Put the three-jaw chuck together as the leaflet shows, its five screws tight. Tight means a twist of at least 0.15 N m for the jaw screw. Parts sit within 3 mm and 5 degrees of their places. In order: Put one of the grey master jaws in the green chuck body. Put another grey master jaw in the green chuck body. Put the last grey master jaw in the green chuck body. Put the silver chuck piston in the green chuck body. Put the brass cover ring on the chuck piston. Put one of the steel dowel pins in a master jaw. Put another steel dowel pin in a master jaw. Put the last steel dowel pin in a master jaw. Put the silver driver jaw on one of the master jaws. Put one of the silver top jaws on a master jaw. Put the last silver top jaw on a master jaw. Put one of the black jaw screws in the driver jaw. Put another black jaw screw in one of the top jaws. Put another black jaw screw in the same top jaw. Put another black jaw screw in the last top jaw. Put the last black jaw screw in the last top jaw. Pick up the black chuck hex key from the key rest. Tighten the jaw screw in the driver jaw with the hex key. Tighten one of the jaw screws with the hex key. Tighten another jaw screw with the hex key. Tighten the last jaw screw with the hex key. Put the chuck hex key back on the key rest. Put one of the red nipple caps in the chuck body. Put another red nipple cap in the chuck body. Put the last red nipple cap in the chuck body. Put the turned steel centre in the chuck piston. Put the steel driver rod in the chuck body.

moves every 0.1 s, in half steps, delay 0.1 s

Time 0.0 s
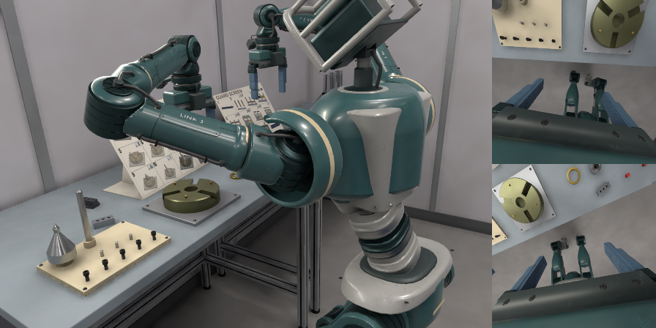C520 R513554546500600500570500571110e585513564 L463569483500600500569500572110e443531413

hold
R500494500 L500494500
R500480500e500482500 L500480500e500482500
R500466500e500464500 L500466500e500464500
R500462500e501458502 L500462500e500458500
R500472500e501470502 L500472500e500470500
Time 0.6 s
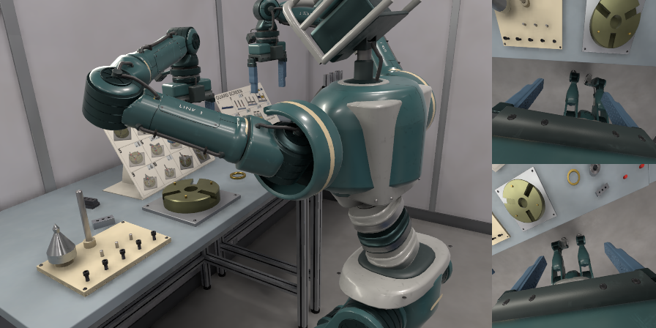C520 R513548546500600500570500571110e585509564 L463564483500600500570500572110e444527413

Re500486500
R500498500 L500498500
hold
hold
hold
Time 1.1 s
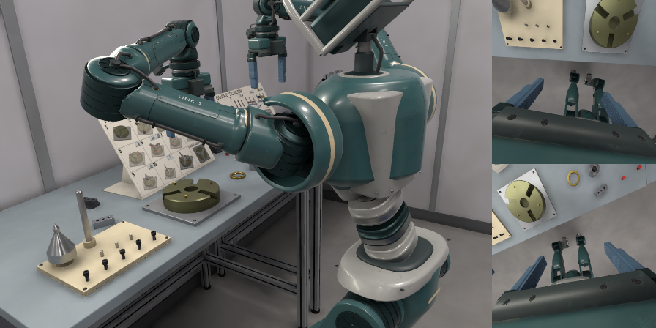C520 R513546546500600500570500571110e585505564 L463561483501600500569500572110e444523413

hold
L498500501
L495502506504500502500
L491504514508500504500
L486506521512502506500
L481506527514502509500
L474506535519504511500
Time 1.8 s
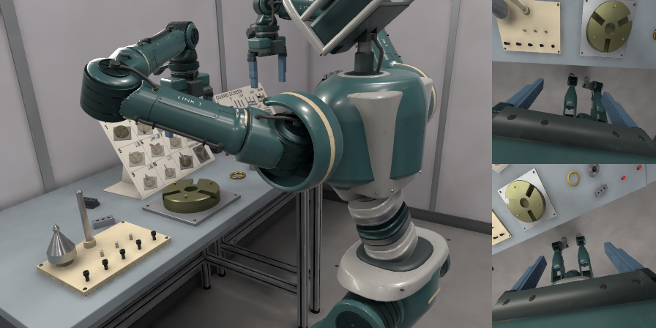C520 R513546546500600500570500571110e585505564 L461562487497600506570498571110e443525413

L469506542523506513500e498506494
L464504548527506515500e498506491
L460500553530508520500e498506491
L455496557533510523500
L452490559535512526500
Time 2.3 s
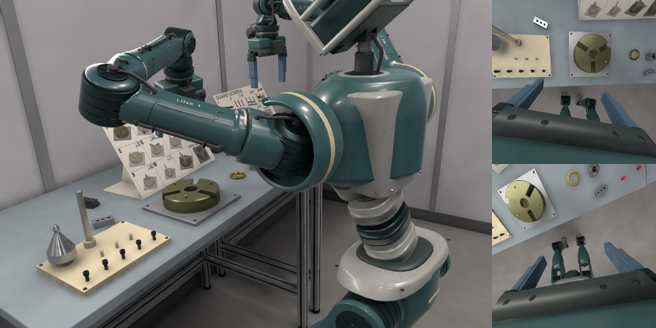C520 R513546546500600500570500571110e585505564 L452563498486595527574493567110e443526412

L449482562536516530500
L450474563537520535500
L453466564539522538500e497514487
L459458562540526542500e499512486
L467450558539528548500e497516487
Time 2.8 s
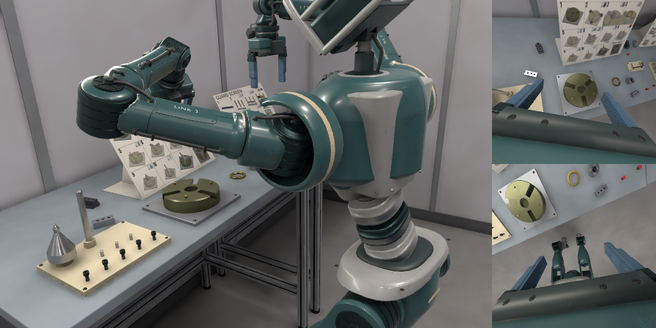C520 R513546546500600500570500571110e585505564 L439558514468574559585496552110e441530410

L476444554537532552500e497518487
L488442547534536557500e497520487
L505440539532538561500e498520484
L523444533531542564500e498522484
L539448525529544568500e498524484
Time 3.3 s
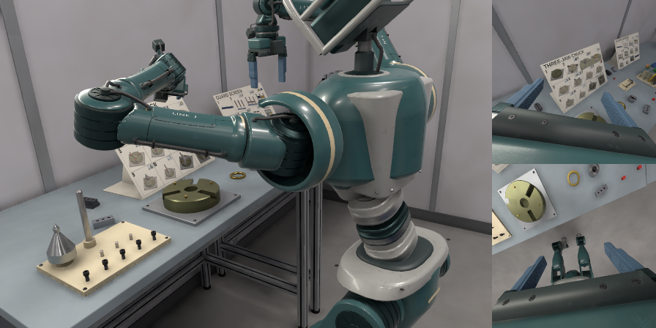C520 R513546546500600500570500571110e585505564 L434542529466528590591533525110e441536406

L559448515528548572500e501516484
L579436505528552572500
L594428494528554569500
L601434481527554568500
L604452468524554570500
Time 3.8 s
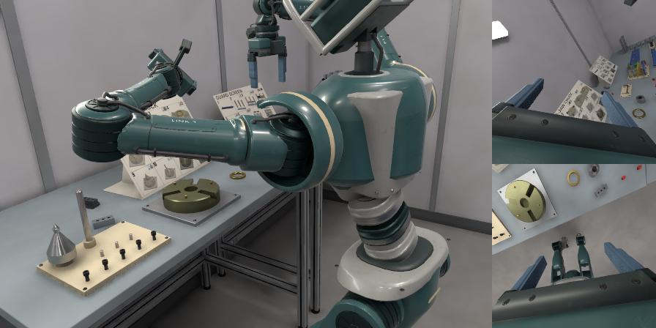C520 R513546546500600500570500571110e585505564 L451527531500494600563578504110e441538403

L603474457519554571500e505496486
L597498449512552571500e503500488
L585522443508548572500
L568542438505546572500
L551556435499546571500
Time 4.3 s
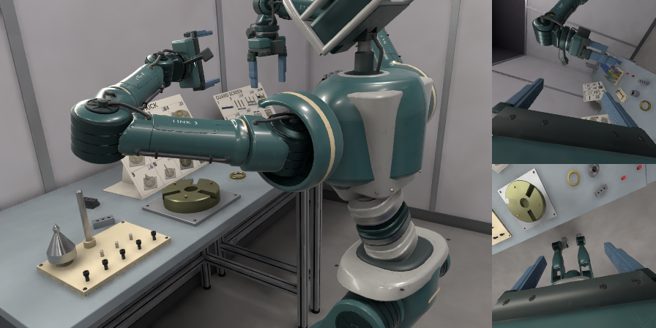C520 R513546546500600500570500571110e585505564 L477523520550498586502600501110e442537399

L530568434492542569500e504496492
L511576431489538569500e502504493
L491578432485534567500
L475576434481530565500
L462570434478526560500
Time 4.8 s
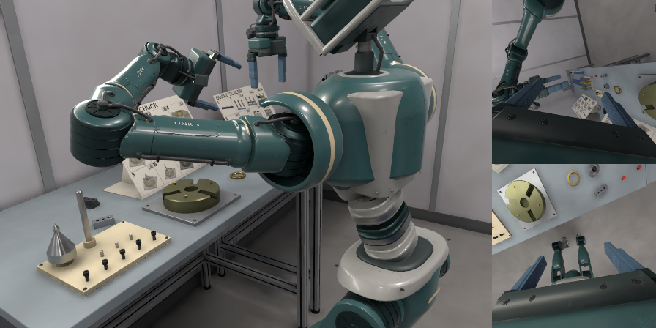C520 R513546546500600500570500571110e585505564 L484541502566543562442581505110e443537396

L451562432475524557500
L442554434475520552500e500502497
L436544436475516549500
L434536437474512545500
L437526440473508541500
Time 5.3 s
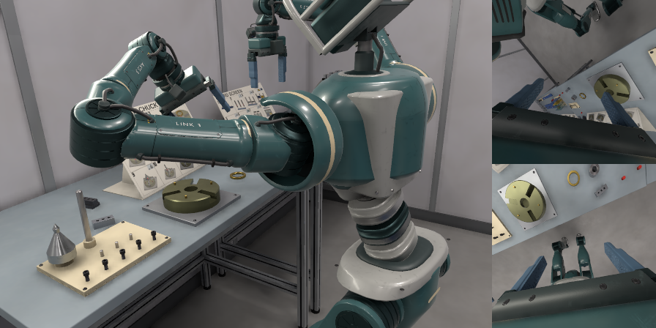C520 R513546546500600500570500571110e585504564 L471558484543583537410544507110e444536394

L439516443474506535500
L444508447476504531500
L449504451478502527500
L456500456480502523500
L462498461483500521500
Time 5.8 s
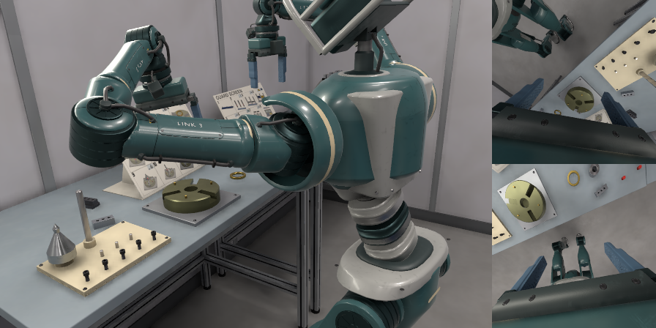C520 R513546546500600500570500571110e585504564 L455562469515598514401515506110e445536392

L470498468485500517500
L477496473487500513500
L483496481490498510500
L489496489495498506500
L495498494497500502500
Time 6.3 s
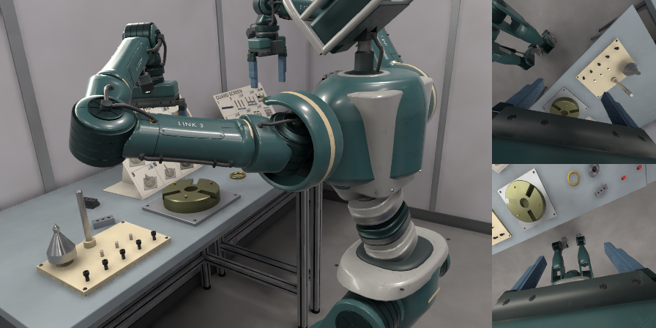C520 R513546546500600500570500571110e585504564 L447562461501600501400501505110e446535391

hold
hold
hold
B500499503
B501496510
B501493518
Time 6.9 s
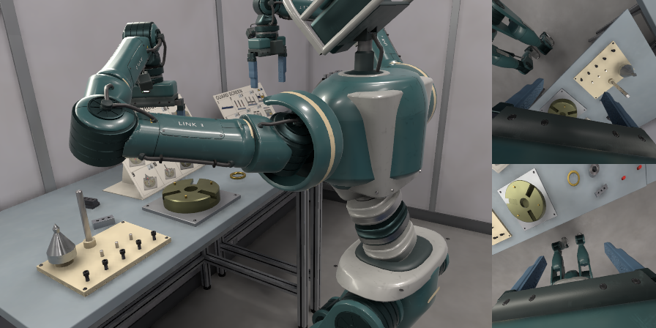C520 R513546546500600500570500571110e585504564 L447561460500600500400500504110e446535391

B502490525
B503487532
B504484540
B504482547
B504479553
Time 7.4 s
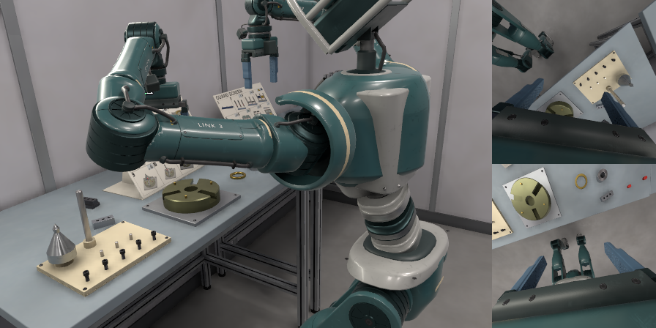C520 R507546545500600500563500578110e576504571 L450561453500600500400500494110e456535384

B505477558
B506475564
B507473569
B507472573
B507470576
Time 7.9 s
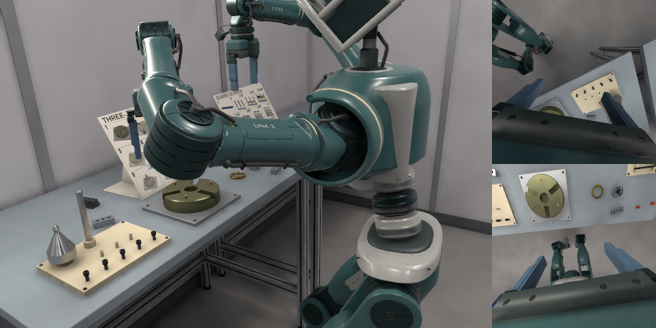C520 R494546542500600500544500590110e556504582 L459561439500600500404500472110e481535373

B508469579
B509468582
B509468584
B508467585
B508467585
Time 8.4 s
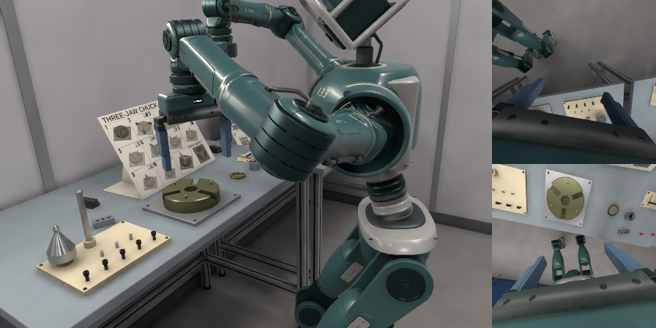C520 R479546533500600500515500599110e526504590 L476561424500600500417500445110e516535368

B508468584
B509468583
B508469580
B508469578
B507471575
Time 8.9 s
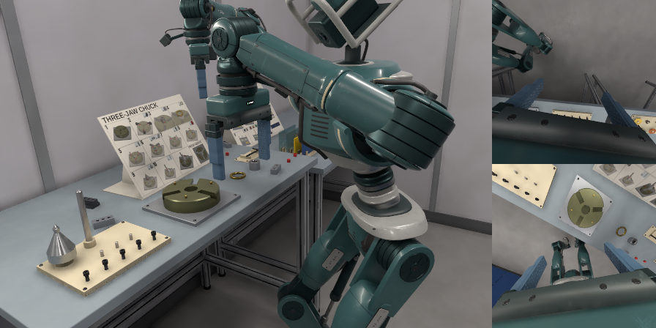C520 R466546519500600500484500599110e494504588 L497561415500600500438500422110e553535374

B507472571
B506474567
B506476561
B505479556
B504481550
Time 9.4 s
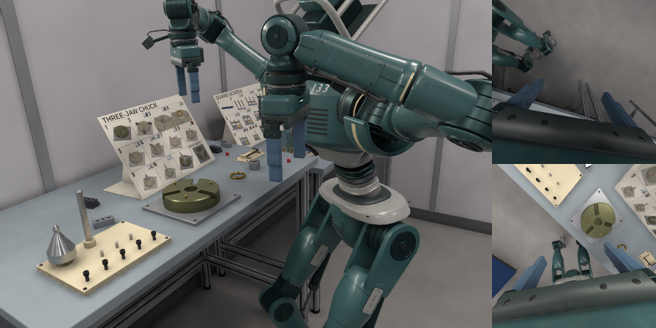C520 R459546506500600500459500591110e468504579 L516561413500600500460500408110e581535387

B503483543
B503486536
B503489529
B502491522
B501494514
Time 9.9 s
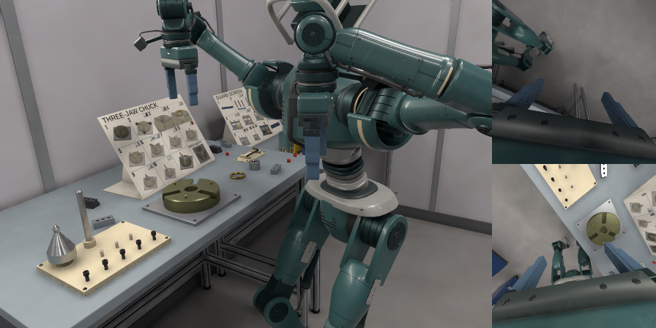C520 R457546497500600500445500584110e455504570 L528561413500600500475500403110e595535398

B500497506
hold
hold
R483500521500510500460
R463500544500522500460
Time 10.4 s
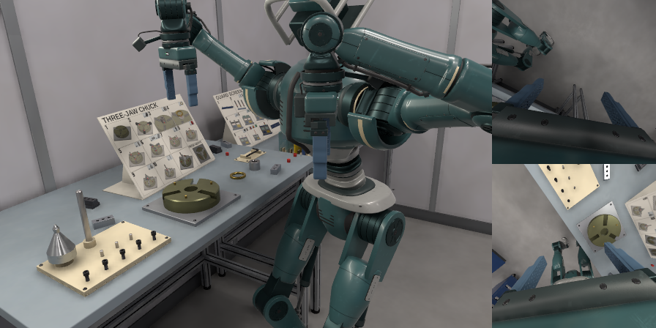C520 R457546495500600500443500582110e453504569 L529561414500600500477500403110e597535400

R444500568500534500460
R433500587500544500460e500520578
R434500601500550500460e505522589
R441498608500552500460e509528591
R455500612501554502500e514534590
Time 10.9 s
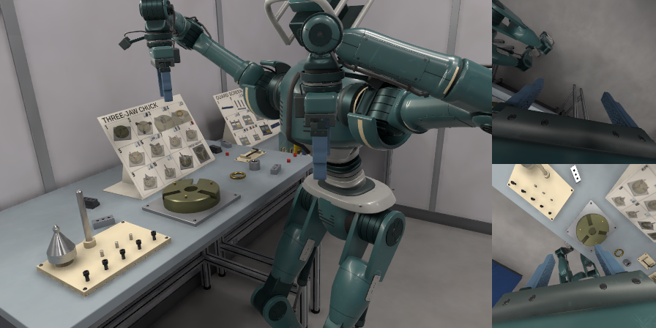C520 R443546514500600499473501596071e452509587 L529561414500600500477500403110e597535400

R466500617503556500500e518540589
R480498621502556499500e523546589
R490498619500556500500e526552583
R497500605501550502500e525550569
R501500587503542500500e534530557
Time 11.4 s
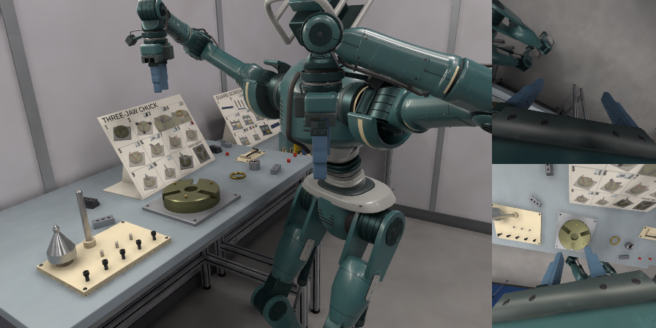C520 R435546548500600499529501596040e459524614 L529561414500600500477500403110e597535400

R502500574503534500500e542510548
R501498547502522499500e530502530
Re512496509
hold
R500500497501500502500
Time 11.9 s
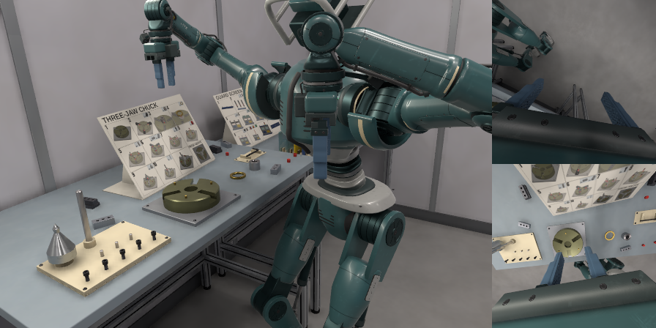C520 R435546561500600499548500588040e465526621 L529561414500600500477500403110e597535400

hold
hold
R474500492500498500500e487496487
R445500481e474490469
R414500470500496500500e461488452
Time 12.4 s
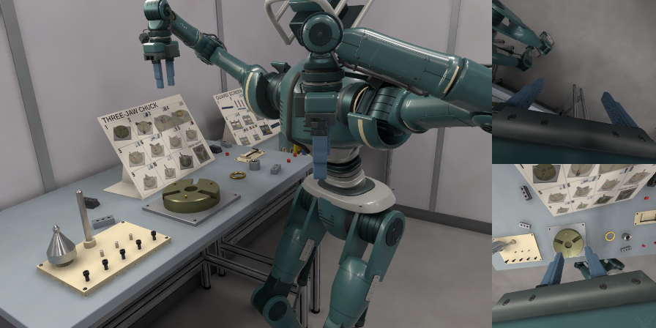C520 R433546561500600500548500588040e464525620 L530561414500600500477500403110e597535400

R392502461500494500500e456480436
R383508459500494500500e461470426
R383516459e464470420
R390534461500496503500e463484422
R398554465500494503500e461502426
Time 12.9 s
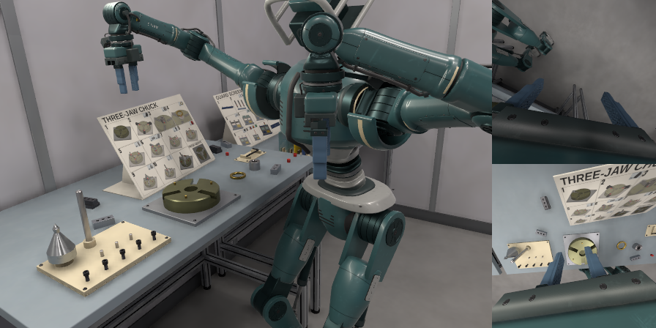C520 R403548550501600500544499590040e451518598 L529561414500600500477500403110e597535400

R413580471e465518441
R429598476498498501500
R447610483498498501500
R460618488
R467620490500498503500
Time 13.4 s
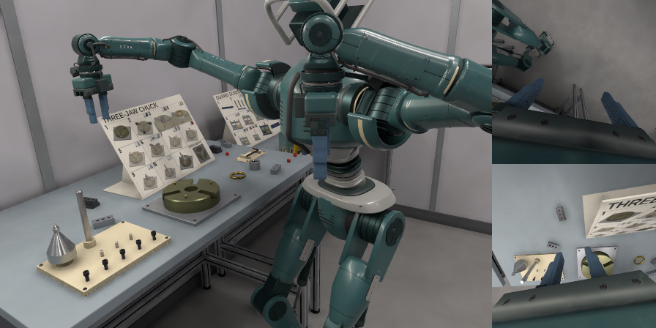C520 R385569544501600500542500591040e444524588 L529561414500600500477500403110e597535400

R470620490
R471620489
R471622489
R470620490
R471612489500498500500
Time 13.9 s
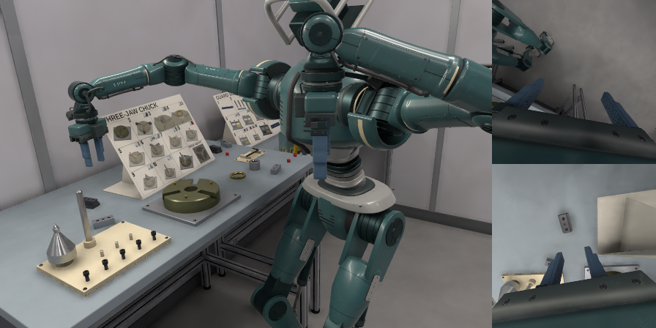C520 R376602541500600500541500591040e438538582 L529561414500600500477500403110e597535400

R477590493
R484562495
R492530496
hold
R500500500
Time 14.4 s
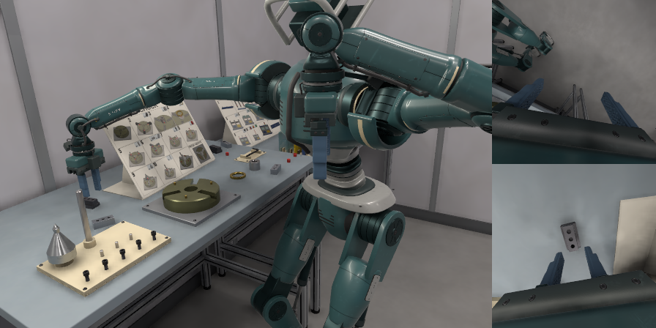C520 R371623539501600500540500592040e436550573 L529561414500600500477500403110e597535400

hold
R498504501
R498522501
R498540501498500501500
R497540500
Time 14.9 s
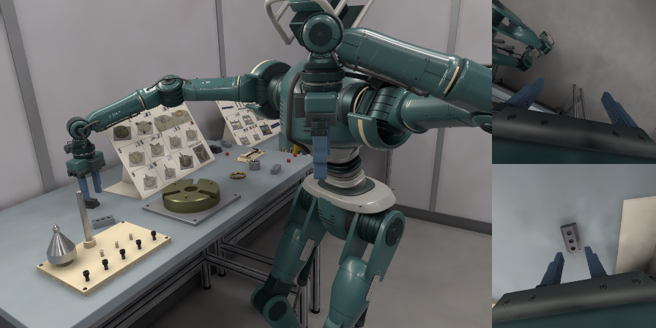C520 R371626540500600500540500592040e436551572 L529561414500600500477500403110e597535400

R500528500
hold
R500502500
hold
hold
R500500500500500500460
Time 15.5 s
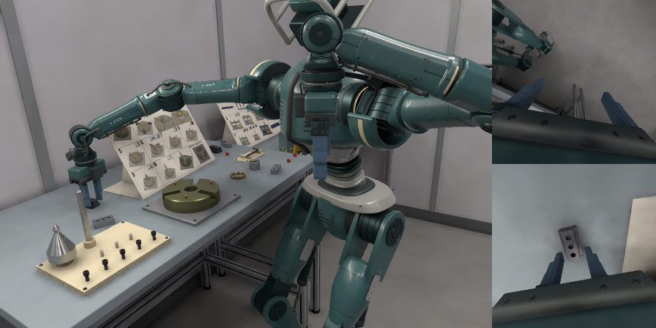C520 R371631540500600499540501592040e436555572 L529561414500600500477500403110e597535400

hold
hold
hold
hold
hold
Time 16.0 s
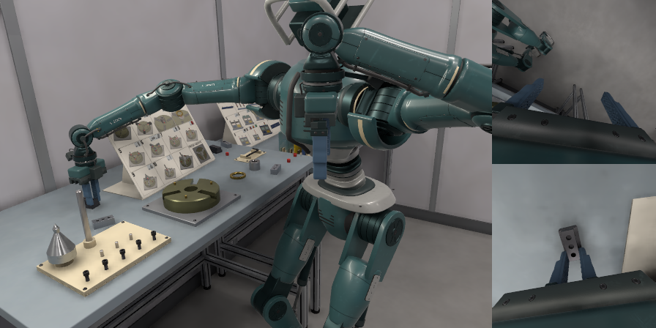C520 R371631540500600500540501592020e436555572 L529561414500600500477500403110e597535400

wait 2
R500494500
R502484499500504500500
R512470493500520500500
R530460487500542500500
R548450481500566500500
R559444475500584500500
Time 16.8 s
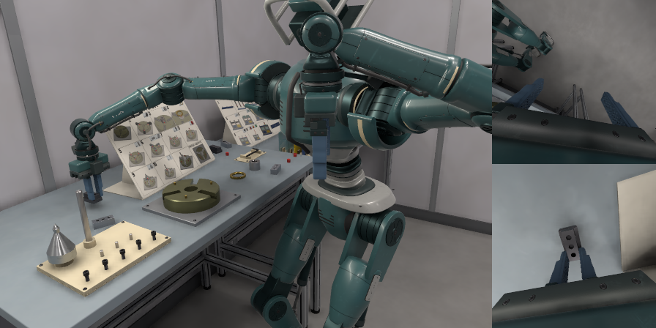C520 R375624538500600500559500581020e436550575 L529561414500600500477500403110e597535400

R567446472502596499500e513444533
R569456472502600499500
R571468471500602500500
R571478471500602500500e509484526
R571486471499602498500e505502524
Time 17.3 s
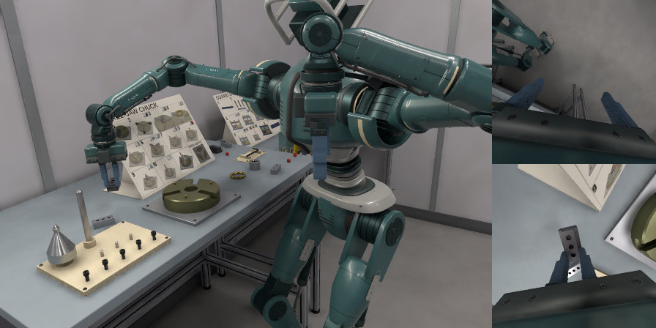C520 R393613530499600500600501504020e439538585 L529561414500600500477500403110e597535400

R571494471499602498500e503506518
R569498472502602499500
R568498473502598499500
R559504475502586499500e500500500
R547510482500570500500e497512500
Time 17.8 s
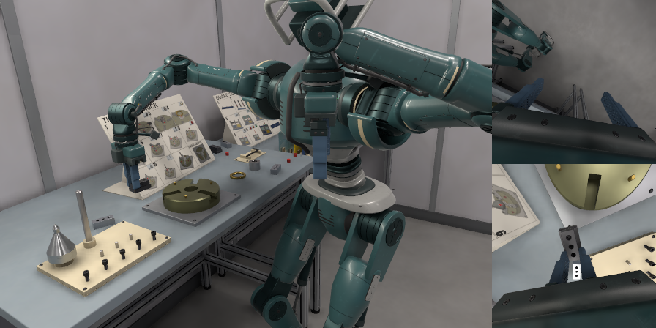C520 R413613522499600500559500420020e440537589 L529561414500600500477500403110e597535400

R527512489500542500500e497510500
R512512496500518500500e499504498
hold
R500502500
hold
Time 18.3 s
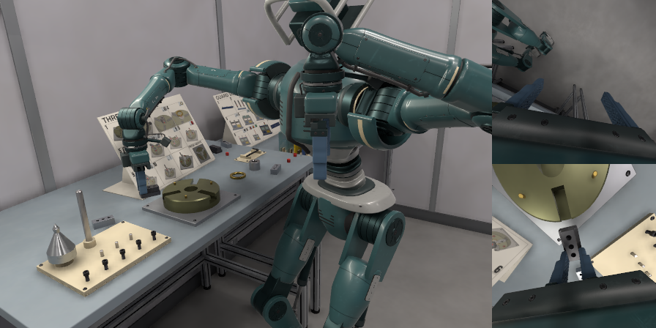C520 R416615520499600500542500409020e440539588 L529561414500600500477500403110e597535400

hold
R501518502500500497500
R504536502
R504542502
R504534502
R505518504
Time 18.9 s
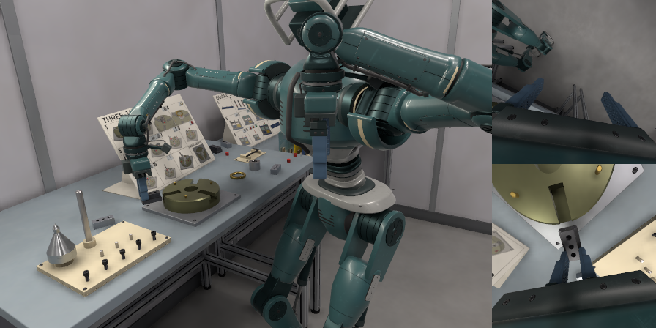C520 R417621521500600500542500409020e439541588 L529561414500600500477500403110e597535400

R507504502
R507498502
R507498502
R507498502
R505498504
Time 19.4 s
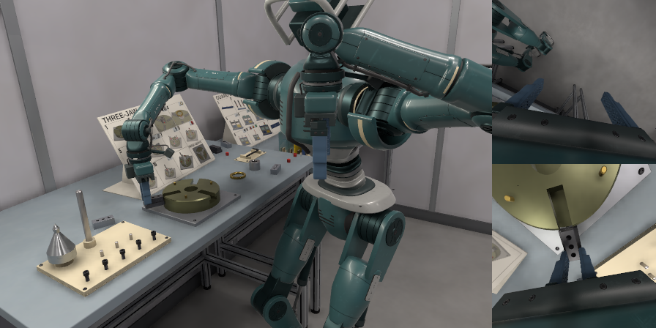C520 R419624521500600500543500409020e439542588 L529561414500600500477500403110e597535400

R502498506
R500498507
hold
R501498504
R504498502
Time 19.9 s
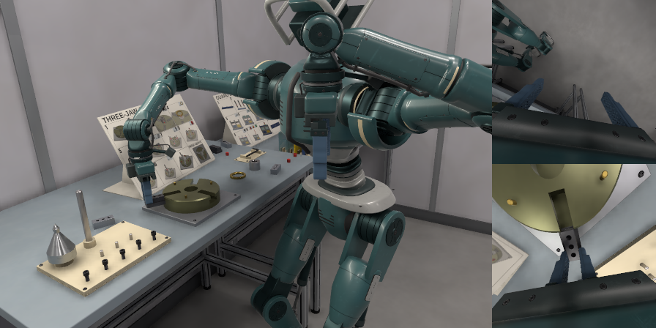C520 R419624522500600500542500409020e440542589 L529561414500600500477500403110e597535400

R507498502
hold
hold
hold
R515498506
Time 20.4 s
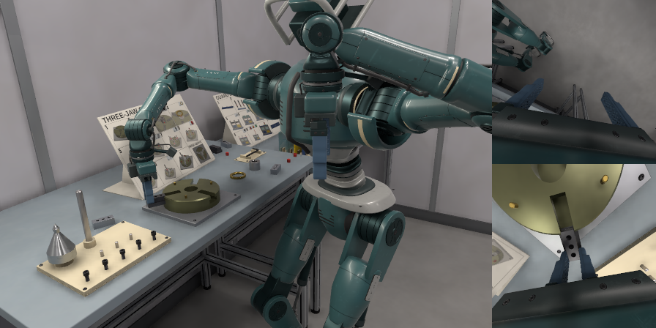C520 R420624522500600500542500409020e440542590 L529561414500600500477500403110e597535400

R528500514
R532500516
R527498512
R516500508
hold
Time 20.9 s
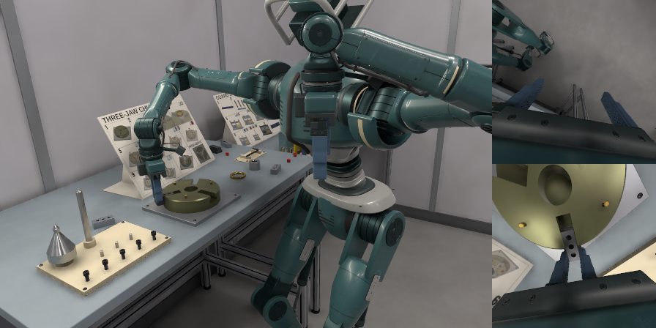C520 R426624525500600500543500409020e441542594 L529561414500600500477500403110e597535400

hold
R500500500
R500500500500500500510
R500500500500500500505
hold
hold
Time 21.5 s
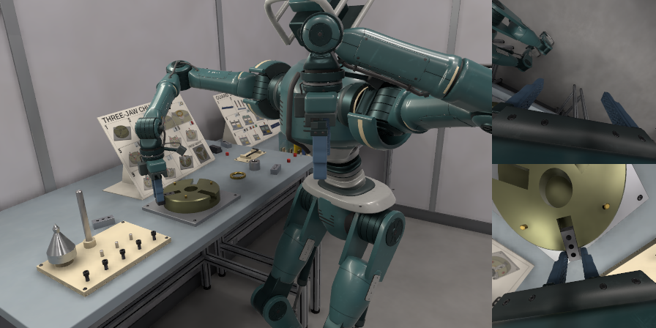C520 R426624526500600500542500409025e441542594 L529561414500600500477500403110e597535400

R499500498
R491500494
R481502492
R477502490
R480500490
R488500494
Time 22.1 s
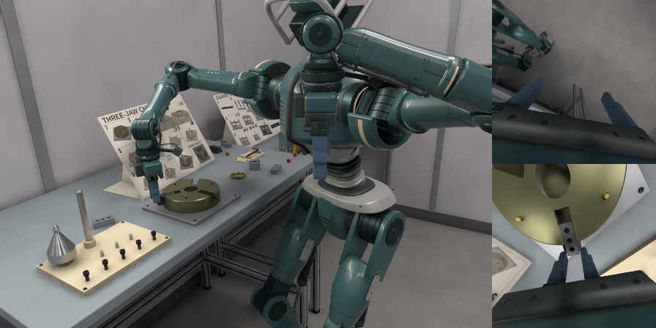C520 R423624524500600500542500409025e440543592 L529561414500600500477500403110e597535400

R496500498
hold
R500500500500500500487
hold
hold
hold
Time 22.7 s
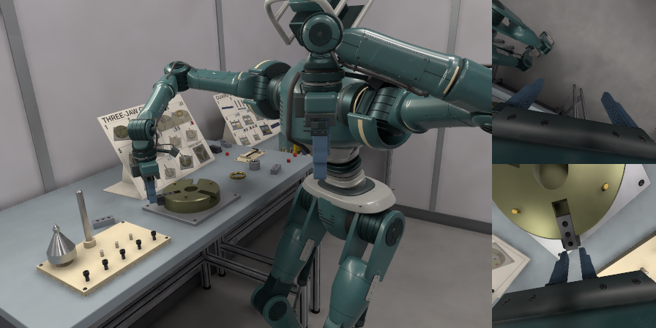C520 R422624523500600500543500409017e440543591 L529561414500600500477500403110e597535400

R503500500
R515500506
R525498513
R525500513
R517500509
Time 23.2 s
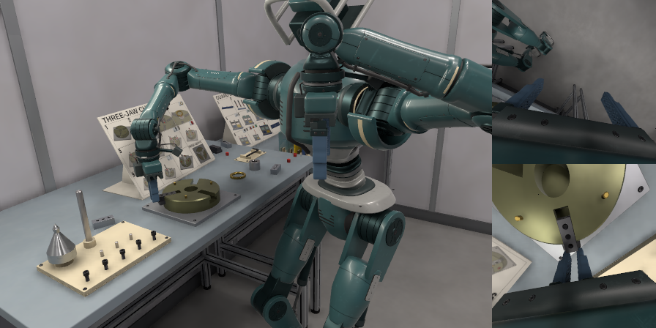C520 R425624525500600500543500410012e441543593 L529561414500600500477500403110e597535400

R509500506
R504500502
hold
hold
R499480498
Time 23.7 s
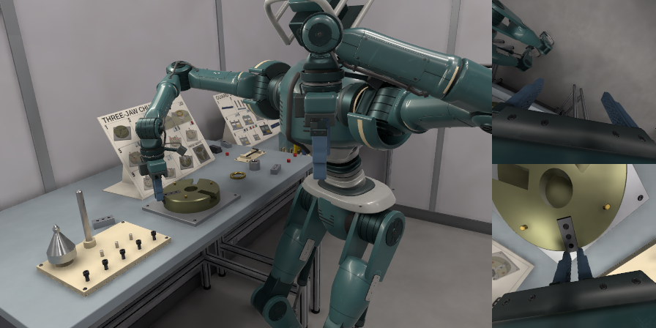C520 R427624526500600500542500409012e441543594 L529561414500600500477500403110e597535400

R496462501499500498527
R501450524500498500500
R511448554
R520442578500498500500
R525438592500496500500
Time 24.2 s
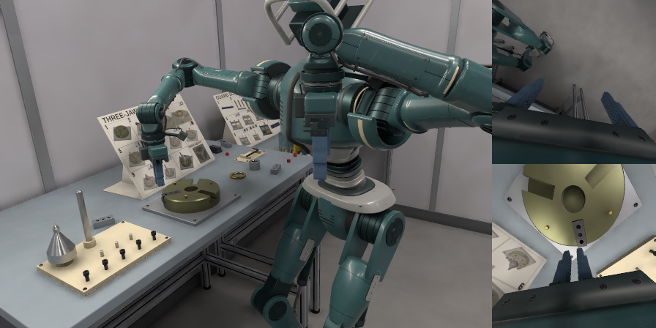C520 R429611536500600500544500410018e447542607 L529561414500600500477500403110e597535400

R525438599
R525442602502498499500
R523446606502498499500
R523450609502496499500
R524456610
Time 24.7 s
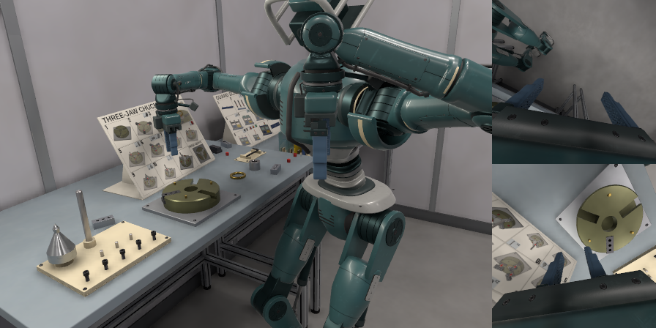C520 R435597560500600499546499411039e463551627 L529561414500600500477500403110e597535400

R522460611502498499500
R523464609
R521466607502498499500e574518531
R520464608e586480537
R522462611e591462533
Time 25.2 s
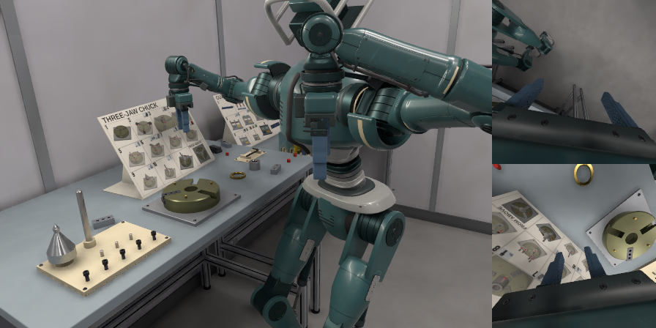C520 R441587589500600499547499412039e484566638 L529561414500600500477500403110e597535400

R521462613503498500500e591456526
R521462613e585456518
R521464613502498499500e581452514
R521468613e582438505 Le500502500
R518476615500498500500e576426497
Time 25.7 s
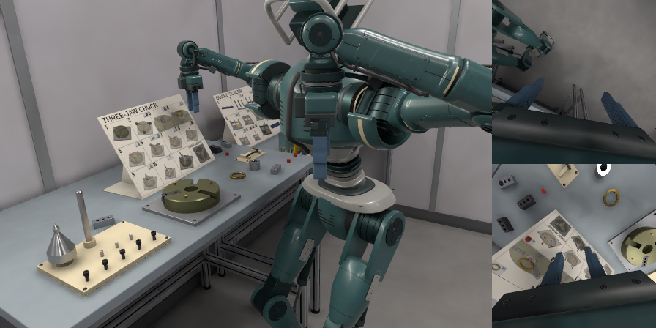C520 R447577619501600499549499413039e508555645 L529561414500600500477500403110e597535400

R514484617e567418489
R510496621501496502500e544442489
R507506621e516478495
R503520619e498502501
R499532617502496499500e487510503
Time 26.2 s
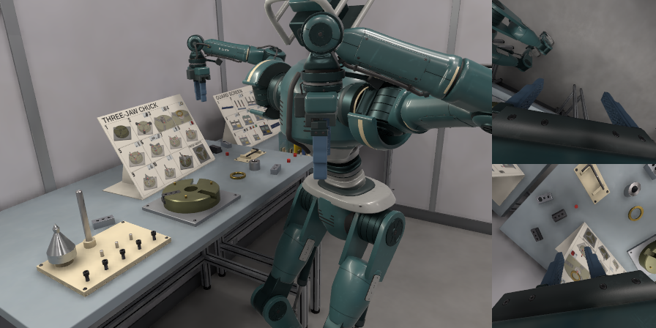C520 R450576654500600499551499414039e522540643 L529561414500600500477500403110e597535400

R494544613e475514504
R489552607501496502500e466518506
R481568597501496502500e458522504
R474582585e445530504
R467596566502496499500e438538502
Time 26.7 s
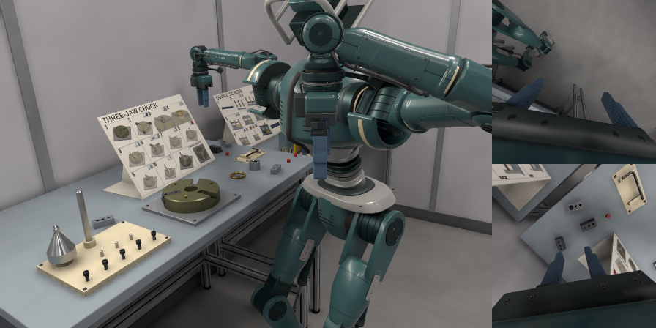C520 R448589680500600499553499415039e515543644 L530561414500600500477500403110e597535400

R460606546
R455610524503496500500
R453608508501496502500
R460590500
R470564498
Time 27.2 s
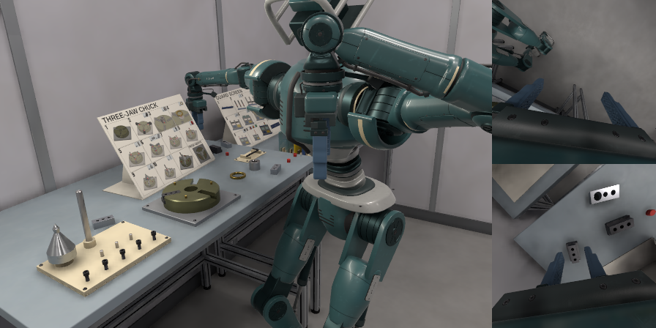C520 R437618689500600499556499417039e496554643 L529561414500600500477500403110e597535400

R483534498503498500500
hold
R499502498
hold
R500502500
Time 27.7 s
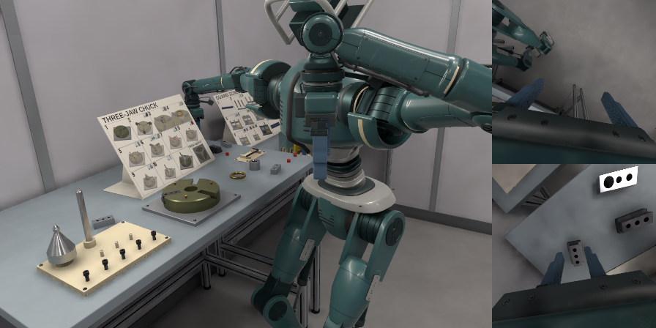C520 R435623688500600501557500418039e493556642 L529561414500600500477500403110e597535400

R500520500498502501500
R500542500498504501500e495524496
R497544500500504500500
R497532500
R500516500
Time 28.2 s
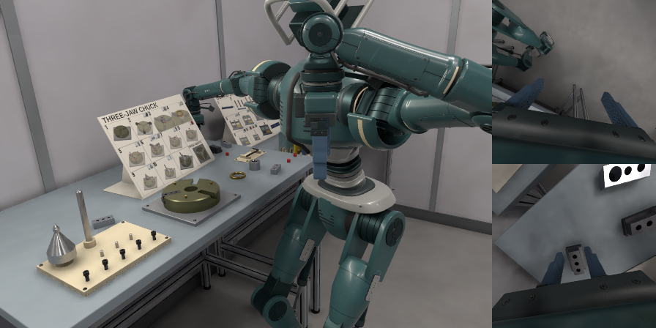C520 R435631688500600500555500416039e492560642 L529561414500600500477500403110e597535400

hold
hold
hold
R500500500500500500461
hold
hold
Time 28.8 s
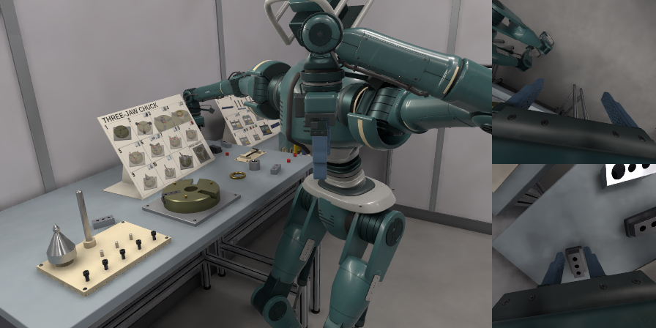C520 R435632688500600500555500416033e492560642 L529561414500600500477500403110e597535400

hold
hold
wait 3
R500492500
R500482500
R506462498500496500500
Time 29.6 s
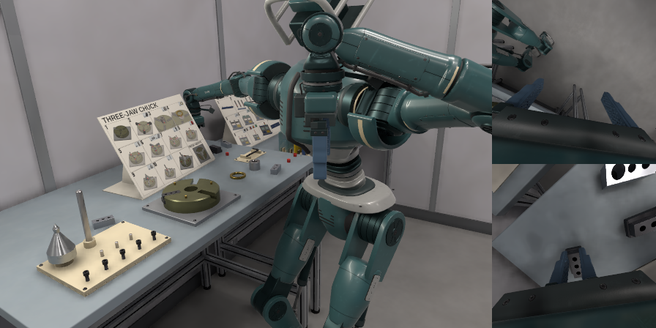C520 R435631688500600500555500416020e492560642 L529561414500600500477500403110e597535400

R510442497500492500500
R516412495498488501500
R521392494498486501500
R524382495500484500500e533464507
R524380495500484500500
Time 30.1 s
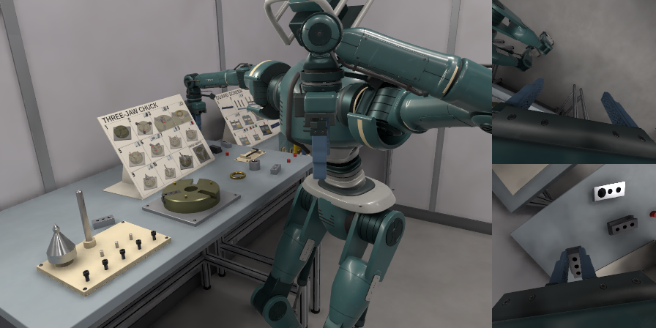C520 R438613688500600500561500421020e499552644 L529561414500600500477500403110e597535400

R524380495500484500500
R524382492499482498500
R524382489499482498500
R525386483500482500500e519430488
R524396462500478500500e534418482
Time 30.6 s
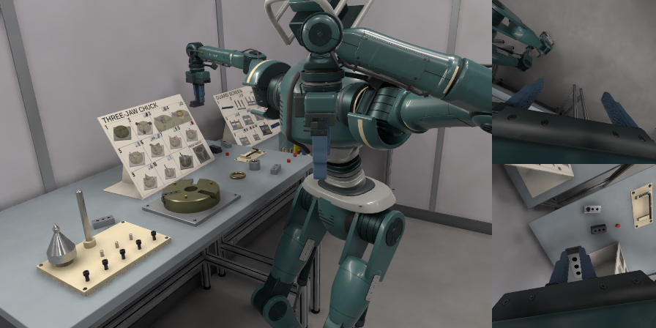C520 R445577685500600500574500433020e506536643 L529561414500600500477500403110e597535400

R520412434500472500500e545426480
R514452406498470501500e556458487
R509492387498470501500e559488495
R503522382497472500500
R501536383497476500500
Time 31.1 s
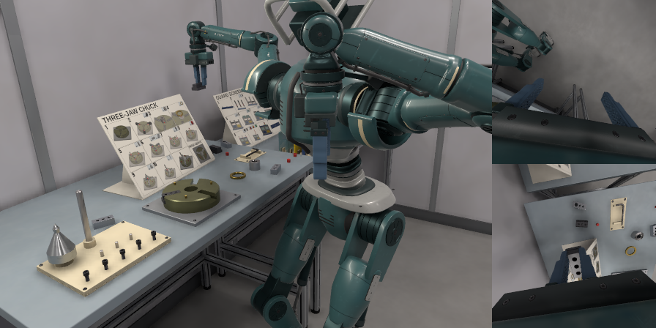C520 R449564663500600501589501455020e520526640 L529561414500600500477500403110e597535400

R500544384497478500500
R500544384497476500500e512530509
R498544383497476500500e501534512
R497542384498474501500
R497542384498470501500
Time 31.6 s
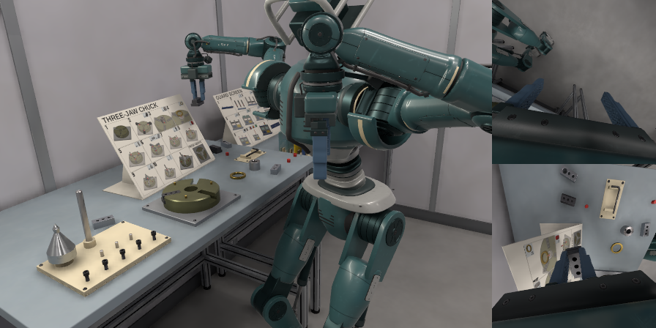C520 R449574636500600501596500474020e523530641 L529561414500600500477500403110e597535400

R497540381497462500500
R494536384497442500500
R492532388498426501500
R491530386497430502500
R492530380497442500500
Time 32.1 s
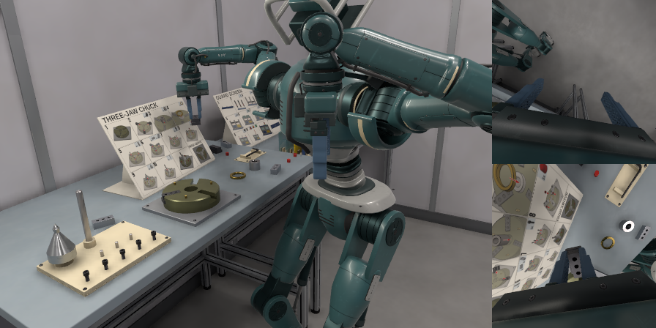C520 R448584605500600501598500519020e513534642 L529561414500600500477500403110e597535400

R493530379497456500500
R494530381497470500500
R496530382498478501500
R496530382498482501500
R496530382499484498500
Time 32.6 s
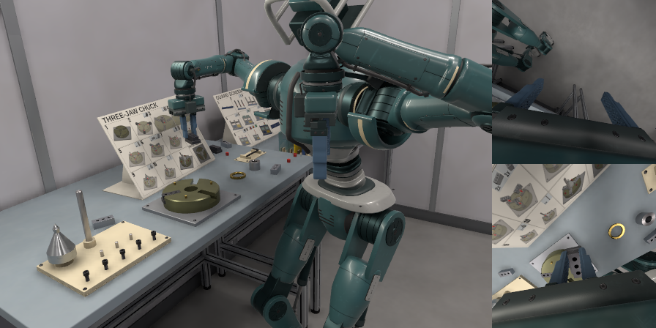C520 R446592574500600501584500554020e484541638 L529561414500600500477500403110e597535400

R496530382499486498500
R496532382498486501500
R497530381498484501500e404572392
R496530382498484501500e422560388
R495526388498484501500
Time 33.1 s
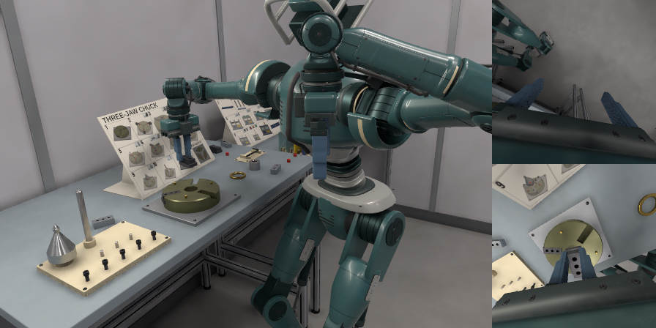C520 R445601542500600500575500566020e452562615 L529561414500600500477500403110e597535400

R499522413499488498500
R499516440500492500500e476514443
R500508470498496501500
R500500490
hold
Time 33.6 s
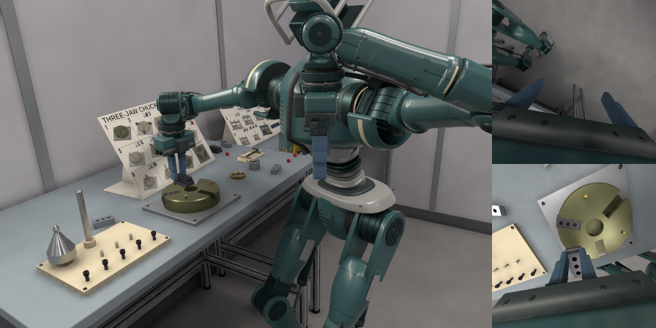C520 R444606522500600501569500572020e442570594 L529561414500600500477500403110e597535400

hold
hold
B499500492
B498501477
B496503461
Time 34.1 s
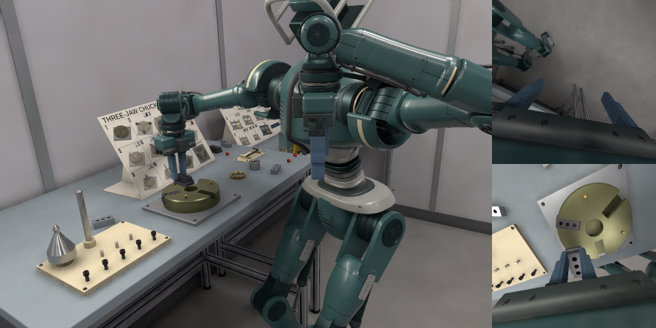C520 R444606523500600500570500571020e443570595 L528561414500600500476500403110e596535400

B495504447
B494505437
B493505431
B493505429
B493505432
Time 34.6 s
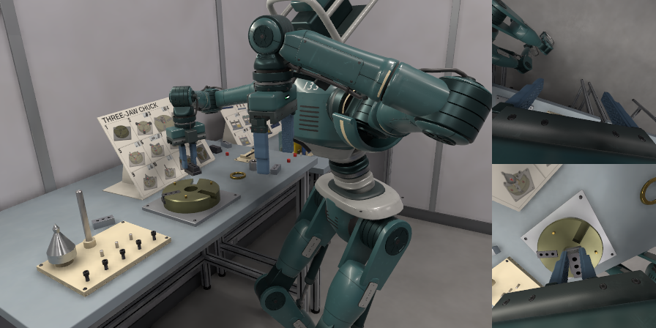C520 R450606548500600500584500554020e462570616 L508561423500600500455500411110e574535394

B494505439
B495504449
B496503462
B497501477
B499500489
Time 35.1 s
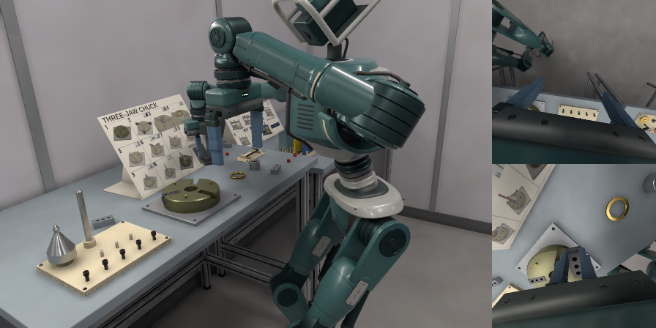C520 R459606567500600500593500537020e487570634 L492561434500600500439500421110e549535393

B500500488
B499500474
B497499457
B497498444
B496498435
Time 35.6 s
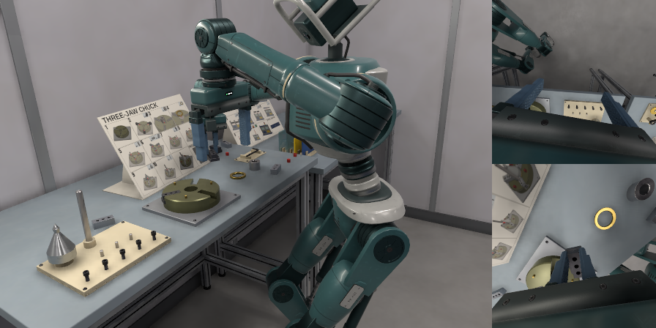C520 R465606578500600500596500528020e497570640 L484561442500600500431500427110e538535395

B496499430
B496499429
R502498499 B496499433
B497499440
B497499452
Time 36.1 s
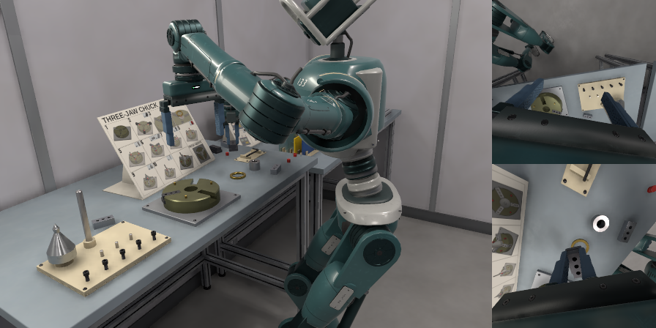C520 R483606602500600500600500503020e530570655 L467561466500600500415500447110e508535407

B498499466
B499499483
hold
hold
hold
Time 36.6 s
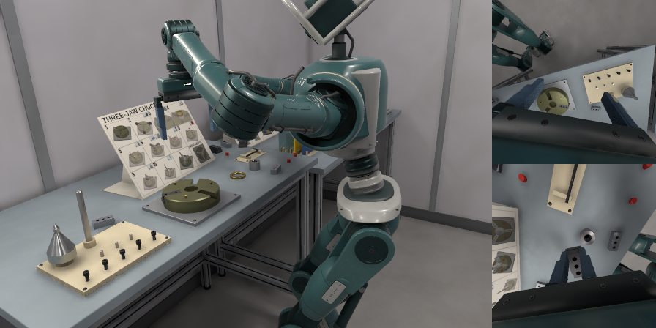C520 R490606609500600500600500494020e545570658 L463561475500600500411500454110e496535414

hold
hold
hold
R481498482e473492491
R458498459e444492480
R434500437500502500500e412484461
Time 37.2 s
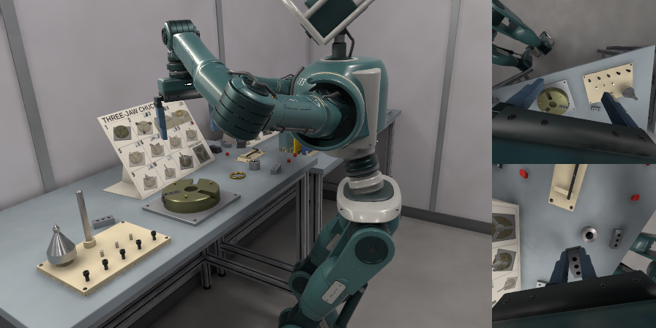C520 R486606605500600500600500494020e539569656 L463561475500600500411500454110e497535414

R418502422e401490447
R408506417e396496431
R410514415498502501500
R415530419
R422544424498502501500
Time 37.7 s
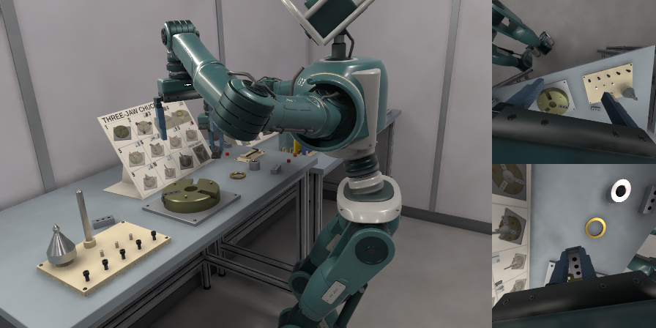C520 R465609586500600500600500493020e517568642 L463561475500600500411500454110e497535414

R435556439
R453558455
R475544477
R490524490
R499510498
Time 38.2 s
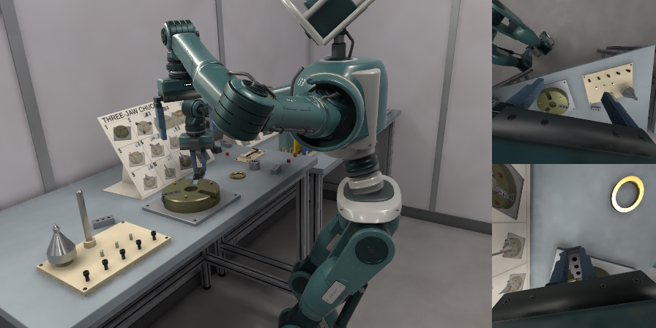C520 R452622574500600500600500492020e506573626 L463561475500600500411500454110e497535414

hold
hold
hold
R498504494500502500500
R496510488
R497508487
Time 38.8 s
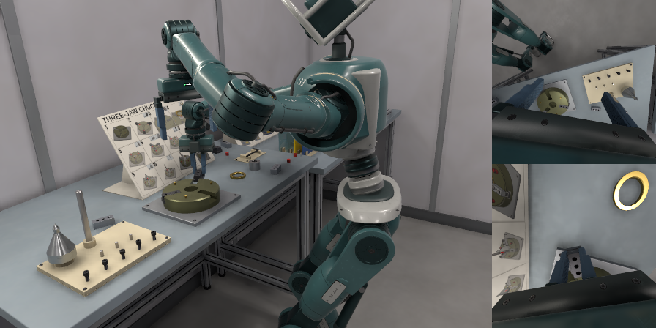C520 R452624573500600500600500491020e506574626 L463561475500600500411500454110e497535414

R499502488
R498498491
R501498494
R505498496
R508498497
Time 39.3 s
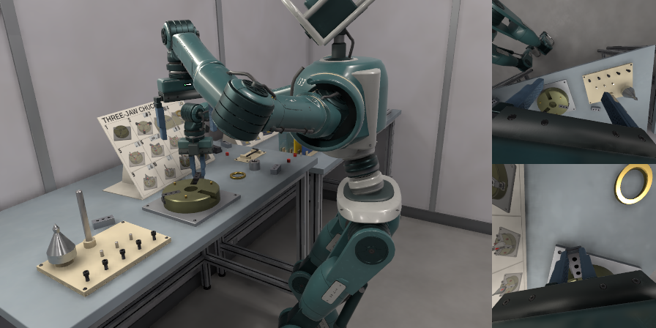C520 R452624571500600500600500491020e505574624 L463561475500600500411500454110e497535414

R505498496
R500500497
R498500494
R497500492
hold
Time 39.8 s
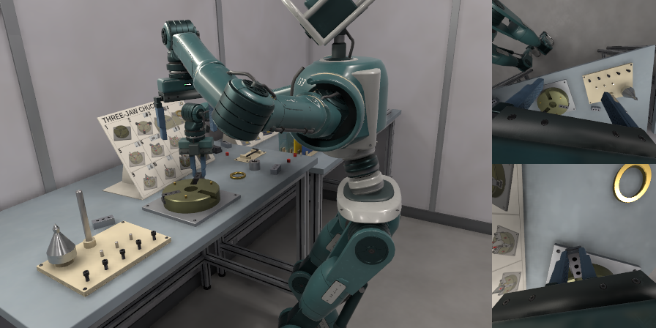C520 R452624570500600500600500491020e505574624 L463561475500600500411500454110e497535414

hold
hold
R498500484
R497500470
R496500462
R497500470
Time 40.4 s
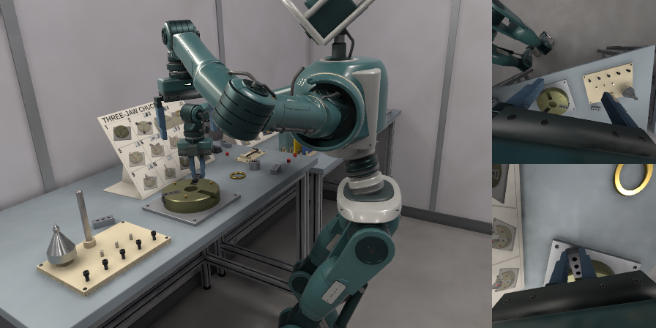C520 R452624567500600500600500491020e503574621 L463561475500600500411500454110e497535414

R498500481
hold
hold
hold
R500502500499500498510
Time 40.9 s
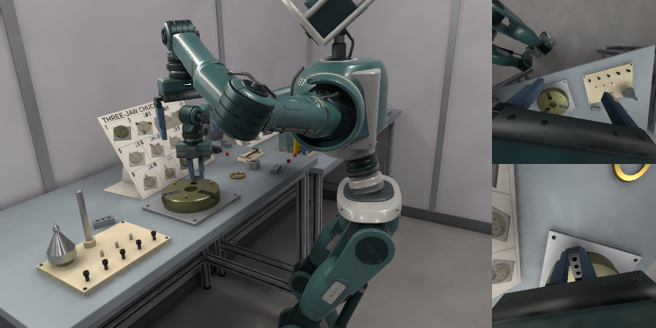C520 R451624562500600500600500491020e502574618 L463561475500600500411500454110e497535414

R500502500499500498505
hold
hold
R500500507
R501498517
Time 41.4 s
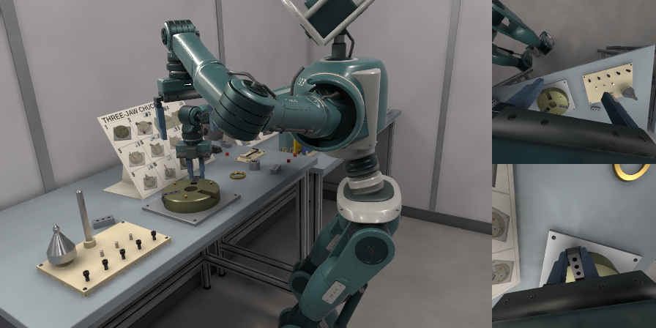C520 R451625562500600500600499491025e502574618 L463561475500600500411500454110e497535414

R501498524501500502500
R503500523
R502500516
R500500507
hold
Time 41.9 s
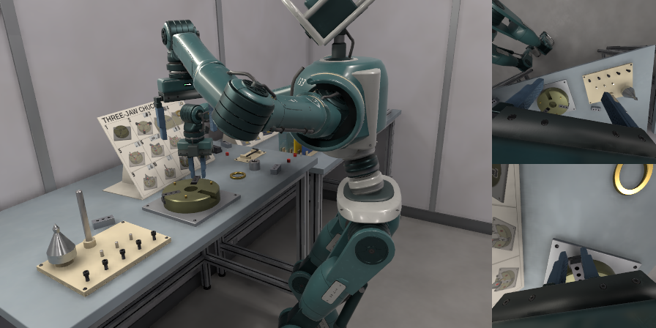C520 R452624567500600500600500491025e503574621 L463561475500600500411500454110e497535414

hold
R500500500500500500487
hold
hold
hold
R500500493
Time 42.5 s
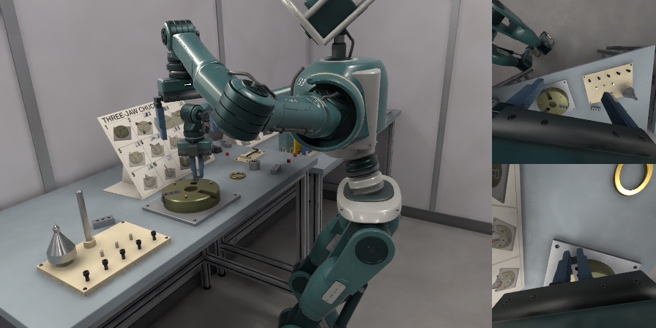C520 R452624567500600500600500491012e503574622 L463561475500600500411500454110e497535414

R497500477
R497500470
R498500474
R499500486
hold
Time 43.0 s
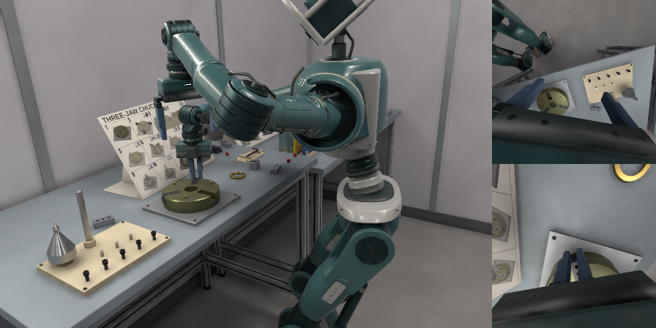C520 R451624562500600500600500492012e502574618 L463561475500600500411500454110e497535414

hold
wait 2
R501480504 L475502504500500500460
R501460512 L448508507500500500460
R509442528 L423524511500500500460
R517432542 L410544514500500500460
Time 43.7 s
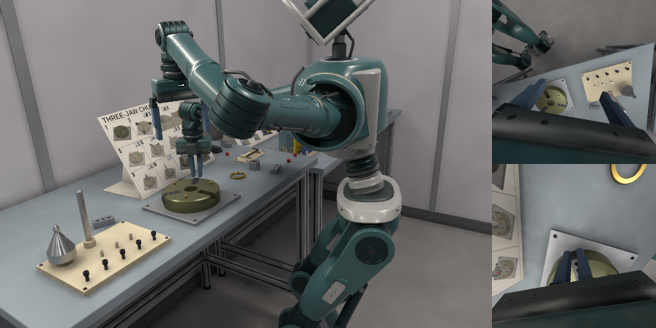C520 R451620563500600500600500492012e501572619 L458562475500600500411500454098e494535416

R524416555e519452551 L417570513500500500460
R529406564e526426561 L433592511500500500460
R534404570e533420563 L454606505501500502460
R536410576e542420561 L468614504501500502465e496522501
R537422585e552436561 L477618503e493538500
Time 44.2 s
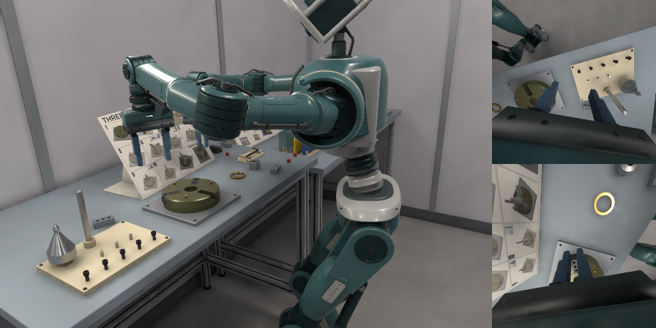C520 R458598578499600500600501491012e507557633 L438582478501600500411501454053e486538422

R542432594e565442561 L481614505e488542501
R547450600e574458564 L482616503e489538506
R549466606 L485610504
R550482611 L487586503
R551492612 L491558502
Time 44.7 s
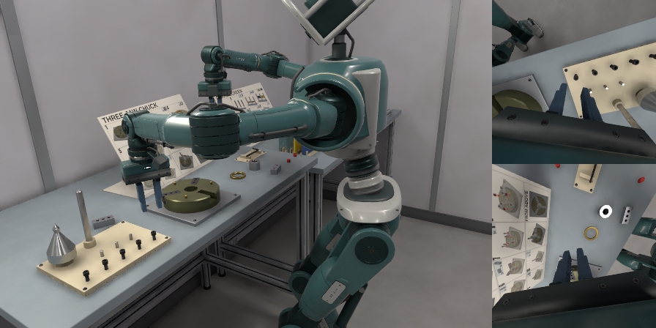C520 R470582603499600500600501491012e526545650 L433613479501600500411501454027e483548424

R552498611 L496528501
R551500612502500499500
R550500611 L500500500
R547500605
R539500584
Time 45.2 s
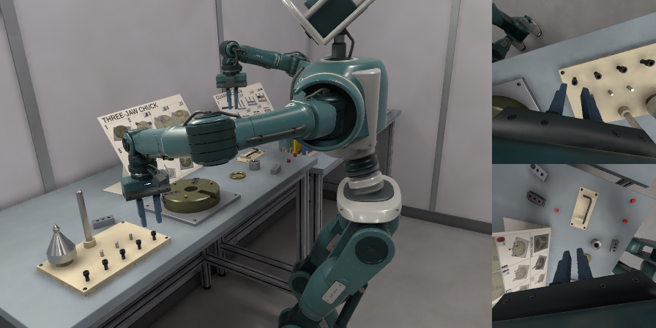C520 R485581636500600500600500492012e554549662 L432621479501600500411500454027e482551425

R527500558
R512498529
hold
R500500500
hold
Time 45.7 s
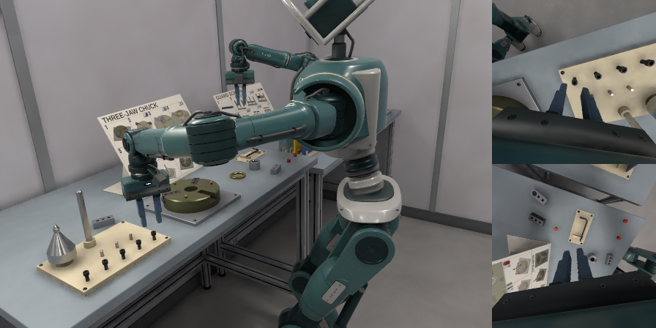C520 R490580646500600500600500492012e559549663 L432620479501600500411500454027e482551425

L500504500
L502520496501502502500
L504536492
R500500500 L502534493501500502500
L500524497
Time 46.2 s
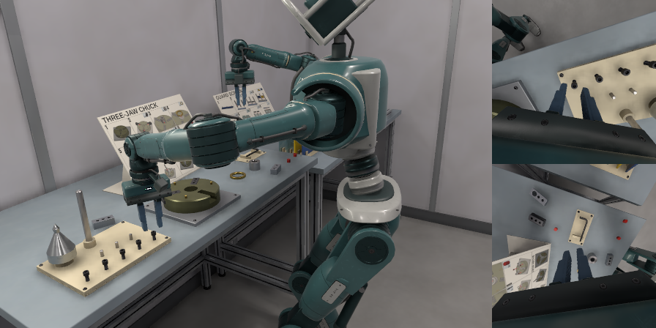C520 R490581646500600500600500491012e559549663 L432624478500600500411500455027e482552425

L500512500
hold
hold
L500500500500500500473
hold
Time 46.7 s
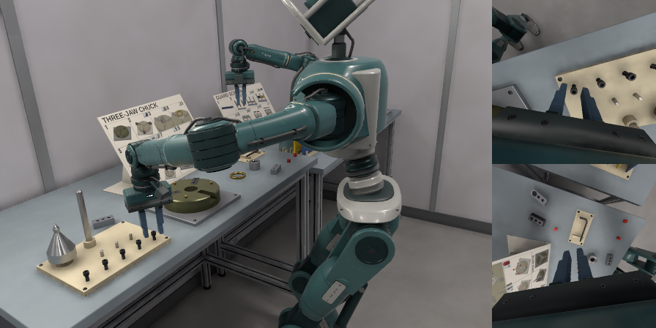C520 R490581646500600500600500491012e559549663 L432628478499600501411500454027e482553425

hold
hold
hold
hold
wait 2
L500486500
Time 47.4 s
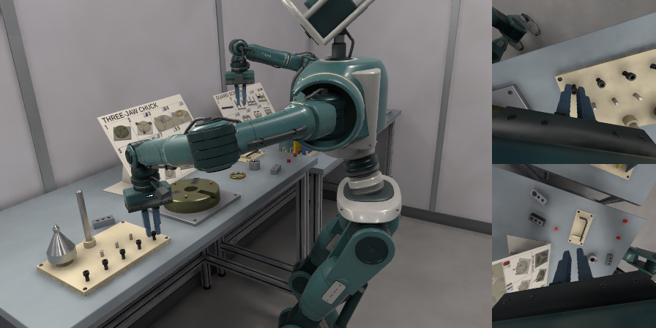C520 R490581646500600500600500491012e559549663 L432628478499600501411500454012e482553425

L500472503
L500462520
L500458543
L501452570e471478537
L500448588e461472555
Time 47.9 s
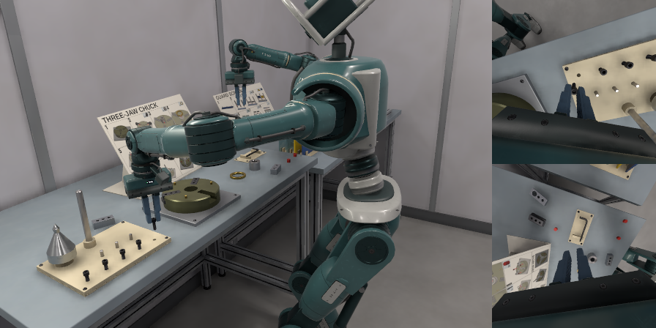C520 R490580646500600500600500491012e559549663 L432619484499600501411500454012e481551426

L499456601498500501500
L500470606
L500482608
L500494606501500502500
L501502597
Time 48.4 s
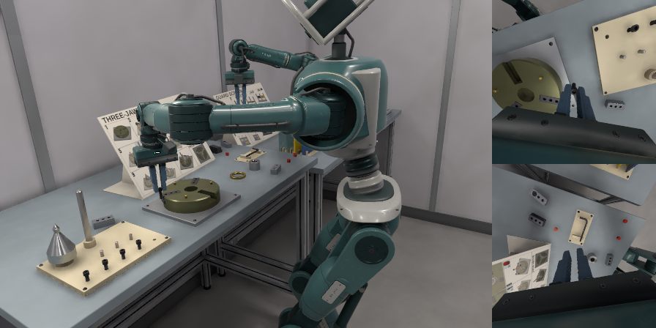C520 R490580646500600500600500491012e559549663 L432610515499600500411499454012e468546449

L500504583
L500508553
L501510524
L499508506
hold
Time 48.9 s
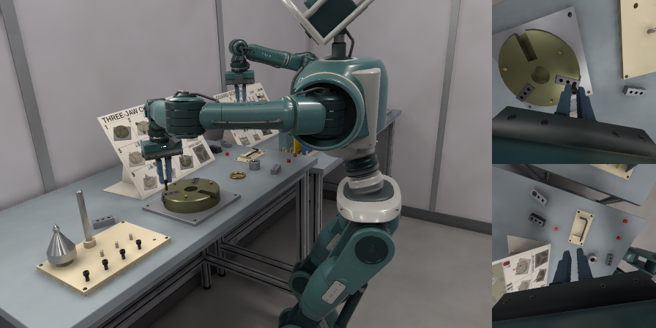C520 R490581646500600500600500491012e559549663 L433612527499600500411499454012e465547460

hold
L500500500
hold
L497506502
L494512505
L495512504
L497508502502500499500
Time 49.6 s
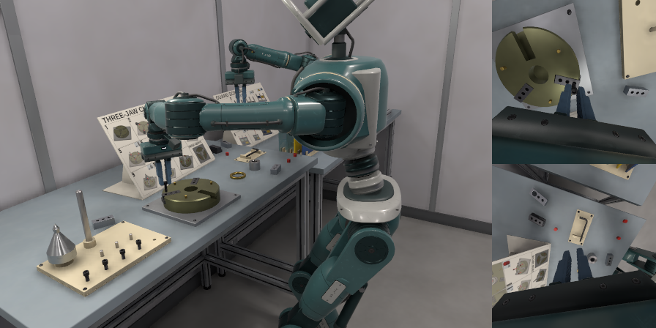C520 R490581646500600500600500491012e559549663 L432614528499600500411499454012e465548461

L500508500
L500510500
L500510500
L500512500
hold
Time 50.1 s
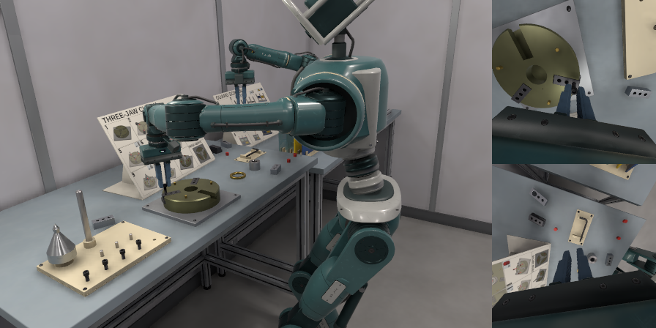C520 R490580646500600500600500491012e559549663 L431615528499600501411500454012e465549461

hold
L500508500499486498500
L500502500500474500500e500492503
L500500500500472500500
L500496500500474500500
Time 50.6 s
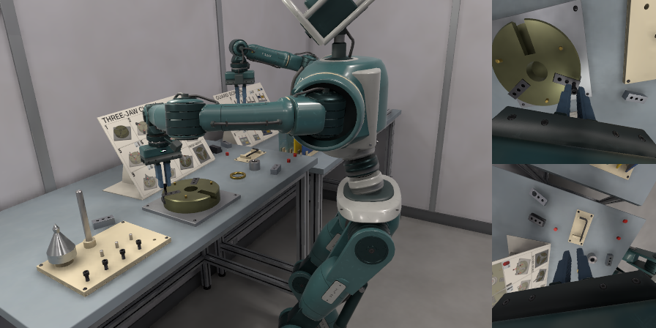C520 R490581646500600500600500491012e559549663 L431615528499600501418500443012e465548461

L500494500500482500500
L500490500500492500500
L500488500500496500500
L503482500500502500500
L517476502500522500500
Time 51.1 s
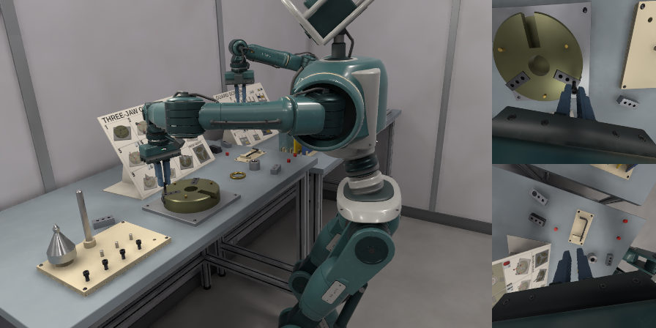C520 R490580646500600500600500491012e559549663 L431613528499600501424500436011e465547461

L529476505500542500500
L534492509500552500500
L533512507499550498500
L521516504499532498500
hold
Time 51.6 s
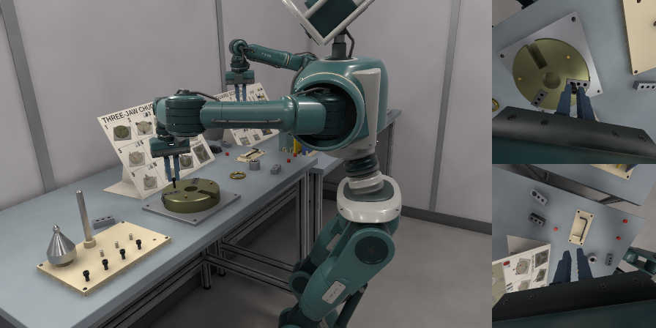C520 R490581646500600500600500491012e559549663 L439612529500600500405500469011e465546460

hold
hold
L498508507
L497514512
L497514510
L498510504
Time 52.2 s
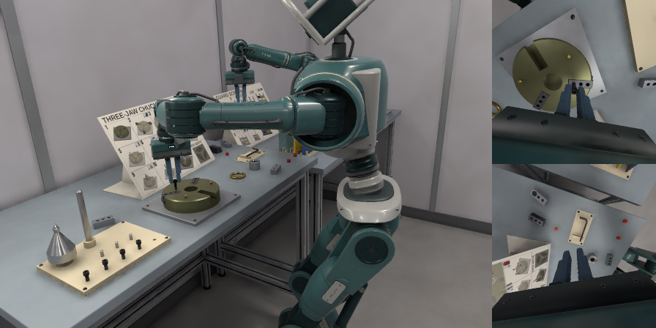C520 R490581646500600500600500491012e559549663 L439614531500600501404500470011e465547461

L500510500
L500510500
L500510500
L500514500
hold
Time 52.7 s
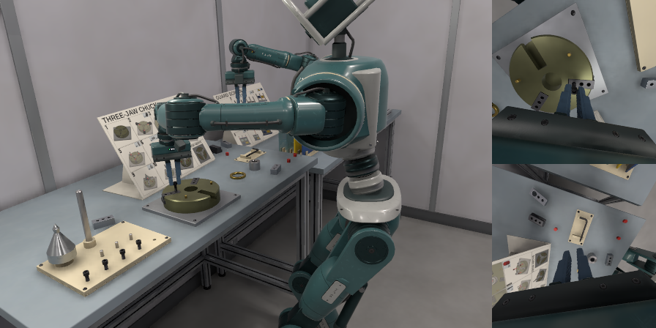C520 R490580646500600500600500491012e559549663 L439615531500600501405500470011e464548462

hold
L502508499500488500500
L502504499500474500500
L502500499502470499500
L502498499502474499500
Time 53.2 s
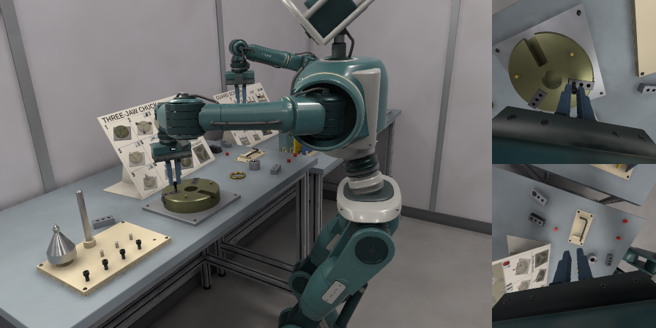C520 R490581646500600500600500491012e559549663 L439615531499600501410500457011e465548461

L500494500500484500500
L500490500500492500500
L500488500500496500500
L502482503
L510474513500508500500
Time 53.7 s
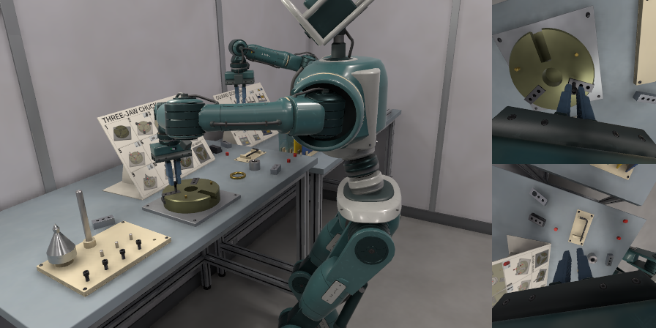C520 R490580646500600500600500491012e559549663 L439613532500600501413500450011e465548461

L523480527498522501500
L538490549498538501500
L549496564500550500500e495490549
L545506556499544498500e497494545
Re503494500 L532512538500530500500e497506532
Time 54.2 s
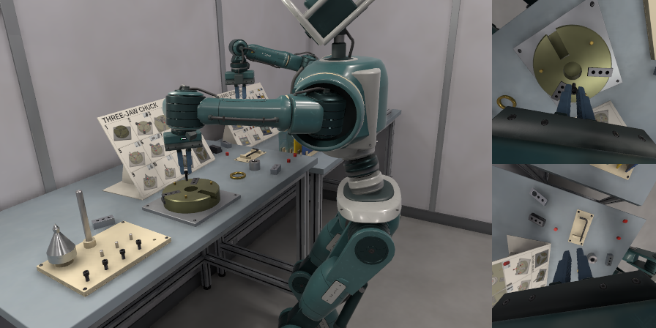C520 R490581646500600500600500491012e559549663 L448611544499600501402499481011e464545471

L516512521500516500500
L505504506
hold
hold
L499508506502498499500
L499514511
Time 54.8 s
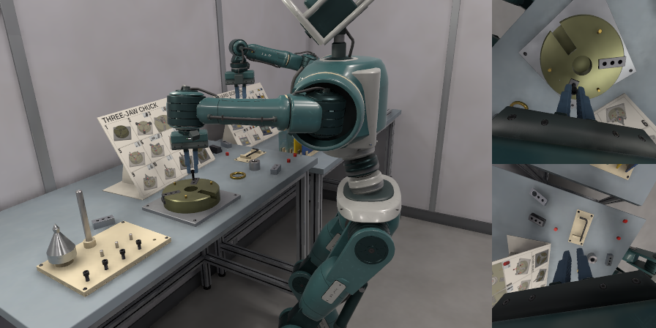C520 R490581646500600500600500491012e559548663 L450612546499600501401499488011e463546473

L499514511
L498510504
L500508500
L500510500
L500510500
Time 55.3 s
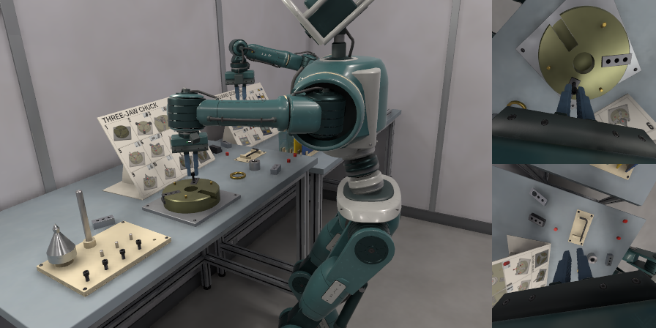C520 R490581646500600500600500491012e559548663 L450615548500600501401500487011e463548475

L500514500
hold
hold
L500508500500486500500
L500504500500474500500
L500500497500472500500
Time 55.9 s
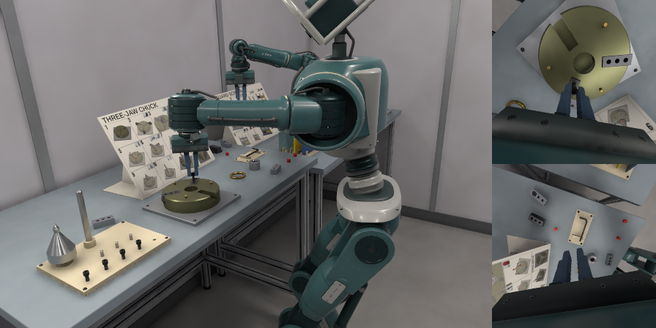C520 R490581646500600500600500491012e559548663 L450615548499600501401500484011e463548475

L500496497500474500500
L499494498500482500500
L500490500500490500500
L500486500
L500482503500502500500
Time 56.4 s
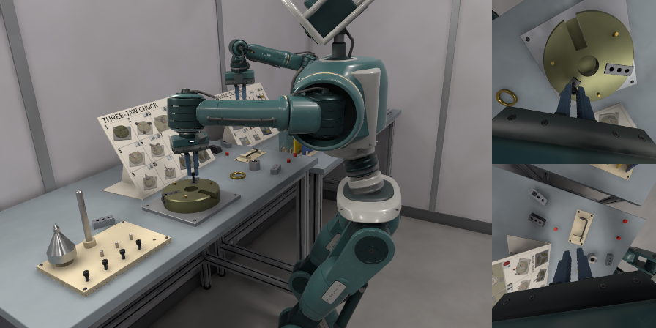C520 R490581646500600500600500491012e559548663 L450615548500600501406500466011e463548475

L501478512500522500500
L501476522500544500500
L502492529500554500500
L503514528500552500500
L502518516500532500500
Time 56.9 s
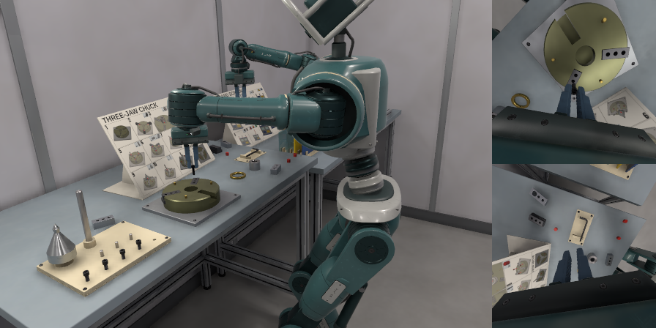C520 R490580646500600500600500491012e559548663 L450610552500600502400500491011e463546478

hold
L500500500
hold
L500500503
L500506507
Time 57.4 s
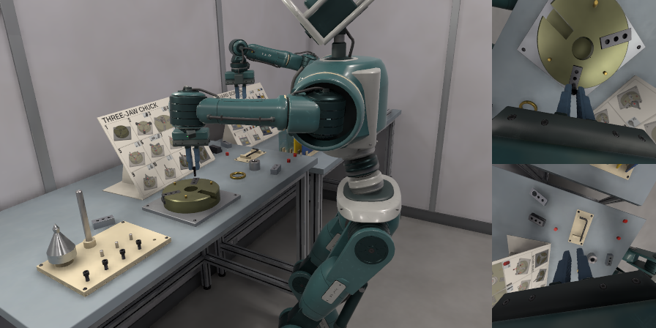C520 R490581646500600500600500491012e559548663 L451612554500600502400500506011e463548480

L501514512
L502514509
L501510504
L500508500
L500510500
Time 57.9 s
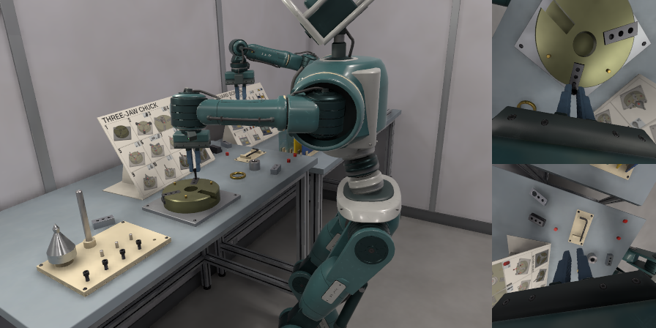C520 R490581646500600500600500491012e559548663 L451615556500600502400500505011e463549482

L500510500
L500514500
hold
hold
R489500506500522500527 L500508500500488500500
R479500511500546500500 L500504500500474500500
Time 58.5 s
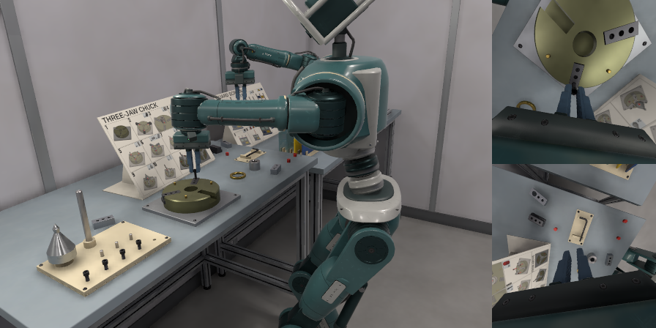C520 R490580646500600500599500490013e559548663 L451615556499600502400499505011e463550482

R469500516500572500500 L500500500499470498500
R463500518500592500500 L502496499499474498500
R460500520500602500500 L502494499500482500500
R460504520500604500500 L500490500500490500500
R460514520500604500500e468494492 L500488500
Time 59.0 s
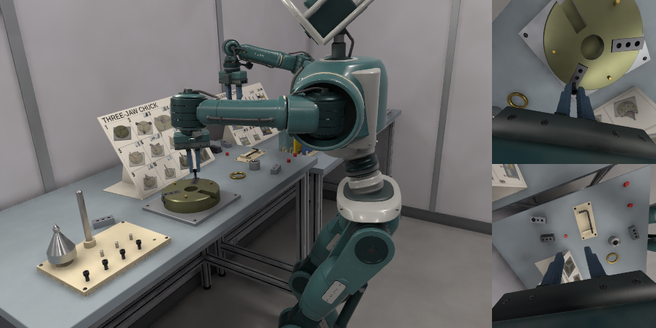C520 R482581650500600500571500430039e552548662 L451615556500600501401500485011e463549482

R460528520501604502500 L500482497
R460550520503604500500 L503472485
R460578520502602499500 L505464471500502500500e501470469
R463598518500590500500 L508442451500504500500e503462448
R472608516501576502500 L513424432499506498500e506458430
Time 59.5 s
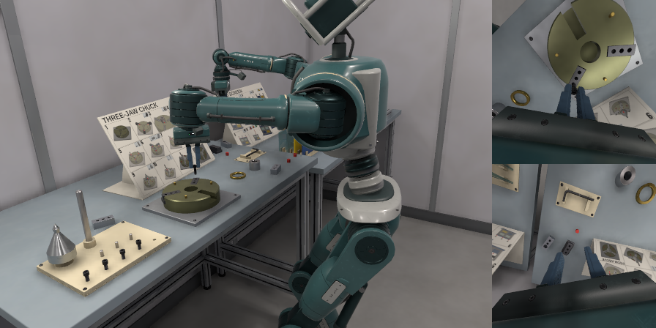C520 R471591656501600500483500401039e544550660 L451609553500600502401500484011e464546479

R477612513501564502500 L516416419499506498500
R480608510501554502500 L517420414499506498500
R485588507500540500500 L518432405497506500500
R489560506501528502500 L519442397497508500500
R494528502501514502500 L522456390499508498500
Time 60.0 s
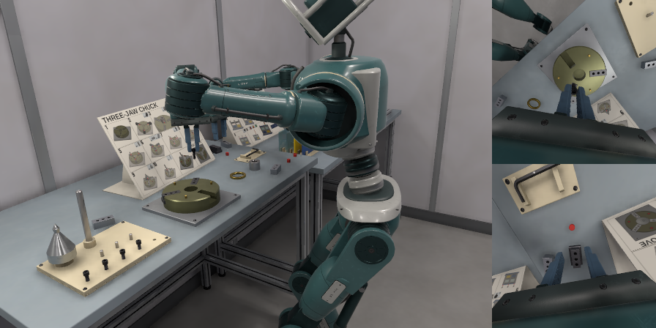C520 R465619659501600500433501426039e539559657 L455589532499600502401499489011e467536457

R500508500 L521470386499508498500
L521484383499510498500
L523492382497510500500
L522498380496508498500
L522500380498508497500e581522408
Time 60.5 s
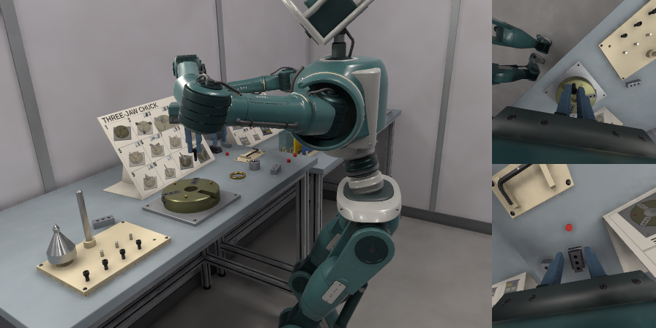C520 R464623660500600500428501430039e539561657 L461581502499600501400499497011e480537429

L523502382499510498500
L523502389499510498500
L516500412
L511500439497504500500
L504500469
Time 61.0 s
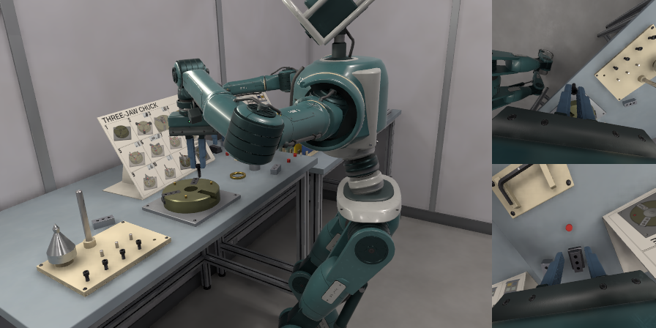C520 R464623660500600500428500430039e539561657 L467581472500600501400500504011e502545409

L501502489
hold
hold
R490520513500502500500
R481540522498506501500
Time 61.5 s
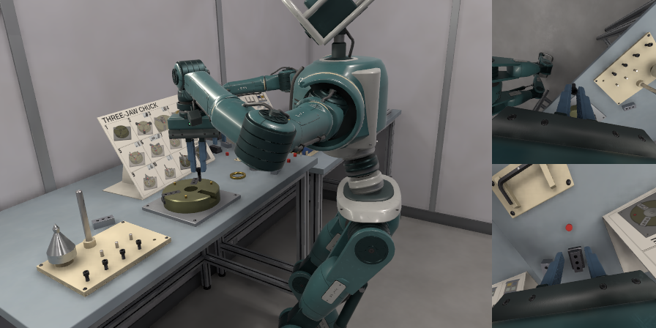C520 R464623660500600500428500430039e539561657 L467582468500600500400500506011e505546407

R488542517 L498500501
R495530506
R498514501
hold
hold
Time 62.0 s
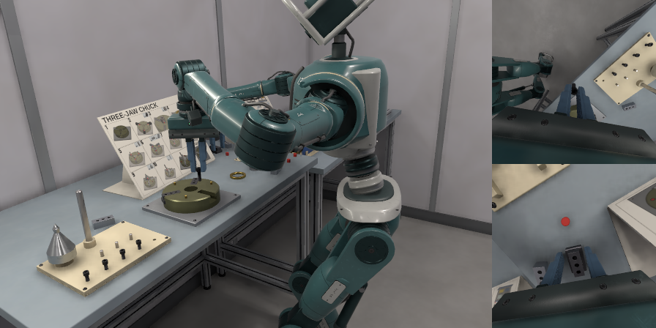C520 R461631663500600500427500432039e535564655 L467582468500600500400500506011e505546407

R500500500500500500461
hold
hold
hold
hold
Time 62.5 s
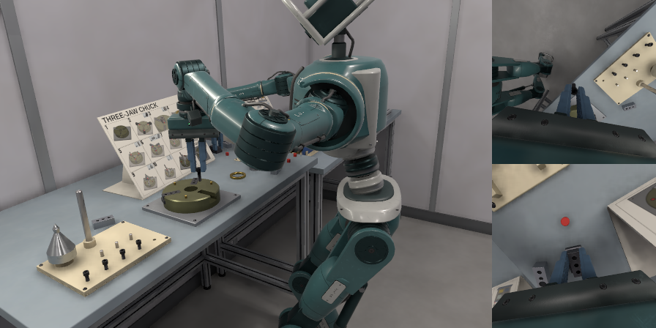C520 R461631663500600500427500432020e535564655 L467582468500600500400500506011e505546407

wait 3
R500492500
R502482499
R505464486
R513452467
R526454435500496500500
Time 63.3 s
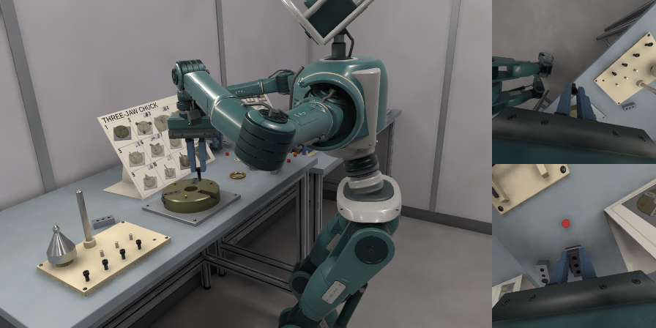C520 R463625660500600500427500432020e538562657 L467582469500600500400500506011e505546407

R539466402500494500500
R545480385e527486512
R547490381500496500500
R547496381499494498500
R547498381499494498500
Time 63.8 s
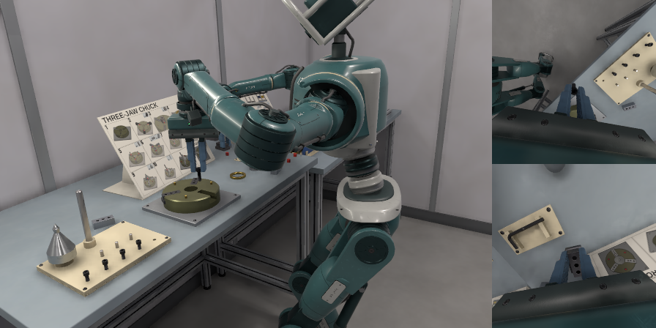C520 R473620634499600500430500429020e543559659 L467582468500600500400500506011e505546407

R547500381499496498500
R548500378500496500500
R548500378500494500500
R547500381499494498500e449504476
R547500381499494498500
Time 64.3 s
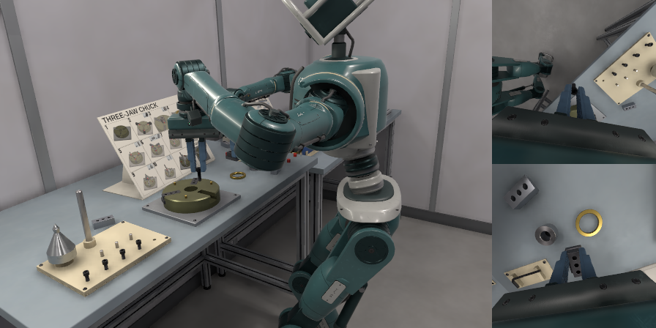C520 R485620602500600500433500426020e538561657 L467582468500600500400500506011e505546407

R547498381
R547498381500496500500
R546500382500494500500
R544500380499494498500
R542498380497494500500
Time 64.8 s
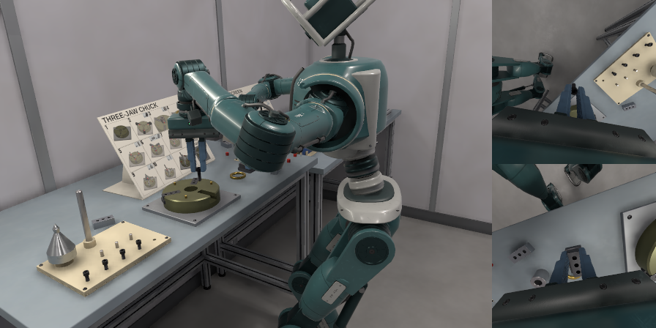C520 R498620570500600501437500423020e519564644 L467582469500600500400500506011e505547407

R528498378498494501500
R509500377500496500500
R480500379500496500500
R452498385500496500500
R428498399498496501500
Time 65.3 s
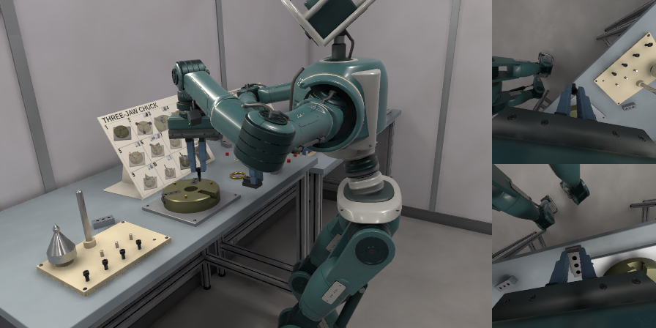C520 R500620537500600501440501420020e499569615 L467582468500600500400500506011e505547407

R415498412
R416502426498498501500
R428506442
R454512467498498501500
R479514489
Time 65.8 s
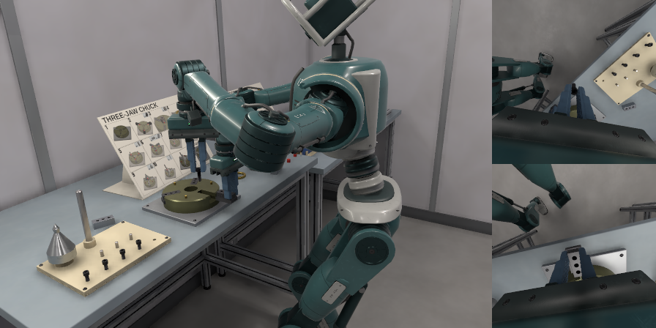C520 R480621516501600500442501419020e493568591 L467582468500600500400500506011e505547407

hold
R497502502
hold
hold
R496502505
R493504510500500503500
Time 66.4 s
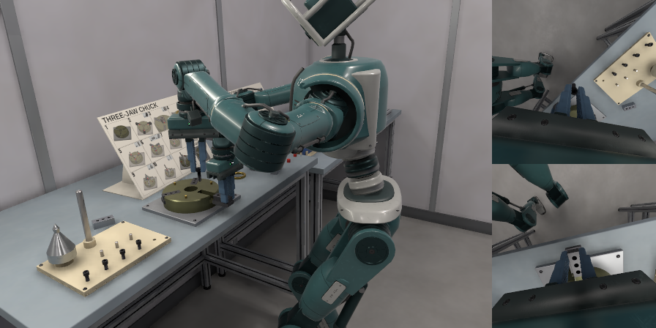C520 R479623516500600500442500418020e493568590 L467582468500600500400500506011e505547407

R493502510
R493500508
R494498505
R494498502
R494498499
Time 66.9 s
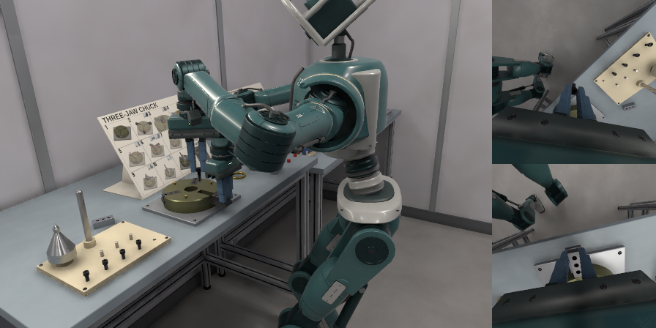C520 R477624518499600499443499418020e494569592 L467582468500600500400500506011e505547407

R493498498
hold
R497498500
R497498502
R496498505
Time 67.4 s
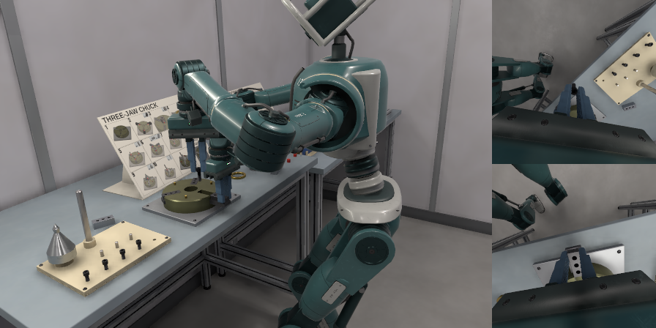C520 R476624518500600500442499418020e493569591 L467582468500600500400500506011e505547407

hold
hold
hold
R487498510
R475498517
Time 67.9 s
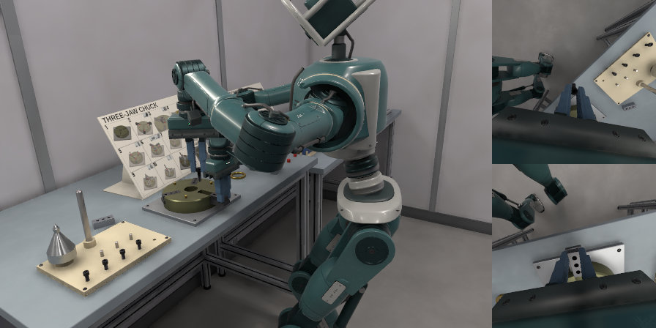C520 R476624519499600499443499418020e493568592 L467582468500600500400500506011e505547407

R470498520
R477500515
R486500508
R495498504
hold
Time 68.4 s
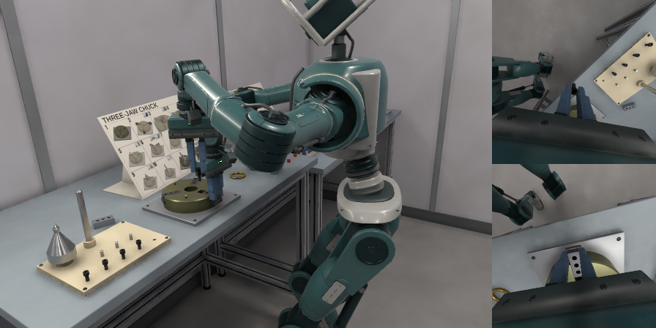C520 R470624523499600499443499418020e494568594 L467582468500600500400500506011e505547407

hold
R500500500500500500510
R500500500500500500505
hold
hold
R502500499
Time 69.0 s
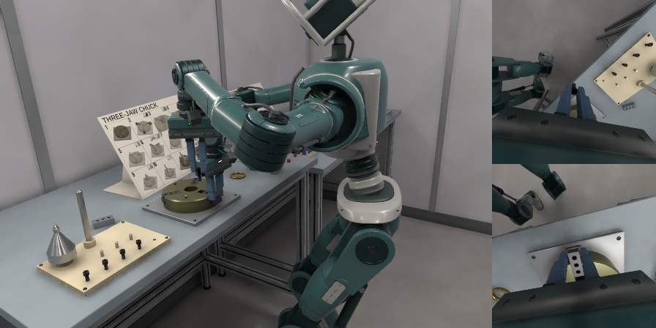C520 R470624523499600499442499418025e494568594 L467582468500600500400500506011e505547407

R510502493
R519502488
R520502487502498499500
R519502488
R511500491
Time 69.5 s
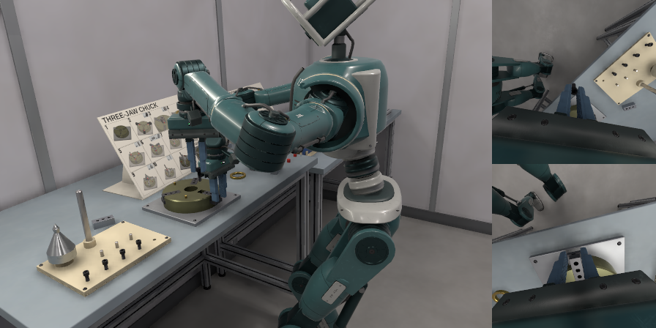C520 R473624520500600500443500418025e493568592 L467582468500600500400500506011e505547407

hold
R500500500
R500500500500500500487
hold
hold
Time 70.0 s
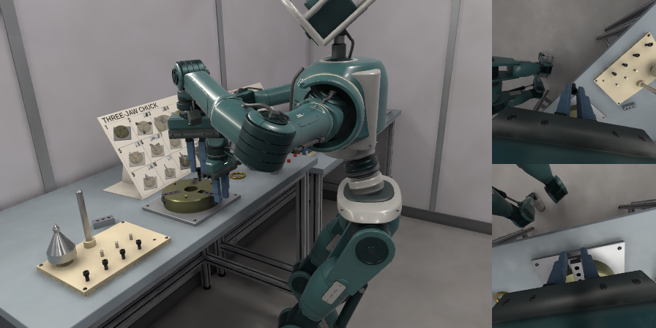C520 R474624520500600500443500418022e493568592 L467582468500600500400500506011e505547407

hold
R497500502
R487500510
R478500517
R477500515
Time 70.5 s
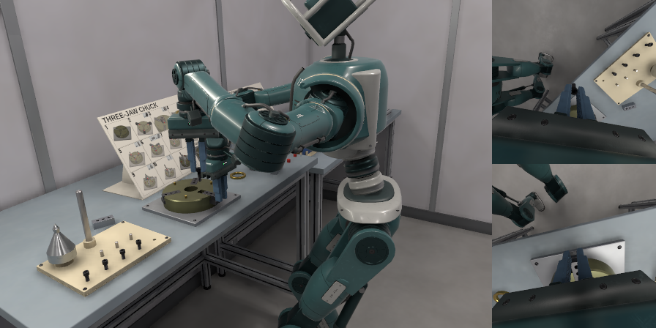C520 R473624521500600500443500418012e494568593 L467582468500600500400500506011e505547407

R483500511
R490500507
hold
hold
hold
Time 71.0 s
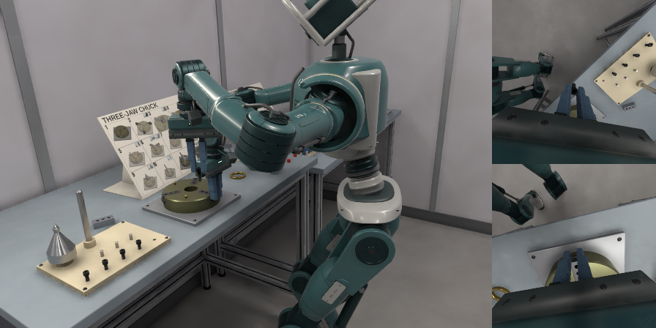C520 R470624523500600500443500418012e494568594 L467582468500600500400500506011e505547407

R502482499 L495500526
R506462501 L491500557
R512444519 L487500591e429466549
R517434542 L485500612503500500500e418460568
R521420560 L484506623e415464583
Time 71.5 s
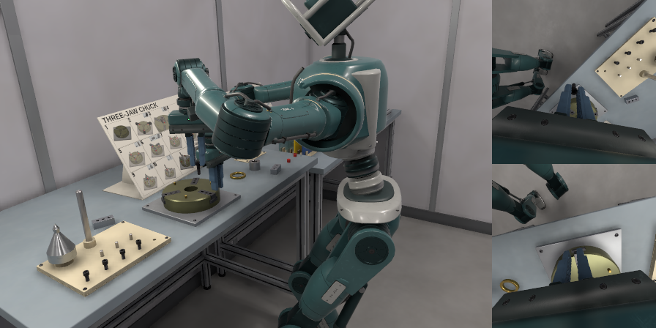C520 R472615525500600500443500418012e493564596 L465582483500600499400500506011e496543413

R524412570 L485518625
R523408576 L484536618
R525412582e526430576 L485554612
R530422588e535430582 L487574595503500500500
R532432594502500499500e548434589 L488590580
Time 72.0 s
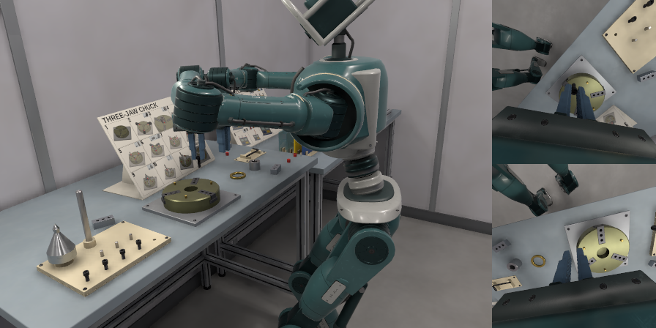C520 R478592545499600500443499418012e497551614 L461591514500600500400500506011e475538438

R533446603e558450589 L490592566
R536460609 L493586550
R536476613 L496562531
R538488615 L497538515
R539496616 L498516504501500502500
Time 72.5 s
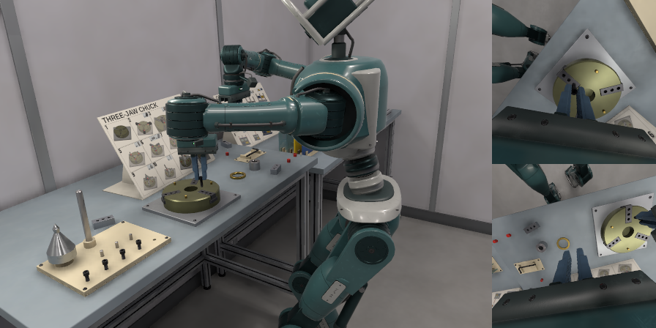C520 R487581573499600500443499418012e514542639 L459611528500600501400500505011e467547453

R537500618
R538500619
R537500618 L500500500
R538500615
R536502609
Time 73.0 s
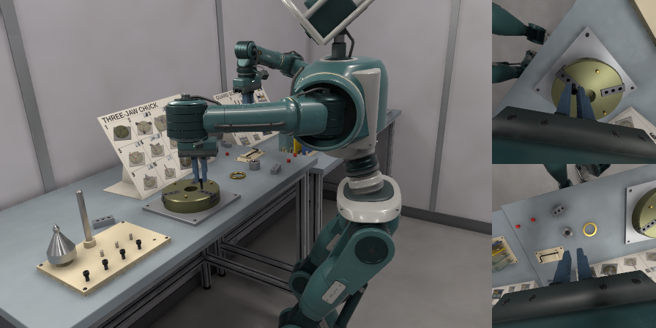C520 R499580608499600500443500418012e548548661 L459613528500600501400500506011e467548453

R528500587
R519500561
R509500531
hold
hold
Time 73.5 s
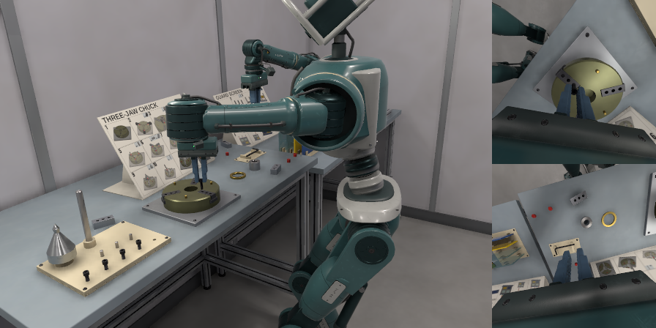C520 R503580622500600500443500418012e561549663 L459613528500600501400500505011e467548453

hold
R500500500
L501500502
L500506507
L500510513
L499512508497500500500
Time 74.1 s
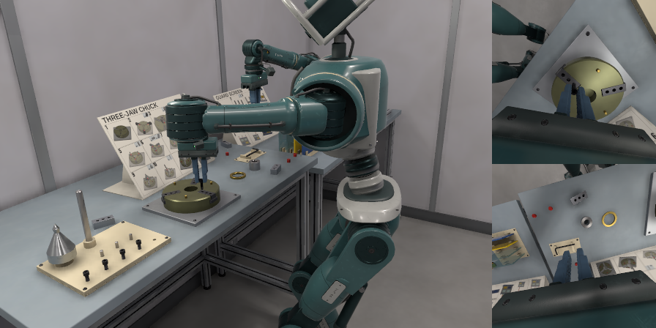C520 R503580622500600500443500418012e561549663 L459613529500600501400500506011e466548454

L500508503
L500508500
L500508500
L500510500
L500512500
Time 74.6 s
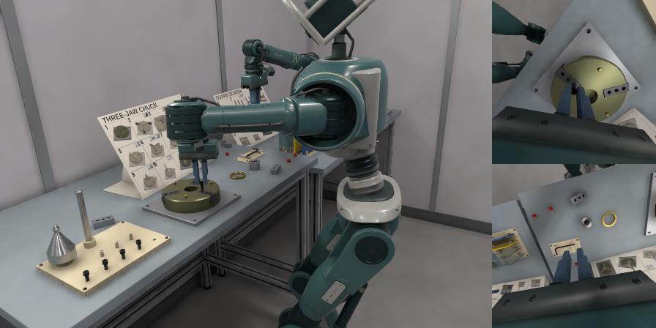C520 R504580622500600500443500418012e561549663 L459615530500600500400500506011e466549456

L500514500
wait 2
L500508500500486500500
L500502500500474500500
L500500500502470499500
L500496500502474499500
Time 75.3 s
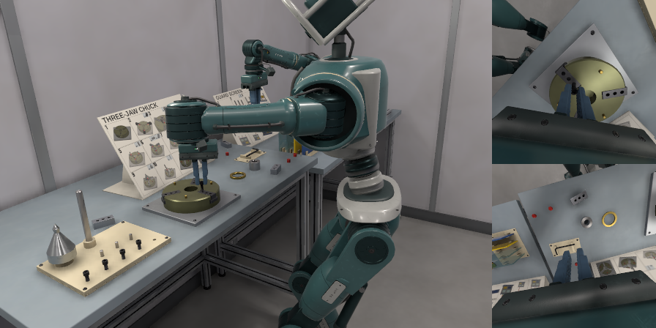C520 R503580622500600500443500418012e561550663 L459615530500600500400500494012e466549456

L500494500500482500500
L500490500500490500500
L500486500
L502482499501502502500
L513478487498520501500e505482486
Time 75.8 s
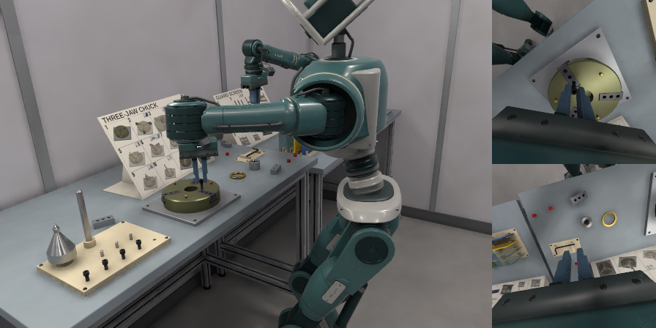C520 R503580622500600500443500418012e561549663 L459613530500600501401500483012e466549456

L522476476498538501500e509478478
L528494471499546498500
R500500500 L528514474499546498500
L517516482499530498500
hold
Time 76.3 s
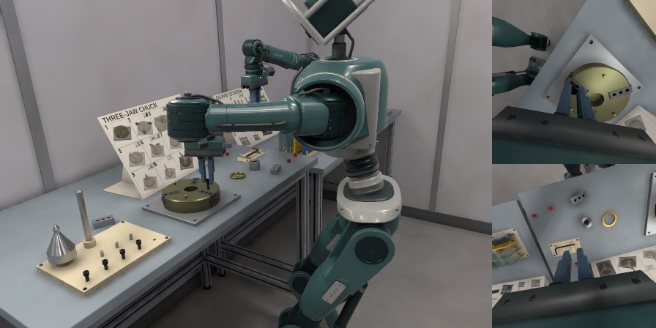C520 R503580622500600500443500418012e561549663 L465612524500600500402500519012e468547450

hold
hold
L503508508
L505514514
L503514510500500497500
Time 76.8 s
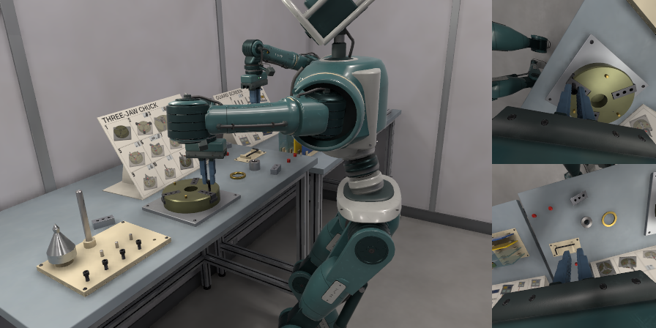C520 R503580622500600500443500418012e561549663 L466613525500600500402500519012e468547450

L501510504
L500508500
L500508500
L500510500
L500510500
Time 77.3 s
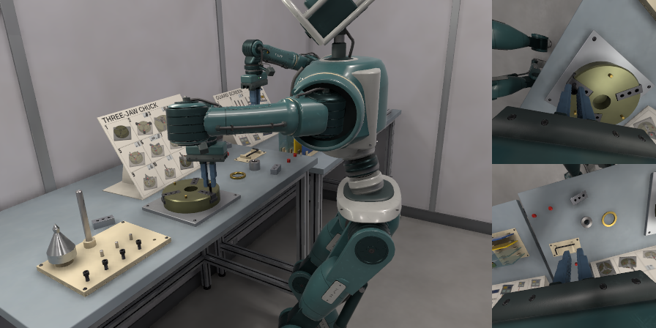C520 R503580622500600500443500418012e561549663 L466616525501600500402501519012e467549452

L500506500
hold
hold
L508500494
L517500487
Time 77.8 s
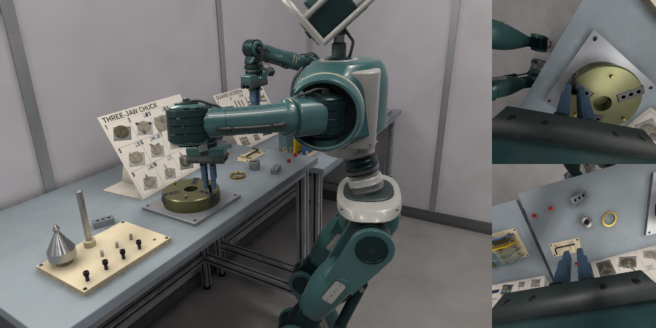C520 R503580622500600500443500418012e561549663 L466617525501600500402501519012e467549451

L522498486
L520498487
L511496491
L505492496
L500488500
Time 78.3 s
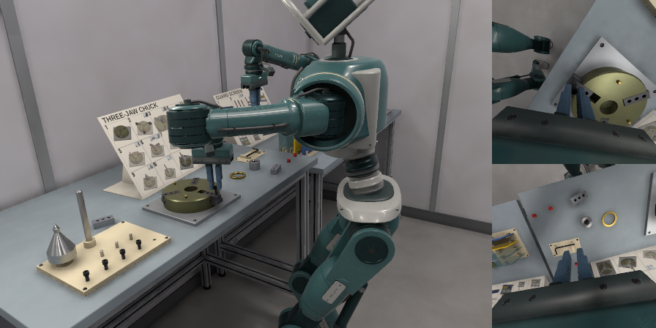C520 R503580622500600500443500418012e561549663 L470616522501600500402501519012e468549448

L500486500
L500488500
L498490497
L488488484
L473484468
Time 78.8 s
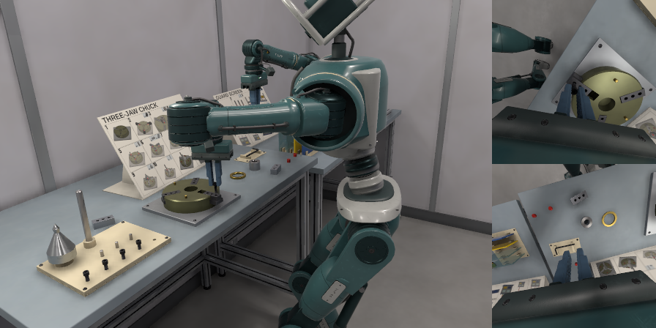C520 R503580622500600500443500418012e561549663 L470613522501600500402501519012e468548448

L452478444
L436474423
L429478414498498501500e539490432
L426486410
L426500410
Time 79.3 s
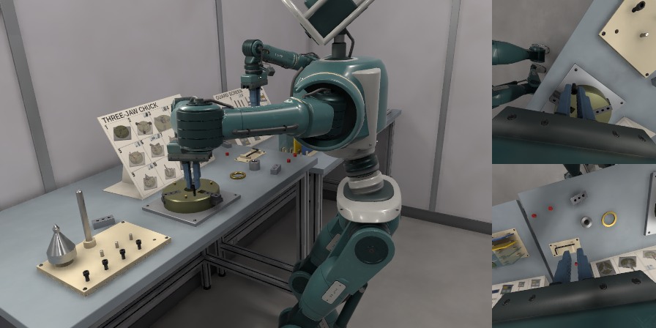C520 R503580622500600500443500418012e561549663 L455608504501600500402501518012e476546434

L426514410
L429532414500498500500
L433546423
L446554436
L461550452
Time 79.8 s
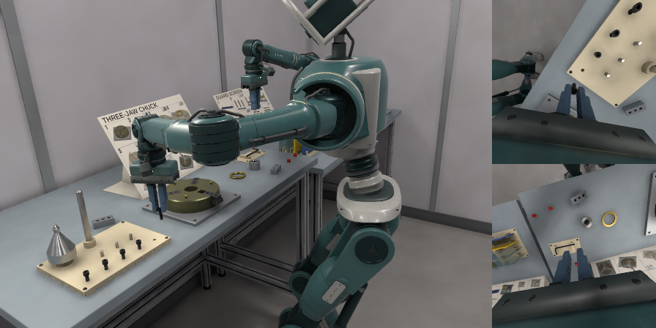C520 R503580622500600500443500418012e561549663 L436615481501600500402501517012e483550424

L478536474500500503500
L491522492
hold
hold
L501500502
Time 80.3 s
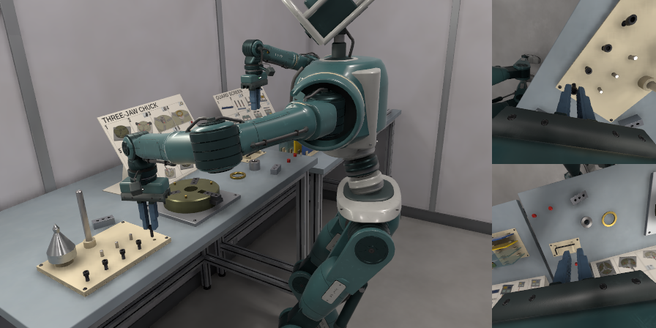C520 R503580622500600500443500418012e561549663 L432622476500600500402500517012e483553423

hold
L500502503
L500508507
L503514513e490500507
L503514510e492498506
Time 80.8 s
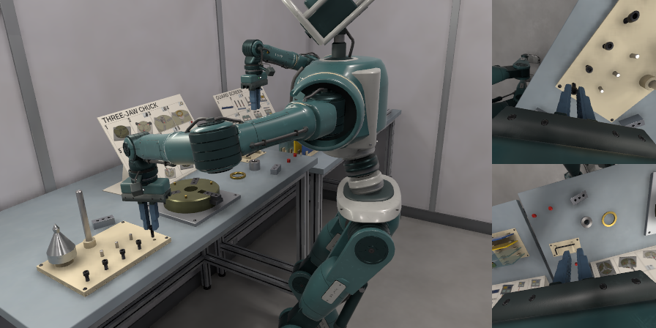C520 R503580622500600500443500418012e561549663 L432623477500600500402500517012e483553424

L501508504
L500506500
L500508500
L500514500
L501518502
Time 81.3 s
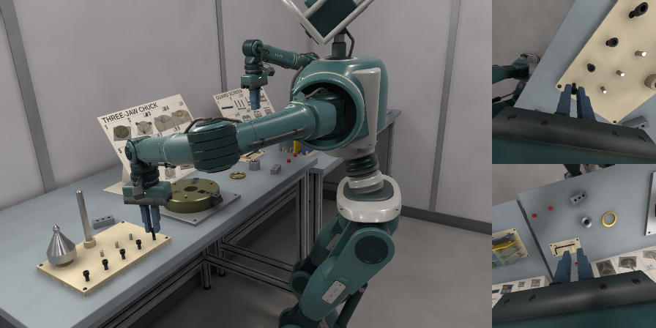C520 R503580622500600500443500418012e561549663 L432626478500600500402500518012e482553424

L501512502
L500504500
hold
hold
L500502500500500500511
hold
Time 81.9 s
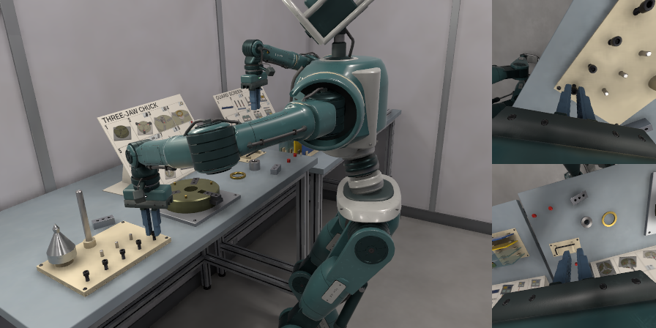C520 R503580622500600500443500418012e561549663 L432628478500600500402500518014e482554425

hold
hold
hold
hold
R492500476500500500528 L500490500
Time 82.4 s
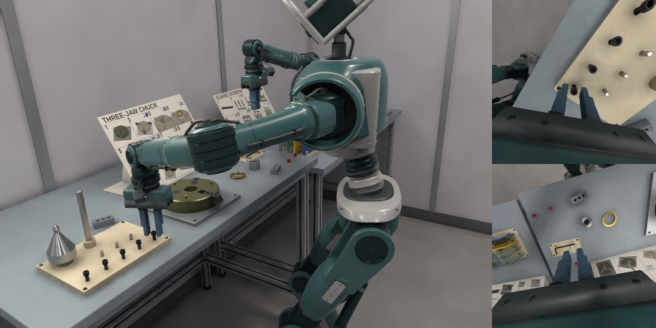C520 R503580622500600500443500418012e561549663 L432628478500600500402500518023e482554425

R481500446 L500476500
R473500415e421482482 L502458499
R467500394e401480473 L505442496
R462500385 L506416495
R461500384 L509398496
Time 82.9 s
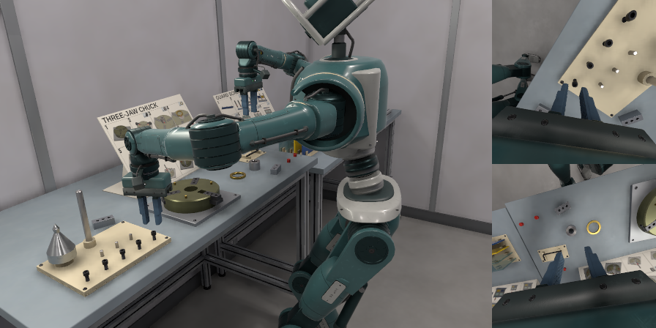C520 R497580602500600501443500418040e545546660 L433617478499600500402500518023e483552423

R464500384 L512388496500498500500
R464502384 L518388494e511462494
R463504382 L527392487e517462489
R461508384 L538404484499498498500
R464520387 L541436484
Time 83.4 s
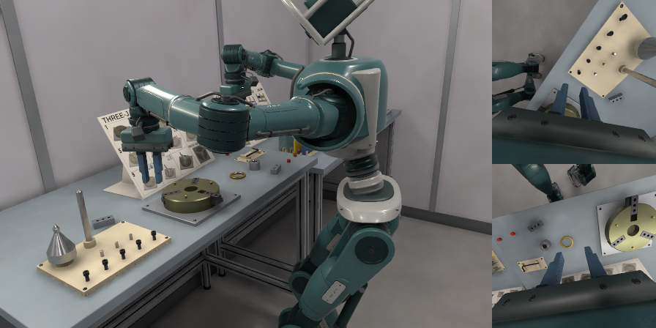C520 R487581571500600501443501418040e516542641 L438588475499600500401499517023e487543420

R464534391 L538470484
R465550396 L523490490
R466562400
R468574409
R471582416
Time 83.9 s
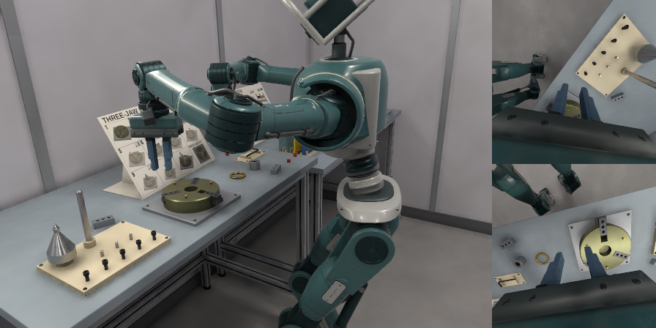C520 R478593542500600501443501418040e498545616 L445581473500600500401500516023e492541416

R473588422
R475586428498498501500
R479570443
R485550461
R491526482
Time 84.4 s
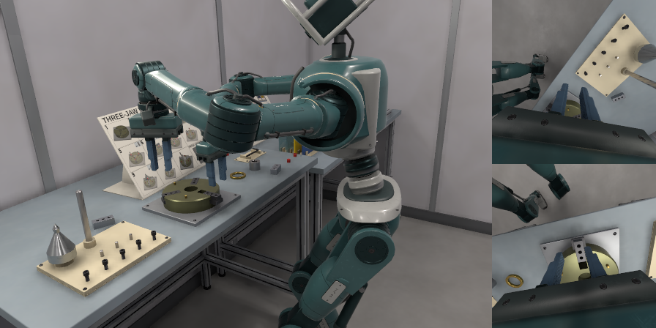C520 R471614523500600501444501417040e493556596 L445582473500600500401500516023e492541417

hold
hold
hold
R500524500498502501500
R500544500
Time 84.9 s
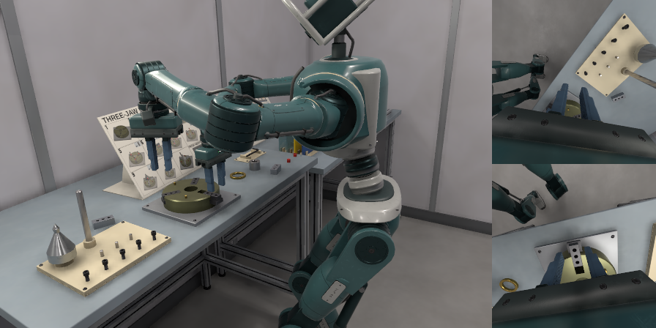C520 R471616522500600500444500417040e492557594 L445582473500600500401500516023e492541417

R500544500500502500500
R498528501
R500514500
hold
hold
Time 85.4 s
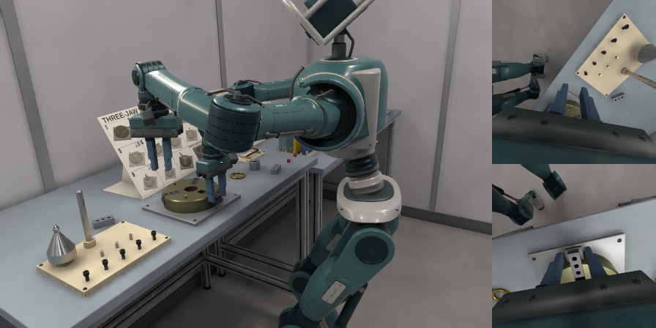C520 R471624522499600500443500418040e493562594 L445582473500600500401500516023e492541417

R500500500500500500460
hold
hold
hold
hold
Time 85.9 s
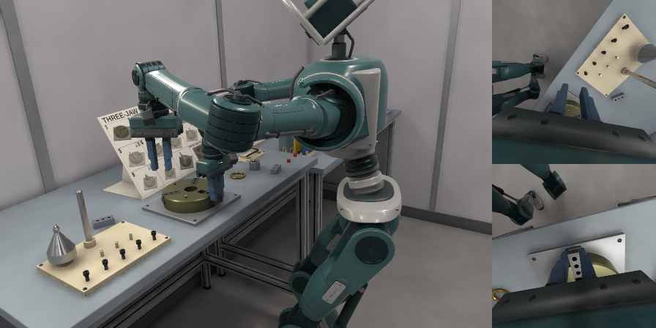C520 R471624522499600500443500418020e493562594 L445582473500600500401500516023e492541417

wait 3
R514500492
R528500481
R538500474
R536498475
R523492485
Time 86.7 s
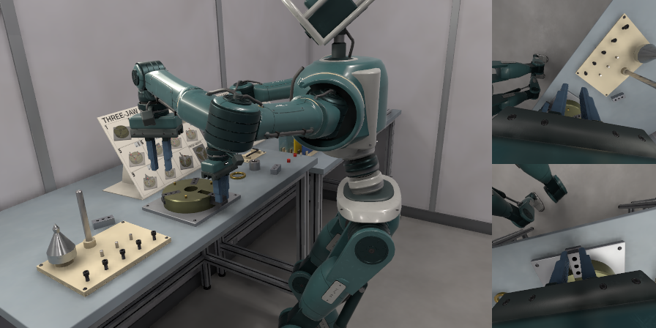C520 R476624519499600500443500418020e493562591 L445582473500600500401500516023e492541417

R510486497500496500500
R519486518500476500500
R538494539500450500500
R556496563500422500500
R566498583500402500500
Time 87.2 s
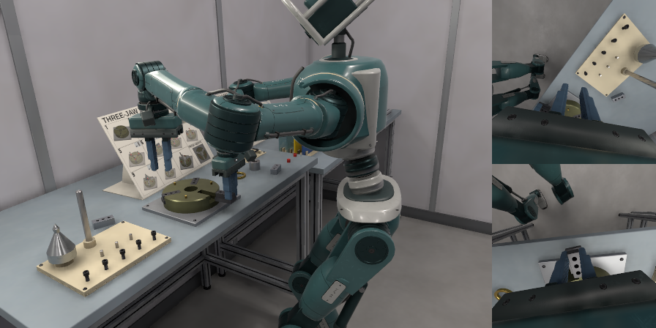C520 R483622521499600500459500409020e493561595 L445582473500600500401500516023e492541417

R563498595500392500500
R551500602502388499500e530478598
R530502608502392499500e540478598
R510508606502402499500e547484598
R502524582500426500500e542496574
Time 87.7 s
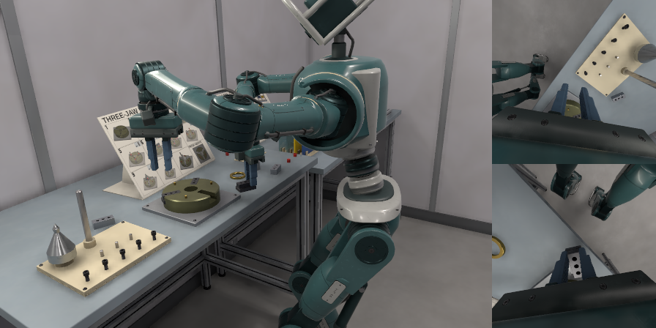C520 R497623546500600500552500414020e500557620 L445581473500600500401500516023e492541417

R500536553500450500500
R499532526501474502500
R499520508
R500512500500500500500
R500506500
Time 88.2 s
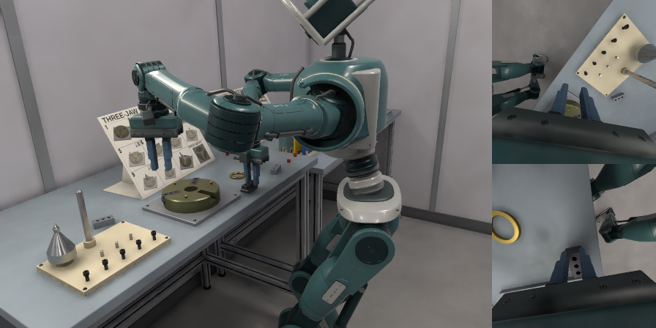C520 R497630559500600501581501442020e506558631 L445582473500600500401500516023e492542417

R500504500
R500504500500500500514
R500504500
R500502500
hold
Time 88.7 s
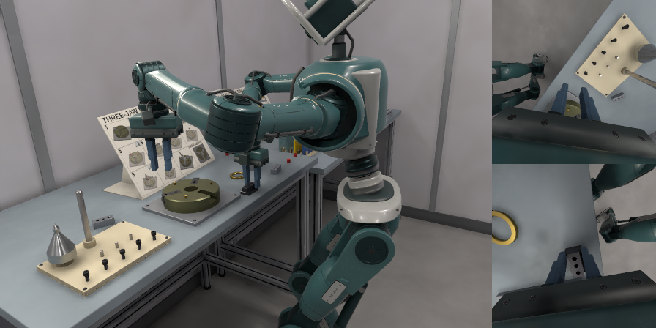C520 R497631559500600500581500442034e506559631 L445582473500600500401500516023e492541417

hold
hold
R500486500
R498472497500500500505
R488464484
R478464469
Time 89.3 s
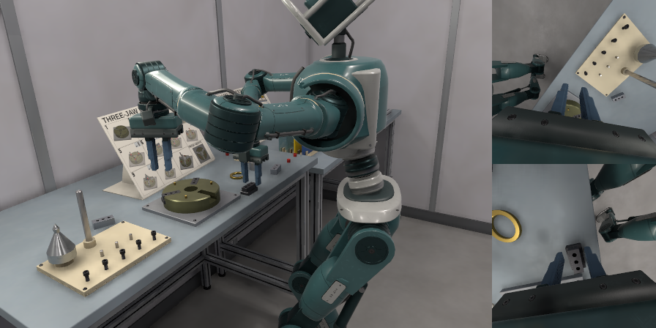C520 R496628558500600500581500442039e506557631 L445582473500600500401500516023e492542417

R474474462
R476486465
R484496479498500501500
hold
R500500500
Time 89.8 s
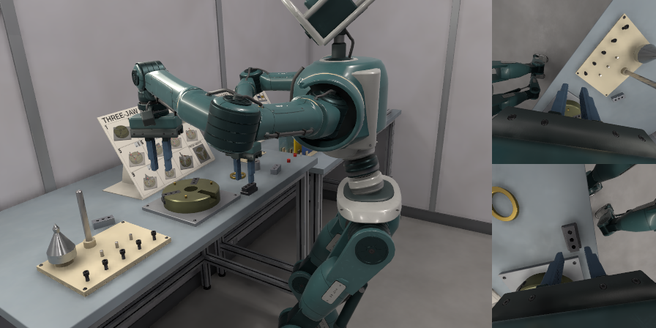C520 R491623551500600500581500442039e502555624 L445582473500600500401500516023e492542417

hold
R500504500
R500522500
R500542500
R500540500
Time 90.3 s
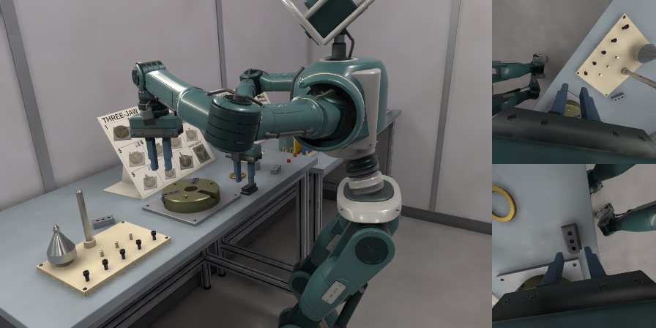C520 R491626551499600500581500442039e502556624 L445582473500600500401500516023e492541417

R500528500
hold
R500504500
hold
hold
R500500500500500500461
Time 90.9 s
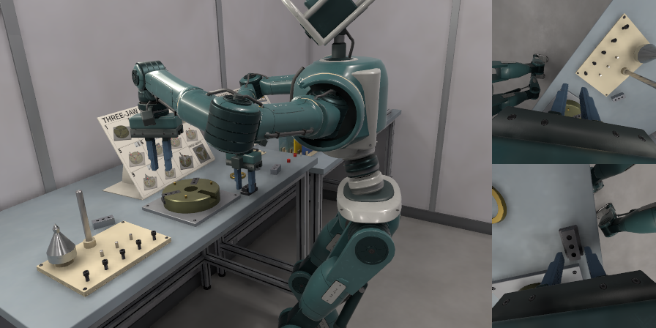C520 R491631551499600500581500442039e502560623 L445582473500600500401500516023e492542417

hold
hold
hold
hold
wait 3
R500492500
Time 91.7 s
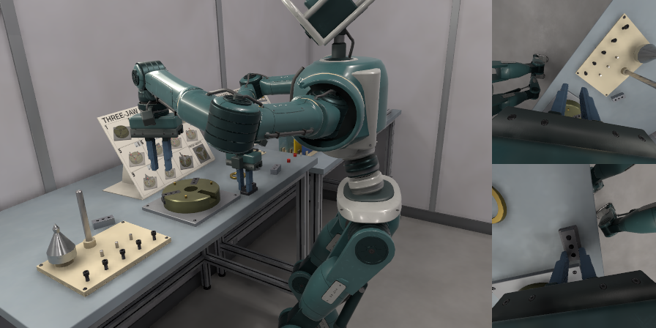C520 R491631551499600500581500442020e502560623 L445582473500600500401500516023e492542417

R499482498500498500500
R496462491500488500500
R494444479500472500500
R486430455502444499500
R477428434502416499500
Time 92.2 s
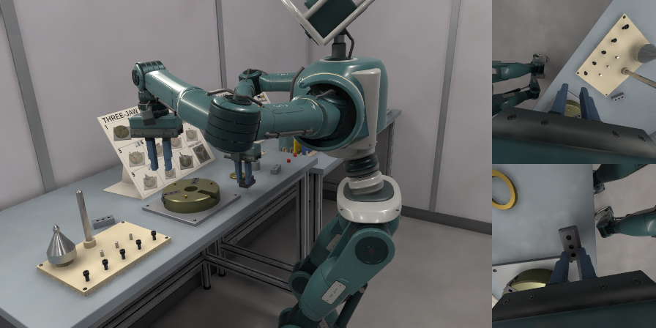C520 R490622548499600500589500455020e501556622 L445581473500600500401500516023e492542417

R473446422500398500500
R474470419498392501500
R474490417498390501500
R474498419500392500500
R478504429500406500500
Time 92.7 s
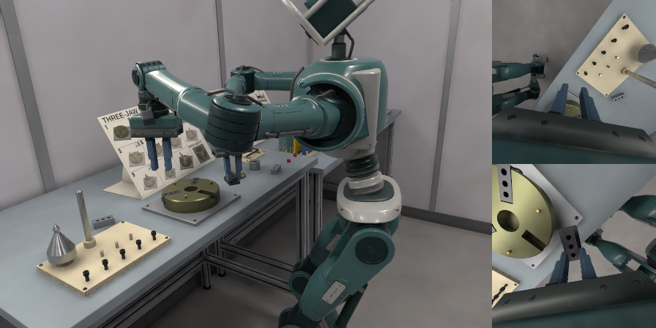C520 R483613526500600500588500547020e494551603 L445582473500600500401500516023e492541417

R481508442498424501500
R489512466498452501500
R495514486498480501500
R499508498500494500500
R498502501
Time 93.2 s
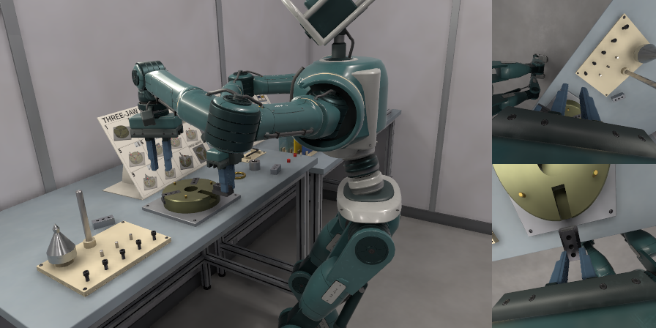C520 R480615516500600500557500582020e492553590 L445582473500600500401500516023e492541417

hold
hold
R498516501
R497534502500502503500
R498540504
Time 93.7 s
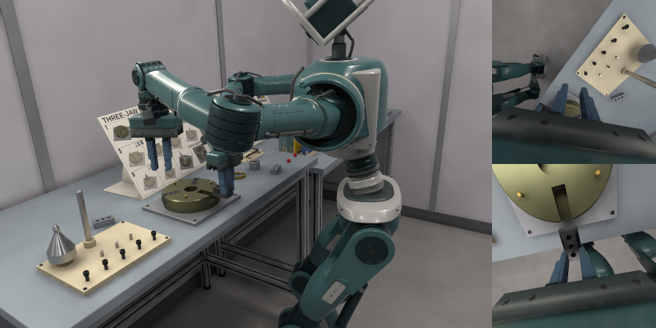C520 R479618516500600500557500582020e492554590 L445582473500600500401500516023e492541417

R497534502
R497520502
R495504504
R494498505
R494498505
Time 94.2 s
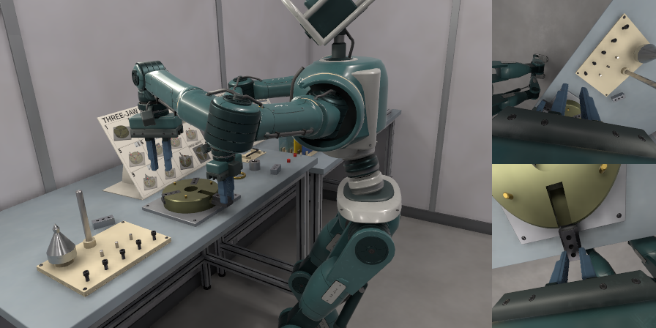C520 R478624517499600500557500582020e492558590 L445582473500600500401500516023e492542417

R495498504
R494498502
R494498499
R495498496
R496498498
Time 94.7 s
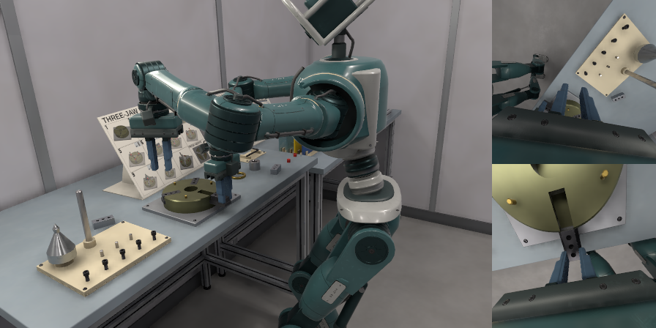C520 R477624518500600500557500582020e492558590 L445582473500600500401500516023e492542417

R497498500
R497498502
R495498504
hold
hold
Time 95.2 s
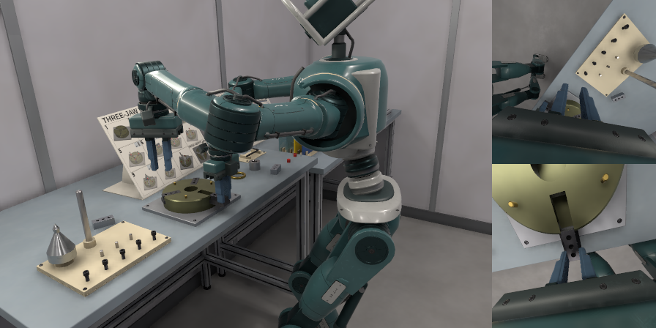C520 R476624518499600500557500582020e492558591 L445582473500600500401500516023e492542417

hold
R487498510
R476498518
R470500520
R475500517
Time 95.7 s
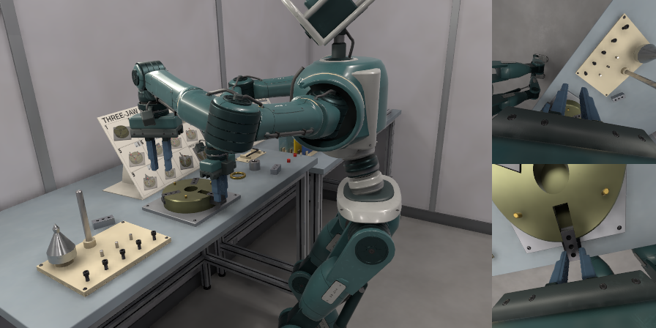C520 R473624521500600500557500582020e492558592 L445582473500600500401500516023e492542417

R486498511
hold
hold
hold
R502500499500500500510
R502500499500500500505
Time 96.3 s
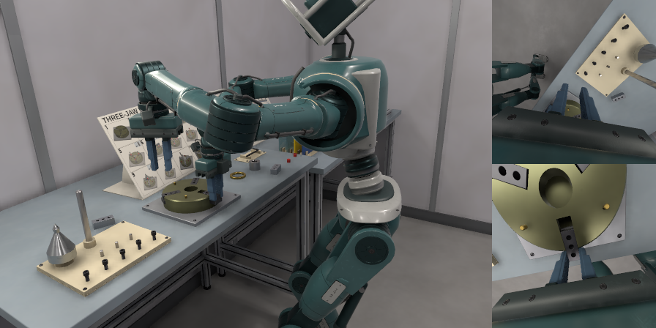C520 R470624523499600500557500582020e492558593 L445582473500600500401500516023e492542417

R500500500
hold
R505500496
R513500490
R519500488
R519502488
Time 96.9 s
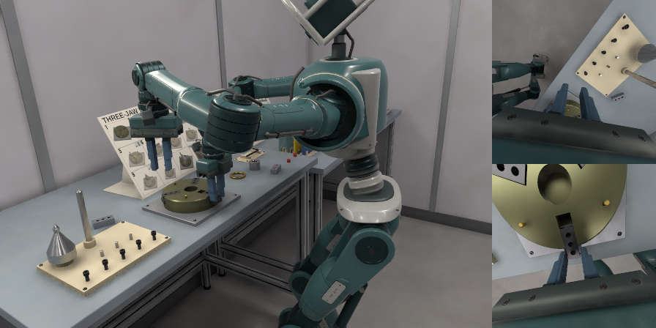C520 R471624521499600500557500582025e492558593 L445582473500600500401500516023e492542417

R513502490500502500500
R506500495
hold
hold
R500500500500500500487
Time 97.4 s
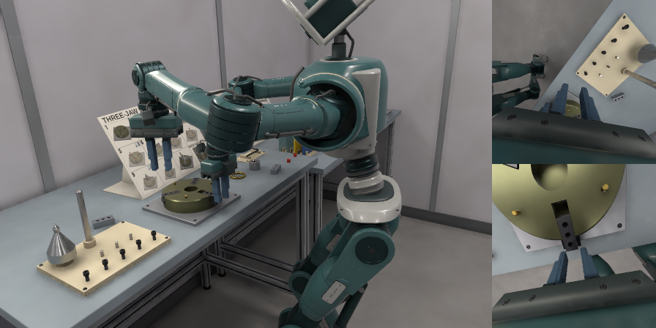C520 R474624520499600500558500582025e492558592 L445582473500600500401500516023e492542417

hold
hold
hold
R494500505
R481500512
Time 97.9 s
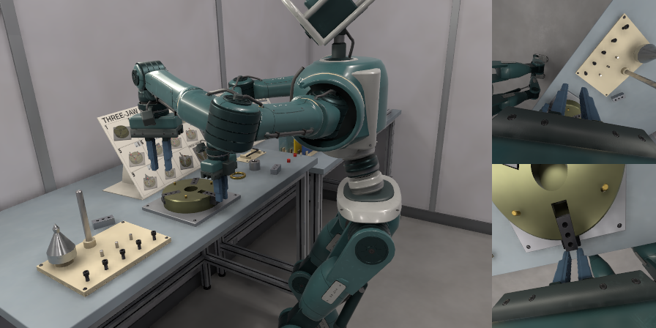C520 R474624520499600500558500582012e492558592 L445582473500600500401500516023e492542417

R477500515
R481500515
R487500510
hold
hold
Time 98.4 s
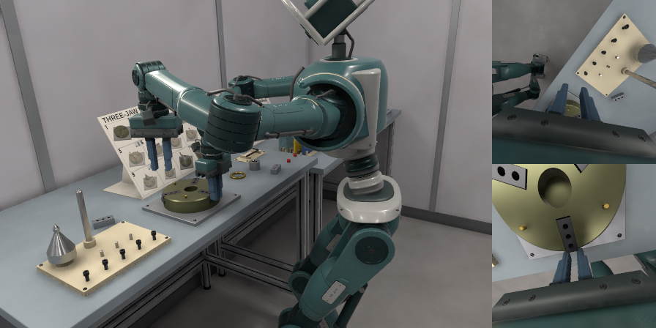C520 R470624523500600500558500582012e492558593 L445582473500600500401500516023e492542417

hold
R503480498
R508462501501500502540
R517452525500500500540
R522452559502500499540
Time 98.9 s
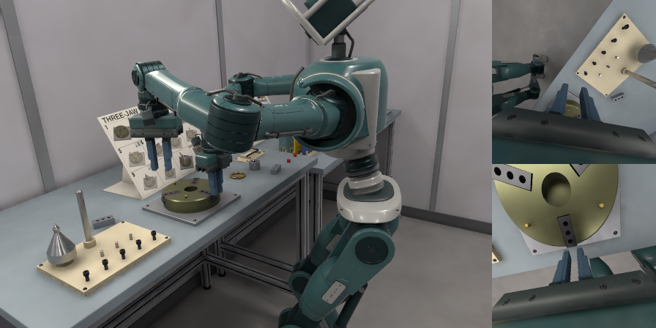C520 R472618524499600500558500582022e493554596 L445582473500600500401500516023e492542417

R530456588500500500538
R536466606e530468605
R538476615e541476610
R540486618
R541496620
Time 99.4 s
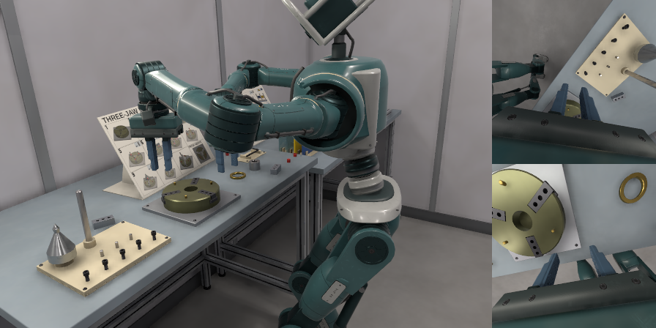C520 R480609549499600500558501582060e499548618 L445582473500600500401500516023e492542417

R541500620
R538502619
R538504619
R540510618
R540520615e612508573
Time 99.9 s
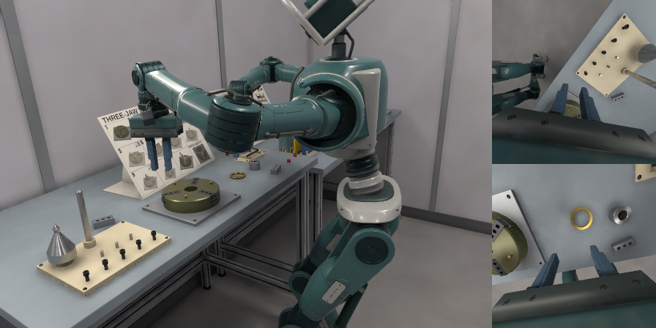C520 R492610584499600500558501582060e526549651 L445582473500600500401500516023e492542417

R538534612e612512560 Le502498499
R533544603e602520545
R527544578
R518540549
R508522524
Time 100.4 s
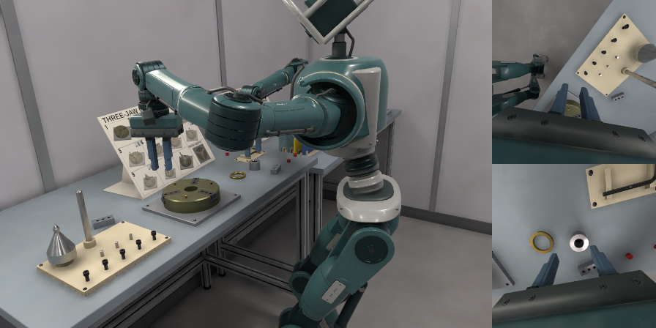C520 R499619606499600500558501582060e548553661 L445581473500600500401500516023e492541417

hold
R500500500
hold
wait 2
R500520500
R500536500
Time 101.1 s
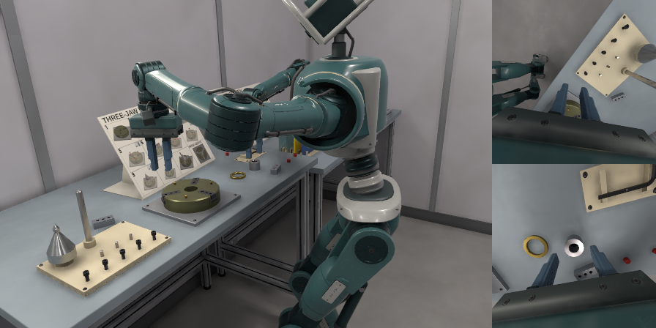C520 R500621608499600500558500582060e551554662 L445582473500600500401500516023e492541416

R500536500
R500524500
R500512500
hold
hold
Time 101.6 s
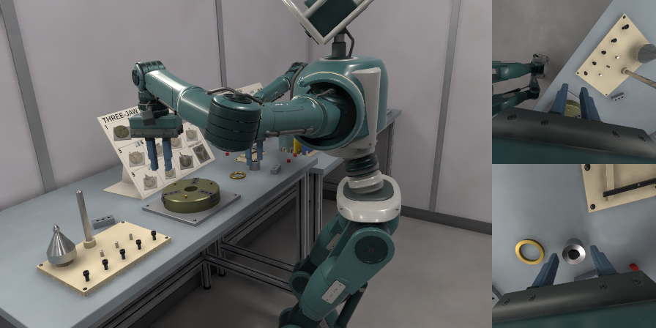C520 R500628608499600500558500582060e550556661 L445582473500600500401500516023e492541416

hold
R500500500500500500460
R500500500499500498460
R500500500499500498460
R500500500500500500460
R500500500500500500460
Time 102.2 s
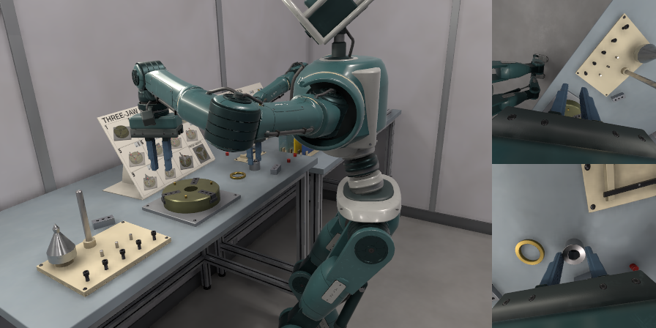C520 R500628608500600500558500582041e550556661 L445582473500600500401500516023e492541416

R500500500500500500490
R500500500500500500490
R500500500500500500490
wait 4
R500492500
R498482497
R487472483
R475466464
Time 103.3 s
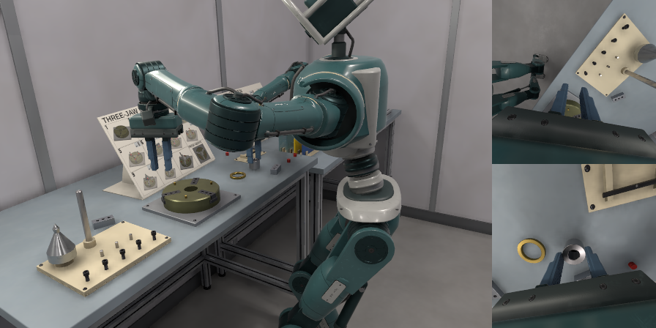C520 R499626607500600500558500582041e550556661 L445582473500600500401500516023e492541417

R459452443e428478475 Le500502500
R446444426e407474461
R438446416501498502500e399474447
R438454409e402480441
R437464407e406482431 Le500506500
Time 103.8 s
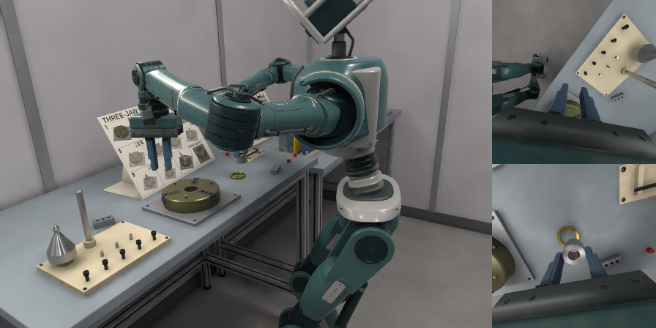C520 R486614589500600500557500582041e530551653 L445582473500600500401500516023e492541416

R434470407
R433482405
R431488404
R433496403
R430498402
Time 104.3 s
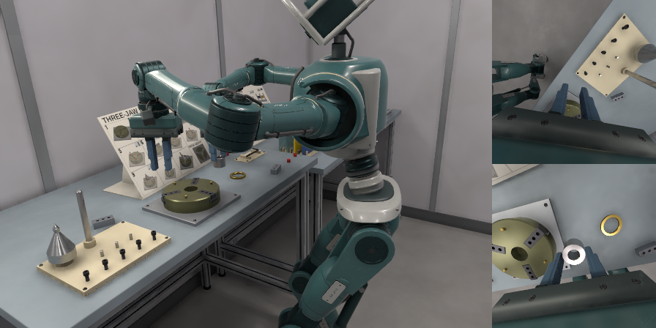C520 R468608564500600500557500582041e507548632 L445581473500600500401500516023e492541417

R431500404
R434500407
R444504420
R455510438
R472514466
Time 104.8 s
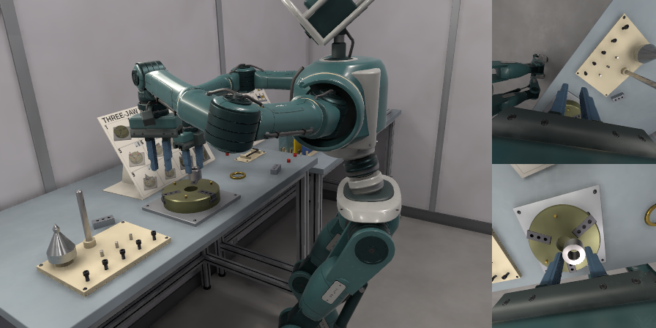C520 R452608540500600500557500582041e494550604 L445582473500600500401500516023e492541417

R489514489
R497508500
R500502503
hold
hold
R500510500492500503500
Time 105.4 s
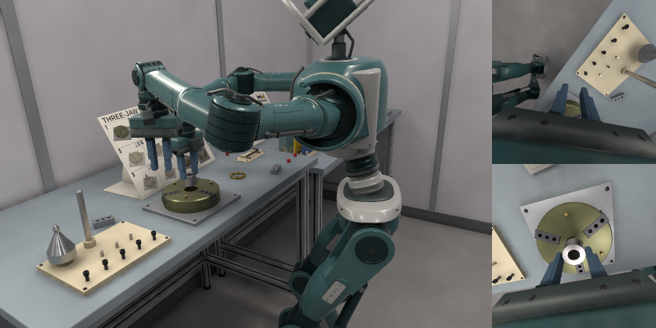C520 R449611537499600500557500582041e493551598 L445582473500600500401500516023e492541417

R500518500488500507500
R501516502
R501510502497498502500
R500508500
R500506500500500500500
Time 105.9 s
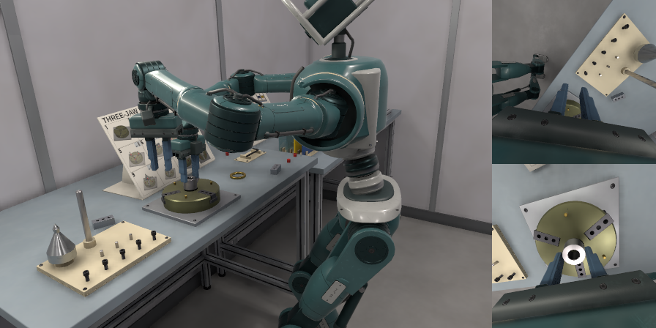C520 R449615537496600494556507582041e494554602 L445582473500600500401500516023e492541417

R502504503
R504502505
R500500503506500495500
R499500498511500491500
R499500498511500494500
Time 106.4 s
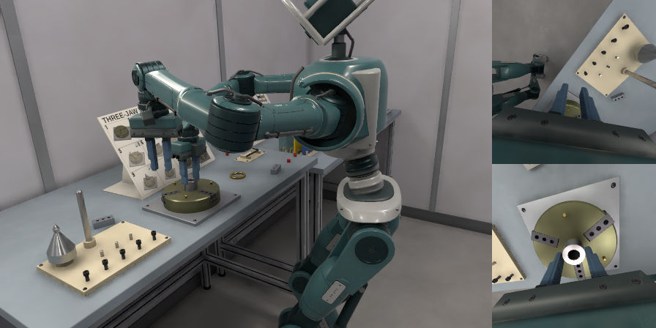C520 R450616537499600497557504582041e493554599 L445582473500600500401500516023e492541417

R500502500
hold
hold
hold
R500510500
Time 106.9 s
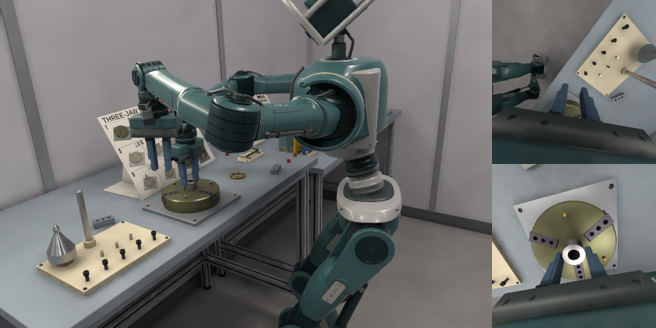C520 R450616537500600500557500582041e493554598 L445582473500600500401500516023e492541417

R500522500
R498524501
R500518500
R500510500
hold
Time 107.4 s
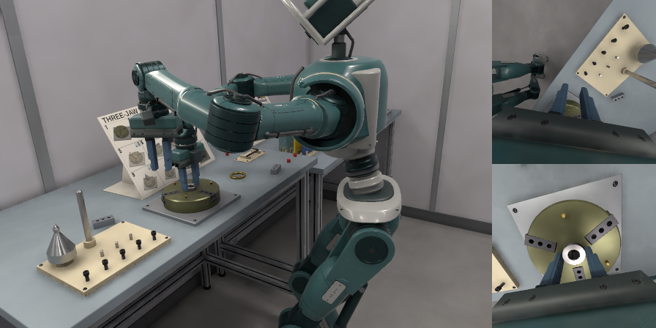C520 R449621537500600500557500582041e493557598 L445582473500600500401500516023e492541417

hold
R500504500500500500510
R500504500500500500509
hold
hold
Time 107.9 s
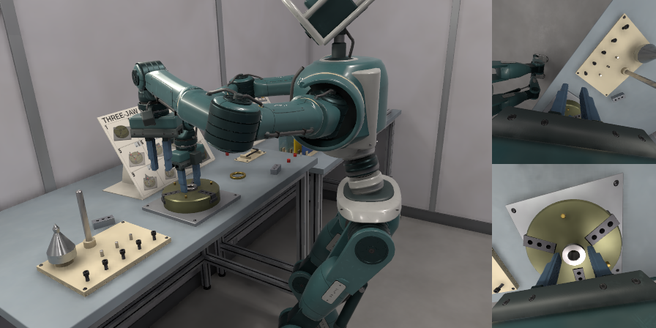C520 R449621537500600500557500582050e493557597 L445582473500600500401500516023e492541417

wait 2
R500490500
R502478503500500500525
R512468519
R524462537
R537452562
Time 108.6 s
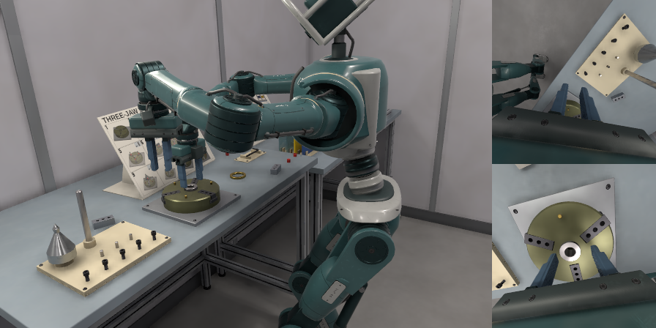C520 R452615541500600500557500582072e494553603 L445582473500600500401500516023e492541417

R550446578
R558448589e539460596
R560460595e549472601
R563486598e556488596
R561514597
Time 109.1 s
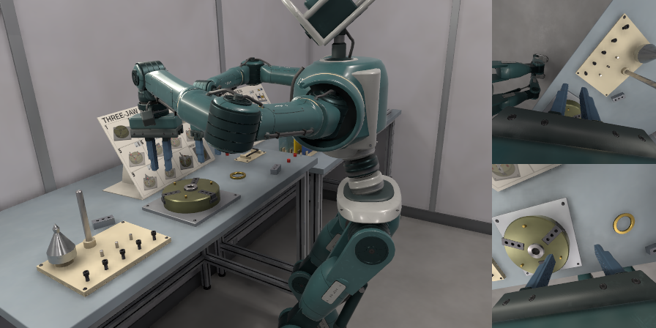C520 R465604562499600500557501582075e502546624 L445581473500600500401500516023e492542417

R559542591
R554562584
R550576575
R544578567
R533566550
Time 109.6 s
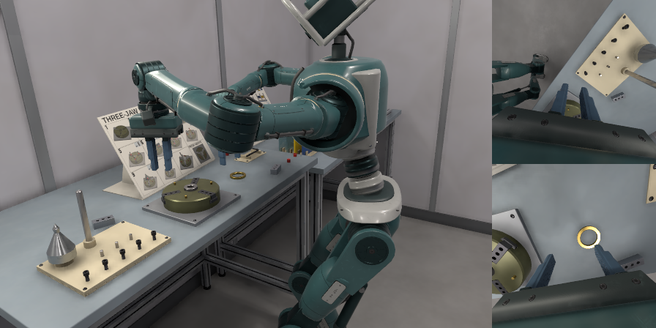C520 R480619584500600500557500582075e519552645 L445581473500600500401500516023e492542417

R523546533
R511524517
hold
hold
hold
hold
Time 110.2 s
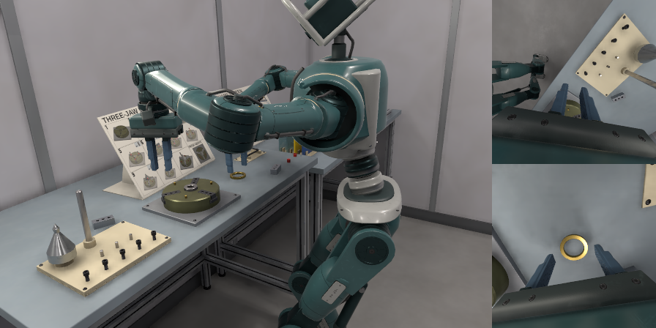C520 R484627590500600500557500582075e526557651 L445582473500600500401500516023e492542417

R500518500
R500536500
R500536500
R500524500
R500510500
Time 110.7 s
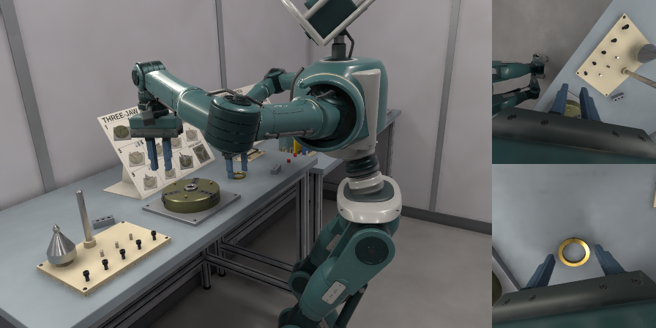C520 R484634590500600500557500582075e525560650 L445582473500600500401500516023e492542417

hold
R500500500
hold
R500500500500500500460
R500500500500500500460
R500500500500500500460
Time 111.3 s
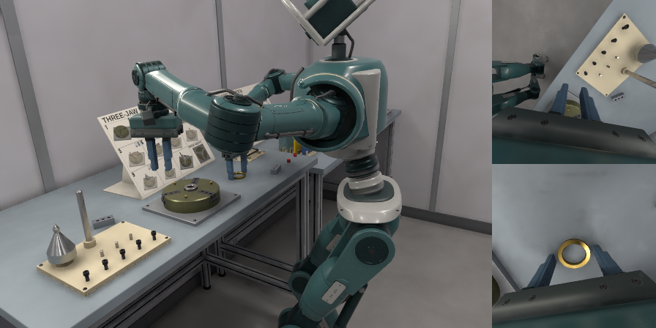C520 R484634590500600500557500582066e525560650 L445582473500600500401500516023e492542417

R500500500500500500460
R500500500500500500490
R500500500500500500490
R500500500500500500490
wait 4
R500492500
R498482497
R489470483e486482491
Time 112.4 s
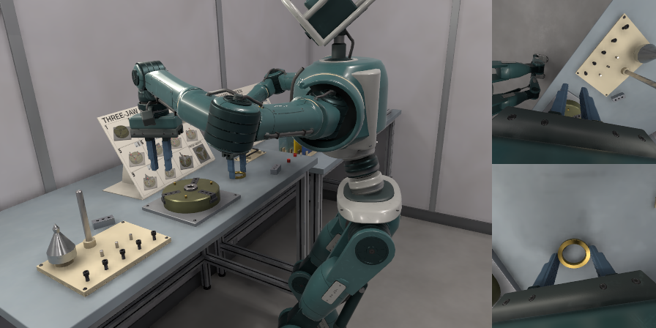C520 R484632590500600500557500582057e525559650 L445582473500600500401500516023e492542417

R479458466e467476477
R463442445
R451432426
R443434413
R440448405
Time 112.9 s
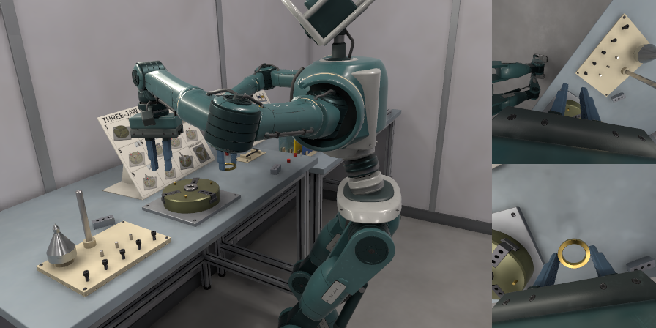C520 R475619577500600500557500582057e516554642 L445582473500600500401500516023e492541417

R436464400
R434478397
R434490397
R435498399
R442506411
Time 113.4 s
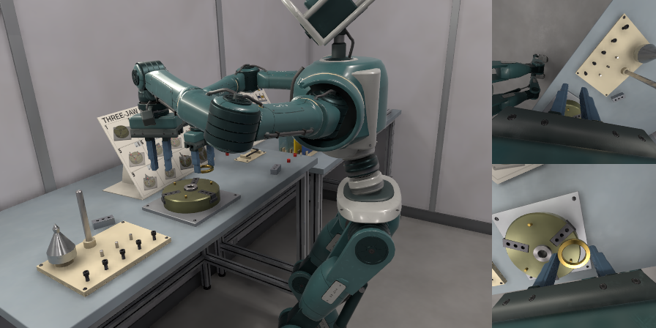C520 R458612550501600500557499582057e498551616 L445582473500600500401500516023e492541417

R452512428
R471514459
R488514484
R497510500
hold
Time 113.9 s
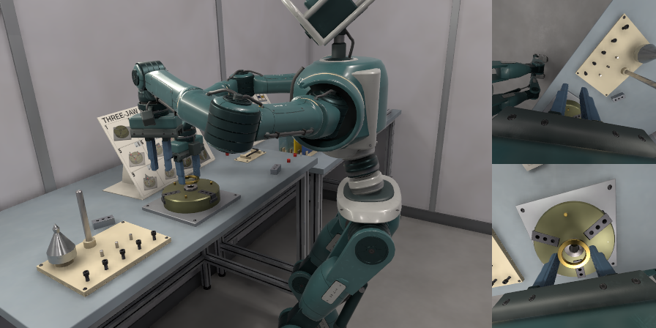C520 R449614537500600500557500582057e493554598 L445582473500600500401500516023e492541417

hold
hold
R498512501
R498520501500502500500
R500518500
R500510500
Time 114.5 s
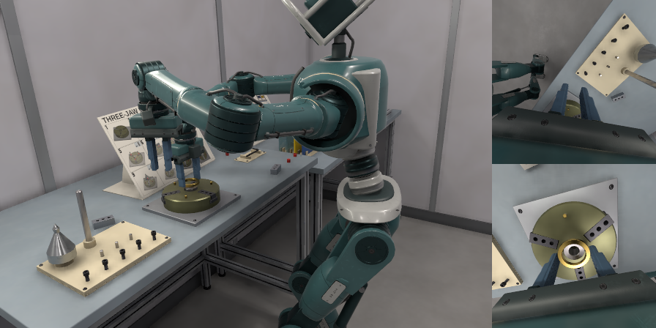C520 R449617537500600500557500582057e493556598 L445582473500600500401500516023e492541417

R500508500
R500508500
R500508500
R500508500
R498510501
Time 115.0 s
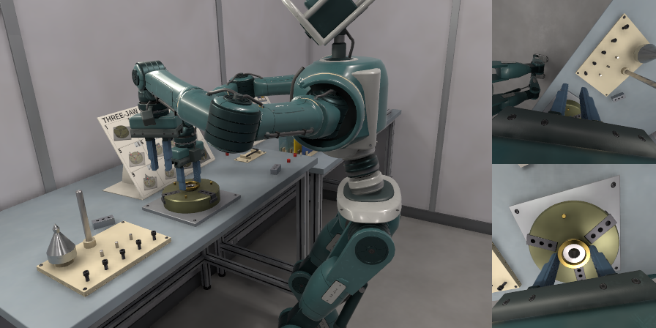C520 R449619537500600500557500582057e493556597 L445581473500600500401500516023e492541417

R498508501
hold
R500502500501500502500
hold
hold
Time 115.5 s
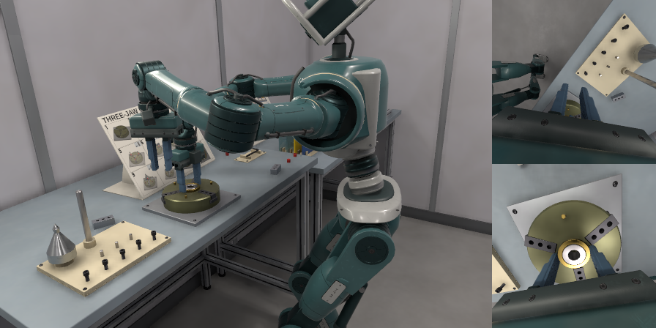C520 R449621537500600500557500582057e493557597 L445581473500600500401500516023e492541417

R500504500500500500510
hold
R500502500
hold
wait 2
R500490500 L475500494500522500500
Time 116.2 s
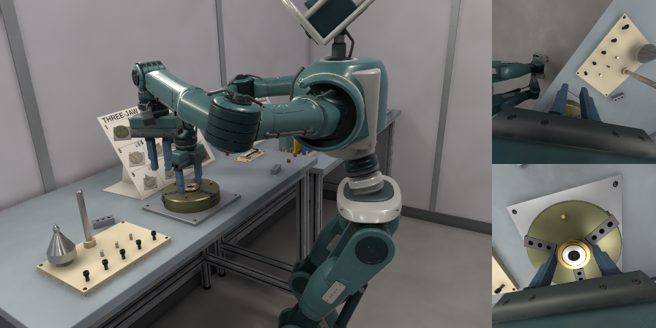C520 R449621537500600500557500582067e493557597 L445582473500600500401500516023e492541417

R500478503 L447500487500550500500
R505468516 L421508480502574499500
R512460531 L405518475502590499500
R519440551500502500500 L399538474500596500500e461506538
R524422567 L402560474498596501500e459512542
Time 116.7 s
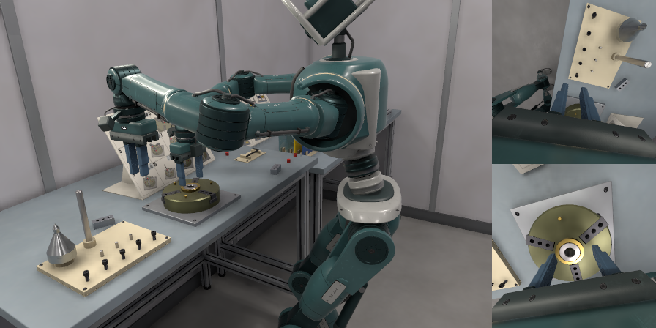C520 R450615540499600500557500582067e493554602 L429583469501600501421500561023e486542422

R528414577500504500500 L416584479500582500500e466522538
R528414579500504497500 L432604484500566500500
R530418585500504497500 L447614487501552502500
R534424590 L459616489500540503500
R537438598502504499500e555468579 L470596490500528503500
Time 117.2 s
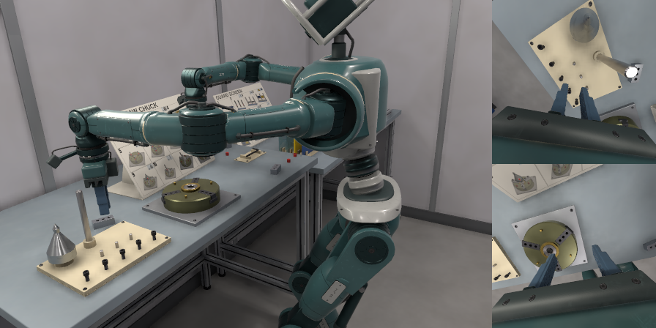C520 R458593560499600500560501580067e501542622 L409606463501600501479500598023e477549432

R537450605502504499500e562474578 L479570496501520502500
R541466610502504499500 L489538499501512502500
R542478614500506500500 L497514500
R543488616
R542496614500504497500 L500500500
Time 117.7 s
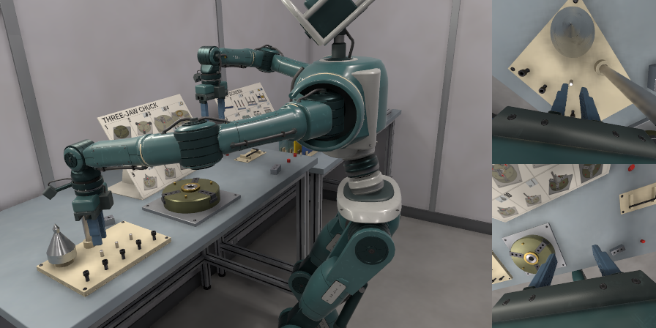C520 R468581588499600500563501578067e519538643 L404622462500600501495499600023e474556436

R542500614500504497500
R540500615502506499500
R542500614502506499500e588512543
R542500614e584510534
R541500612500504500500e581512526
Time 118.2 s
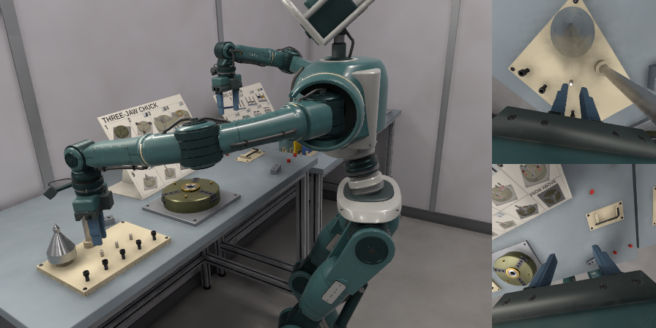C520 R481580622500600500567500575067e546543660 L404622462500600501495499600023e474556436

R538500609500506500500e573514520
R532500591
R524500565502502499500
R514500535
hold
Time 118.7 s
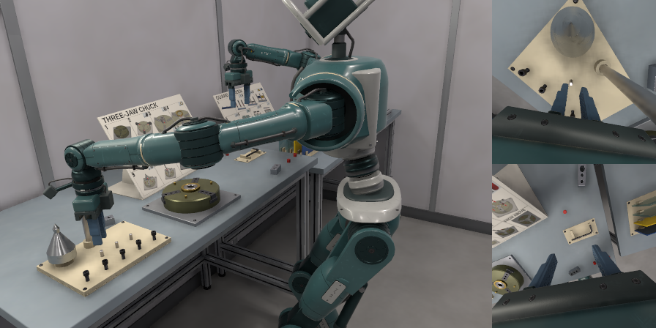C520 R489581645500600500569501573067e559546663 L404622462500600501495499600023e474556436

hold
hold
hold
L501524494
L501544492
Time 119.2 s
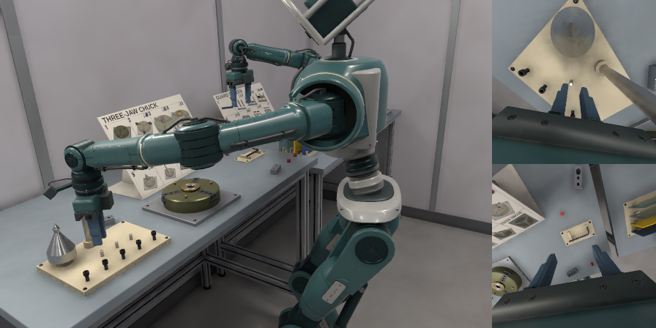C520 R490580646500600500569500572067e560546663 L404622462500600501495499600023e474556436

L500544493
L499528498
L500514500
hold
hold
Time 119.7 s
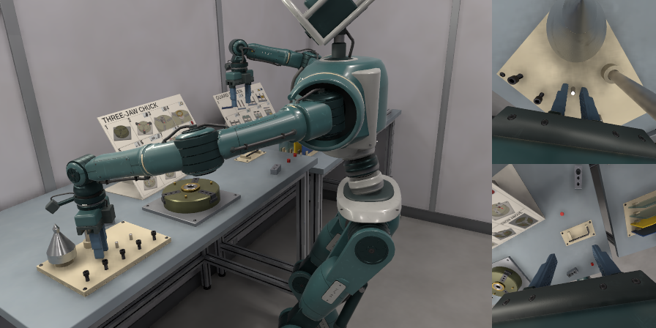C520 R490580646500600500569500572067e560546663 L404631461500600500495500600023e474560437

L502500499500500500477
hold
L500500500
hold
hold
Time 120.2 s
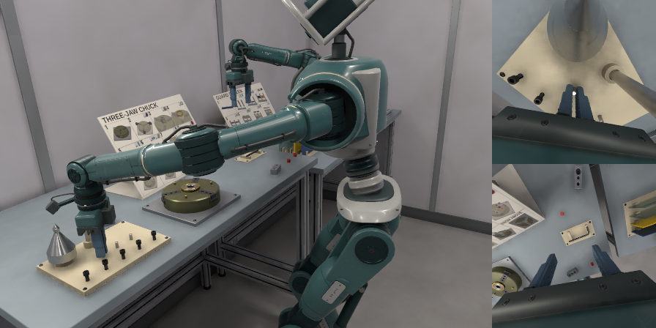C520 R490580646500600500569500572067e560546663 L404631461500600500495500600007e474559437

hold
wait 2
L498486501
L501470502
L504446505
L512432516
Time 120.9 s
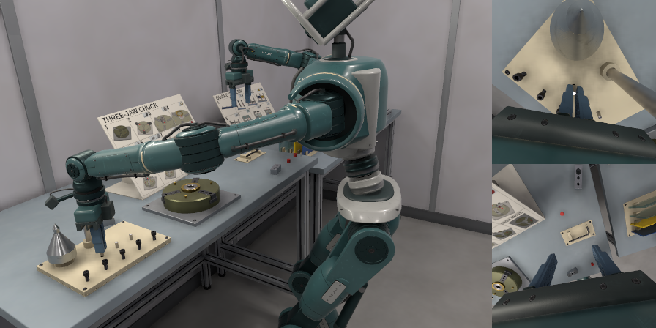C520 R490580646500600500569500572067e560546663 L404627461500600500495500600006e474558436

L532430541500498500500
L554438567
L568460586e509472488
L573484595
L567498605500498497500
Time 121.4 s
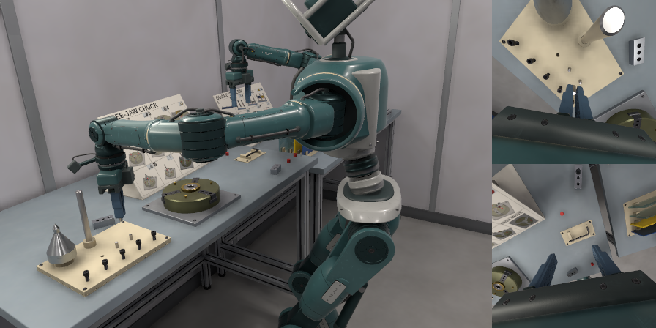C520 R490580646500600500569500572067e560546663 L417612477499600500494500600006e477551432

L560502611
L549502616
L538502619500498500500
L528500622
L521502620502498499500
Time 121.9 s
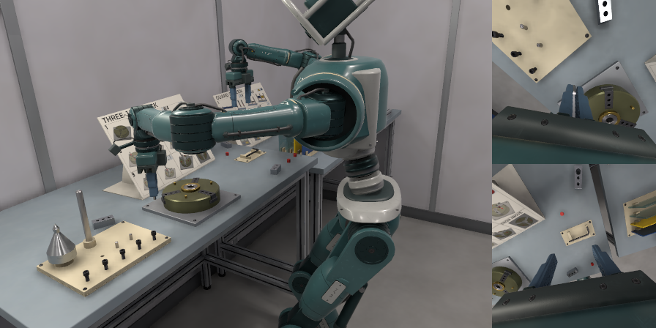C520 R490580646500600500569500572067e560546663 L430612507500600500492500600006e471550442

L515506605e473496583
L510510586e482496569
R500500500 L506510551e490502543
L503514520e497512515
L501510504e500508500
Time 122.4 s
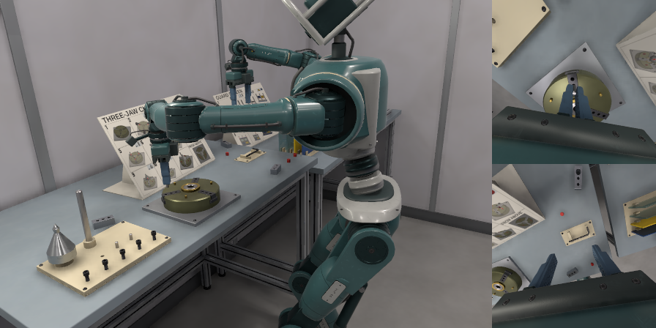C520 R490581646500600500569500572067e560546663 L433614529501600500492500600006e464550461

hold
L500500500
hold
hold
hold
L507508500
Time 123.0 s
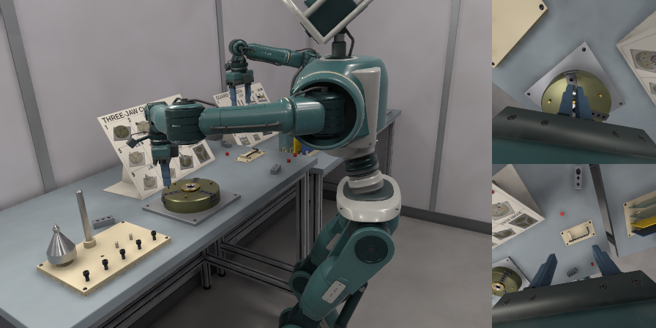C520 R490581646500600500569500572067e560545663 L433615530501600501492499600006e464551462

L514514499501498502500
L512514499
L504510499
L500508500
L500508500
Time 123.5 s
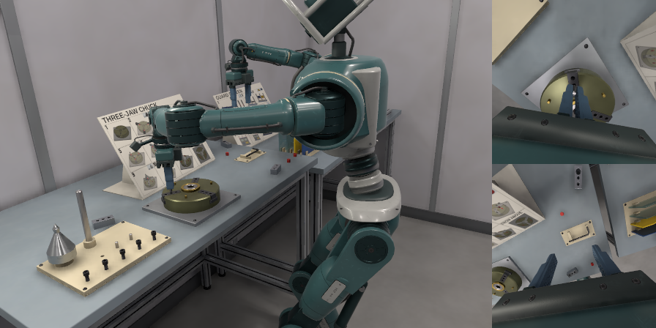C520 R490581646500600500569500572067e560545663 L435618529500600501491499600006e465552461

L500508500
L500508500
L500512500
L500514500
hold
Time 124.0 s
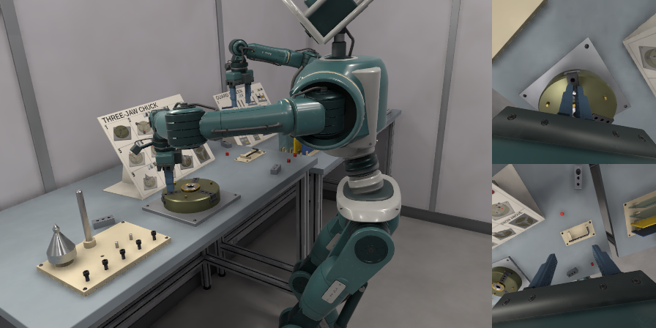C520 R490581646500600500569500572067e560545663 L435621529500600501491499600006e465554461

hold
hold
L500500500500500500511
hold
hold
hold
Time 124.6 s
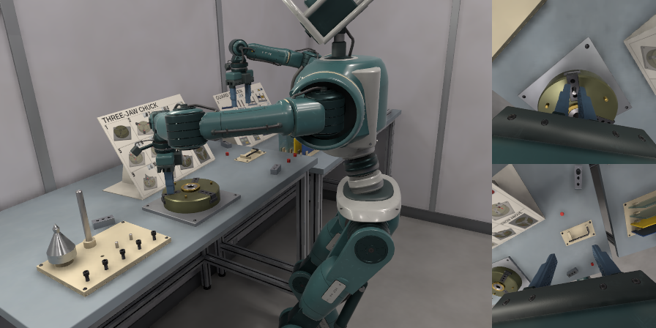C520 R490581646500600500569500572067e560545663 L435621529500600501491499600017e465554461

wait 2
L500484500
L498470497500500500506
L490460477
L480456455
L471448432
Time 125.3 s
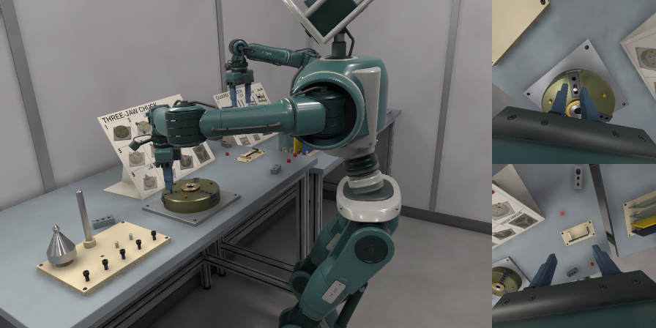C520 R490581646500600500569500572067e560545663 L434616528500600501491499600023e465551459

L466446416
L461452406
L457464402497500500500
L456488400
L458510399
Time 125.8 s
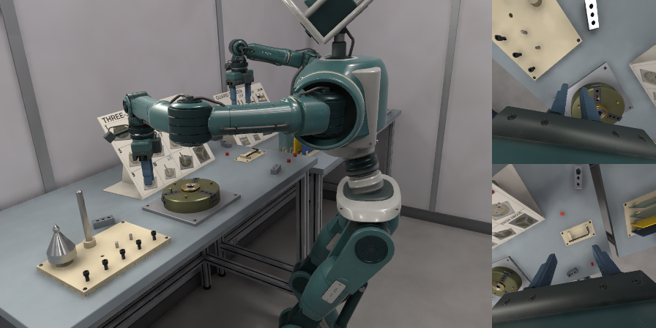C520 R490580646500600500569500572067e560545663 L425603505500600501491499600023e470547445

L457536402
L461554409
Re500502500 L465566418e511520479
L468568426
L476558445
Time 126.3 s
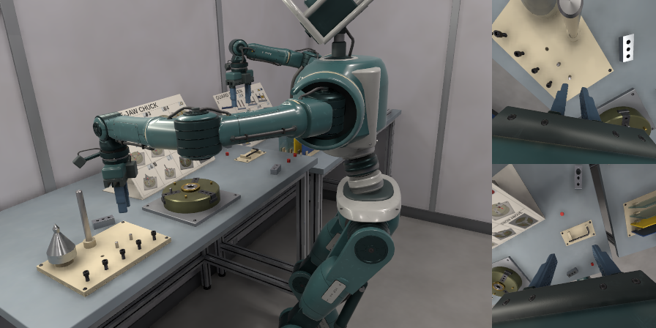C520 R490580646500600500569500572067e560545663 L414613480500600500491500600023e474551435

L485542464
L491520482
hold
hold
hold
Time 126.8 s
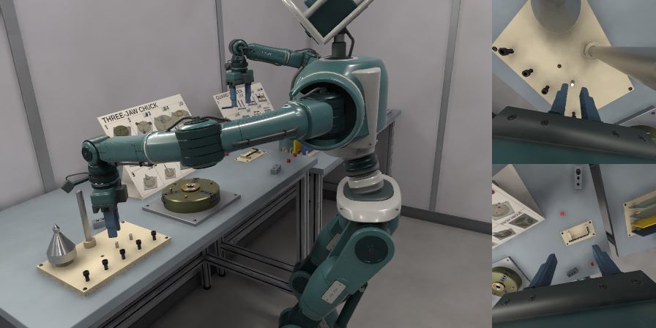C520 R490580646500600500569500572067e560546663 L410622471500600500491500600023e475555434

L502524499
L502544496
L502544496
L500528497
L500514500
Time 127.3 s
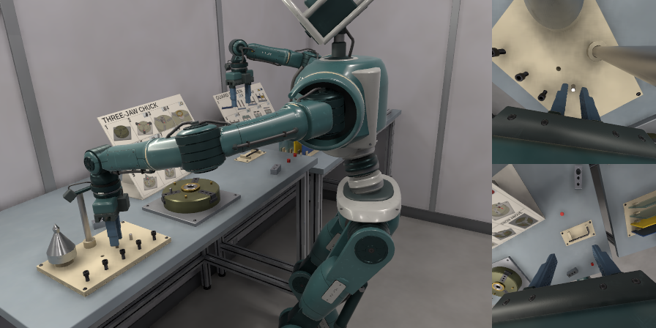C520 R490581646500600500569500572067e560546663 L411629470500600500491500600023e475558435

hold
hold
L500500500500500500476
hold
hold
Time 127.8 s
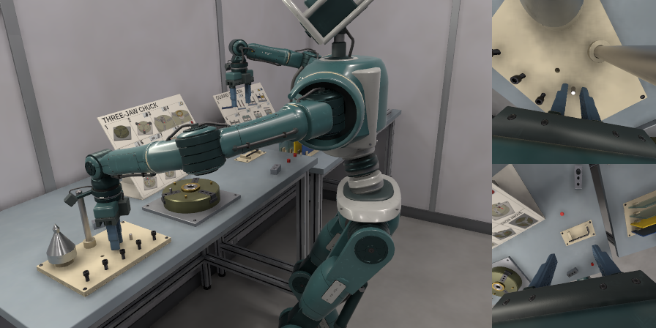C520 R490581646500600500569500572067e560546663 L411631470500600500491500600019e475558435

hold
hold
hold
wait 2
L500486500
L502472503
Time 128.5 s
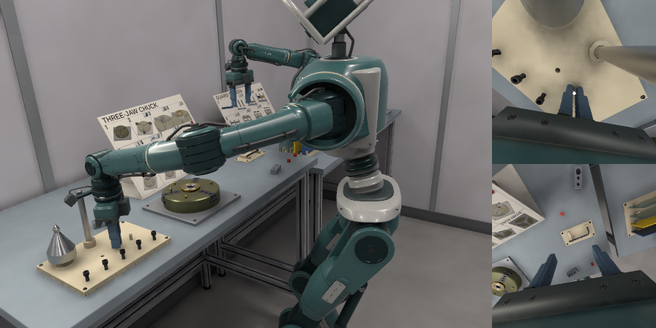C520 R490581646500600500569500572067e560546663 L411631470500600500491500600006e475558435

L516460518
L534454537
L550444555
L559438568
L567442577
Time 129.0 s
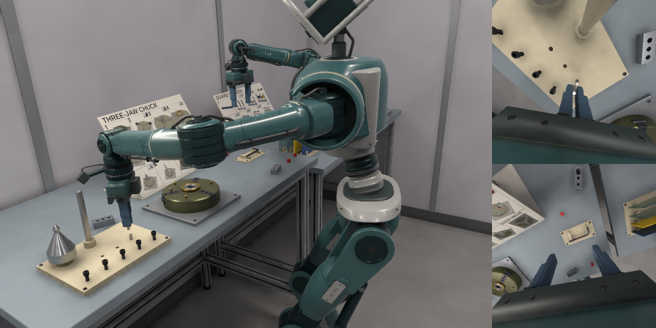C520 R490581646500600500569500572067e560546663 L419618479499600500491500600006e476554432

L572452581e496472508
L576468586
L578482589
L579494590
L579502590
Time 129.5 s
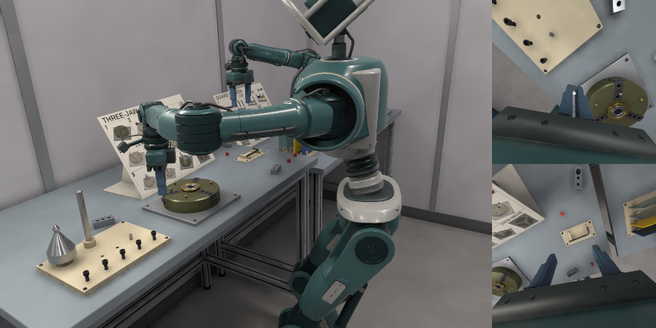C520 R490580646500600500569500572067e560546663 L438609502500600500491500600006e474548435

L579510590
L576514586
L564518574
L551520559e482502546
L530520535
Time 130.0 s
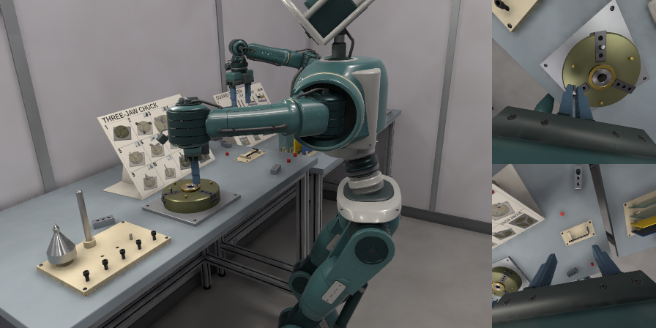C520 R490581646500600500569500572067e560546663 L459612526500600500491500600006e467549452

L513514513502502499500
L501508502
L499504498
hold
hold
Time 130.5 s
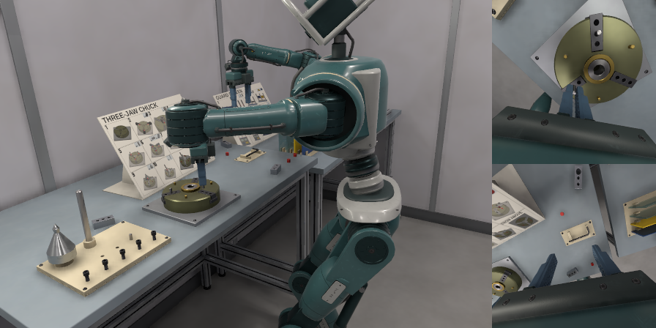C520 R490581646500600500569500572067e560546663 L460615528501600501492499600006e466550453

L508506501
L514514502501498502500
L511514501
L503510500
L500508500
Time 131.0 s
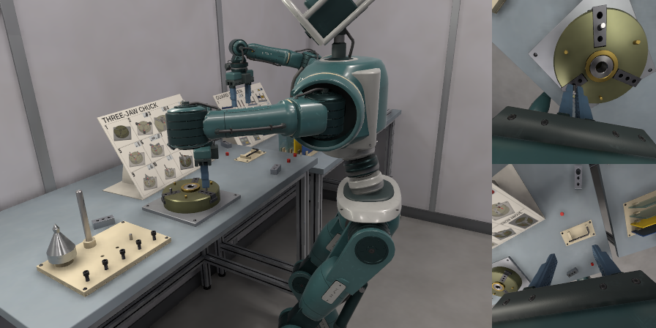C520 R490581646500600500569500572067e560546663 L462617528500600501491499600006e466551453

L500508500
L500508500
L500508500
L500512500
L500512500
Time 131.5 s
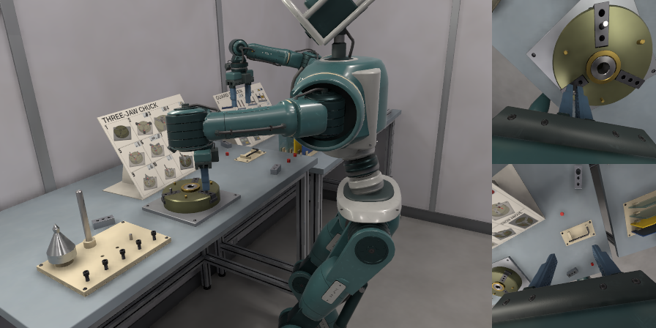C520 R490581646500600500569500572067e560546663 L462619528500600501491499600006e466552453

L500508500
hold
hold
L500500500500500500511
hold
hold
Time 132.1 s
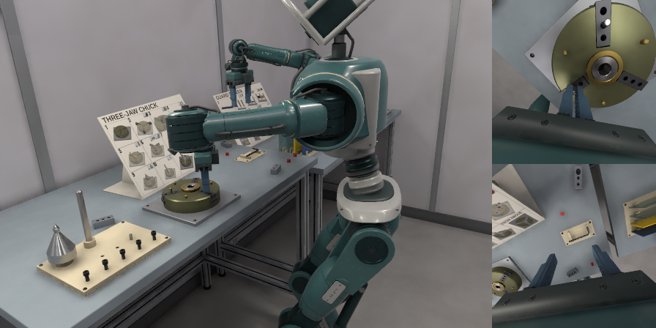C520 R490581646500600500569500572067e560546663 L462621528500600501491499600007e466553453

hold
hold
hold
L500484500
L498468497500500500506
L484460482
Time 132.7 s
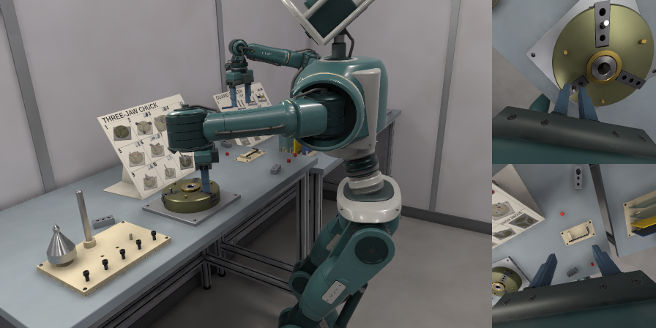C520 R490581646500600500569500572067e560546663 L462618528500600501491499600017e466553453

L465458464
L445450444
L433446433497500500500
L427452425
L425464422
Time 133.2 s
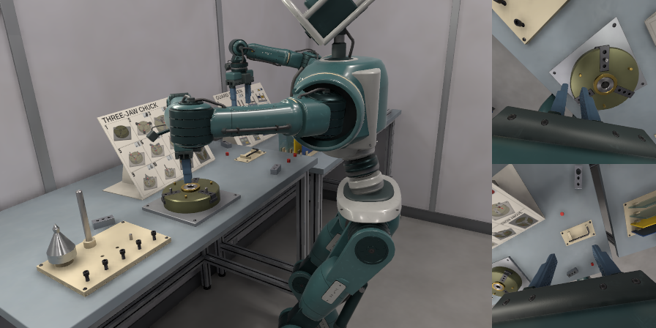C520 R490580646500600500569500572067e560546663 L450606515500600501491499600023e470547444

L422486418e522492460
L421510420
L423534423
L428554426
L435568431
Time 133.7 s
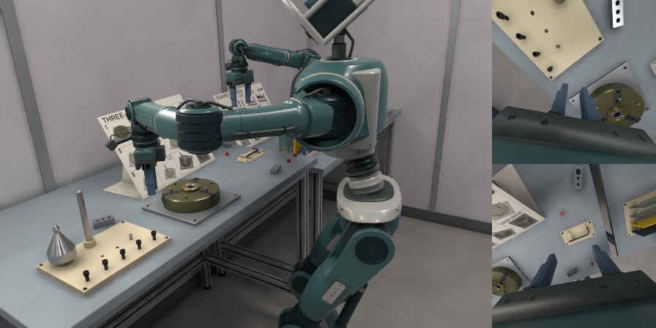C520 R490581646500600500569500572067e560546663 L429607493500600500491500600023e475547435

L442570441
L456558456
L471542472
L486522488
L495508496
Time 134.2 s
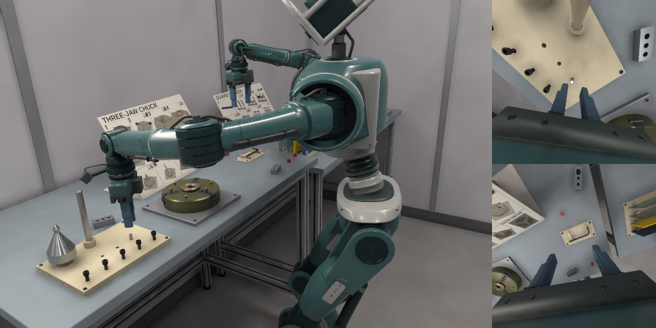C520 R490580646500600500569500572067e560546663 L417622480500600500491500600023e475554434

hold
hold
L500524497
L501544494501500502500
L500544497
L500528500
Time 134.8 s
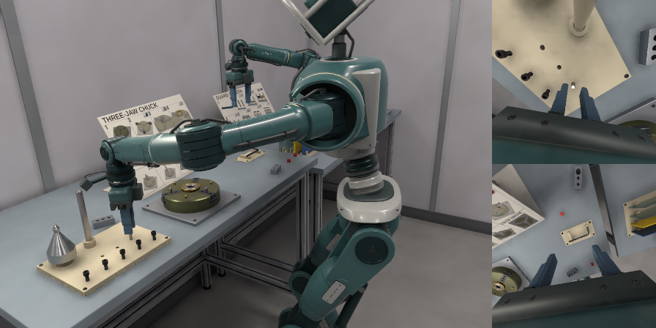C520 R490581646500600500569500572067e560546663 L417627480499600500491500600023e475557434

L500514500
hold
L500500500
L500500500502500499476
hold
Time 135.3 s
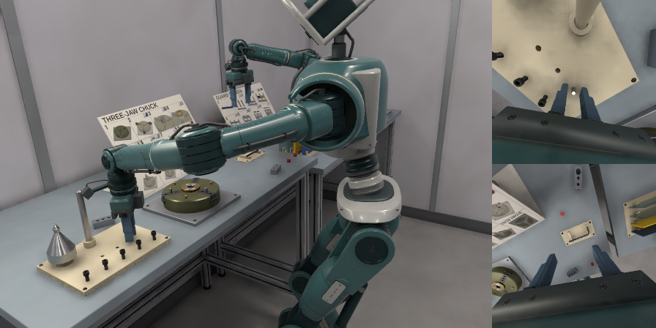C520 R490580646500600500569500572067e560546663 L417631479499600500491500600023e475558435

L500500500500500500500
hold
hold
hold
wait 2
L500486500
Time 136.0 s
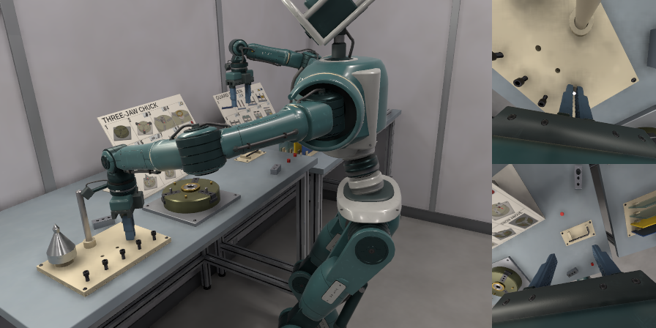C520 R490581646500600500569500572067e560546663 L417631479499600501491499600006e475558434

L502472503
L511460524
L522454549
L530444572e486472521
L537436588e483466531
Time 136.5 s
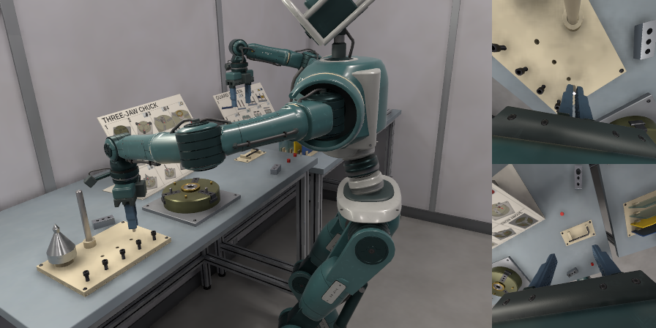C520 R490580646500600500569500572067e560546663 L419623484499600501491499600006e475555435

L544440597
L548452602
L547468608
L548484612
L549496614
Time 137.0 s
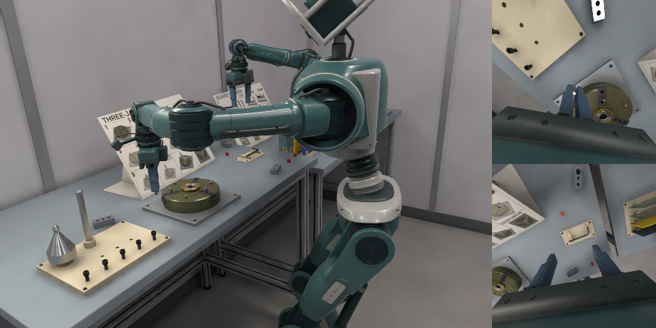C520 R490580646500600500569500572067e560546663 L431609511499600501491499600006e469549446

L549502614
L548508612e481496590
L548512609
L543516596
L534520577
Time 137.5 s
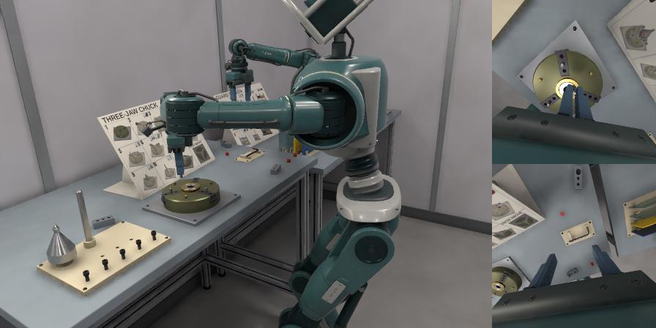C520 R490580646500600500569500572067e560545663 L444610541500600501491499600006e464548469

L518518544
L505516516
L500510503
hold
hold
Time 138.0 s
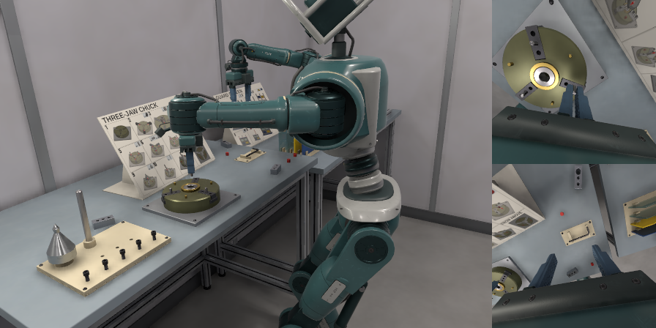C520 R490581646500600500569500572067e560545663 L448614552500600501491499600006e463551479

L509510498
L514518499500502500500
L513516500
L504510502
L500508500
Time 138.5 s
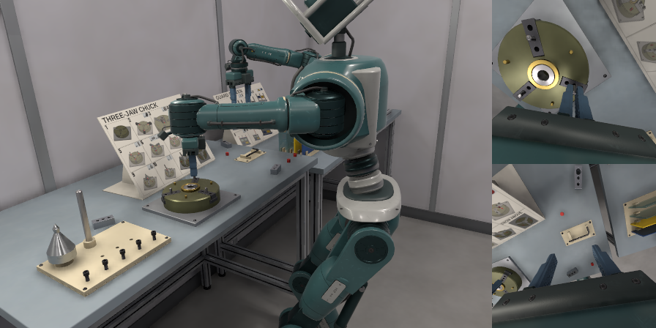C520 R490581646500600500569500572067e560545663 L451617552500600501492499600006e463552478

L500508500
L500508500
L500508500
L500512500
L500512500
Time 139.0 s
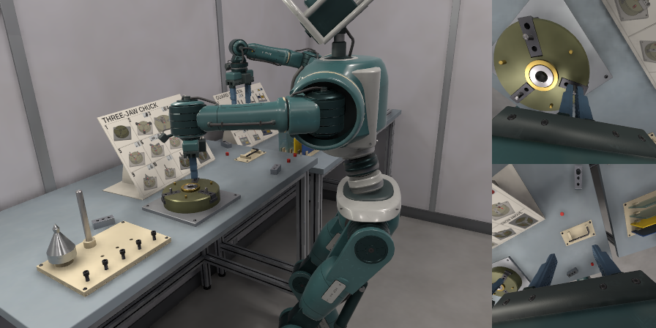C520 R490581646500600500569500572067e560545663 L451619552500600501492499600006e463553479

L500508500
hold
hold
L500502500500500500512
hold
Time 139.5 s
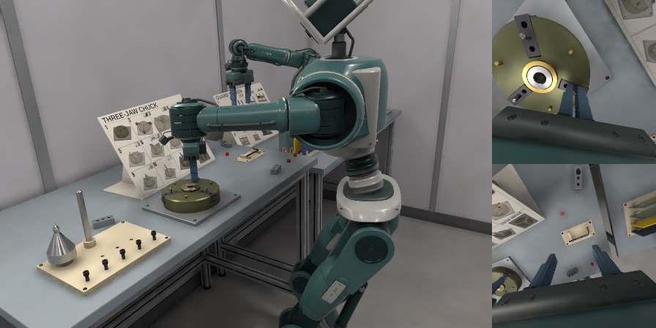C520 R490581646500600500569500572067e560545663 L451621552500600501492499600006e463554479

hold
hold
hold
hold
R485500524500504500476 L500484500
R469502552500510500500 L500466497
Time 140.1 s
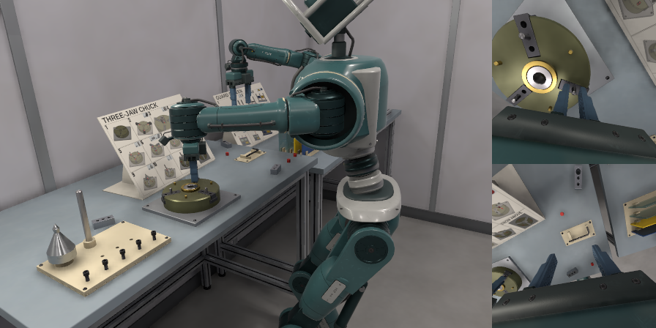C520 R489580646500600500569500572067e560545663 L451621552500600501492499600018e463554479

R455514580500514500500 L499450486
R445528595501518502500 L498442468
R445552595501518502500 L496424452
R450574586501514502500 L497412444
R461596570501512502500 L497408434
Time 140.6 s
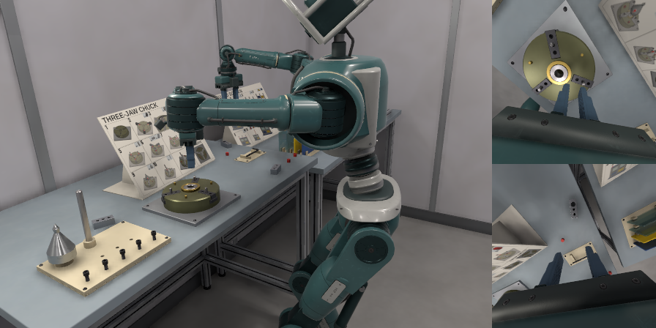C520 R477589669500600500579500562043e551546662 L450604545500600502492498600018e463547472

R470610553501510502500 L497416424
R476618541503508500500 L496428412
R482616532503506500500 L494440404497500500500
R487596523501504502500 L494456396e532484417
R489568516e480520490 L494470391e540492411
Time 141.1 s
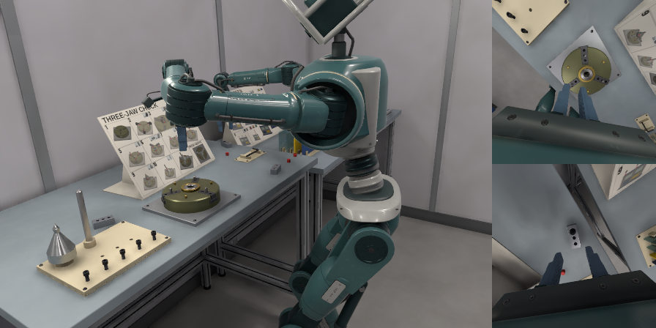C520 R470617681500600500583500556043e542555659 L449584522499600501492499600018e468538452

R493534508 L495484385e545504410
L494494384e548510415
L495500388
L495500395499500498500
L495500418
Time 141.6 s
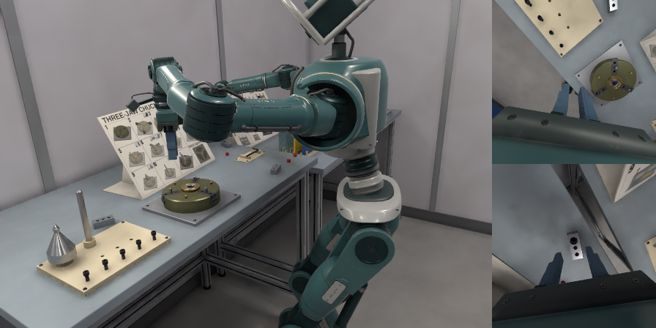C520 R469624682499600500583500555043e539558658 L448581492499600501492499600018e481540428

L496502445
L498502471
hold
hold
hold
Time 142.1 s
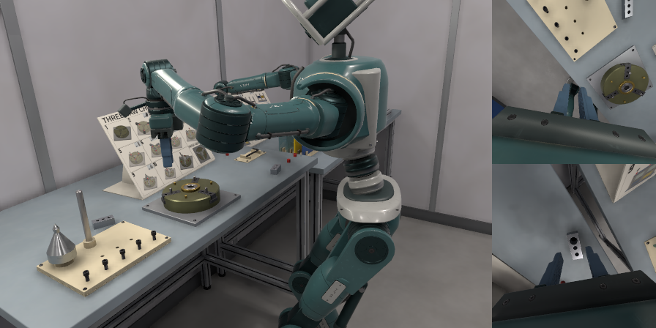C520 R469624682499600501583500555043e539558658 L447582481500600501492499600018e488542420

R501526502499502498500
R504548505
R502548503
R501530502
R502514499
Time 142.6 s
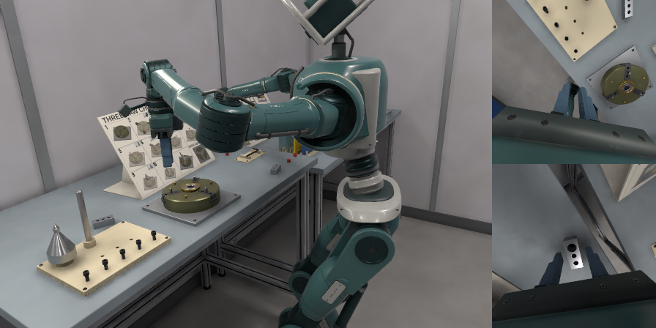C520 R469632683500600500584500555043e538561657 L447582482500600500492500600018e487542420

hold
hold
hold
R500498500500500500460
R500500500500500500460
R500500500500500500462
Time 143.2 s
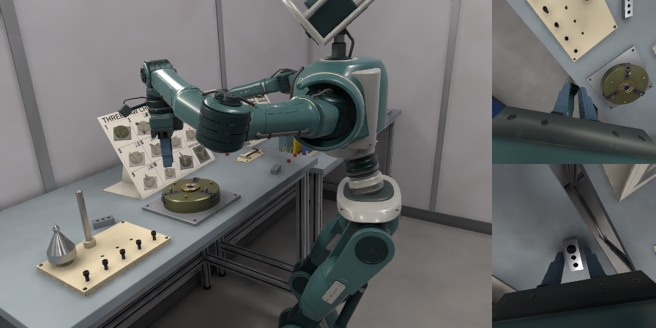C520 R469633683500600500584500555034e538562657 L447582482500600500492500600018e487542420

hold
hold
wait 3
R500492500
R498484497
R496476478
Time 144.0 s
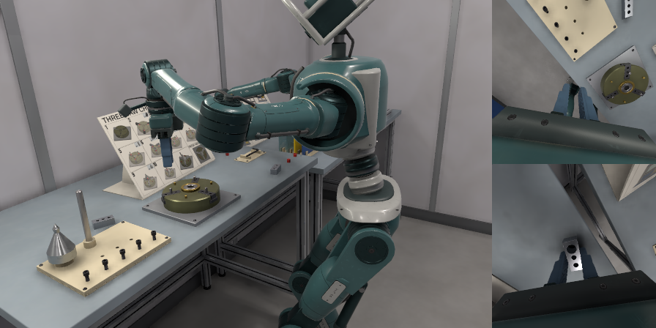C520 R469632683500600500584500555024e538561657 L447582482500600500492500600018e487542420

R495472454500498500500
R494462426500494500500
R493452405500492500500
R491448393500492500500
R492448390497492500500
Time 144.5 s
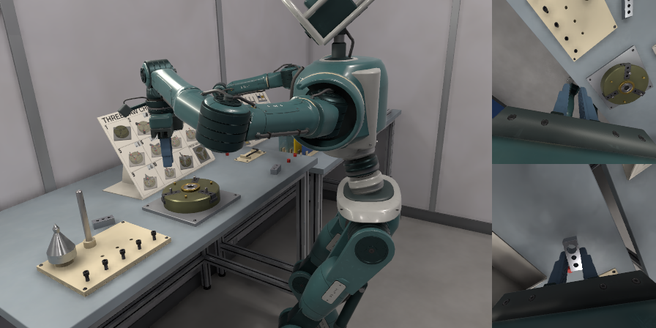C520 R468622666500600501581500558024e542558659 L447582482500600500492500600018e487542420

R490454389497492500500
R489460387500492500500
R490466384500492500500e469484489
R491472383499492498500e461486482
R490480382499490498500e455488477
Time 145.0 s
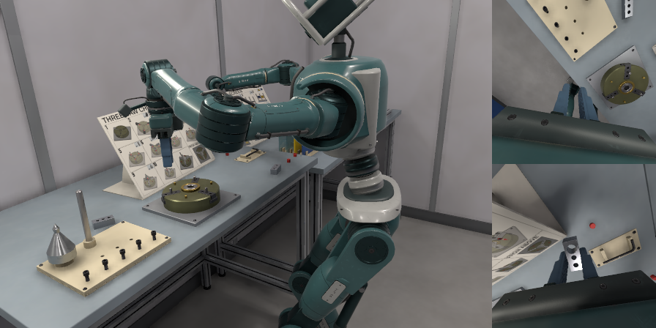C520 R465612635500600501577500564024e538554657 L447582482500600500492500600018e487542420

R490486382500490500500
R490492382498492501500
R490496382498492501500
R490498382500490500500
R490500382500490500500
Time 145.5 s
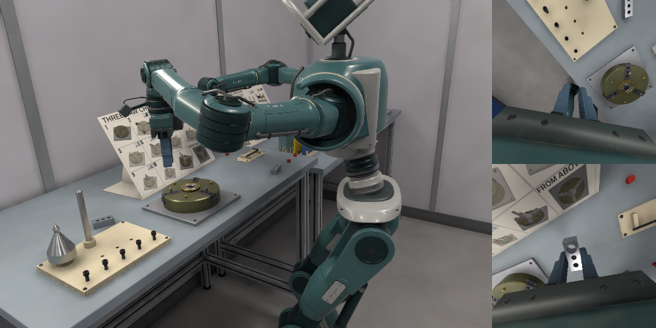C520 R462609604500600500571500570024e524552649 L447582482500600500492500600018e487542420

R489500380500490500500
R490500382498492501500
R490498382498492501500e440496428
R490498382500492500500e444494420
R489500380500490500500e446496413
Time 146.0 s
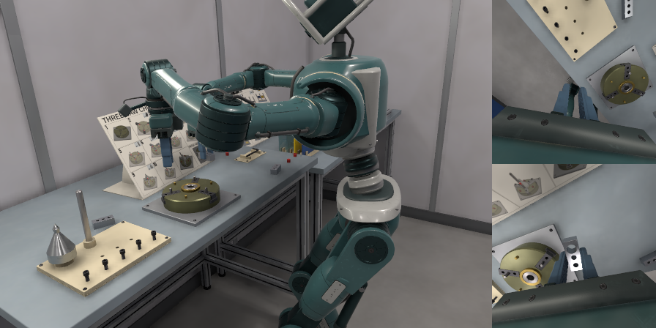C520 R459609572499600500565500576024e507552633 L447581482500600500492500600018e487542420

R490500382500490500500
R490496384498492501500
R492502388498492501500
R490504402498492501500
R493508422500494500500
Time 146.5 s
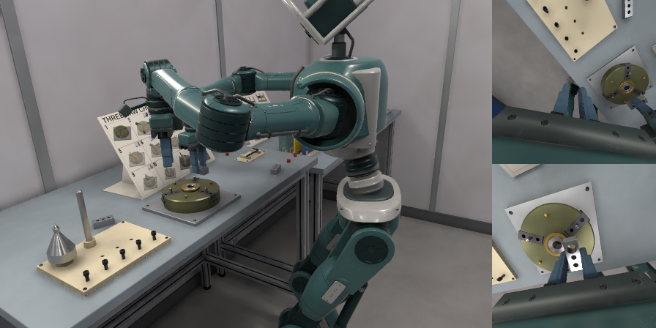C520 R456610540500600500559500581024e495552608 L447582482500600500492500600018e487542420

R497512457
R498514484
hold
R500502500
hold
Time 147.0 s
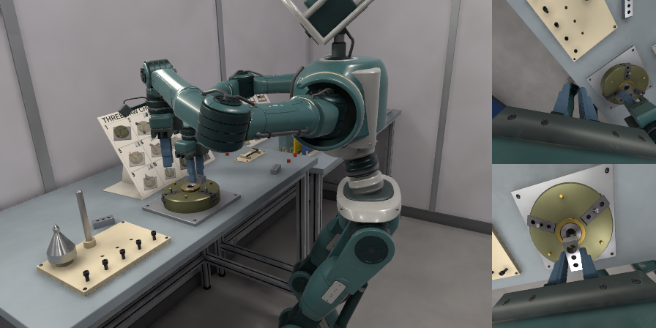C520 R455612532500600501557500582024e493554597 L447582482500600500492500600018e487542420

hold
R516500491
R531504481
R534508479501498502500
R528510484
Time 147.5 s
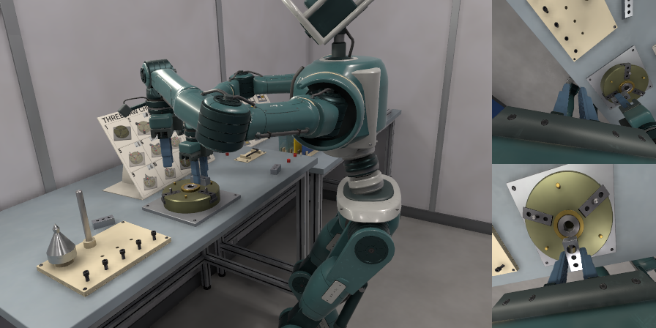C520 R460613530499600501557500582024e493554597 L447582482500600500492500600018e487542420

R516508491
R505506496
R500506500
R500508500
R500508500
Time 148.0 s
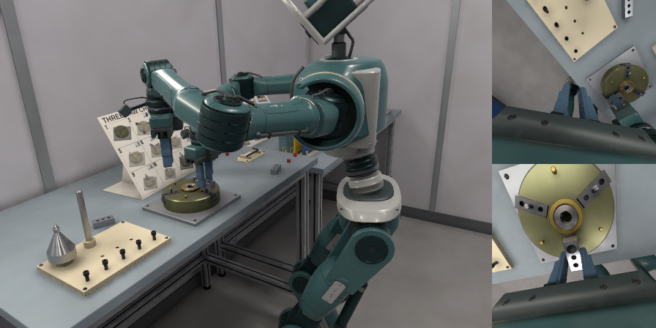C520 R462616528499600501557500582024e493555596 L447582482500600500492500600018e487542420

R500508500
R500512500
R500516500
R500514500
R500508500
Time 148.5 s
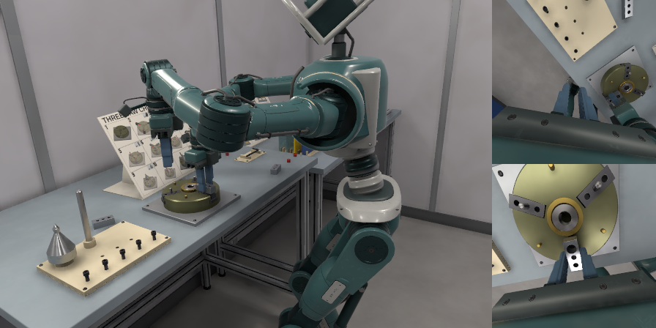C520 R462619528499600501557500582024e493557596 L447582482500600500492500600018e487542420

R500504500
hold
hold
R500502500500500500510
hold
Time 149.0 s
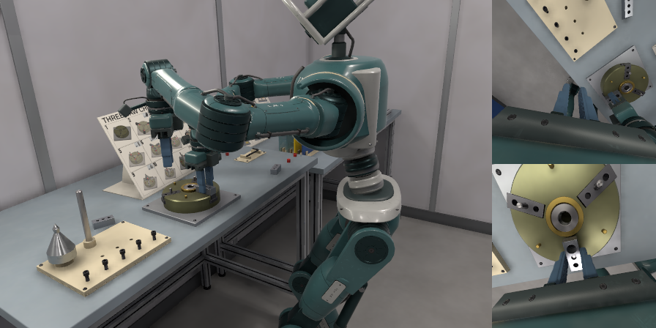C520 R462620528499600501557500582024e493558596 L447582482500600500492500600018e487542420

hold
hold
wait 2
R500482500
R501462504500500500510
R508446524500504500500
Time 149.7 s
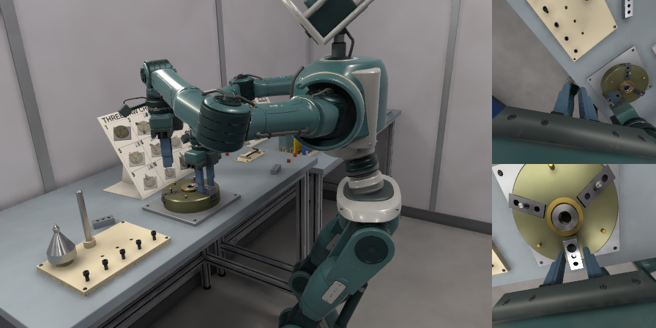C520 R462618528499600501557500582034e493557596 L447582482500600500492500600018e487542420

R518438549500508500500
R527438578500514500500
R535444599499516498500
R539460614499518498500
R542478621502520499500
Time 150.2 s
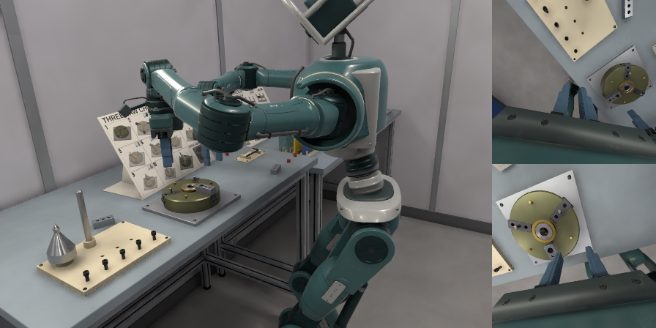C520 R469602546499600500565501576044e497549613 L447582482500600501492499600018e487542420

R544492623502520499500
R544502620500520497500
R544512620500520497500
R542524621500520497500
R539544614499518498500
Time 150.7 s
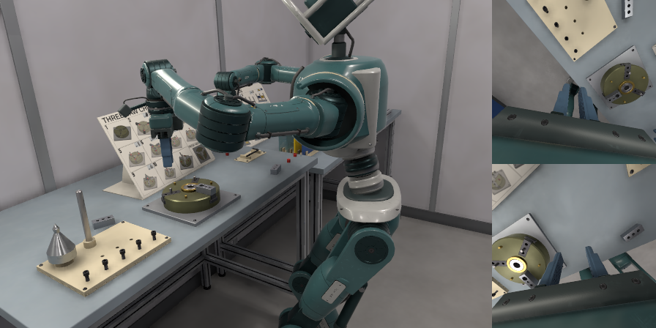C520 R482603582499600500579501562044e520550646 L447582482500600501492499600018e487542420

R537558600500516500500e590522562
R528558572502512499500
R516548543502508499500
R507528520
R502510506
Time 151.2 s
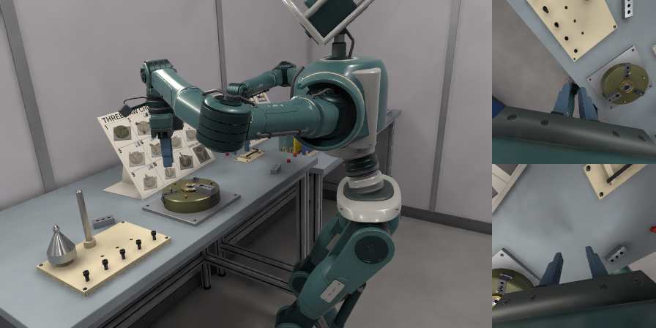C520 R488615598500600500584500554044e535555656 L447582482500600500492500600018e487542420

hold
R500500500
hold
B500503498
B501507494
B502512490
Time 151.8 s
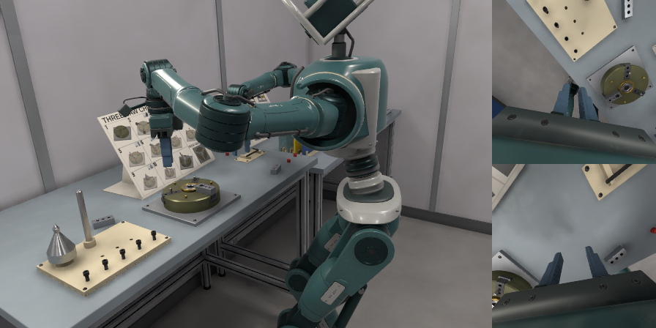C520 R488616598500600500585500553044e536555655 L446582481500600500493500600018e486542420

L499500498 B502517485
B503522481
B504526478
B504530475
B505533472
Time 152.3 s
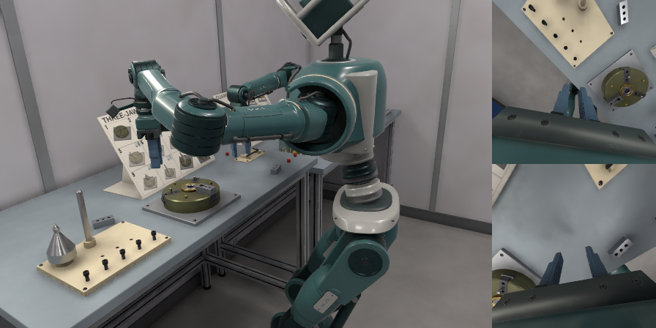C520 R488616593500600500588500548044e540555649 L439581479500600500499500600018e477542416

B505534470
B505536469
B505537468
B506537468
B506536469
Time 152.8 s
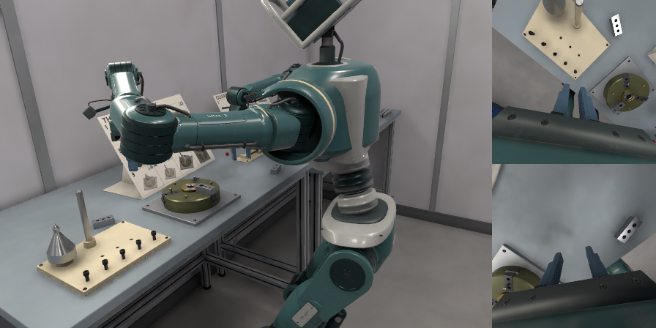C520 R488615583500600500593500536044e547555630 L425581476500600500512500599018e453542408

B505535470
B505534471
B505531473
B504527476
B503523480
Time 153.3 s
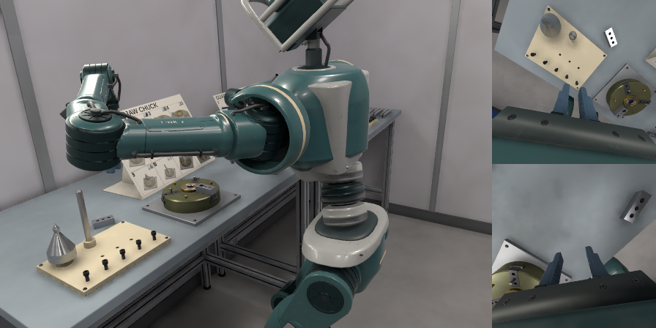C520 R487615576500600501596500527044e549555618 L414582475500600500521500598018e437542405

B502520483
B502515487
B502510492
B501505496
hold
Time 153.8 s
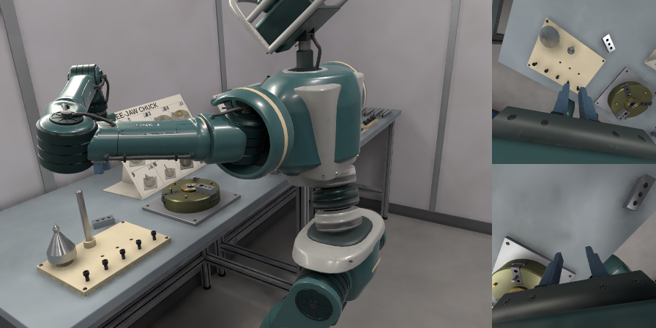C520 R486616572500600500597500522044e551555610 L408582475500600500526500597018e426542404

hold
hold
hold
R522500519500512500500
R549500541500526500500
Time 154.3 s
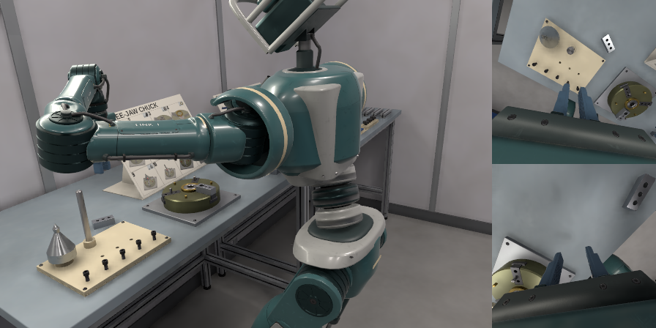C520 R488616573500600501598500519044e553555610 L408582475500600500526500597018e426542404

R577506564500538500500
R592512578500546500500
R598522581500550500500
R592530578500548500500
R573532562500538500500
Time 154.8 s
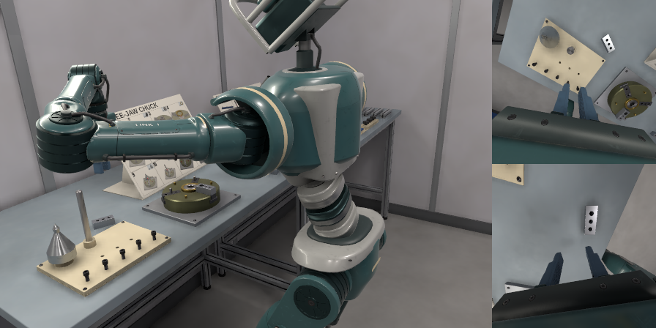C520 R509619591499600500598501482044e579555608 L408582475500600501526499597018e426542404

R550530542500526500500
R524518522
R508506507502504499500
hold
hold
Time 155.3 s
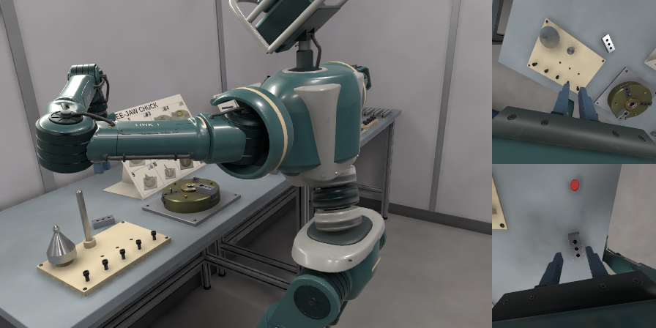C520 R518624599499600501594501466044e592555603 L408582475500600500526500597018e426542404

R503524498
R506546495497502500500
R505546496
R502530499
R500514500
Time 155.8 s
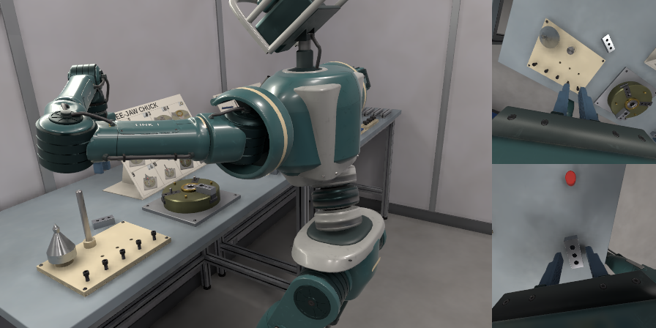C520 R519632598500600499594500466044e591556603 L408582475500600500526500597018e426542404

hold
hold
R500500500
R500500500500500500460
R500500500500500500460
R500500500500500500461
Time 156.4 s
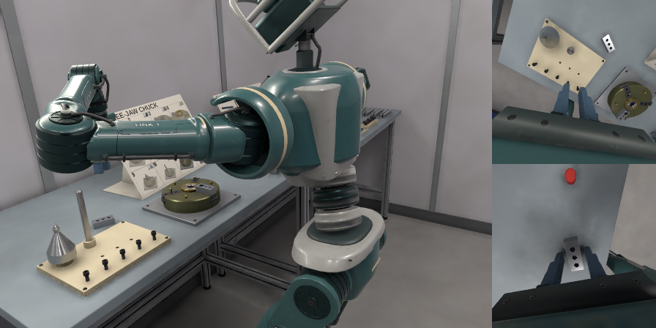C520 R519633598500600499594500466035e591557603 L408582475500600500526500597018e426542404

hold
R500500500
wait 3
R500492500
R498482497500504500500
R483470488500520500500
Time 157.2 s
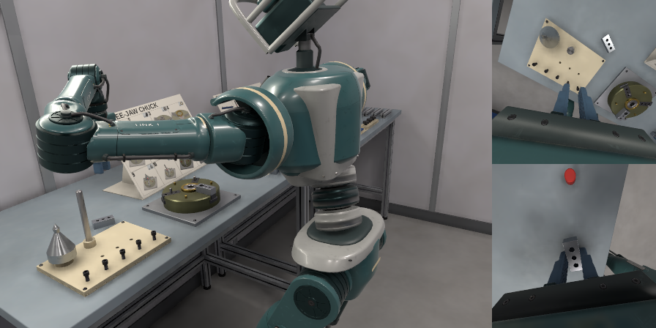C520 R519633598500600499594500466023e591557603 L408582475500600500526500597018e426542404

R465460474502540499500
R444444457502566499500e444496523
R427432445500586500500e422488527
R420434438500596500500
R416444436500600500500
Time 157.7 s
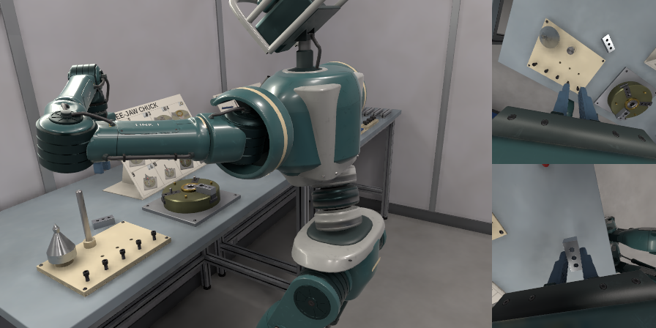C520 R508620589500600500569500427023e580556607 L408582475500600500526500597018e426542404

R415458434500604500500
R413468433500606500500
R409480431500608500500
R408488429500610500500e375492482
R408496429501612502500e384496473
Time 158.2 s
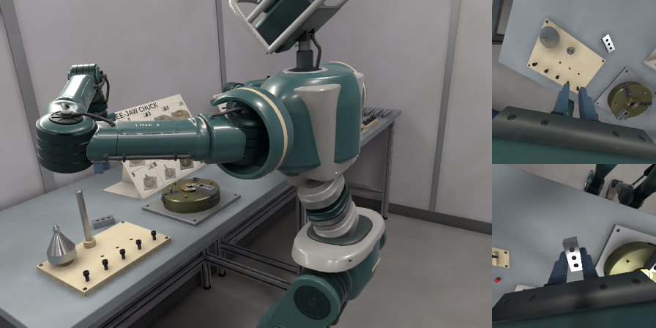C520 R485610572500600500480500402023e549554610 L408581475500600500526500597018e426542404

R408498429501612502500e386496464
R408500429501610502500
R409498431501610502500
R419502436500600503500
R433508448498584501500
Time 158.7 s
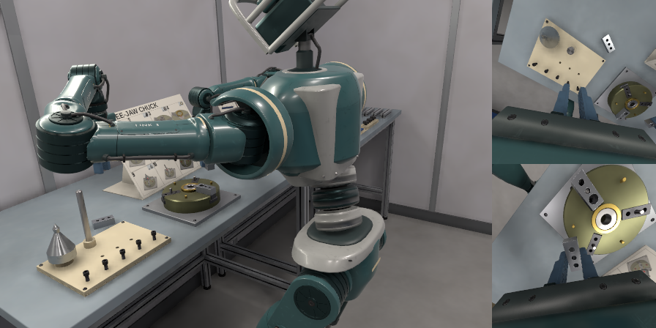C520 R457609551500600501403501475023e514554596 L408582475500600500526500597018e426542404

R457512467498554501500
R482514486500524503500
R496510498
R501504502500502500500
hold
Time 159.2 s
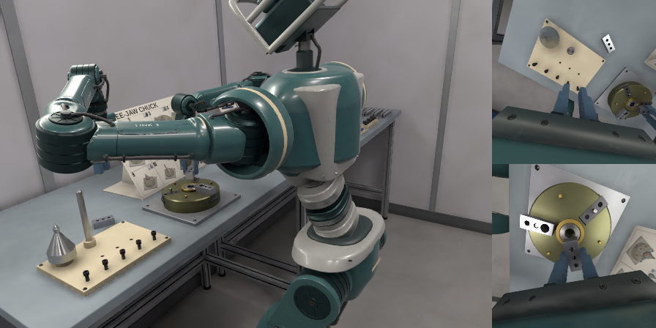C520 R450612545499600501400499508023e508556592 L408582476500600500526500597018e426542404

hold
R502502516
R504504535500498500500
R505508539
R504510532
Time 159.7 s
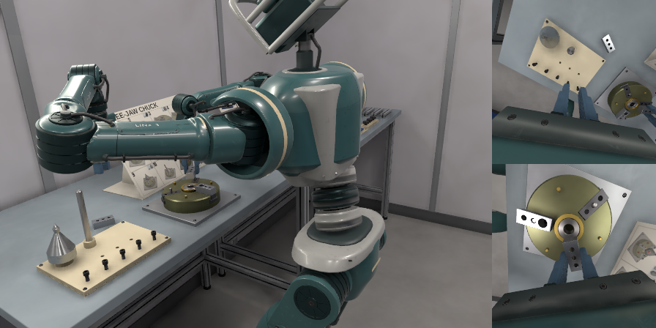C520 R450613548500600501400500508023e510556593 L408582475500600500526500597018e426542404

R503510518
R501506504
R500506500
R500506500
R500506500
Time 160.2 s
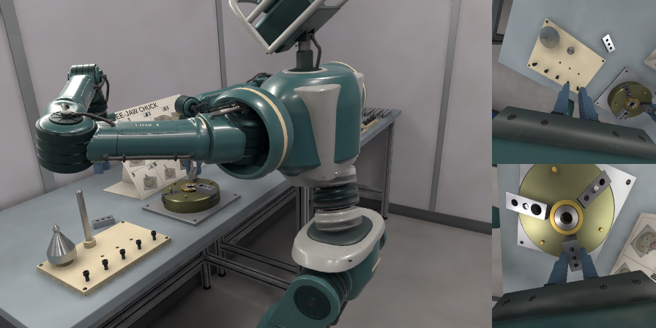C520 R451616553500600501400500507023e513557595 L408582475500600500526500597018e426542404

R500508500
R500514500
R500516500
R500514500
R500508500
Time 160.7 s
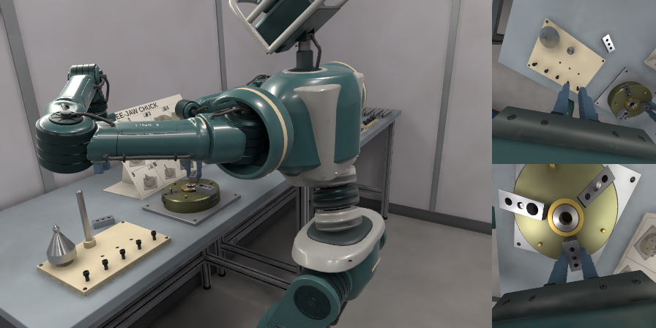C520 R451619553500600501400500507023e513559595 L408582475500600500526500597018e426542404

R500504500
hold
hold
R500500500
R500500500499500498510
hold
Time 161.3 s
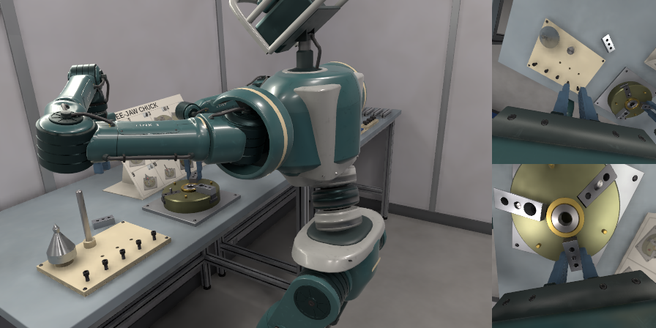C520 R451620553500600501400500507025e512559594 L408582475500600500526500597018e426542404

R500500500500500500500
hold
hold
hold
R500482500 L487500523500484500525
R502462503 L474504548500466500500
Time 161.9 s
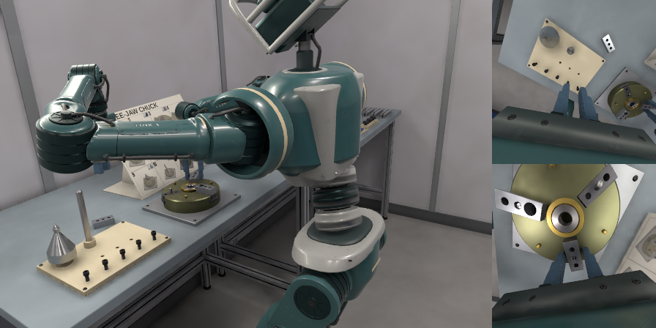C520 R451620553500600501400500507033e512559594 L408582475500600500526500597018e426542404

R513444517 L459518574500448500500
R527434532 L450532589500436500500
R538418546 L450554589501436502500
R545408556 L457576578501444502500
R553408563 L466596561501456502500e488528560
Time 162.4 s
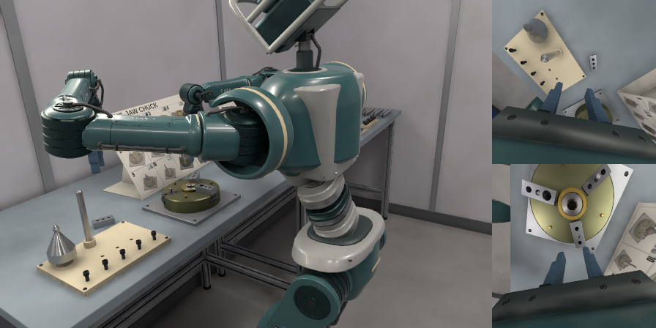C520 R456604559500600501400500508033e519552599 L398588494501600500479500598043e419542423

R559416571 L472608546501468502500
R566430580 L480612536501476502500
R571446586 L483610528501480502500
R575464591 L487588520501484502500
R577478594e602500518 L493562513501490502500
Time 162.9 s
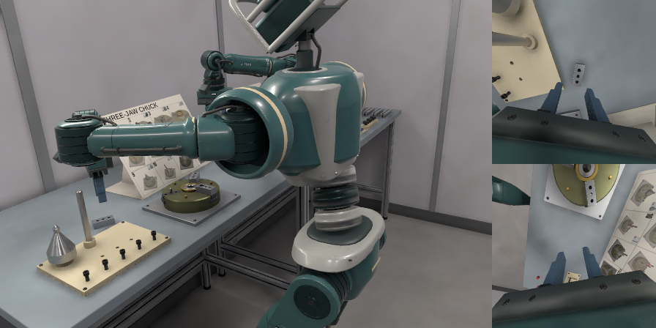C520 R475582581500600501400499508033e545544609 L390619507500600500450500587043e417555438

R580490598e601502511 L498532507
R581498596
R579500596500500500500
R575500591
R562502574
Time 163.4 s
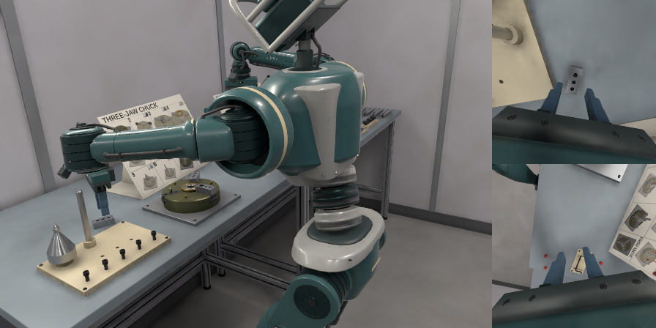C520 R494580604499600500400499507033e566546610 L390625508500600500447500585043e417556440

R542502551
R519500525
R506498508
hold
R500500500
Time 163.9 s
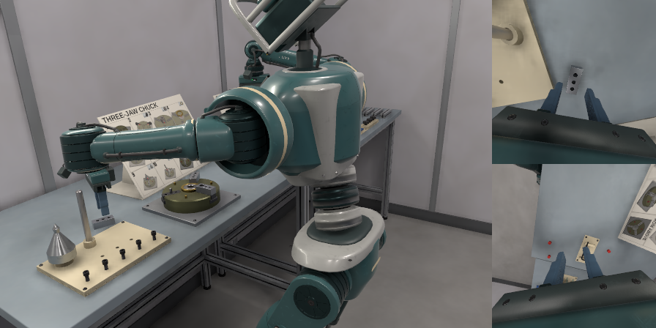C520 R504581616500600500400500507033e575548608 L390624508500600501447499585043e417556439

L499504498
L496526498500498500500
L494546495
L496544495499498498500
L499530498
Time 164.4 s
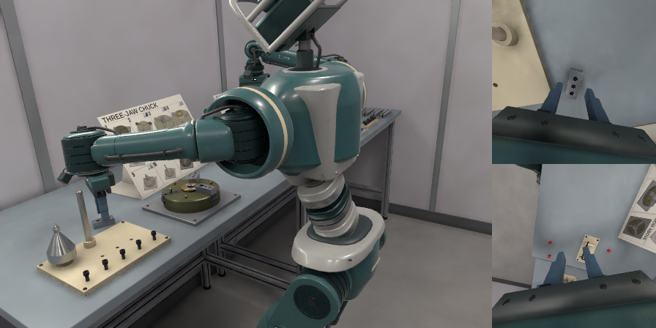C520 R504581616500600500400500508033e575548608 L389630508500600500447500585043e417559440

hold
L500504500
L500500500
hold
L500500500500500500460
L500500500500500500460
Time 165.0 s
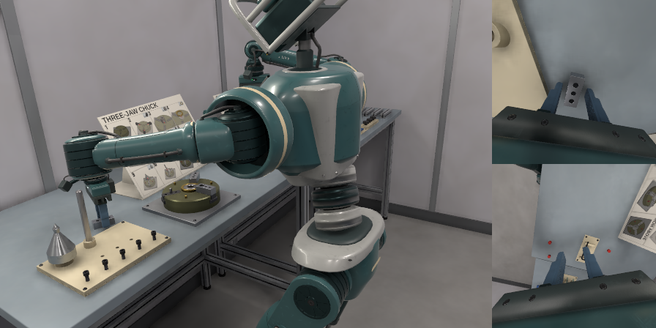C520 R504581616500600500400500508033e575548608 L389634507500600500446500584043e417561441

L500500500500500500460
L500500500500500500467
hold
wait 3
L500492500
L504482502500496500500
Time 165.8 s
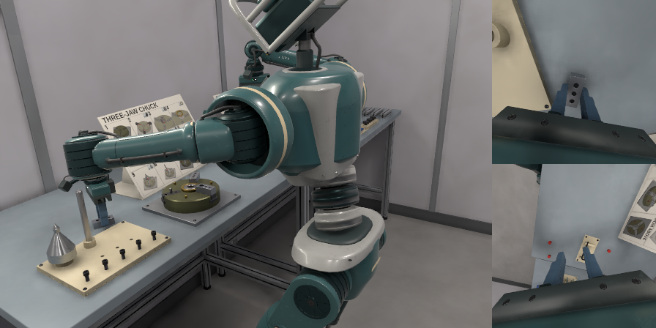C520 R504581616500600500400500508033e575548608 L389634507500600500446500584023e417561440

L516466508500476500500
L531454514500450500500
L547440522501424502500
L559432528501404502500e498464504
Re500500500 L564436531500392500500e500464513
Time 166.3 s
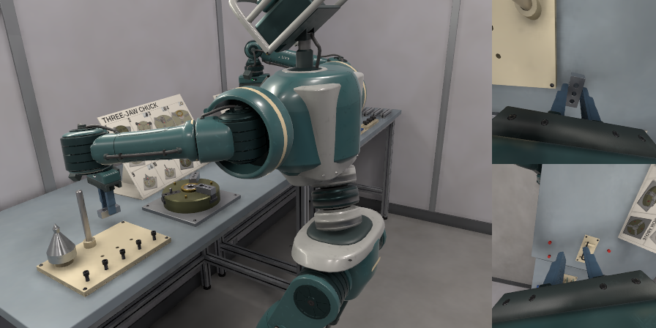C520 R504581616500600500400500508033e575548608 L395624510500600501421500561023e417557440

L567446532500388500500e500472520
L568460533500388500500e501480522
L568470533500386500500e503482523
L568484533500386500500e503486528
L567492532500386500500
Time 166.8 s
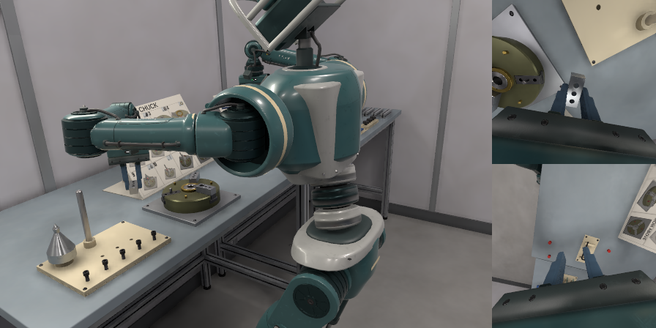C520 R504581616500600500400500508033e576547608 L413611519500600501406500465023e417549444

L567496532500388500500
L568498533500388500500
L568498533501386502500
L567500532503388500500
L559504528502400499500e510492536
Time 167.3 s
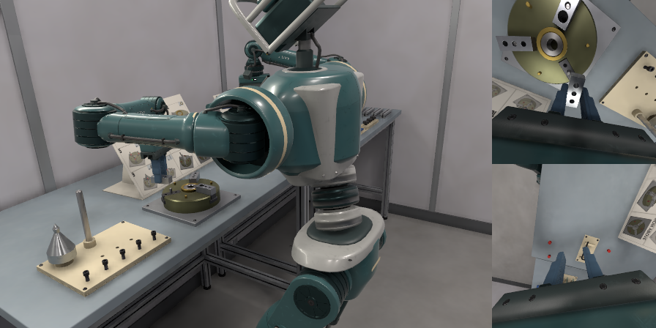C520 R504581616500600500400500508033e575548608 L432610528500600500483500401023e419548455

L550508522500416500500
L532510516500446500500
L515514506502476499500
L503510500
hold
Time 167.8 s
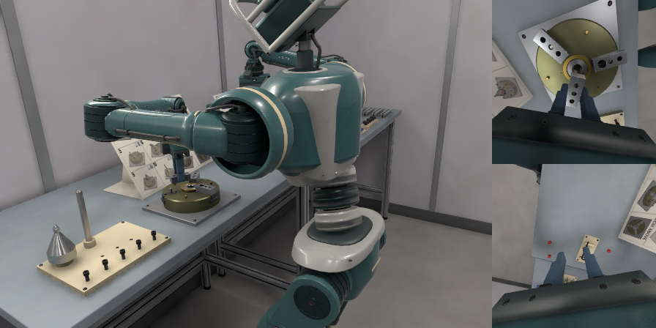C520 R504581616500600500400500508033e575548608 L443612533500600501544501410023e421548462

hold
L482500493
L468504484498498501500
L464508482
L472510486
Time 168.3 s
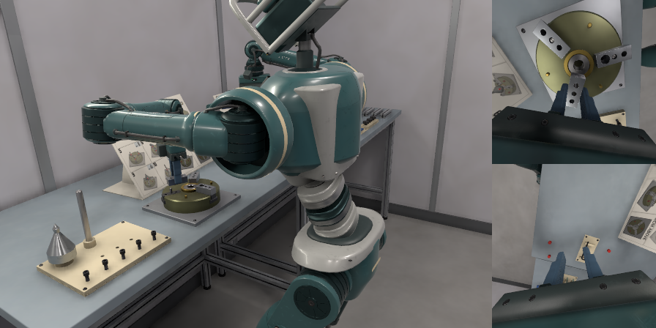C520 R504581616500600500400500508033e575548608 L439613532500600501545501411023e420548460

L484508492
L496506498
L500506500
L501506502
L500506500
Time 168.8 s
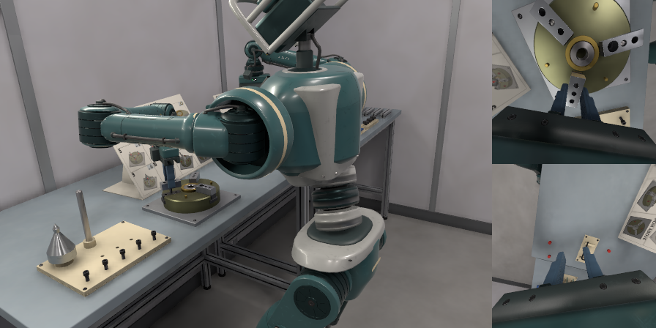C520 R504581616500600500400500508033e575548608 L435616530500600500545500411023e419549457

L500508500
L500512500
L500514500
L500514500
L500510500
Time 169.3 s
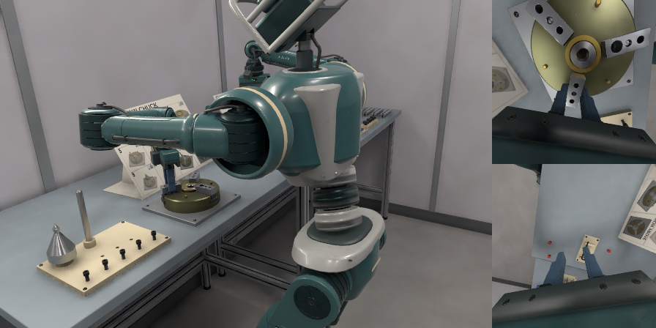C520 R504581616500600500400500508033e575548608 L435619530500600500545500411023e419551458

hold
hold
hold
hold
L500500500500500500510
hold
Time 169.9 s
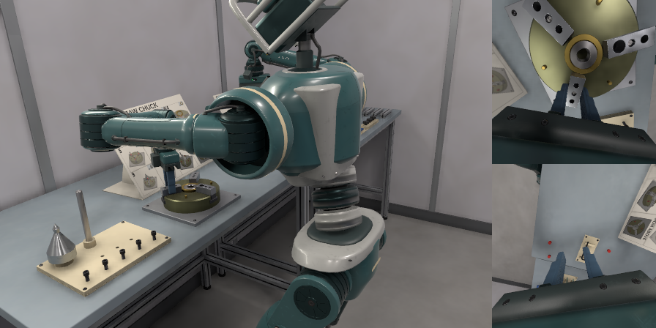C520 R504581616500600500400500508033e575548608 L435620530500600501545501411023e419552458

hold
hold
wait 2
L500482500
L501466494500500500493
L499462466
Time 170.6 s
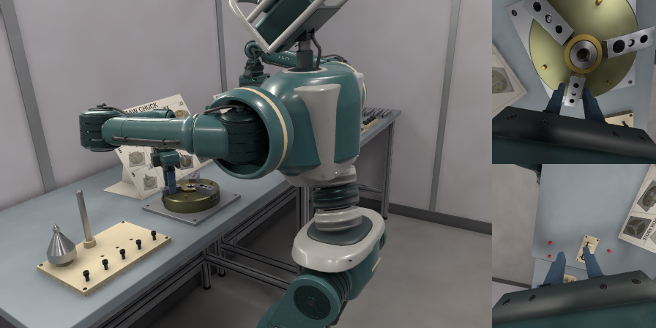C520 R504581616500600500400500508033e575548608 L435618530500600501545501411033e419550457

L496468432500504500500
L494472404499506498500
L492476388499506498500
L493490379500506500500
L493510379498506501500
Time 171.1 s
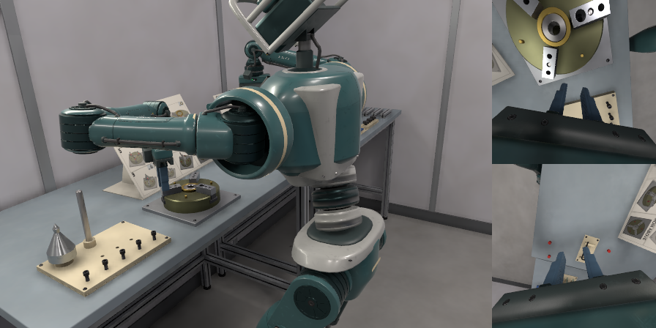C520 R504581616500600500400500507033e575548608 L434610511500600501542501409026e417547438

L495532385497506500500e520512384
L495548395499506498500e528518398
L496546420499506498500
L497534447
L499518473
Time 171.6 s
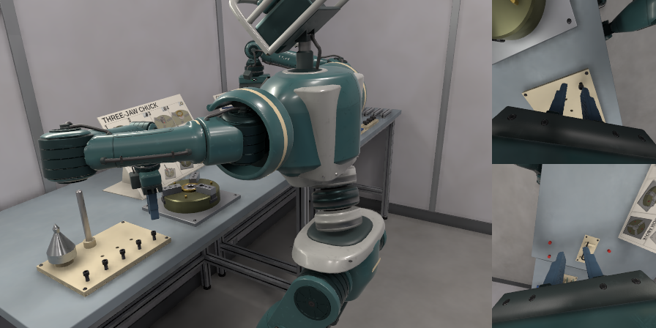C520 R504581616500600500400500508033e575548608 L433618483500600501537501407026e423550409

hold
hold
L498500501
hold
hold
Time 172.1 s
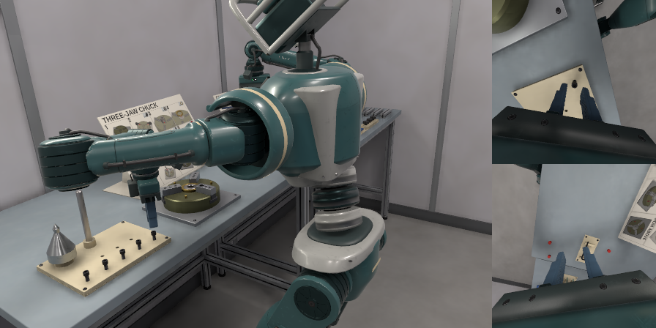C520 R504581616500600500400500508033e575548609 L433621479500600500536500407026e424551406

L499518498
L498536497
L498536497
L499522498
L500510500
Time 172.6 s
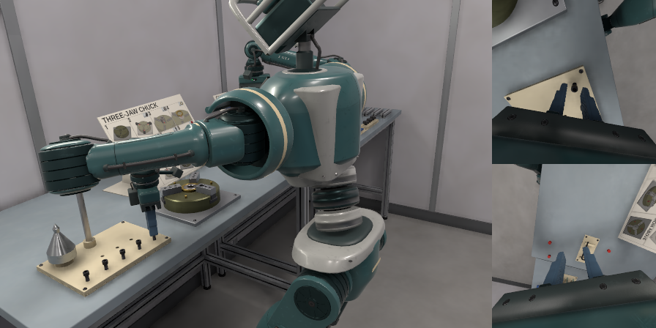C520 R504581616500600500400500508033e575548608 L432627479500600500536500407026e424554406

hold
L500500500
L500500500502500499473
hold
L500500500
hold
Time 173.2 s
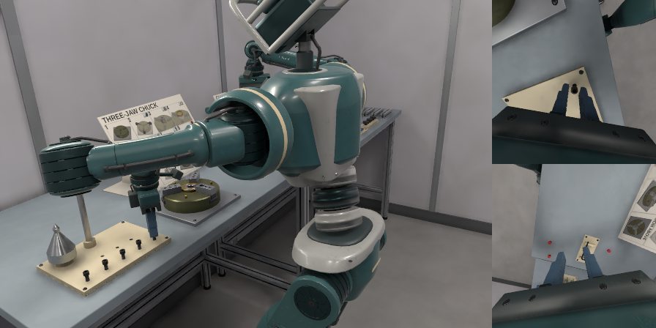C520 R504581616500600500400500508033e575548608 L432627479501600501536500407015e424554406

hold
hold
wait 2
L500486500
L502472503
L512460516498502501500
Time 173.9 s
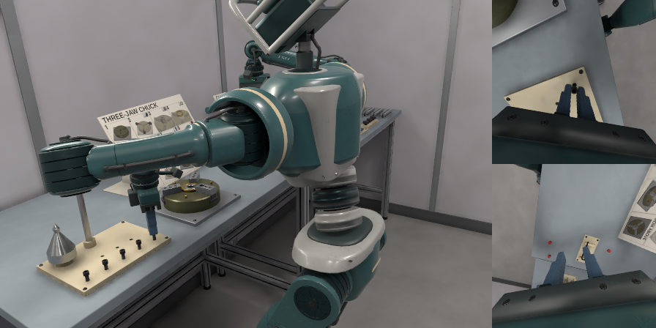C520 R504581616500600500400500508033e575548609 L432625479500600501537501407012e424554406

L526454533
L540442552500504500500e479470561
L551436567500504500500e475466579
L557440577500506500500e477468598
L562454584502506499500e484468608
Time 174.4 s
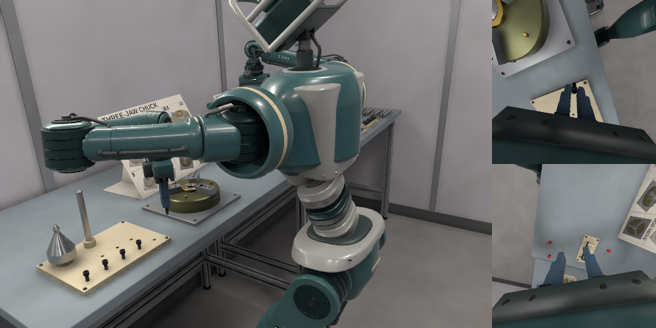C520 R504580616500600500400500508033e575548608 L442611491500600500534500406012e420548418

L565470589502506499500
L567480590503506500500
L568492592503506500500
L565500589
L557506575502504499500
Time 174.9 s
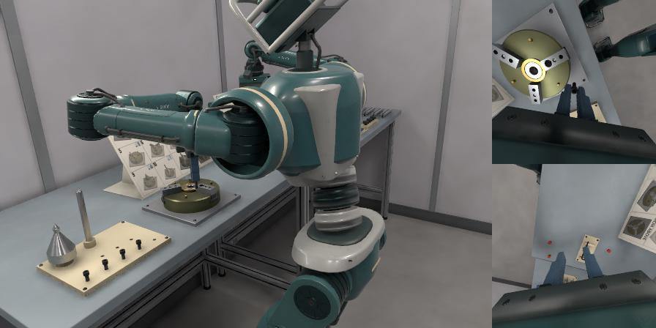C520 R504581616500600501400500508033e575548608 L460605515500600501528501404012e419542449

L545510559503504500500
L524514535
L508514514
hold
hold
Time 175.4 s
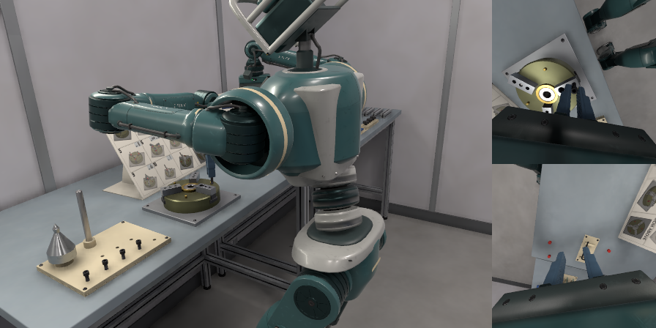C520 R504581616500600500400500507033e575548608 L468608526500600502527502404012e423544466

hold
L493504498499502498500
L486508495
L489510496
L496508498
L500506500
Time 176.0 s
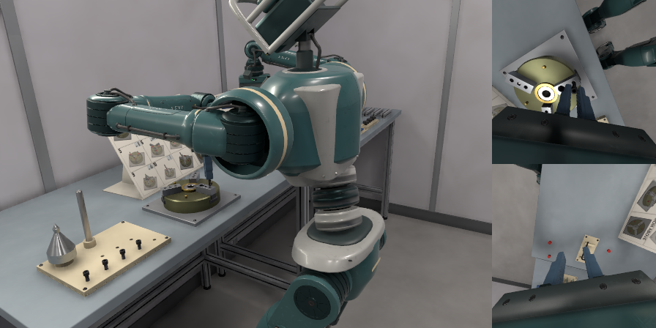C520 R504581616500600500400500508033e575548608 L466609526501600502526501403012e422545464

L501506502
L501508502
L500510500
L500516500
L500522500
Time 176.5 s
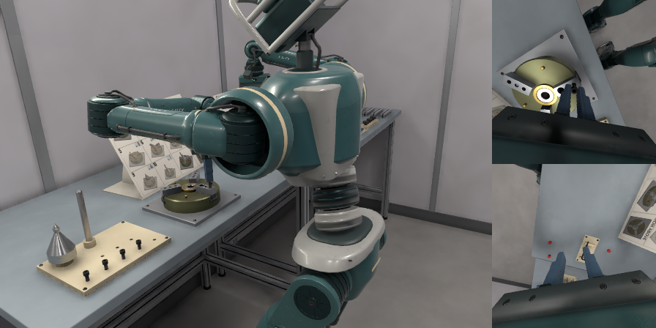C520 R504581616500600500400500508033e575548608 L466611526500600502526502403012e422546465

L500522500
L500516500
L500508500
hold
hold
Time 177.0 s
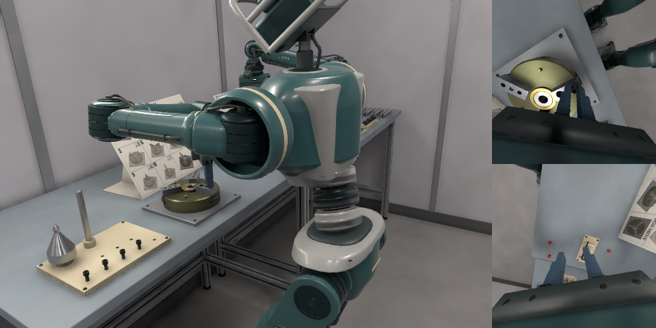C520 R504581616500600501400500508033e575548608 L466615526500600502526502403012e422548465

L500506500497544500500
L500504500497588500500
L500504500497604500500e501498504
L500504500500606500500
L502504499500608500500
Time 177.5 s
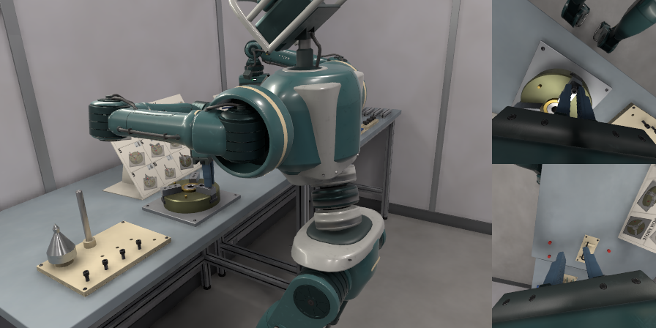C520 R504580616499600500400499508033e576547608 L466615526501600501458501409012e422548465

L500504500498606501500
L502504499498606501500
L502504499500606500500
L499504498499608498500
L499504498499608498500
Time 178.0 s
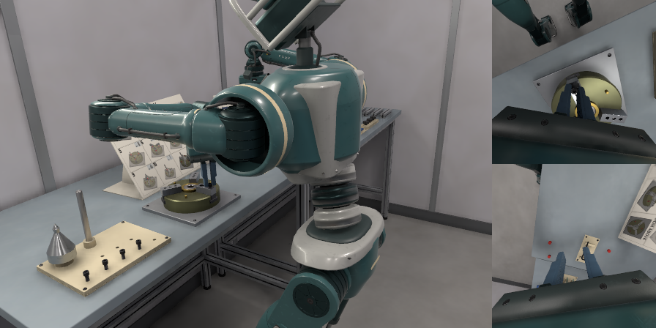C520 R504581616500600500400500508033e576547608 L466615526501600501403501475012e422548466

L500504497500606500500
L499504498500606500500
L499504498500606500500
L499504498500606500500
L499504498500606500500
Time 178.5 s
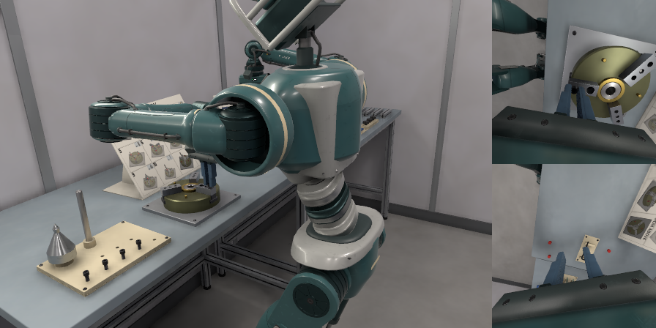C520 R504581616500600500400500508033e576547608 L466615526501600501432500574012e422549465

L499504498500600500510
L499504498500564500508
hold
hold
L500498500
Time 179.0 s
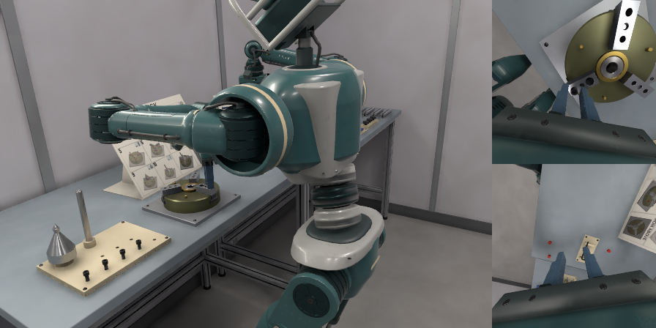C520 R504581616500600500400500508033e576547608 L466616526501600501474500597022e422549465

hold
hold
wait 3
L500490500
L498478497500500500507
L485468481
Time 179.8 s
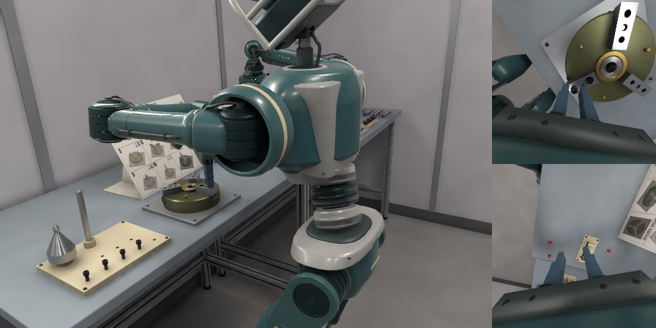C520 R504581616500600500400500508033e576547608 L466613525501600501474500596021e422548465

L470460458498498501500
L453452432498496501500
L442446418500496500500
L435450409500496500500
L431462404498494501500
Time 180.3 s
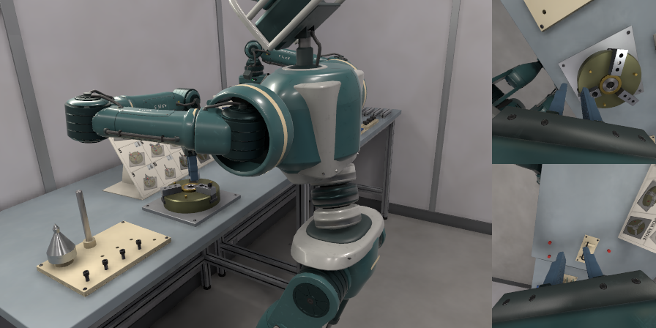C520 R504581616500600500400500508033e576547608 L455602510501600501471499596027e418543448

L429486401497494500500
L429510401497496500500e519510367
L433538403498496501500
L438558412498494501500
L442574418
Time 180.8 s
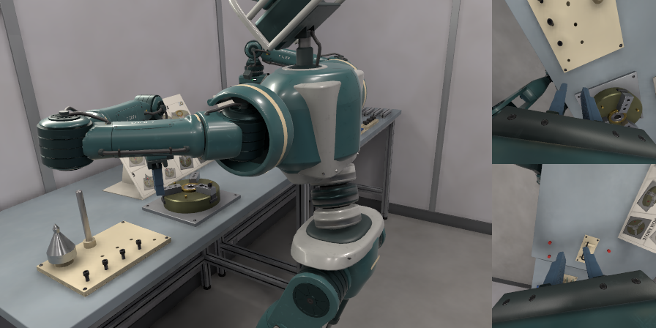C520 R504581616500600500400500508033e576547608 L437604484500600501467499594027e421545413

L448578429500496500500
L462566444
L474548462498498501500
L487524483
L496508495
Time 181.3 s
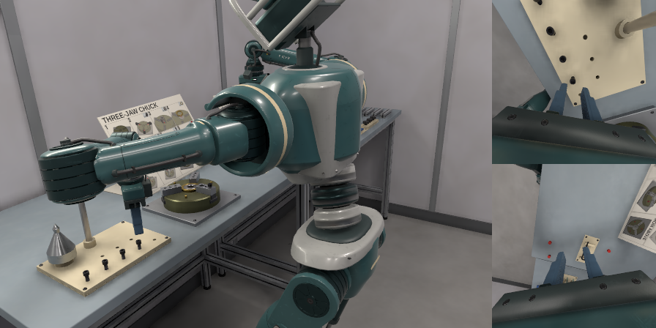C520 R504581616500600500400500508033e576547608 L426620469500600500464500593027e430552395

hold
hold
L499518498
L498536497502500499500
L498536497
L500524497
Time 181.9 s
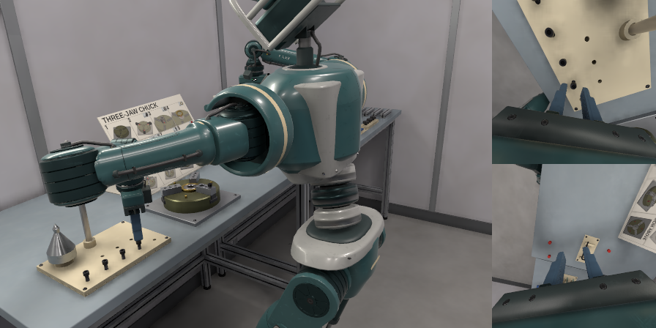C520 R504581616500600500400500508033e576547608 L425625468500600500464500593027e430554395

L501512502
L501504502
L500500500
L500500500500498500473
L500500500
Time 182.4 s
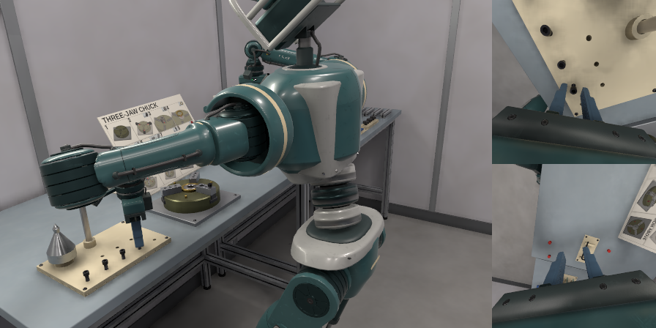C520 R504581616500600500400500508033e576547608 L425628468500600500464500593027e430555395

hold
hold
hold
hold
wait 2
L500486500
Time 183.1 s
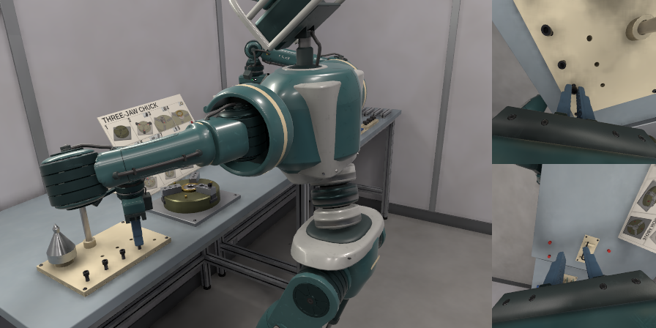C520 R504581616500600500400500508033e576547608 L425628468500600500463500593011e430555395

L500472503
L505462524
L515458549e472484542
L520448575e461478570
L525442592500498500500e458474593
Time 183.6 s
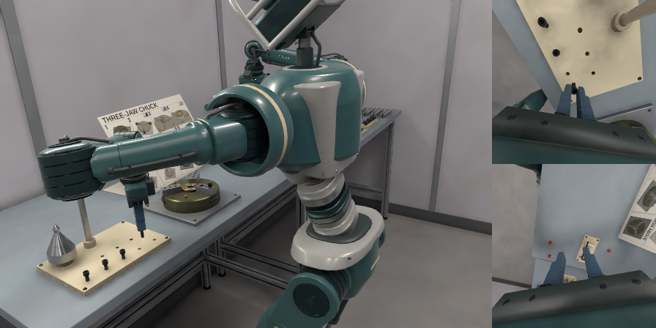C520 R504581616500600501400500508033e576547608 L428617478500600500463500593011e425551403

L529446604
L530454608501496502500
L530462611
L531472612502498499500
L532484617502498499500
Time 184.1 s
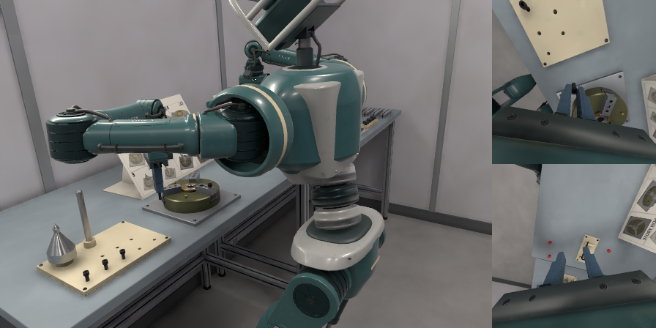C520 R504581616500600501400500508033e576547608 L435606504500600500461500592011e418547428

L532494617503498500500e506492619
L532498617503496500500e516492616
L532498617
L532500617502498499500
L531502612503498500500
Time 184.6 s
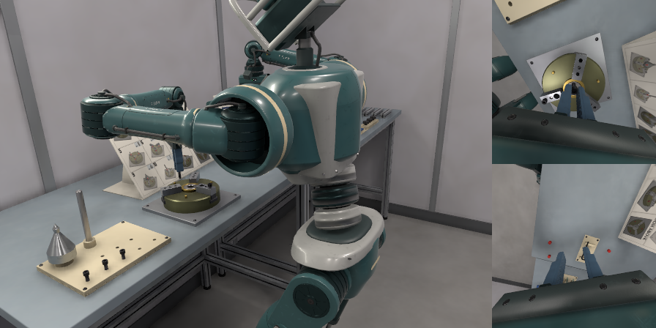C520 R504581616500600501400500508033e576547608 L444604535501600501459500591011e421545460

L525506599503498500500
L520510578
L510514546
L502516519
L497512502
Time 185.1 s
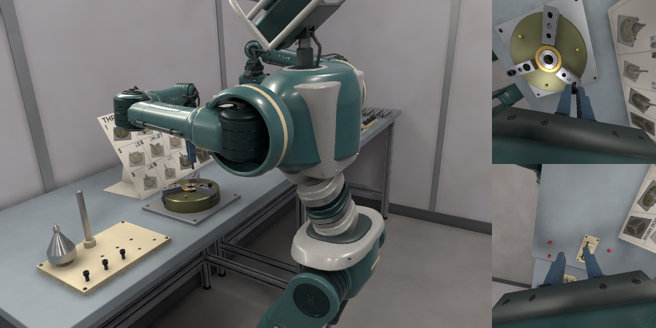C520 R504581616500600500400500508033e576547608 L450606555501600501458499591011e431547482

hold
hold
hold
L506502505501498502500
L512506509504498502500
L510508507
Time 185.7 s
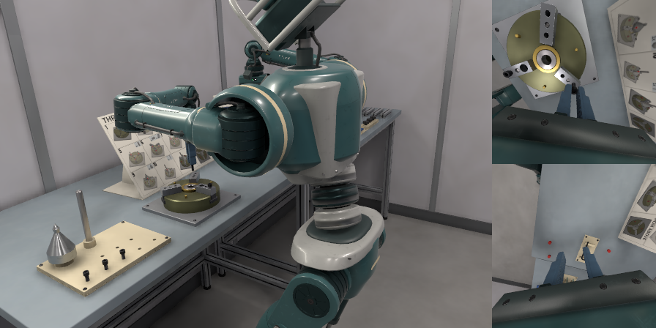C520 R504581616500600500400500508033e576547608 L450608556501600502457498590011e431548482

L503508500
L499508498
L499508498
L500508500
L500510500
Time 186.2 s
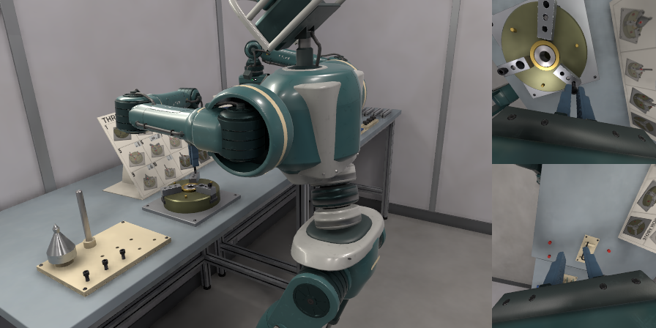C520 R504581616500600500400500508033e576547608 L451610557500600504457497590011e431549483

L500518500
L501522502
L501520502
L500516500
hold
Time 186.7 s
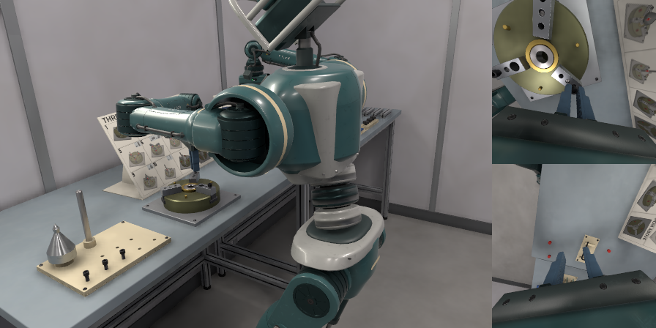C520 R504581616500600500400500508033e576547608 L451614557500600503457497590011e431551483

hold
L500502500497548500500
L500500500494598499500
L499500498496618501500
L499500498498618501500
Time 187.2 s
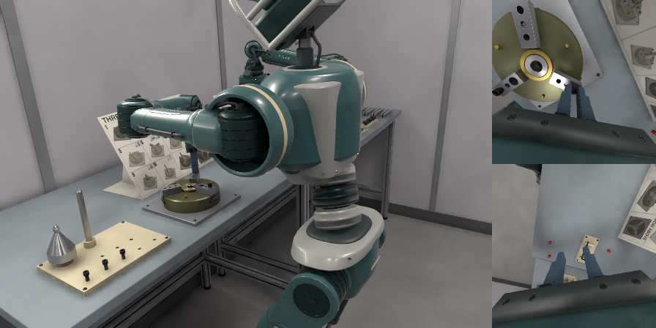C520 R504581616500600500400500508033e576547608 L451615557501600502490498600011e432552484

L499500498498616501500
L499500498498616501500
L500500500498618501500
L500500500498610501510
L500500500500570500509
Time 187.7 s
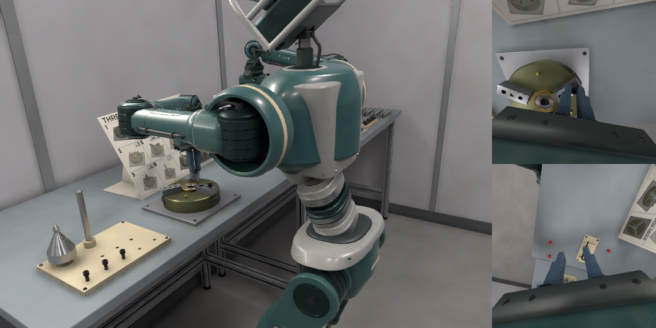C520 R504581616500600500400500508033e576547608 L451615556501600501583498555011e432553484

L500500500500526500500
hold
hold
hold
L500488500
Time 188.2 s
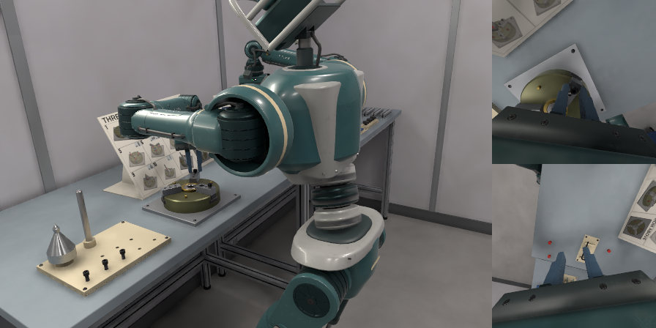C520 R504581616500600500400500508033e576547608 L451615556501600501596499527020e432553484

L499478496500500500507
L491476472500494500500
L480478445500486500500
L470472415500478500500
L465468396500474500500
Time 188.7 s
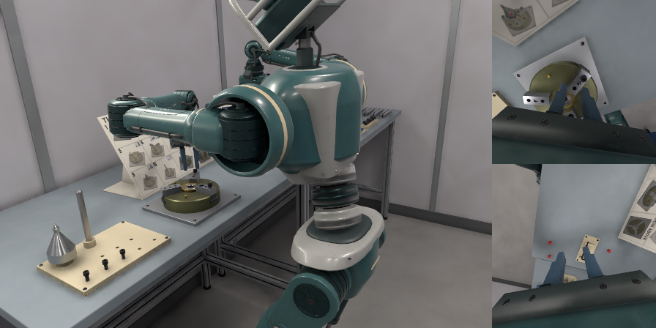C520 R504581616500600500400500508033e576547608 L448610548501600501594499533027e428550478

L462470385500472500500
L461476384497472500500e467478384
L462482381497470500500
L462488381497470500500
L460496379499470498500
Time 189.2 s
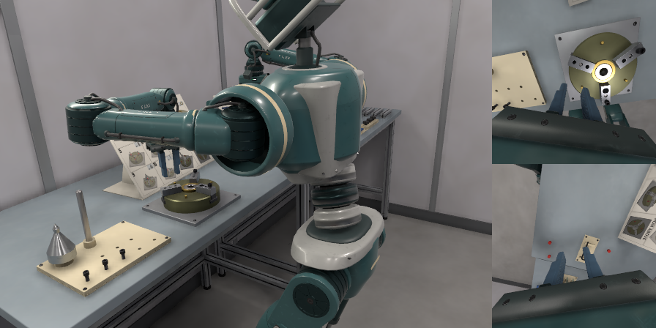C520 R504581616500600500400500508033e576547608 L437603514500600501581499559027e417545442

L459502380499470498500
L460514382498472501500
L463526382497472500500
L462536385499472498500e540516384
L463544390499472498500e548514388
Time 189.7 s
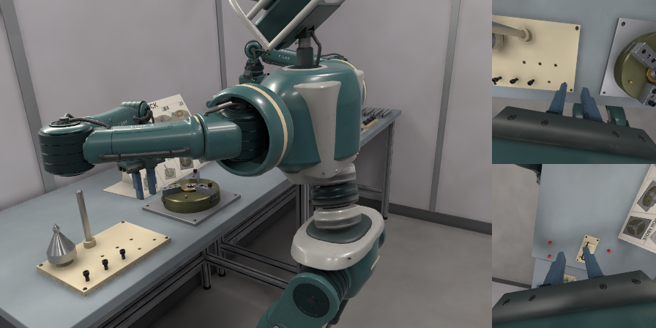C520 R504581616500600500400500508033e576547608 L428606486500600501564499577027e421548414

L464550394498474501500
L469554400498476501500
L475546421498480501500
L481532446500486500500
L489516473
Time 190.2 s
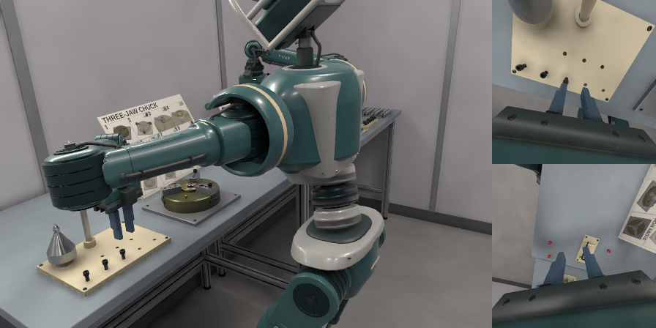C520 R504581616500600500400500508033e576547608 L419620460500600501546500589027e436552387

hold
L500500500
hold
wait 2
L500520497
L501538494500498500500
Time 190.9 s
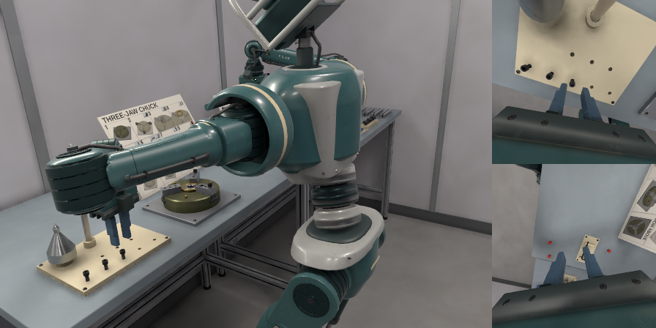C520 R504581616500600500400500508033e576547608 L419620458500600500545500589027e437553387

L499536496
L499524498
L500512500
hold
hold
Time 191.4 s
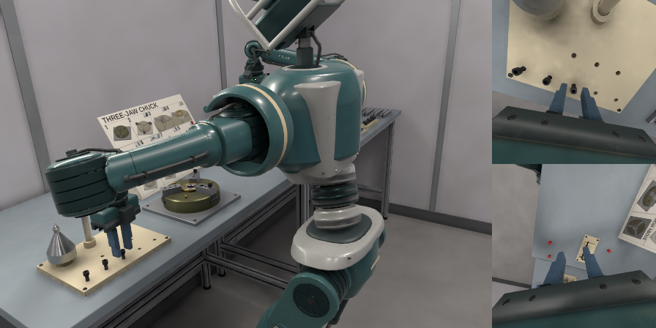C520 R504581616500600500400500508033e576547608 L418628458500600500545500590027e436554387

L500500500500500500473
hold
hold
hold
hold
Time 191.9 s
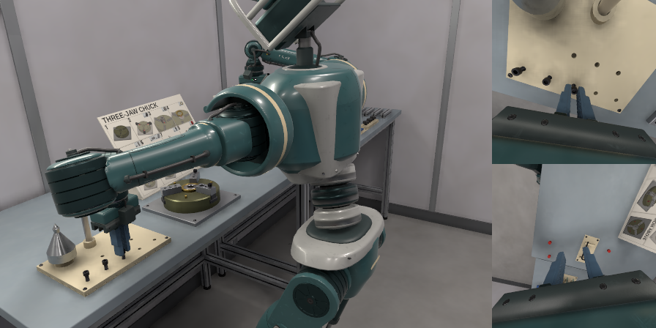C520 R504581616500600500400500508033e576547608 L418628458500600500545500590011e436554387

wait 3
L500486500
L501472504
L509462526500494500500
L517456552500488500500
L525448579500482500500
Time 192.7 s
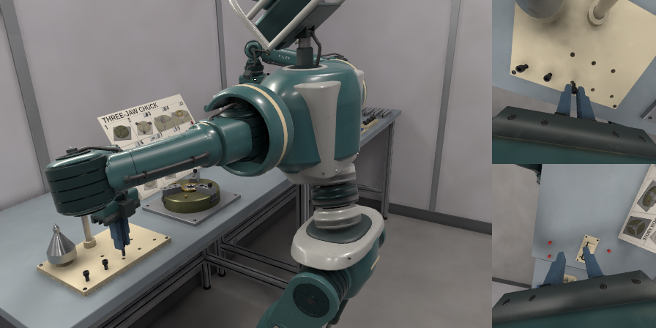C520 R504581616500600501400500508033e576547608 L419623460500600501543499590011e435553388

Re500500500 L531442597500478500500e446478581
L536446606501476502500e445474595
L536454609501474502500e451476611
L538466612502472499500e459482617
L539474616502472499500e468484623
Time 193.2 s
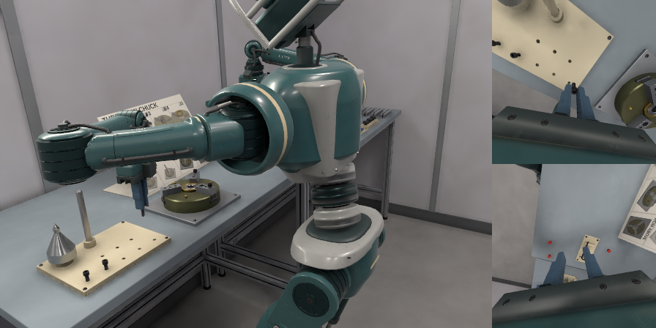C520 R504581616500600501400500508033e576547608 L428609485499600501524500597011e422548411

L538484619502472499500e479486627
L538494619503472500500
L538498619503472500500
L541500620503472500500
L541500620503472500500
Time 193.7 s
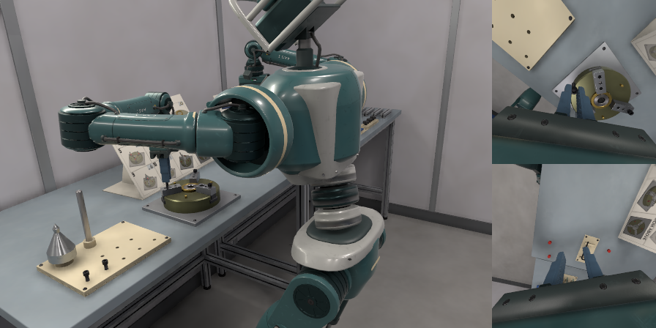C520 R504581616500600501400500508033e575547608 L439605520500600501495499600011e418545452

L539502616503474500500
L533506603502476499500
L526510583502480499500
L512514549503488500500
L502516519
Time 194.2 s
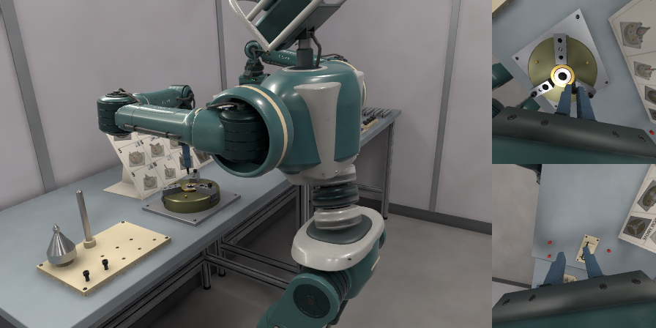C520 R504581616500600501400500508033e576547608 L448606546501600501475499597011e426547474

hold
hold
L500500500
hold
hold
L507504502
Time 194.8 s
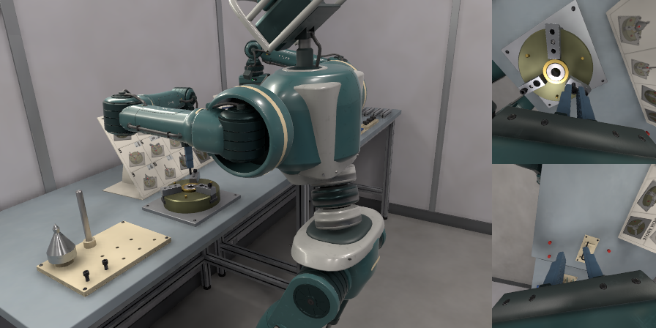C520 R504581616500600500400500508033e576547608 L449608548500600502473498596011e427548475

L514506505503500500500
L511508504
L504506502
L500506500
L500508500
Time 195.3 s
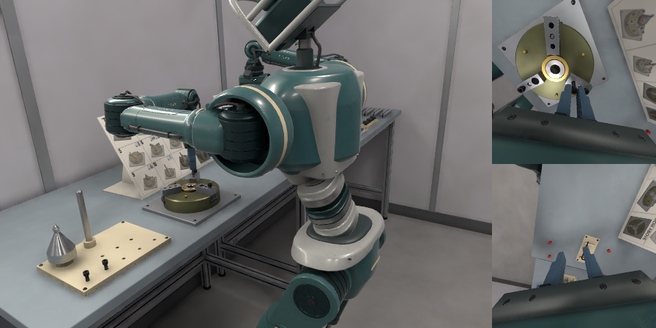C520 R504581616500600500400500508033e576547608 L451609549500600503473497596011e427549476

L500508500
L500510500
L500516500
L500524500
L500522500
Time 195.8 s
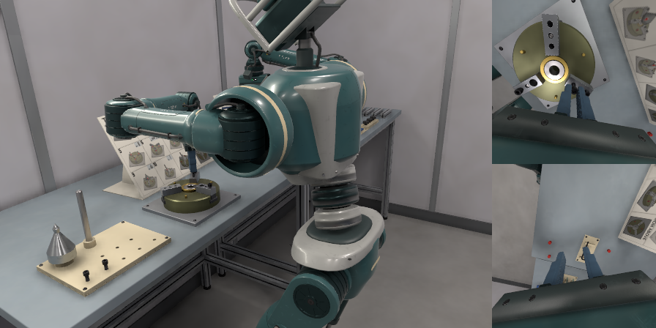C520 R504581616500600500400500508033e576547608 L451612549500600503473497596011e427550476

L500516500
hold
hold
hold
L502502499497550500500
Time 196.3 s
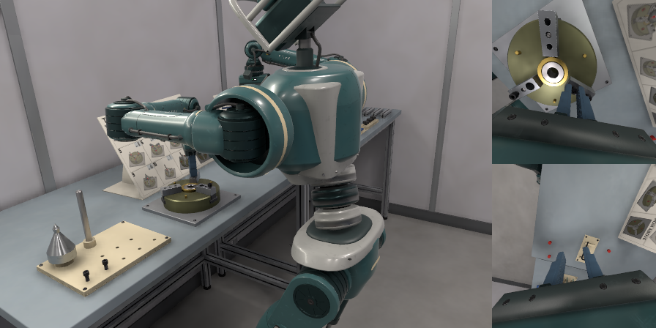C520 R504581616500600500400500508033e576547608 L451615549500600503473497596011e427552476

L502502499494598499500
L502502499496616501500
L499500498497618500500
L499500498499618498500
L500500500500618500500e501494502
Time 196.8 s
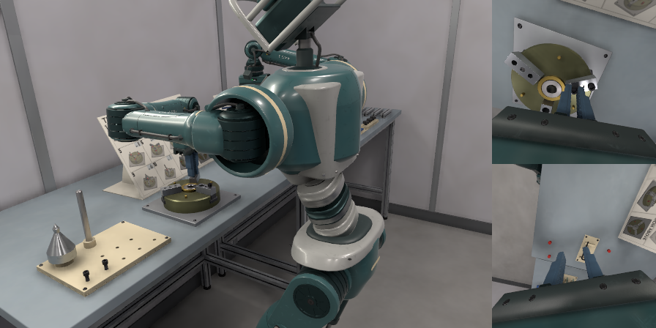C520 R504581616500600500400500508033e576547608 L451615549501600501559498581011e427552477

L500500500500618500500
L500500500500610500510
L500500500500570500509
hold
hold
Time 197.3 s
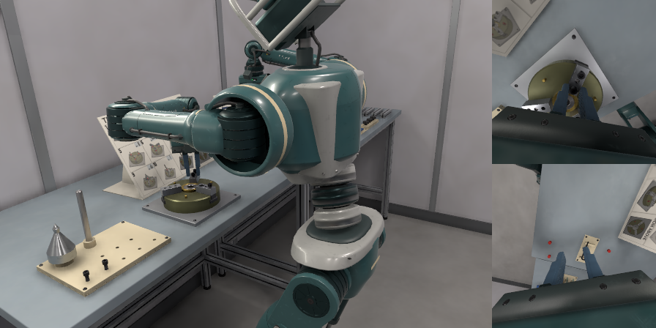C520 R504581616500600500400500508033e576547608 L450615549501600501600498509020e427552477

hold
hold
L500490500
L499480496501500502507
L490474477501494502500
L481476452500486500500
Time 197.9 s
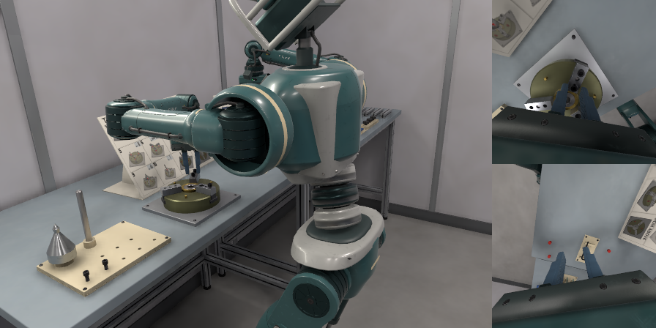C520 R504581616500600500400500508033e576547608 L450612547501600501599499511027e426550475

L470476425499478498500
L461478404497472500500
L459482393498470501500
L459488390500468500500
L459494390500468500500
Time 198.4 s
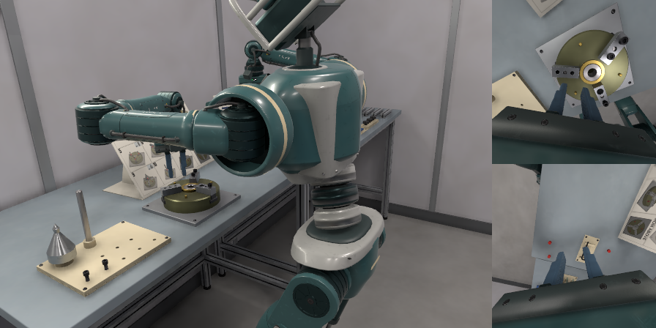C520 R504581616500600500400500508033e576547608 L440607522500600501594499535027e418547450

L457498392497468500500
L457500392497468500500e503498382
L456500390499468498500e514494383
L457500392500468500500
L459502390498468501500
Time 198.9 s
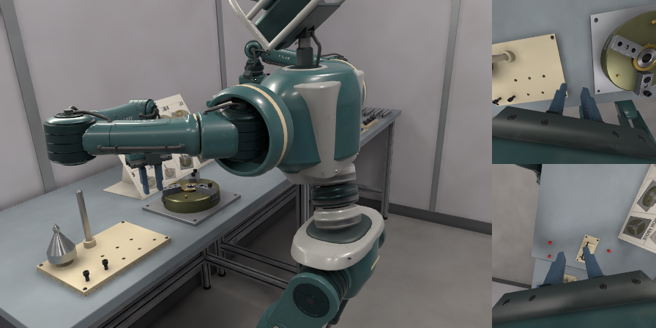C520 R504581616500600500400500508033e576547608 L430606495501600501581499559027e418546424

L459504390497468500500
L457508392497470500500
L460518395500470500500
L459528398500470500500
L461542404498472501500
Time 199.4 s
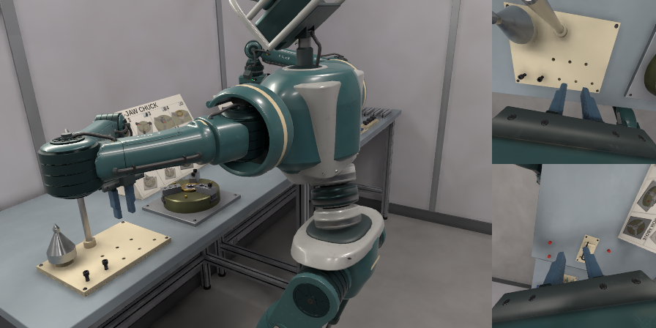C520 R504581616500600500400500508033e576547608 L418610464500600501558499581027e434551390

L466550413498474501500
L476548435499480498500
L484536459500488500500
L491520479498494501500
L498506494
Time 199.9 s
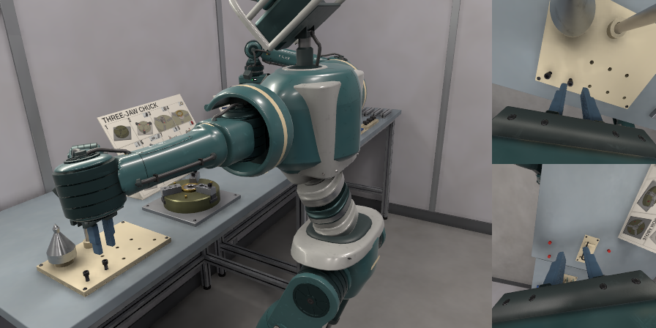C520 R504581616500600500400500508033e576547608 L412620448500600500545500589027e442553381

hold
hold
hold
L498518497
L498536494503502500500
L499536496
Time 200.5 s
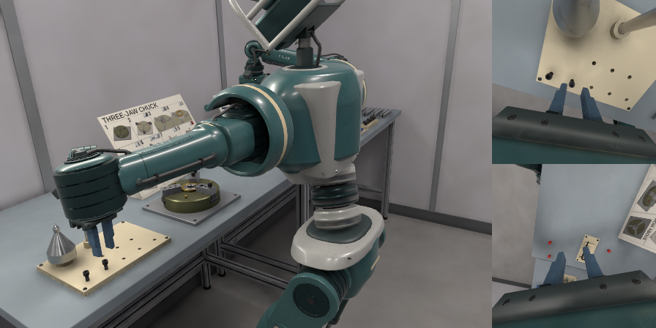C520 R504581616500600500400500508033e576547608 L411622448500600500545500589027e442553381

L500524497
L500512500
L500504500
hold
L500500500500500500473
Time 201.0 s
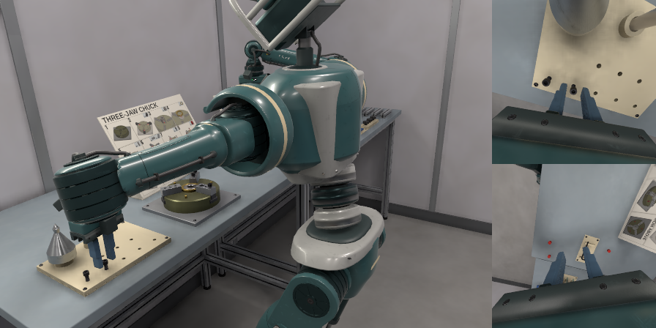C520 R504581616500600500400500508033e576547608 L411628447500600501545499589027e442554381

hold
hold
hold
hold
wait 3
L500486500
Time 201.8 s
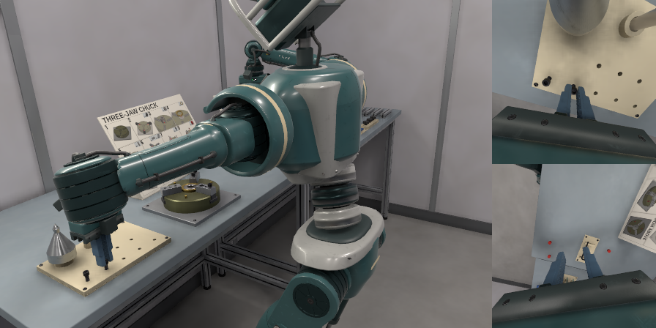C520 R504581616500600500400500508033e576547608 L411628447500600501545499589011e442554381

L501472504500498500500
L507460525500490500500
L513454550500482500500
Re502500499 L518444579500474500500e454486548
L523440599500468500500e441480568
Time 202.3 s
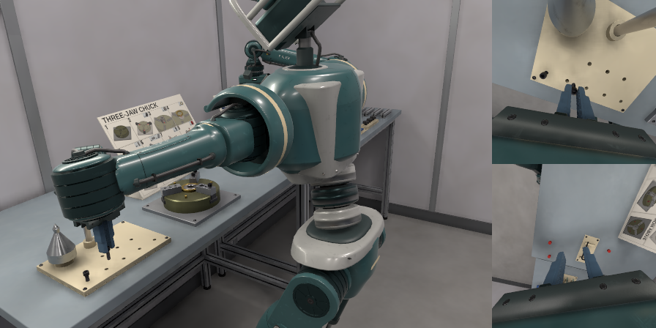C520 R504581616500600501400500508033e576547608 L413620453499600501539499592011e440553383

L524444607500466500500e438476583
L526456613502464499500
L526468619502460499500
L528478622503460500500
L528488622503460500500
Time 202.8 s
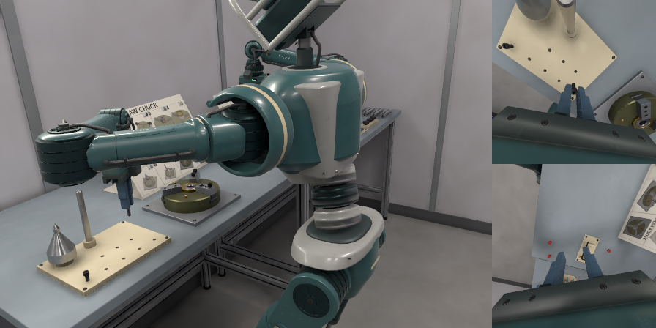C520 R504581616500600501400500508033e576547608 L419607482500600501508499600011e424547407

L528496622503460500500
L528500622503460500500e483490626
L527502621503460500500
L524504607503464500500
L520508585503472500500
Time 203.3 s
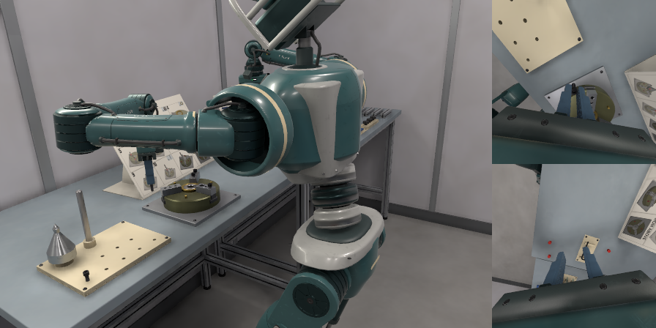C520 R504581616500600501400500508033e576547608 L427605515500600502471498596011e417545440

L511514550503482500500
L503516520
L498510504500498500500
hold
hold
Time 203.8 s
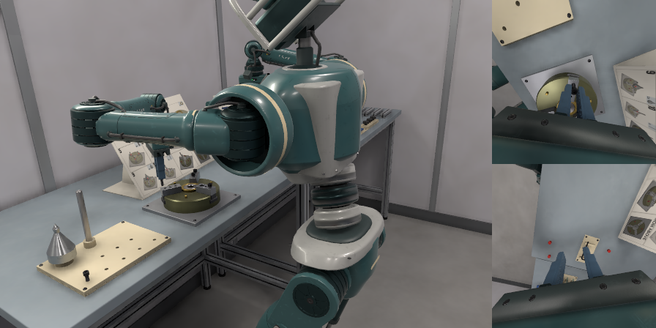C520 R504581616500600501400500507033e576547608 L430608527499600503457497590011e418547452

hold
L507504502
L512506506501500502500
L511506504
L504506502
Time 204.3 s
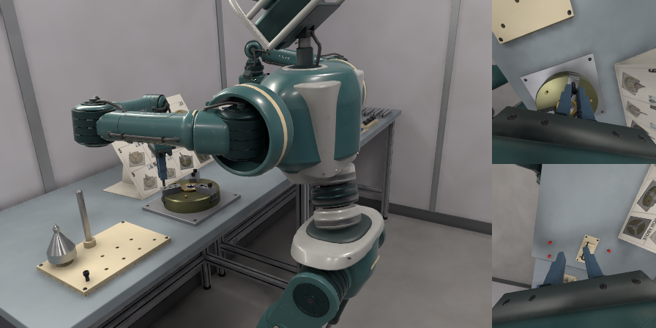C520 R504581616500600500400500508033e576547608 L431609528499600503457497590011e419547453

L500508500
L500508500
L500508500
L500510500
L500516500
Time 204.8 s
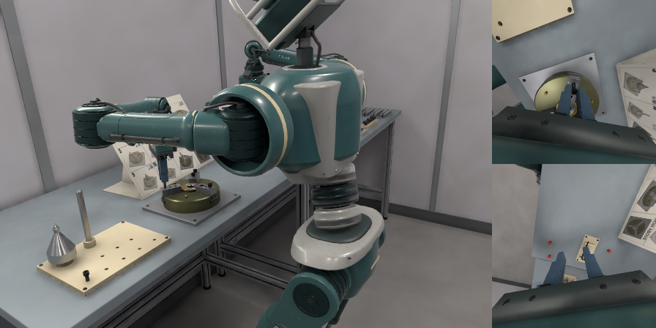C520 R504581616500600500400500508033e576547608 L432611528499600503457497590011e419548453

L500522500
L500520500
L500516500
hold
L500504500502500499500
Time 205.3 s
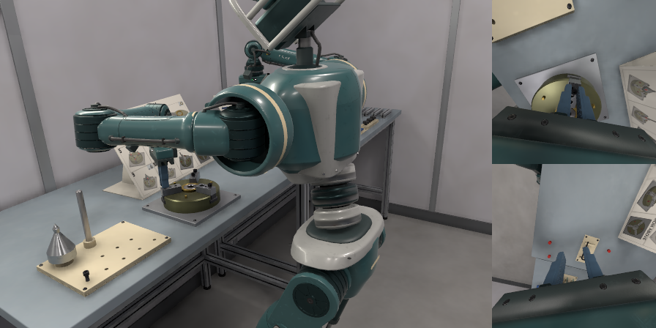C520 R504581616500600500400500508033e576547608 L431615528498600503457497590011e419550454

hold
hold
L500502500499548498500
L501502502495598496500
L501500502496618498500
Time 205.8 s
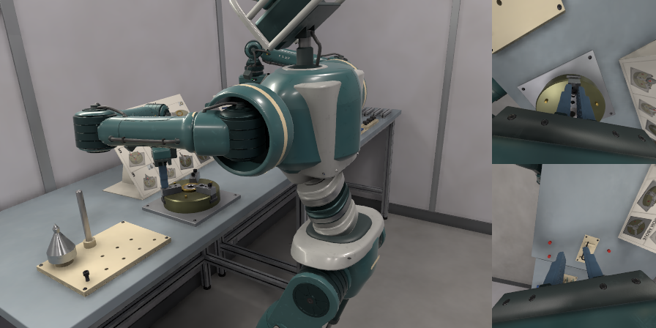C520 R504581616500600500400500508033e576547608 L431615528500600503480497598011e418550453

L501500502497618500500
L500500500500618500500e501498504
L500500500500618500500
L500500500500618500500
L500500500498610501510
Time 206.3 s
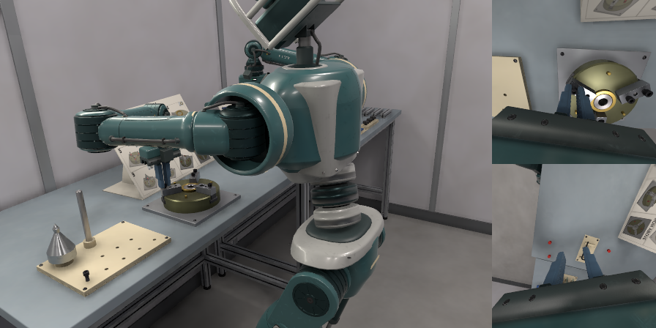C520 R504581616500600500400500508033e576546608 L432615528501600501578498563011e419551454

L500500500498570501509
hold
hold
hold
hold
L500490500
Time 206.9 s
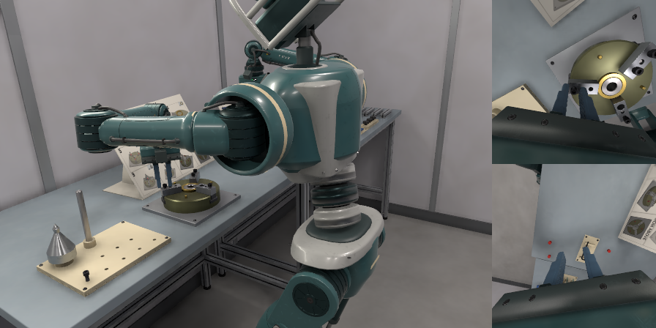C520 R504581616500600500400500508033e576546608 L432615528501600501597499526020e419551455

L499480496500500500507
L493474478500494500500
L486474453500486500500
L476474423500480500500
L470478402500474500500e495482398
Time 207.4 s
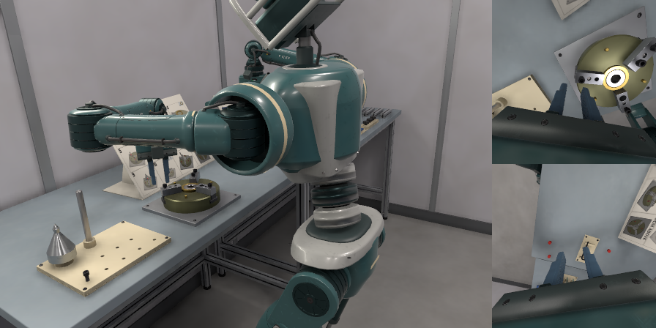C520 R504581616500600500400500508033e576546608 L430610521501600501595499532027e418549449

L467482392500470500500
L468488389499470498500
L465494388499470498500
L465500388500470500500
L466502390498472501500
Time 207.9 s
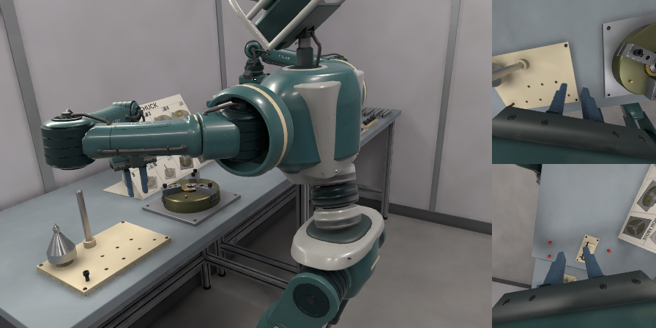C520 R504581616500600500400500508033e576547608 L420606492501600501582499557027e419547420

L468502389497472500500
L468502389499470498500
L466506390500470500500
L467516392498470501500
L468528396497472500500
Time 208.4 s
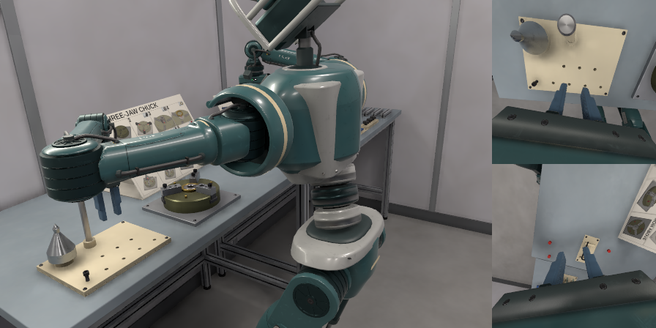C520 R504581616500600500400500508033e576547608 L411608459500600501562499579027e435550388

L470542402499474498500
L472552411500476500500
L480548435498482501500
L488538459498488501500
L494522482
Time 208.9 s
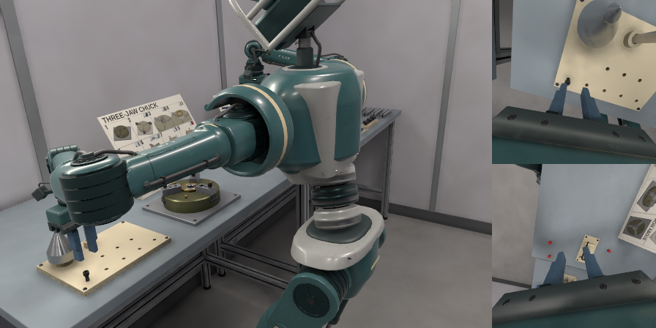C520 R504581616500600500400500508033e576547608 L405619439500600500546500589027e446552378

hold
hold
hold
hold
L501518494
L501536492501500502500
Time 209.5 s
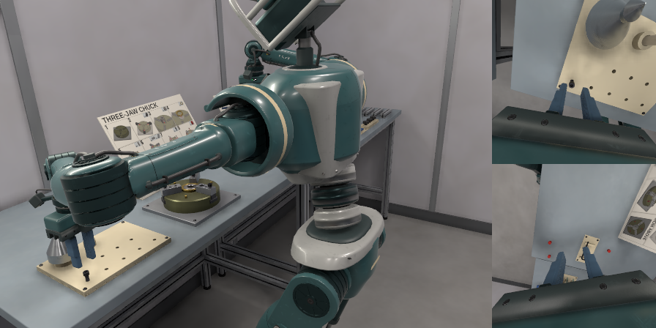C520 R504581616500600500400500508033e576547608 L404621438500600500545500589027e446553377

L501536494
L500522497
L500510500
hold
hold
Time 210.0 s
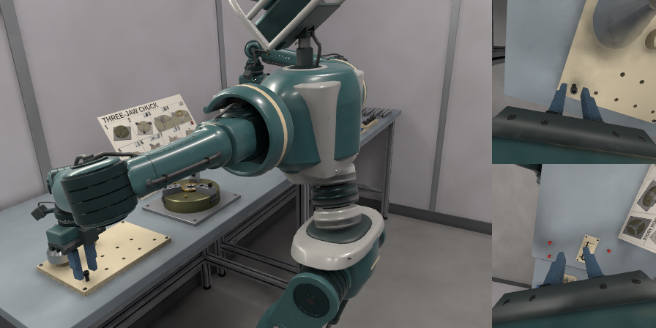C520 R504581616500600500400500508033e576547608 L404627437499600501545500589027e447553377

L500500500502500499473
hold
L500500500500500500500
hold
hold
hold
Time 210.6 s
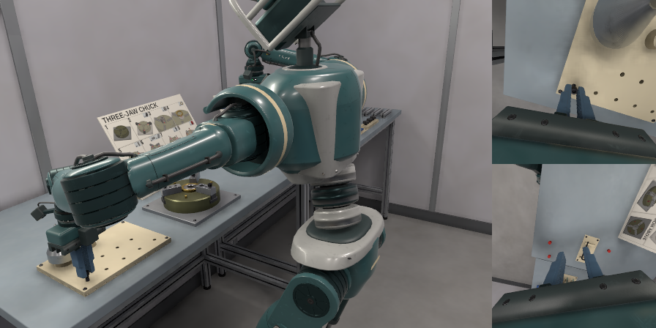C520 R504581616500600500400500508033e576547608 L404627437499600501545499589011e447553377

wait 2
L500488500
L501470502
L505450514500496500500
L509434528500492500500
L516420551500486500500
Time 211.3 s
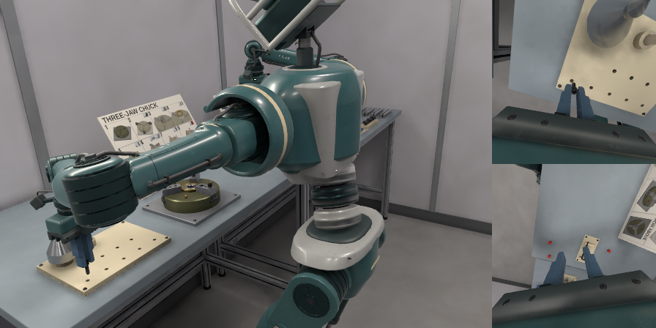C520 R504581616500600500400500508033e576547608 L405620439499600501543499590011e447553377

L522412569500480500500
Re499500498 L530422585499476498500e450480546
L534438597499474498500e440474563
L537460608500470500500
L539478614500468500500
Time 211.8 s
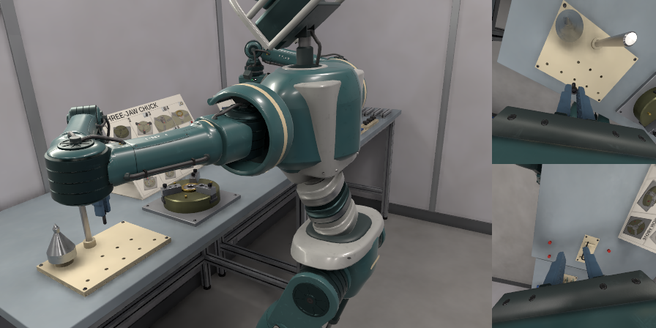C520 R504581616500600501400500508033e576547609 L412600460499600501524499597011e437549386

L542490617502468499500
L540498618503466500500e447478606
L540500618503466500500
L540500618503466500500
L542502617502466499500
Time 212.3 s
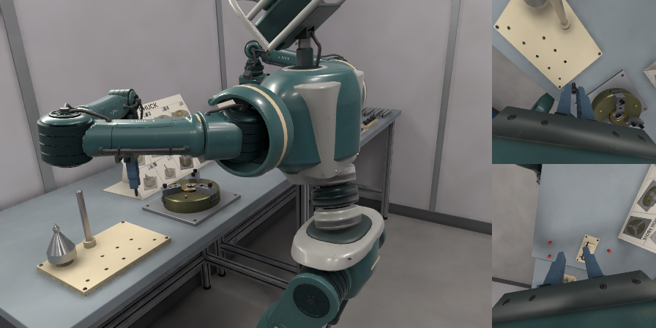C520 R504581616500600501400500508033e575548609 L423598492500600501494499600011e422543413

L540504618500468500500
L540508618501468502500
L540516615503468500500e504496618
L534530597503472500500
L524540575503478500500
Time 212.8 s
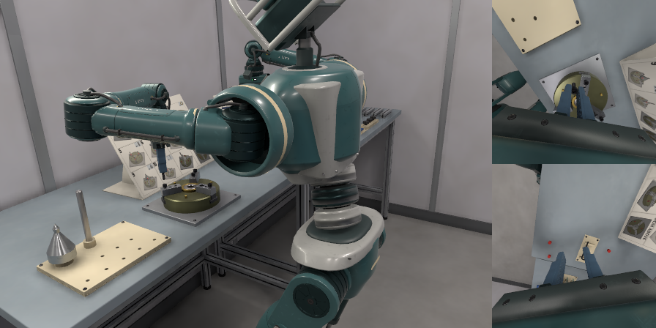C520 R504581616500600501400500508033e575547609 L435602525500600500463500593011e419542452

L513536543503488500500
L504524515
L498510501
hold
hold
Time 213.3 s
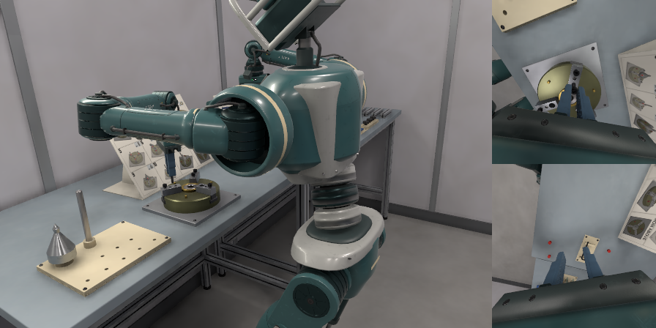C520 R504581616500600500400500507033e575547609 L437607531500600502458498591011e420545458

L507506502
L512510506
L511510504
L504508502
L500508500
L498506501
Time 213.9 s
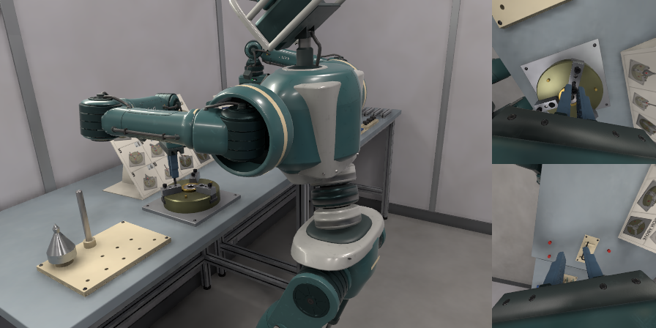C520 R504581616500600500400500508033e575547609 L439609532500600501458499591011e420546459

L498506501
L500510500
L500516500
L500522500
L500522500
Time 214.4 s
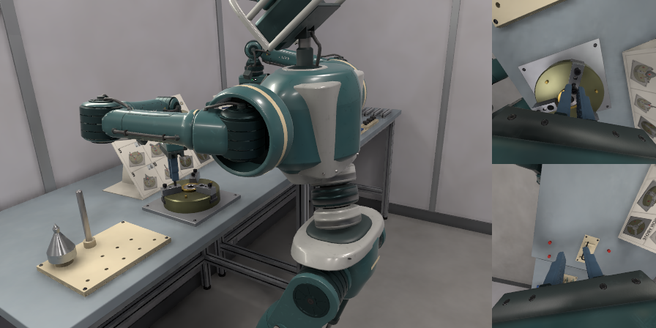C520 R504581616500600500400500508033e575547609 L439612532500600501458499591011e420547459

L500516500
L500508500
hold
hold
L500502500499548498500
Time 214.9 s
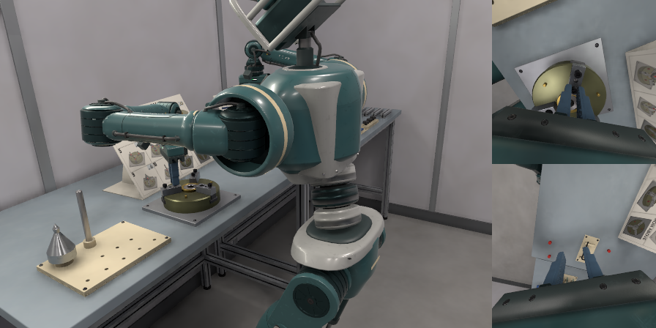C520 R504581616500600501400500508033e575547609 L439615532500600502458498591011e420549459

L500502500498596497500
L500502500499616498500
L500502500500618500500
L500502500500618500500
L500500500498618501500
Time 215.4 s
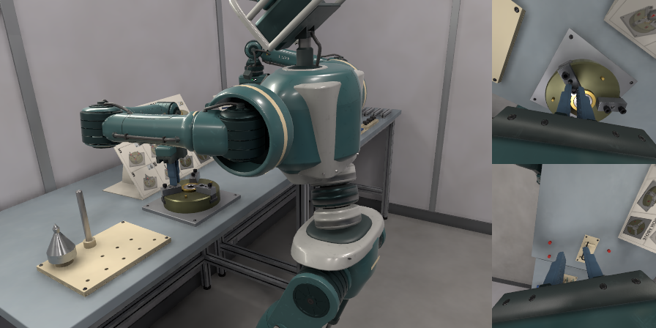C520 R504581616500600500400500508033e575547609 L439615532501600501543498590011e420550459

L500500500498618501500e502492506
L500500500500610500510
L500500500500570500509
hold
hold
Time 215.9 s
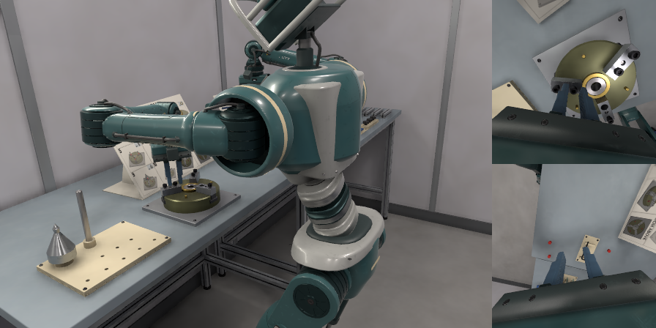C520 R504581616500600500400500508033e575548609 L439615532501600501596499526020e420550459

hold
L498500501500500500500
hold
hold
hold
R496502518504512509480 L502490499
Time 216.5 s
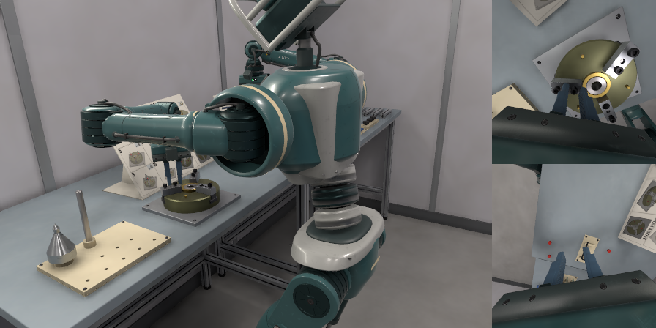C520 R504581616500600500400500508033e575548609 L439615532501600501597499526020e420550459

R494506538511524521500 L500478497
R493524560516538533500 L491460484500494500500
R492544574517546542500 L479446466500488500500
R491570570516542541500 L470428448500482500500
R491588554512534536500 L462414434498478501500
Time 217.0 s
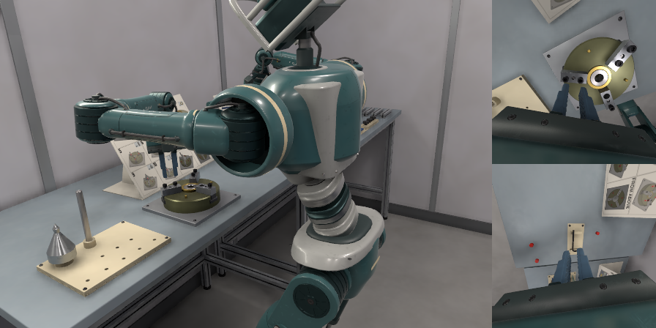C520 R502590631474595518412469537013e588551605 L435603525501600501594499534020e419544451

R495602539508524527500 L456414423498474501500
R498608527505516519500 L452422414497472500500
R497608520504512515500 L445438406499470498500
R498602517503510513500 L442452401500466500500e512484400
R499580511502506509500 L440468395498464501500
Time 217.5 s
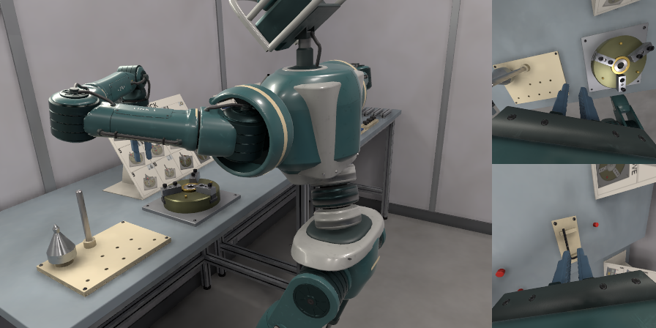C520 R501615639461588527425453547013e593554603 L423585504501600501584499555020e419538432

R499556506499504506500 L440480392497464500500
R500530503500502503500 L437492392497464500500
L436498390498464501500
L437500392498464501500
L441500397500466500500
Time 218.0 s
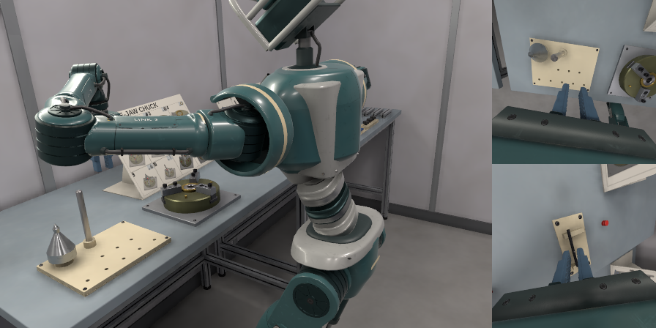C520 R501625640459587528428450549013e592556603 L406581475500600501561500579020e425540406

L452502418500472500500e528510451
L466500443498482501500e520500470
R500500500 L484500472498492501500e511498484
L496500491e504500495
Le498504501
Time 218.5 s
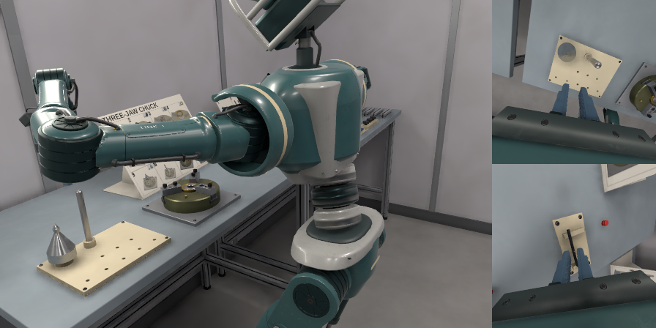C520 R501625640459587528428450549013e592556603 L397582459500600501545500589020e431542394

hold
hold
R496512505
R493524508501502502500
R490526507
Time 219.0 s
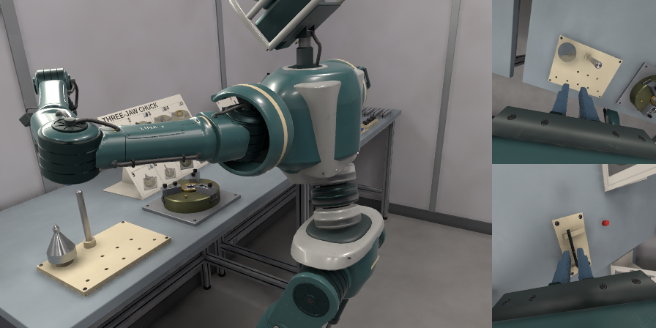C520 R500626641459587528428450549013e591556603 L397581459500600500545500589020e431543394

R492520506
R494514505
R495510504
R497506502
hold
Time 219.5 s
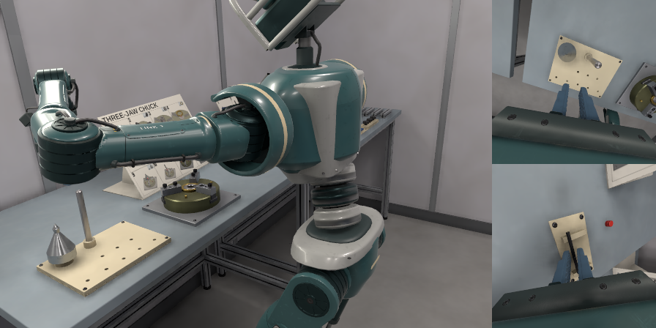C520 R498631642458586529429449549013e588558604 L397581459500600500546500589020e431543394

hold
R500500500500500500486
hold
hold
hold
hold
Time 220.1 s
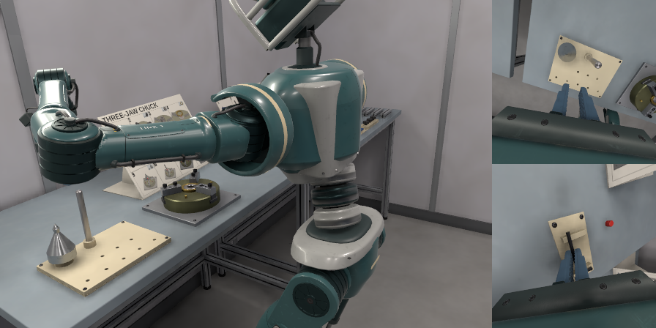C520 R498631642458586529429449549005e588558604 L397581459500600500546500589020e431543394

hold
R500486500
R499472496499500498500
R492462473496500491500e494488505
R483460445491500484500e482486509
R475454421485500477500e467492513
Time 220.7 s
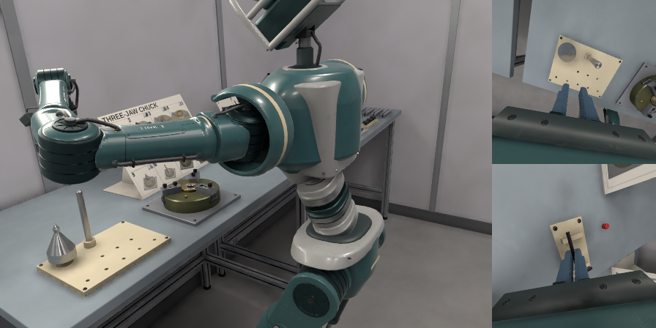C520 R497625638462589527427453550005e588556605 L397581459500600500546500589020e431543394

R473448405481500472500e451492518
R469446398478500469500
R470448395478500469500
R469454390477500467500
R468462386476500465500
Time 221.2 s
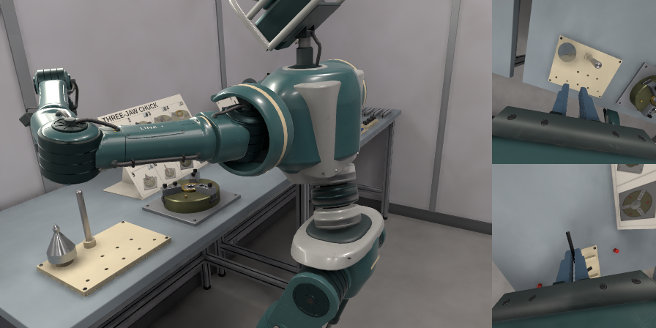C520 R489610609490599508419487557005e569553610 L397581459500600500546500589020e431543394

R467470384476500465500
R466478383476500465500
R466486383476500465500e385496488
R464490381474500467500e389496480
R466494380474500467500
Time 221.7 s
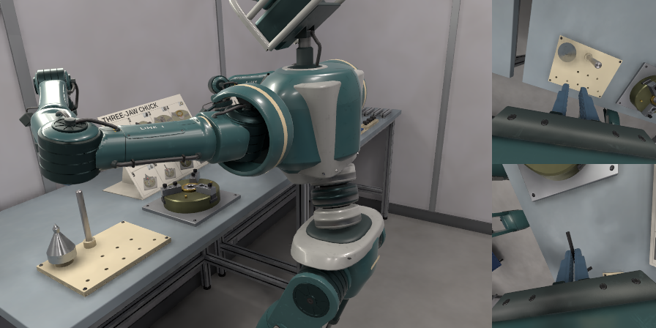C520 R480605581518598489420522556005e545552609 L397582459500600500546500589020e431543394

R466496380476500465500e391494463
R466496383476500465500e394478450 Le500498500
R464494384476500465500e399474441
R466494383476500465500e402484431
R464494384476500468500e405494422
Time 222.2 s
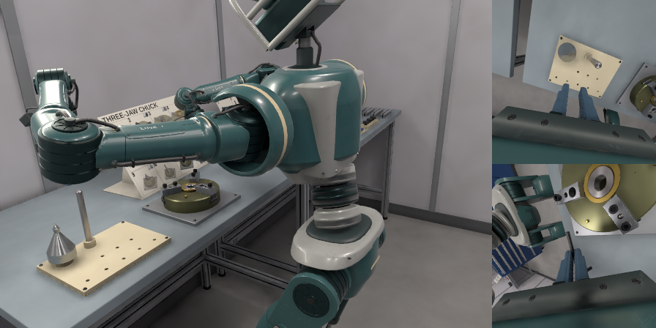C520 R471603549548582468433558547005e516549597 L397581459500600500546500589020e431543394

R464494384476502468500e413508416
R464492387477502467500e421518407
R468496399480500470500e431524407
R474502417482500476500e452534421
R484506447489502486500
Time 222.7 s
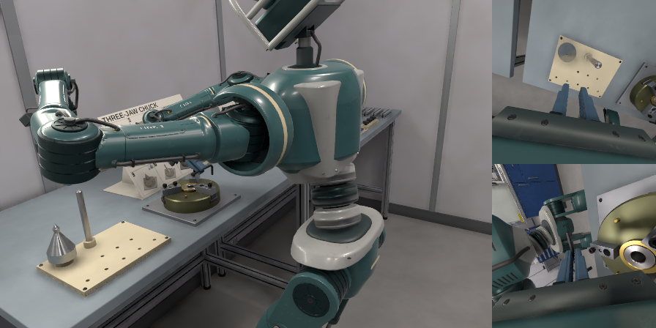C520 R461602518570554453455584531005e491554570 L397582459500600500545500589020e431543394

R495510476495502494500
R498508494
hold
hold
hold
R500504503495500494500
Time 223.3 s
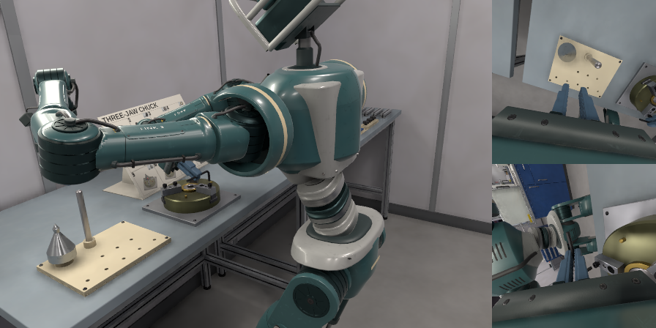C520 R460604515571551451458586529005e489556567 L397581459500600500546500589020e431543394

R500508503490500487500
R498508501491500484500
R500506500493498488500
R500506500495498494500
R500508500
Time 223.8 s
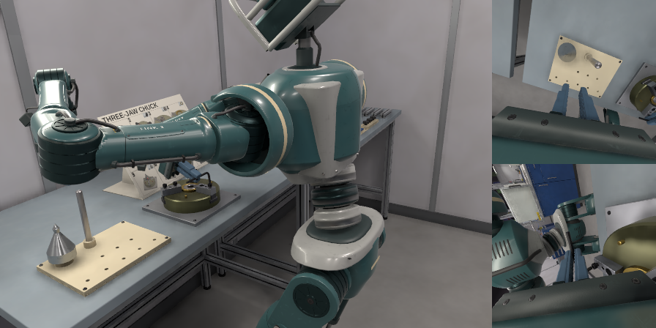C520 R460605516576540448467591523005e488562562 L397581459500600500546500589020e431543394

R498506501
R497504502
R497504502
hold
R500502500503496508500
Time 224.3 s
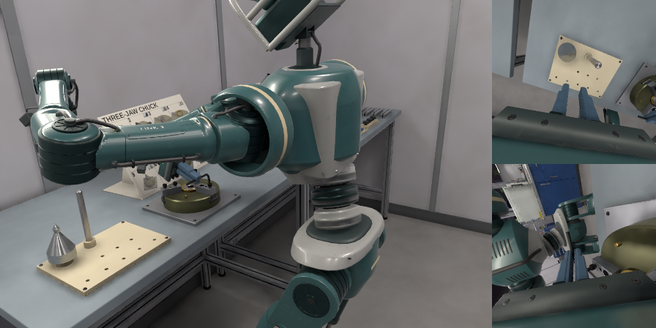C520 R459606516576540448467592523005e488563561 L397581459500600500546500589020e431543394

R504502499508494514500
R502500499511502514500
R498500501509512511500
R500502500505506506500
R502504499501498502500
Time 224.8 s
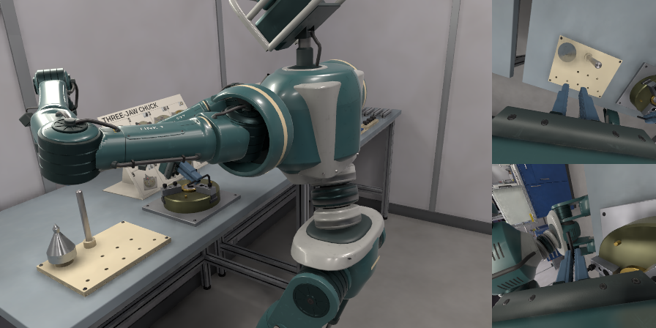C520 R460607516571550450460587529005e489559566 L397581459500600500546500589020e431543394

R502504499500494500500
R502502499500498500500
hold
hold
R500500500500500500510
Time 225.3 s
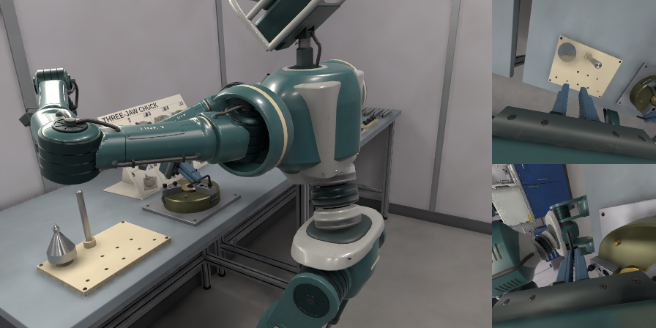C520 R460607515571551451459586529005e489558566 L397581459500600500546500589020e431543394

hold
hold
R500500500
R498500504
R486494518
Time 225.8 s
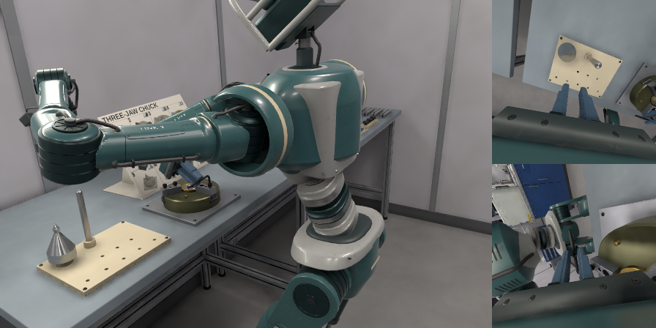C520 R460607515571551451459586529015e489559566 L397581459500600500546500589020e431543394

R475490537500498503500
R474496565496494511500
R482504585493488523500
R500508576488472547500
R516508553484456568500
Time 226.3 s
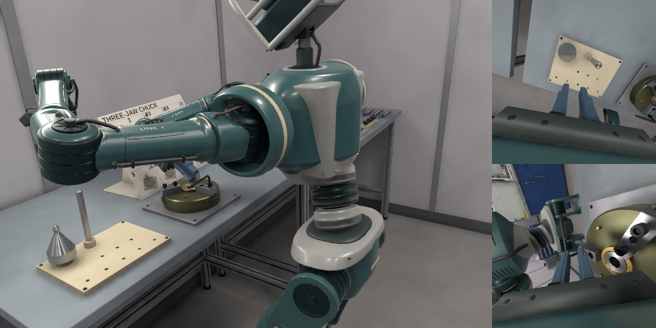C520 R455607528569555453450583525015e489558566 L397582459500600500546500589020e431543394

R534506537486448574500
R545506529491444570500
R555506516495438566500
R564506499500432566500
R567506479511432564500
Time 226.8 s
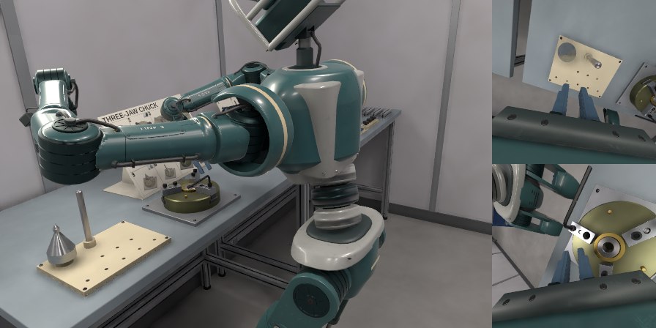C520 R464609538541587473409537481015e506545589 L397581459500600500546500589020e431543394

R565508460527438565500
R545508430526446553500
R512504397512452529500e437470437
R463502400503456508500
R413500436500460500500
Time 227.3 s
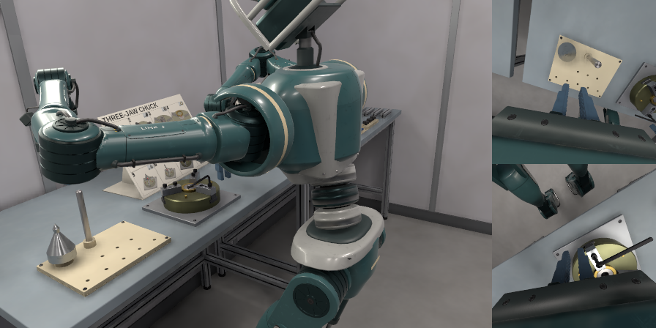C520 R476610524500600500424500435015e508534588 L397581459500600500546500589020e431543394

R394500493499462498500
R403502554500458500500
R449502592498456501500
R513500609498458501500
R569500583500458500500
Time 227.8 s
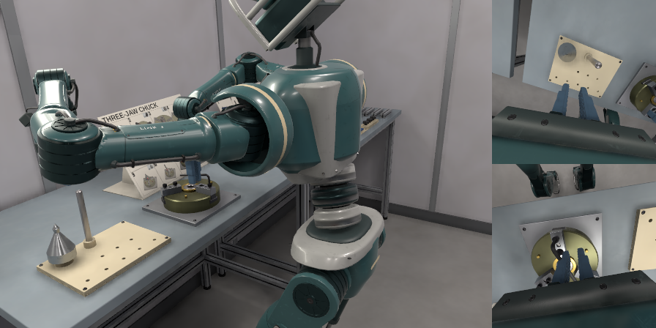C520 R455610526500600500454501411015e501538582 L397582459500600500546500589020e431543394

R607500534500456500500
R604502471500456500500
R571502415502458499500e469488473
R511500393502458499500
R446500403502460499500
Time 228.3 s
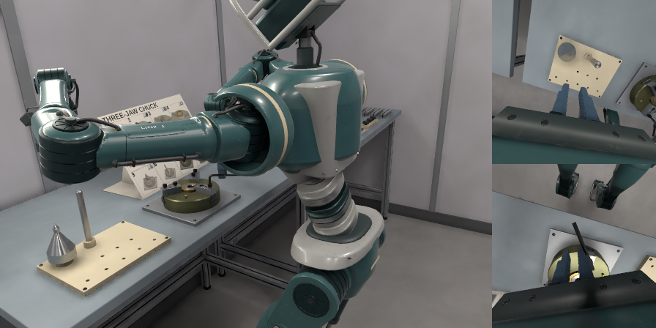C520 R477611528499600500493500400015e511537592 L397581459500600500546500589020e431543394

R404502447499460498500
R390500508497458500500
R416500564498458501500
R471500603498462501500
R532502604498460501500
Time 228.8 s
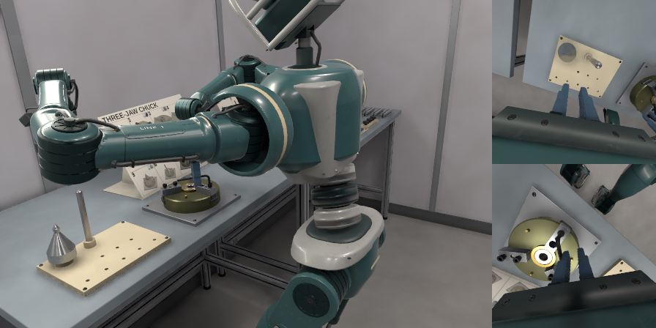C520 R456611522500600501531500405015e499540581 L397582459500600500546500589020e431543394

R584500574500456500500
R603500517501456502500
R595500450500458500500e510488507
R552500407502458499500e453488458
R492502388502456499500e416498423
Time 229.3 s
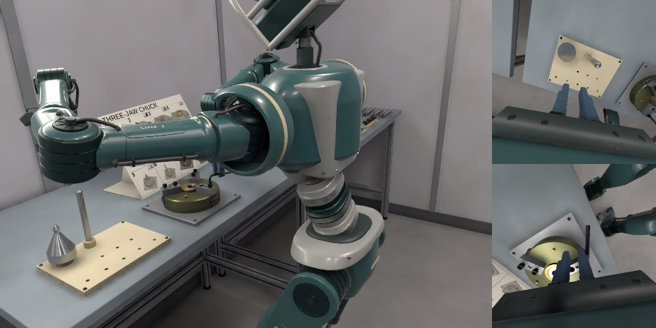C520 R475611532499600500565500424015e513540594 L397581459500600500546500589020e431543394

R435502411499456498500
R396500463499458498500
R396500529500460500500
R429500585498460501500
R487500611498460501500
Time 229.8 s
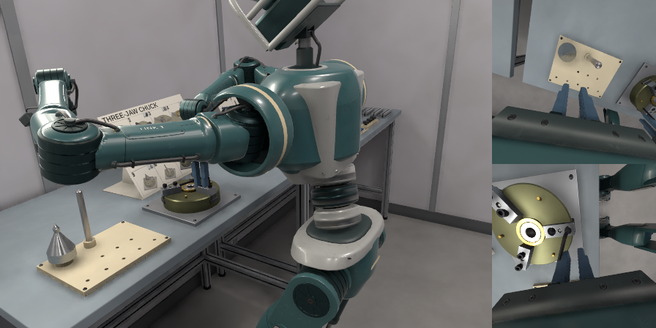C520 R459611518501600501589500455015e498542580 L397581459500600500545500589020e431543394

R549500604498458501500
R590502555500458500500
R604500491500460500500
R583500434502458499500e491488492
R538500395502456499500e439490451
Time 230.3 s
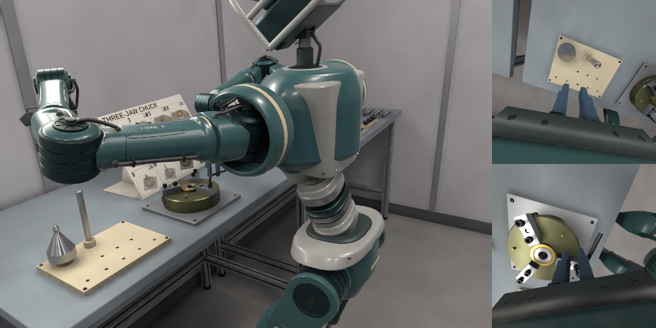C520 R471611535500600500600500492015e514542595 L397581459500600500546500589020e431543394

R478502396500456500500e418500422
R420502425500458500500
R395500485499458498500
R400498547497458500500
R433500584498462501500
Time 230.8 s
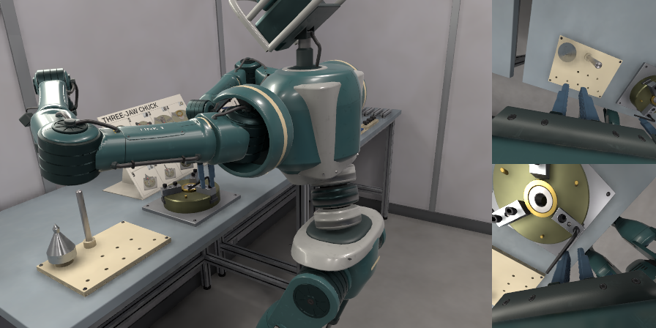C520 R463611516501600501595499532015e498543580 L397582459500600500546500589020e431543394

R480500589500470503500
R506490564501480502500
R510472530500490500500
R517466499
R537474479
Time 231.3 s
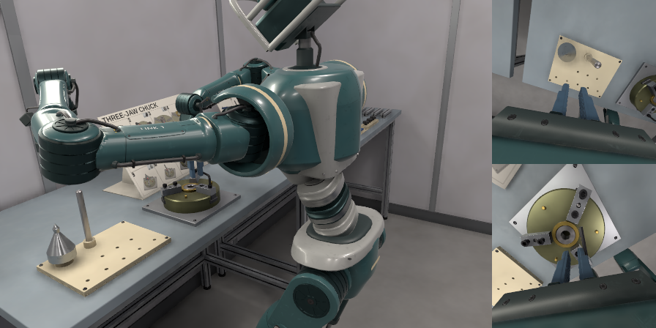C520 R456608533500600500585500553015e505543588 L397581459500600500546500589020e431543394

R545486473503500500500
R540492477
R526498485
hold
R502500499
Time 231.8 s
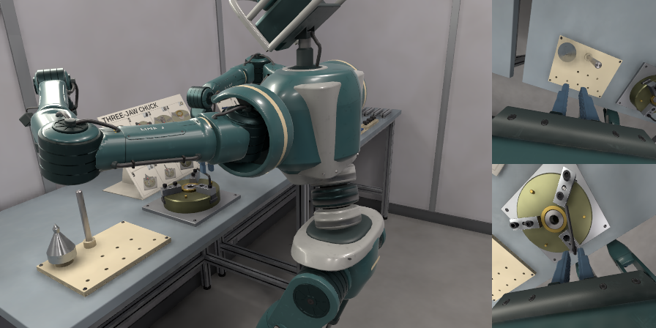C520 R465605528500600501584500554015e507540589 L397581459500600500546500589020e431543394

hold
hold
R499512498500506500500
R499524496497510500500
R499528496497508500500
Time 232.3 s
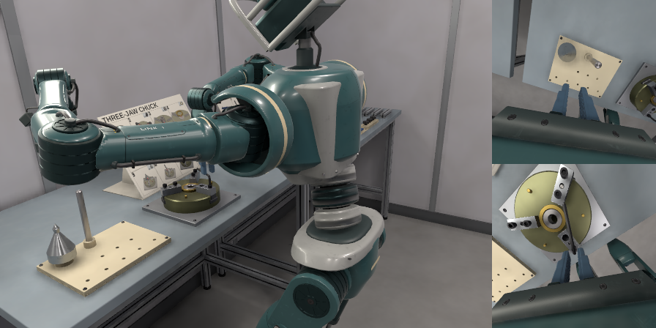C520 R465606527500600501586500551015e506540589 L397581459500600500546500589020e431543394

R499524498500504500485
R500514500
hold
hold
R500502500500506500500
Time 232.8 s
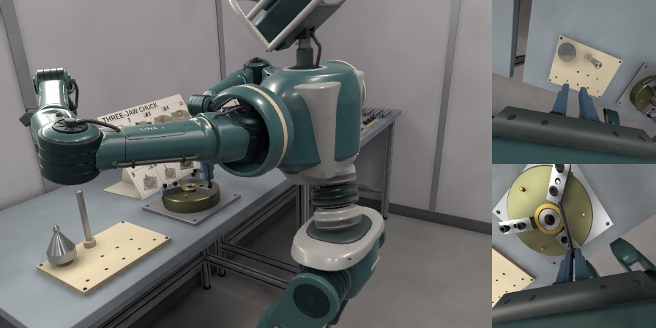C520 R465610527500600500587500549005e506543588 L397581459500600500546500589020e431543394

R501502502500544500500e501494502
R502502503500586500500
R505502504500608500500
R504502502500612500500e505492504
R504502499500610500500
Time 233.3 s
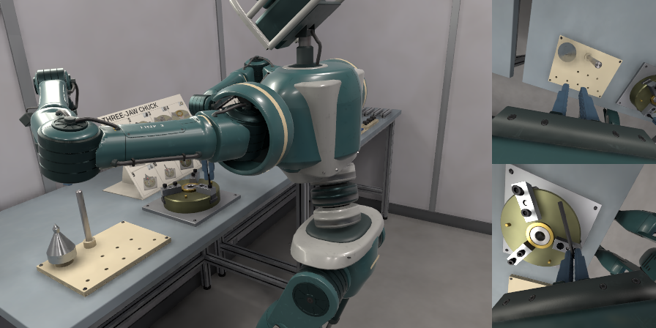C520 R466610527500600500599500488005e506542589 L397582459500600500546500589020e431543394

R504502499503610500500
R503502498503612500500
R502502496502612499500e496490495
R502502496500612500500
R501502494501604502500
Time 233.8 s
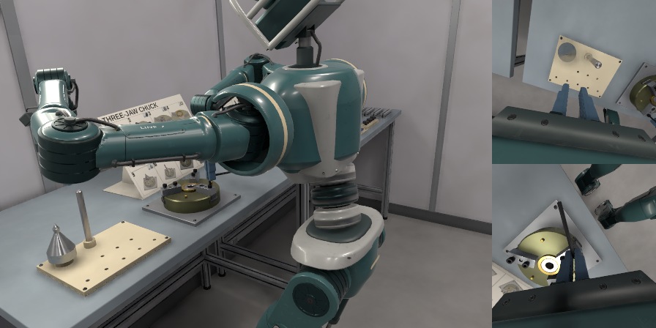C520 R467610526501600500542500409005e506540588 L397581459500600500546500589020e431543394

R500502497501568502500
hold
hold
hold
R498504501501488502500
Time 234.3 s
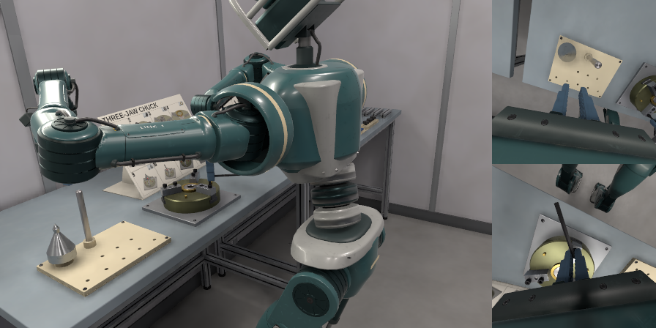C520 R467610526500600500505500400005e506539588 L397581459500600500546500589020e431543394

R500502503501474502500
R501492502500478500500
R497482502
R477474503500504500500
R451474502499514498500
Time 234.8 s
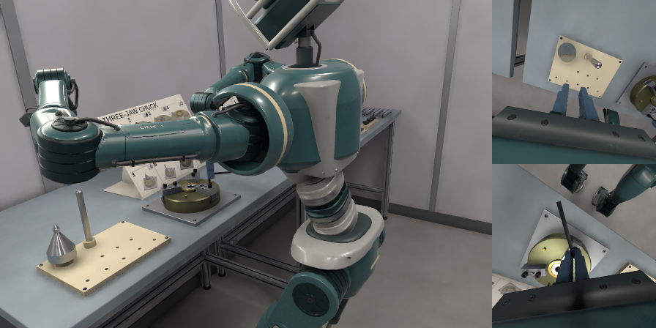C520 R467608526500600500517500401005e506539588 L397581459500600500546500589020e431543394

R424476503498520497500
R405480505496526495500
R396494506496530495500
R401508505496528495500
R421514505498522497500
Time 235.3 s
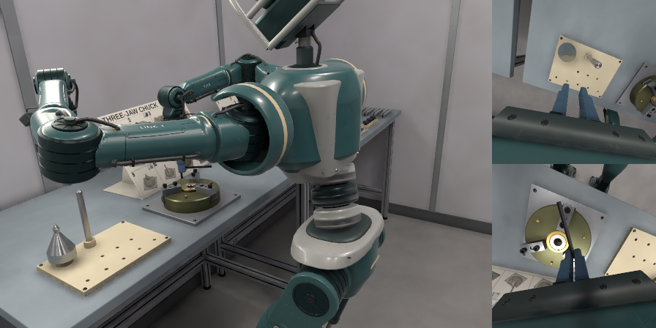C520 R444604528504600497495497400005e499539580 L397581459500600500546500589020e431543394

R447514503498514501500
R473508501500508503500
hold
hold
hold
R495508504496500508500
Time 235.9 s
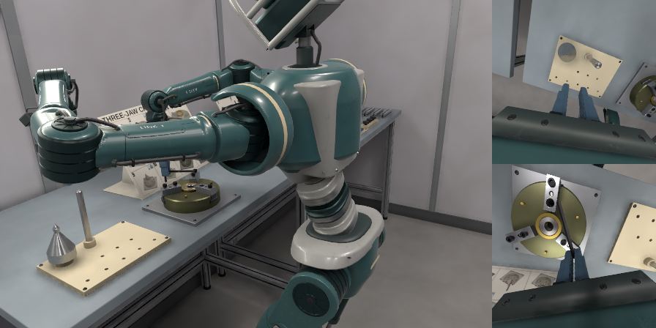C520 R434606528504600495485496401005e493543573 L397581459500600500546500589020e431543394

R491514504492500516500
R494514502493500513500
R498508501
hold
R503504500
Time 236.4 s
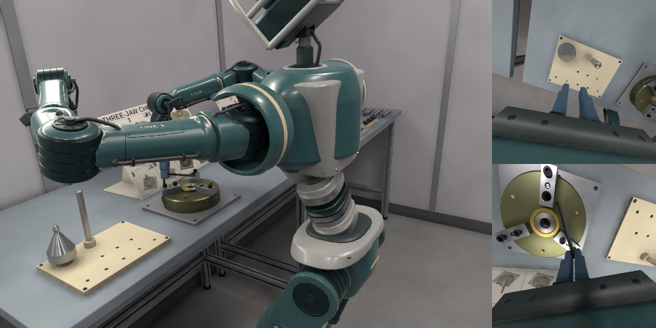C520 R433608529496599491486490401005e496544577 L397581459500600500546500589020e431543394

R504506502
R504506502500500497500
R503504500504496492500
R500502500508494484500
R499502498508504484500
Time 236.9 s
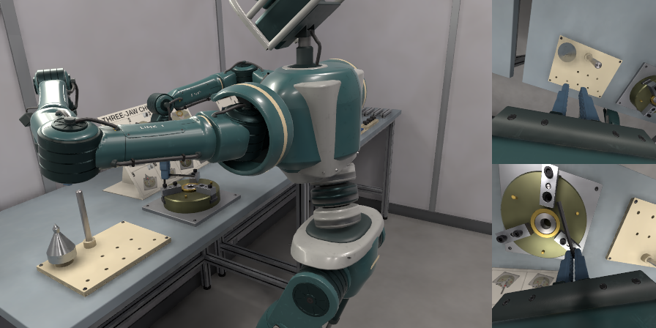C520 R433608529498600492487491401005e495544576 L397582459500600500546500589020e431543394

R499502498506512488500
R500502500504506492500
R500504500502496496500
hold
hold
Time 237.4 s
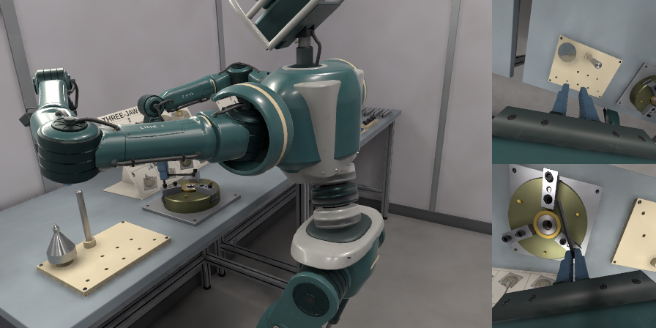C520 R433609528507600496484497401005e492545571 L397581459500600500546500589020e431543394

R500504500500500500510
hold
R500502500
hold
R496498501
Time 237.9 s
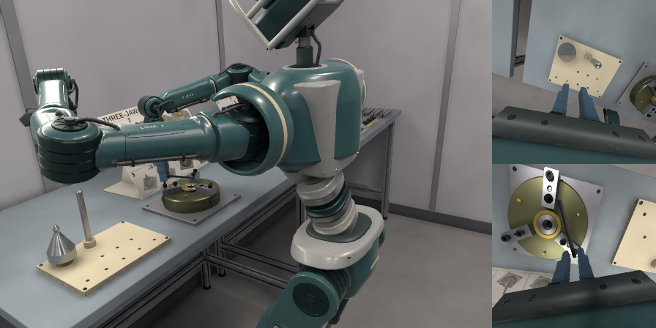C520 R433609528507600496484497401015e492545571 L397581459500600500546500589020e431543394

R477500503
R458500507500498500500
R461502528500490503500
R478504547502482506500
R527504552503474508500
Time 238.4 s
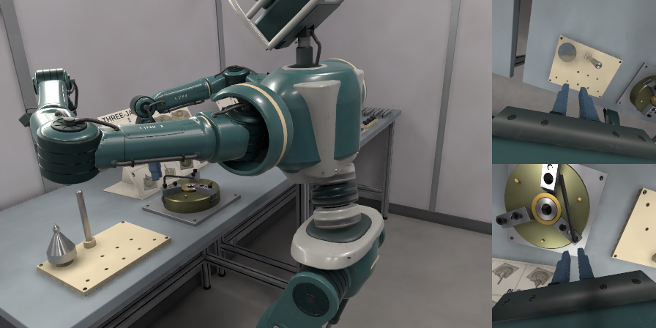C520 R426610533506600497489497401015e489546566 L397582459500600500545500589020e431543394

R577502542503468508500
R591498493502466509500e549470568
R575500430502466506500e514478515
R521500396502466503500e470496458
R459500393500464500500e446508416
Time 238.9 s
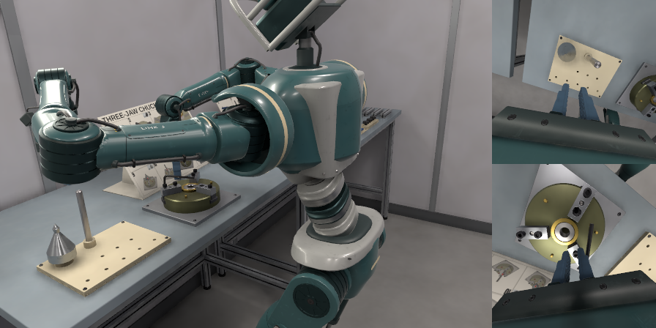C520 R442610530500600500519500402015e498542580 L397581459500600500546500589020e431543394

R417502435499464498500
R400502488500466500500
R410500541498468501500
R447500589498468501500
R500500608501466502500
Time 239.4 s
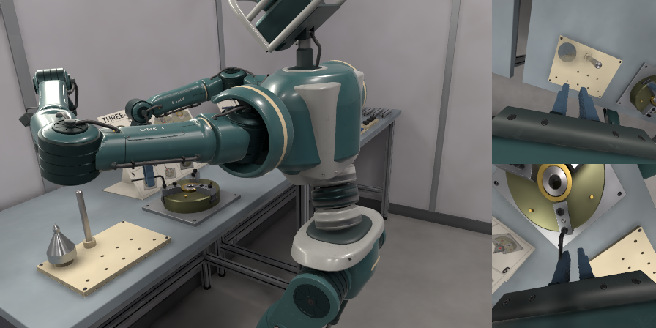C520 R421610527501600500551499414015e487547561 L397581459500600500545500589020e431543394

R556500596501464502500
R592500551498464501500
R603500487500464500500
R584500428500464500500
R530500391502464499500
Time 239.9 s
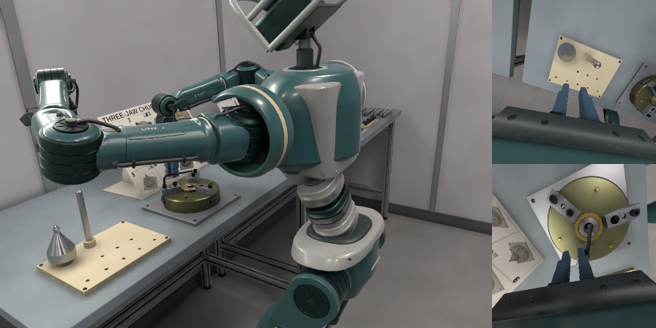C520 R439610536499600500575501434015e498545580 L397581459500600500546500589020e431543394

R470500392500464497500
R418502429499464498500
R395502485497464500500
R411502551498466501500
R447500596501466502500
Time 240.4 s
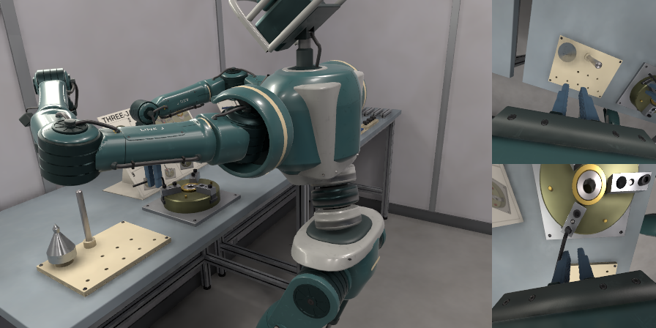C520 R423610522501600500594499465015e487548561 L397582459500600500546500589020e431543394

R507500611501464502500
R559500591500462500500
R599500537498464501500
R605500473500466500500
R572500417500464500500
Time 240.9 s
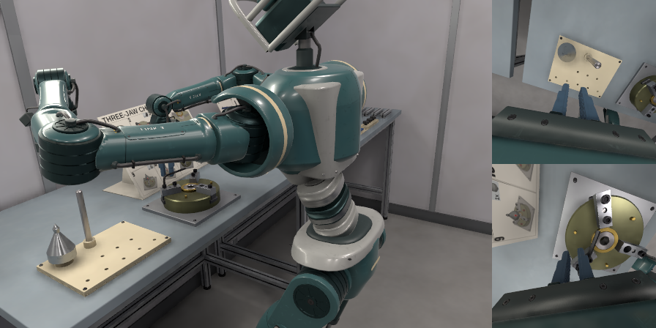C520 R436611538500600500600500494015e496547578 L397581459500600500546500589020e431543394

R520500391502462499500
R455502401500462497500
R408502442499464498500
R392500507498464501500
R411500565498464501500
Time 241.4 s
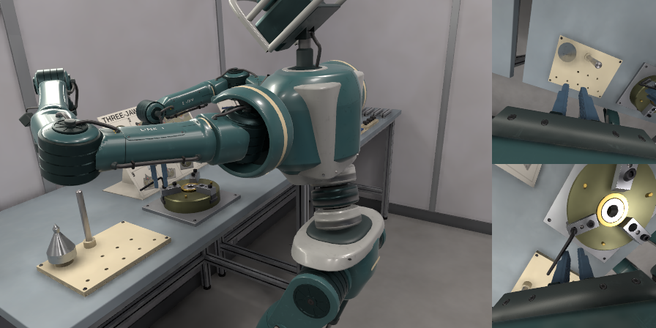C520 R426611520501600500595499532015e487549562 L397582459500600500545500589020e431543394

R465500605500464500500
R520502608500464503500
R572502571500466503500e556484603
R600500522501468502500
R596500461502466499500
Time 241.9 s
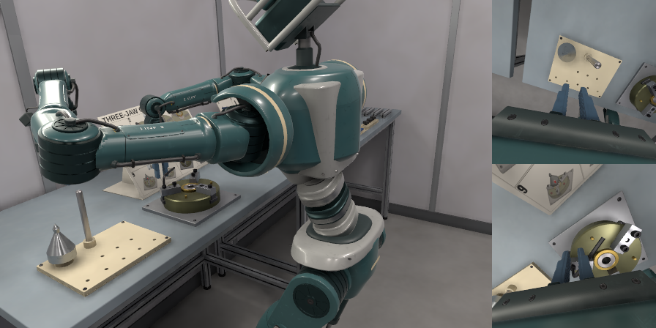C520 R431611539500600500581500558015e494549574 L397581459500600500546500589020e431543394

R568500415500464497500
R508500396499464498500
R450500402500464500500
R411502450500466500500
R396502499500468500500
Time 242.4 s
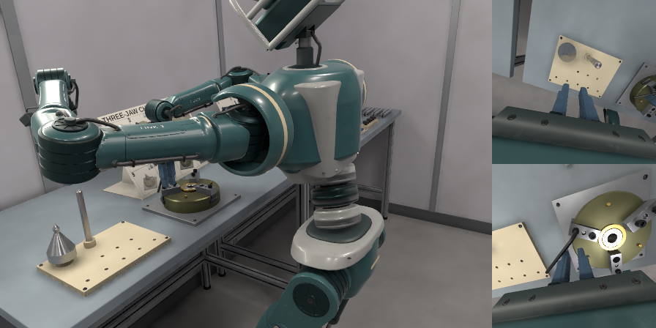C520 R432611518500600501555499583015e489549566 L397582459500600500546500589020e431543394

R413500541500472500500
R446500561498476501500
R475486552498484501500
R495468526
R519466508
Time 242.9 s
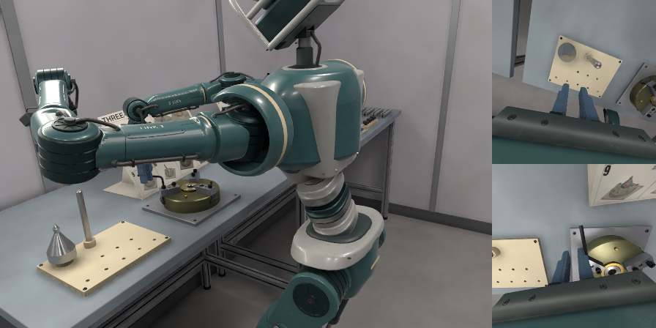C520 R419609529501600499539500592015e486550560 L397581459500600500546500589020e431543394

R545476506
R552486505501500502500
R544494504
R526498501
R510500500
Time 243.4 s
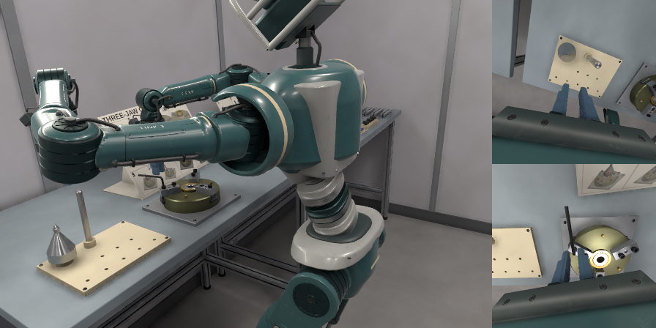C520 R429604530499600500539500592015e491546570 L397581459500600500546500589020e431543394

hold
hold
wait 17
R500512497500510500500
R499524496500516500500
R499528496500512500500
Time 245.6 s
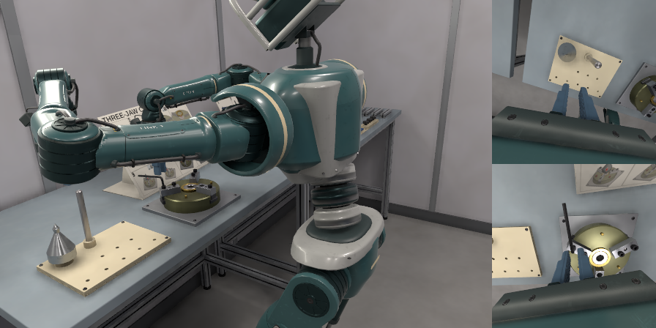C520 R430605529500600500542500591015e492546571 L397581459500600500546500589020e431543394

R499526498500504500485
R499516498
hold
hold
R501502502500508500500
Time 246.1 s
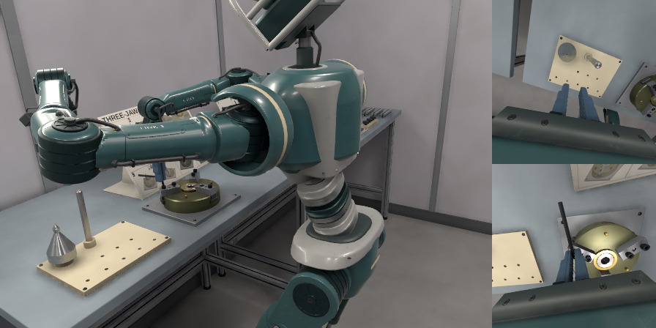C520 R429610529500600500546500589005e491549570 L397581459500600500546500589020e431543394

R505502504500546500500
R508502507500586500500
R510502507500604497500
R512502506500608497500
R511502504502608499500
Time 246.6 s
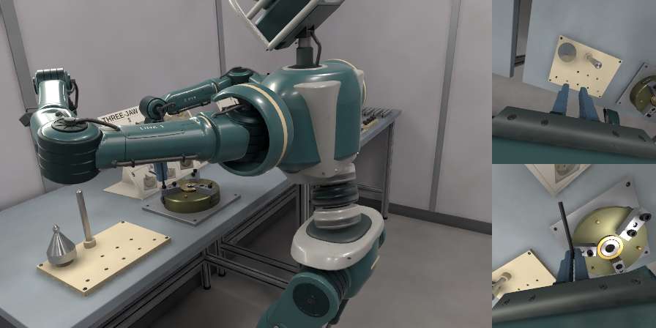C520 R430610530500600500584500554005e492548572 L397581459500600500546500589020e431543394

R510502503500608500500e505486506
R508502501500610500500
R507502500499610498500
R507502500499610498500
R506502498500602500500
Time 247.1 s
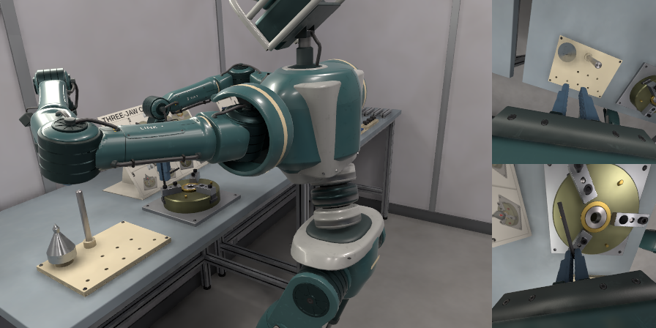C520 R432610530500600500591500458005e493546573 L397581459500600500546500589020e431543394

R504502499500566500500
R503504500500528500500
hold
hold
R501504502500488500500
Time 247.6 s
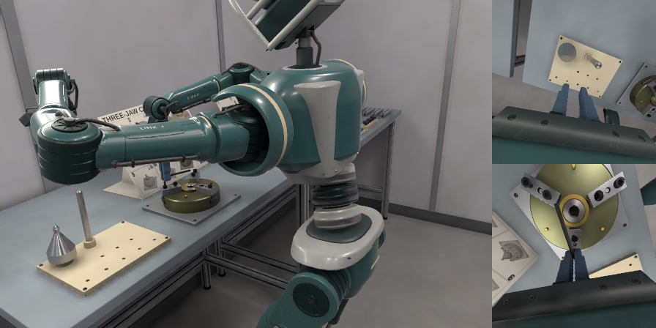C520 R433610529500600500561500421005e493545573 L397581459500600500546500589020e431543394

R500502503500474500500
R500492503500478500500
R502482503500494500500
R507472502500518497500
R512472503501540494500
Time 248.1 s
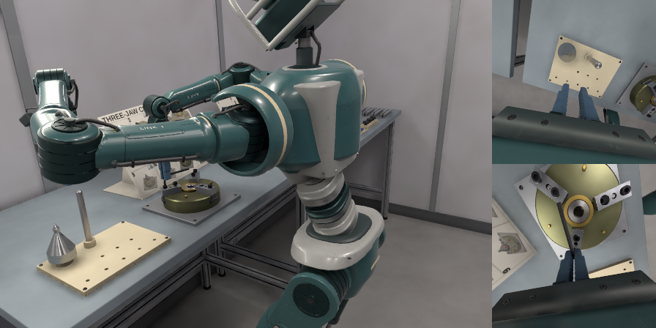C520 R433609530500600500570500428005e494544574 L397582459500600500546500589020e431543394

R517476502502562493500
R522480503502578493500
R525494503504586492500
R524508505506582491500
R520514503505564494500
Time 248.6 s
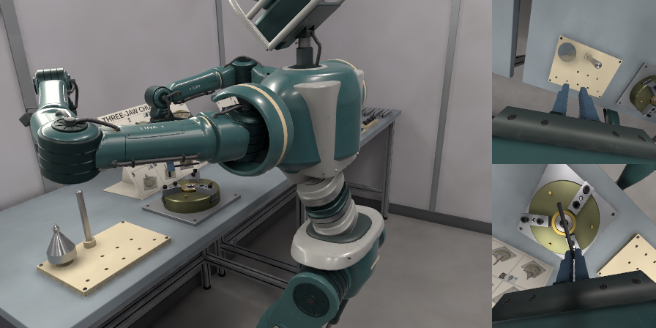C520 R439604531506600500510500401005e495540575 L397581459500600500546500589020e431543394

R514512502505544496500
R507506502502522499500
hold
hold
hold
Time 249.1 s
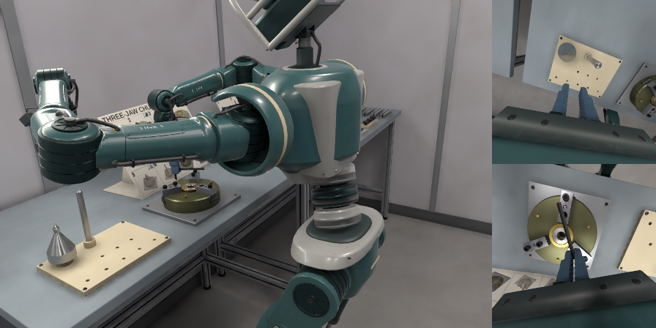C520 R441606531509600500483502401005e496540576 L397581459500600500546500589020e431543394

R499504498496502508500
R497508500492502516500
R497510502491502517500
R497508502491502514500
R497506500494502509500
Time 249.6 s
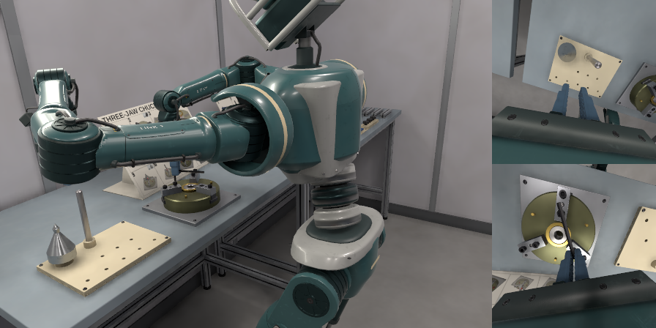C520 R441607531500600496482496402005e499541580 L397581459500600500546500589020e431543394

R500506500498500504500
hold
R503504500
R504504502
hold
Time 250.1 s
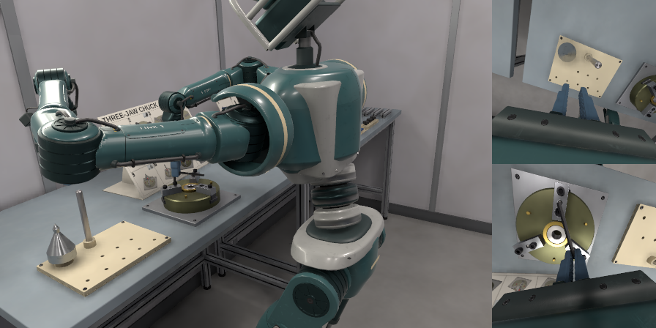C520 R441608531495600493482492402005e500542582 L397581459500600500546500589020e431543394

R501504502504496492500
R500504500508494484500
R499504498509502483500
R499502498506512488500
R499502498502506493500
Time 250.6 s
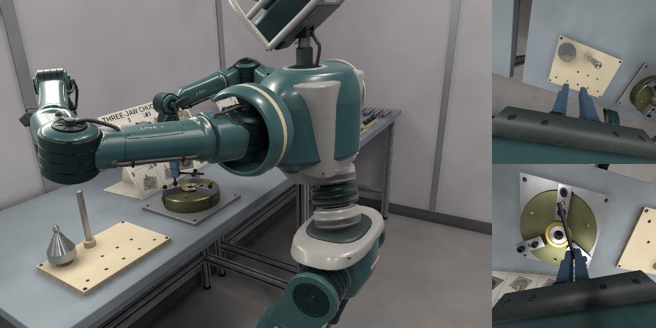C520 R441609532503600498482498402005e497542578 L397582459500600500545500589020e431543394

R500504500500498497500
R500504500500496500500
R502502499500498500500
hold
hold
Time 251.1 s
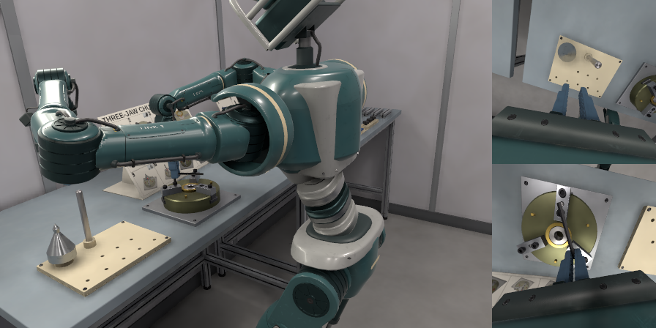C520 R440609531506600499481500402005e496542577 L397581459500600500546500589020e431543394

R500502500500500500510
hold
hold
hold
R488500501
R466500506
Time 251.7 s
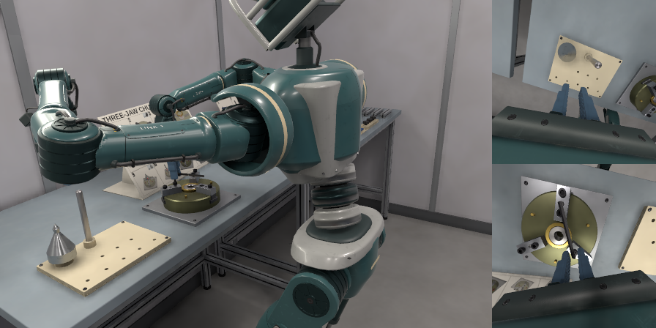C520 R440609531506600499481500402015e496542577 L397581459500600500546500589020e431543394

R456502518500494500500
R464504538500486503500
R505502549499478506500
R565500549500470507500
R594500511500464507500e561474569
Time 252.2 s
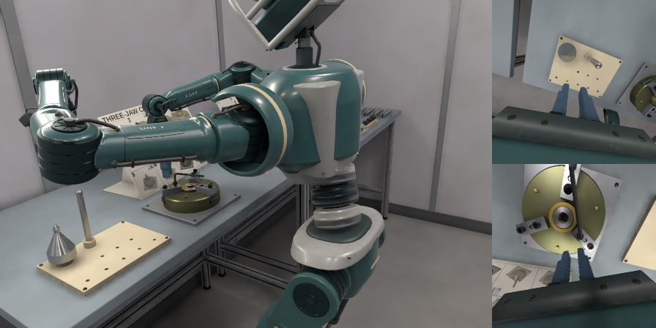C520 R436610540504600499493499400015e499543581 L397582459500600500546500589020e431543394

R584500446500464507500e523480523
R535502400501464504500e477494473
R469502390500464500500e442504428
R418502426499464498500e436516413
R391500483499464498500
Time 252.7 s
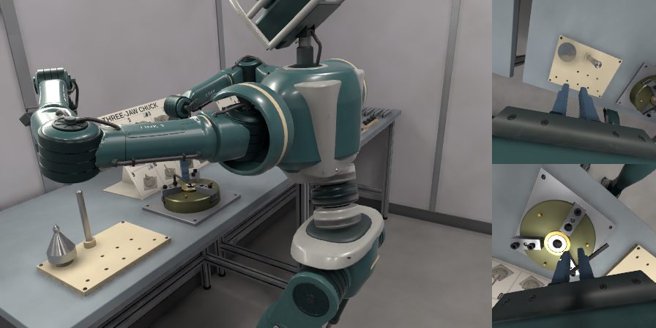C520 R444610523500600500527500404015e494542573 L397582459500600500546500589020e431543394

R406500545498464501500
R447500596500464503500
R507500611500464503500
R566500593500464500500
R599500540500462500500
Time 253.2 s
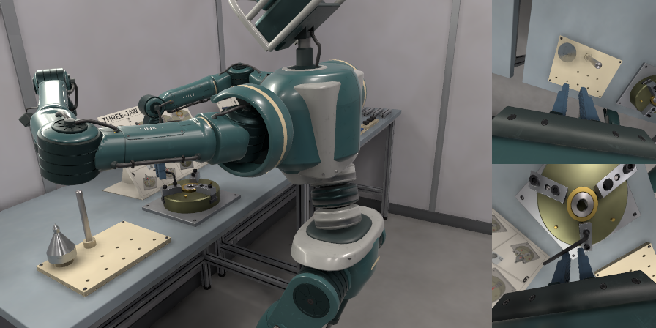C520 R430610537500600500554500416015e494545575 L397581459500600500546500589020e431543394

R605500473500464500500
R571500418500464500500
R515500388502464499500
R453502400502462499500
R404502440499462498500
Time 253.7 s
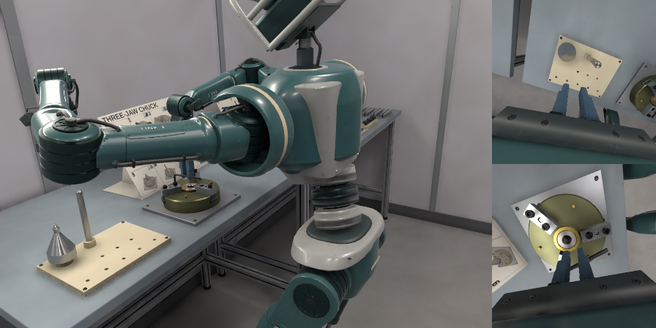C520 R448610528499600500580501439015e500543582 L397581459500600500546500589020e431543394

R395500505497464500500
R417500569498468501500
R465500605500466503500
R525500612501464502500
R577500574500462500500
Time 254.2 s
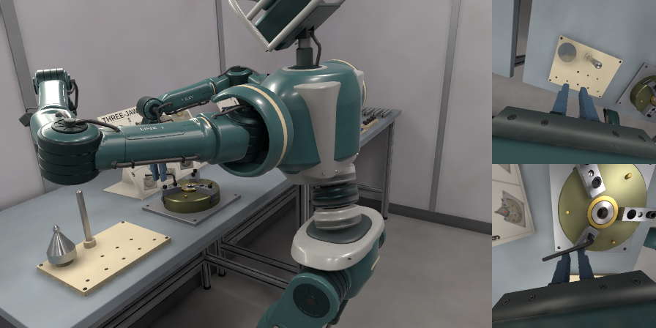C520 R429610536500600500596500472015e495547577 L397582459500600500546500589020e431543394

R608500516500464500500e562480574
R595500453500464500500
R556500402500464500500
R496500390500464497500
R435502409500462497500
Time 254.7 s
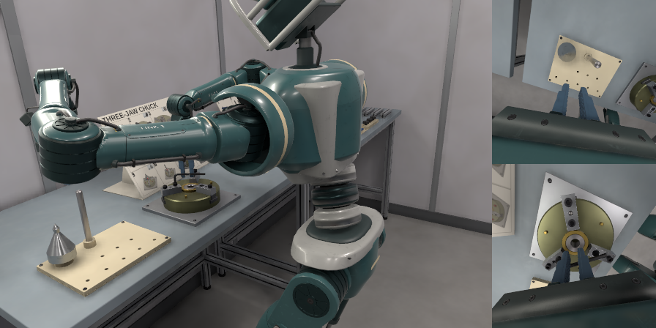C520 R449611532499600500600501503015e502544584 L397581459500600500546500589020e431543394

R399502464499464498500
R395502530498464501500
R428500583498464501500
R484500613498464501500
R544500600500466503500
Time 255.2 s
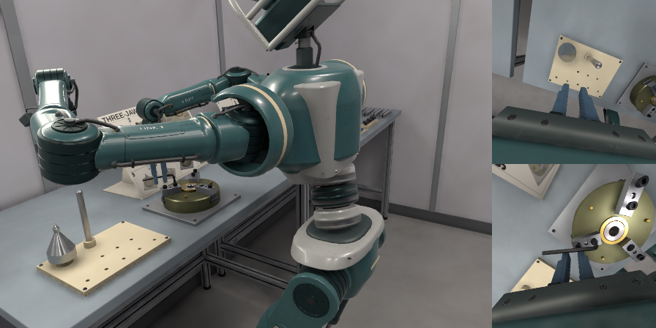C520 R429611529501600500593499537015e491548569 L397582459500600500546500589020e431543394

R593500555500466503500
R607500491501464502500
R590500433502462499500
R537500401500462497500
R474500394499464498500
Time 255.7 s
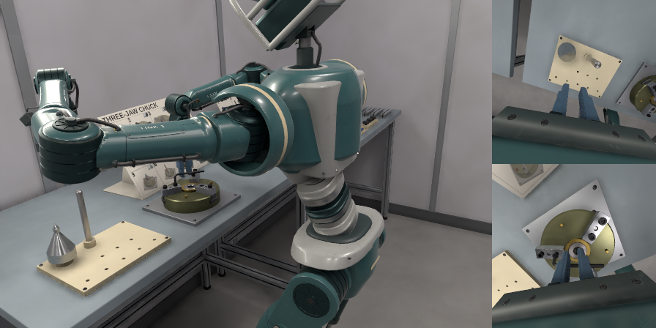C520 R449611533500600500573500568015e501546584 L397581459500600500546500589020e431543394

R421502427499464498500
R389502484500464500500
R397502533500468500500
R435500563498474501500
R472490559500482503500
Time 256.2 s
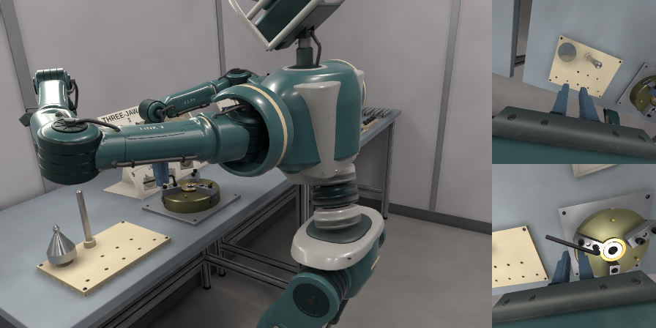C520 R430611524501600500550499586015e490549568 L397582459500600500545500589020e431543394

R493472533
R514466509
R541474501
R552484503
R545492503
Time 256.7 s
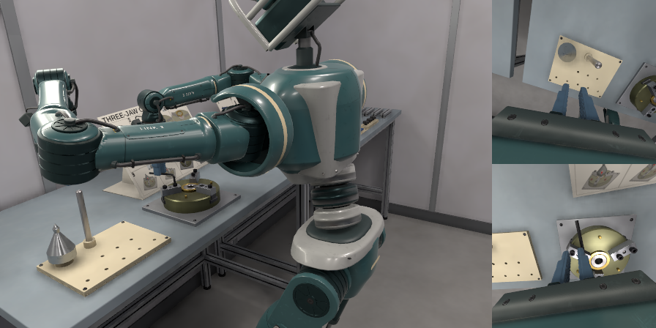C520 R432605532500600500543500590015e495546576 L397582459500600500546500589020e431543394

R530496502
R513500500
hold
hold
hold
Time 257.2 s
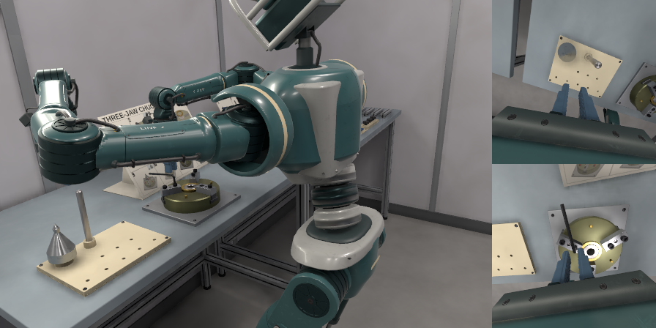C520 R437604533500600500544500590015e497545578 L397581459500600500546500589020e431543394

hold
hold
hold
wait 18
R502512499500498500500
R502524499
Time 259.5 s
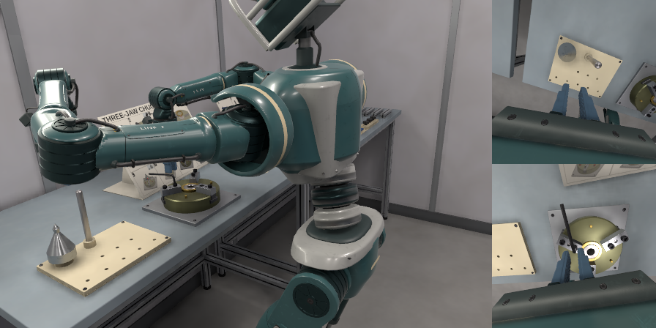C520 R437604533500600500544500590015e497545578 L397581459500600500546500589020e431543394

R502528499
R502524499500500500485e499502498
R500516500e499498498
Re500500500
hold
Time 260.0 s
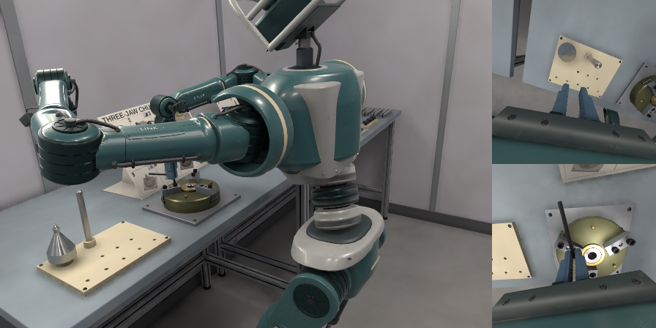C520 R437610532500600500543500590006e496547578 L397581459500600500546500589020e431543394

R500502500500508500500
R501502502500546500500
R504502505500588500500
R506502505500610500500
R508502504502612499500
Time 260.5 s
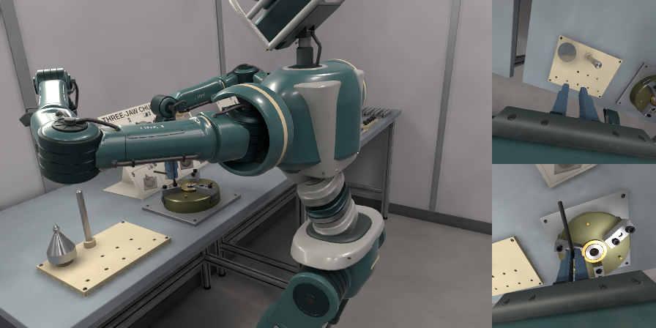C520 R438610533500600500570500572005e497547579 L397581459500600500546500589020e431543394

R508502504500614497500
R510502503499614498500
R510502500500614500500
R509502498502612499500
R508502497500612497500
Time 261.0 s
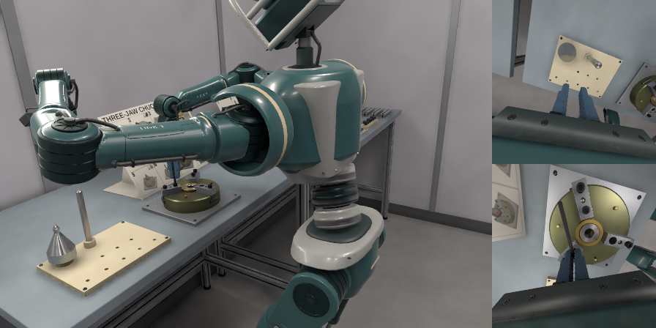C520 R439610533499600500597501475005e498546580 L397581459500600500546500589020e431543394

R508502497499608498500e502486499
R504502499499570498500e503488500
R503502500500528500500
hold
hold
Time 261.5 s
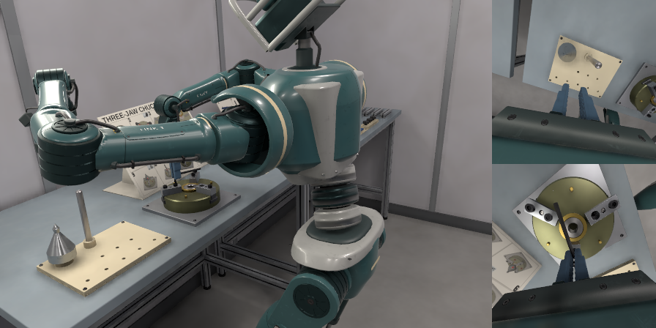C520 R440610533500600500558500419006e498543580 L397581459500600500545500589020e431543394

R501502502500488500500
R501500502500474500500
R501492502500478500500
R502482503500494500500
R510472513500520497500
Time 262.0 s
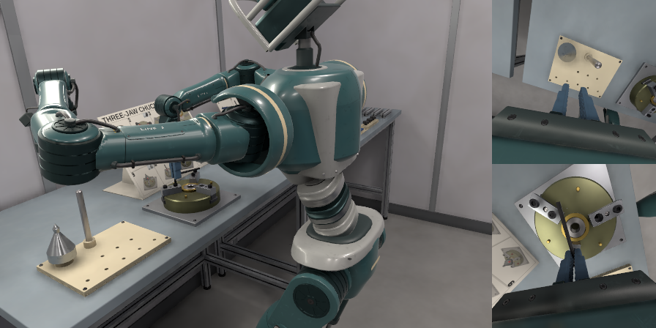C520 R440610533500600500567500426005e498543580 L397582459500600500546500589020e431543394

R520472523499544496500
R528474534500570493500
R536480543501588492500
R538494546503596490500
R536508543504592492500
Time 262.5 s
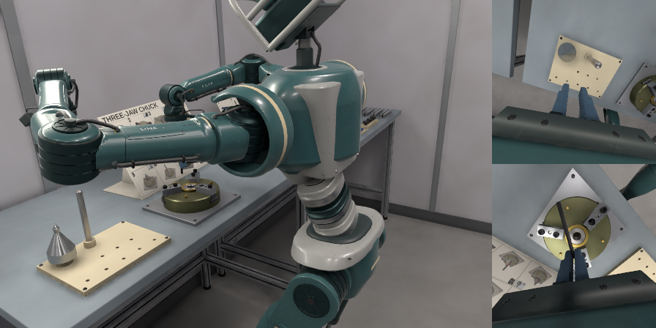C520 R446603540504600499525498403005e503539585 L397581459500600500546500589020e431543394

R528514534504574492500
R518512524504550495500
R510506513503526498500
hold
hold
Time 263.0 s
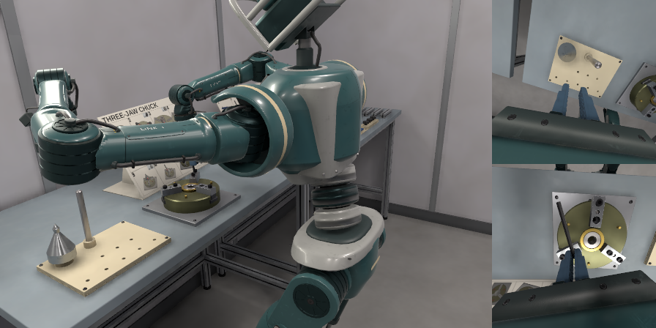C520 R453606548508600498468501405005e509538591 L397581459500600500546500589020e431543394

hold
R496508501511500501500
R492514503524500505500
R494514502520498503500
R498508501
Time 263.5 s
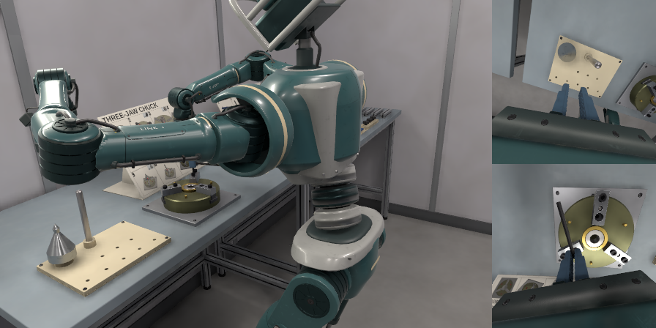C520 R452607548506599509467511406005e507537588 L397581459500600500546500589020e431543394

R500506500
hold
R500506497
R502504496497500500500
R500504497490496500500
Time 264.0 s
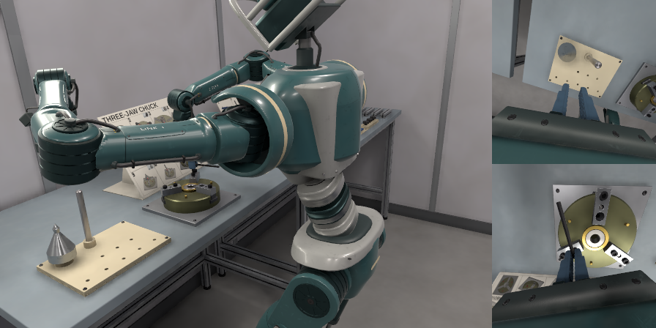C520 R452608548506599510468512406005e506537587 L397581459500600500546500589020e431543394

R501502502483494501500
R501502502483502501500
R501502502487510500500
R501504502493506500500
R501506502497498500500
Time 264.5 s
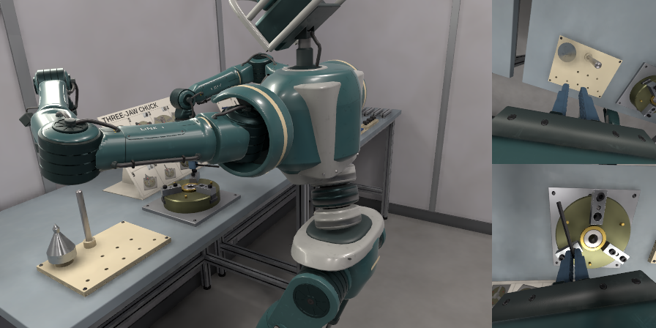C520 R452609548505600498466500406005e510540591 L397582459500600500546500589020e431543394

hold
hold
hold
R500502500500498500510
hold
R500502500500500500500
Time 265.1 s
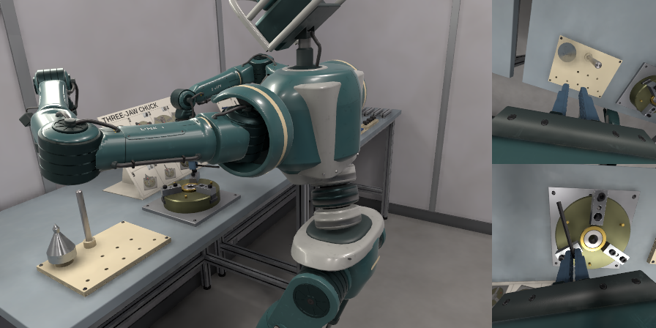C520 R452609548505600498468500405010e510541591 L397581459500600500546500589020e431543394

hold
R488500504
R469500512
R461500525500496500500
R470502543501488502500
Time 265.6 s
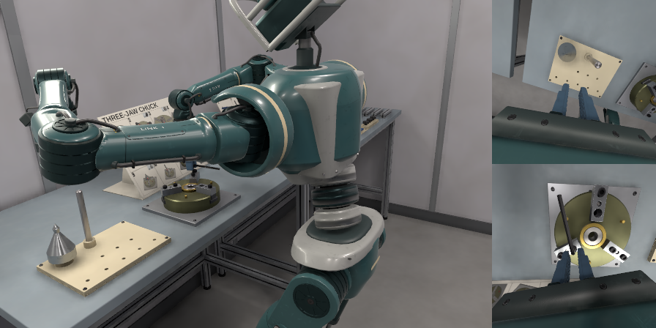C520 R449609549505600498468499405015e508541590 L397581459500600500546500589020e431543394

R512504549501476504500
R572502538500468507500e571486554
R596500494502464509500
R575500430502464506500
R517500397501464502500
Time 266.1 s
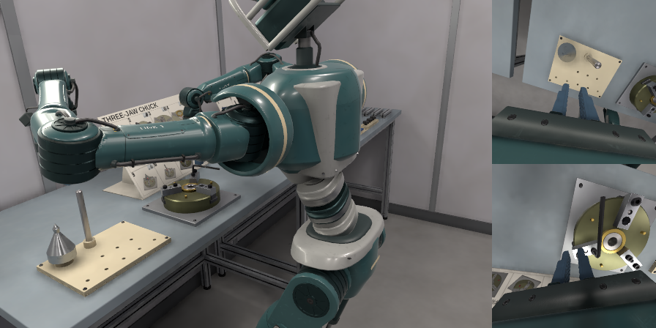C520 R460610555501600500493500400015e518540597 L398581459500600500546500589020e431543394

R452500398500464500500
R409502441500464500500
R389502500498464501500
R411502558498464501500
R462500602500466500500
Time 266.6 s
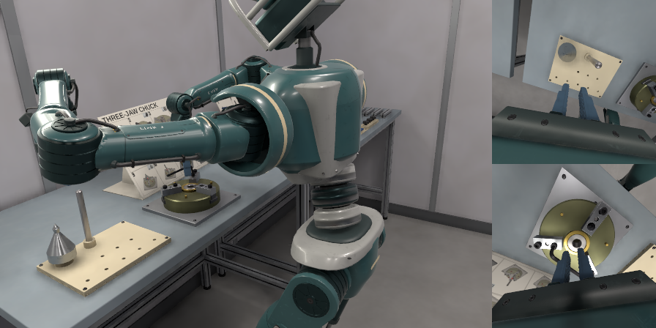C520 R445610540500600500523500403015e503542585 L397581459500600500546500589020e431543394

R524500607500466500500
R580500582498462501500
R604500524500460503500e581486559
R598500457501464502500
R558500408502464499500
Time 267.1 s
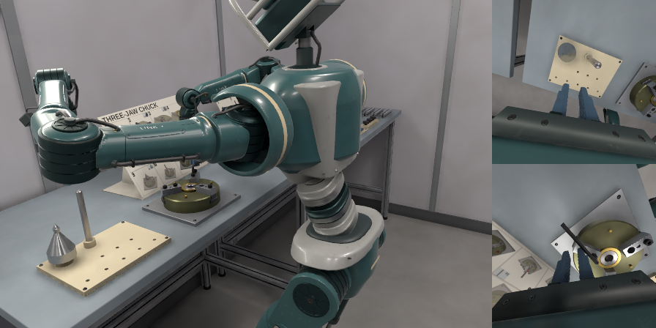C520 R456610558499600500558500418015e519542598 L397581459500600500546500589020e431543394

R498500386500464497500
R439502408499464498500
R397502458499464498500
R396500522500464500500
R427500579498466501500
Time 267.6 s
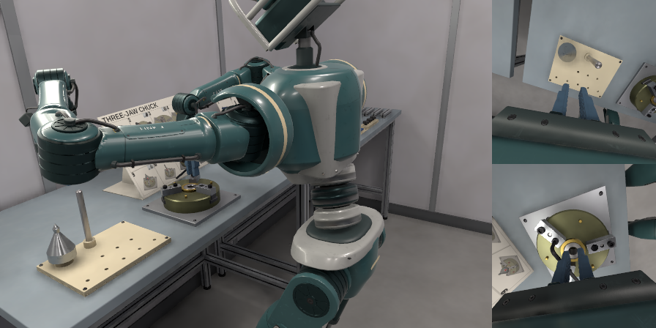C520 R449610538500600500579500439015e504543587 L397581459500600500545500589020e431543394

R483500609498466501500
R543502606500464503500
R586502560501462502500
R606500497500464500500e569482548
R587500439500464500500e528484517
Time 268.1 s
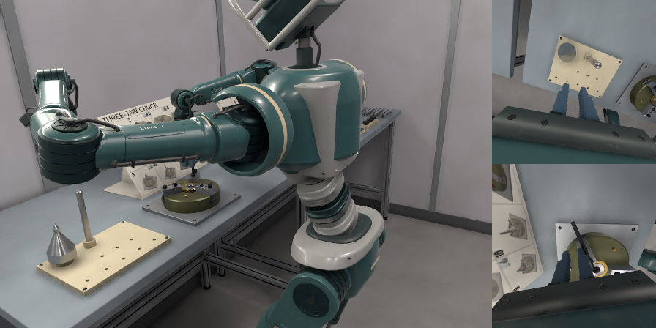C520 R449611560500600500595500469015e514545596 L397581459500600500546500589020e431543394

R542500397500462500500
R481500393500462497500
R422500421500464497500
R393500479500464500500
R398502545498464501500
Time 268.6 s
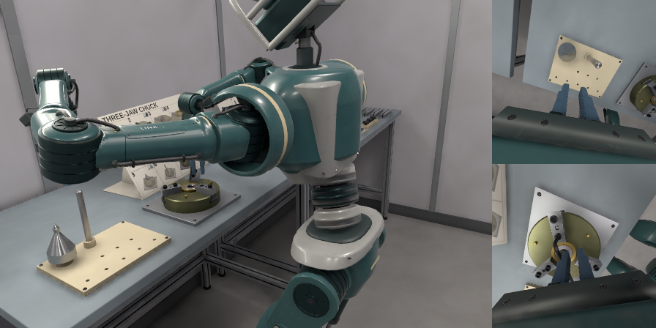C520 R453611539500600500600500503015e507544589 L397581459500600500546500589020e431543394

R441500593498464501500
R500500616498464501500
R559500593501466502500
R603500539501466502500
R605500475500464500500
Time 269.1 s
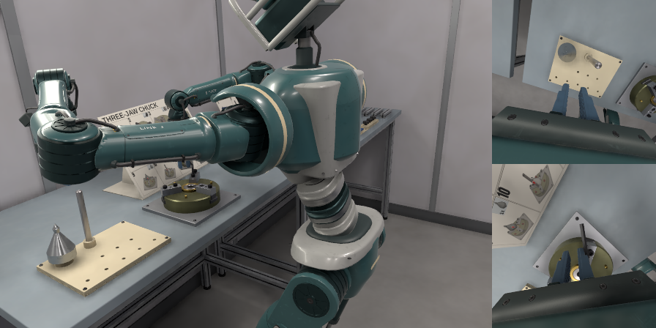C520 R445611558500600500593500536015e511546593 L397582459500600500546500589020e431543394

R576500422500462500500e513486507
R521500396500462500500
R458500399500464497500
R411502440499464498500
R389502500500464500500
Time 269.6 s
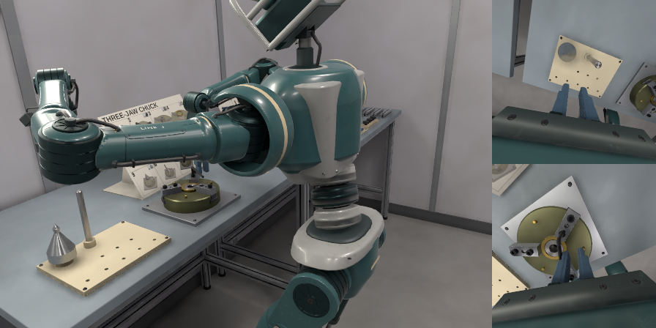C520 R457611541500600500576500565015e510545592 L397581459500600500545500589020e431543394

R405502550498468501500
R445500573498474501500
R480490563500482500500
R497472532501492502500
R515464506
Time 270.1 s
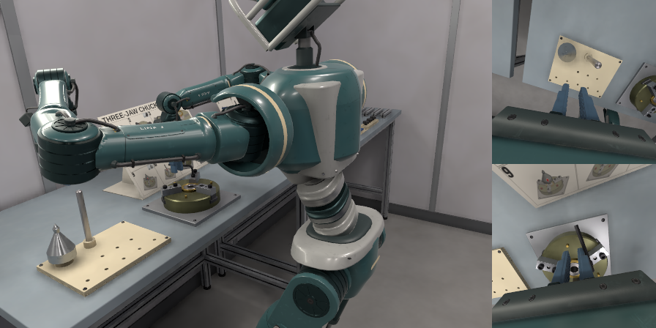C520 R438610550501600500556500583015e503547586 L397581459500600500546500589020e431543394

R540472497
R552486495
R546494498
R529496498
R513498497
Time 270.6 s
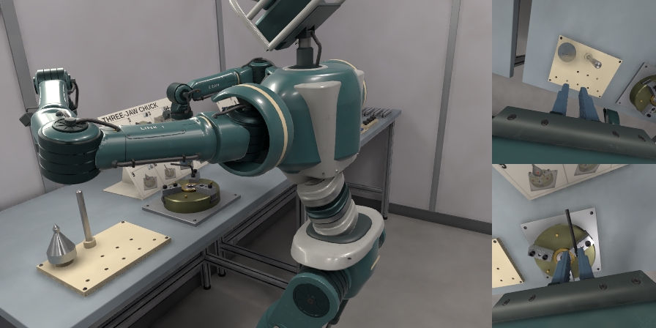C520 R448604550500600500555500583015e510543592 L397581459500600500546500589020e431543394

hold
hold
hold
hold
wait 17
R500514500
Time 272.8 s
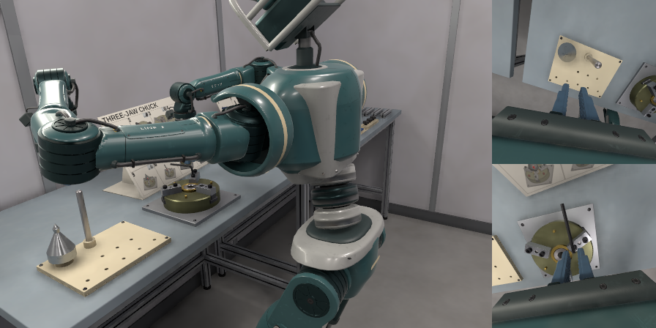C520 R449604550500600500555500583015e510543593 L397581459500600500546500589020e431543394

R500526497
R500530497500502500500
R502524499500502500485
R500514500500500500500
hold
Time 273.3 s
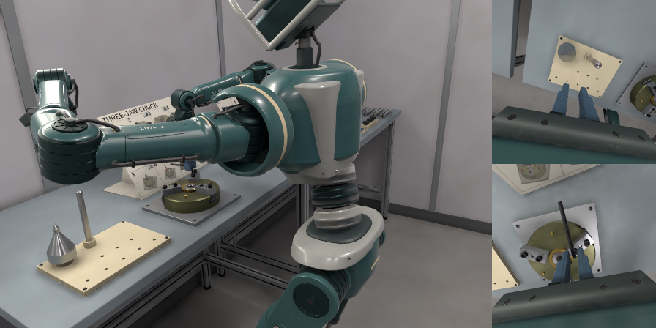C520 R449610550500600500556500583010e510546592 L397581459500600500546500589020e431543394

hold
R500500500500508500500
R501502502500546500500
R502502503500588500500e504488502
R504502502500608500500
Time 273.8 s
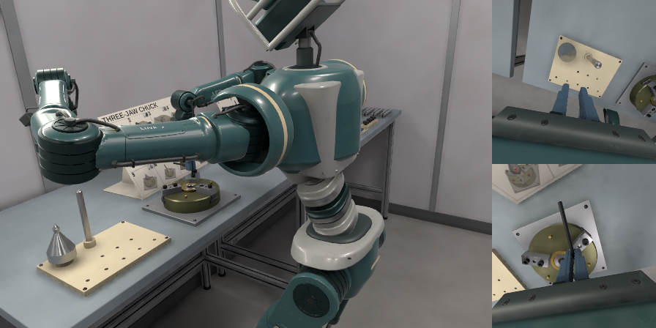C520 R449610550500600500573500568005e510546593 L397581459500600500546500589020e431543394

R506502501500612500500
R507502500500614500500
R506502498500614500500
R508502497500612500500
R506502495498612501500
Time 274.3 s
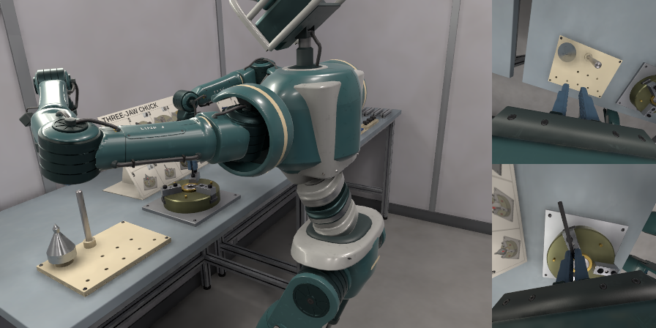C520 R451610550500600501596500471005e511544593 L397581459500600500546500589020e431543394

R505502494498614501500
R505502494497608500500e499494498
R504502495498568501500e499494498
R502502496498528501500
hold
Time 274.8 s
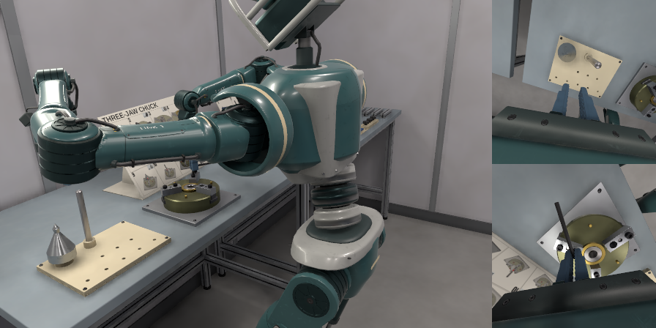C520 R452610549500600500546500411005e511543593 L397581459500600500546500589020e431543394

hold
R500502500500488500500
R500502500500474500500
R500492500500478500500
R502480503500486500500
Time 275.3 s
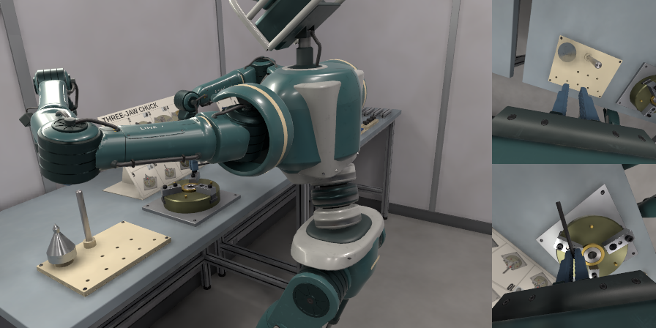C520 R452610549500600500555500416005e511543593 L397581459500600500546500589020e431543394

R502464519504468499500
R501462537509444496500
R500484543510436493500
R502510539508444491500
R503514523506466495500
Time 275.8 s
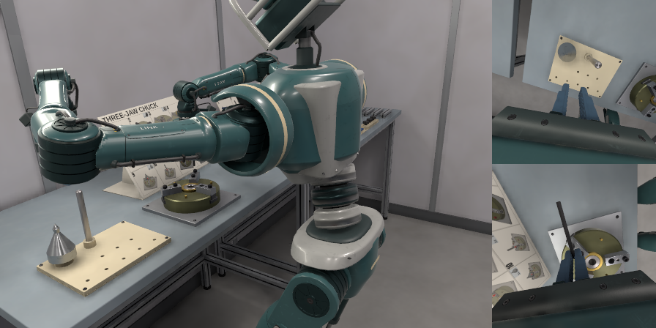C520 R452605557503600507586501449005e513541594 L397581459500600500546500589020e431543394

hold
R500502500
R500500500500500500500
hold
R500500500502500499500
R496506495512500499500
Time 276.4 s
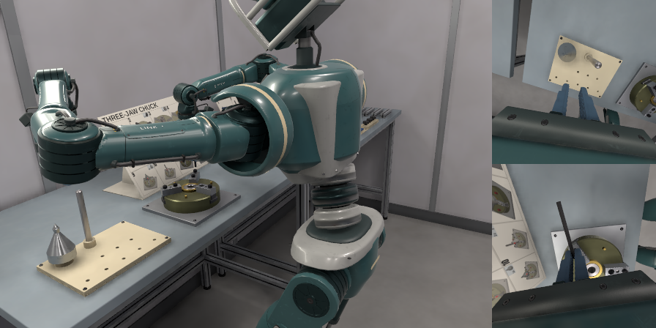C520 R452606559503600509588501453005e513541594 L397581459500600500546500589020e431543394

R494512492520498497500
R495512494516498498500
R499508498
R502504499
R500504497
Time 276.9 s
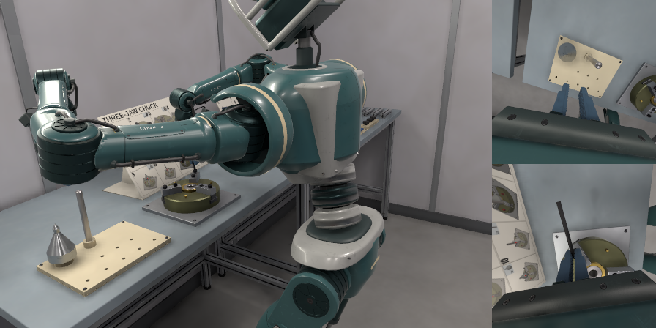C520 R451608557505598519589505454005e509540591 L397581459500600500546500589020e431543394

R499506496
hold
R500506497490496500500
R500504503483494501500
R500502503483502501500
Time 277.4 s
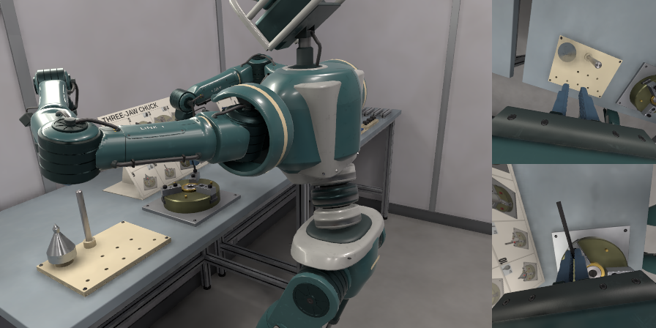C520 R452608557505598517589504455005e509541591 L397582459500600500546500589020e431543394

R500502503487510503500
R500504503
R501504502498498501500
R500504500
hold
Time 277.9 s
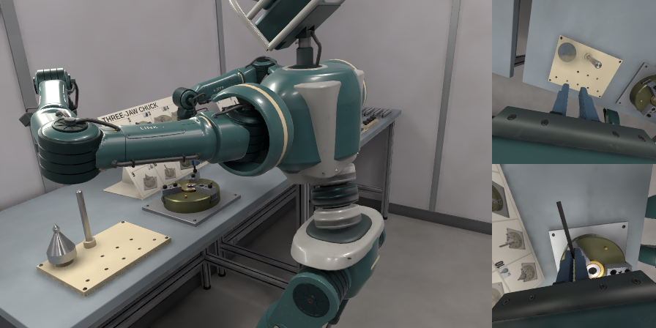C520 R452609558503600507588500453005e512543594 L397581459500600500546500589020e431543394

hold
R500502500499500498510
hold
hold
R500500500
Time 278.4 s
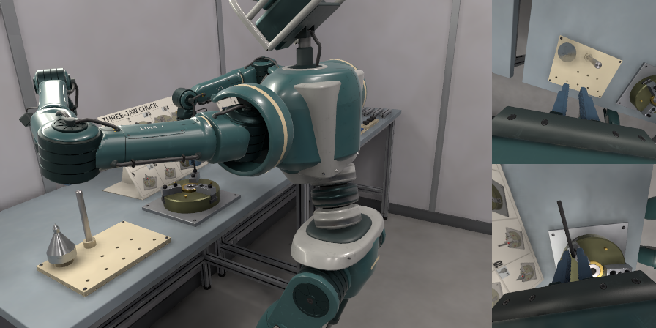C520 R452609558504600507589499454015e512543594 L397581459500600500546500589020e431543394

R494500489e491492492
R484500469
R468500464
R450502481497500502500
R454504525494502505500
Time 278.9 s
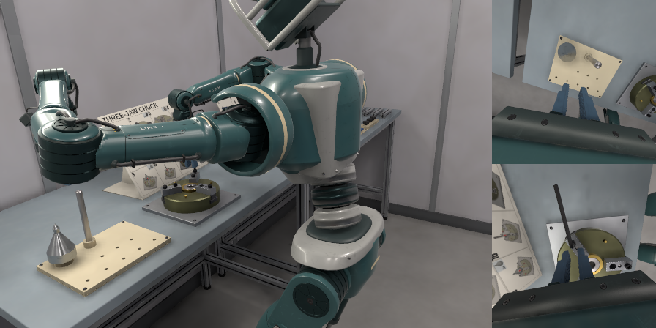C520 R448609553504600507589499454015e507543590 L397581459500600500546500589020e431543394

R478504580492502506500
R527502595494504505500
R583500562494504505500
R603500499
R587500436498502501500
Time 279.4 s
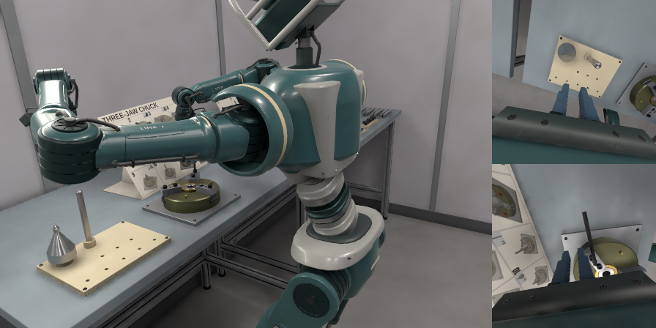C520 R453610567500600500587500451015e522545600 L397581459500600500546500589020e431543394

R538500398499504498500
R478500389500504497500e426492453
R428502419500504497500e409498437
R395502477e424508440
R403500541498504501500e459514466
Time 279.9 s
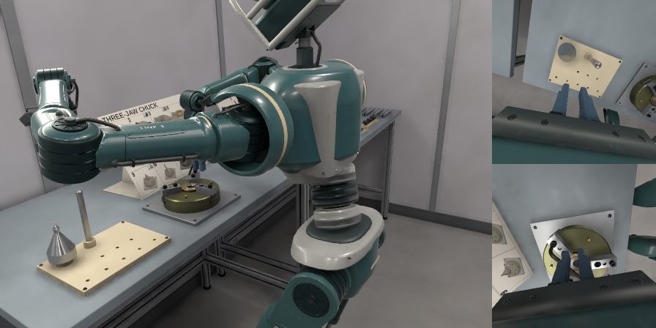C520 R454610546500600501586500449015e511543593 L397581459500600500546500589020e431543394

R441500593e502510503
R501500610500502503500e541502537
R560500595501504502500
R597500544
R607500481500502500500
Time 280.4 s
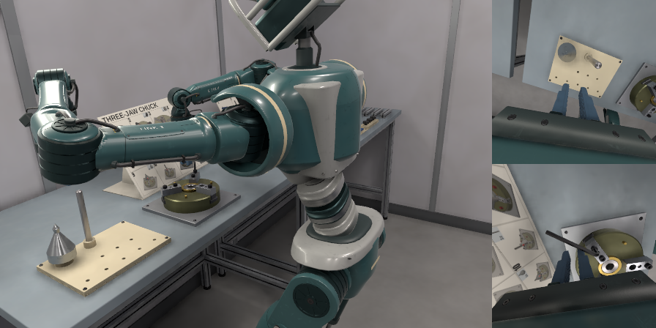C520 R446610566500600500584500446015e514545596 L397582459500600500546500589020e431543394

R576500424499504498500
R522500390
R459502398500504497500
R409502437
R394500496500502500500
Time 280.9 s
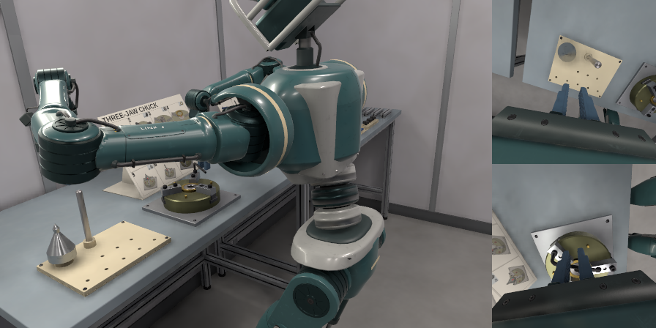C520 R457611548500600500583500444015e514544596 L397581459500600500546500589020e431543394

R412500560498502501500
R461500600498504501500e517504515
R519500614500504503500e556494547
R570500582501504502500
R607500524
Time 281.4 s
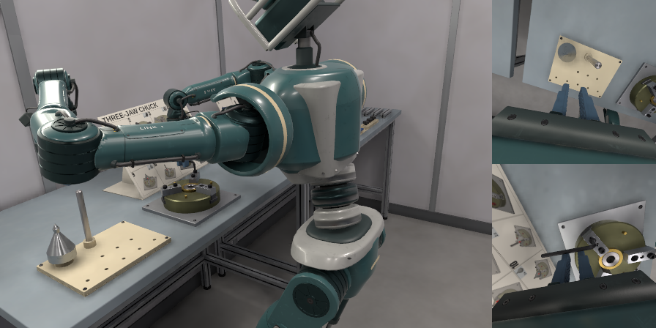C520 R445611566500600500581500441015e516545597 L397582459500600500546500589020e431543394

R598500460500502500500
R561500408500504500500
R500500392
R441502404500502497500
R405502452499504498500
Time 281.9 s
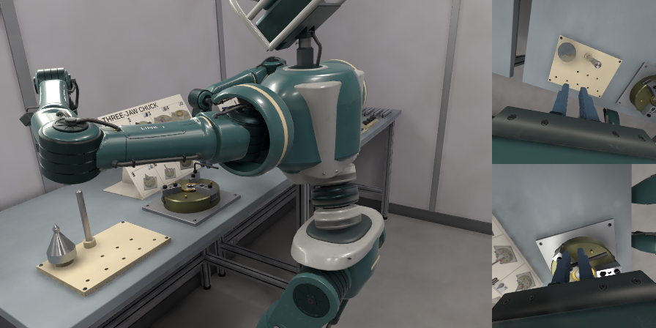C520 R458611550499600500579501439015e513544594 L397581459500600500546500589020e431543394

R394500516500504500500
R423500574498504501500
R477502611
R539500606501504502500e563492553
R589500567
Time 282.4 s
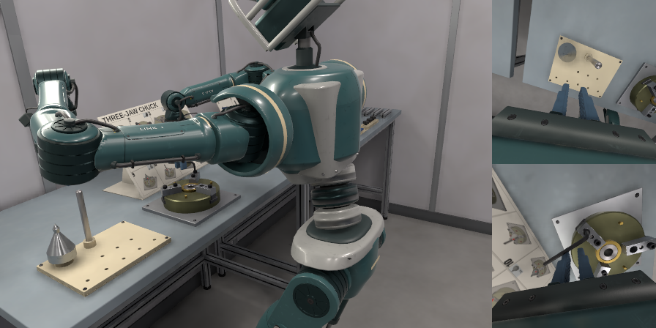C520 R441611559501600499577499437015e508547591 L397582459500600500546500589020e431543394

R604498504501502502500
R591500441500504500500
R543500402
R483502389499504498500
R439502411
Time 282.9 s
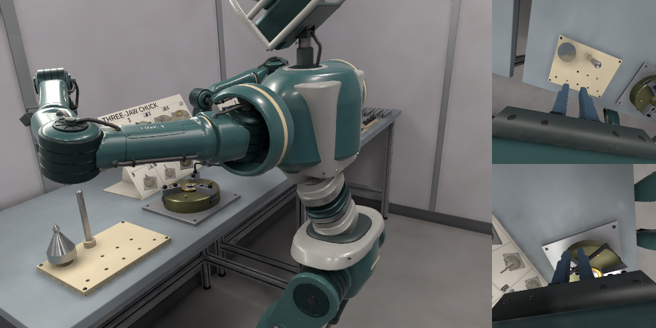C520 R461611556499600500575501434015e521544600 L397581459500600500546500589020e431543394

R425500454499502498500
R439490489
R470472503
R495466516
R510474540
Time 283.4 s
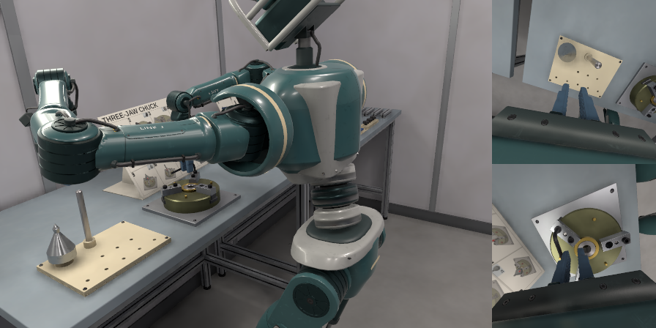C520 R447609545500600500574499433015e507544589 L397582459500600500546500589020e431543394

R513484550e531486524
R511492544
R508498530502500499500
hold
hold
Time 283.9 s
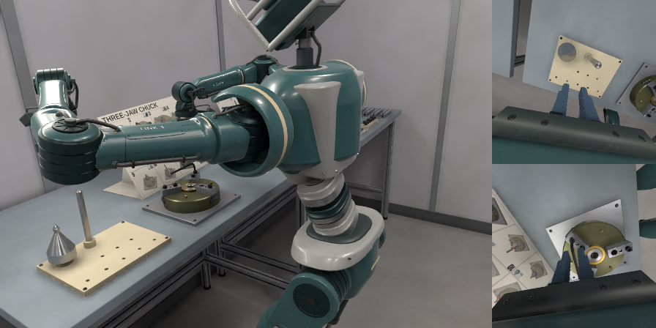C520 R450604555500600500574500433015e513542594 L397581459500600500546500589020e431543394

hold
hold
hold
hold
hold
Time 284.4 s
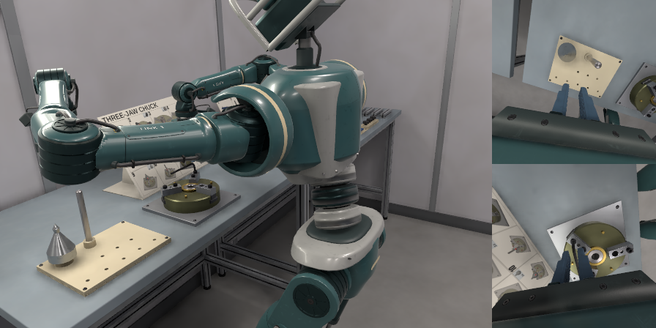C520 R450605555500600500574500433015e513542594 L397581459500600500546500589020e431543394

hold
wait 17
R501512502498502501500
R502524503498504501500
R501528502
R500524500500500500485
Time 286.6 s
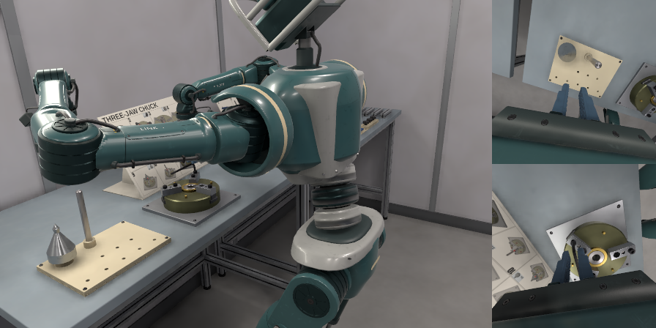C520 R450608556500600500573500432015e513544595 L397581459500600500546500589020e431543394

R500514500
hold
hold
R500500500500508500500
R498500501500546500500
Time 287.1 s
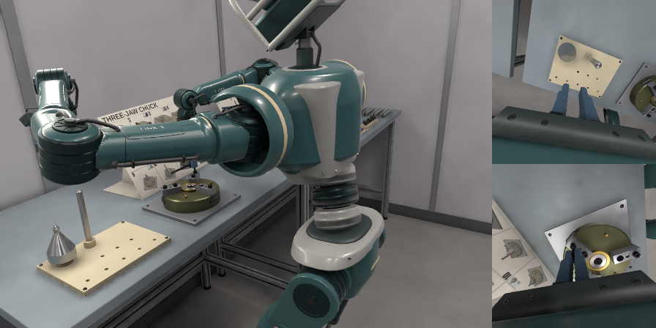C520 R450610555500600500573500432005e513545595 L397581459500600500546500589020e431543394

R497500502500588500500
R498500504500608500500
R498502504500612500500
R499502506500612500500e499490498
R501502504499612498500
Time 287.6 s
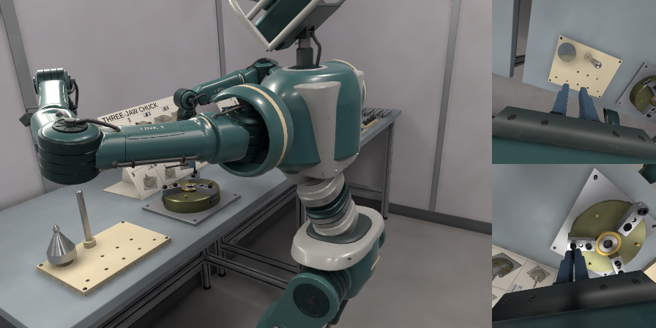C520 R449610557499600500497500400005e513544595 L397581459500600500546500589020e431543394

R502502503499612498500
R504502505500612500500
R504502502500614500500
R504502502499606498500
R503502500499568498500
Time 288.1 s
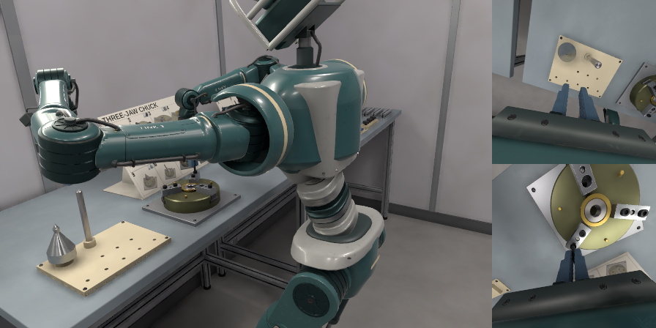C520 R450610558499600501418500442005e514542595 L397581459500600500546500589020e431543394

R500502500497528500500
hold
hold
R497502500497488500500
R497502500497474500512
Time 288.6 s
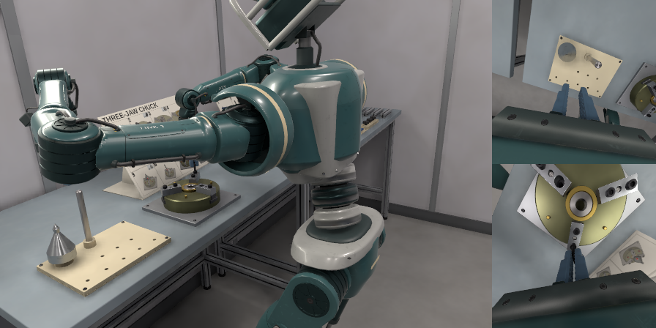C520 R451610558500600501406500467005e514542595 L397581459500600500546500589020e431543394

R497502500498480501500
R499502498500492500500e498492497
R500500500500498500500e498492497
R498498504
R492498519492500499500
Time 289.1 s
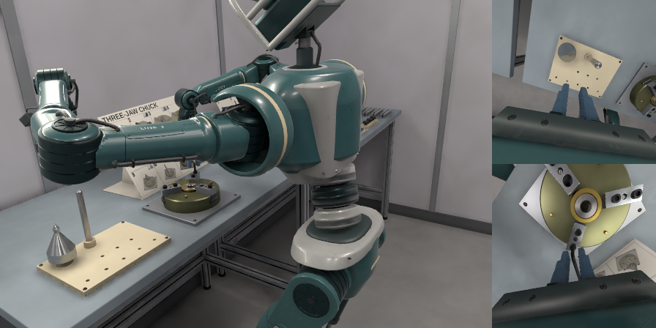C520 R450611558500600500410500456018e514541595 L397581459500600500546500589020e431543394

R484496532483500501500
R483496533475502519500
R485496527473504541500
R489496521473504551500
R489496516473504553500
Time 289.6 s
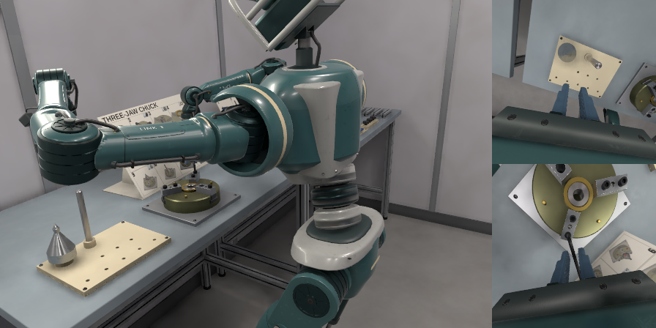C520 R447610565486598484411480459018e524546601 L397581459500600500546500589020e431543394

R491496512474506555500
R495498506474506555500
R498498504473506553500
R498496501472504552500
R498496501477504545500
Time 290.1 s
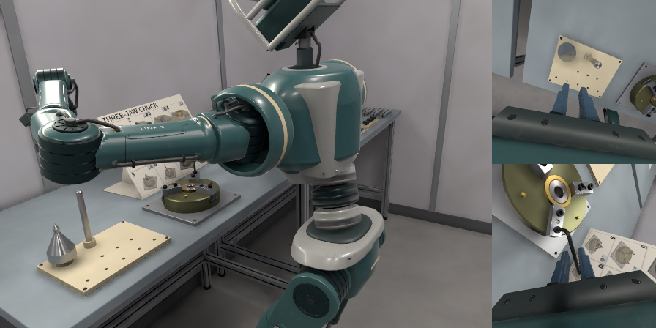C520 R445609567441573465432432473018e548558609 L397581459500600500546500589020e431543394

R499498506484504535500
R500498503490502520500
hold
hold
hold
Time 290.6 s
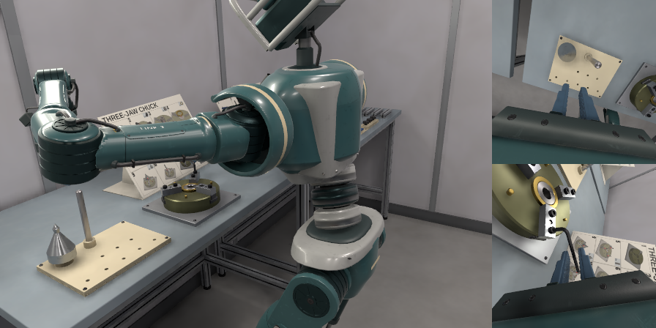C520 R445608568424549458452413485018e558566609 L397581459500600500546500589020e431543394

hold
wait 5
R496500495502496503500
R494502492505494506482
R495502494504496505500
hold
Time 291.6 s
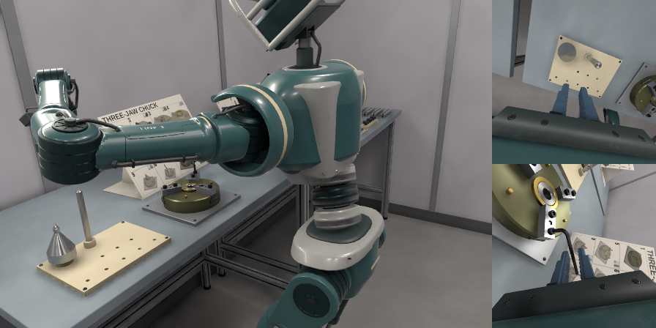C520 R444609567424549457455413482017e558567609 L397581459500600500546500589020e431543394

hold
hold
hold
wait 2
R499496498
R499492498
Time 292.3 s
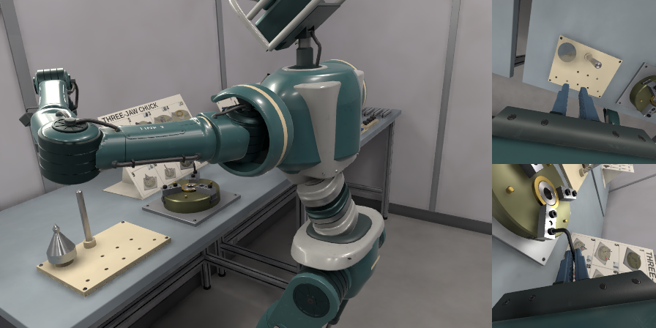C520 R444609567424548457455413481005e557567609 L397581459500600500546500589020e431543394

R499482498500500500500
R502474503503498500500
R515470523520494503500
R531470544539486505500
R548464566559476508500e548456504
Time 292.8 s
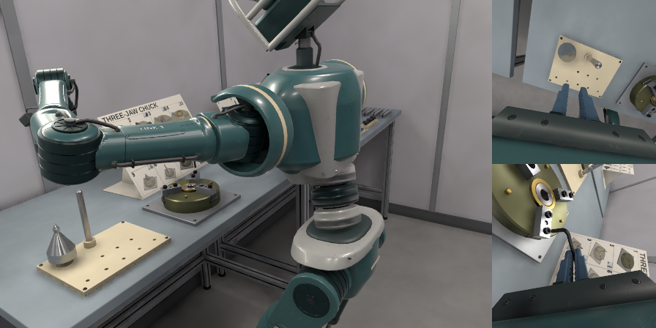C520 R446603570424552460457415471005e561563610 L397582459500600500546500589020e431543394

R558458582572468508500e556456500
R564460590576464504500
R565470591578460500500
R565478594577456499500
R565486594576456497500
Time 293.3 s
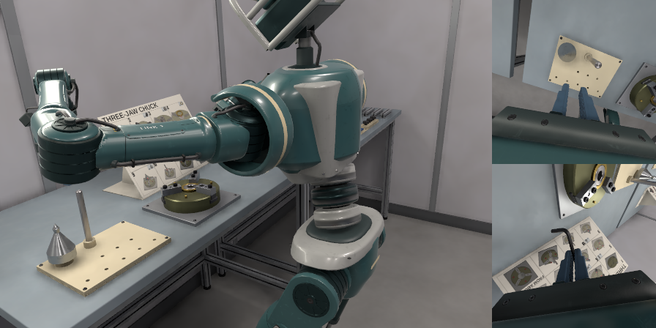C520 R461594590431568476476447418005e573555609 L397581459500600500546500589020e431543394

R565498594575454493500
R566510593574452488500
R565528594571450484500
R563544593567450482500
R561564587561450481500
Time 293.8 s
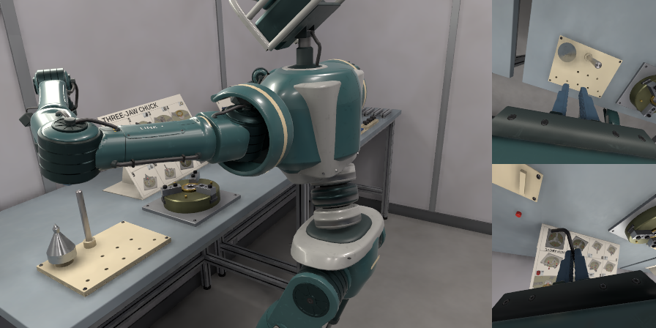C520 R478595615443582501517513402005e584553606 L397581459500600500546500589020e431543394

R558576579557454479500
R553584573551458478500
R547588568546460478500
R541580557538466481500
R533568543528474484500
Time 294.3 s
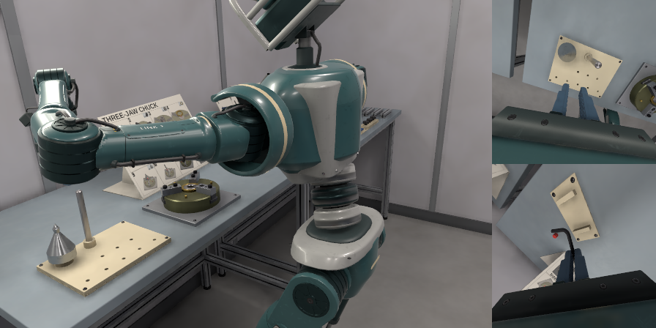C520 R493615636455587522559547435005e589555604 L397581459500600500546500589020e431543394

R521546527517484489500
R506526511
R501512502
R500504500502500499500
hold
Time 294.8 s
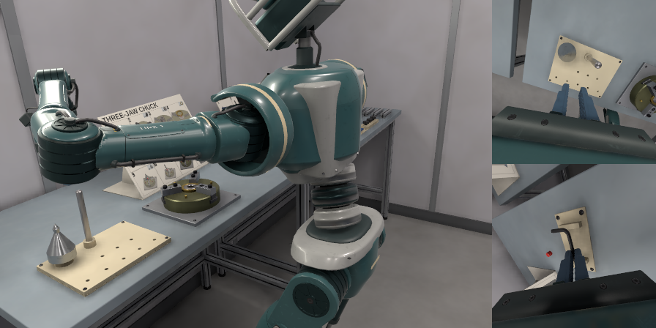C520 R498626642459587528571550450005e589556604 L397581459500600500546500589020e431543394

hold
R499510498496500498500
R498520497495500496500
R499522498495500496500e489498506
R500516500497500500510
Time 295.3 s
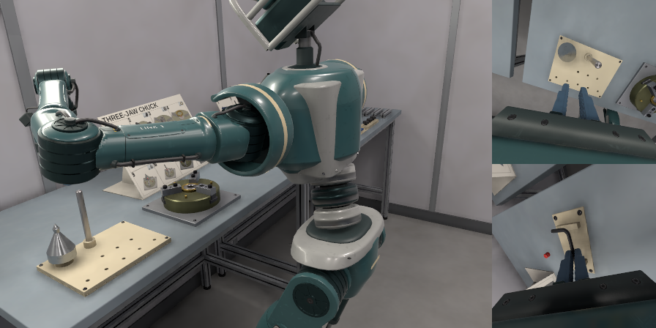C520 R498628642460588527572548450005e588557605 L397581459500600500546500589020e431543394

R500506500500500500508
hold
R500500500
hold
hold
R502494499
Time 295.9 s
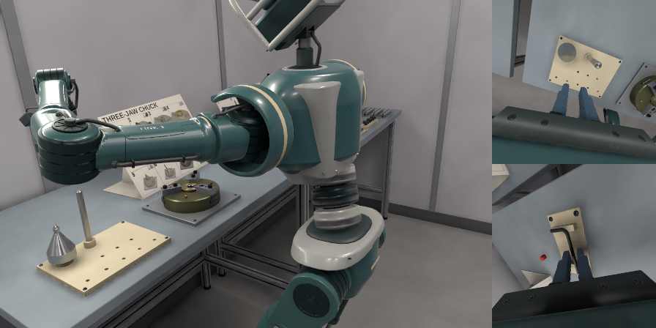C520 R498631642461588526572547449013e586557605 L397581459500600500546500589020e431543394

R505486496
R508478494
R515476493499500498519
R536484495494500492500
R559494495488500484500
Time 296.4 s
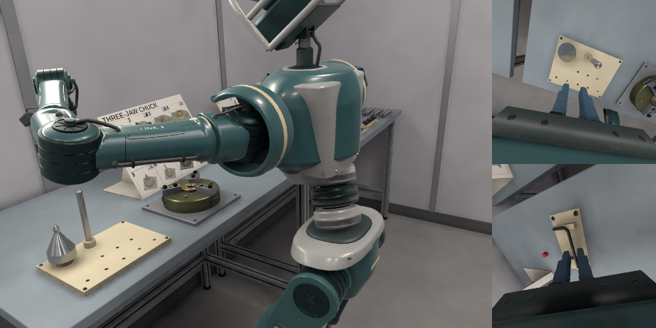C520 R502626641463590525573544449023e591555604 L397581459500600500546500589020e431543394

R592498495483500475500
R618500496478500469500
R628500496475500464500
R624502494475500464500
R599502495481500472500
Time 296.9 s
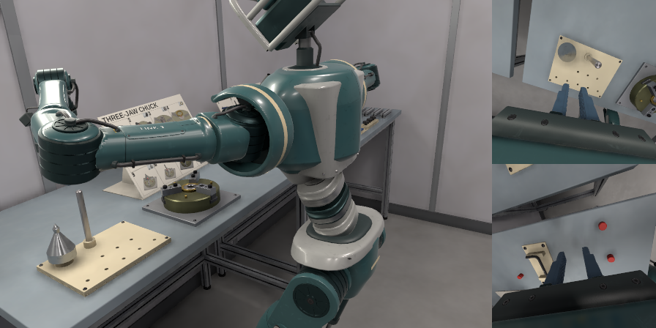C520 R529626639487599508581516443032e599553600 L397581459500600500546500589020e431543394

R570500496487500480500
R536500498493500488500
hold
hold
hold
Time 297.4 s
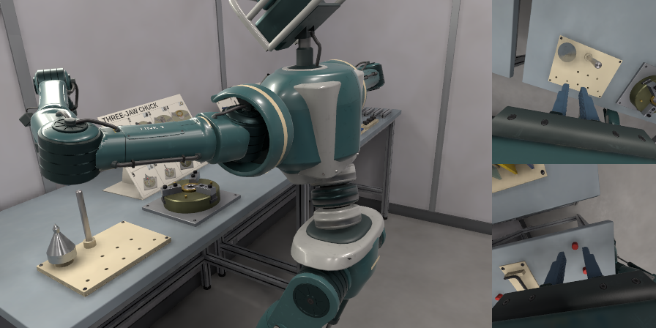C520 R541626638499600500582501443032e602552598 L397581459500600500546500589020e431543394

R506524501
R508544501
R506542501
R500526500
R497512500
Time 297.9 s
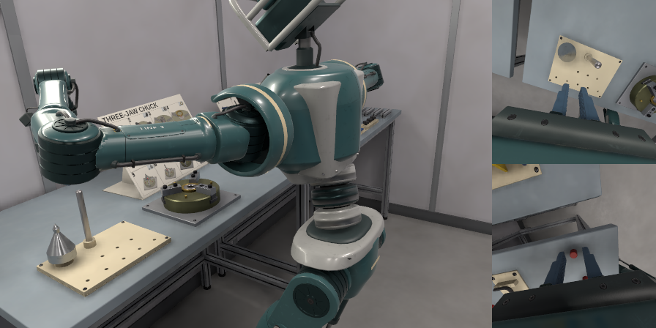C520 R542633638499600500582500443032e601553598 L397581459500600500546500589020e431543394

R500504500
hold
hold
R500500500500500500468
hold
hold
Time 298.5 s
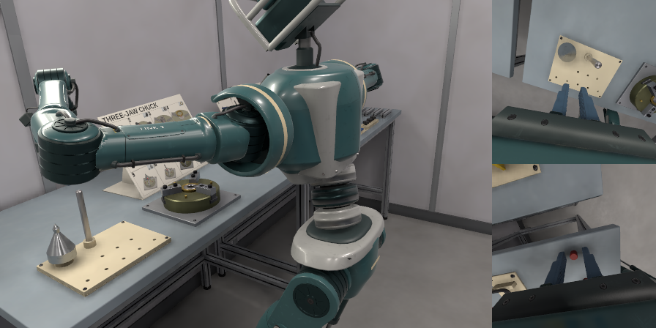C520 R542634638499600500582501443027e600553599 L397581459500600500546500589020e431543394

hold
hold
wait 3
R500492500
R498484497
R485476481
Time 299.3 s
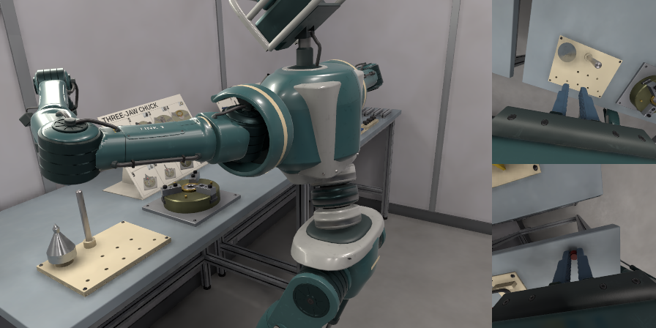C520 R542633638499600500582501443013e600553598 L397581459500600500546500589020e431543394

R469470463
R451458442
R437448425
R429446414
R428452409
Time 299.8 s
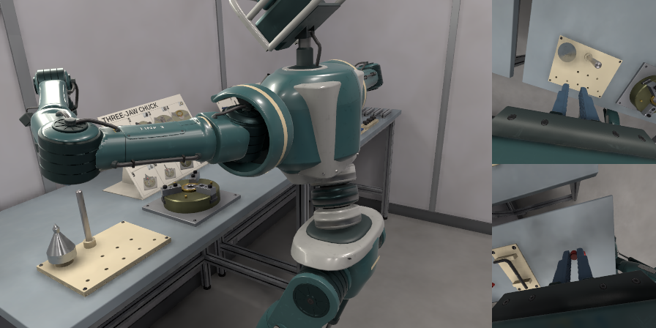C520 R532624627499600501582501443013e600552599 L397581459500600500546500589020e431543394

R428460409497500500500
R425468409e442500529 Le502500499
R423478406
R423484406
R423492403
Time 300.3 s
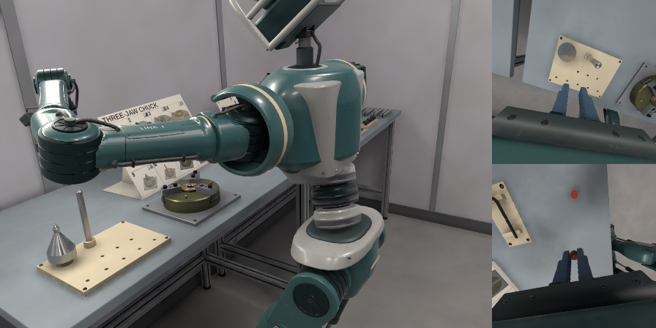C520 R510613599500600500582500443013e582554607 L397581459500600500546500589020e431543394

R421496404
R421500404e389504517
R421500404
R421500404
R421500404498500501500
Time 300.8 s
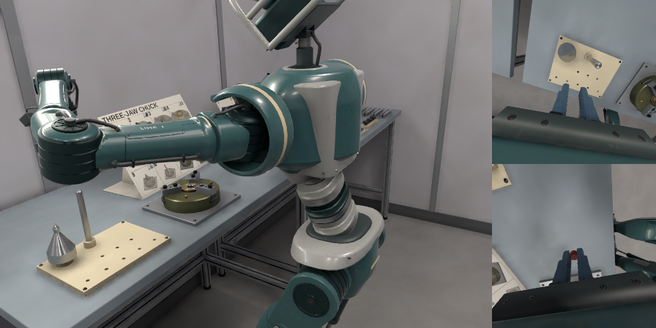C520 R491612576500600500582500443013e558555610 L397581459500600500546500589020e431543394

R423500406
R424500407e386504466
R434504417e400504461
R447510435e425506464
R468514462e457508477
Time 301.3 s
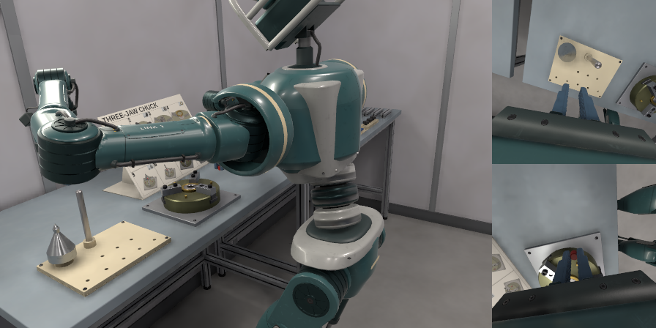C520 R471613552500600499582500443013e526557603 L397582459500600500546500589020e431543394

R489514486e487506493
R499510498
hold
hold
hold
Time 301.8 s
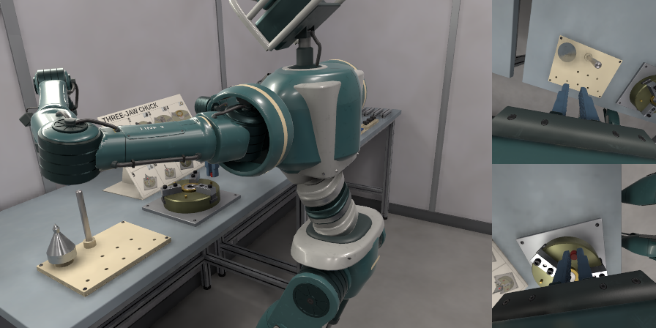C520 R466615546499600499582500443013e520558600 L397581459500600500546500589020e431543394

R494508492
R491514484
R492512486
R496508495
R498508501
R498508501
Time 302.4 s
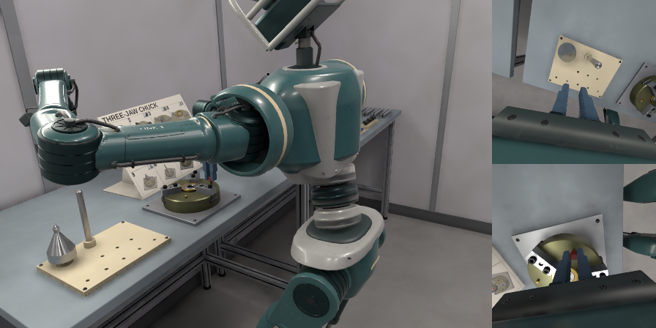C520 R465618544499600499582500443013e518560598 L397581459500600500546500589020e431543394

R500508500
R502508499
R502508499
R500512500
R500510500
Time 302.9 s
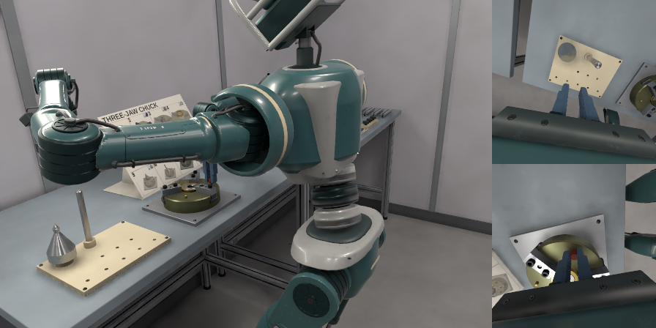C520 R465620544499600499582500443013e518561598 L397581459500600500546500589020e431543394

R500510500
R500512500
R500514500
hold
hold
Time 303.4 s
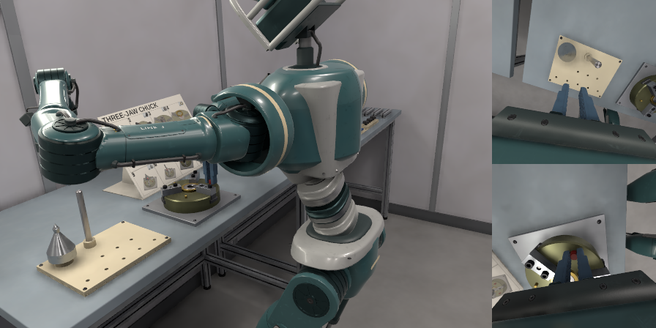C520 R465621544499600500582501443013e518561598 L397581459500600500546500589020e431543394

R500508500
R500502500
R500498500
R500496500
R500494500
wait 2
R500494500500500500511
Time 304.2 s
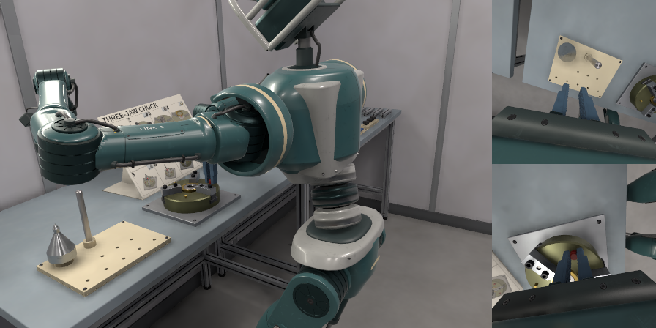C520 R465620544499600499582500443013e518561598 L397581459500600500545500589020e431543394

hold
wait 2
R500502500
hold
hold
R500488500
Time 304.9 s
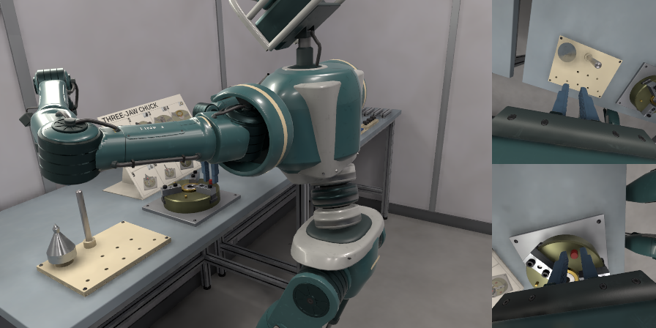C520 R465620544499600499582500443024e518561598 L397581459500600500546500589020e431543394

R502474503500498500508
R520468523
R541470547500500500500
R563474573
R577478587
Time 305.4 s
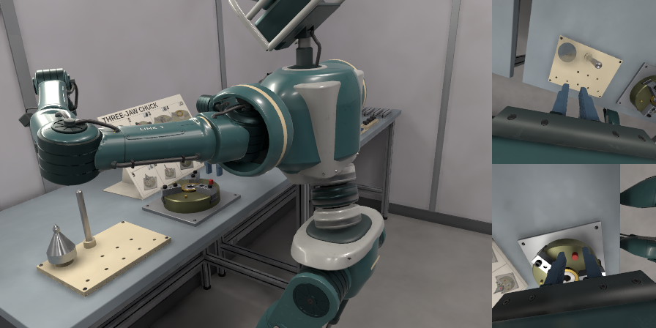C520 R469614549499600499582501443032e524558602 L397582459500600500545500589020e431543394

R582484594
R582490594
R583496595
R583500595e631488503
R583502595e624486491
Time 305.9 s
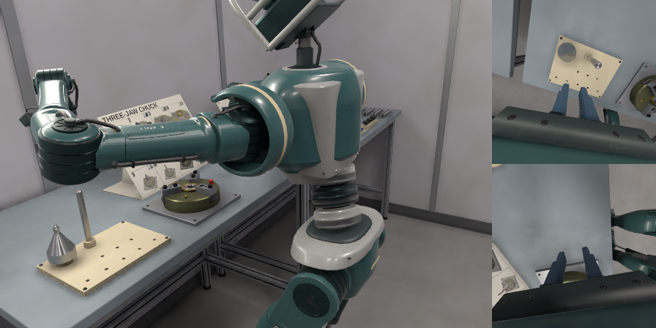C520 R491610574499600499582501443032e557555610 L397581459500600500546500589020e431543394

R580500595
R583502595
R583508595
R582518594502500499500
R578530592
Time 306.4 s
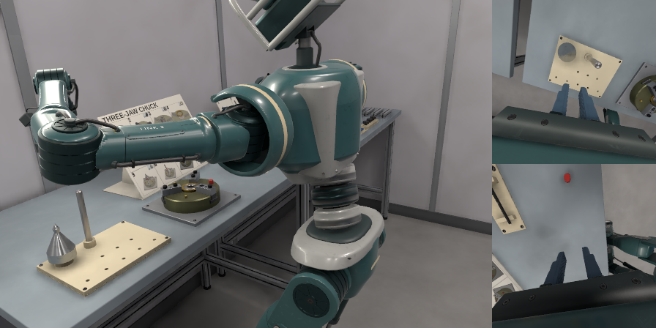C520 R513611599499600499582500443032e589553605 L397581459500600500546500589020e431543394

R573546585
R567558577502500499500
R549556558
R532544536502500499500
R515524516
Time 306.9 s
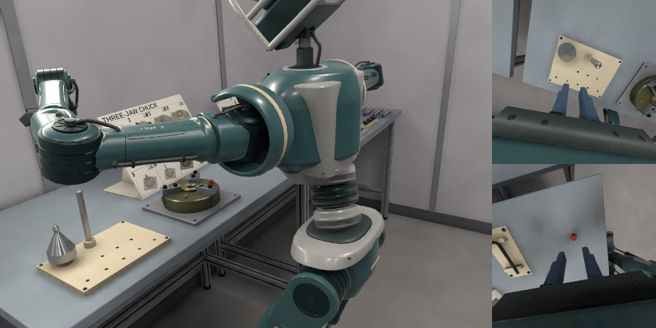C520 R532623620500600499582500443032e601552598 L397581459500600500546500589020e431543394

hold
hold
R500500500
R500504500
R500522500
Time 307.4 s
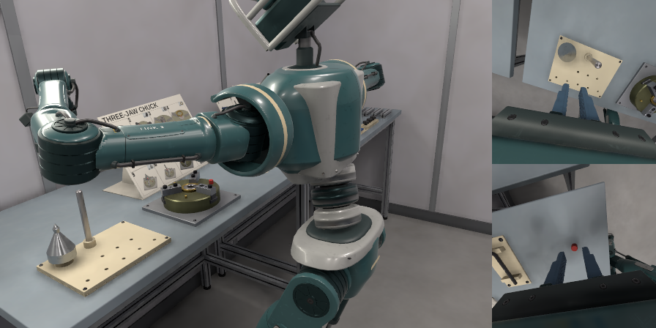C520 R534626622500600500582500443032e602552598 L397581459500600500546500589020e431543394

R502540499
R502540499
R500526500
R500512500
R500504500
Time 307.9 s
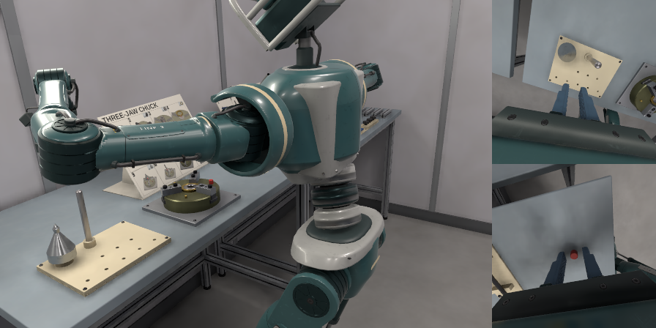C520 R534634622500600500582500443032e600553599 L397581459500600500546500589020e431543394

hold
hold
R500500500500500500468
hold
hold
hold
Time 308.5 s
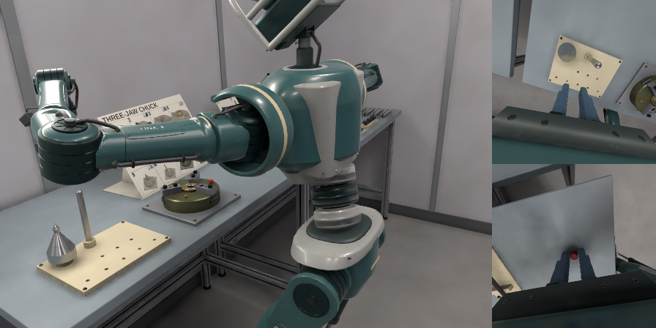C520 R534634622500600500582500443014e600553599 L397581459500600500546500589020e431543394

hold
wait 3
R500492500
R496482498
R483472488
R469464476
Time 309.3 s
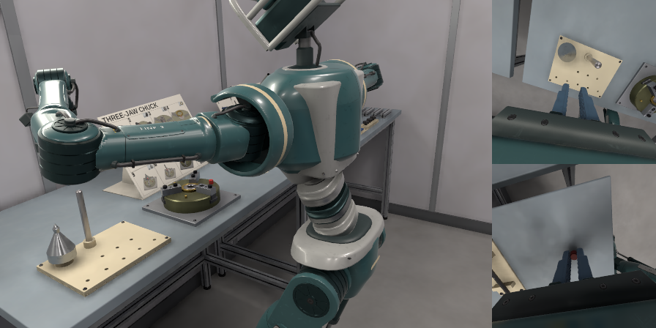C520 R533632622500600500582500443013e600553598 L397581459500600500546500589020e431543394

R448446462
R434432450
R425428442
R422430441e439496529 Le502500499
R418436439
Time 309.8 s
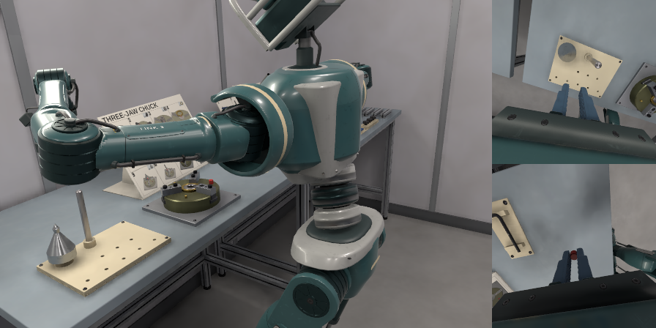C520 R515614608500600500582500443013e590553604 L397581459500600500546500589020e431543394

R416444436
R412458431
R409468431
R405480429e388492515
R405490429e385492505
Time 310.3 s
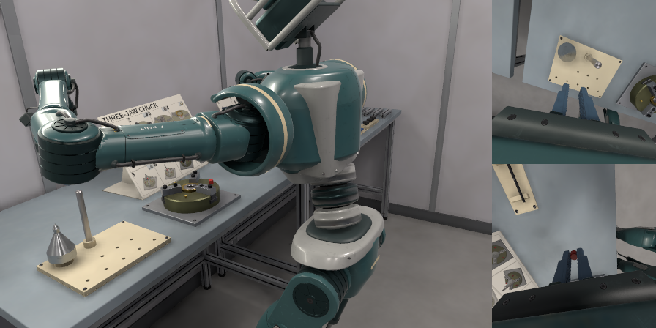C520 R493603592500600500582500443013e569552610 L397581459500600500546500589020e431543394

R404498427e384498496
R406504426e383502486
R404508427e386502476
R405512429e393502469
R405518429500500503500
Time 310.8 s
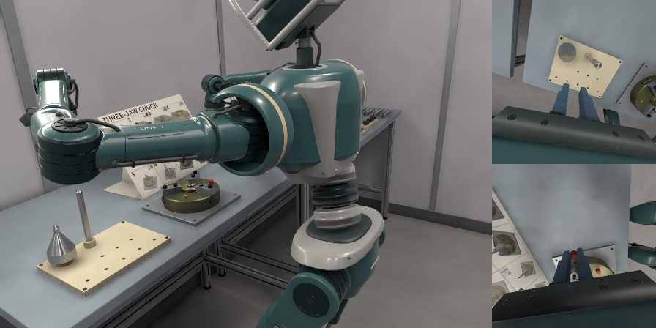C520 R465604570500600500582500443013e531552605 L397581459500600500546500589020e431543394

R405522429
R408528429
R412530431
R425532442
R442532457
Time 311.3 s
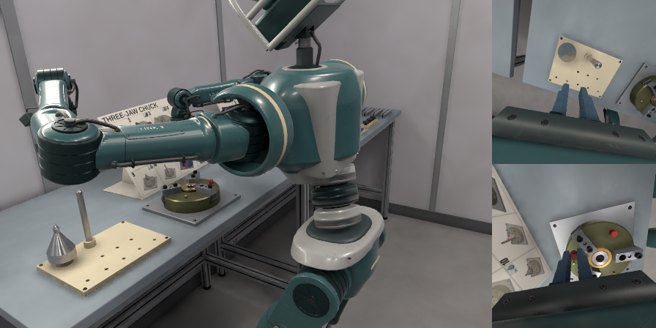C520 R443610554500600500582500443013e510554593 L397581459500600500546500589020e431543394

R466526478
R487518493
R497510500
hold
hold
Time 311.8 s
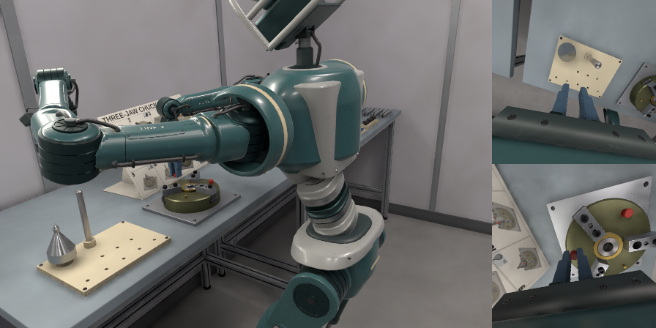C520 R437615549499600500582501443013e503557586 L397581459500600500546500589020e431543394

hold
R496508491498502501500
R491516482
R492516486
R496510495
R500506500
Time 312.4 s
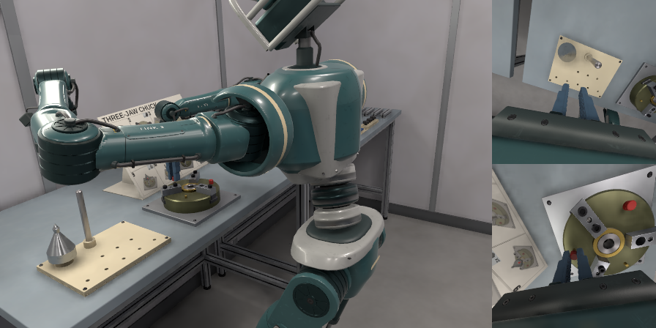C520 R435618547499600499582501442013e501559584 L397582459500600500546500589020e431543394

R501506502
R500508500
R500510500
R500508500
R500508500
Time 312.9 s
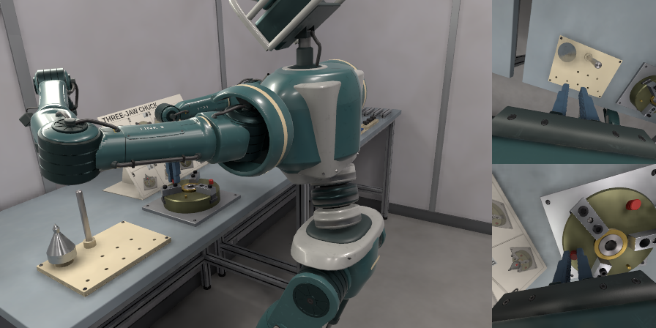C520 R436620547499600499582501442013e501560584 L397581459500600500546500589020e431543394

R500508500
R500510500
R500512500
R500514500
hold
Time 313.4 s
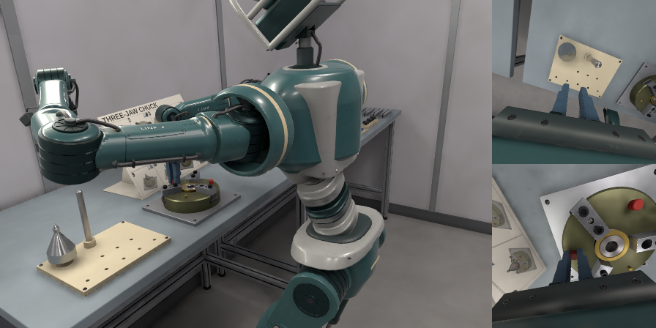C520 R436621547498600499582501442013e501560584 L397581459500600500546500589020e431543394

hold
R500506500
R500502500
R500498500
R500494500
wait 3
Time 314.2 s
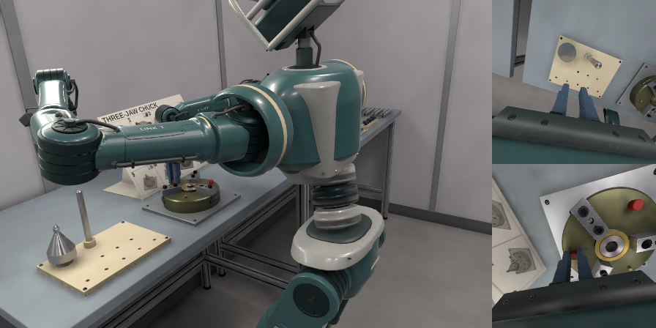C520 R436621547499600499582501442013e501560584 L397581459500600500545500589020e431543394

R500494500500500500511
hold
R500496500
hold
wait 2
R500488500
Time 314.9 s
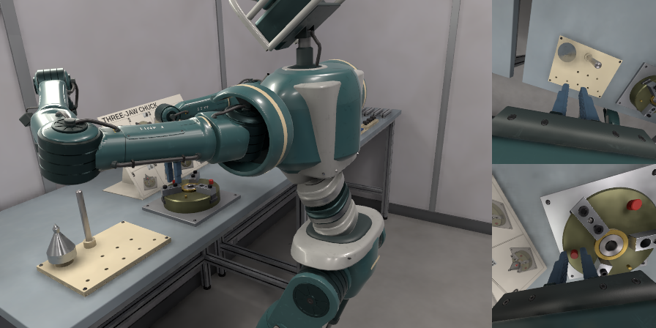C520 R435620547499600499582501442024e501560584 L397581459500600500546500589020e431543394

R501474504500500500508
R501466522
R504468545
R506472574
R508478592502498499500
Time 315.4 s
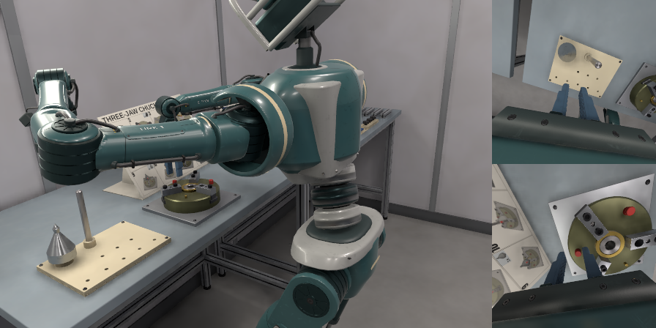C520 R436613553499600499582501443032e505556588 L397581459500600500546500589020e431543394

R509500597
R507522591
R506530571
R505524546
R501514522502500499500
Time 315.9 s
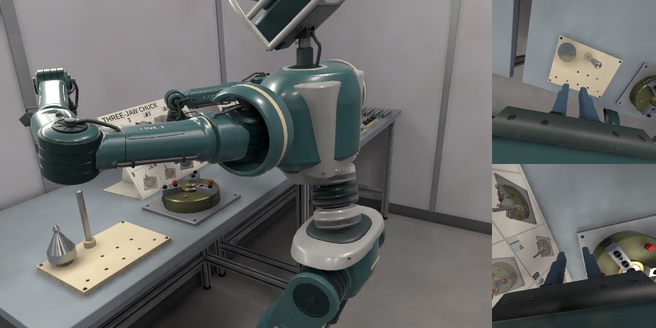C520 R438614574499600500582500443032e511557593 L397581459500600500546500589020e431543394

hold
hold
hold
B501499500
B506495500
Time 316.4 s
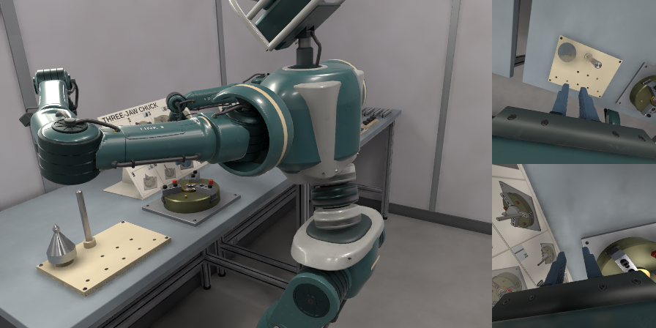C520 R438616577500600500582500443032e511557594 L397581459500600500546500589020e431543394

B513488500
R500502503 B519483500
B518484500
B511491500
L499500496500498500500
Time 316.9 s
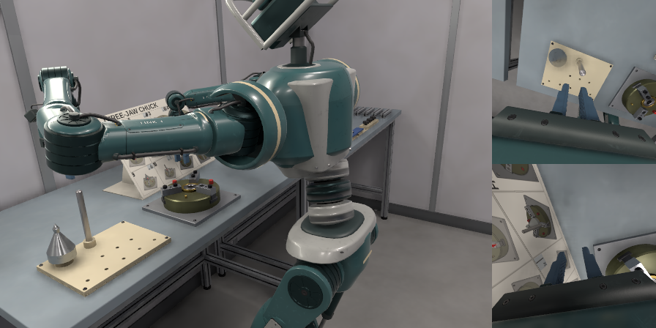C520 R436617587500600500582500443032e509557602 L395581469500600500546500589020e429543403

L501500494
hold
hold
hold
hold
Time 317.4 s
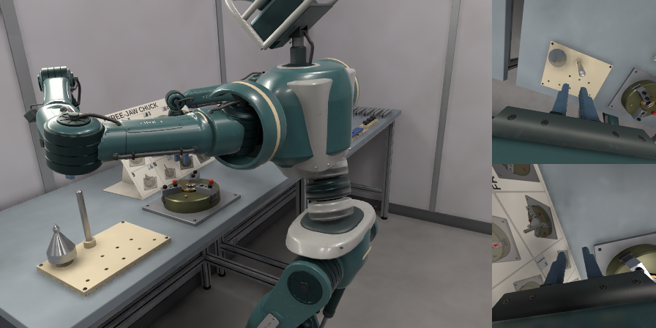C520 R436616587500600500582500443032e509557603 L395581469500600500545500589020e429543404

R511492521
R525486549
R540480578
R550476598
R556478606
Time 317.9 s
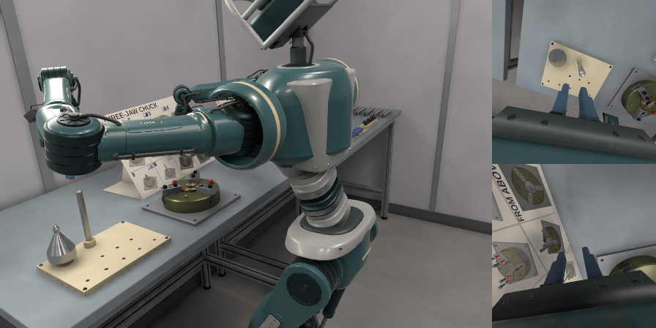C520 R442613599500600500582500443032e515556608 L395582469500600500545500589020e429543404

R557484607
R556496609
R556508609
R556524606
R553538603
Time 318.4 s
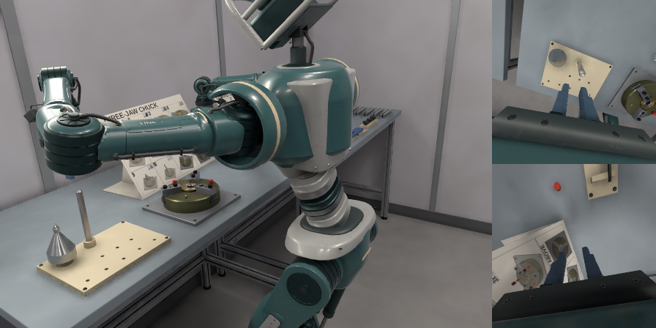C520 R457612628500600500582500443032e530555615 L395582469500600500545500589020e429543404

R550552598
R545556592
R536548570
R525536546
R513518523
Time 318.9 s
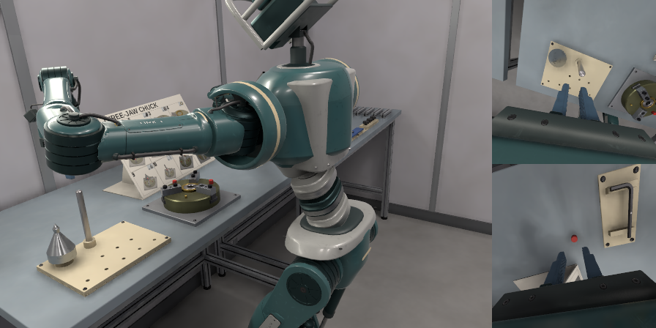C520 R469624651500600500582500443032e535560617 L395581469500600500545500589020e429543404

hold
hold
R499500498
hold
hold
R506522501
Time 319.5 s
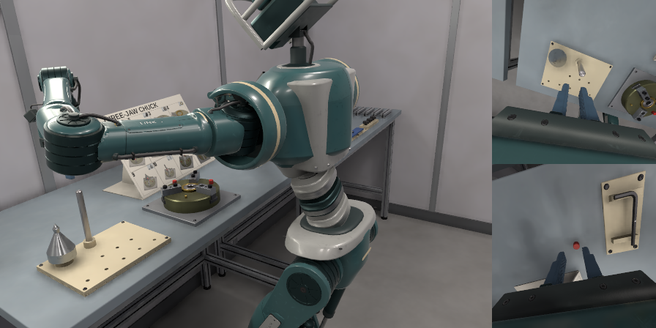C520 R470626652500600500582500443032e536561616 L395581469500600500545500589020e429543404

R512542499
R510542500
R504528499
R500514500
hold
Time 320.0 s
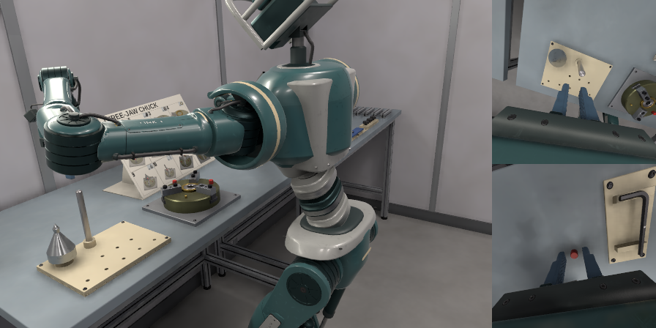C520 R472633652500600500582500443032e536564616 L395581469500600500545500589020e429543404

hold
hold
R500498500498500501468
hold
R501500502
hold
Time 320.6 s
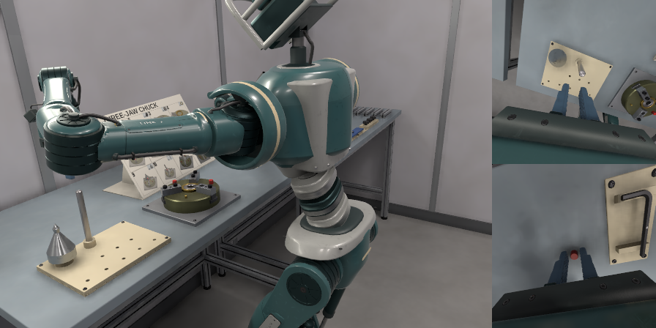C520 R472634652499600500582500443019e536564616 L395581469500600500545500589020e429543404

hold
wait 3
R500494500
R499484496
R495474481
R492464460
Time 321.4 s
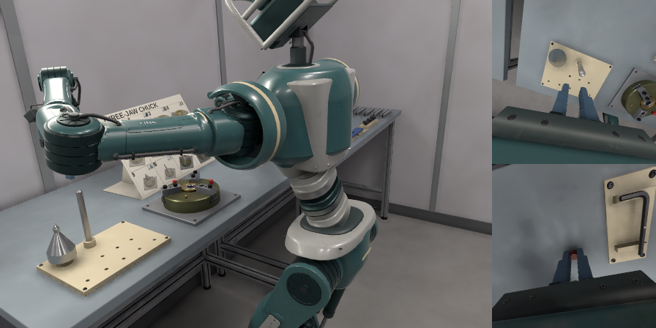C520 R472632652500600500582500443013e537564616 L395582469500600500545500589020e429543404

R489450436
R487436417
R485430408
R484432404e505468504
R482438398
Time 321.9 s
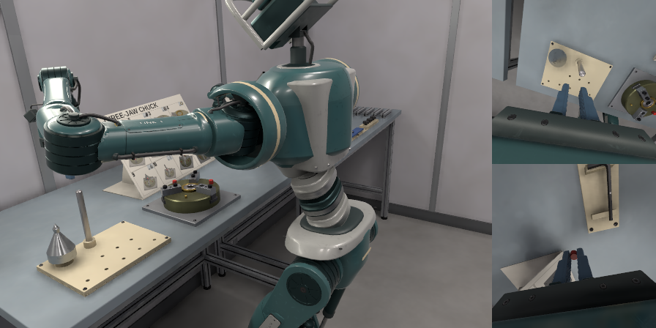C520 R469618635499600500582501443013e542558618 L395581469500600500545500589020e429543404

R483444395
R482454391
R480464389
R479474387
R480484385
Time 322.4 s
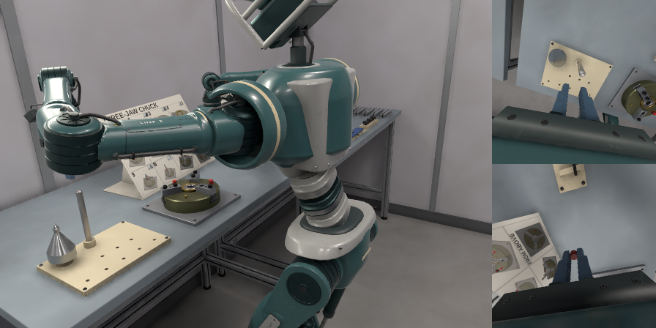C520 R463604603499600500582501443013e536552617 L395582469500600500545500589020e429543404

R480492382
R481498383e441496479
R480502385e438496475
R480506385e433500468
R481512383e431502462
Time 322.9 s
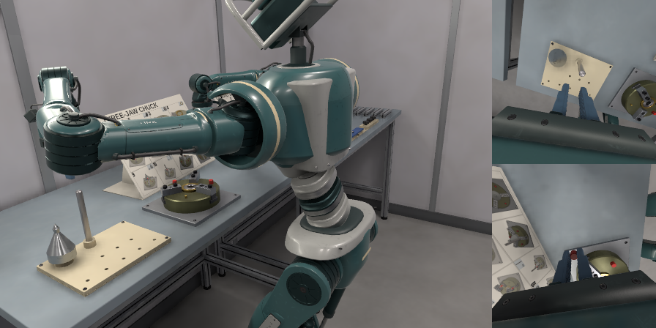C520 R458603572499600500582501443013e520552611 L395582469500600500545500589020e429543404

R481514383498500501500
R480518385
R481524386
R480526389
R481528393
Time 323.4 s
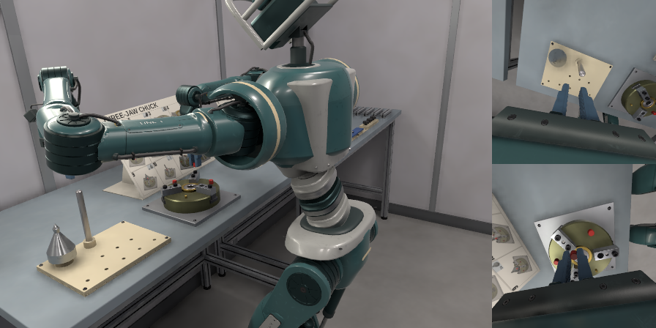C520 R453607544499600500582501443013e504553599 L395581469500600500545500589020e429543404

R483528409
R486528430
R494524459
R499518486
R500508500
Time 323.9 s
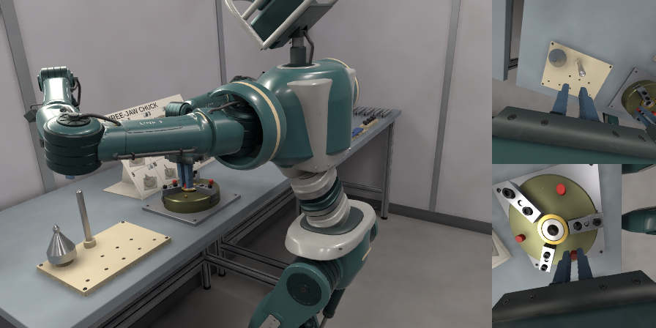C520 R449614522499600500582501443013e492557585 L395582469500600500545500589020e429543404

hold
R500500500
hold
R499502498
R496506491
R492512483498502501500
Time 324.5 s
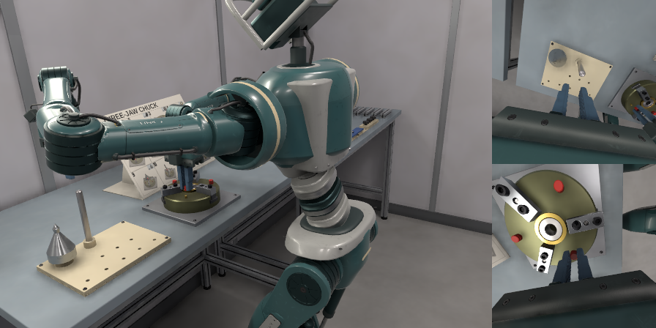C520 R449616522499600499582501443013e492558585 L395581469500600500545500589020e429543404

R495512486
R498510494
R500508500
R500508500
R500508500
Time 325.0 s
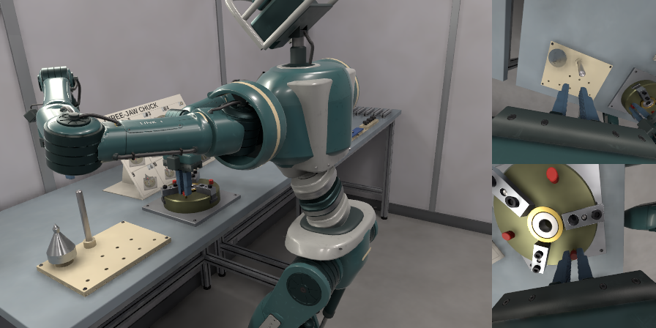C520 R448619520498600499582501442013e491560583 L395581469500600500545500589020e429543404

R500508500
R500508500
R500512500
R497510500
R499510498
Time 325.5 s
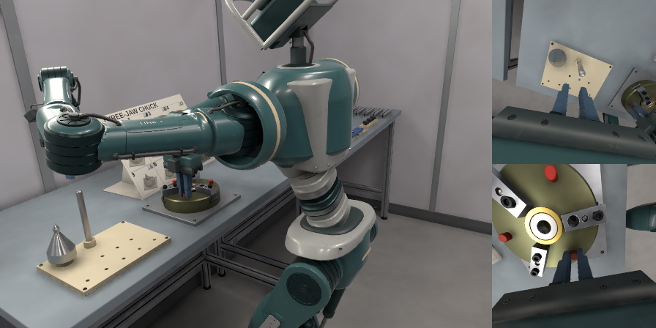C520 R448620520498600499582501442013e491561583 L395581469500600500545500589020e429543404

R500512500
R500514500
hold
R497512500
R497508500
R497502500
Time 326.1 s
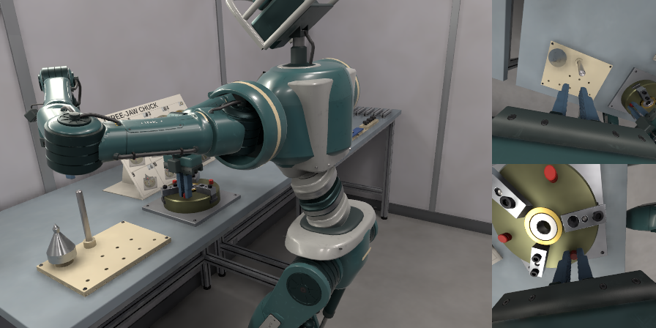C520 R448620520498600499582501442013e491561583 L395581469500600500545500589020e429543404

R497498500
R497496500
R497494500
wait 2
R497494500500500500511
hold
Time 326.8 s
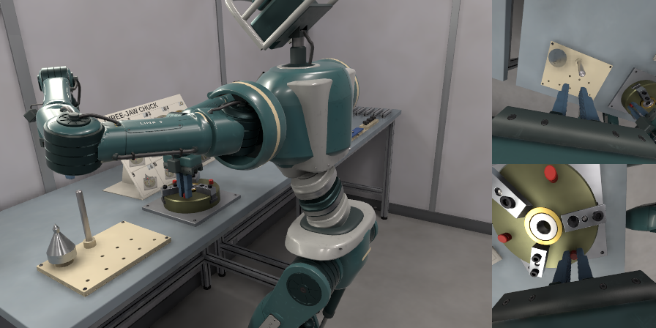C520 R448620520499600499582500442013e491561583 L395581469500600500545500589020e429543404

hold
hold
hold
hold
R500488500 L487502487500482500540
R502472503 L473508475500462500540
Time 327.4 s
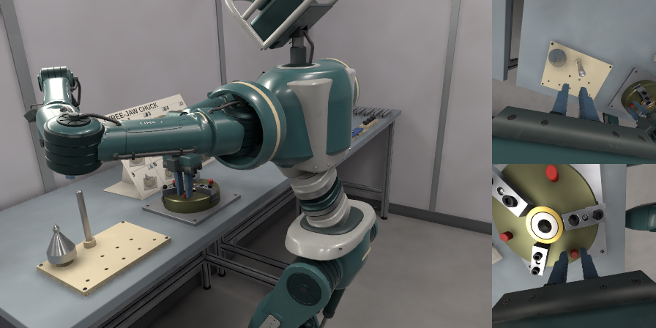C520 R448619520499600499582500442024e491560582 L395582468500600500544500590020e429543404

R512456516 L460526460500440500540
R527446532 L452550454500430500540
R538432549 L458572459500438500540
R546418560 L471582472501456502500
R551414567 L485570484500476503500
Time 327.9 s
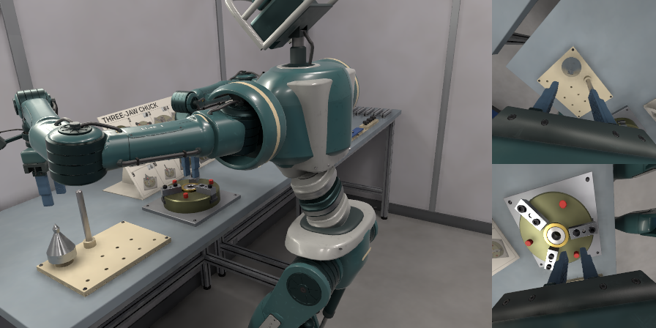C520 R454605528498600499582501442024e495554590 L384594458500600500492500600062e430547401

R555416569 L494548492500490500500
R560426575 L499524498500498500500
R563438583
R568452589
R572464591
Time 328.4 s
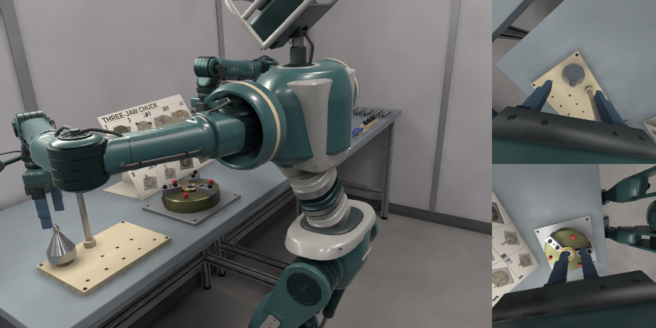C520 R470585548498600498582501442024e513544606 L383603457500600500485500599080e431549400

R575478594503500498500
R574490597
R574498597
R576500596
R576500596e627508508
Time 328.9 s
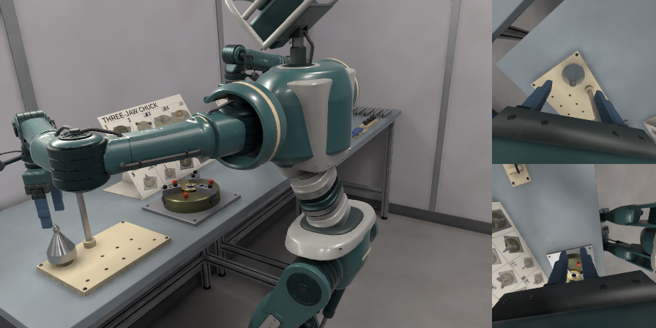C520 R490581573498600500582501442024e543546619 L383603457500600500485500599080e431549400

R574500597e627510498
R573500595e621510488
R569502591e608510480
R556500573502500499500e577504479
R539500548
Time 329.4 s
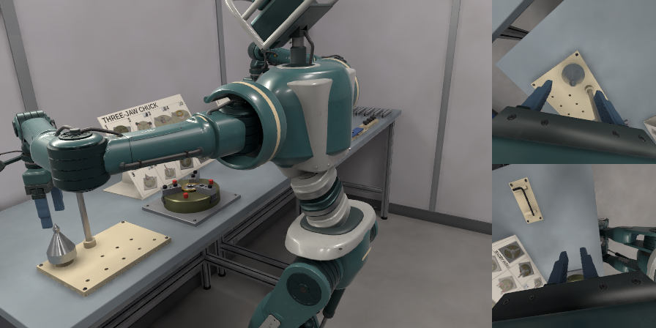C520 R509581598499600499582501442024e576549617 L383603457500600500485500599080e431549400

R518500524
R506500508
hold
hold
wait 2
L500524497500498500500
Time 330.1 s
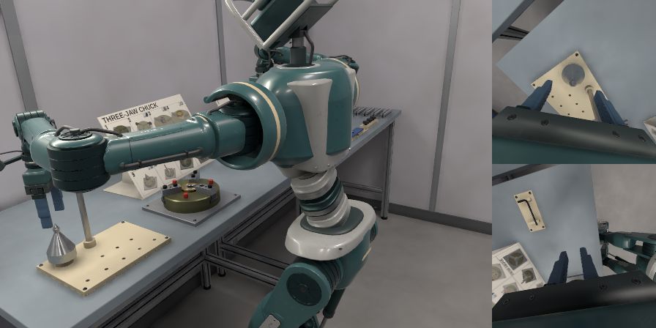C520 R513581602499600500582501442024e583549615 L383602457500600500485500599080e431549400

L500546497502498499500
L500560497
L499564498
L500566500e497508502
L500560500e495504504
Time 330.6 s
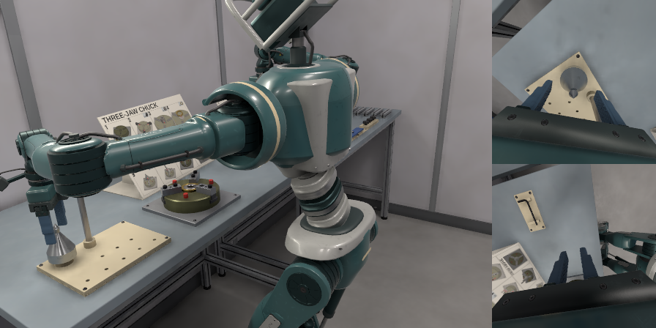C520 R513581602499600500582501442024e583549615 L383614456500600500484500599080e431552400

L498542501
L498526501
L500512500
hold
hold
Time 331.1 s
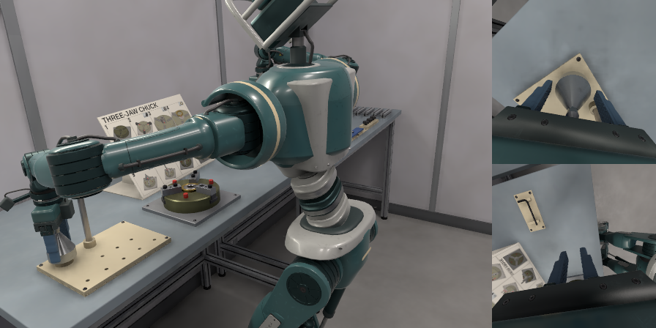C520 R513581602499600500582501442024e583549615 L382624456500600500484500599080e430553401

L500500500500500500460
L500500500500500500460
L500500500500500500460
L500500500500500500460
L501498502500500500460
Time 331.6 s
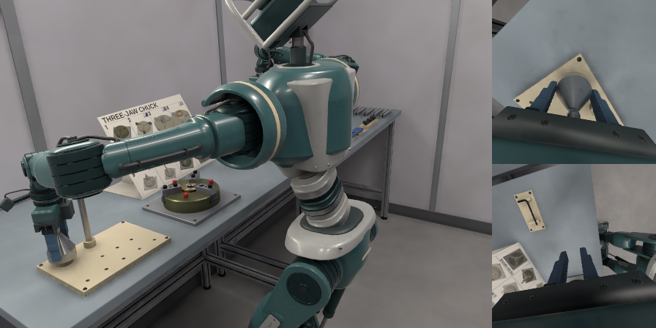C520 R513581602499600500582501442024e583549615 L382625456500600500484500599063e430553401

L501498502501500502490
L501498502501500502490
L501498502500500500490
hold
hold
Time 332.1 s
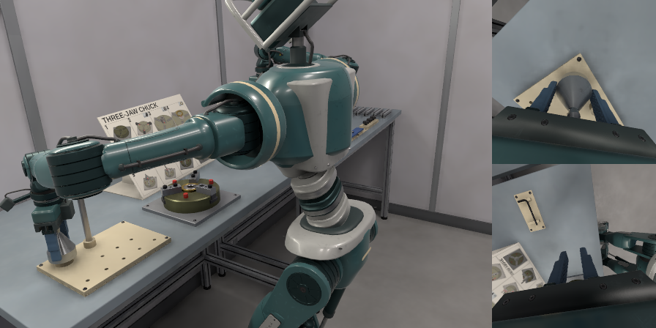C520 R513581602499600500582501442024e583549615 L383625456500600500484500599063e430553401

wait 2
L500468500
L501436502
L510404503
L527390499501498502500
L563408500500496500500
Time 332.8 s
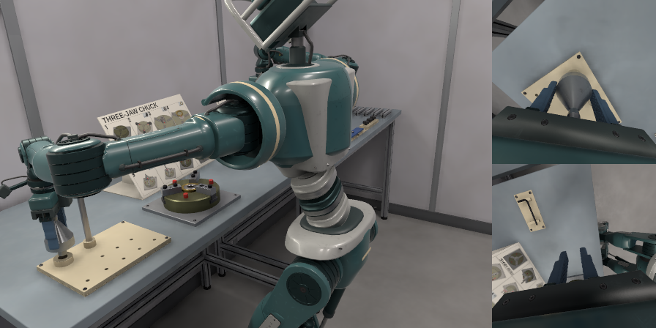C520 R513581602499600500582501442024e583549615 L383614456500600500484500599063e432551399

L596440504500494500500
L611470526500492500500
L605486555500490500500
L592494583499490498500
L576496603500490500500e449480559
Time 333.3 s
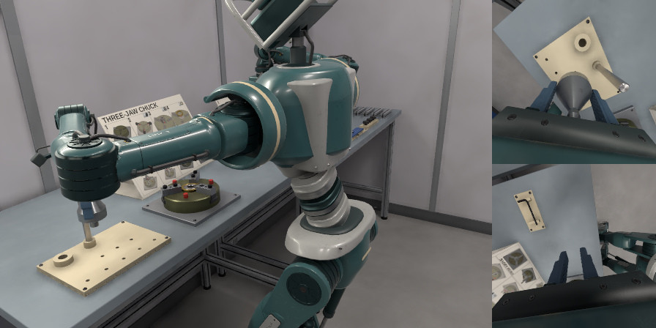C520 R513581602499600500582501442024e583549615 L406601462500600501478499598063e437550393

L565496614502490499500
L559494616502488499500
L556494619500488500500
L553494618501490502500e450482622
L554496617502490499500e462480628
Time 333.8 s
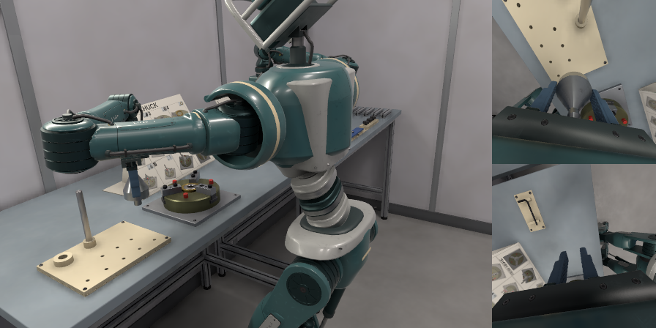C520 R513581602499600500582501442024e583549615 L425601494500600500467500595063e419545423

L556494619502488499500e473482632
L556494619502488499500e484488633
L553496615503490500500e496496629
L546500603503492500500e506498616
L537502585501492502500e511496593
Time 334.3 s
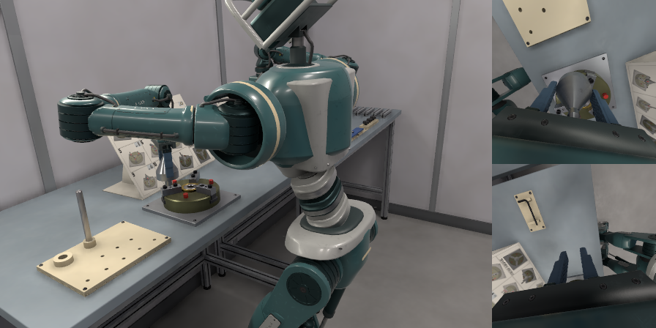C520 R513581603499600500582501442024e583549615 L438601522501600500459501591063e415542450

R500500500 L525506552e509500558
L510510523502498499500e503504520
L501506504
hold
hold
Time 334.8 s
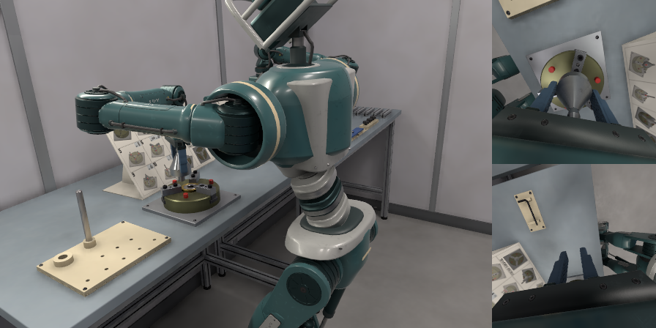C520 R512581602499600500582501442024e583549615 L444604534502600500456500590063e417543464

hold
hold
L514504509
L528514517498500501500
L529518515492500499500
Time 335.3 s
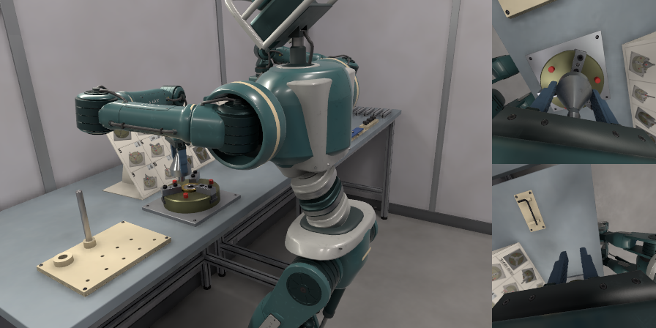C520 R513581602499600500582501442024e583549615 L445605534502600501456500590063e417543465

L521512511489500496500
L511508504492500496500
L504506502496500498500
L500504500
L500502500
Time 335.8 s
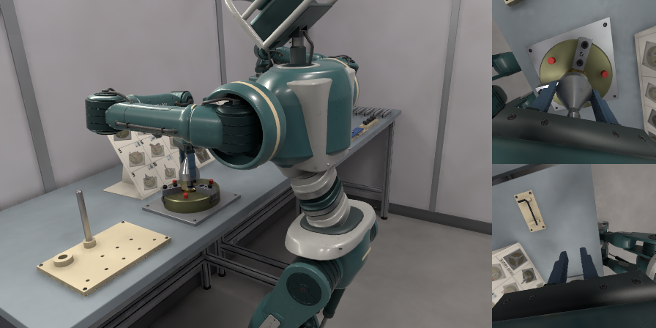C520 R513581603499600500582501442024e583549615 L449609537504600494456507589063e419546472

L500498503
L498496504
L500496503508500504500
L502496499513500507500
L500498497511500504500
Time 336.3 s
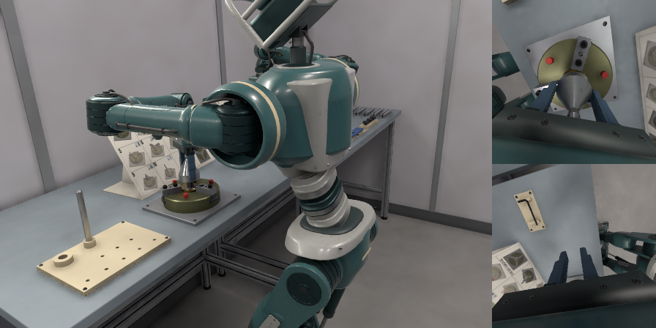C520 R513581603499600500582501442024e583549615 L449611537503600495456506589063e418546472

L500498500
L500496500
L500494500501500502500
hold
L500494500
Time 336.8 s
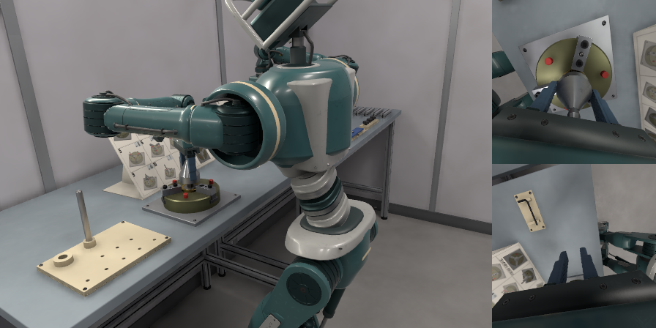C520 R513581603499600500582501442024e583549615 L449611537501600500456501590063e418547470

hold
L500498500
L502504499
L502508499
L502506499
L500502500
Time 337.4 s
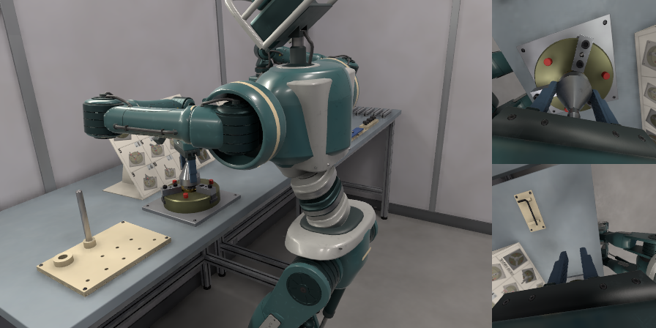C520 R513581603499600500582501442024e583549615 L449613537501600500455500590063e418548469

hold
hold
L500494500
L500490500
hold
L501490502
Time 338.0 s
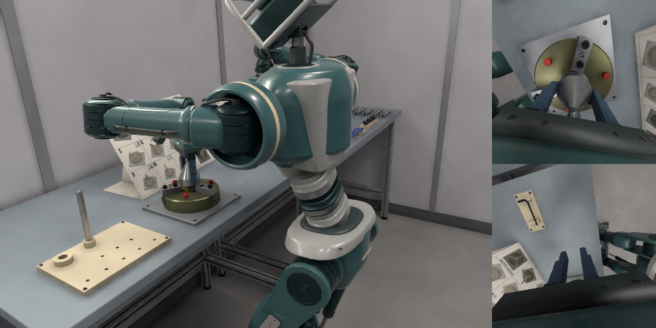C520 R513581603499600500582501442024e583549615 L449613537501600500456500590063e418548469

hold
hold
L500498500
L500504500
hold
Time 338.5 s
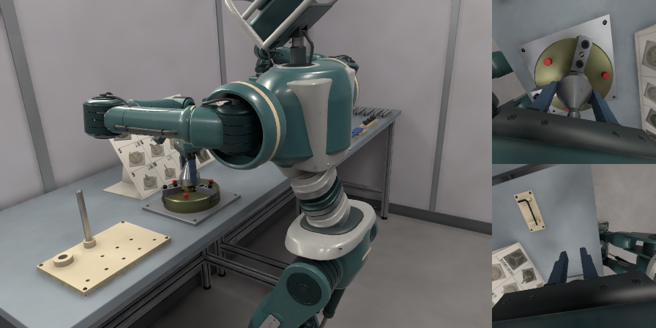C520 R513581603499600500582501442024e583549615 L449613537501600500456500590063e418547470

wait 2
L500494500
L500490500
L500488500
hold
L500492500
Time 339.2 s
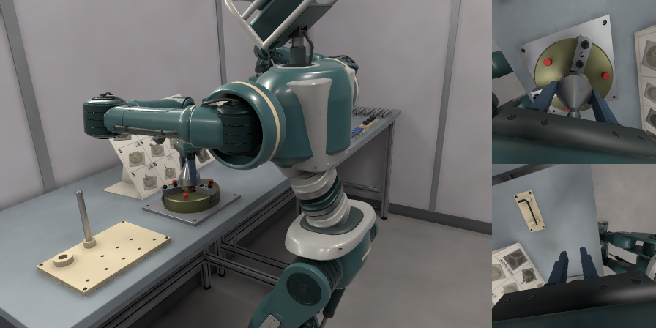C520 R513581603499600500582501442024e583549615 L449613537501600500456500590063e418547470

L500496500
L500500500
L500504500
L500502500
hold
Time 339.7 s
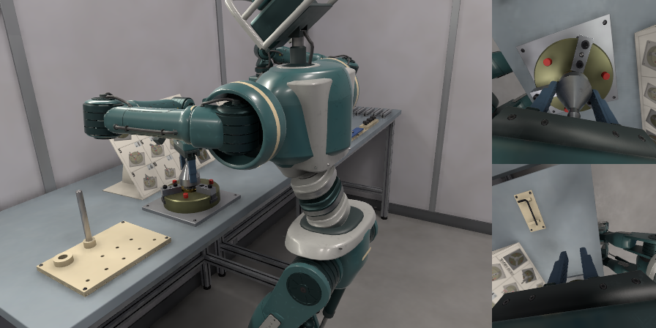C520 R513581602499600500582501442024e583549615 L449613537501600500456500590063e418548469

hold
L500494500
L500490500
L501488502
hold
L501492502
hold
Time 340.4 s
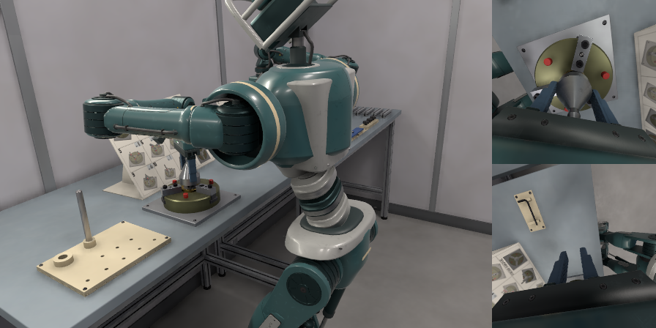C520 R513581603499600500582501442024e583549615 L449613537501600500456500590063e418547470

L501500502
L501504502
L500502500
hold
hold
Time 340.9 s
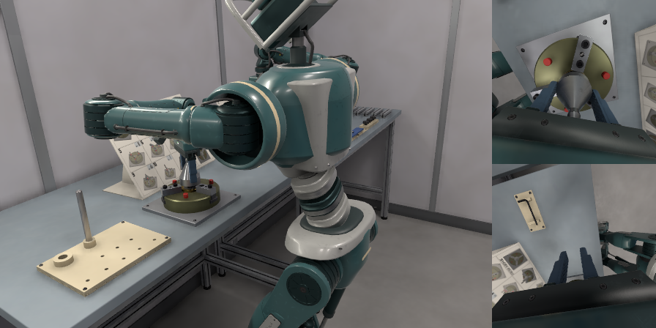C520 R513581602499600500582501442024e583549615 L450613537501600500456500590063e418548470

L501494502
L500490500
L498488501
hold
hold
L501496502
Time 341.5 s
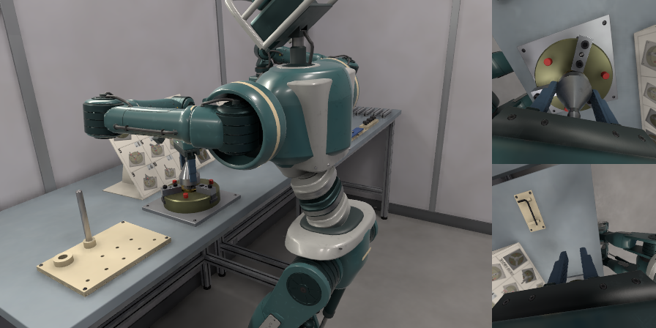C520 R513581603499600500582501442024e583549615 L449613537501600500456500590063e418548470

L501500502
L501504502
hold
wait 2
L501494502
L501490502
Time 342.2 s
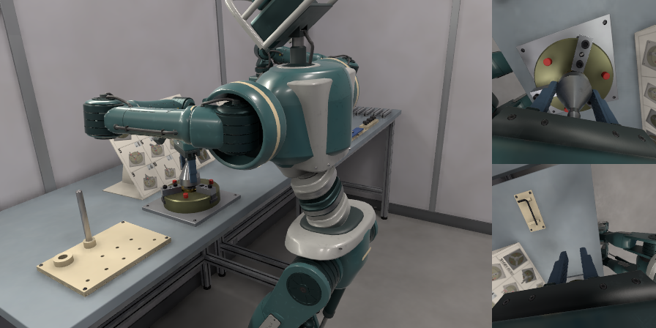C520 R513581602499600500582501442024e583549615 L449613537501600500456500590063e418548470

hold
L501490502
hold
hold
L501498502
L501504502
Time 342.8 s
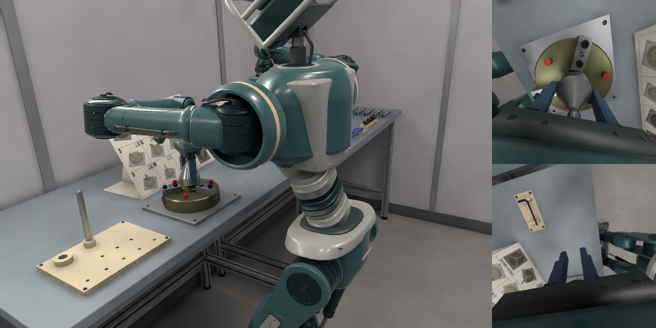C520 R513581603499600500582501442024e583549615 L450613537501600500456501590063e418548470

hold
hold
hold
L501494502
L501490502
hold
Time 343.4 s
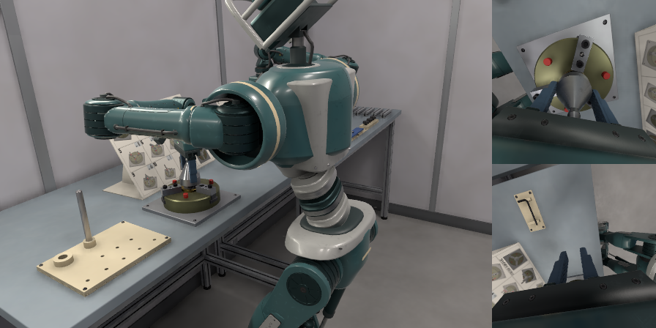C520 R513581603499600500582501442024e583549615 L450613537501600500456500590063e418548470

L501490502
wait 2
L502498499
L502502499
L501502502
L501500502
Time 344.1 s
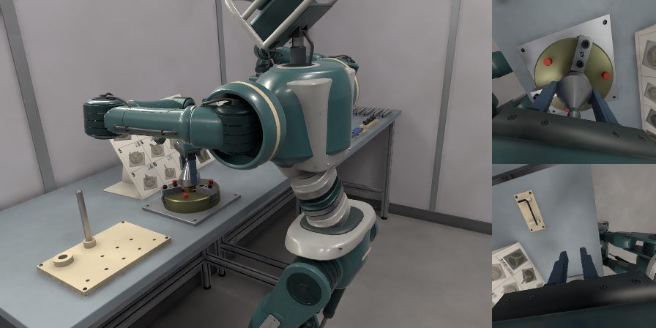C520 R513581602499600500582501442024e583549615 L450613537500600500456500590063e418548470

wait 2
L501486502
L500472500
L492466496
L483472491
L475484487
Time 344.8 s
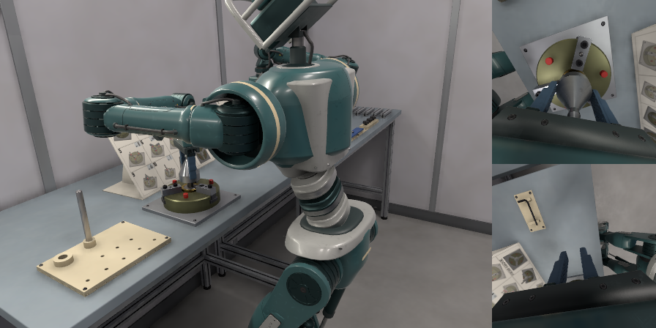C520 R513581603499600500582501442024e583549615 L449610537501600500456500590063e418546469

L473490488
L484492492
L495492496
L499494498
hold
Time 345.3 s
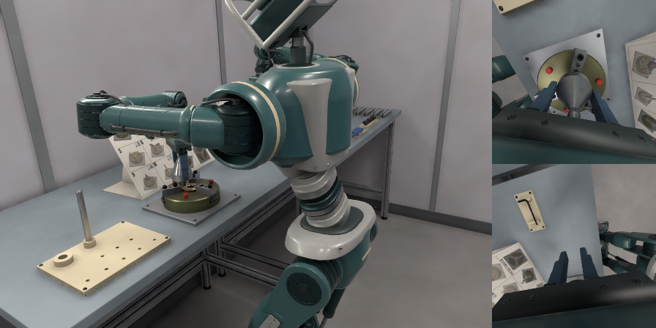C520 R513581603499600500582501442024e583549615 L444608534501600500456500590063e417546465

hold
hold
L515494506e503490510
L527494512498500501500e507492525
L528496514493500498500e509496531
L520500510488500494500e509502531
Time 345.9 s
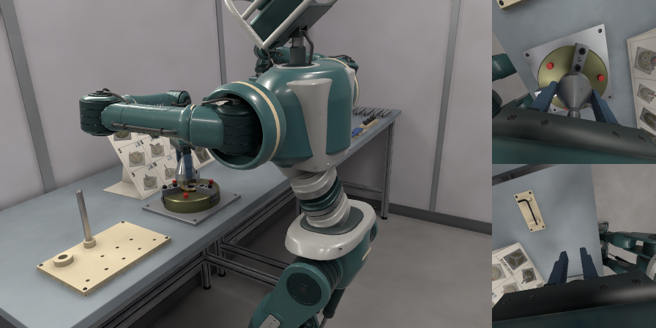C520 R513581603499600500582501442024e583549615 L448608536501600499456501590063e417545467

L509502506491500494500e506502521
L504502502e503504510
L500502500e500502500
L500502500e500502500
L500500503e501498502
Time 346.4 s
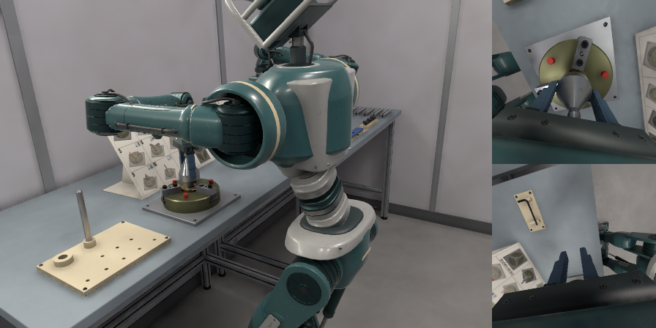C520 R513581603499600500582501442024e583549615 L449610537504600494456507589063e418546472

L498498504
L500496500505500504500
L500494497513500507500
L502496496
L502496499504500502500
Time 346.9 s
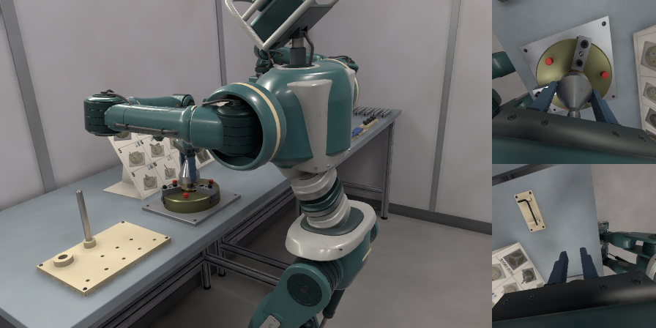C520 R513581603499600500582501442024e583549615 L449611537501600500456501590063e418546470

hold
hold
hold
L502500499
L502504499
L502506499
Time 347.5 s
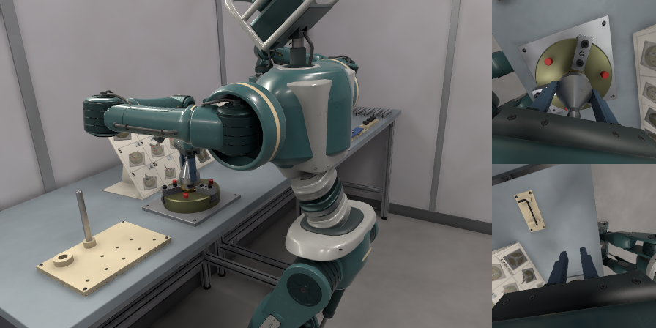C520 R513581603499600500582501442024e583549615 L449613537500600500455500590063e418547470

L500506500
hold
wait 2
L500496500
L500490500
hold
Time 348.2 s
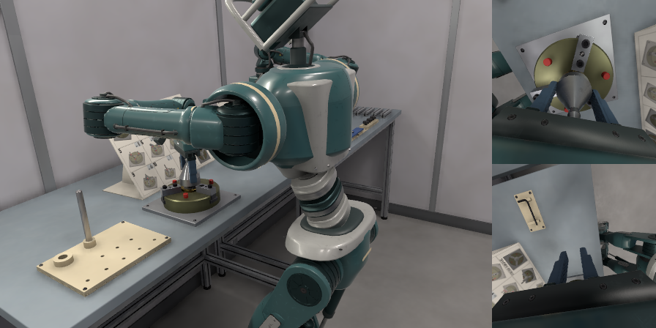C520 R513581603499600500582501442024e583549615 L449613537500600500456500590063e418547470

hold
L500492500
hold
L500498500
L500504500
hold
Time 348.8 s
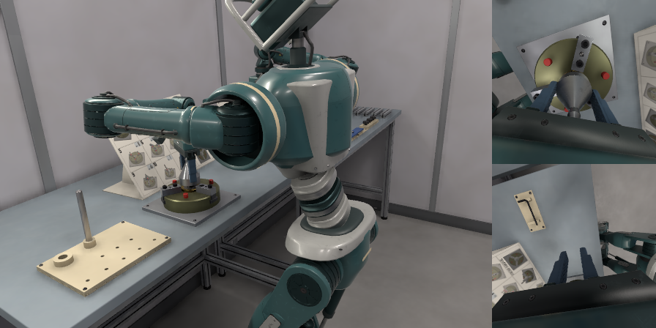C520 R513581603499600500582501442024e583549615 L449613537500600500455500590063e418547470

hold
hold
L500496500
L500490500
hold
hold
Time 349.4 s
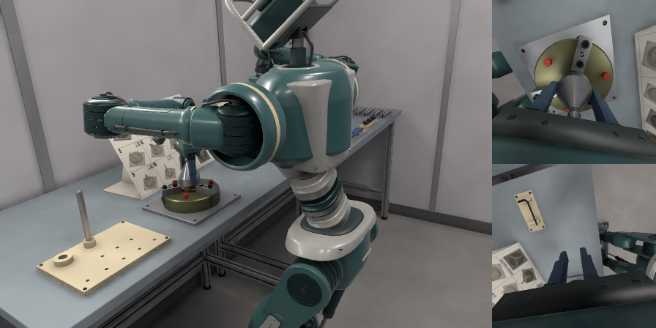C520 R513581603499600500582501442024e583549615 L449613537501600500455500590063e418547469

hold
hold
L500498500
L500504500
hold
hold
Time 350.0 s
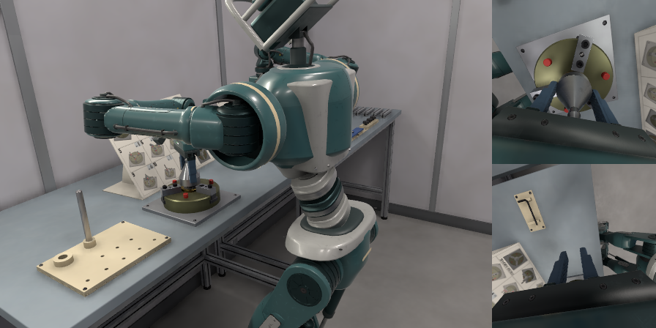C520 R513581602499600500582501442024e583549615 L449613537500600500455500590063e418547470

hold
L500496500
L500490500
hold
L500490500
hold
L500494500
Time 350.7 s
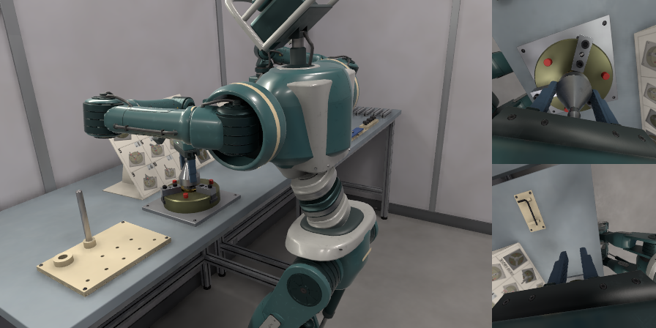C520 R513581603499600500582501442024e583549615 L449613537500600500455500590063e418547470

L500500500
L500504500
hold
hold
L500496500
L501490502
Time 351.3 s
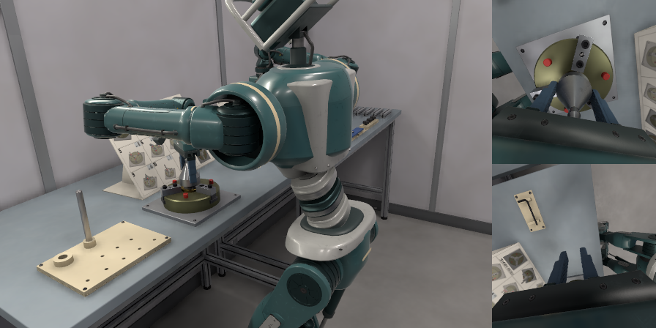C520 R513581603499600500582501442024e583549615 L449613537500600501455500590063e418548469

hold
L500490503
hold
hold
L501498502
L501502502
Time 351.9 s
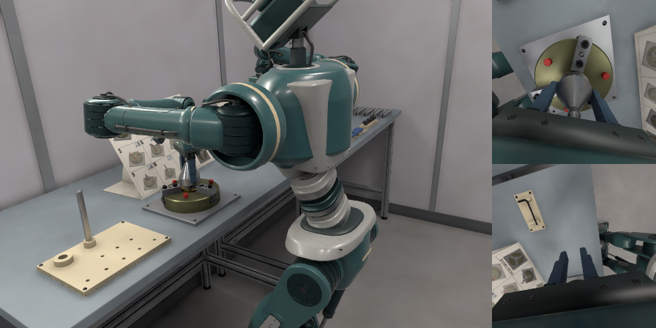C520 R513581603499600500582501442024e583549615 L449613537501600499455501590063e418547470

L501502502
hold
hold
L501496502
L501490502
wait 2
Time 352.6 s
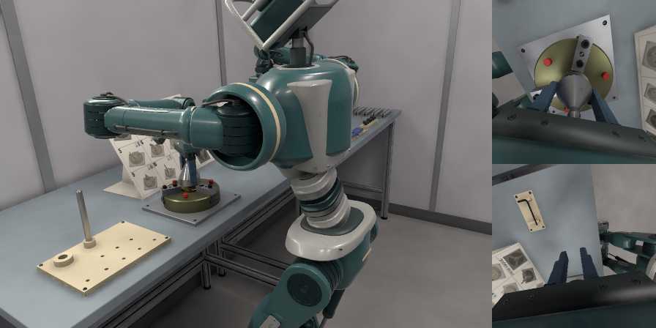C520 R513581603499600500582501442024e583549615 L449613537500600500455500590063e418547470

hold
hold
L500498500
L500504500
hold
hold
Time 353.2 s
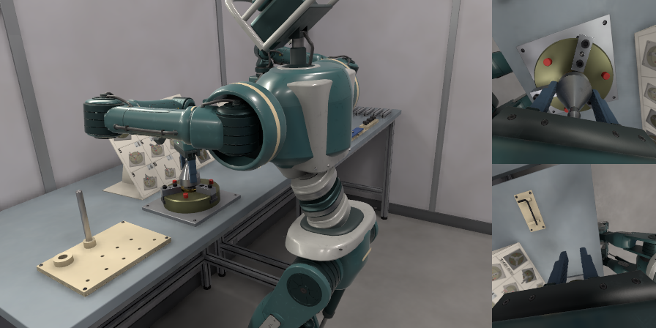C520 R513581602499600500582501442024e583549615 L449613537500600500455500590063e418548470

hold
L501496502
L500490500
hold
hold
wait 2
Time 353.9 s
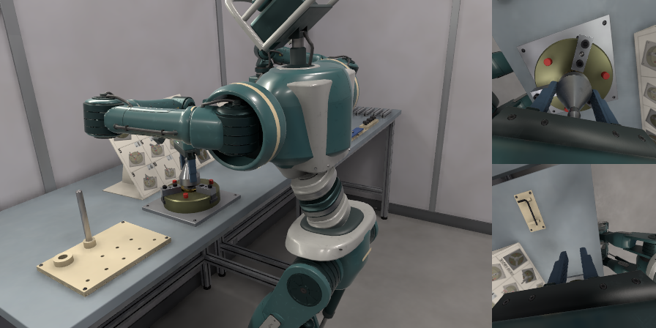C520 R513581603499600500582501442024e583549615 L449613537500600500455500590063e418547470

L500498500
L500504500
hold
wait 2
L501486502
L500474500
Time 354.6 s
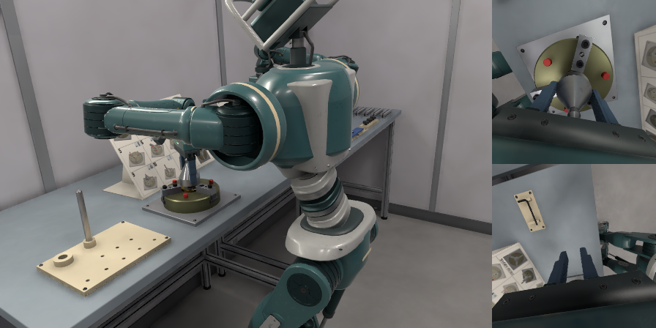C520 R513581602499600500582501442024e583549615 L449613537500600500455500590063e418548469

L492466496
L484470492
L476480488
L475490487
L483494491
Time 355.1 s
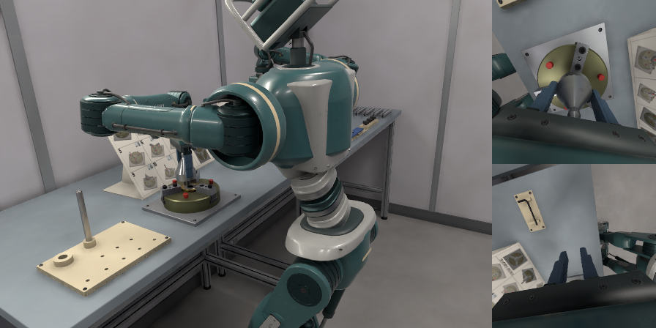C520 R513581603499600500582501442024e583549615 L446608535500600500456500590063e417545467

hold
hold
hold
L515494506
L528494514498500501500
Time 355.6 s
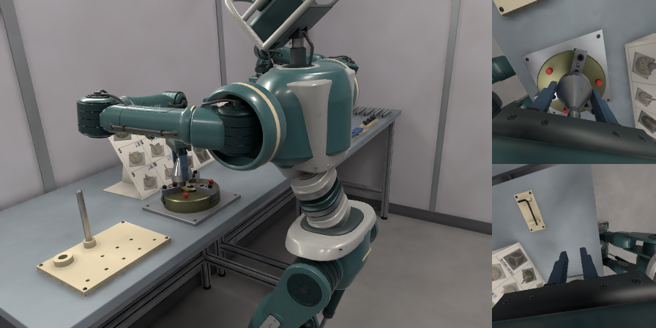C520 R513581603499600500582501442024e583549615 L444608534500600500455500589063e417545465

L528496514493502498500
L520498510488500494500
L509500506491500494500
L504502502
L500502500e500496500
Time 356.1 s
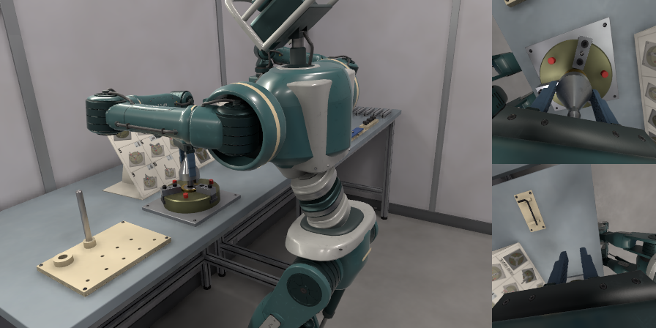C520 R513581603499600500582501442024e583549615 L449609537503600494456507589063e419546472

L500502500e500496500
L500500503e502500506
L499498506501500502500e502502506
L501496502508500504500e499498496
L500494497512500506500
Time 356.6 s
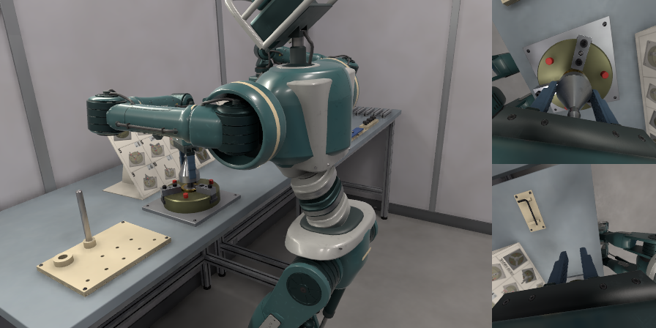C520 R513581603499600500582501442024e583549615 L449611537502600494456507590063e419547473

L500496497511500504500
L502496499
hold
hold
hold
L502500499
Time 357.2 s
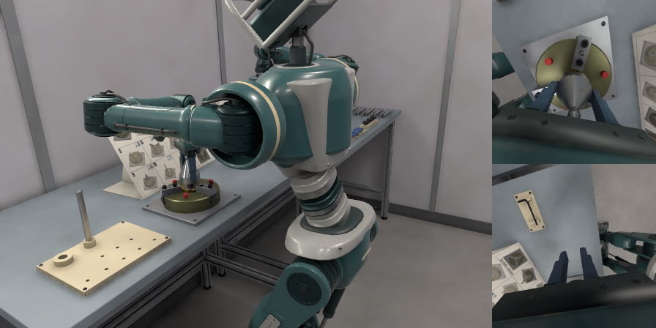C520 R513581603499600500582501442024e583549615 L449611537500600500456500590063e418546470

L502504499
L502508499
L502506499
L502502499
hold
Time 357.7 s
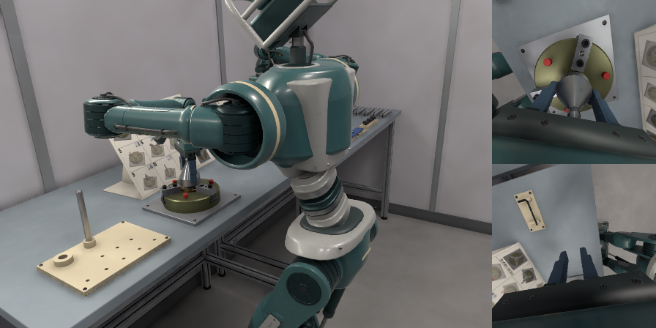C520 R513581603499600500582501442024e583549615 L450613537500600500456500590063e418547470

hold
L500494500
L500490500
hold
hold
hold
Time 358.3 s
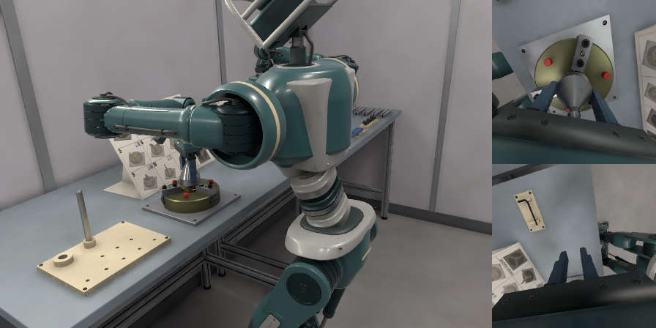C520 R513581603499600500582501442024e583549615 L450613537500600500456500590063e418547470

hold
L500498500
L500502500
L500502500
hold
hold
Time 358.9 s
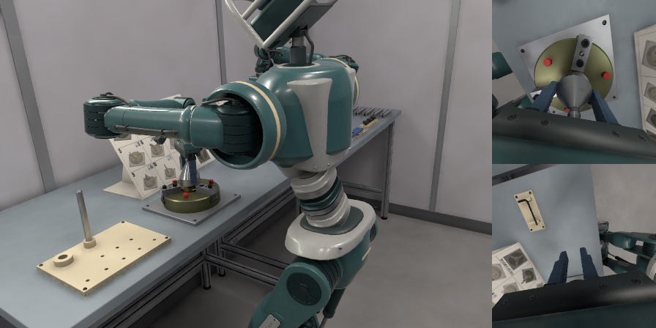C520 R513581602499600500582501442024e583549615 L449613537500600500456500590063e418548470

L500496500
L500490500
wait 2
L500492500
hold
L500498500
L500504500
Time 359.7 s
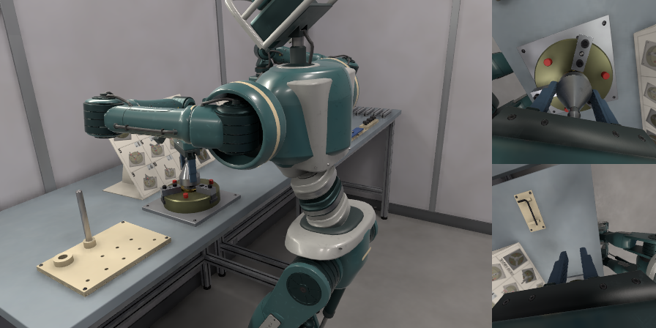C520 R513581603499600500582501442024e583549615 L449613537500600500456500590063e418547470

hold
hold
hold
L501496502
L501490502
hold
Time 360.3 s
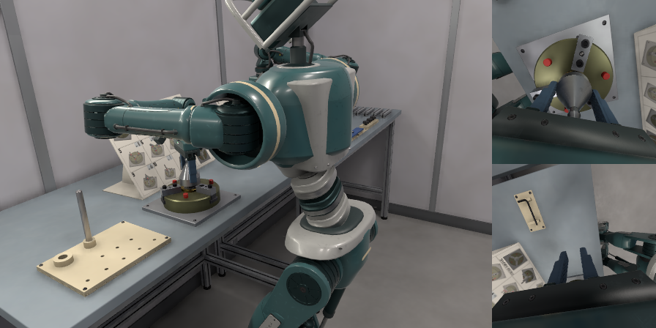C520 R513581603499600500582501442024e583549615 L449613537500600500456500590063e418548470

L501490502
hold
L501494502
L501498502
L501504502
hold
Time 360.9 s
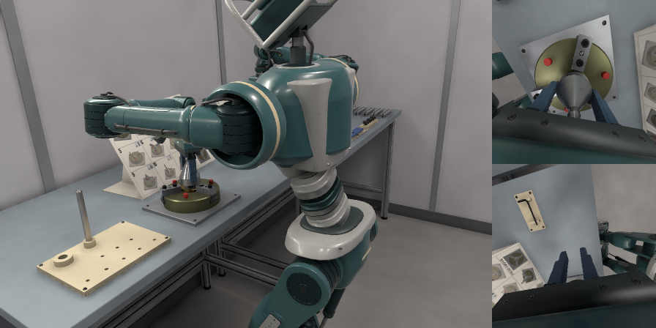C520 R513581603499600500582501442024e583549615 L450613537500600499456500590063e418548470

hold
hold
L501496502
L500490500
hold
L498490501
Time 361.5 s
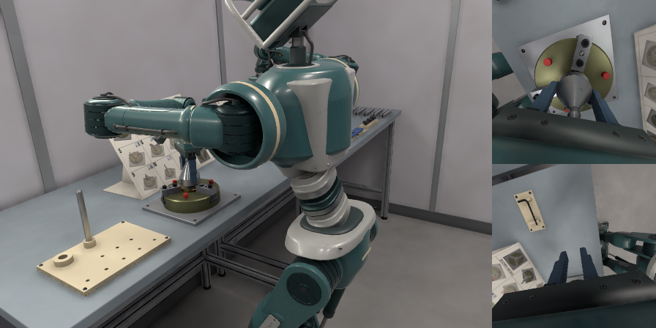C520 R513581603499600500582501442024e583549615 L449613537500600499456501590063e418548470

hold
L500494503
L501500502
L501504502e500500500
L501504502e500498500
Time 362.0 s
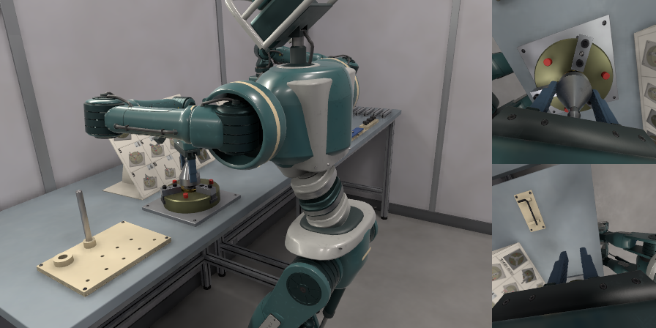C520 R513581603499600500582501442024e583549615 L449613537500600499456501590063e418548470

Le500498500
hold
hold
L500496503
L501490502
hold
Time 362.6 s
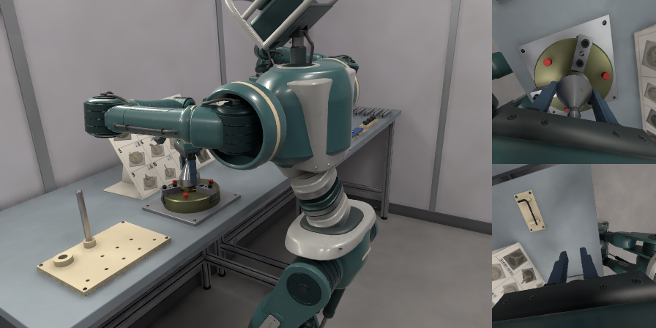C520 R513581602499600500582501442024e583549615 L449613537500600500456500590063e418547470

hold
hold
hold
L501498502
L501504502
hold
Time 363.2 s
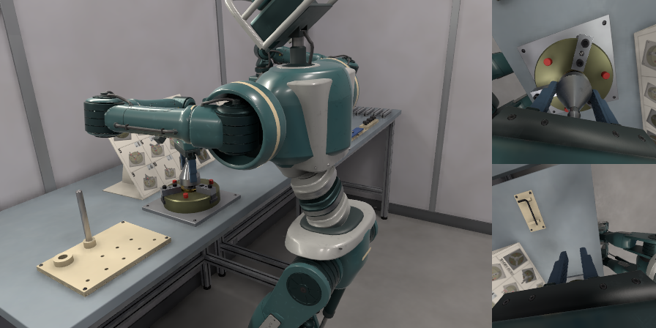C520 R513581603499600500582501442024e583549615 L450613537500600499456501590063e418547470

hold
hold
L500496503
L500490503
hold
hold
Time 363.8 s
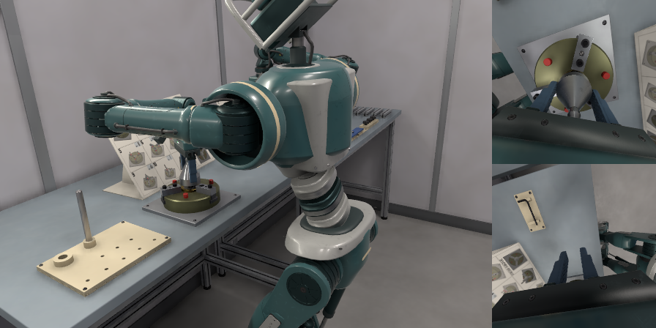C520 R513581603499600500582501442024e583549615 L449613537500600499456501590063e418547470

L498492501
L498494501
L500498503
L500504503
hold
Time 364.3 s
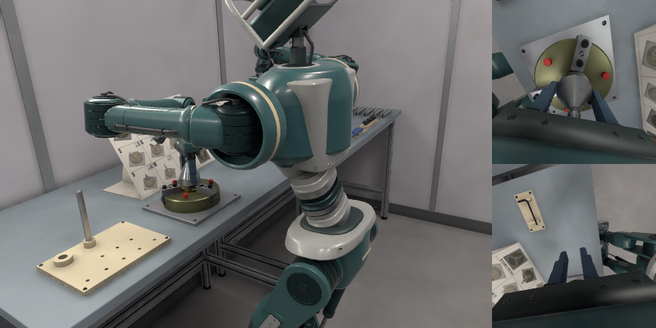C520 R513581602499600500582501442024e583549615 L449613537500600499456501590063e418547470

hold
L500488503
L498474501
L490466497
L484470492
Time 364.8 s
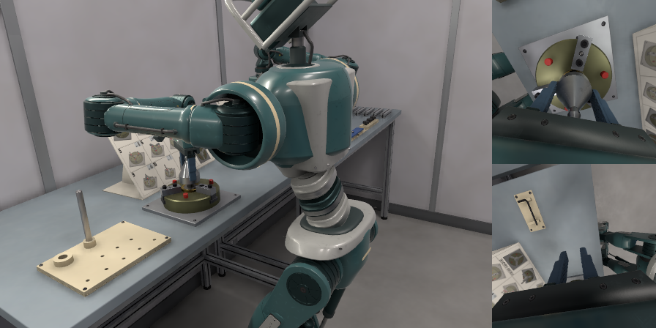C520 R513581603499600500582501442024e583549615 L449611537500600499456501590063e418547470

L476482485
L476490485
L483494491
hold
hold
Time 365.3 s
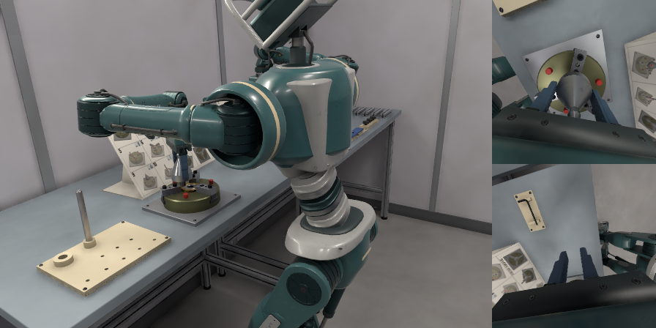C520 R513581603499600500582501442024e583549615 L444608534500600500456500590063e417545465

hold
L513494513
L523496527
L528496534
L526496533
L517494525
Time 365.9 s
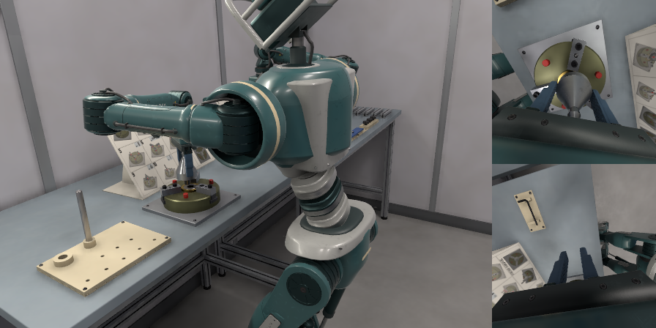C520 R513581603499600500582501442024e583549615 L448609539500600500456500590063e418545471

L507494515
L502494506
hold
hold
L499494488497500500500
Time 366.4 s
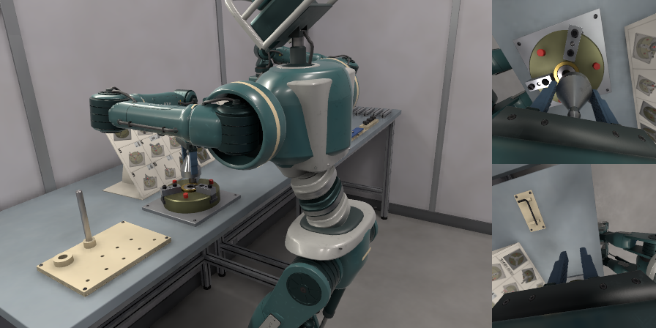C520 R513581603499600500582501442024e583549615 L450609543500600499456501590063e420546475

L497494477493500498500
L498494471492500496500
L501494474492500496500e497492490
L501496484e499494496
L499500496e500500500
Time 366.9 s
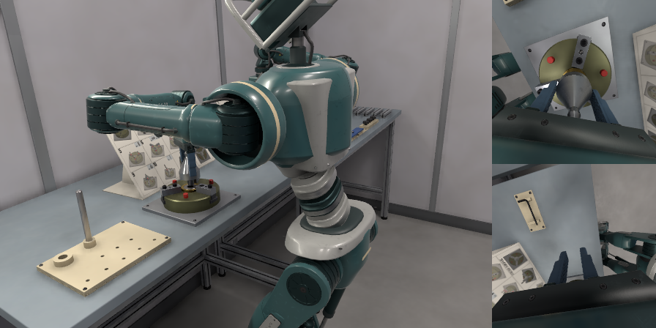C520 R513581603499600500582501442024e583549615 L450609537502600494456507590063e419545472

L500504500e500502500
L500504500e500500500
L500498503e502502506
L499496506e500500500
L500496503507500502500e499498496
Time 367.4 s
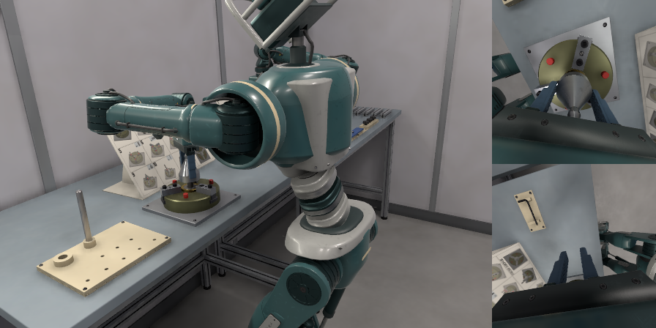C520 R513581603499600500582501442024e583549615 L449611537502600493456507590063e419546473

L503496498512500506500e495496484
L503496498511500504500
L502498499
hold
hold
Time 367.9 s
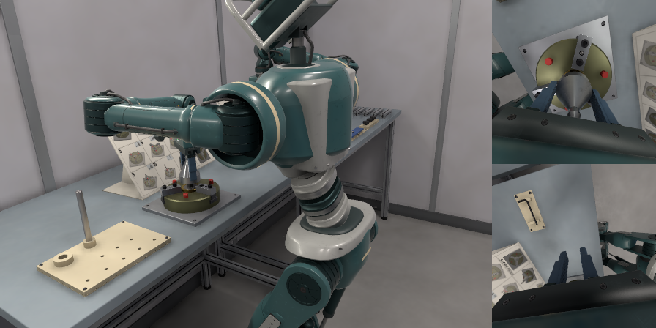C520 R513581603499600500582501442024e583549615 L449612537500600499456501590063e418546470

hold
L502498499
L502504499
L502506499
L500506500
L500502500
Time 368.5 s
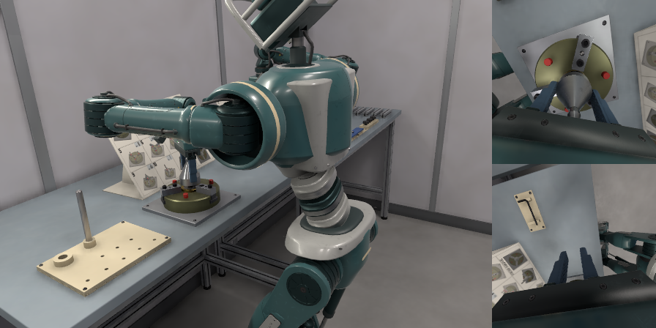C520 R513581603499600500582501442024e583549615 L450613537500600499456501590063e418547470

hold
hold
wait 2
L501502502
L501510502
L502506499
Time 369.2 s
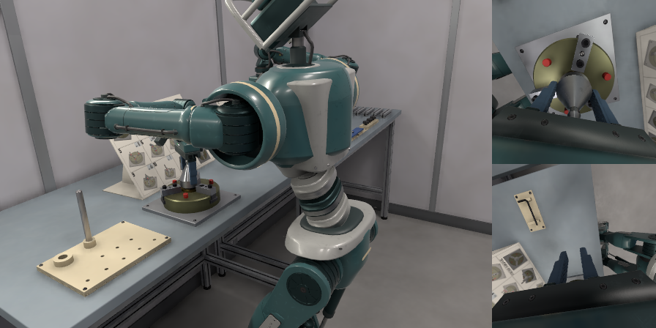C520 R513581603499600500582501442024e583549615 L450615537500600499456501590063e418548470

hold
hold
L501494502
L501500502500500500510
L500500500500500500508
hold
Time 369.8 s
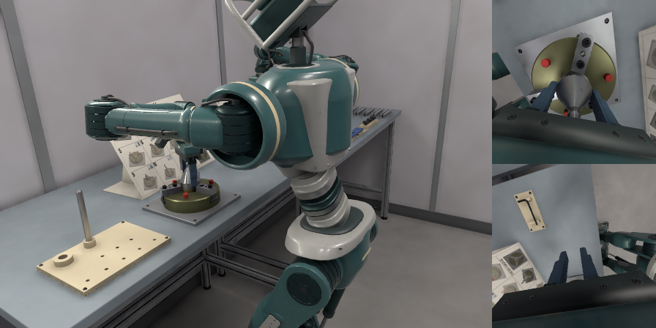C520 R513581603499600500582501442024e583549615 L450616537500600499456501590064e418549471

hold
hold
hold
hold
L502480499
L502458499
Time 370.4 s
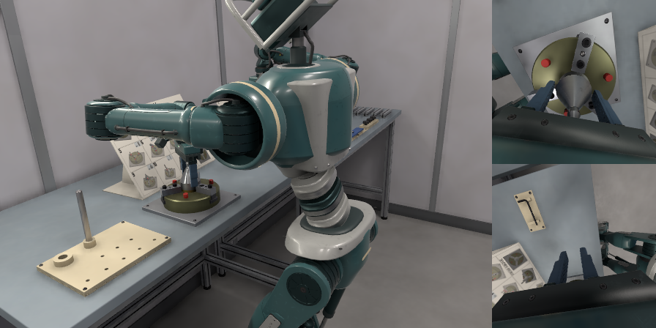C520 R513581603499600500582501442024e583549615 L450616537500600499456501590071e418549471

L500444500
L500440500e503462498
L500434500
L496434495500498500460
L471450469
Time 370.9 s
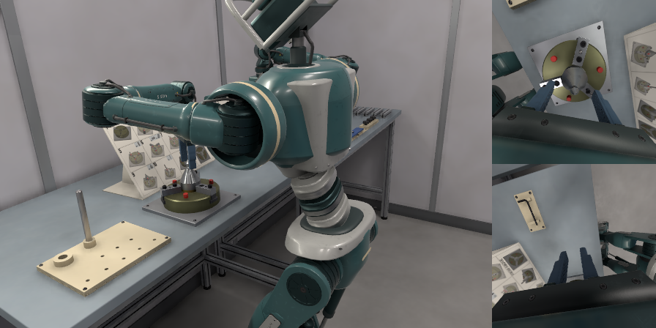C520 R513581603499600500582501442024e583549615 L450600537500600500456500590070e418541469

L444468440500496500500
L424476420500496500500
L418480412500496500500
L415484409500496500500
L415486409500494500500
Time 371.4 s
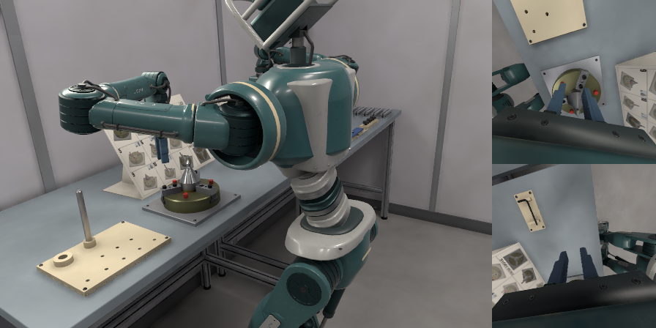C520 R513581603499600500582501442024e583549615 L430591516500600501452499588031e416539442

L415490409498494501500e515504401
L415494409497494500500e521502409
L415498409499494498500
L415500409500494500500
L415500409
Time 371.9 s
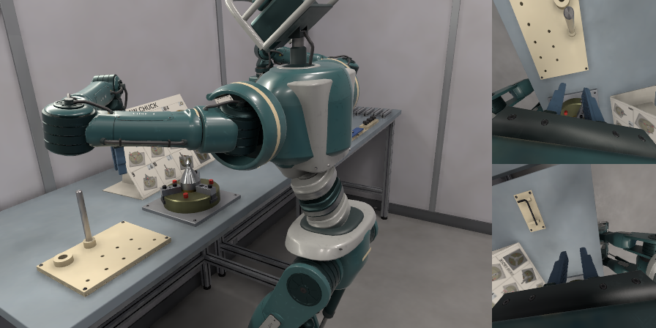C520 R513581603499600500582501442024e583549615 L409590494500600500448500585031e420541422

L419500414498496501500
L435500431498496501500
L456500453
L477500477498498501500
L492500493
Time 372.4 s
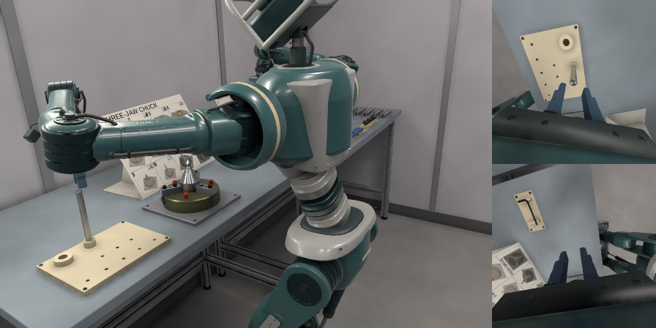C520 R513581603499600500582501442024e583549615 L393590475500600500446499584031e425545409

L500500500
hold
L500504500
L499524498502500499500
L498548497503500498500
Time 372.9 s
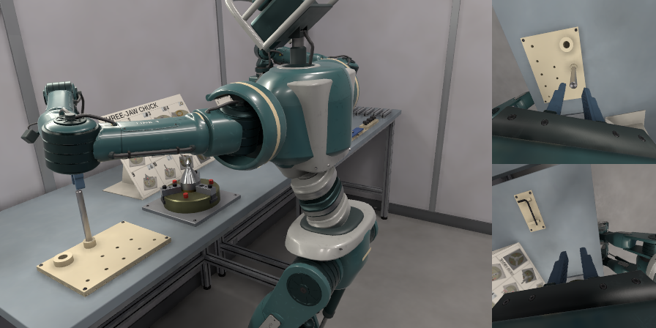C520 R513581603499600500582501442024e583549615 L392591475499600500445500584031e426545408

L498564497
L500566500e502508496
L501552502e498508501
L500530500e500506500
L499516498
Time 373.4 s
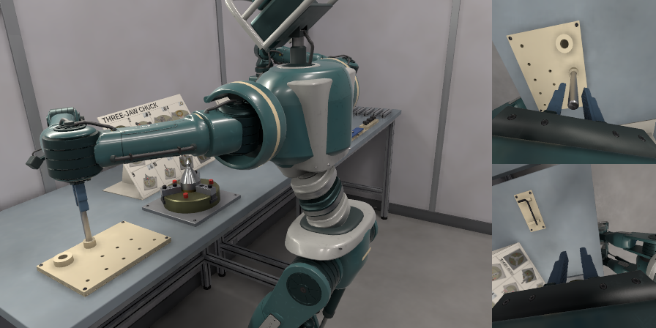C520 R513581603499600500582501442024e583549615 L392606475500600501445499584031e426548407

L500504500
hold
L500500500500500500468
hold
hold
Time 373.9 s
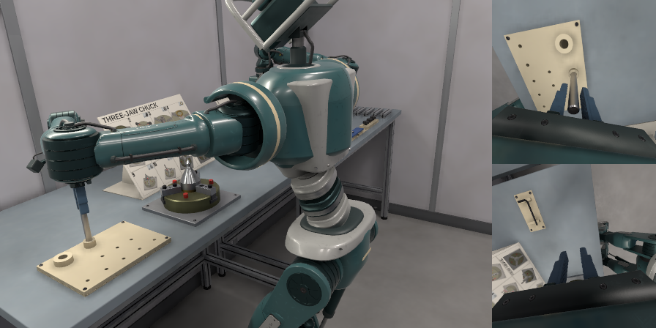C520 R513581603499600500582501442024e583549615 L392607474500600501445499584020e426548407

hold
hold
hold
L500470500
L505442504
L529430525500498500500
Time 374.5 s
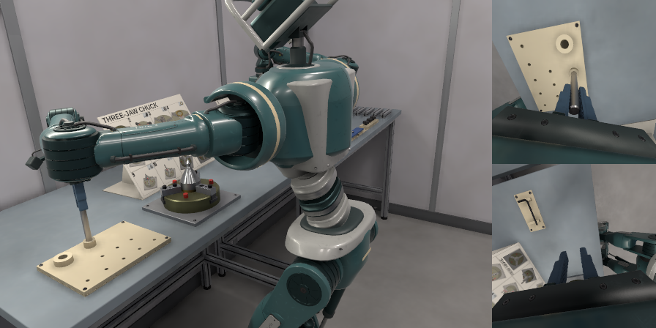C520 R513581603499600500582501442024e583549615 L392603474500600501445499584015e426548407

L558436549500494500500
L576440563500492500500
L585444568500492500500
L590452572500492500500e479470551
L593464575500492500500e479464561
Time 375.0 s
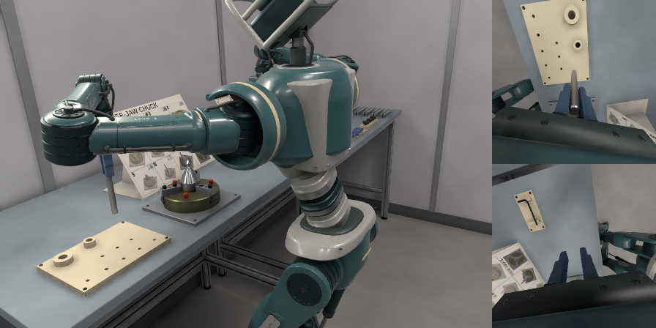C520 R513581602499600500582501442024e583549615 L409587489500600501440499580015e423543414

L594474577500492500500
L595482578502492499500
L596492580502492499500
L596498580502490499500e490472599
L596500580500490500500e497468605
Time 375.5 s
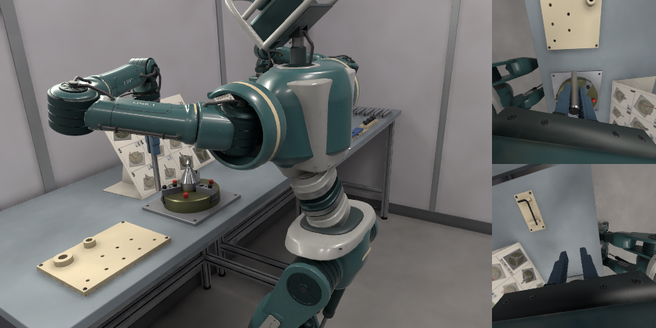C520 R513581602499600500582501442024e583549615 L435582510501600501434500575015e418535434

L592500578500492500500
L582504568502492499500
L567508555502494499500
L538512534
L514514515
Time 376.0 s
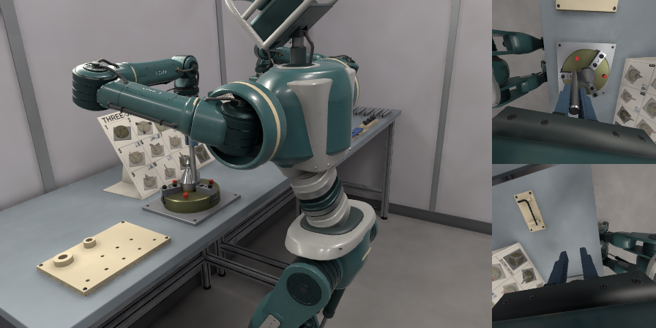C520 R513581603499600500582501442024e583549615 L457584528501600501429500571015e419529463

hold
hold
hold
hold
L505504504500498500500
L512510509
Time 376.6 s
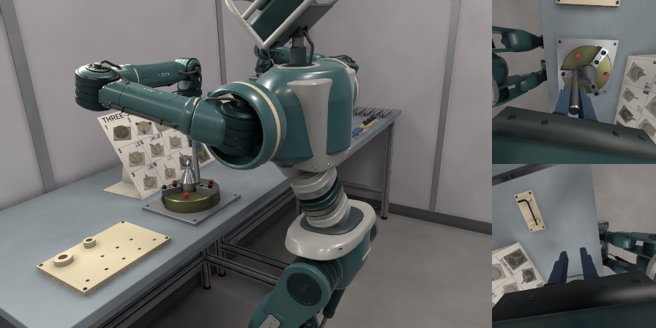C520 R513581603499600500582501442024e583549615 L457585528501600501429500571015e419530463

L514512512498500501500
L510510510
L505508506
L501506502
L500504500
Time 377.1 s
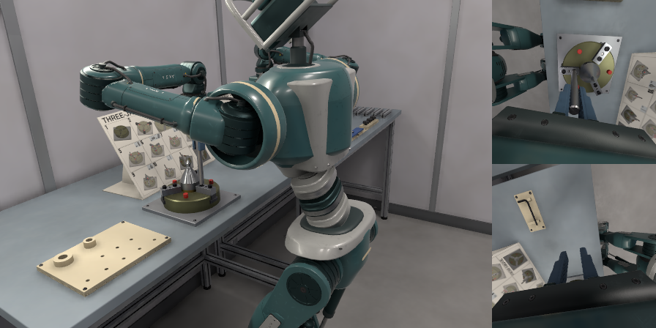C520 R513581603499600500582501442024e583549615 L460588531501600500429500570015e420531467

L500506500
L500506500
L500508500
L500514500
L500520500
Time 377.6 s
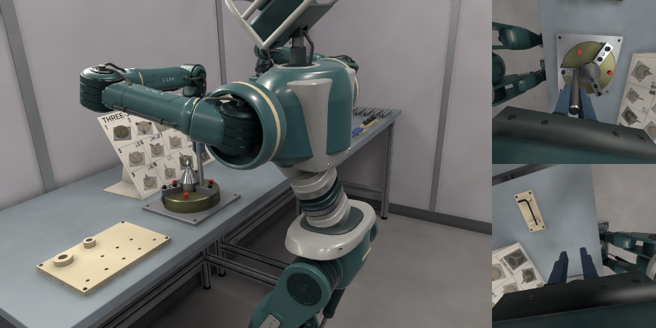C520 R513581603499600500582501442024e583549615 L460590531501600500429500570015e420532467

L500518500
L502514499
hold
L501500502
hold
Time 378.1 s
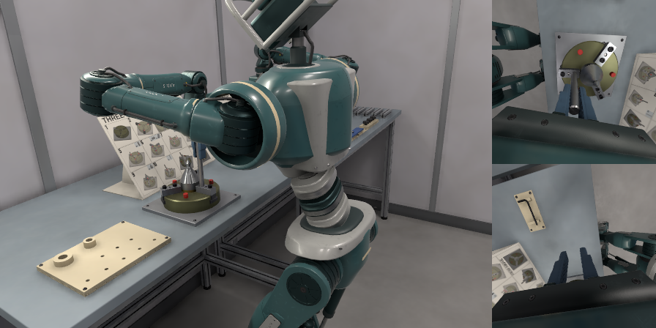C520 R513581603499600500582501442024e583549615 L460594530500600500429500570015e419534468

hold
L500500500500500500511
hold
hold
hold
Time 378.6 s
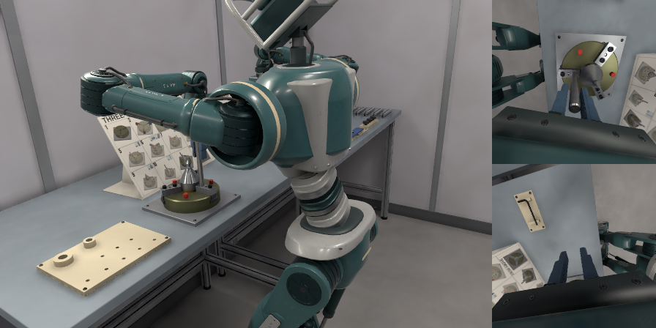C520 R513581603499600500582501442024e583549615 L460594531500600500429500570026e419534468

hold
hold
hold
hold
hold
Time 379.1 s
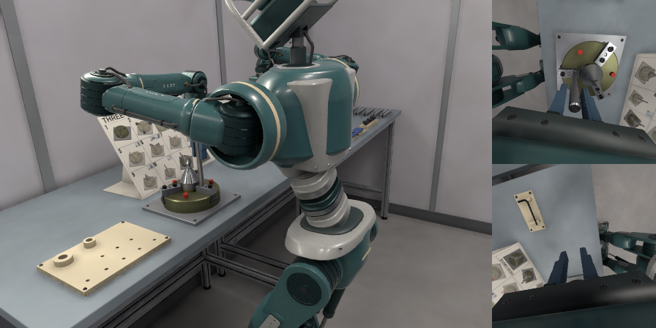C520 R513581603499600500582501442024e583549615 L460594531500600500429500570026e419534468

hold
hold
hold
L500486500
L500470500
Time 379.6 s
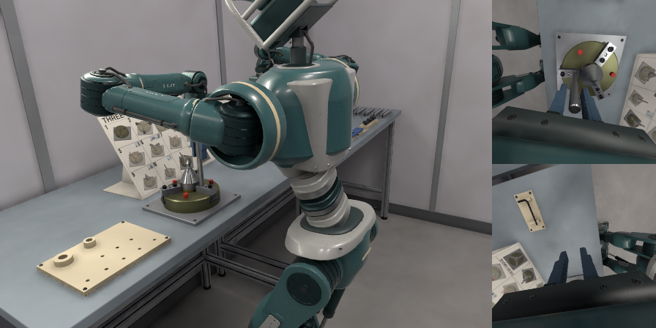C520 R513581603499600500582501442024e583549615 L460594531500600500429500570026e419534468

L500458500e506474495
L500454500e506472495
L500450500e506474495
L496452495e506476491
L483462471
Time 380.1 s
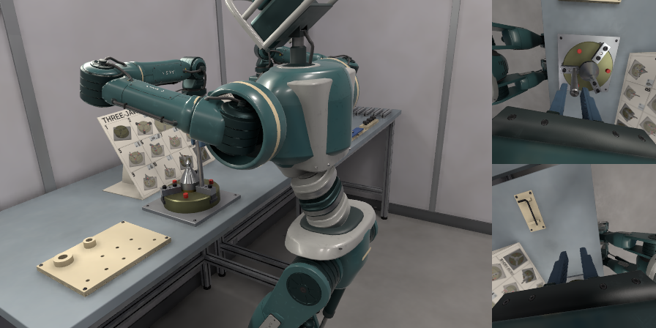C520 R513581603499600500582501442024e583549615 L460583531500600500429500570026e421528467

L465472444
L451478419
L444478407
L440482402
L439486401
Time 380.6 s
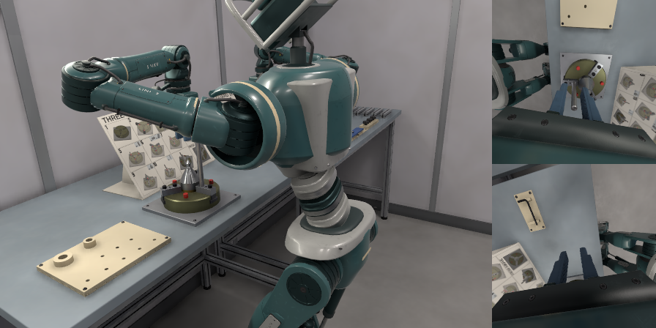C520 R513581603499600500582501442024e583549615 L450575515500600501429500570026e418528447

L438494399e518524383
L439502398e528528385
L441512399e534538390
L440520402e541544398
L441526404e547546406
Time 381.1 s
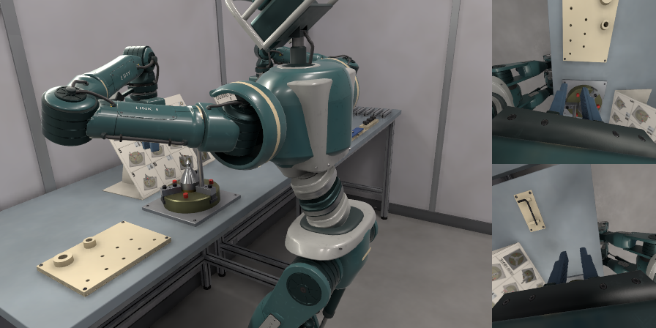C520 R513581603499600500582501442024e583549615 L434574488500600501429499570026e424536415

L443528410e551538418
L455526428
L469520453
L485510477
hold
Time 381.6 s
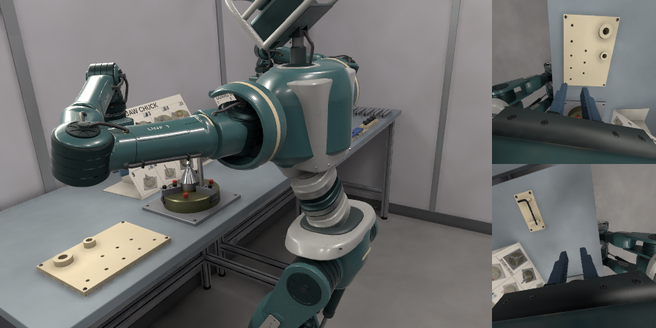C520 R513581602499600500582501442024e583549615 L421581466500600501429499570026e436545395

hold
hold
hold
hold
hold
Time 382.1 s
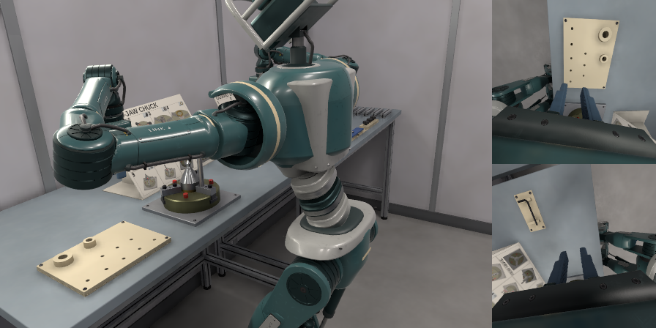C520 R513581603499600500582501442024e583549615 L421581466500600500429499570026e436545395

hold
hold
hold
hold
hold
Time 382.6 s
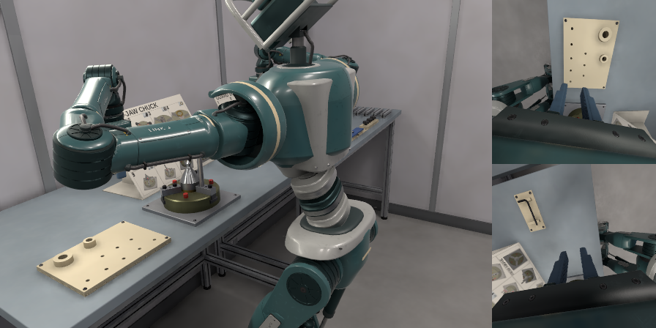C520 R513581603499600500582501442024e583549615 L421581466500600500429499570026e436545395

done
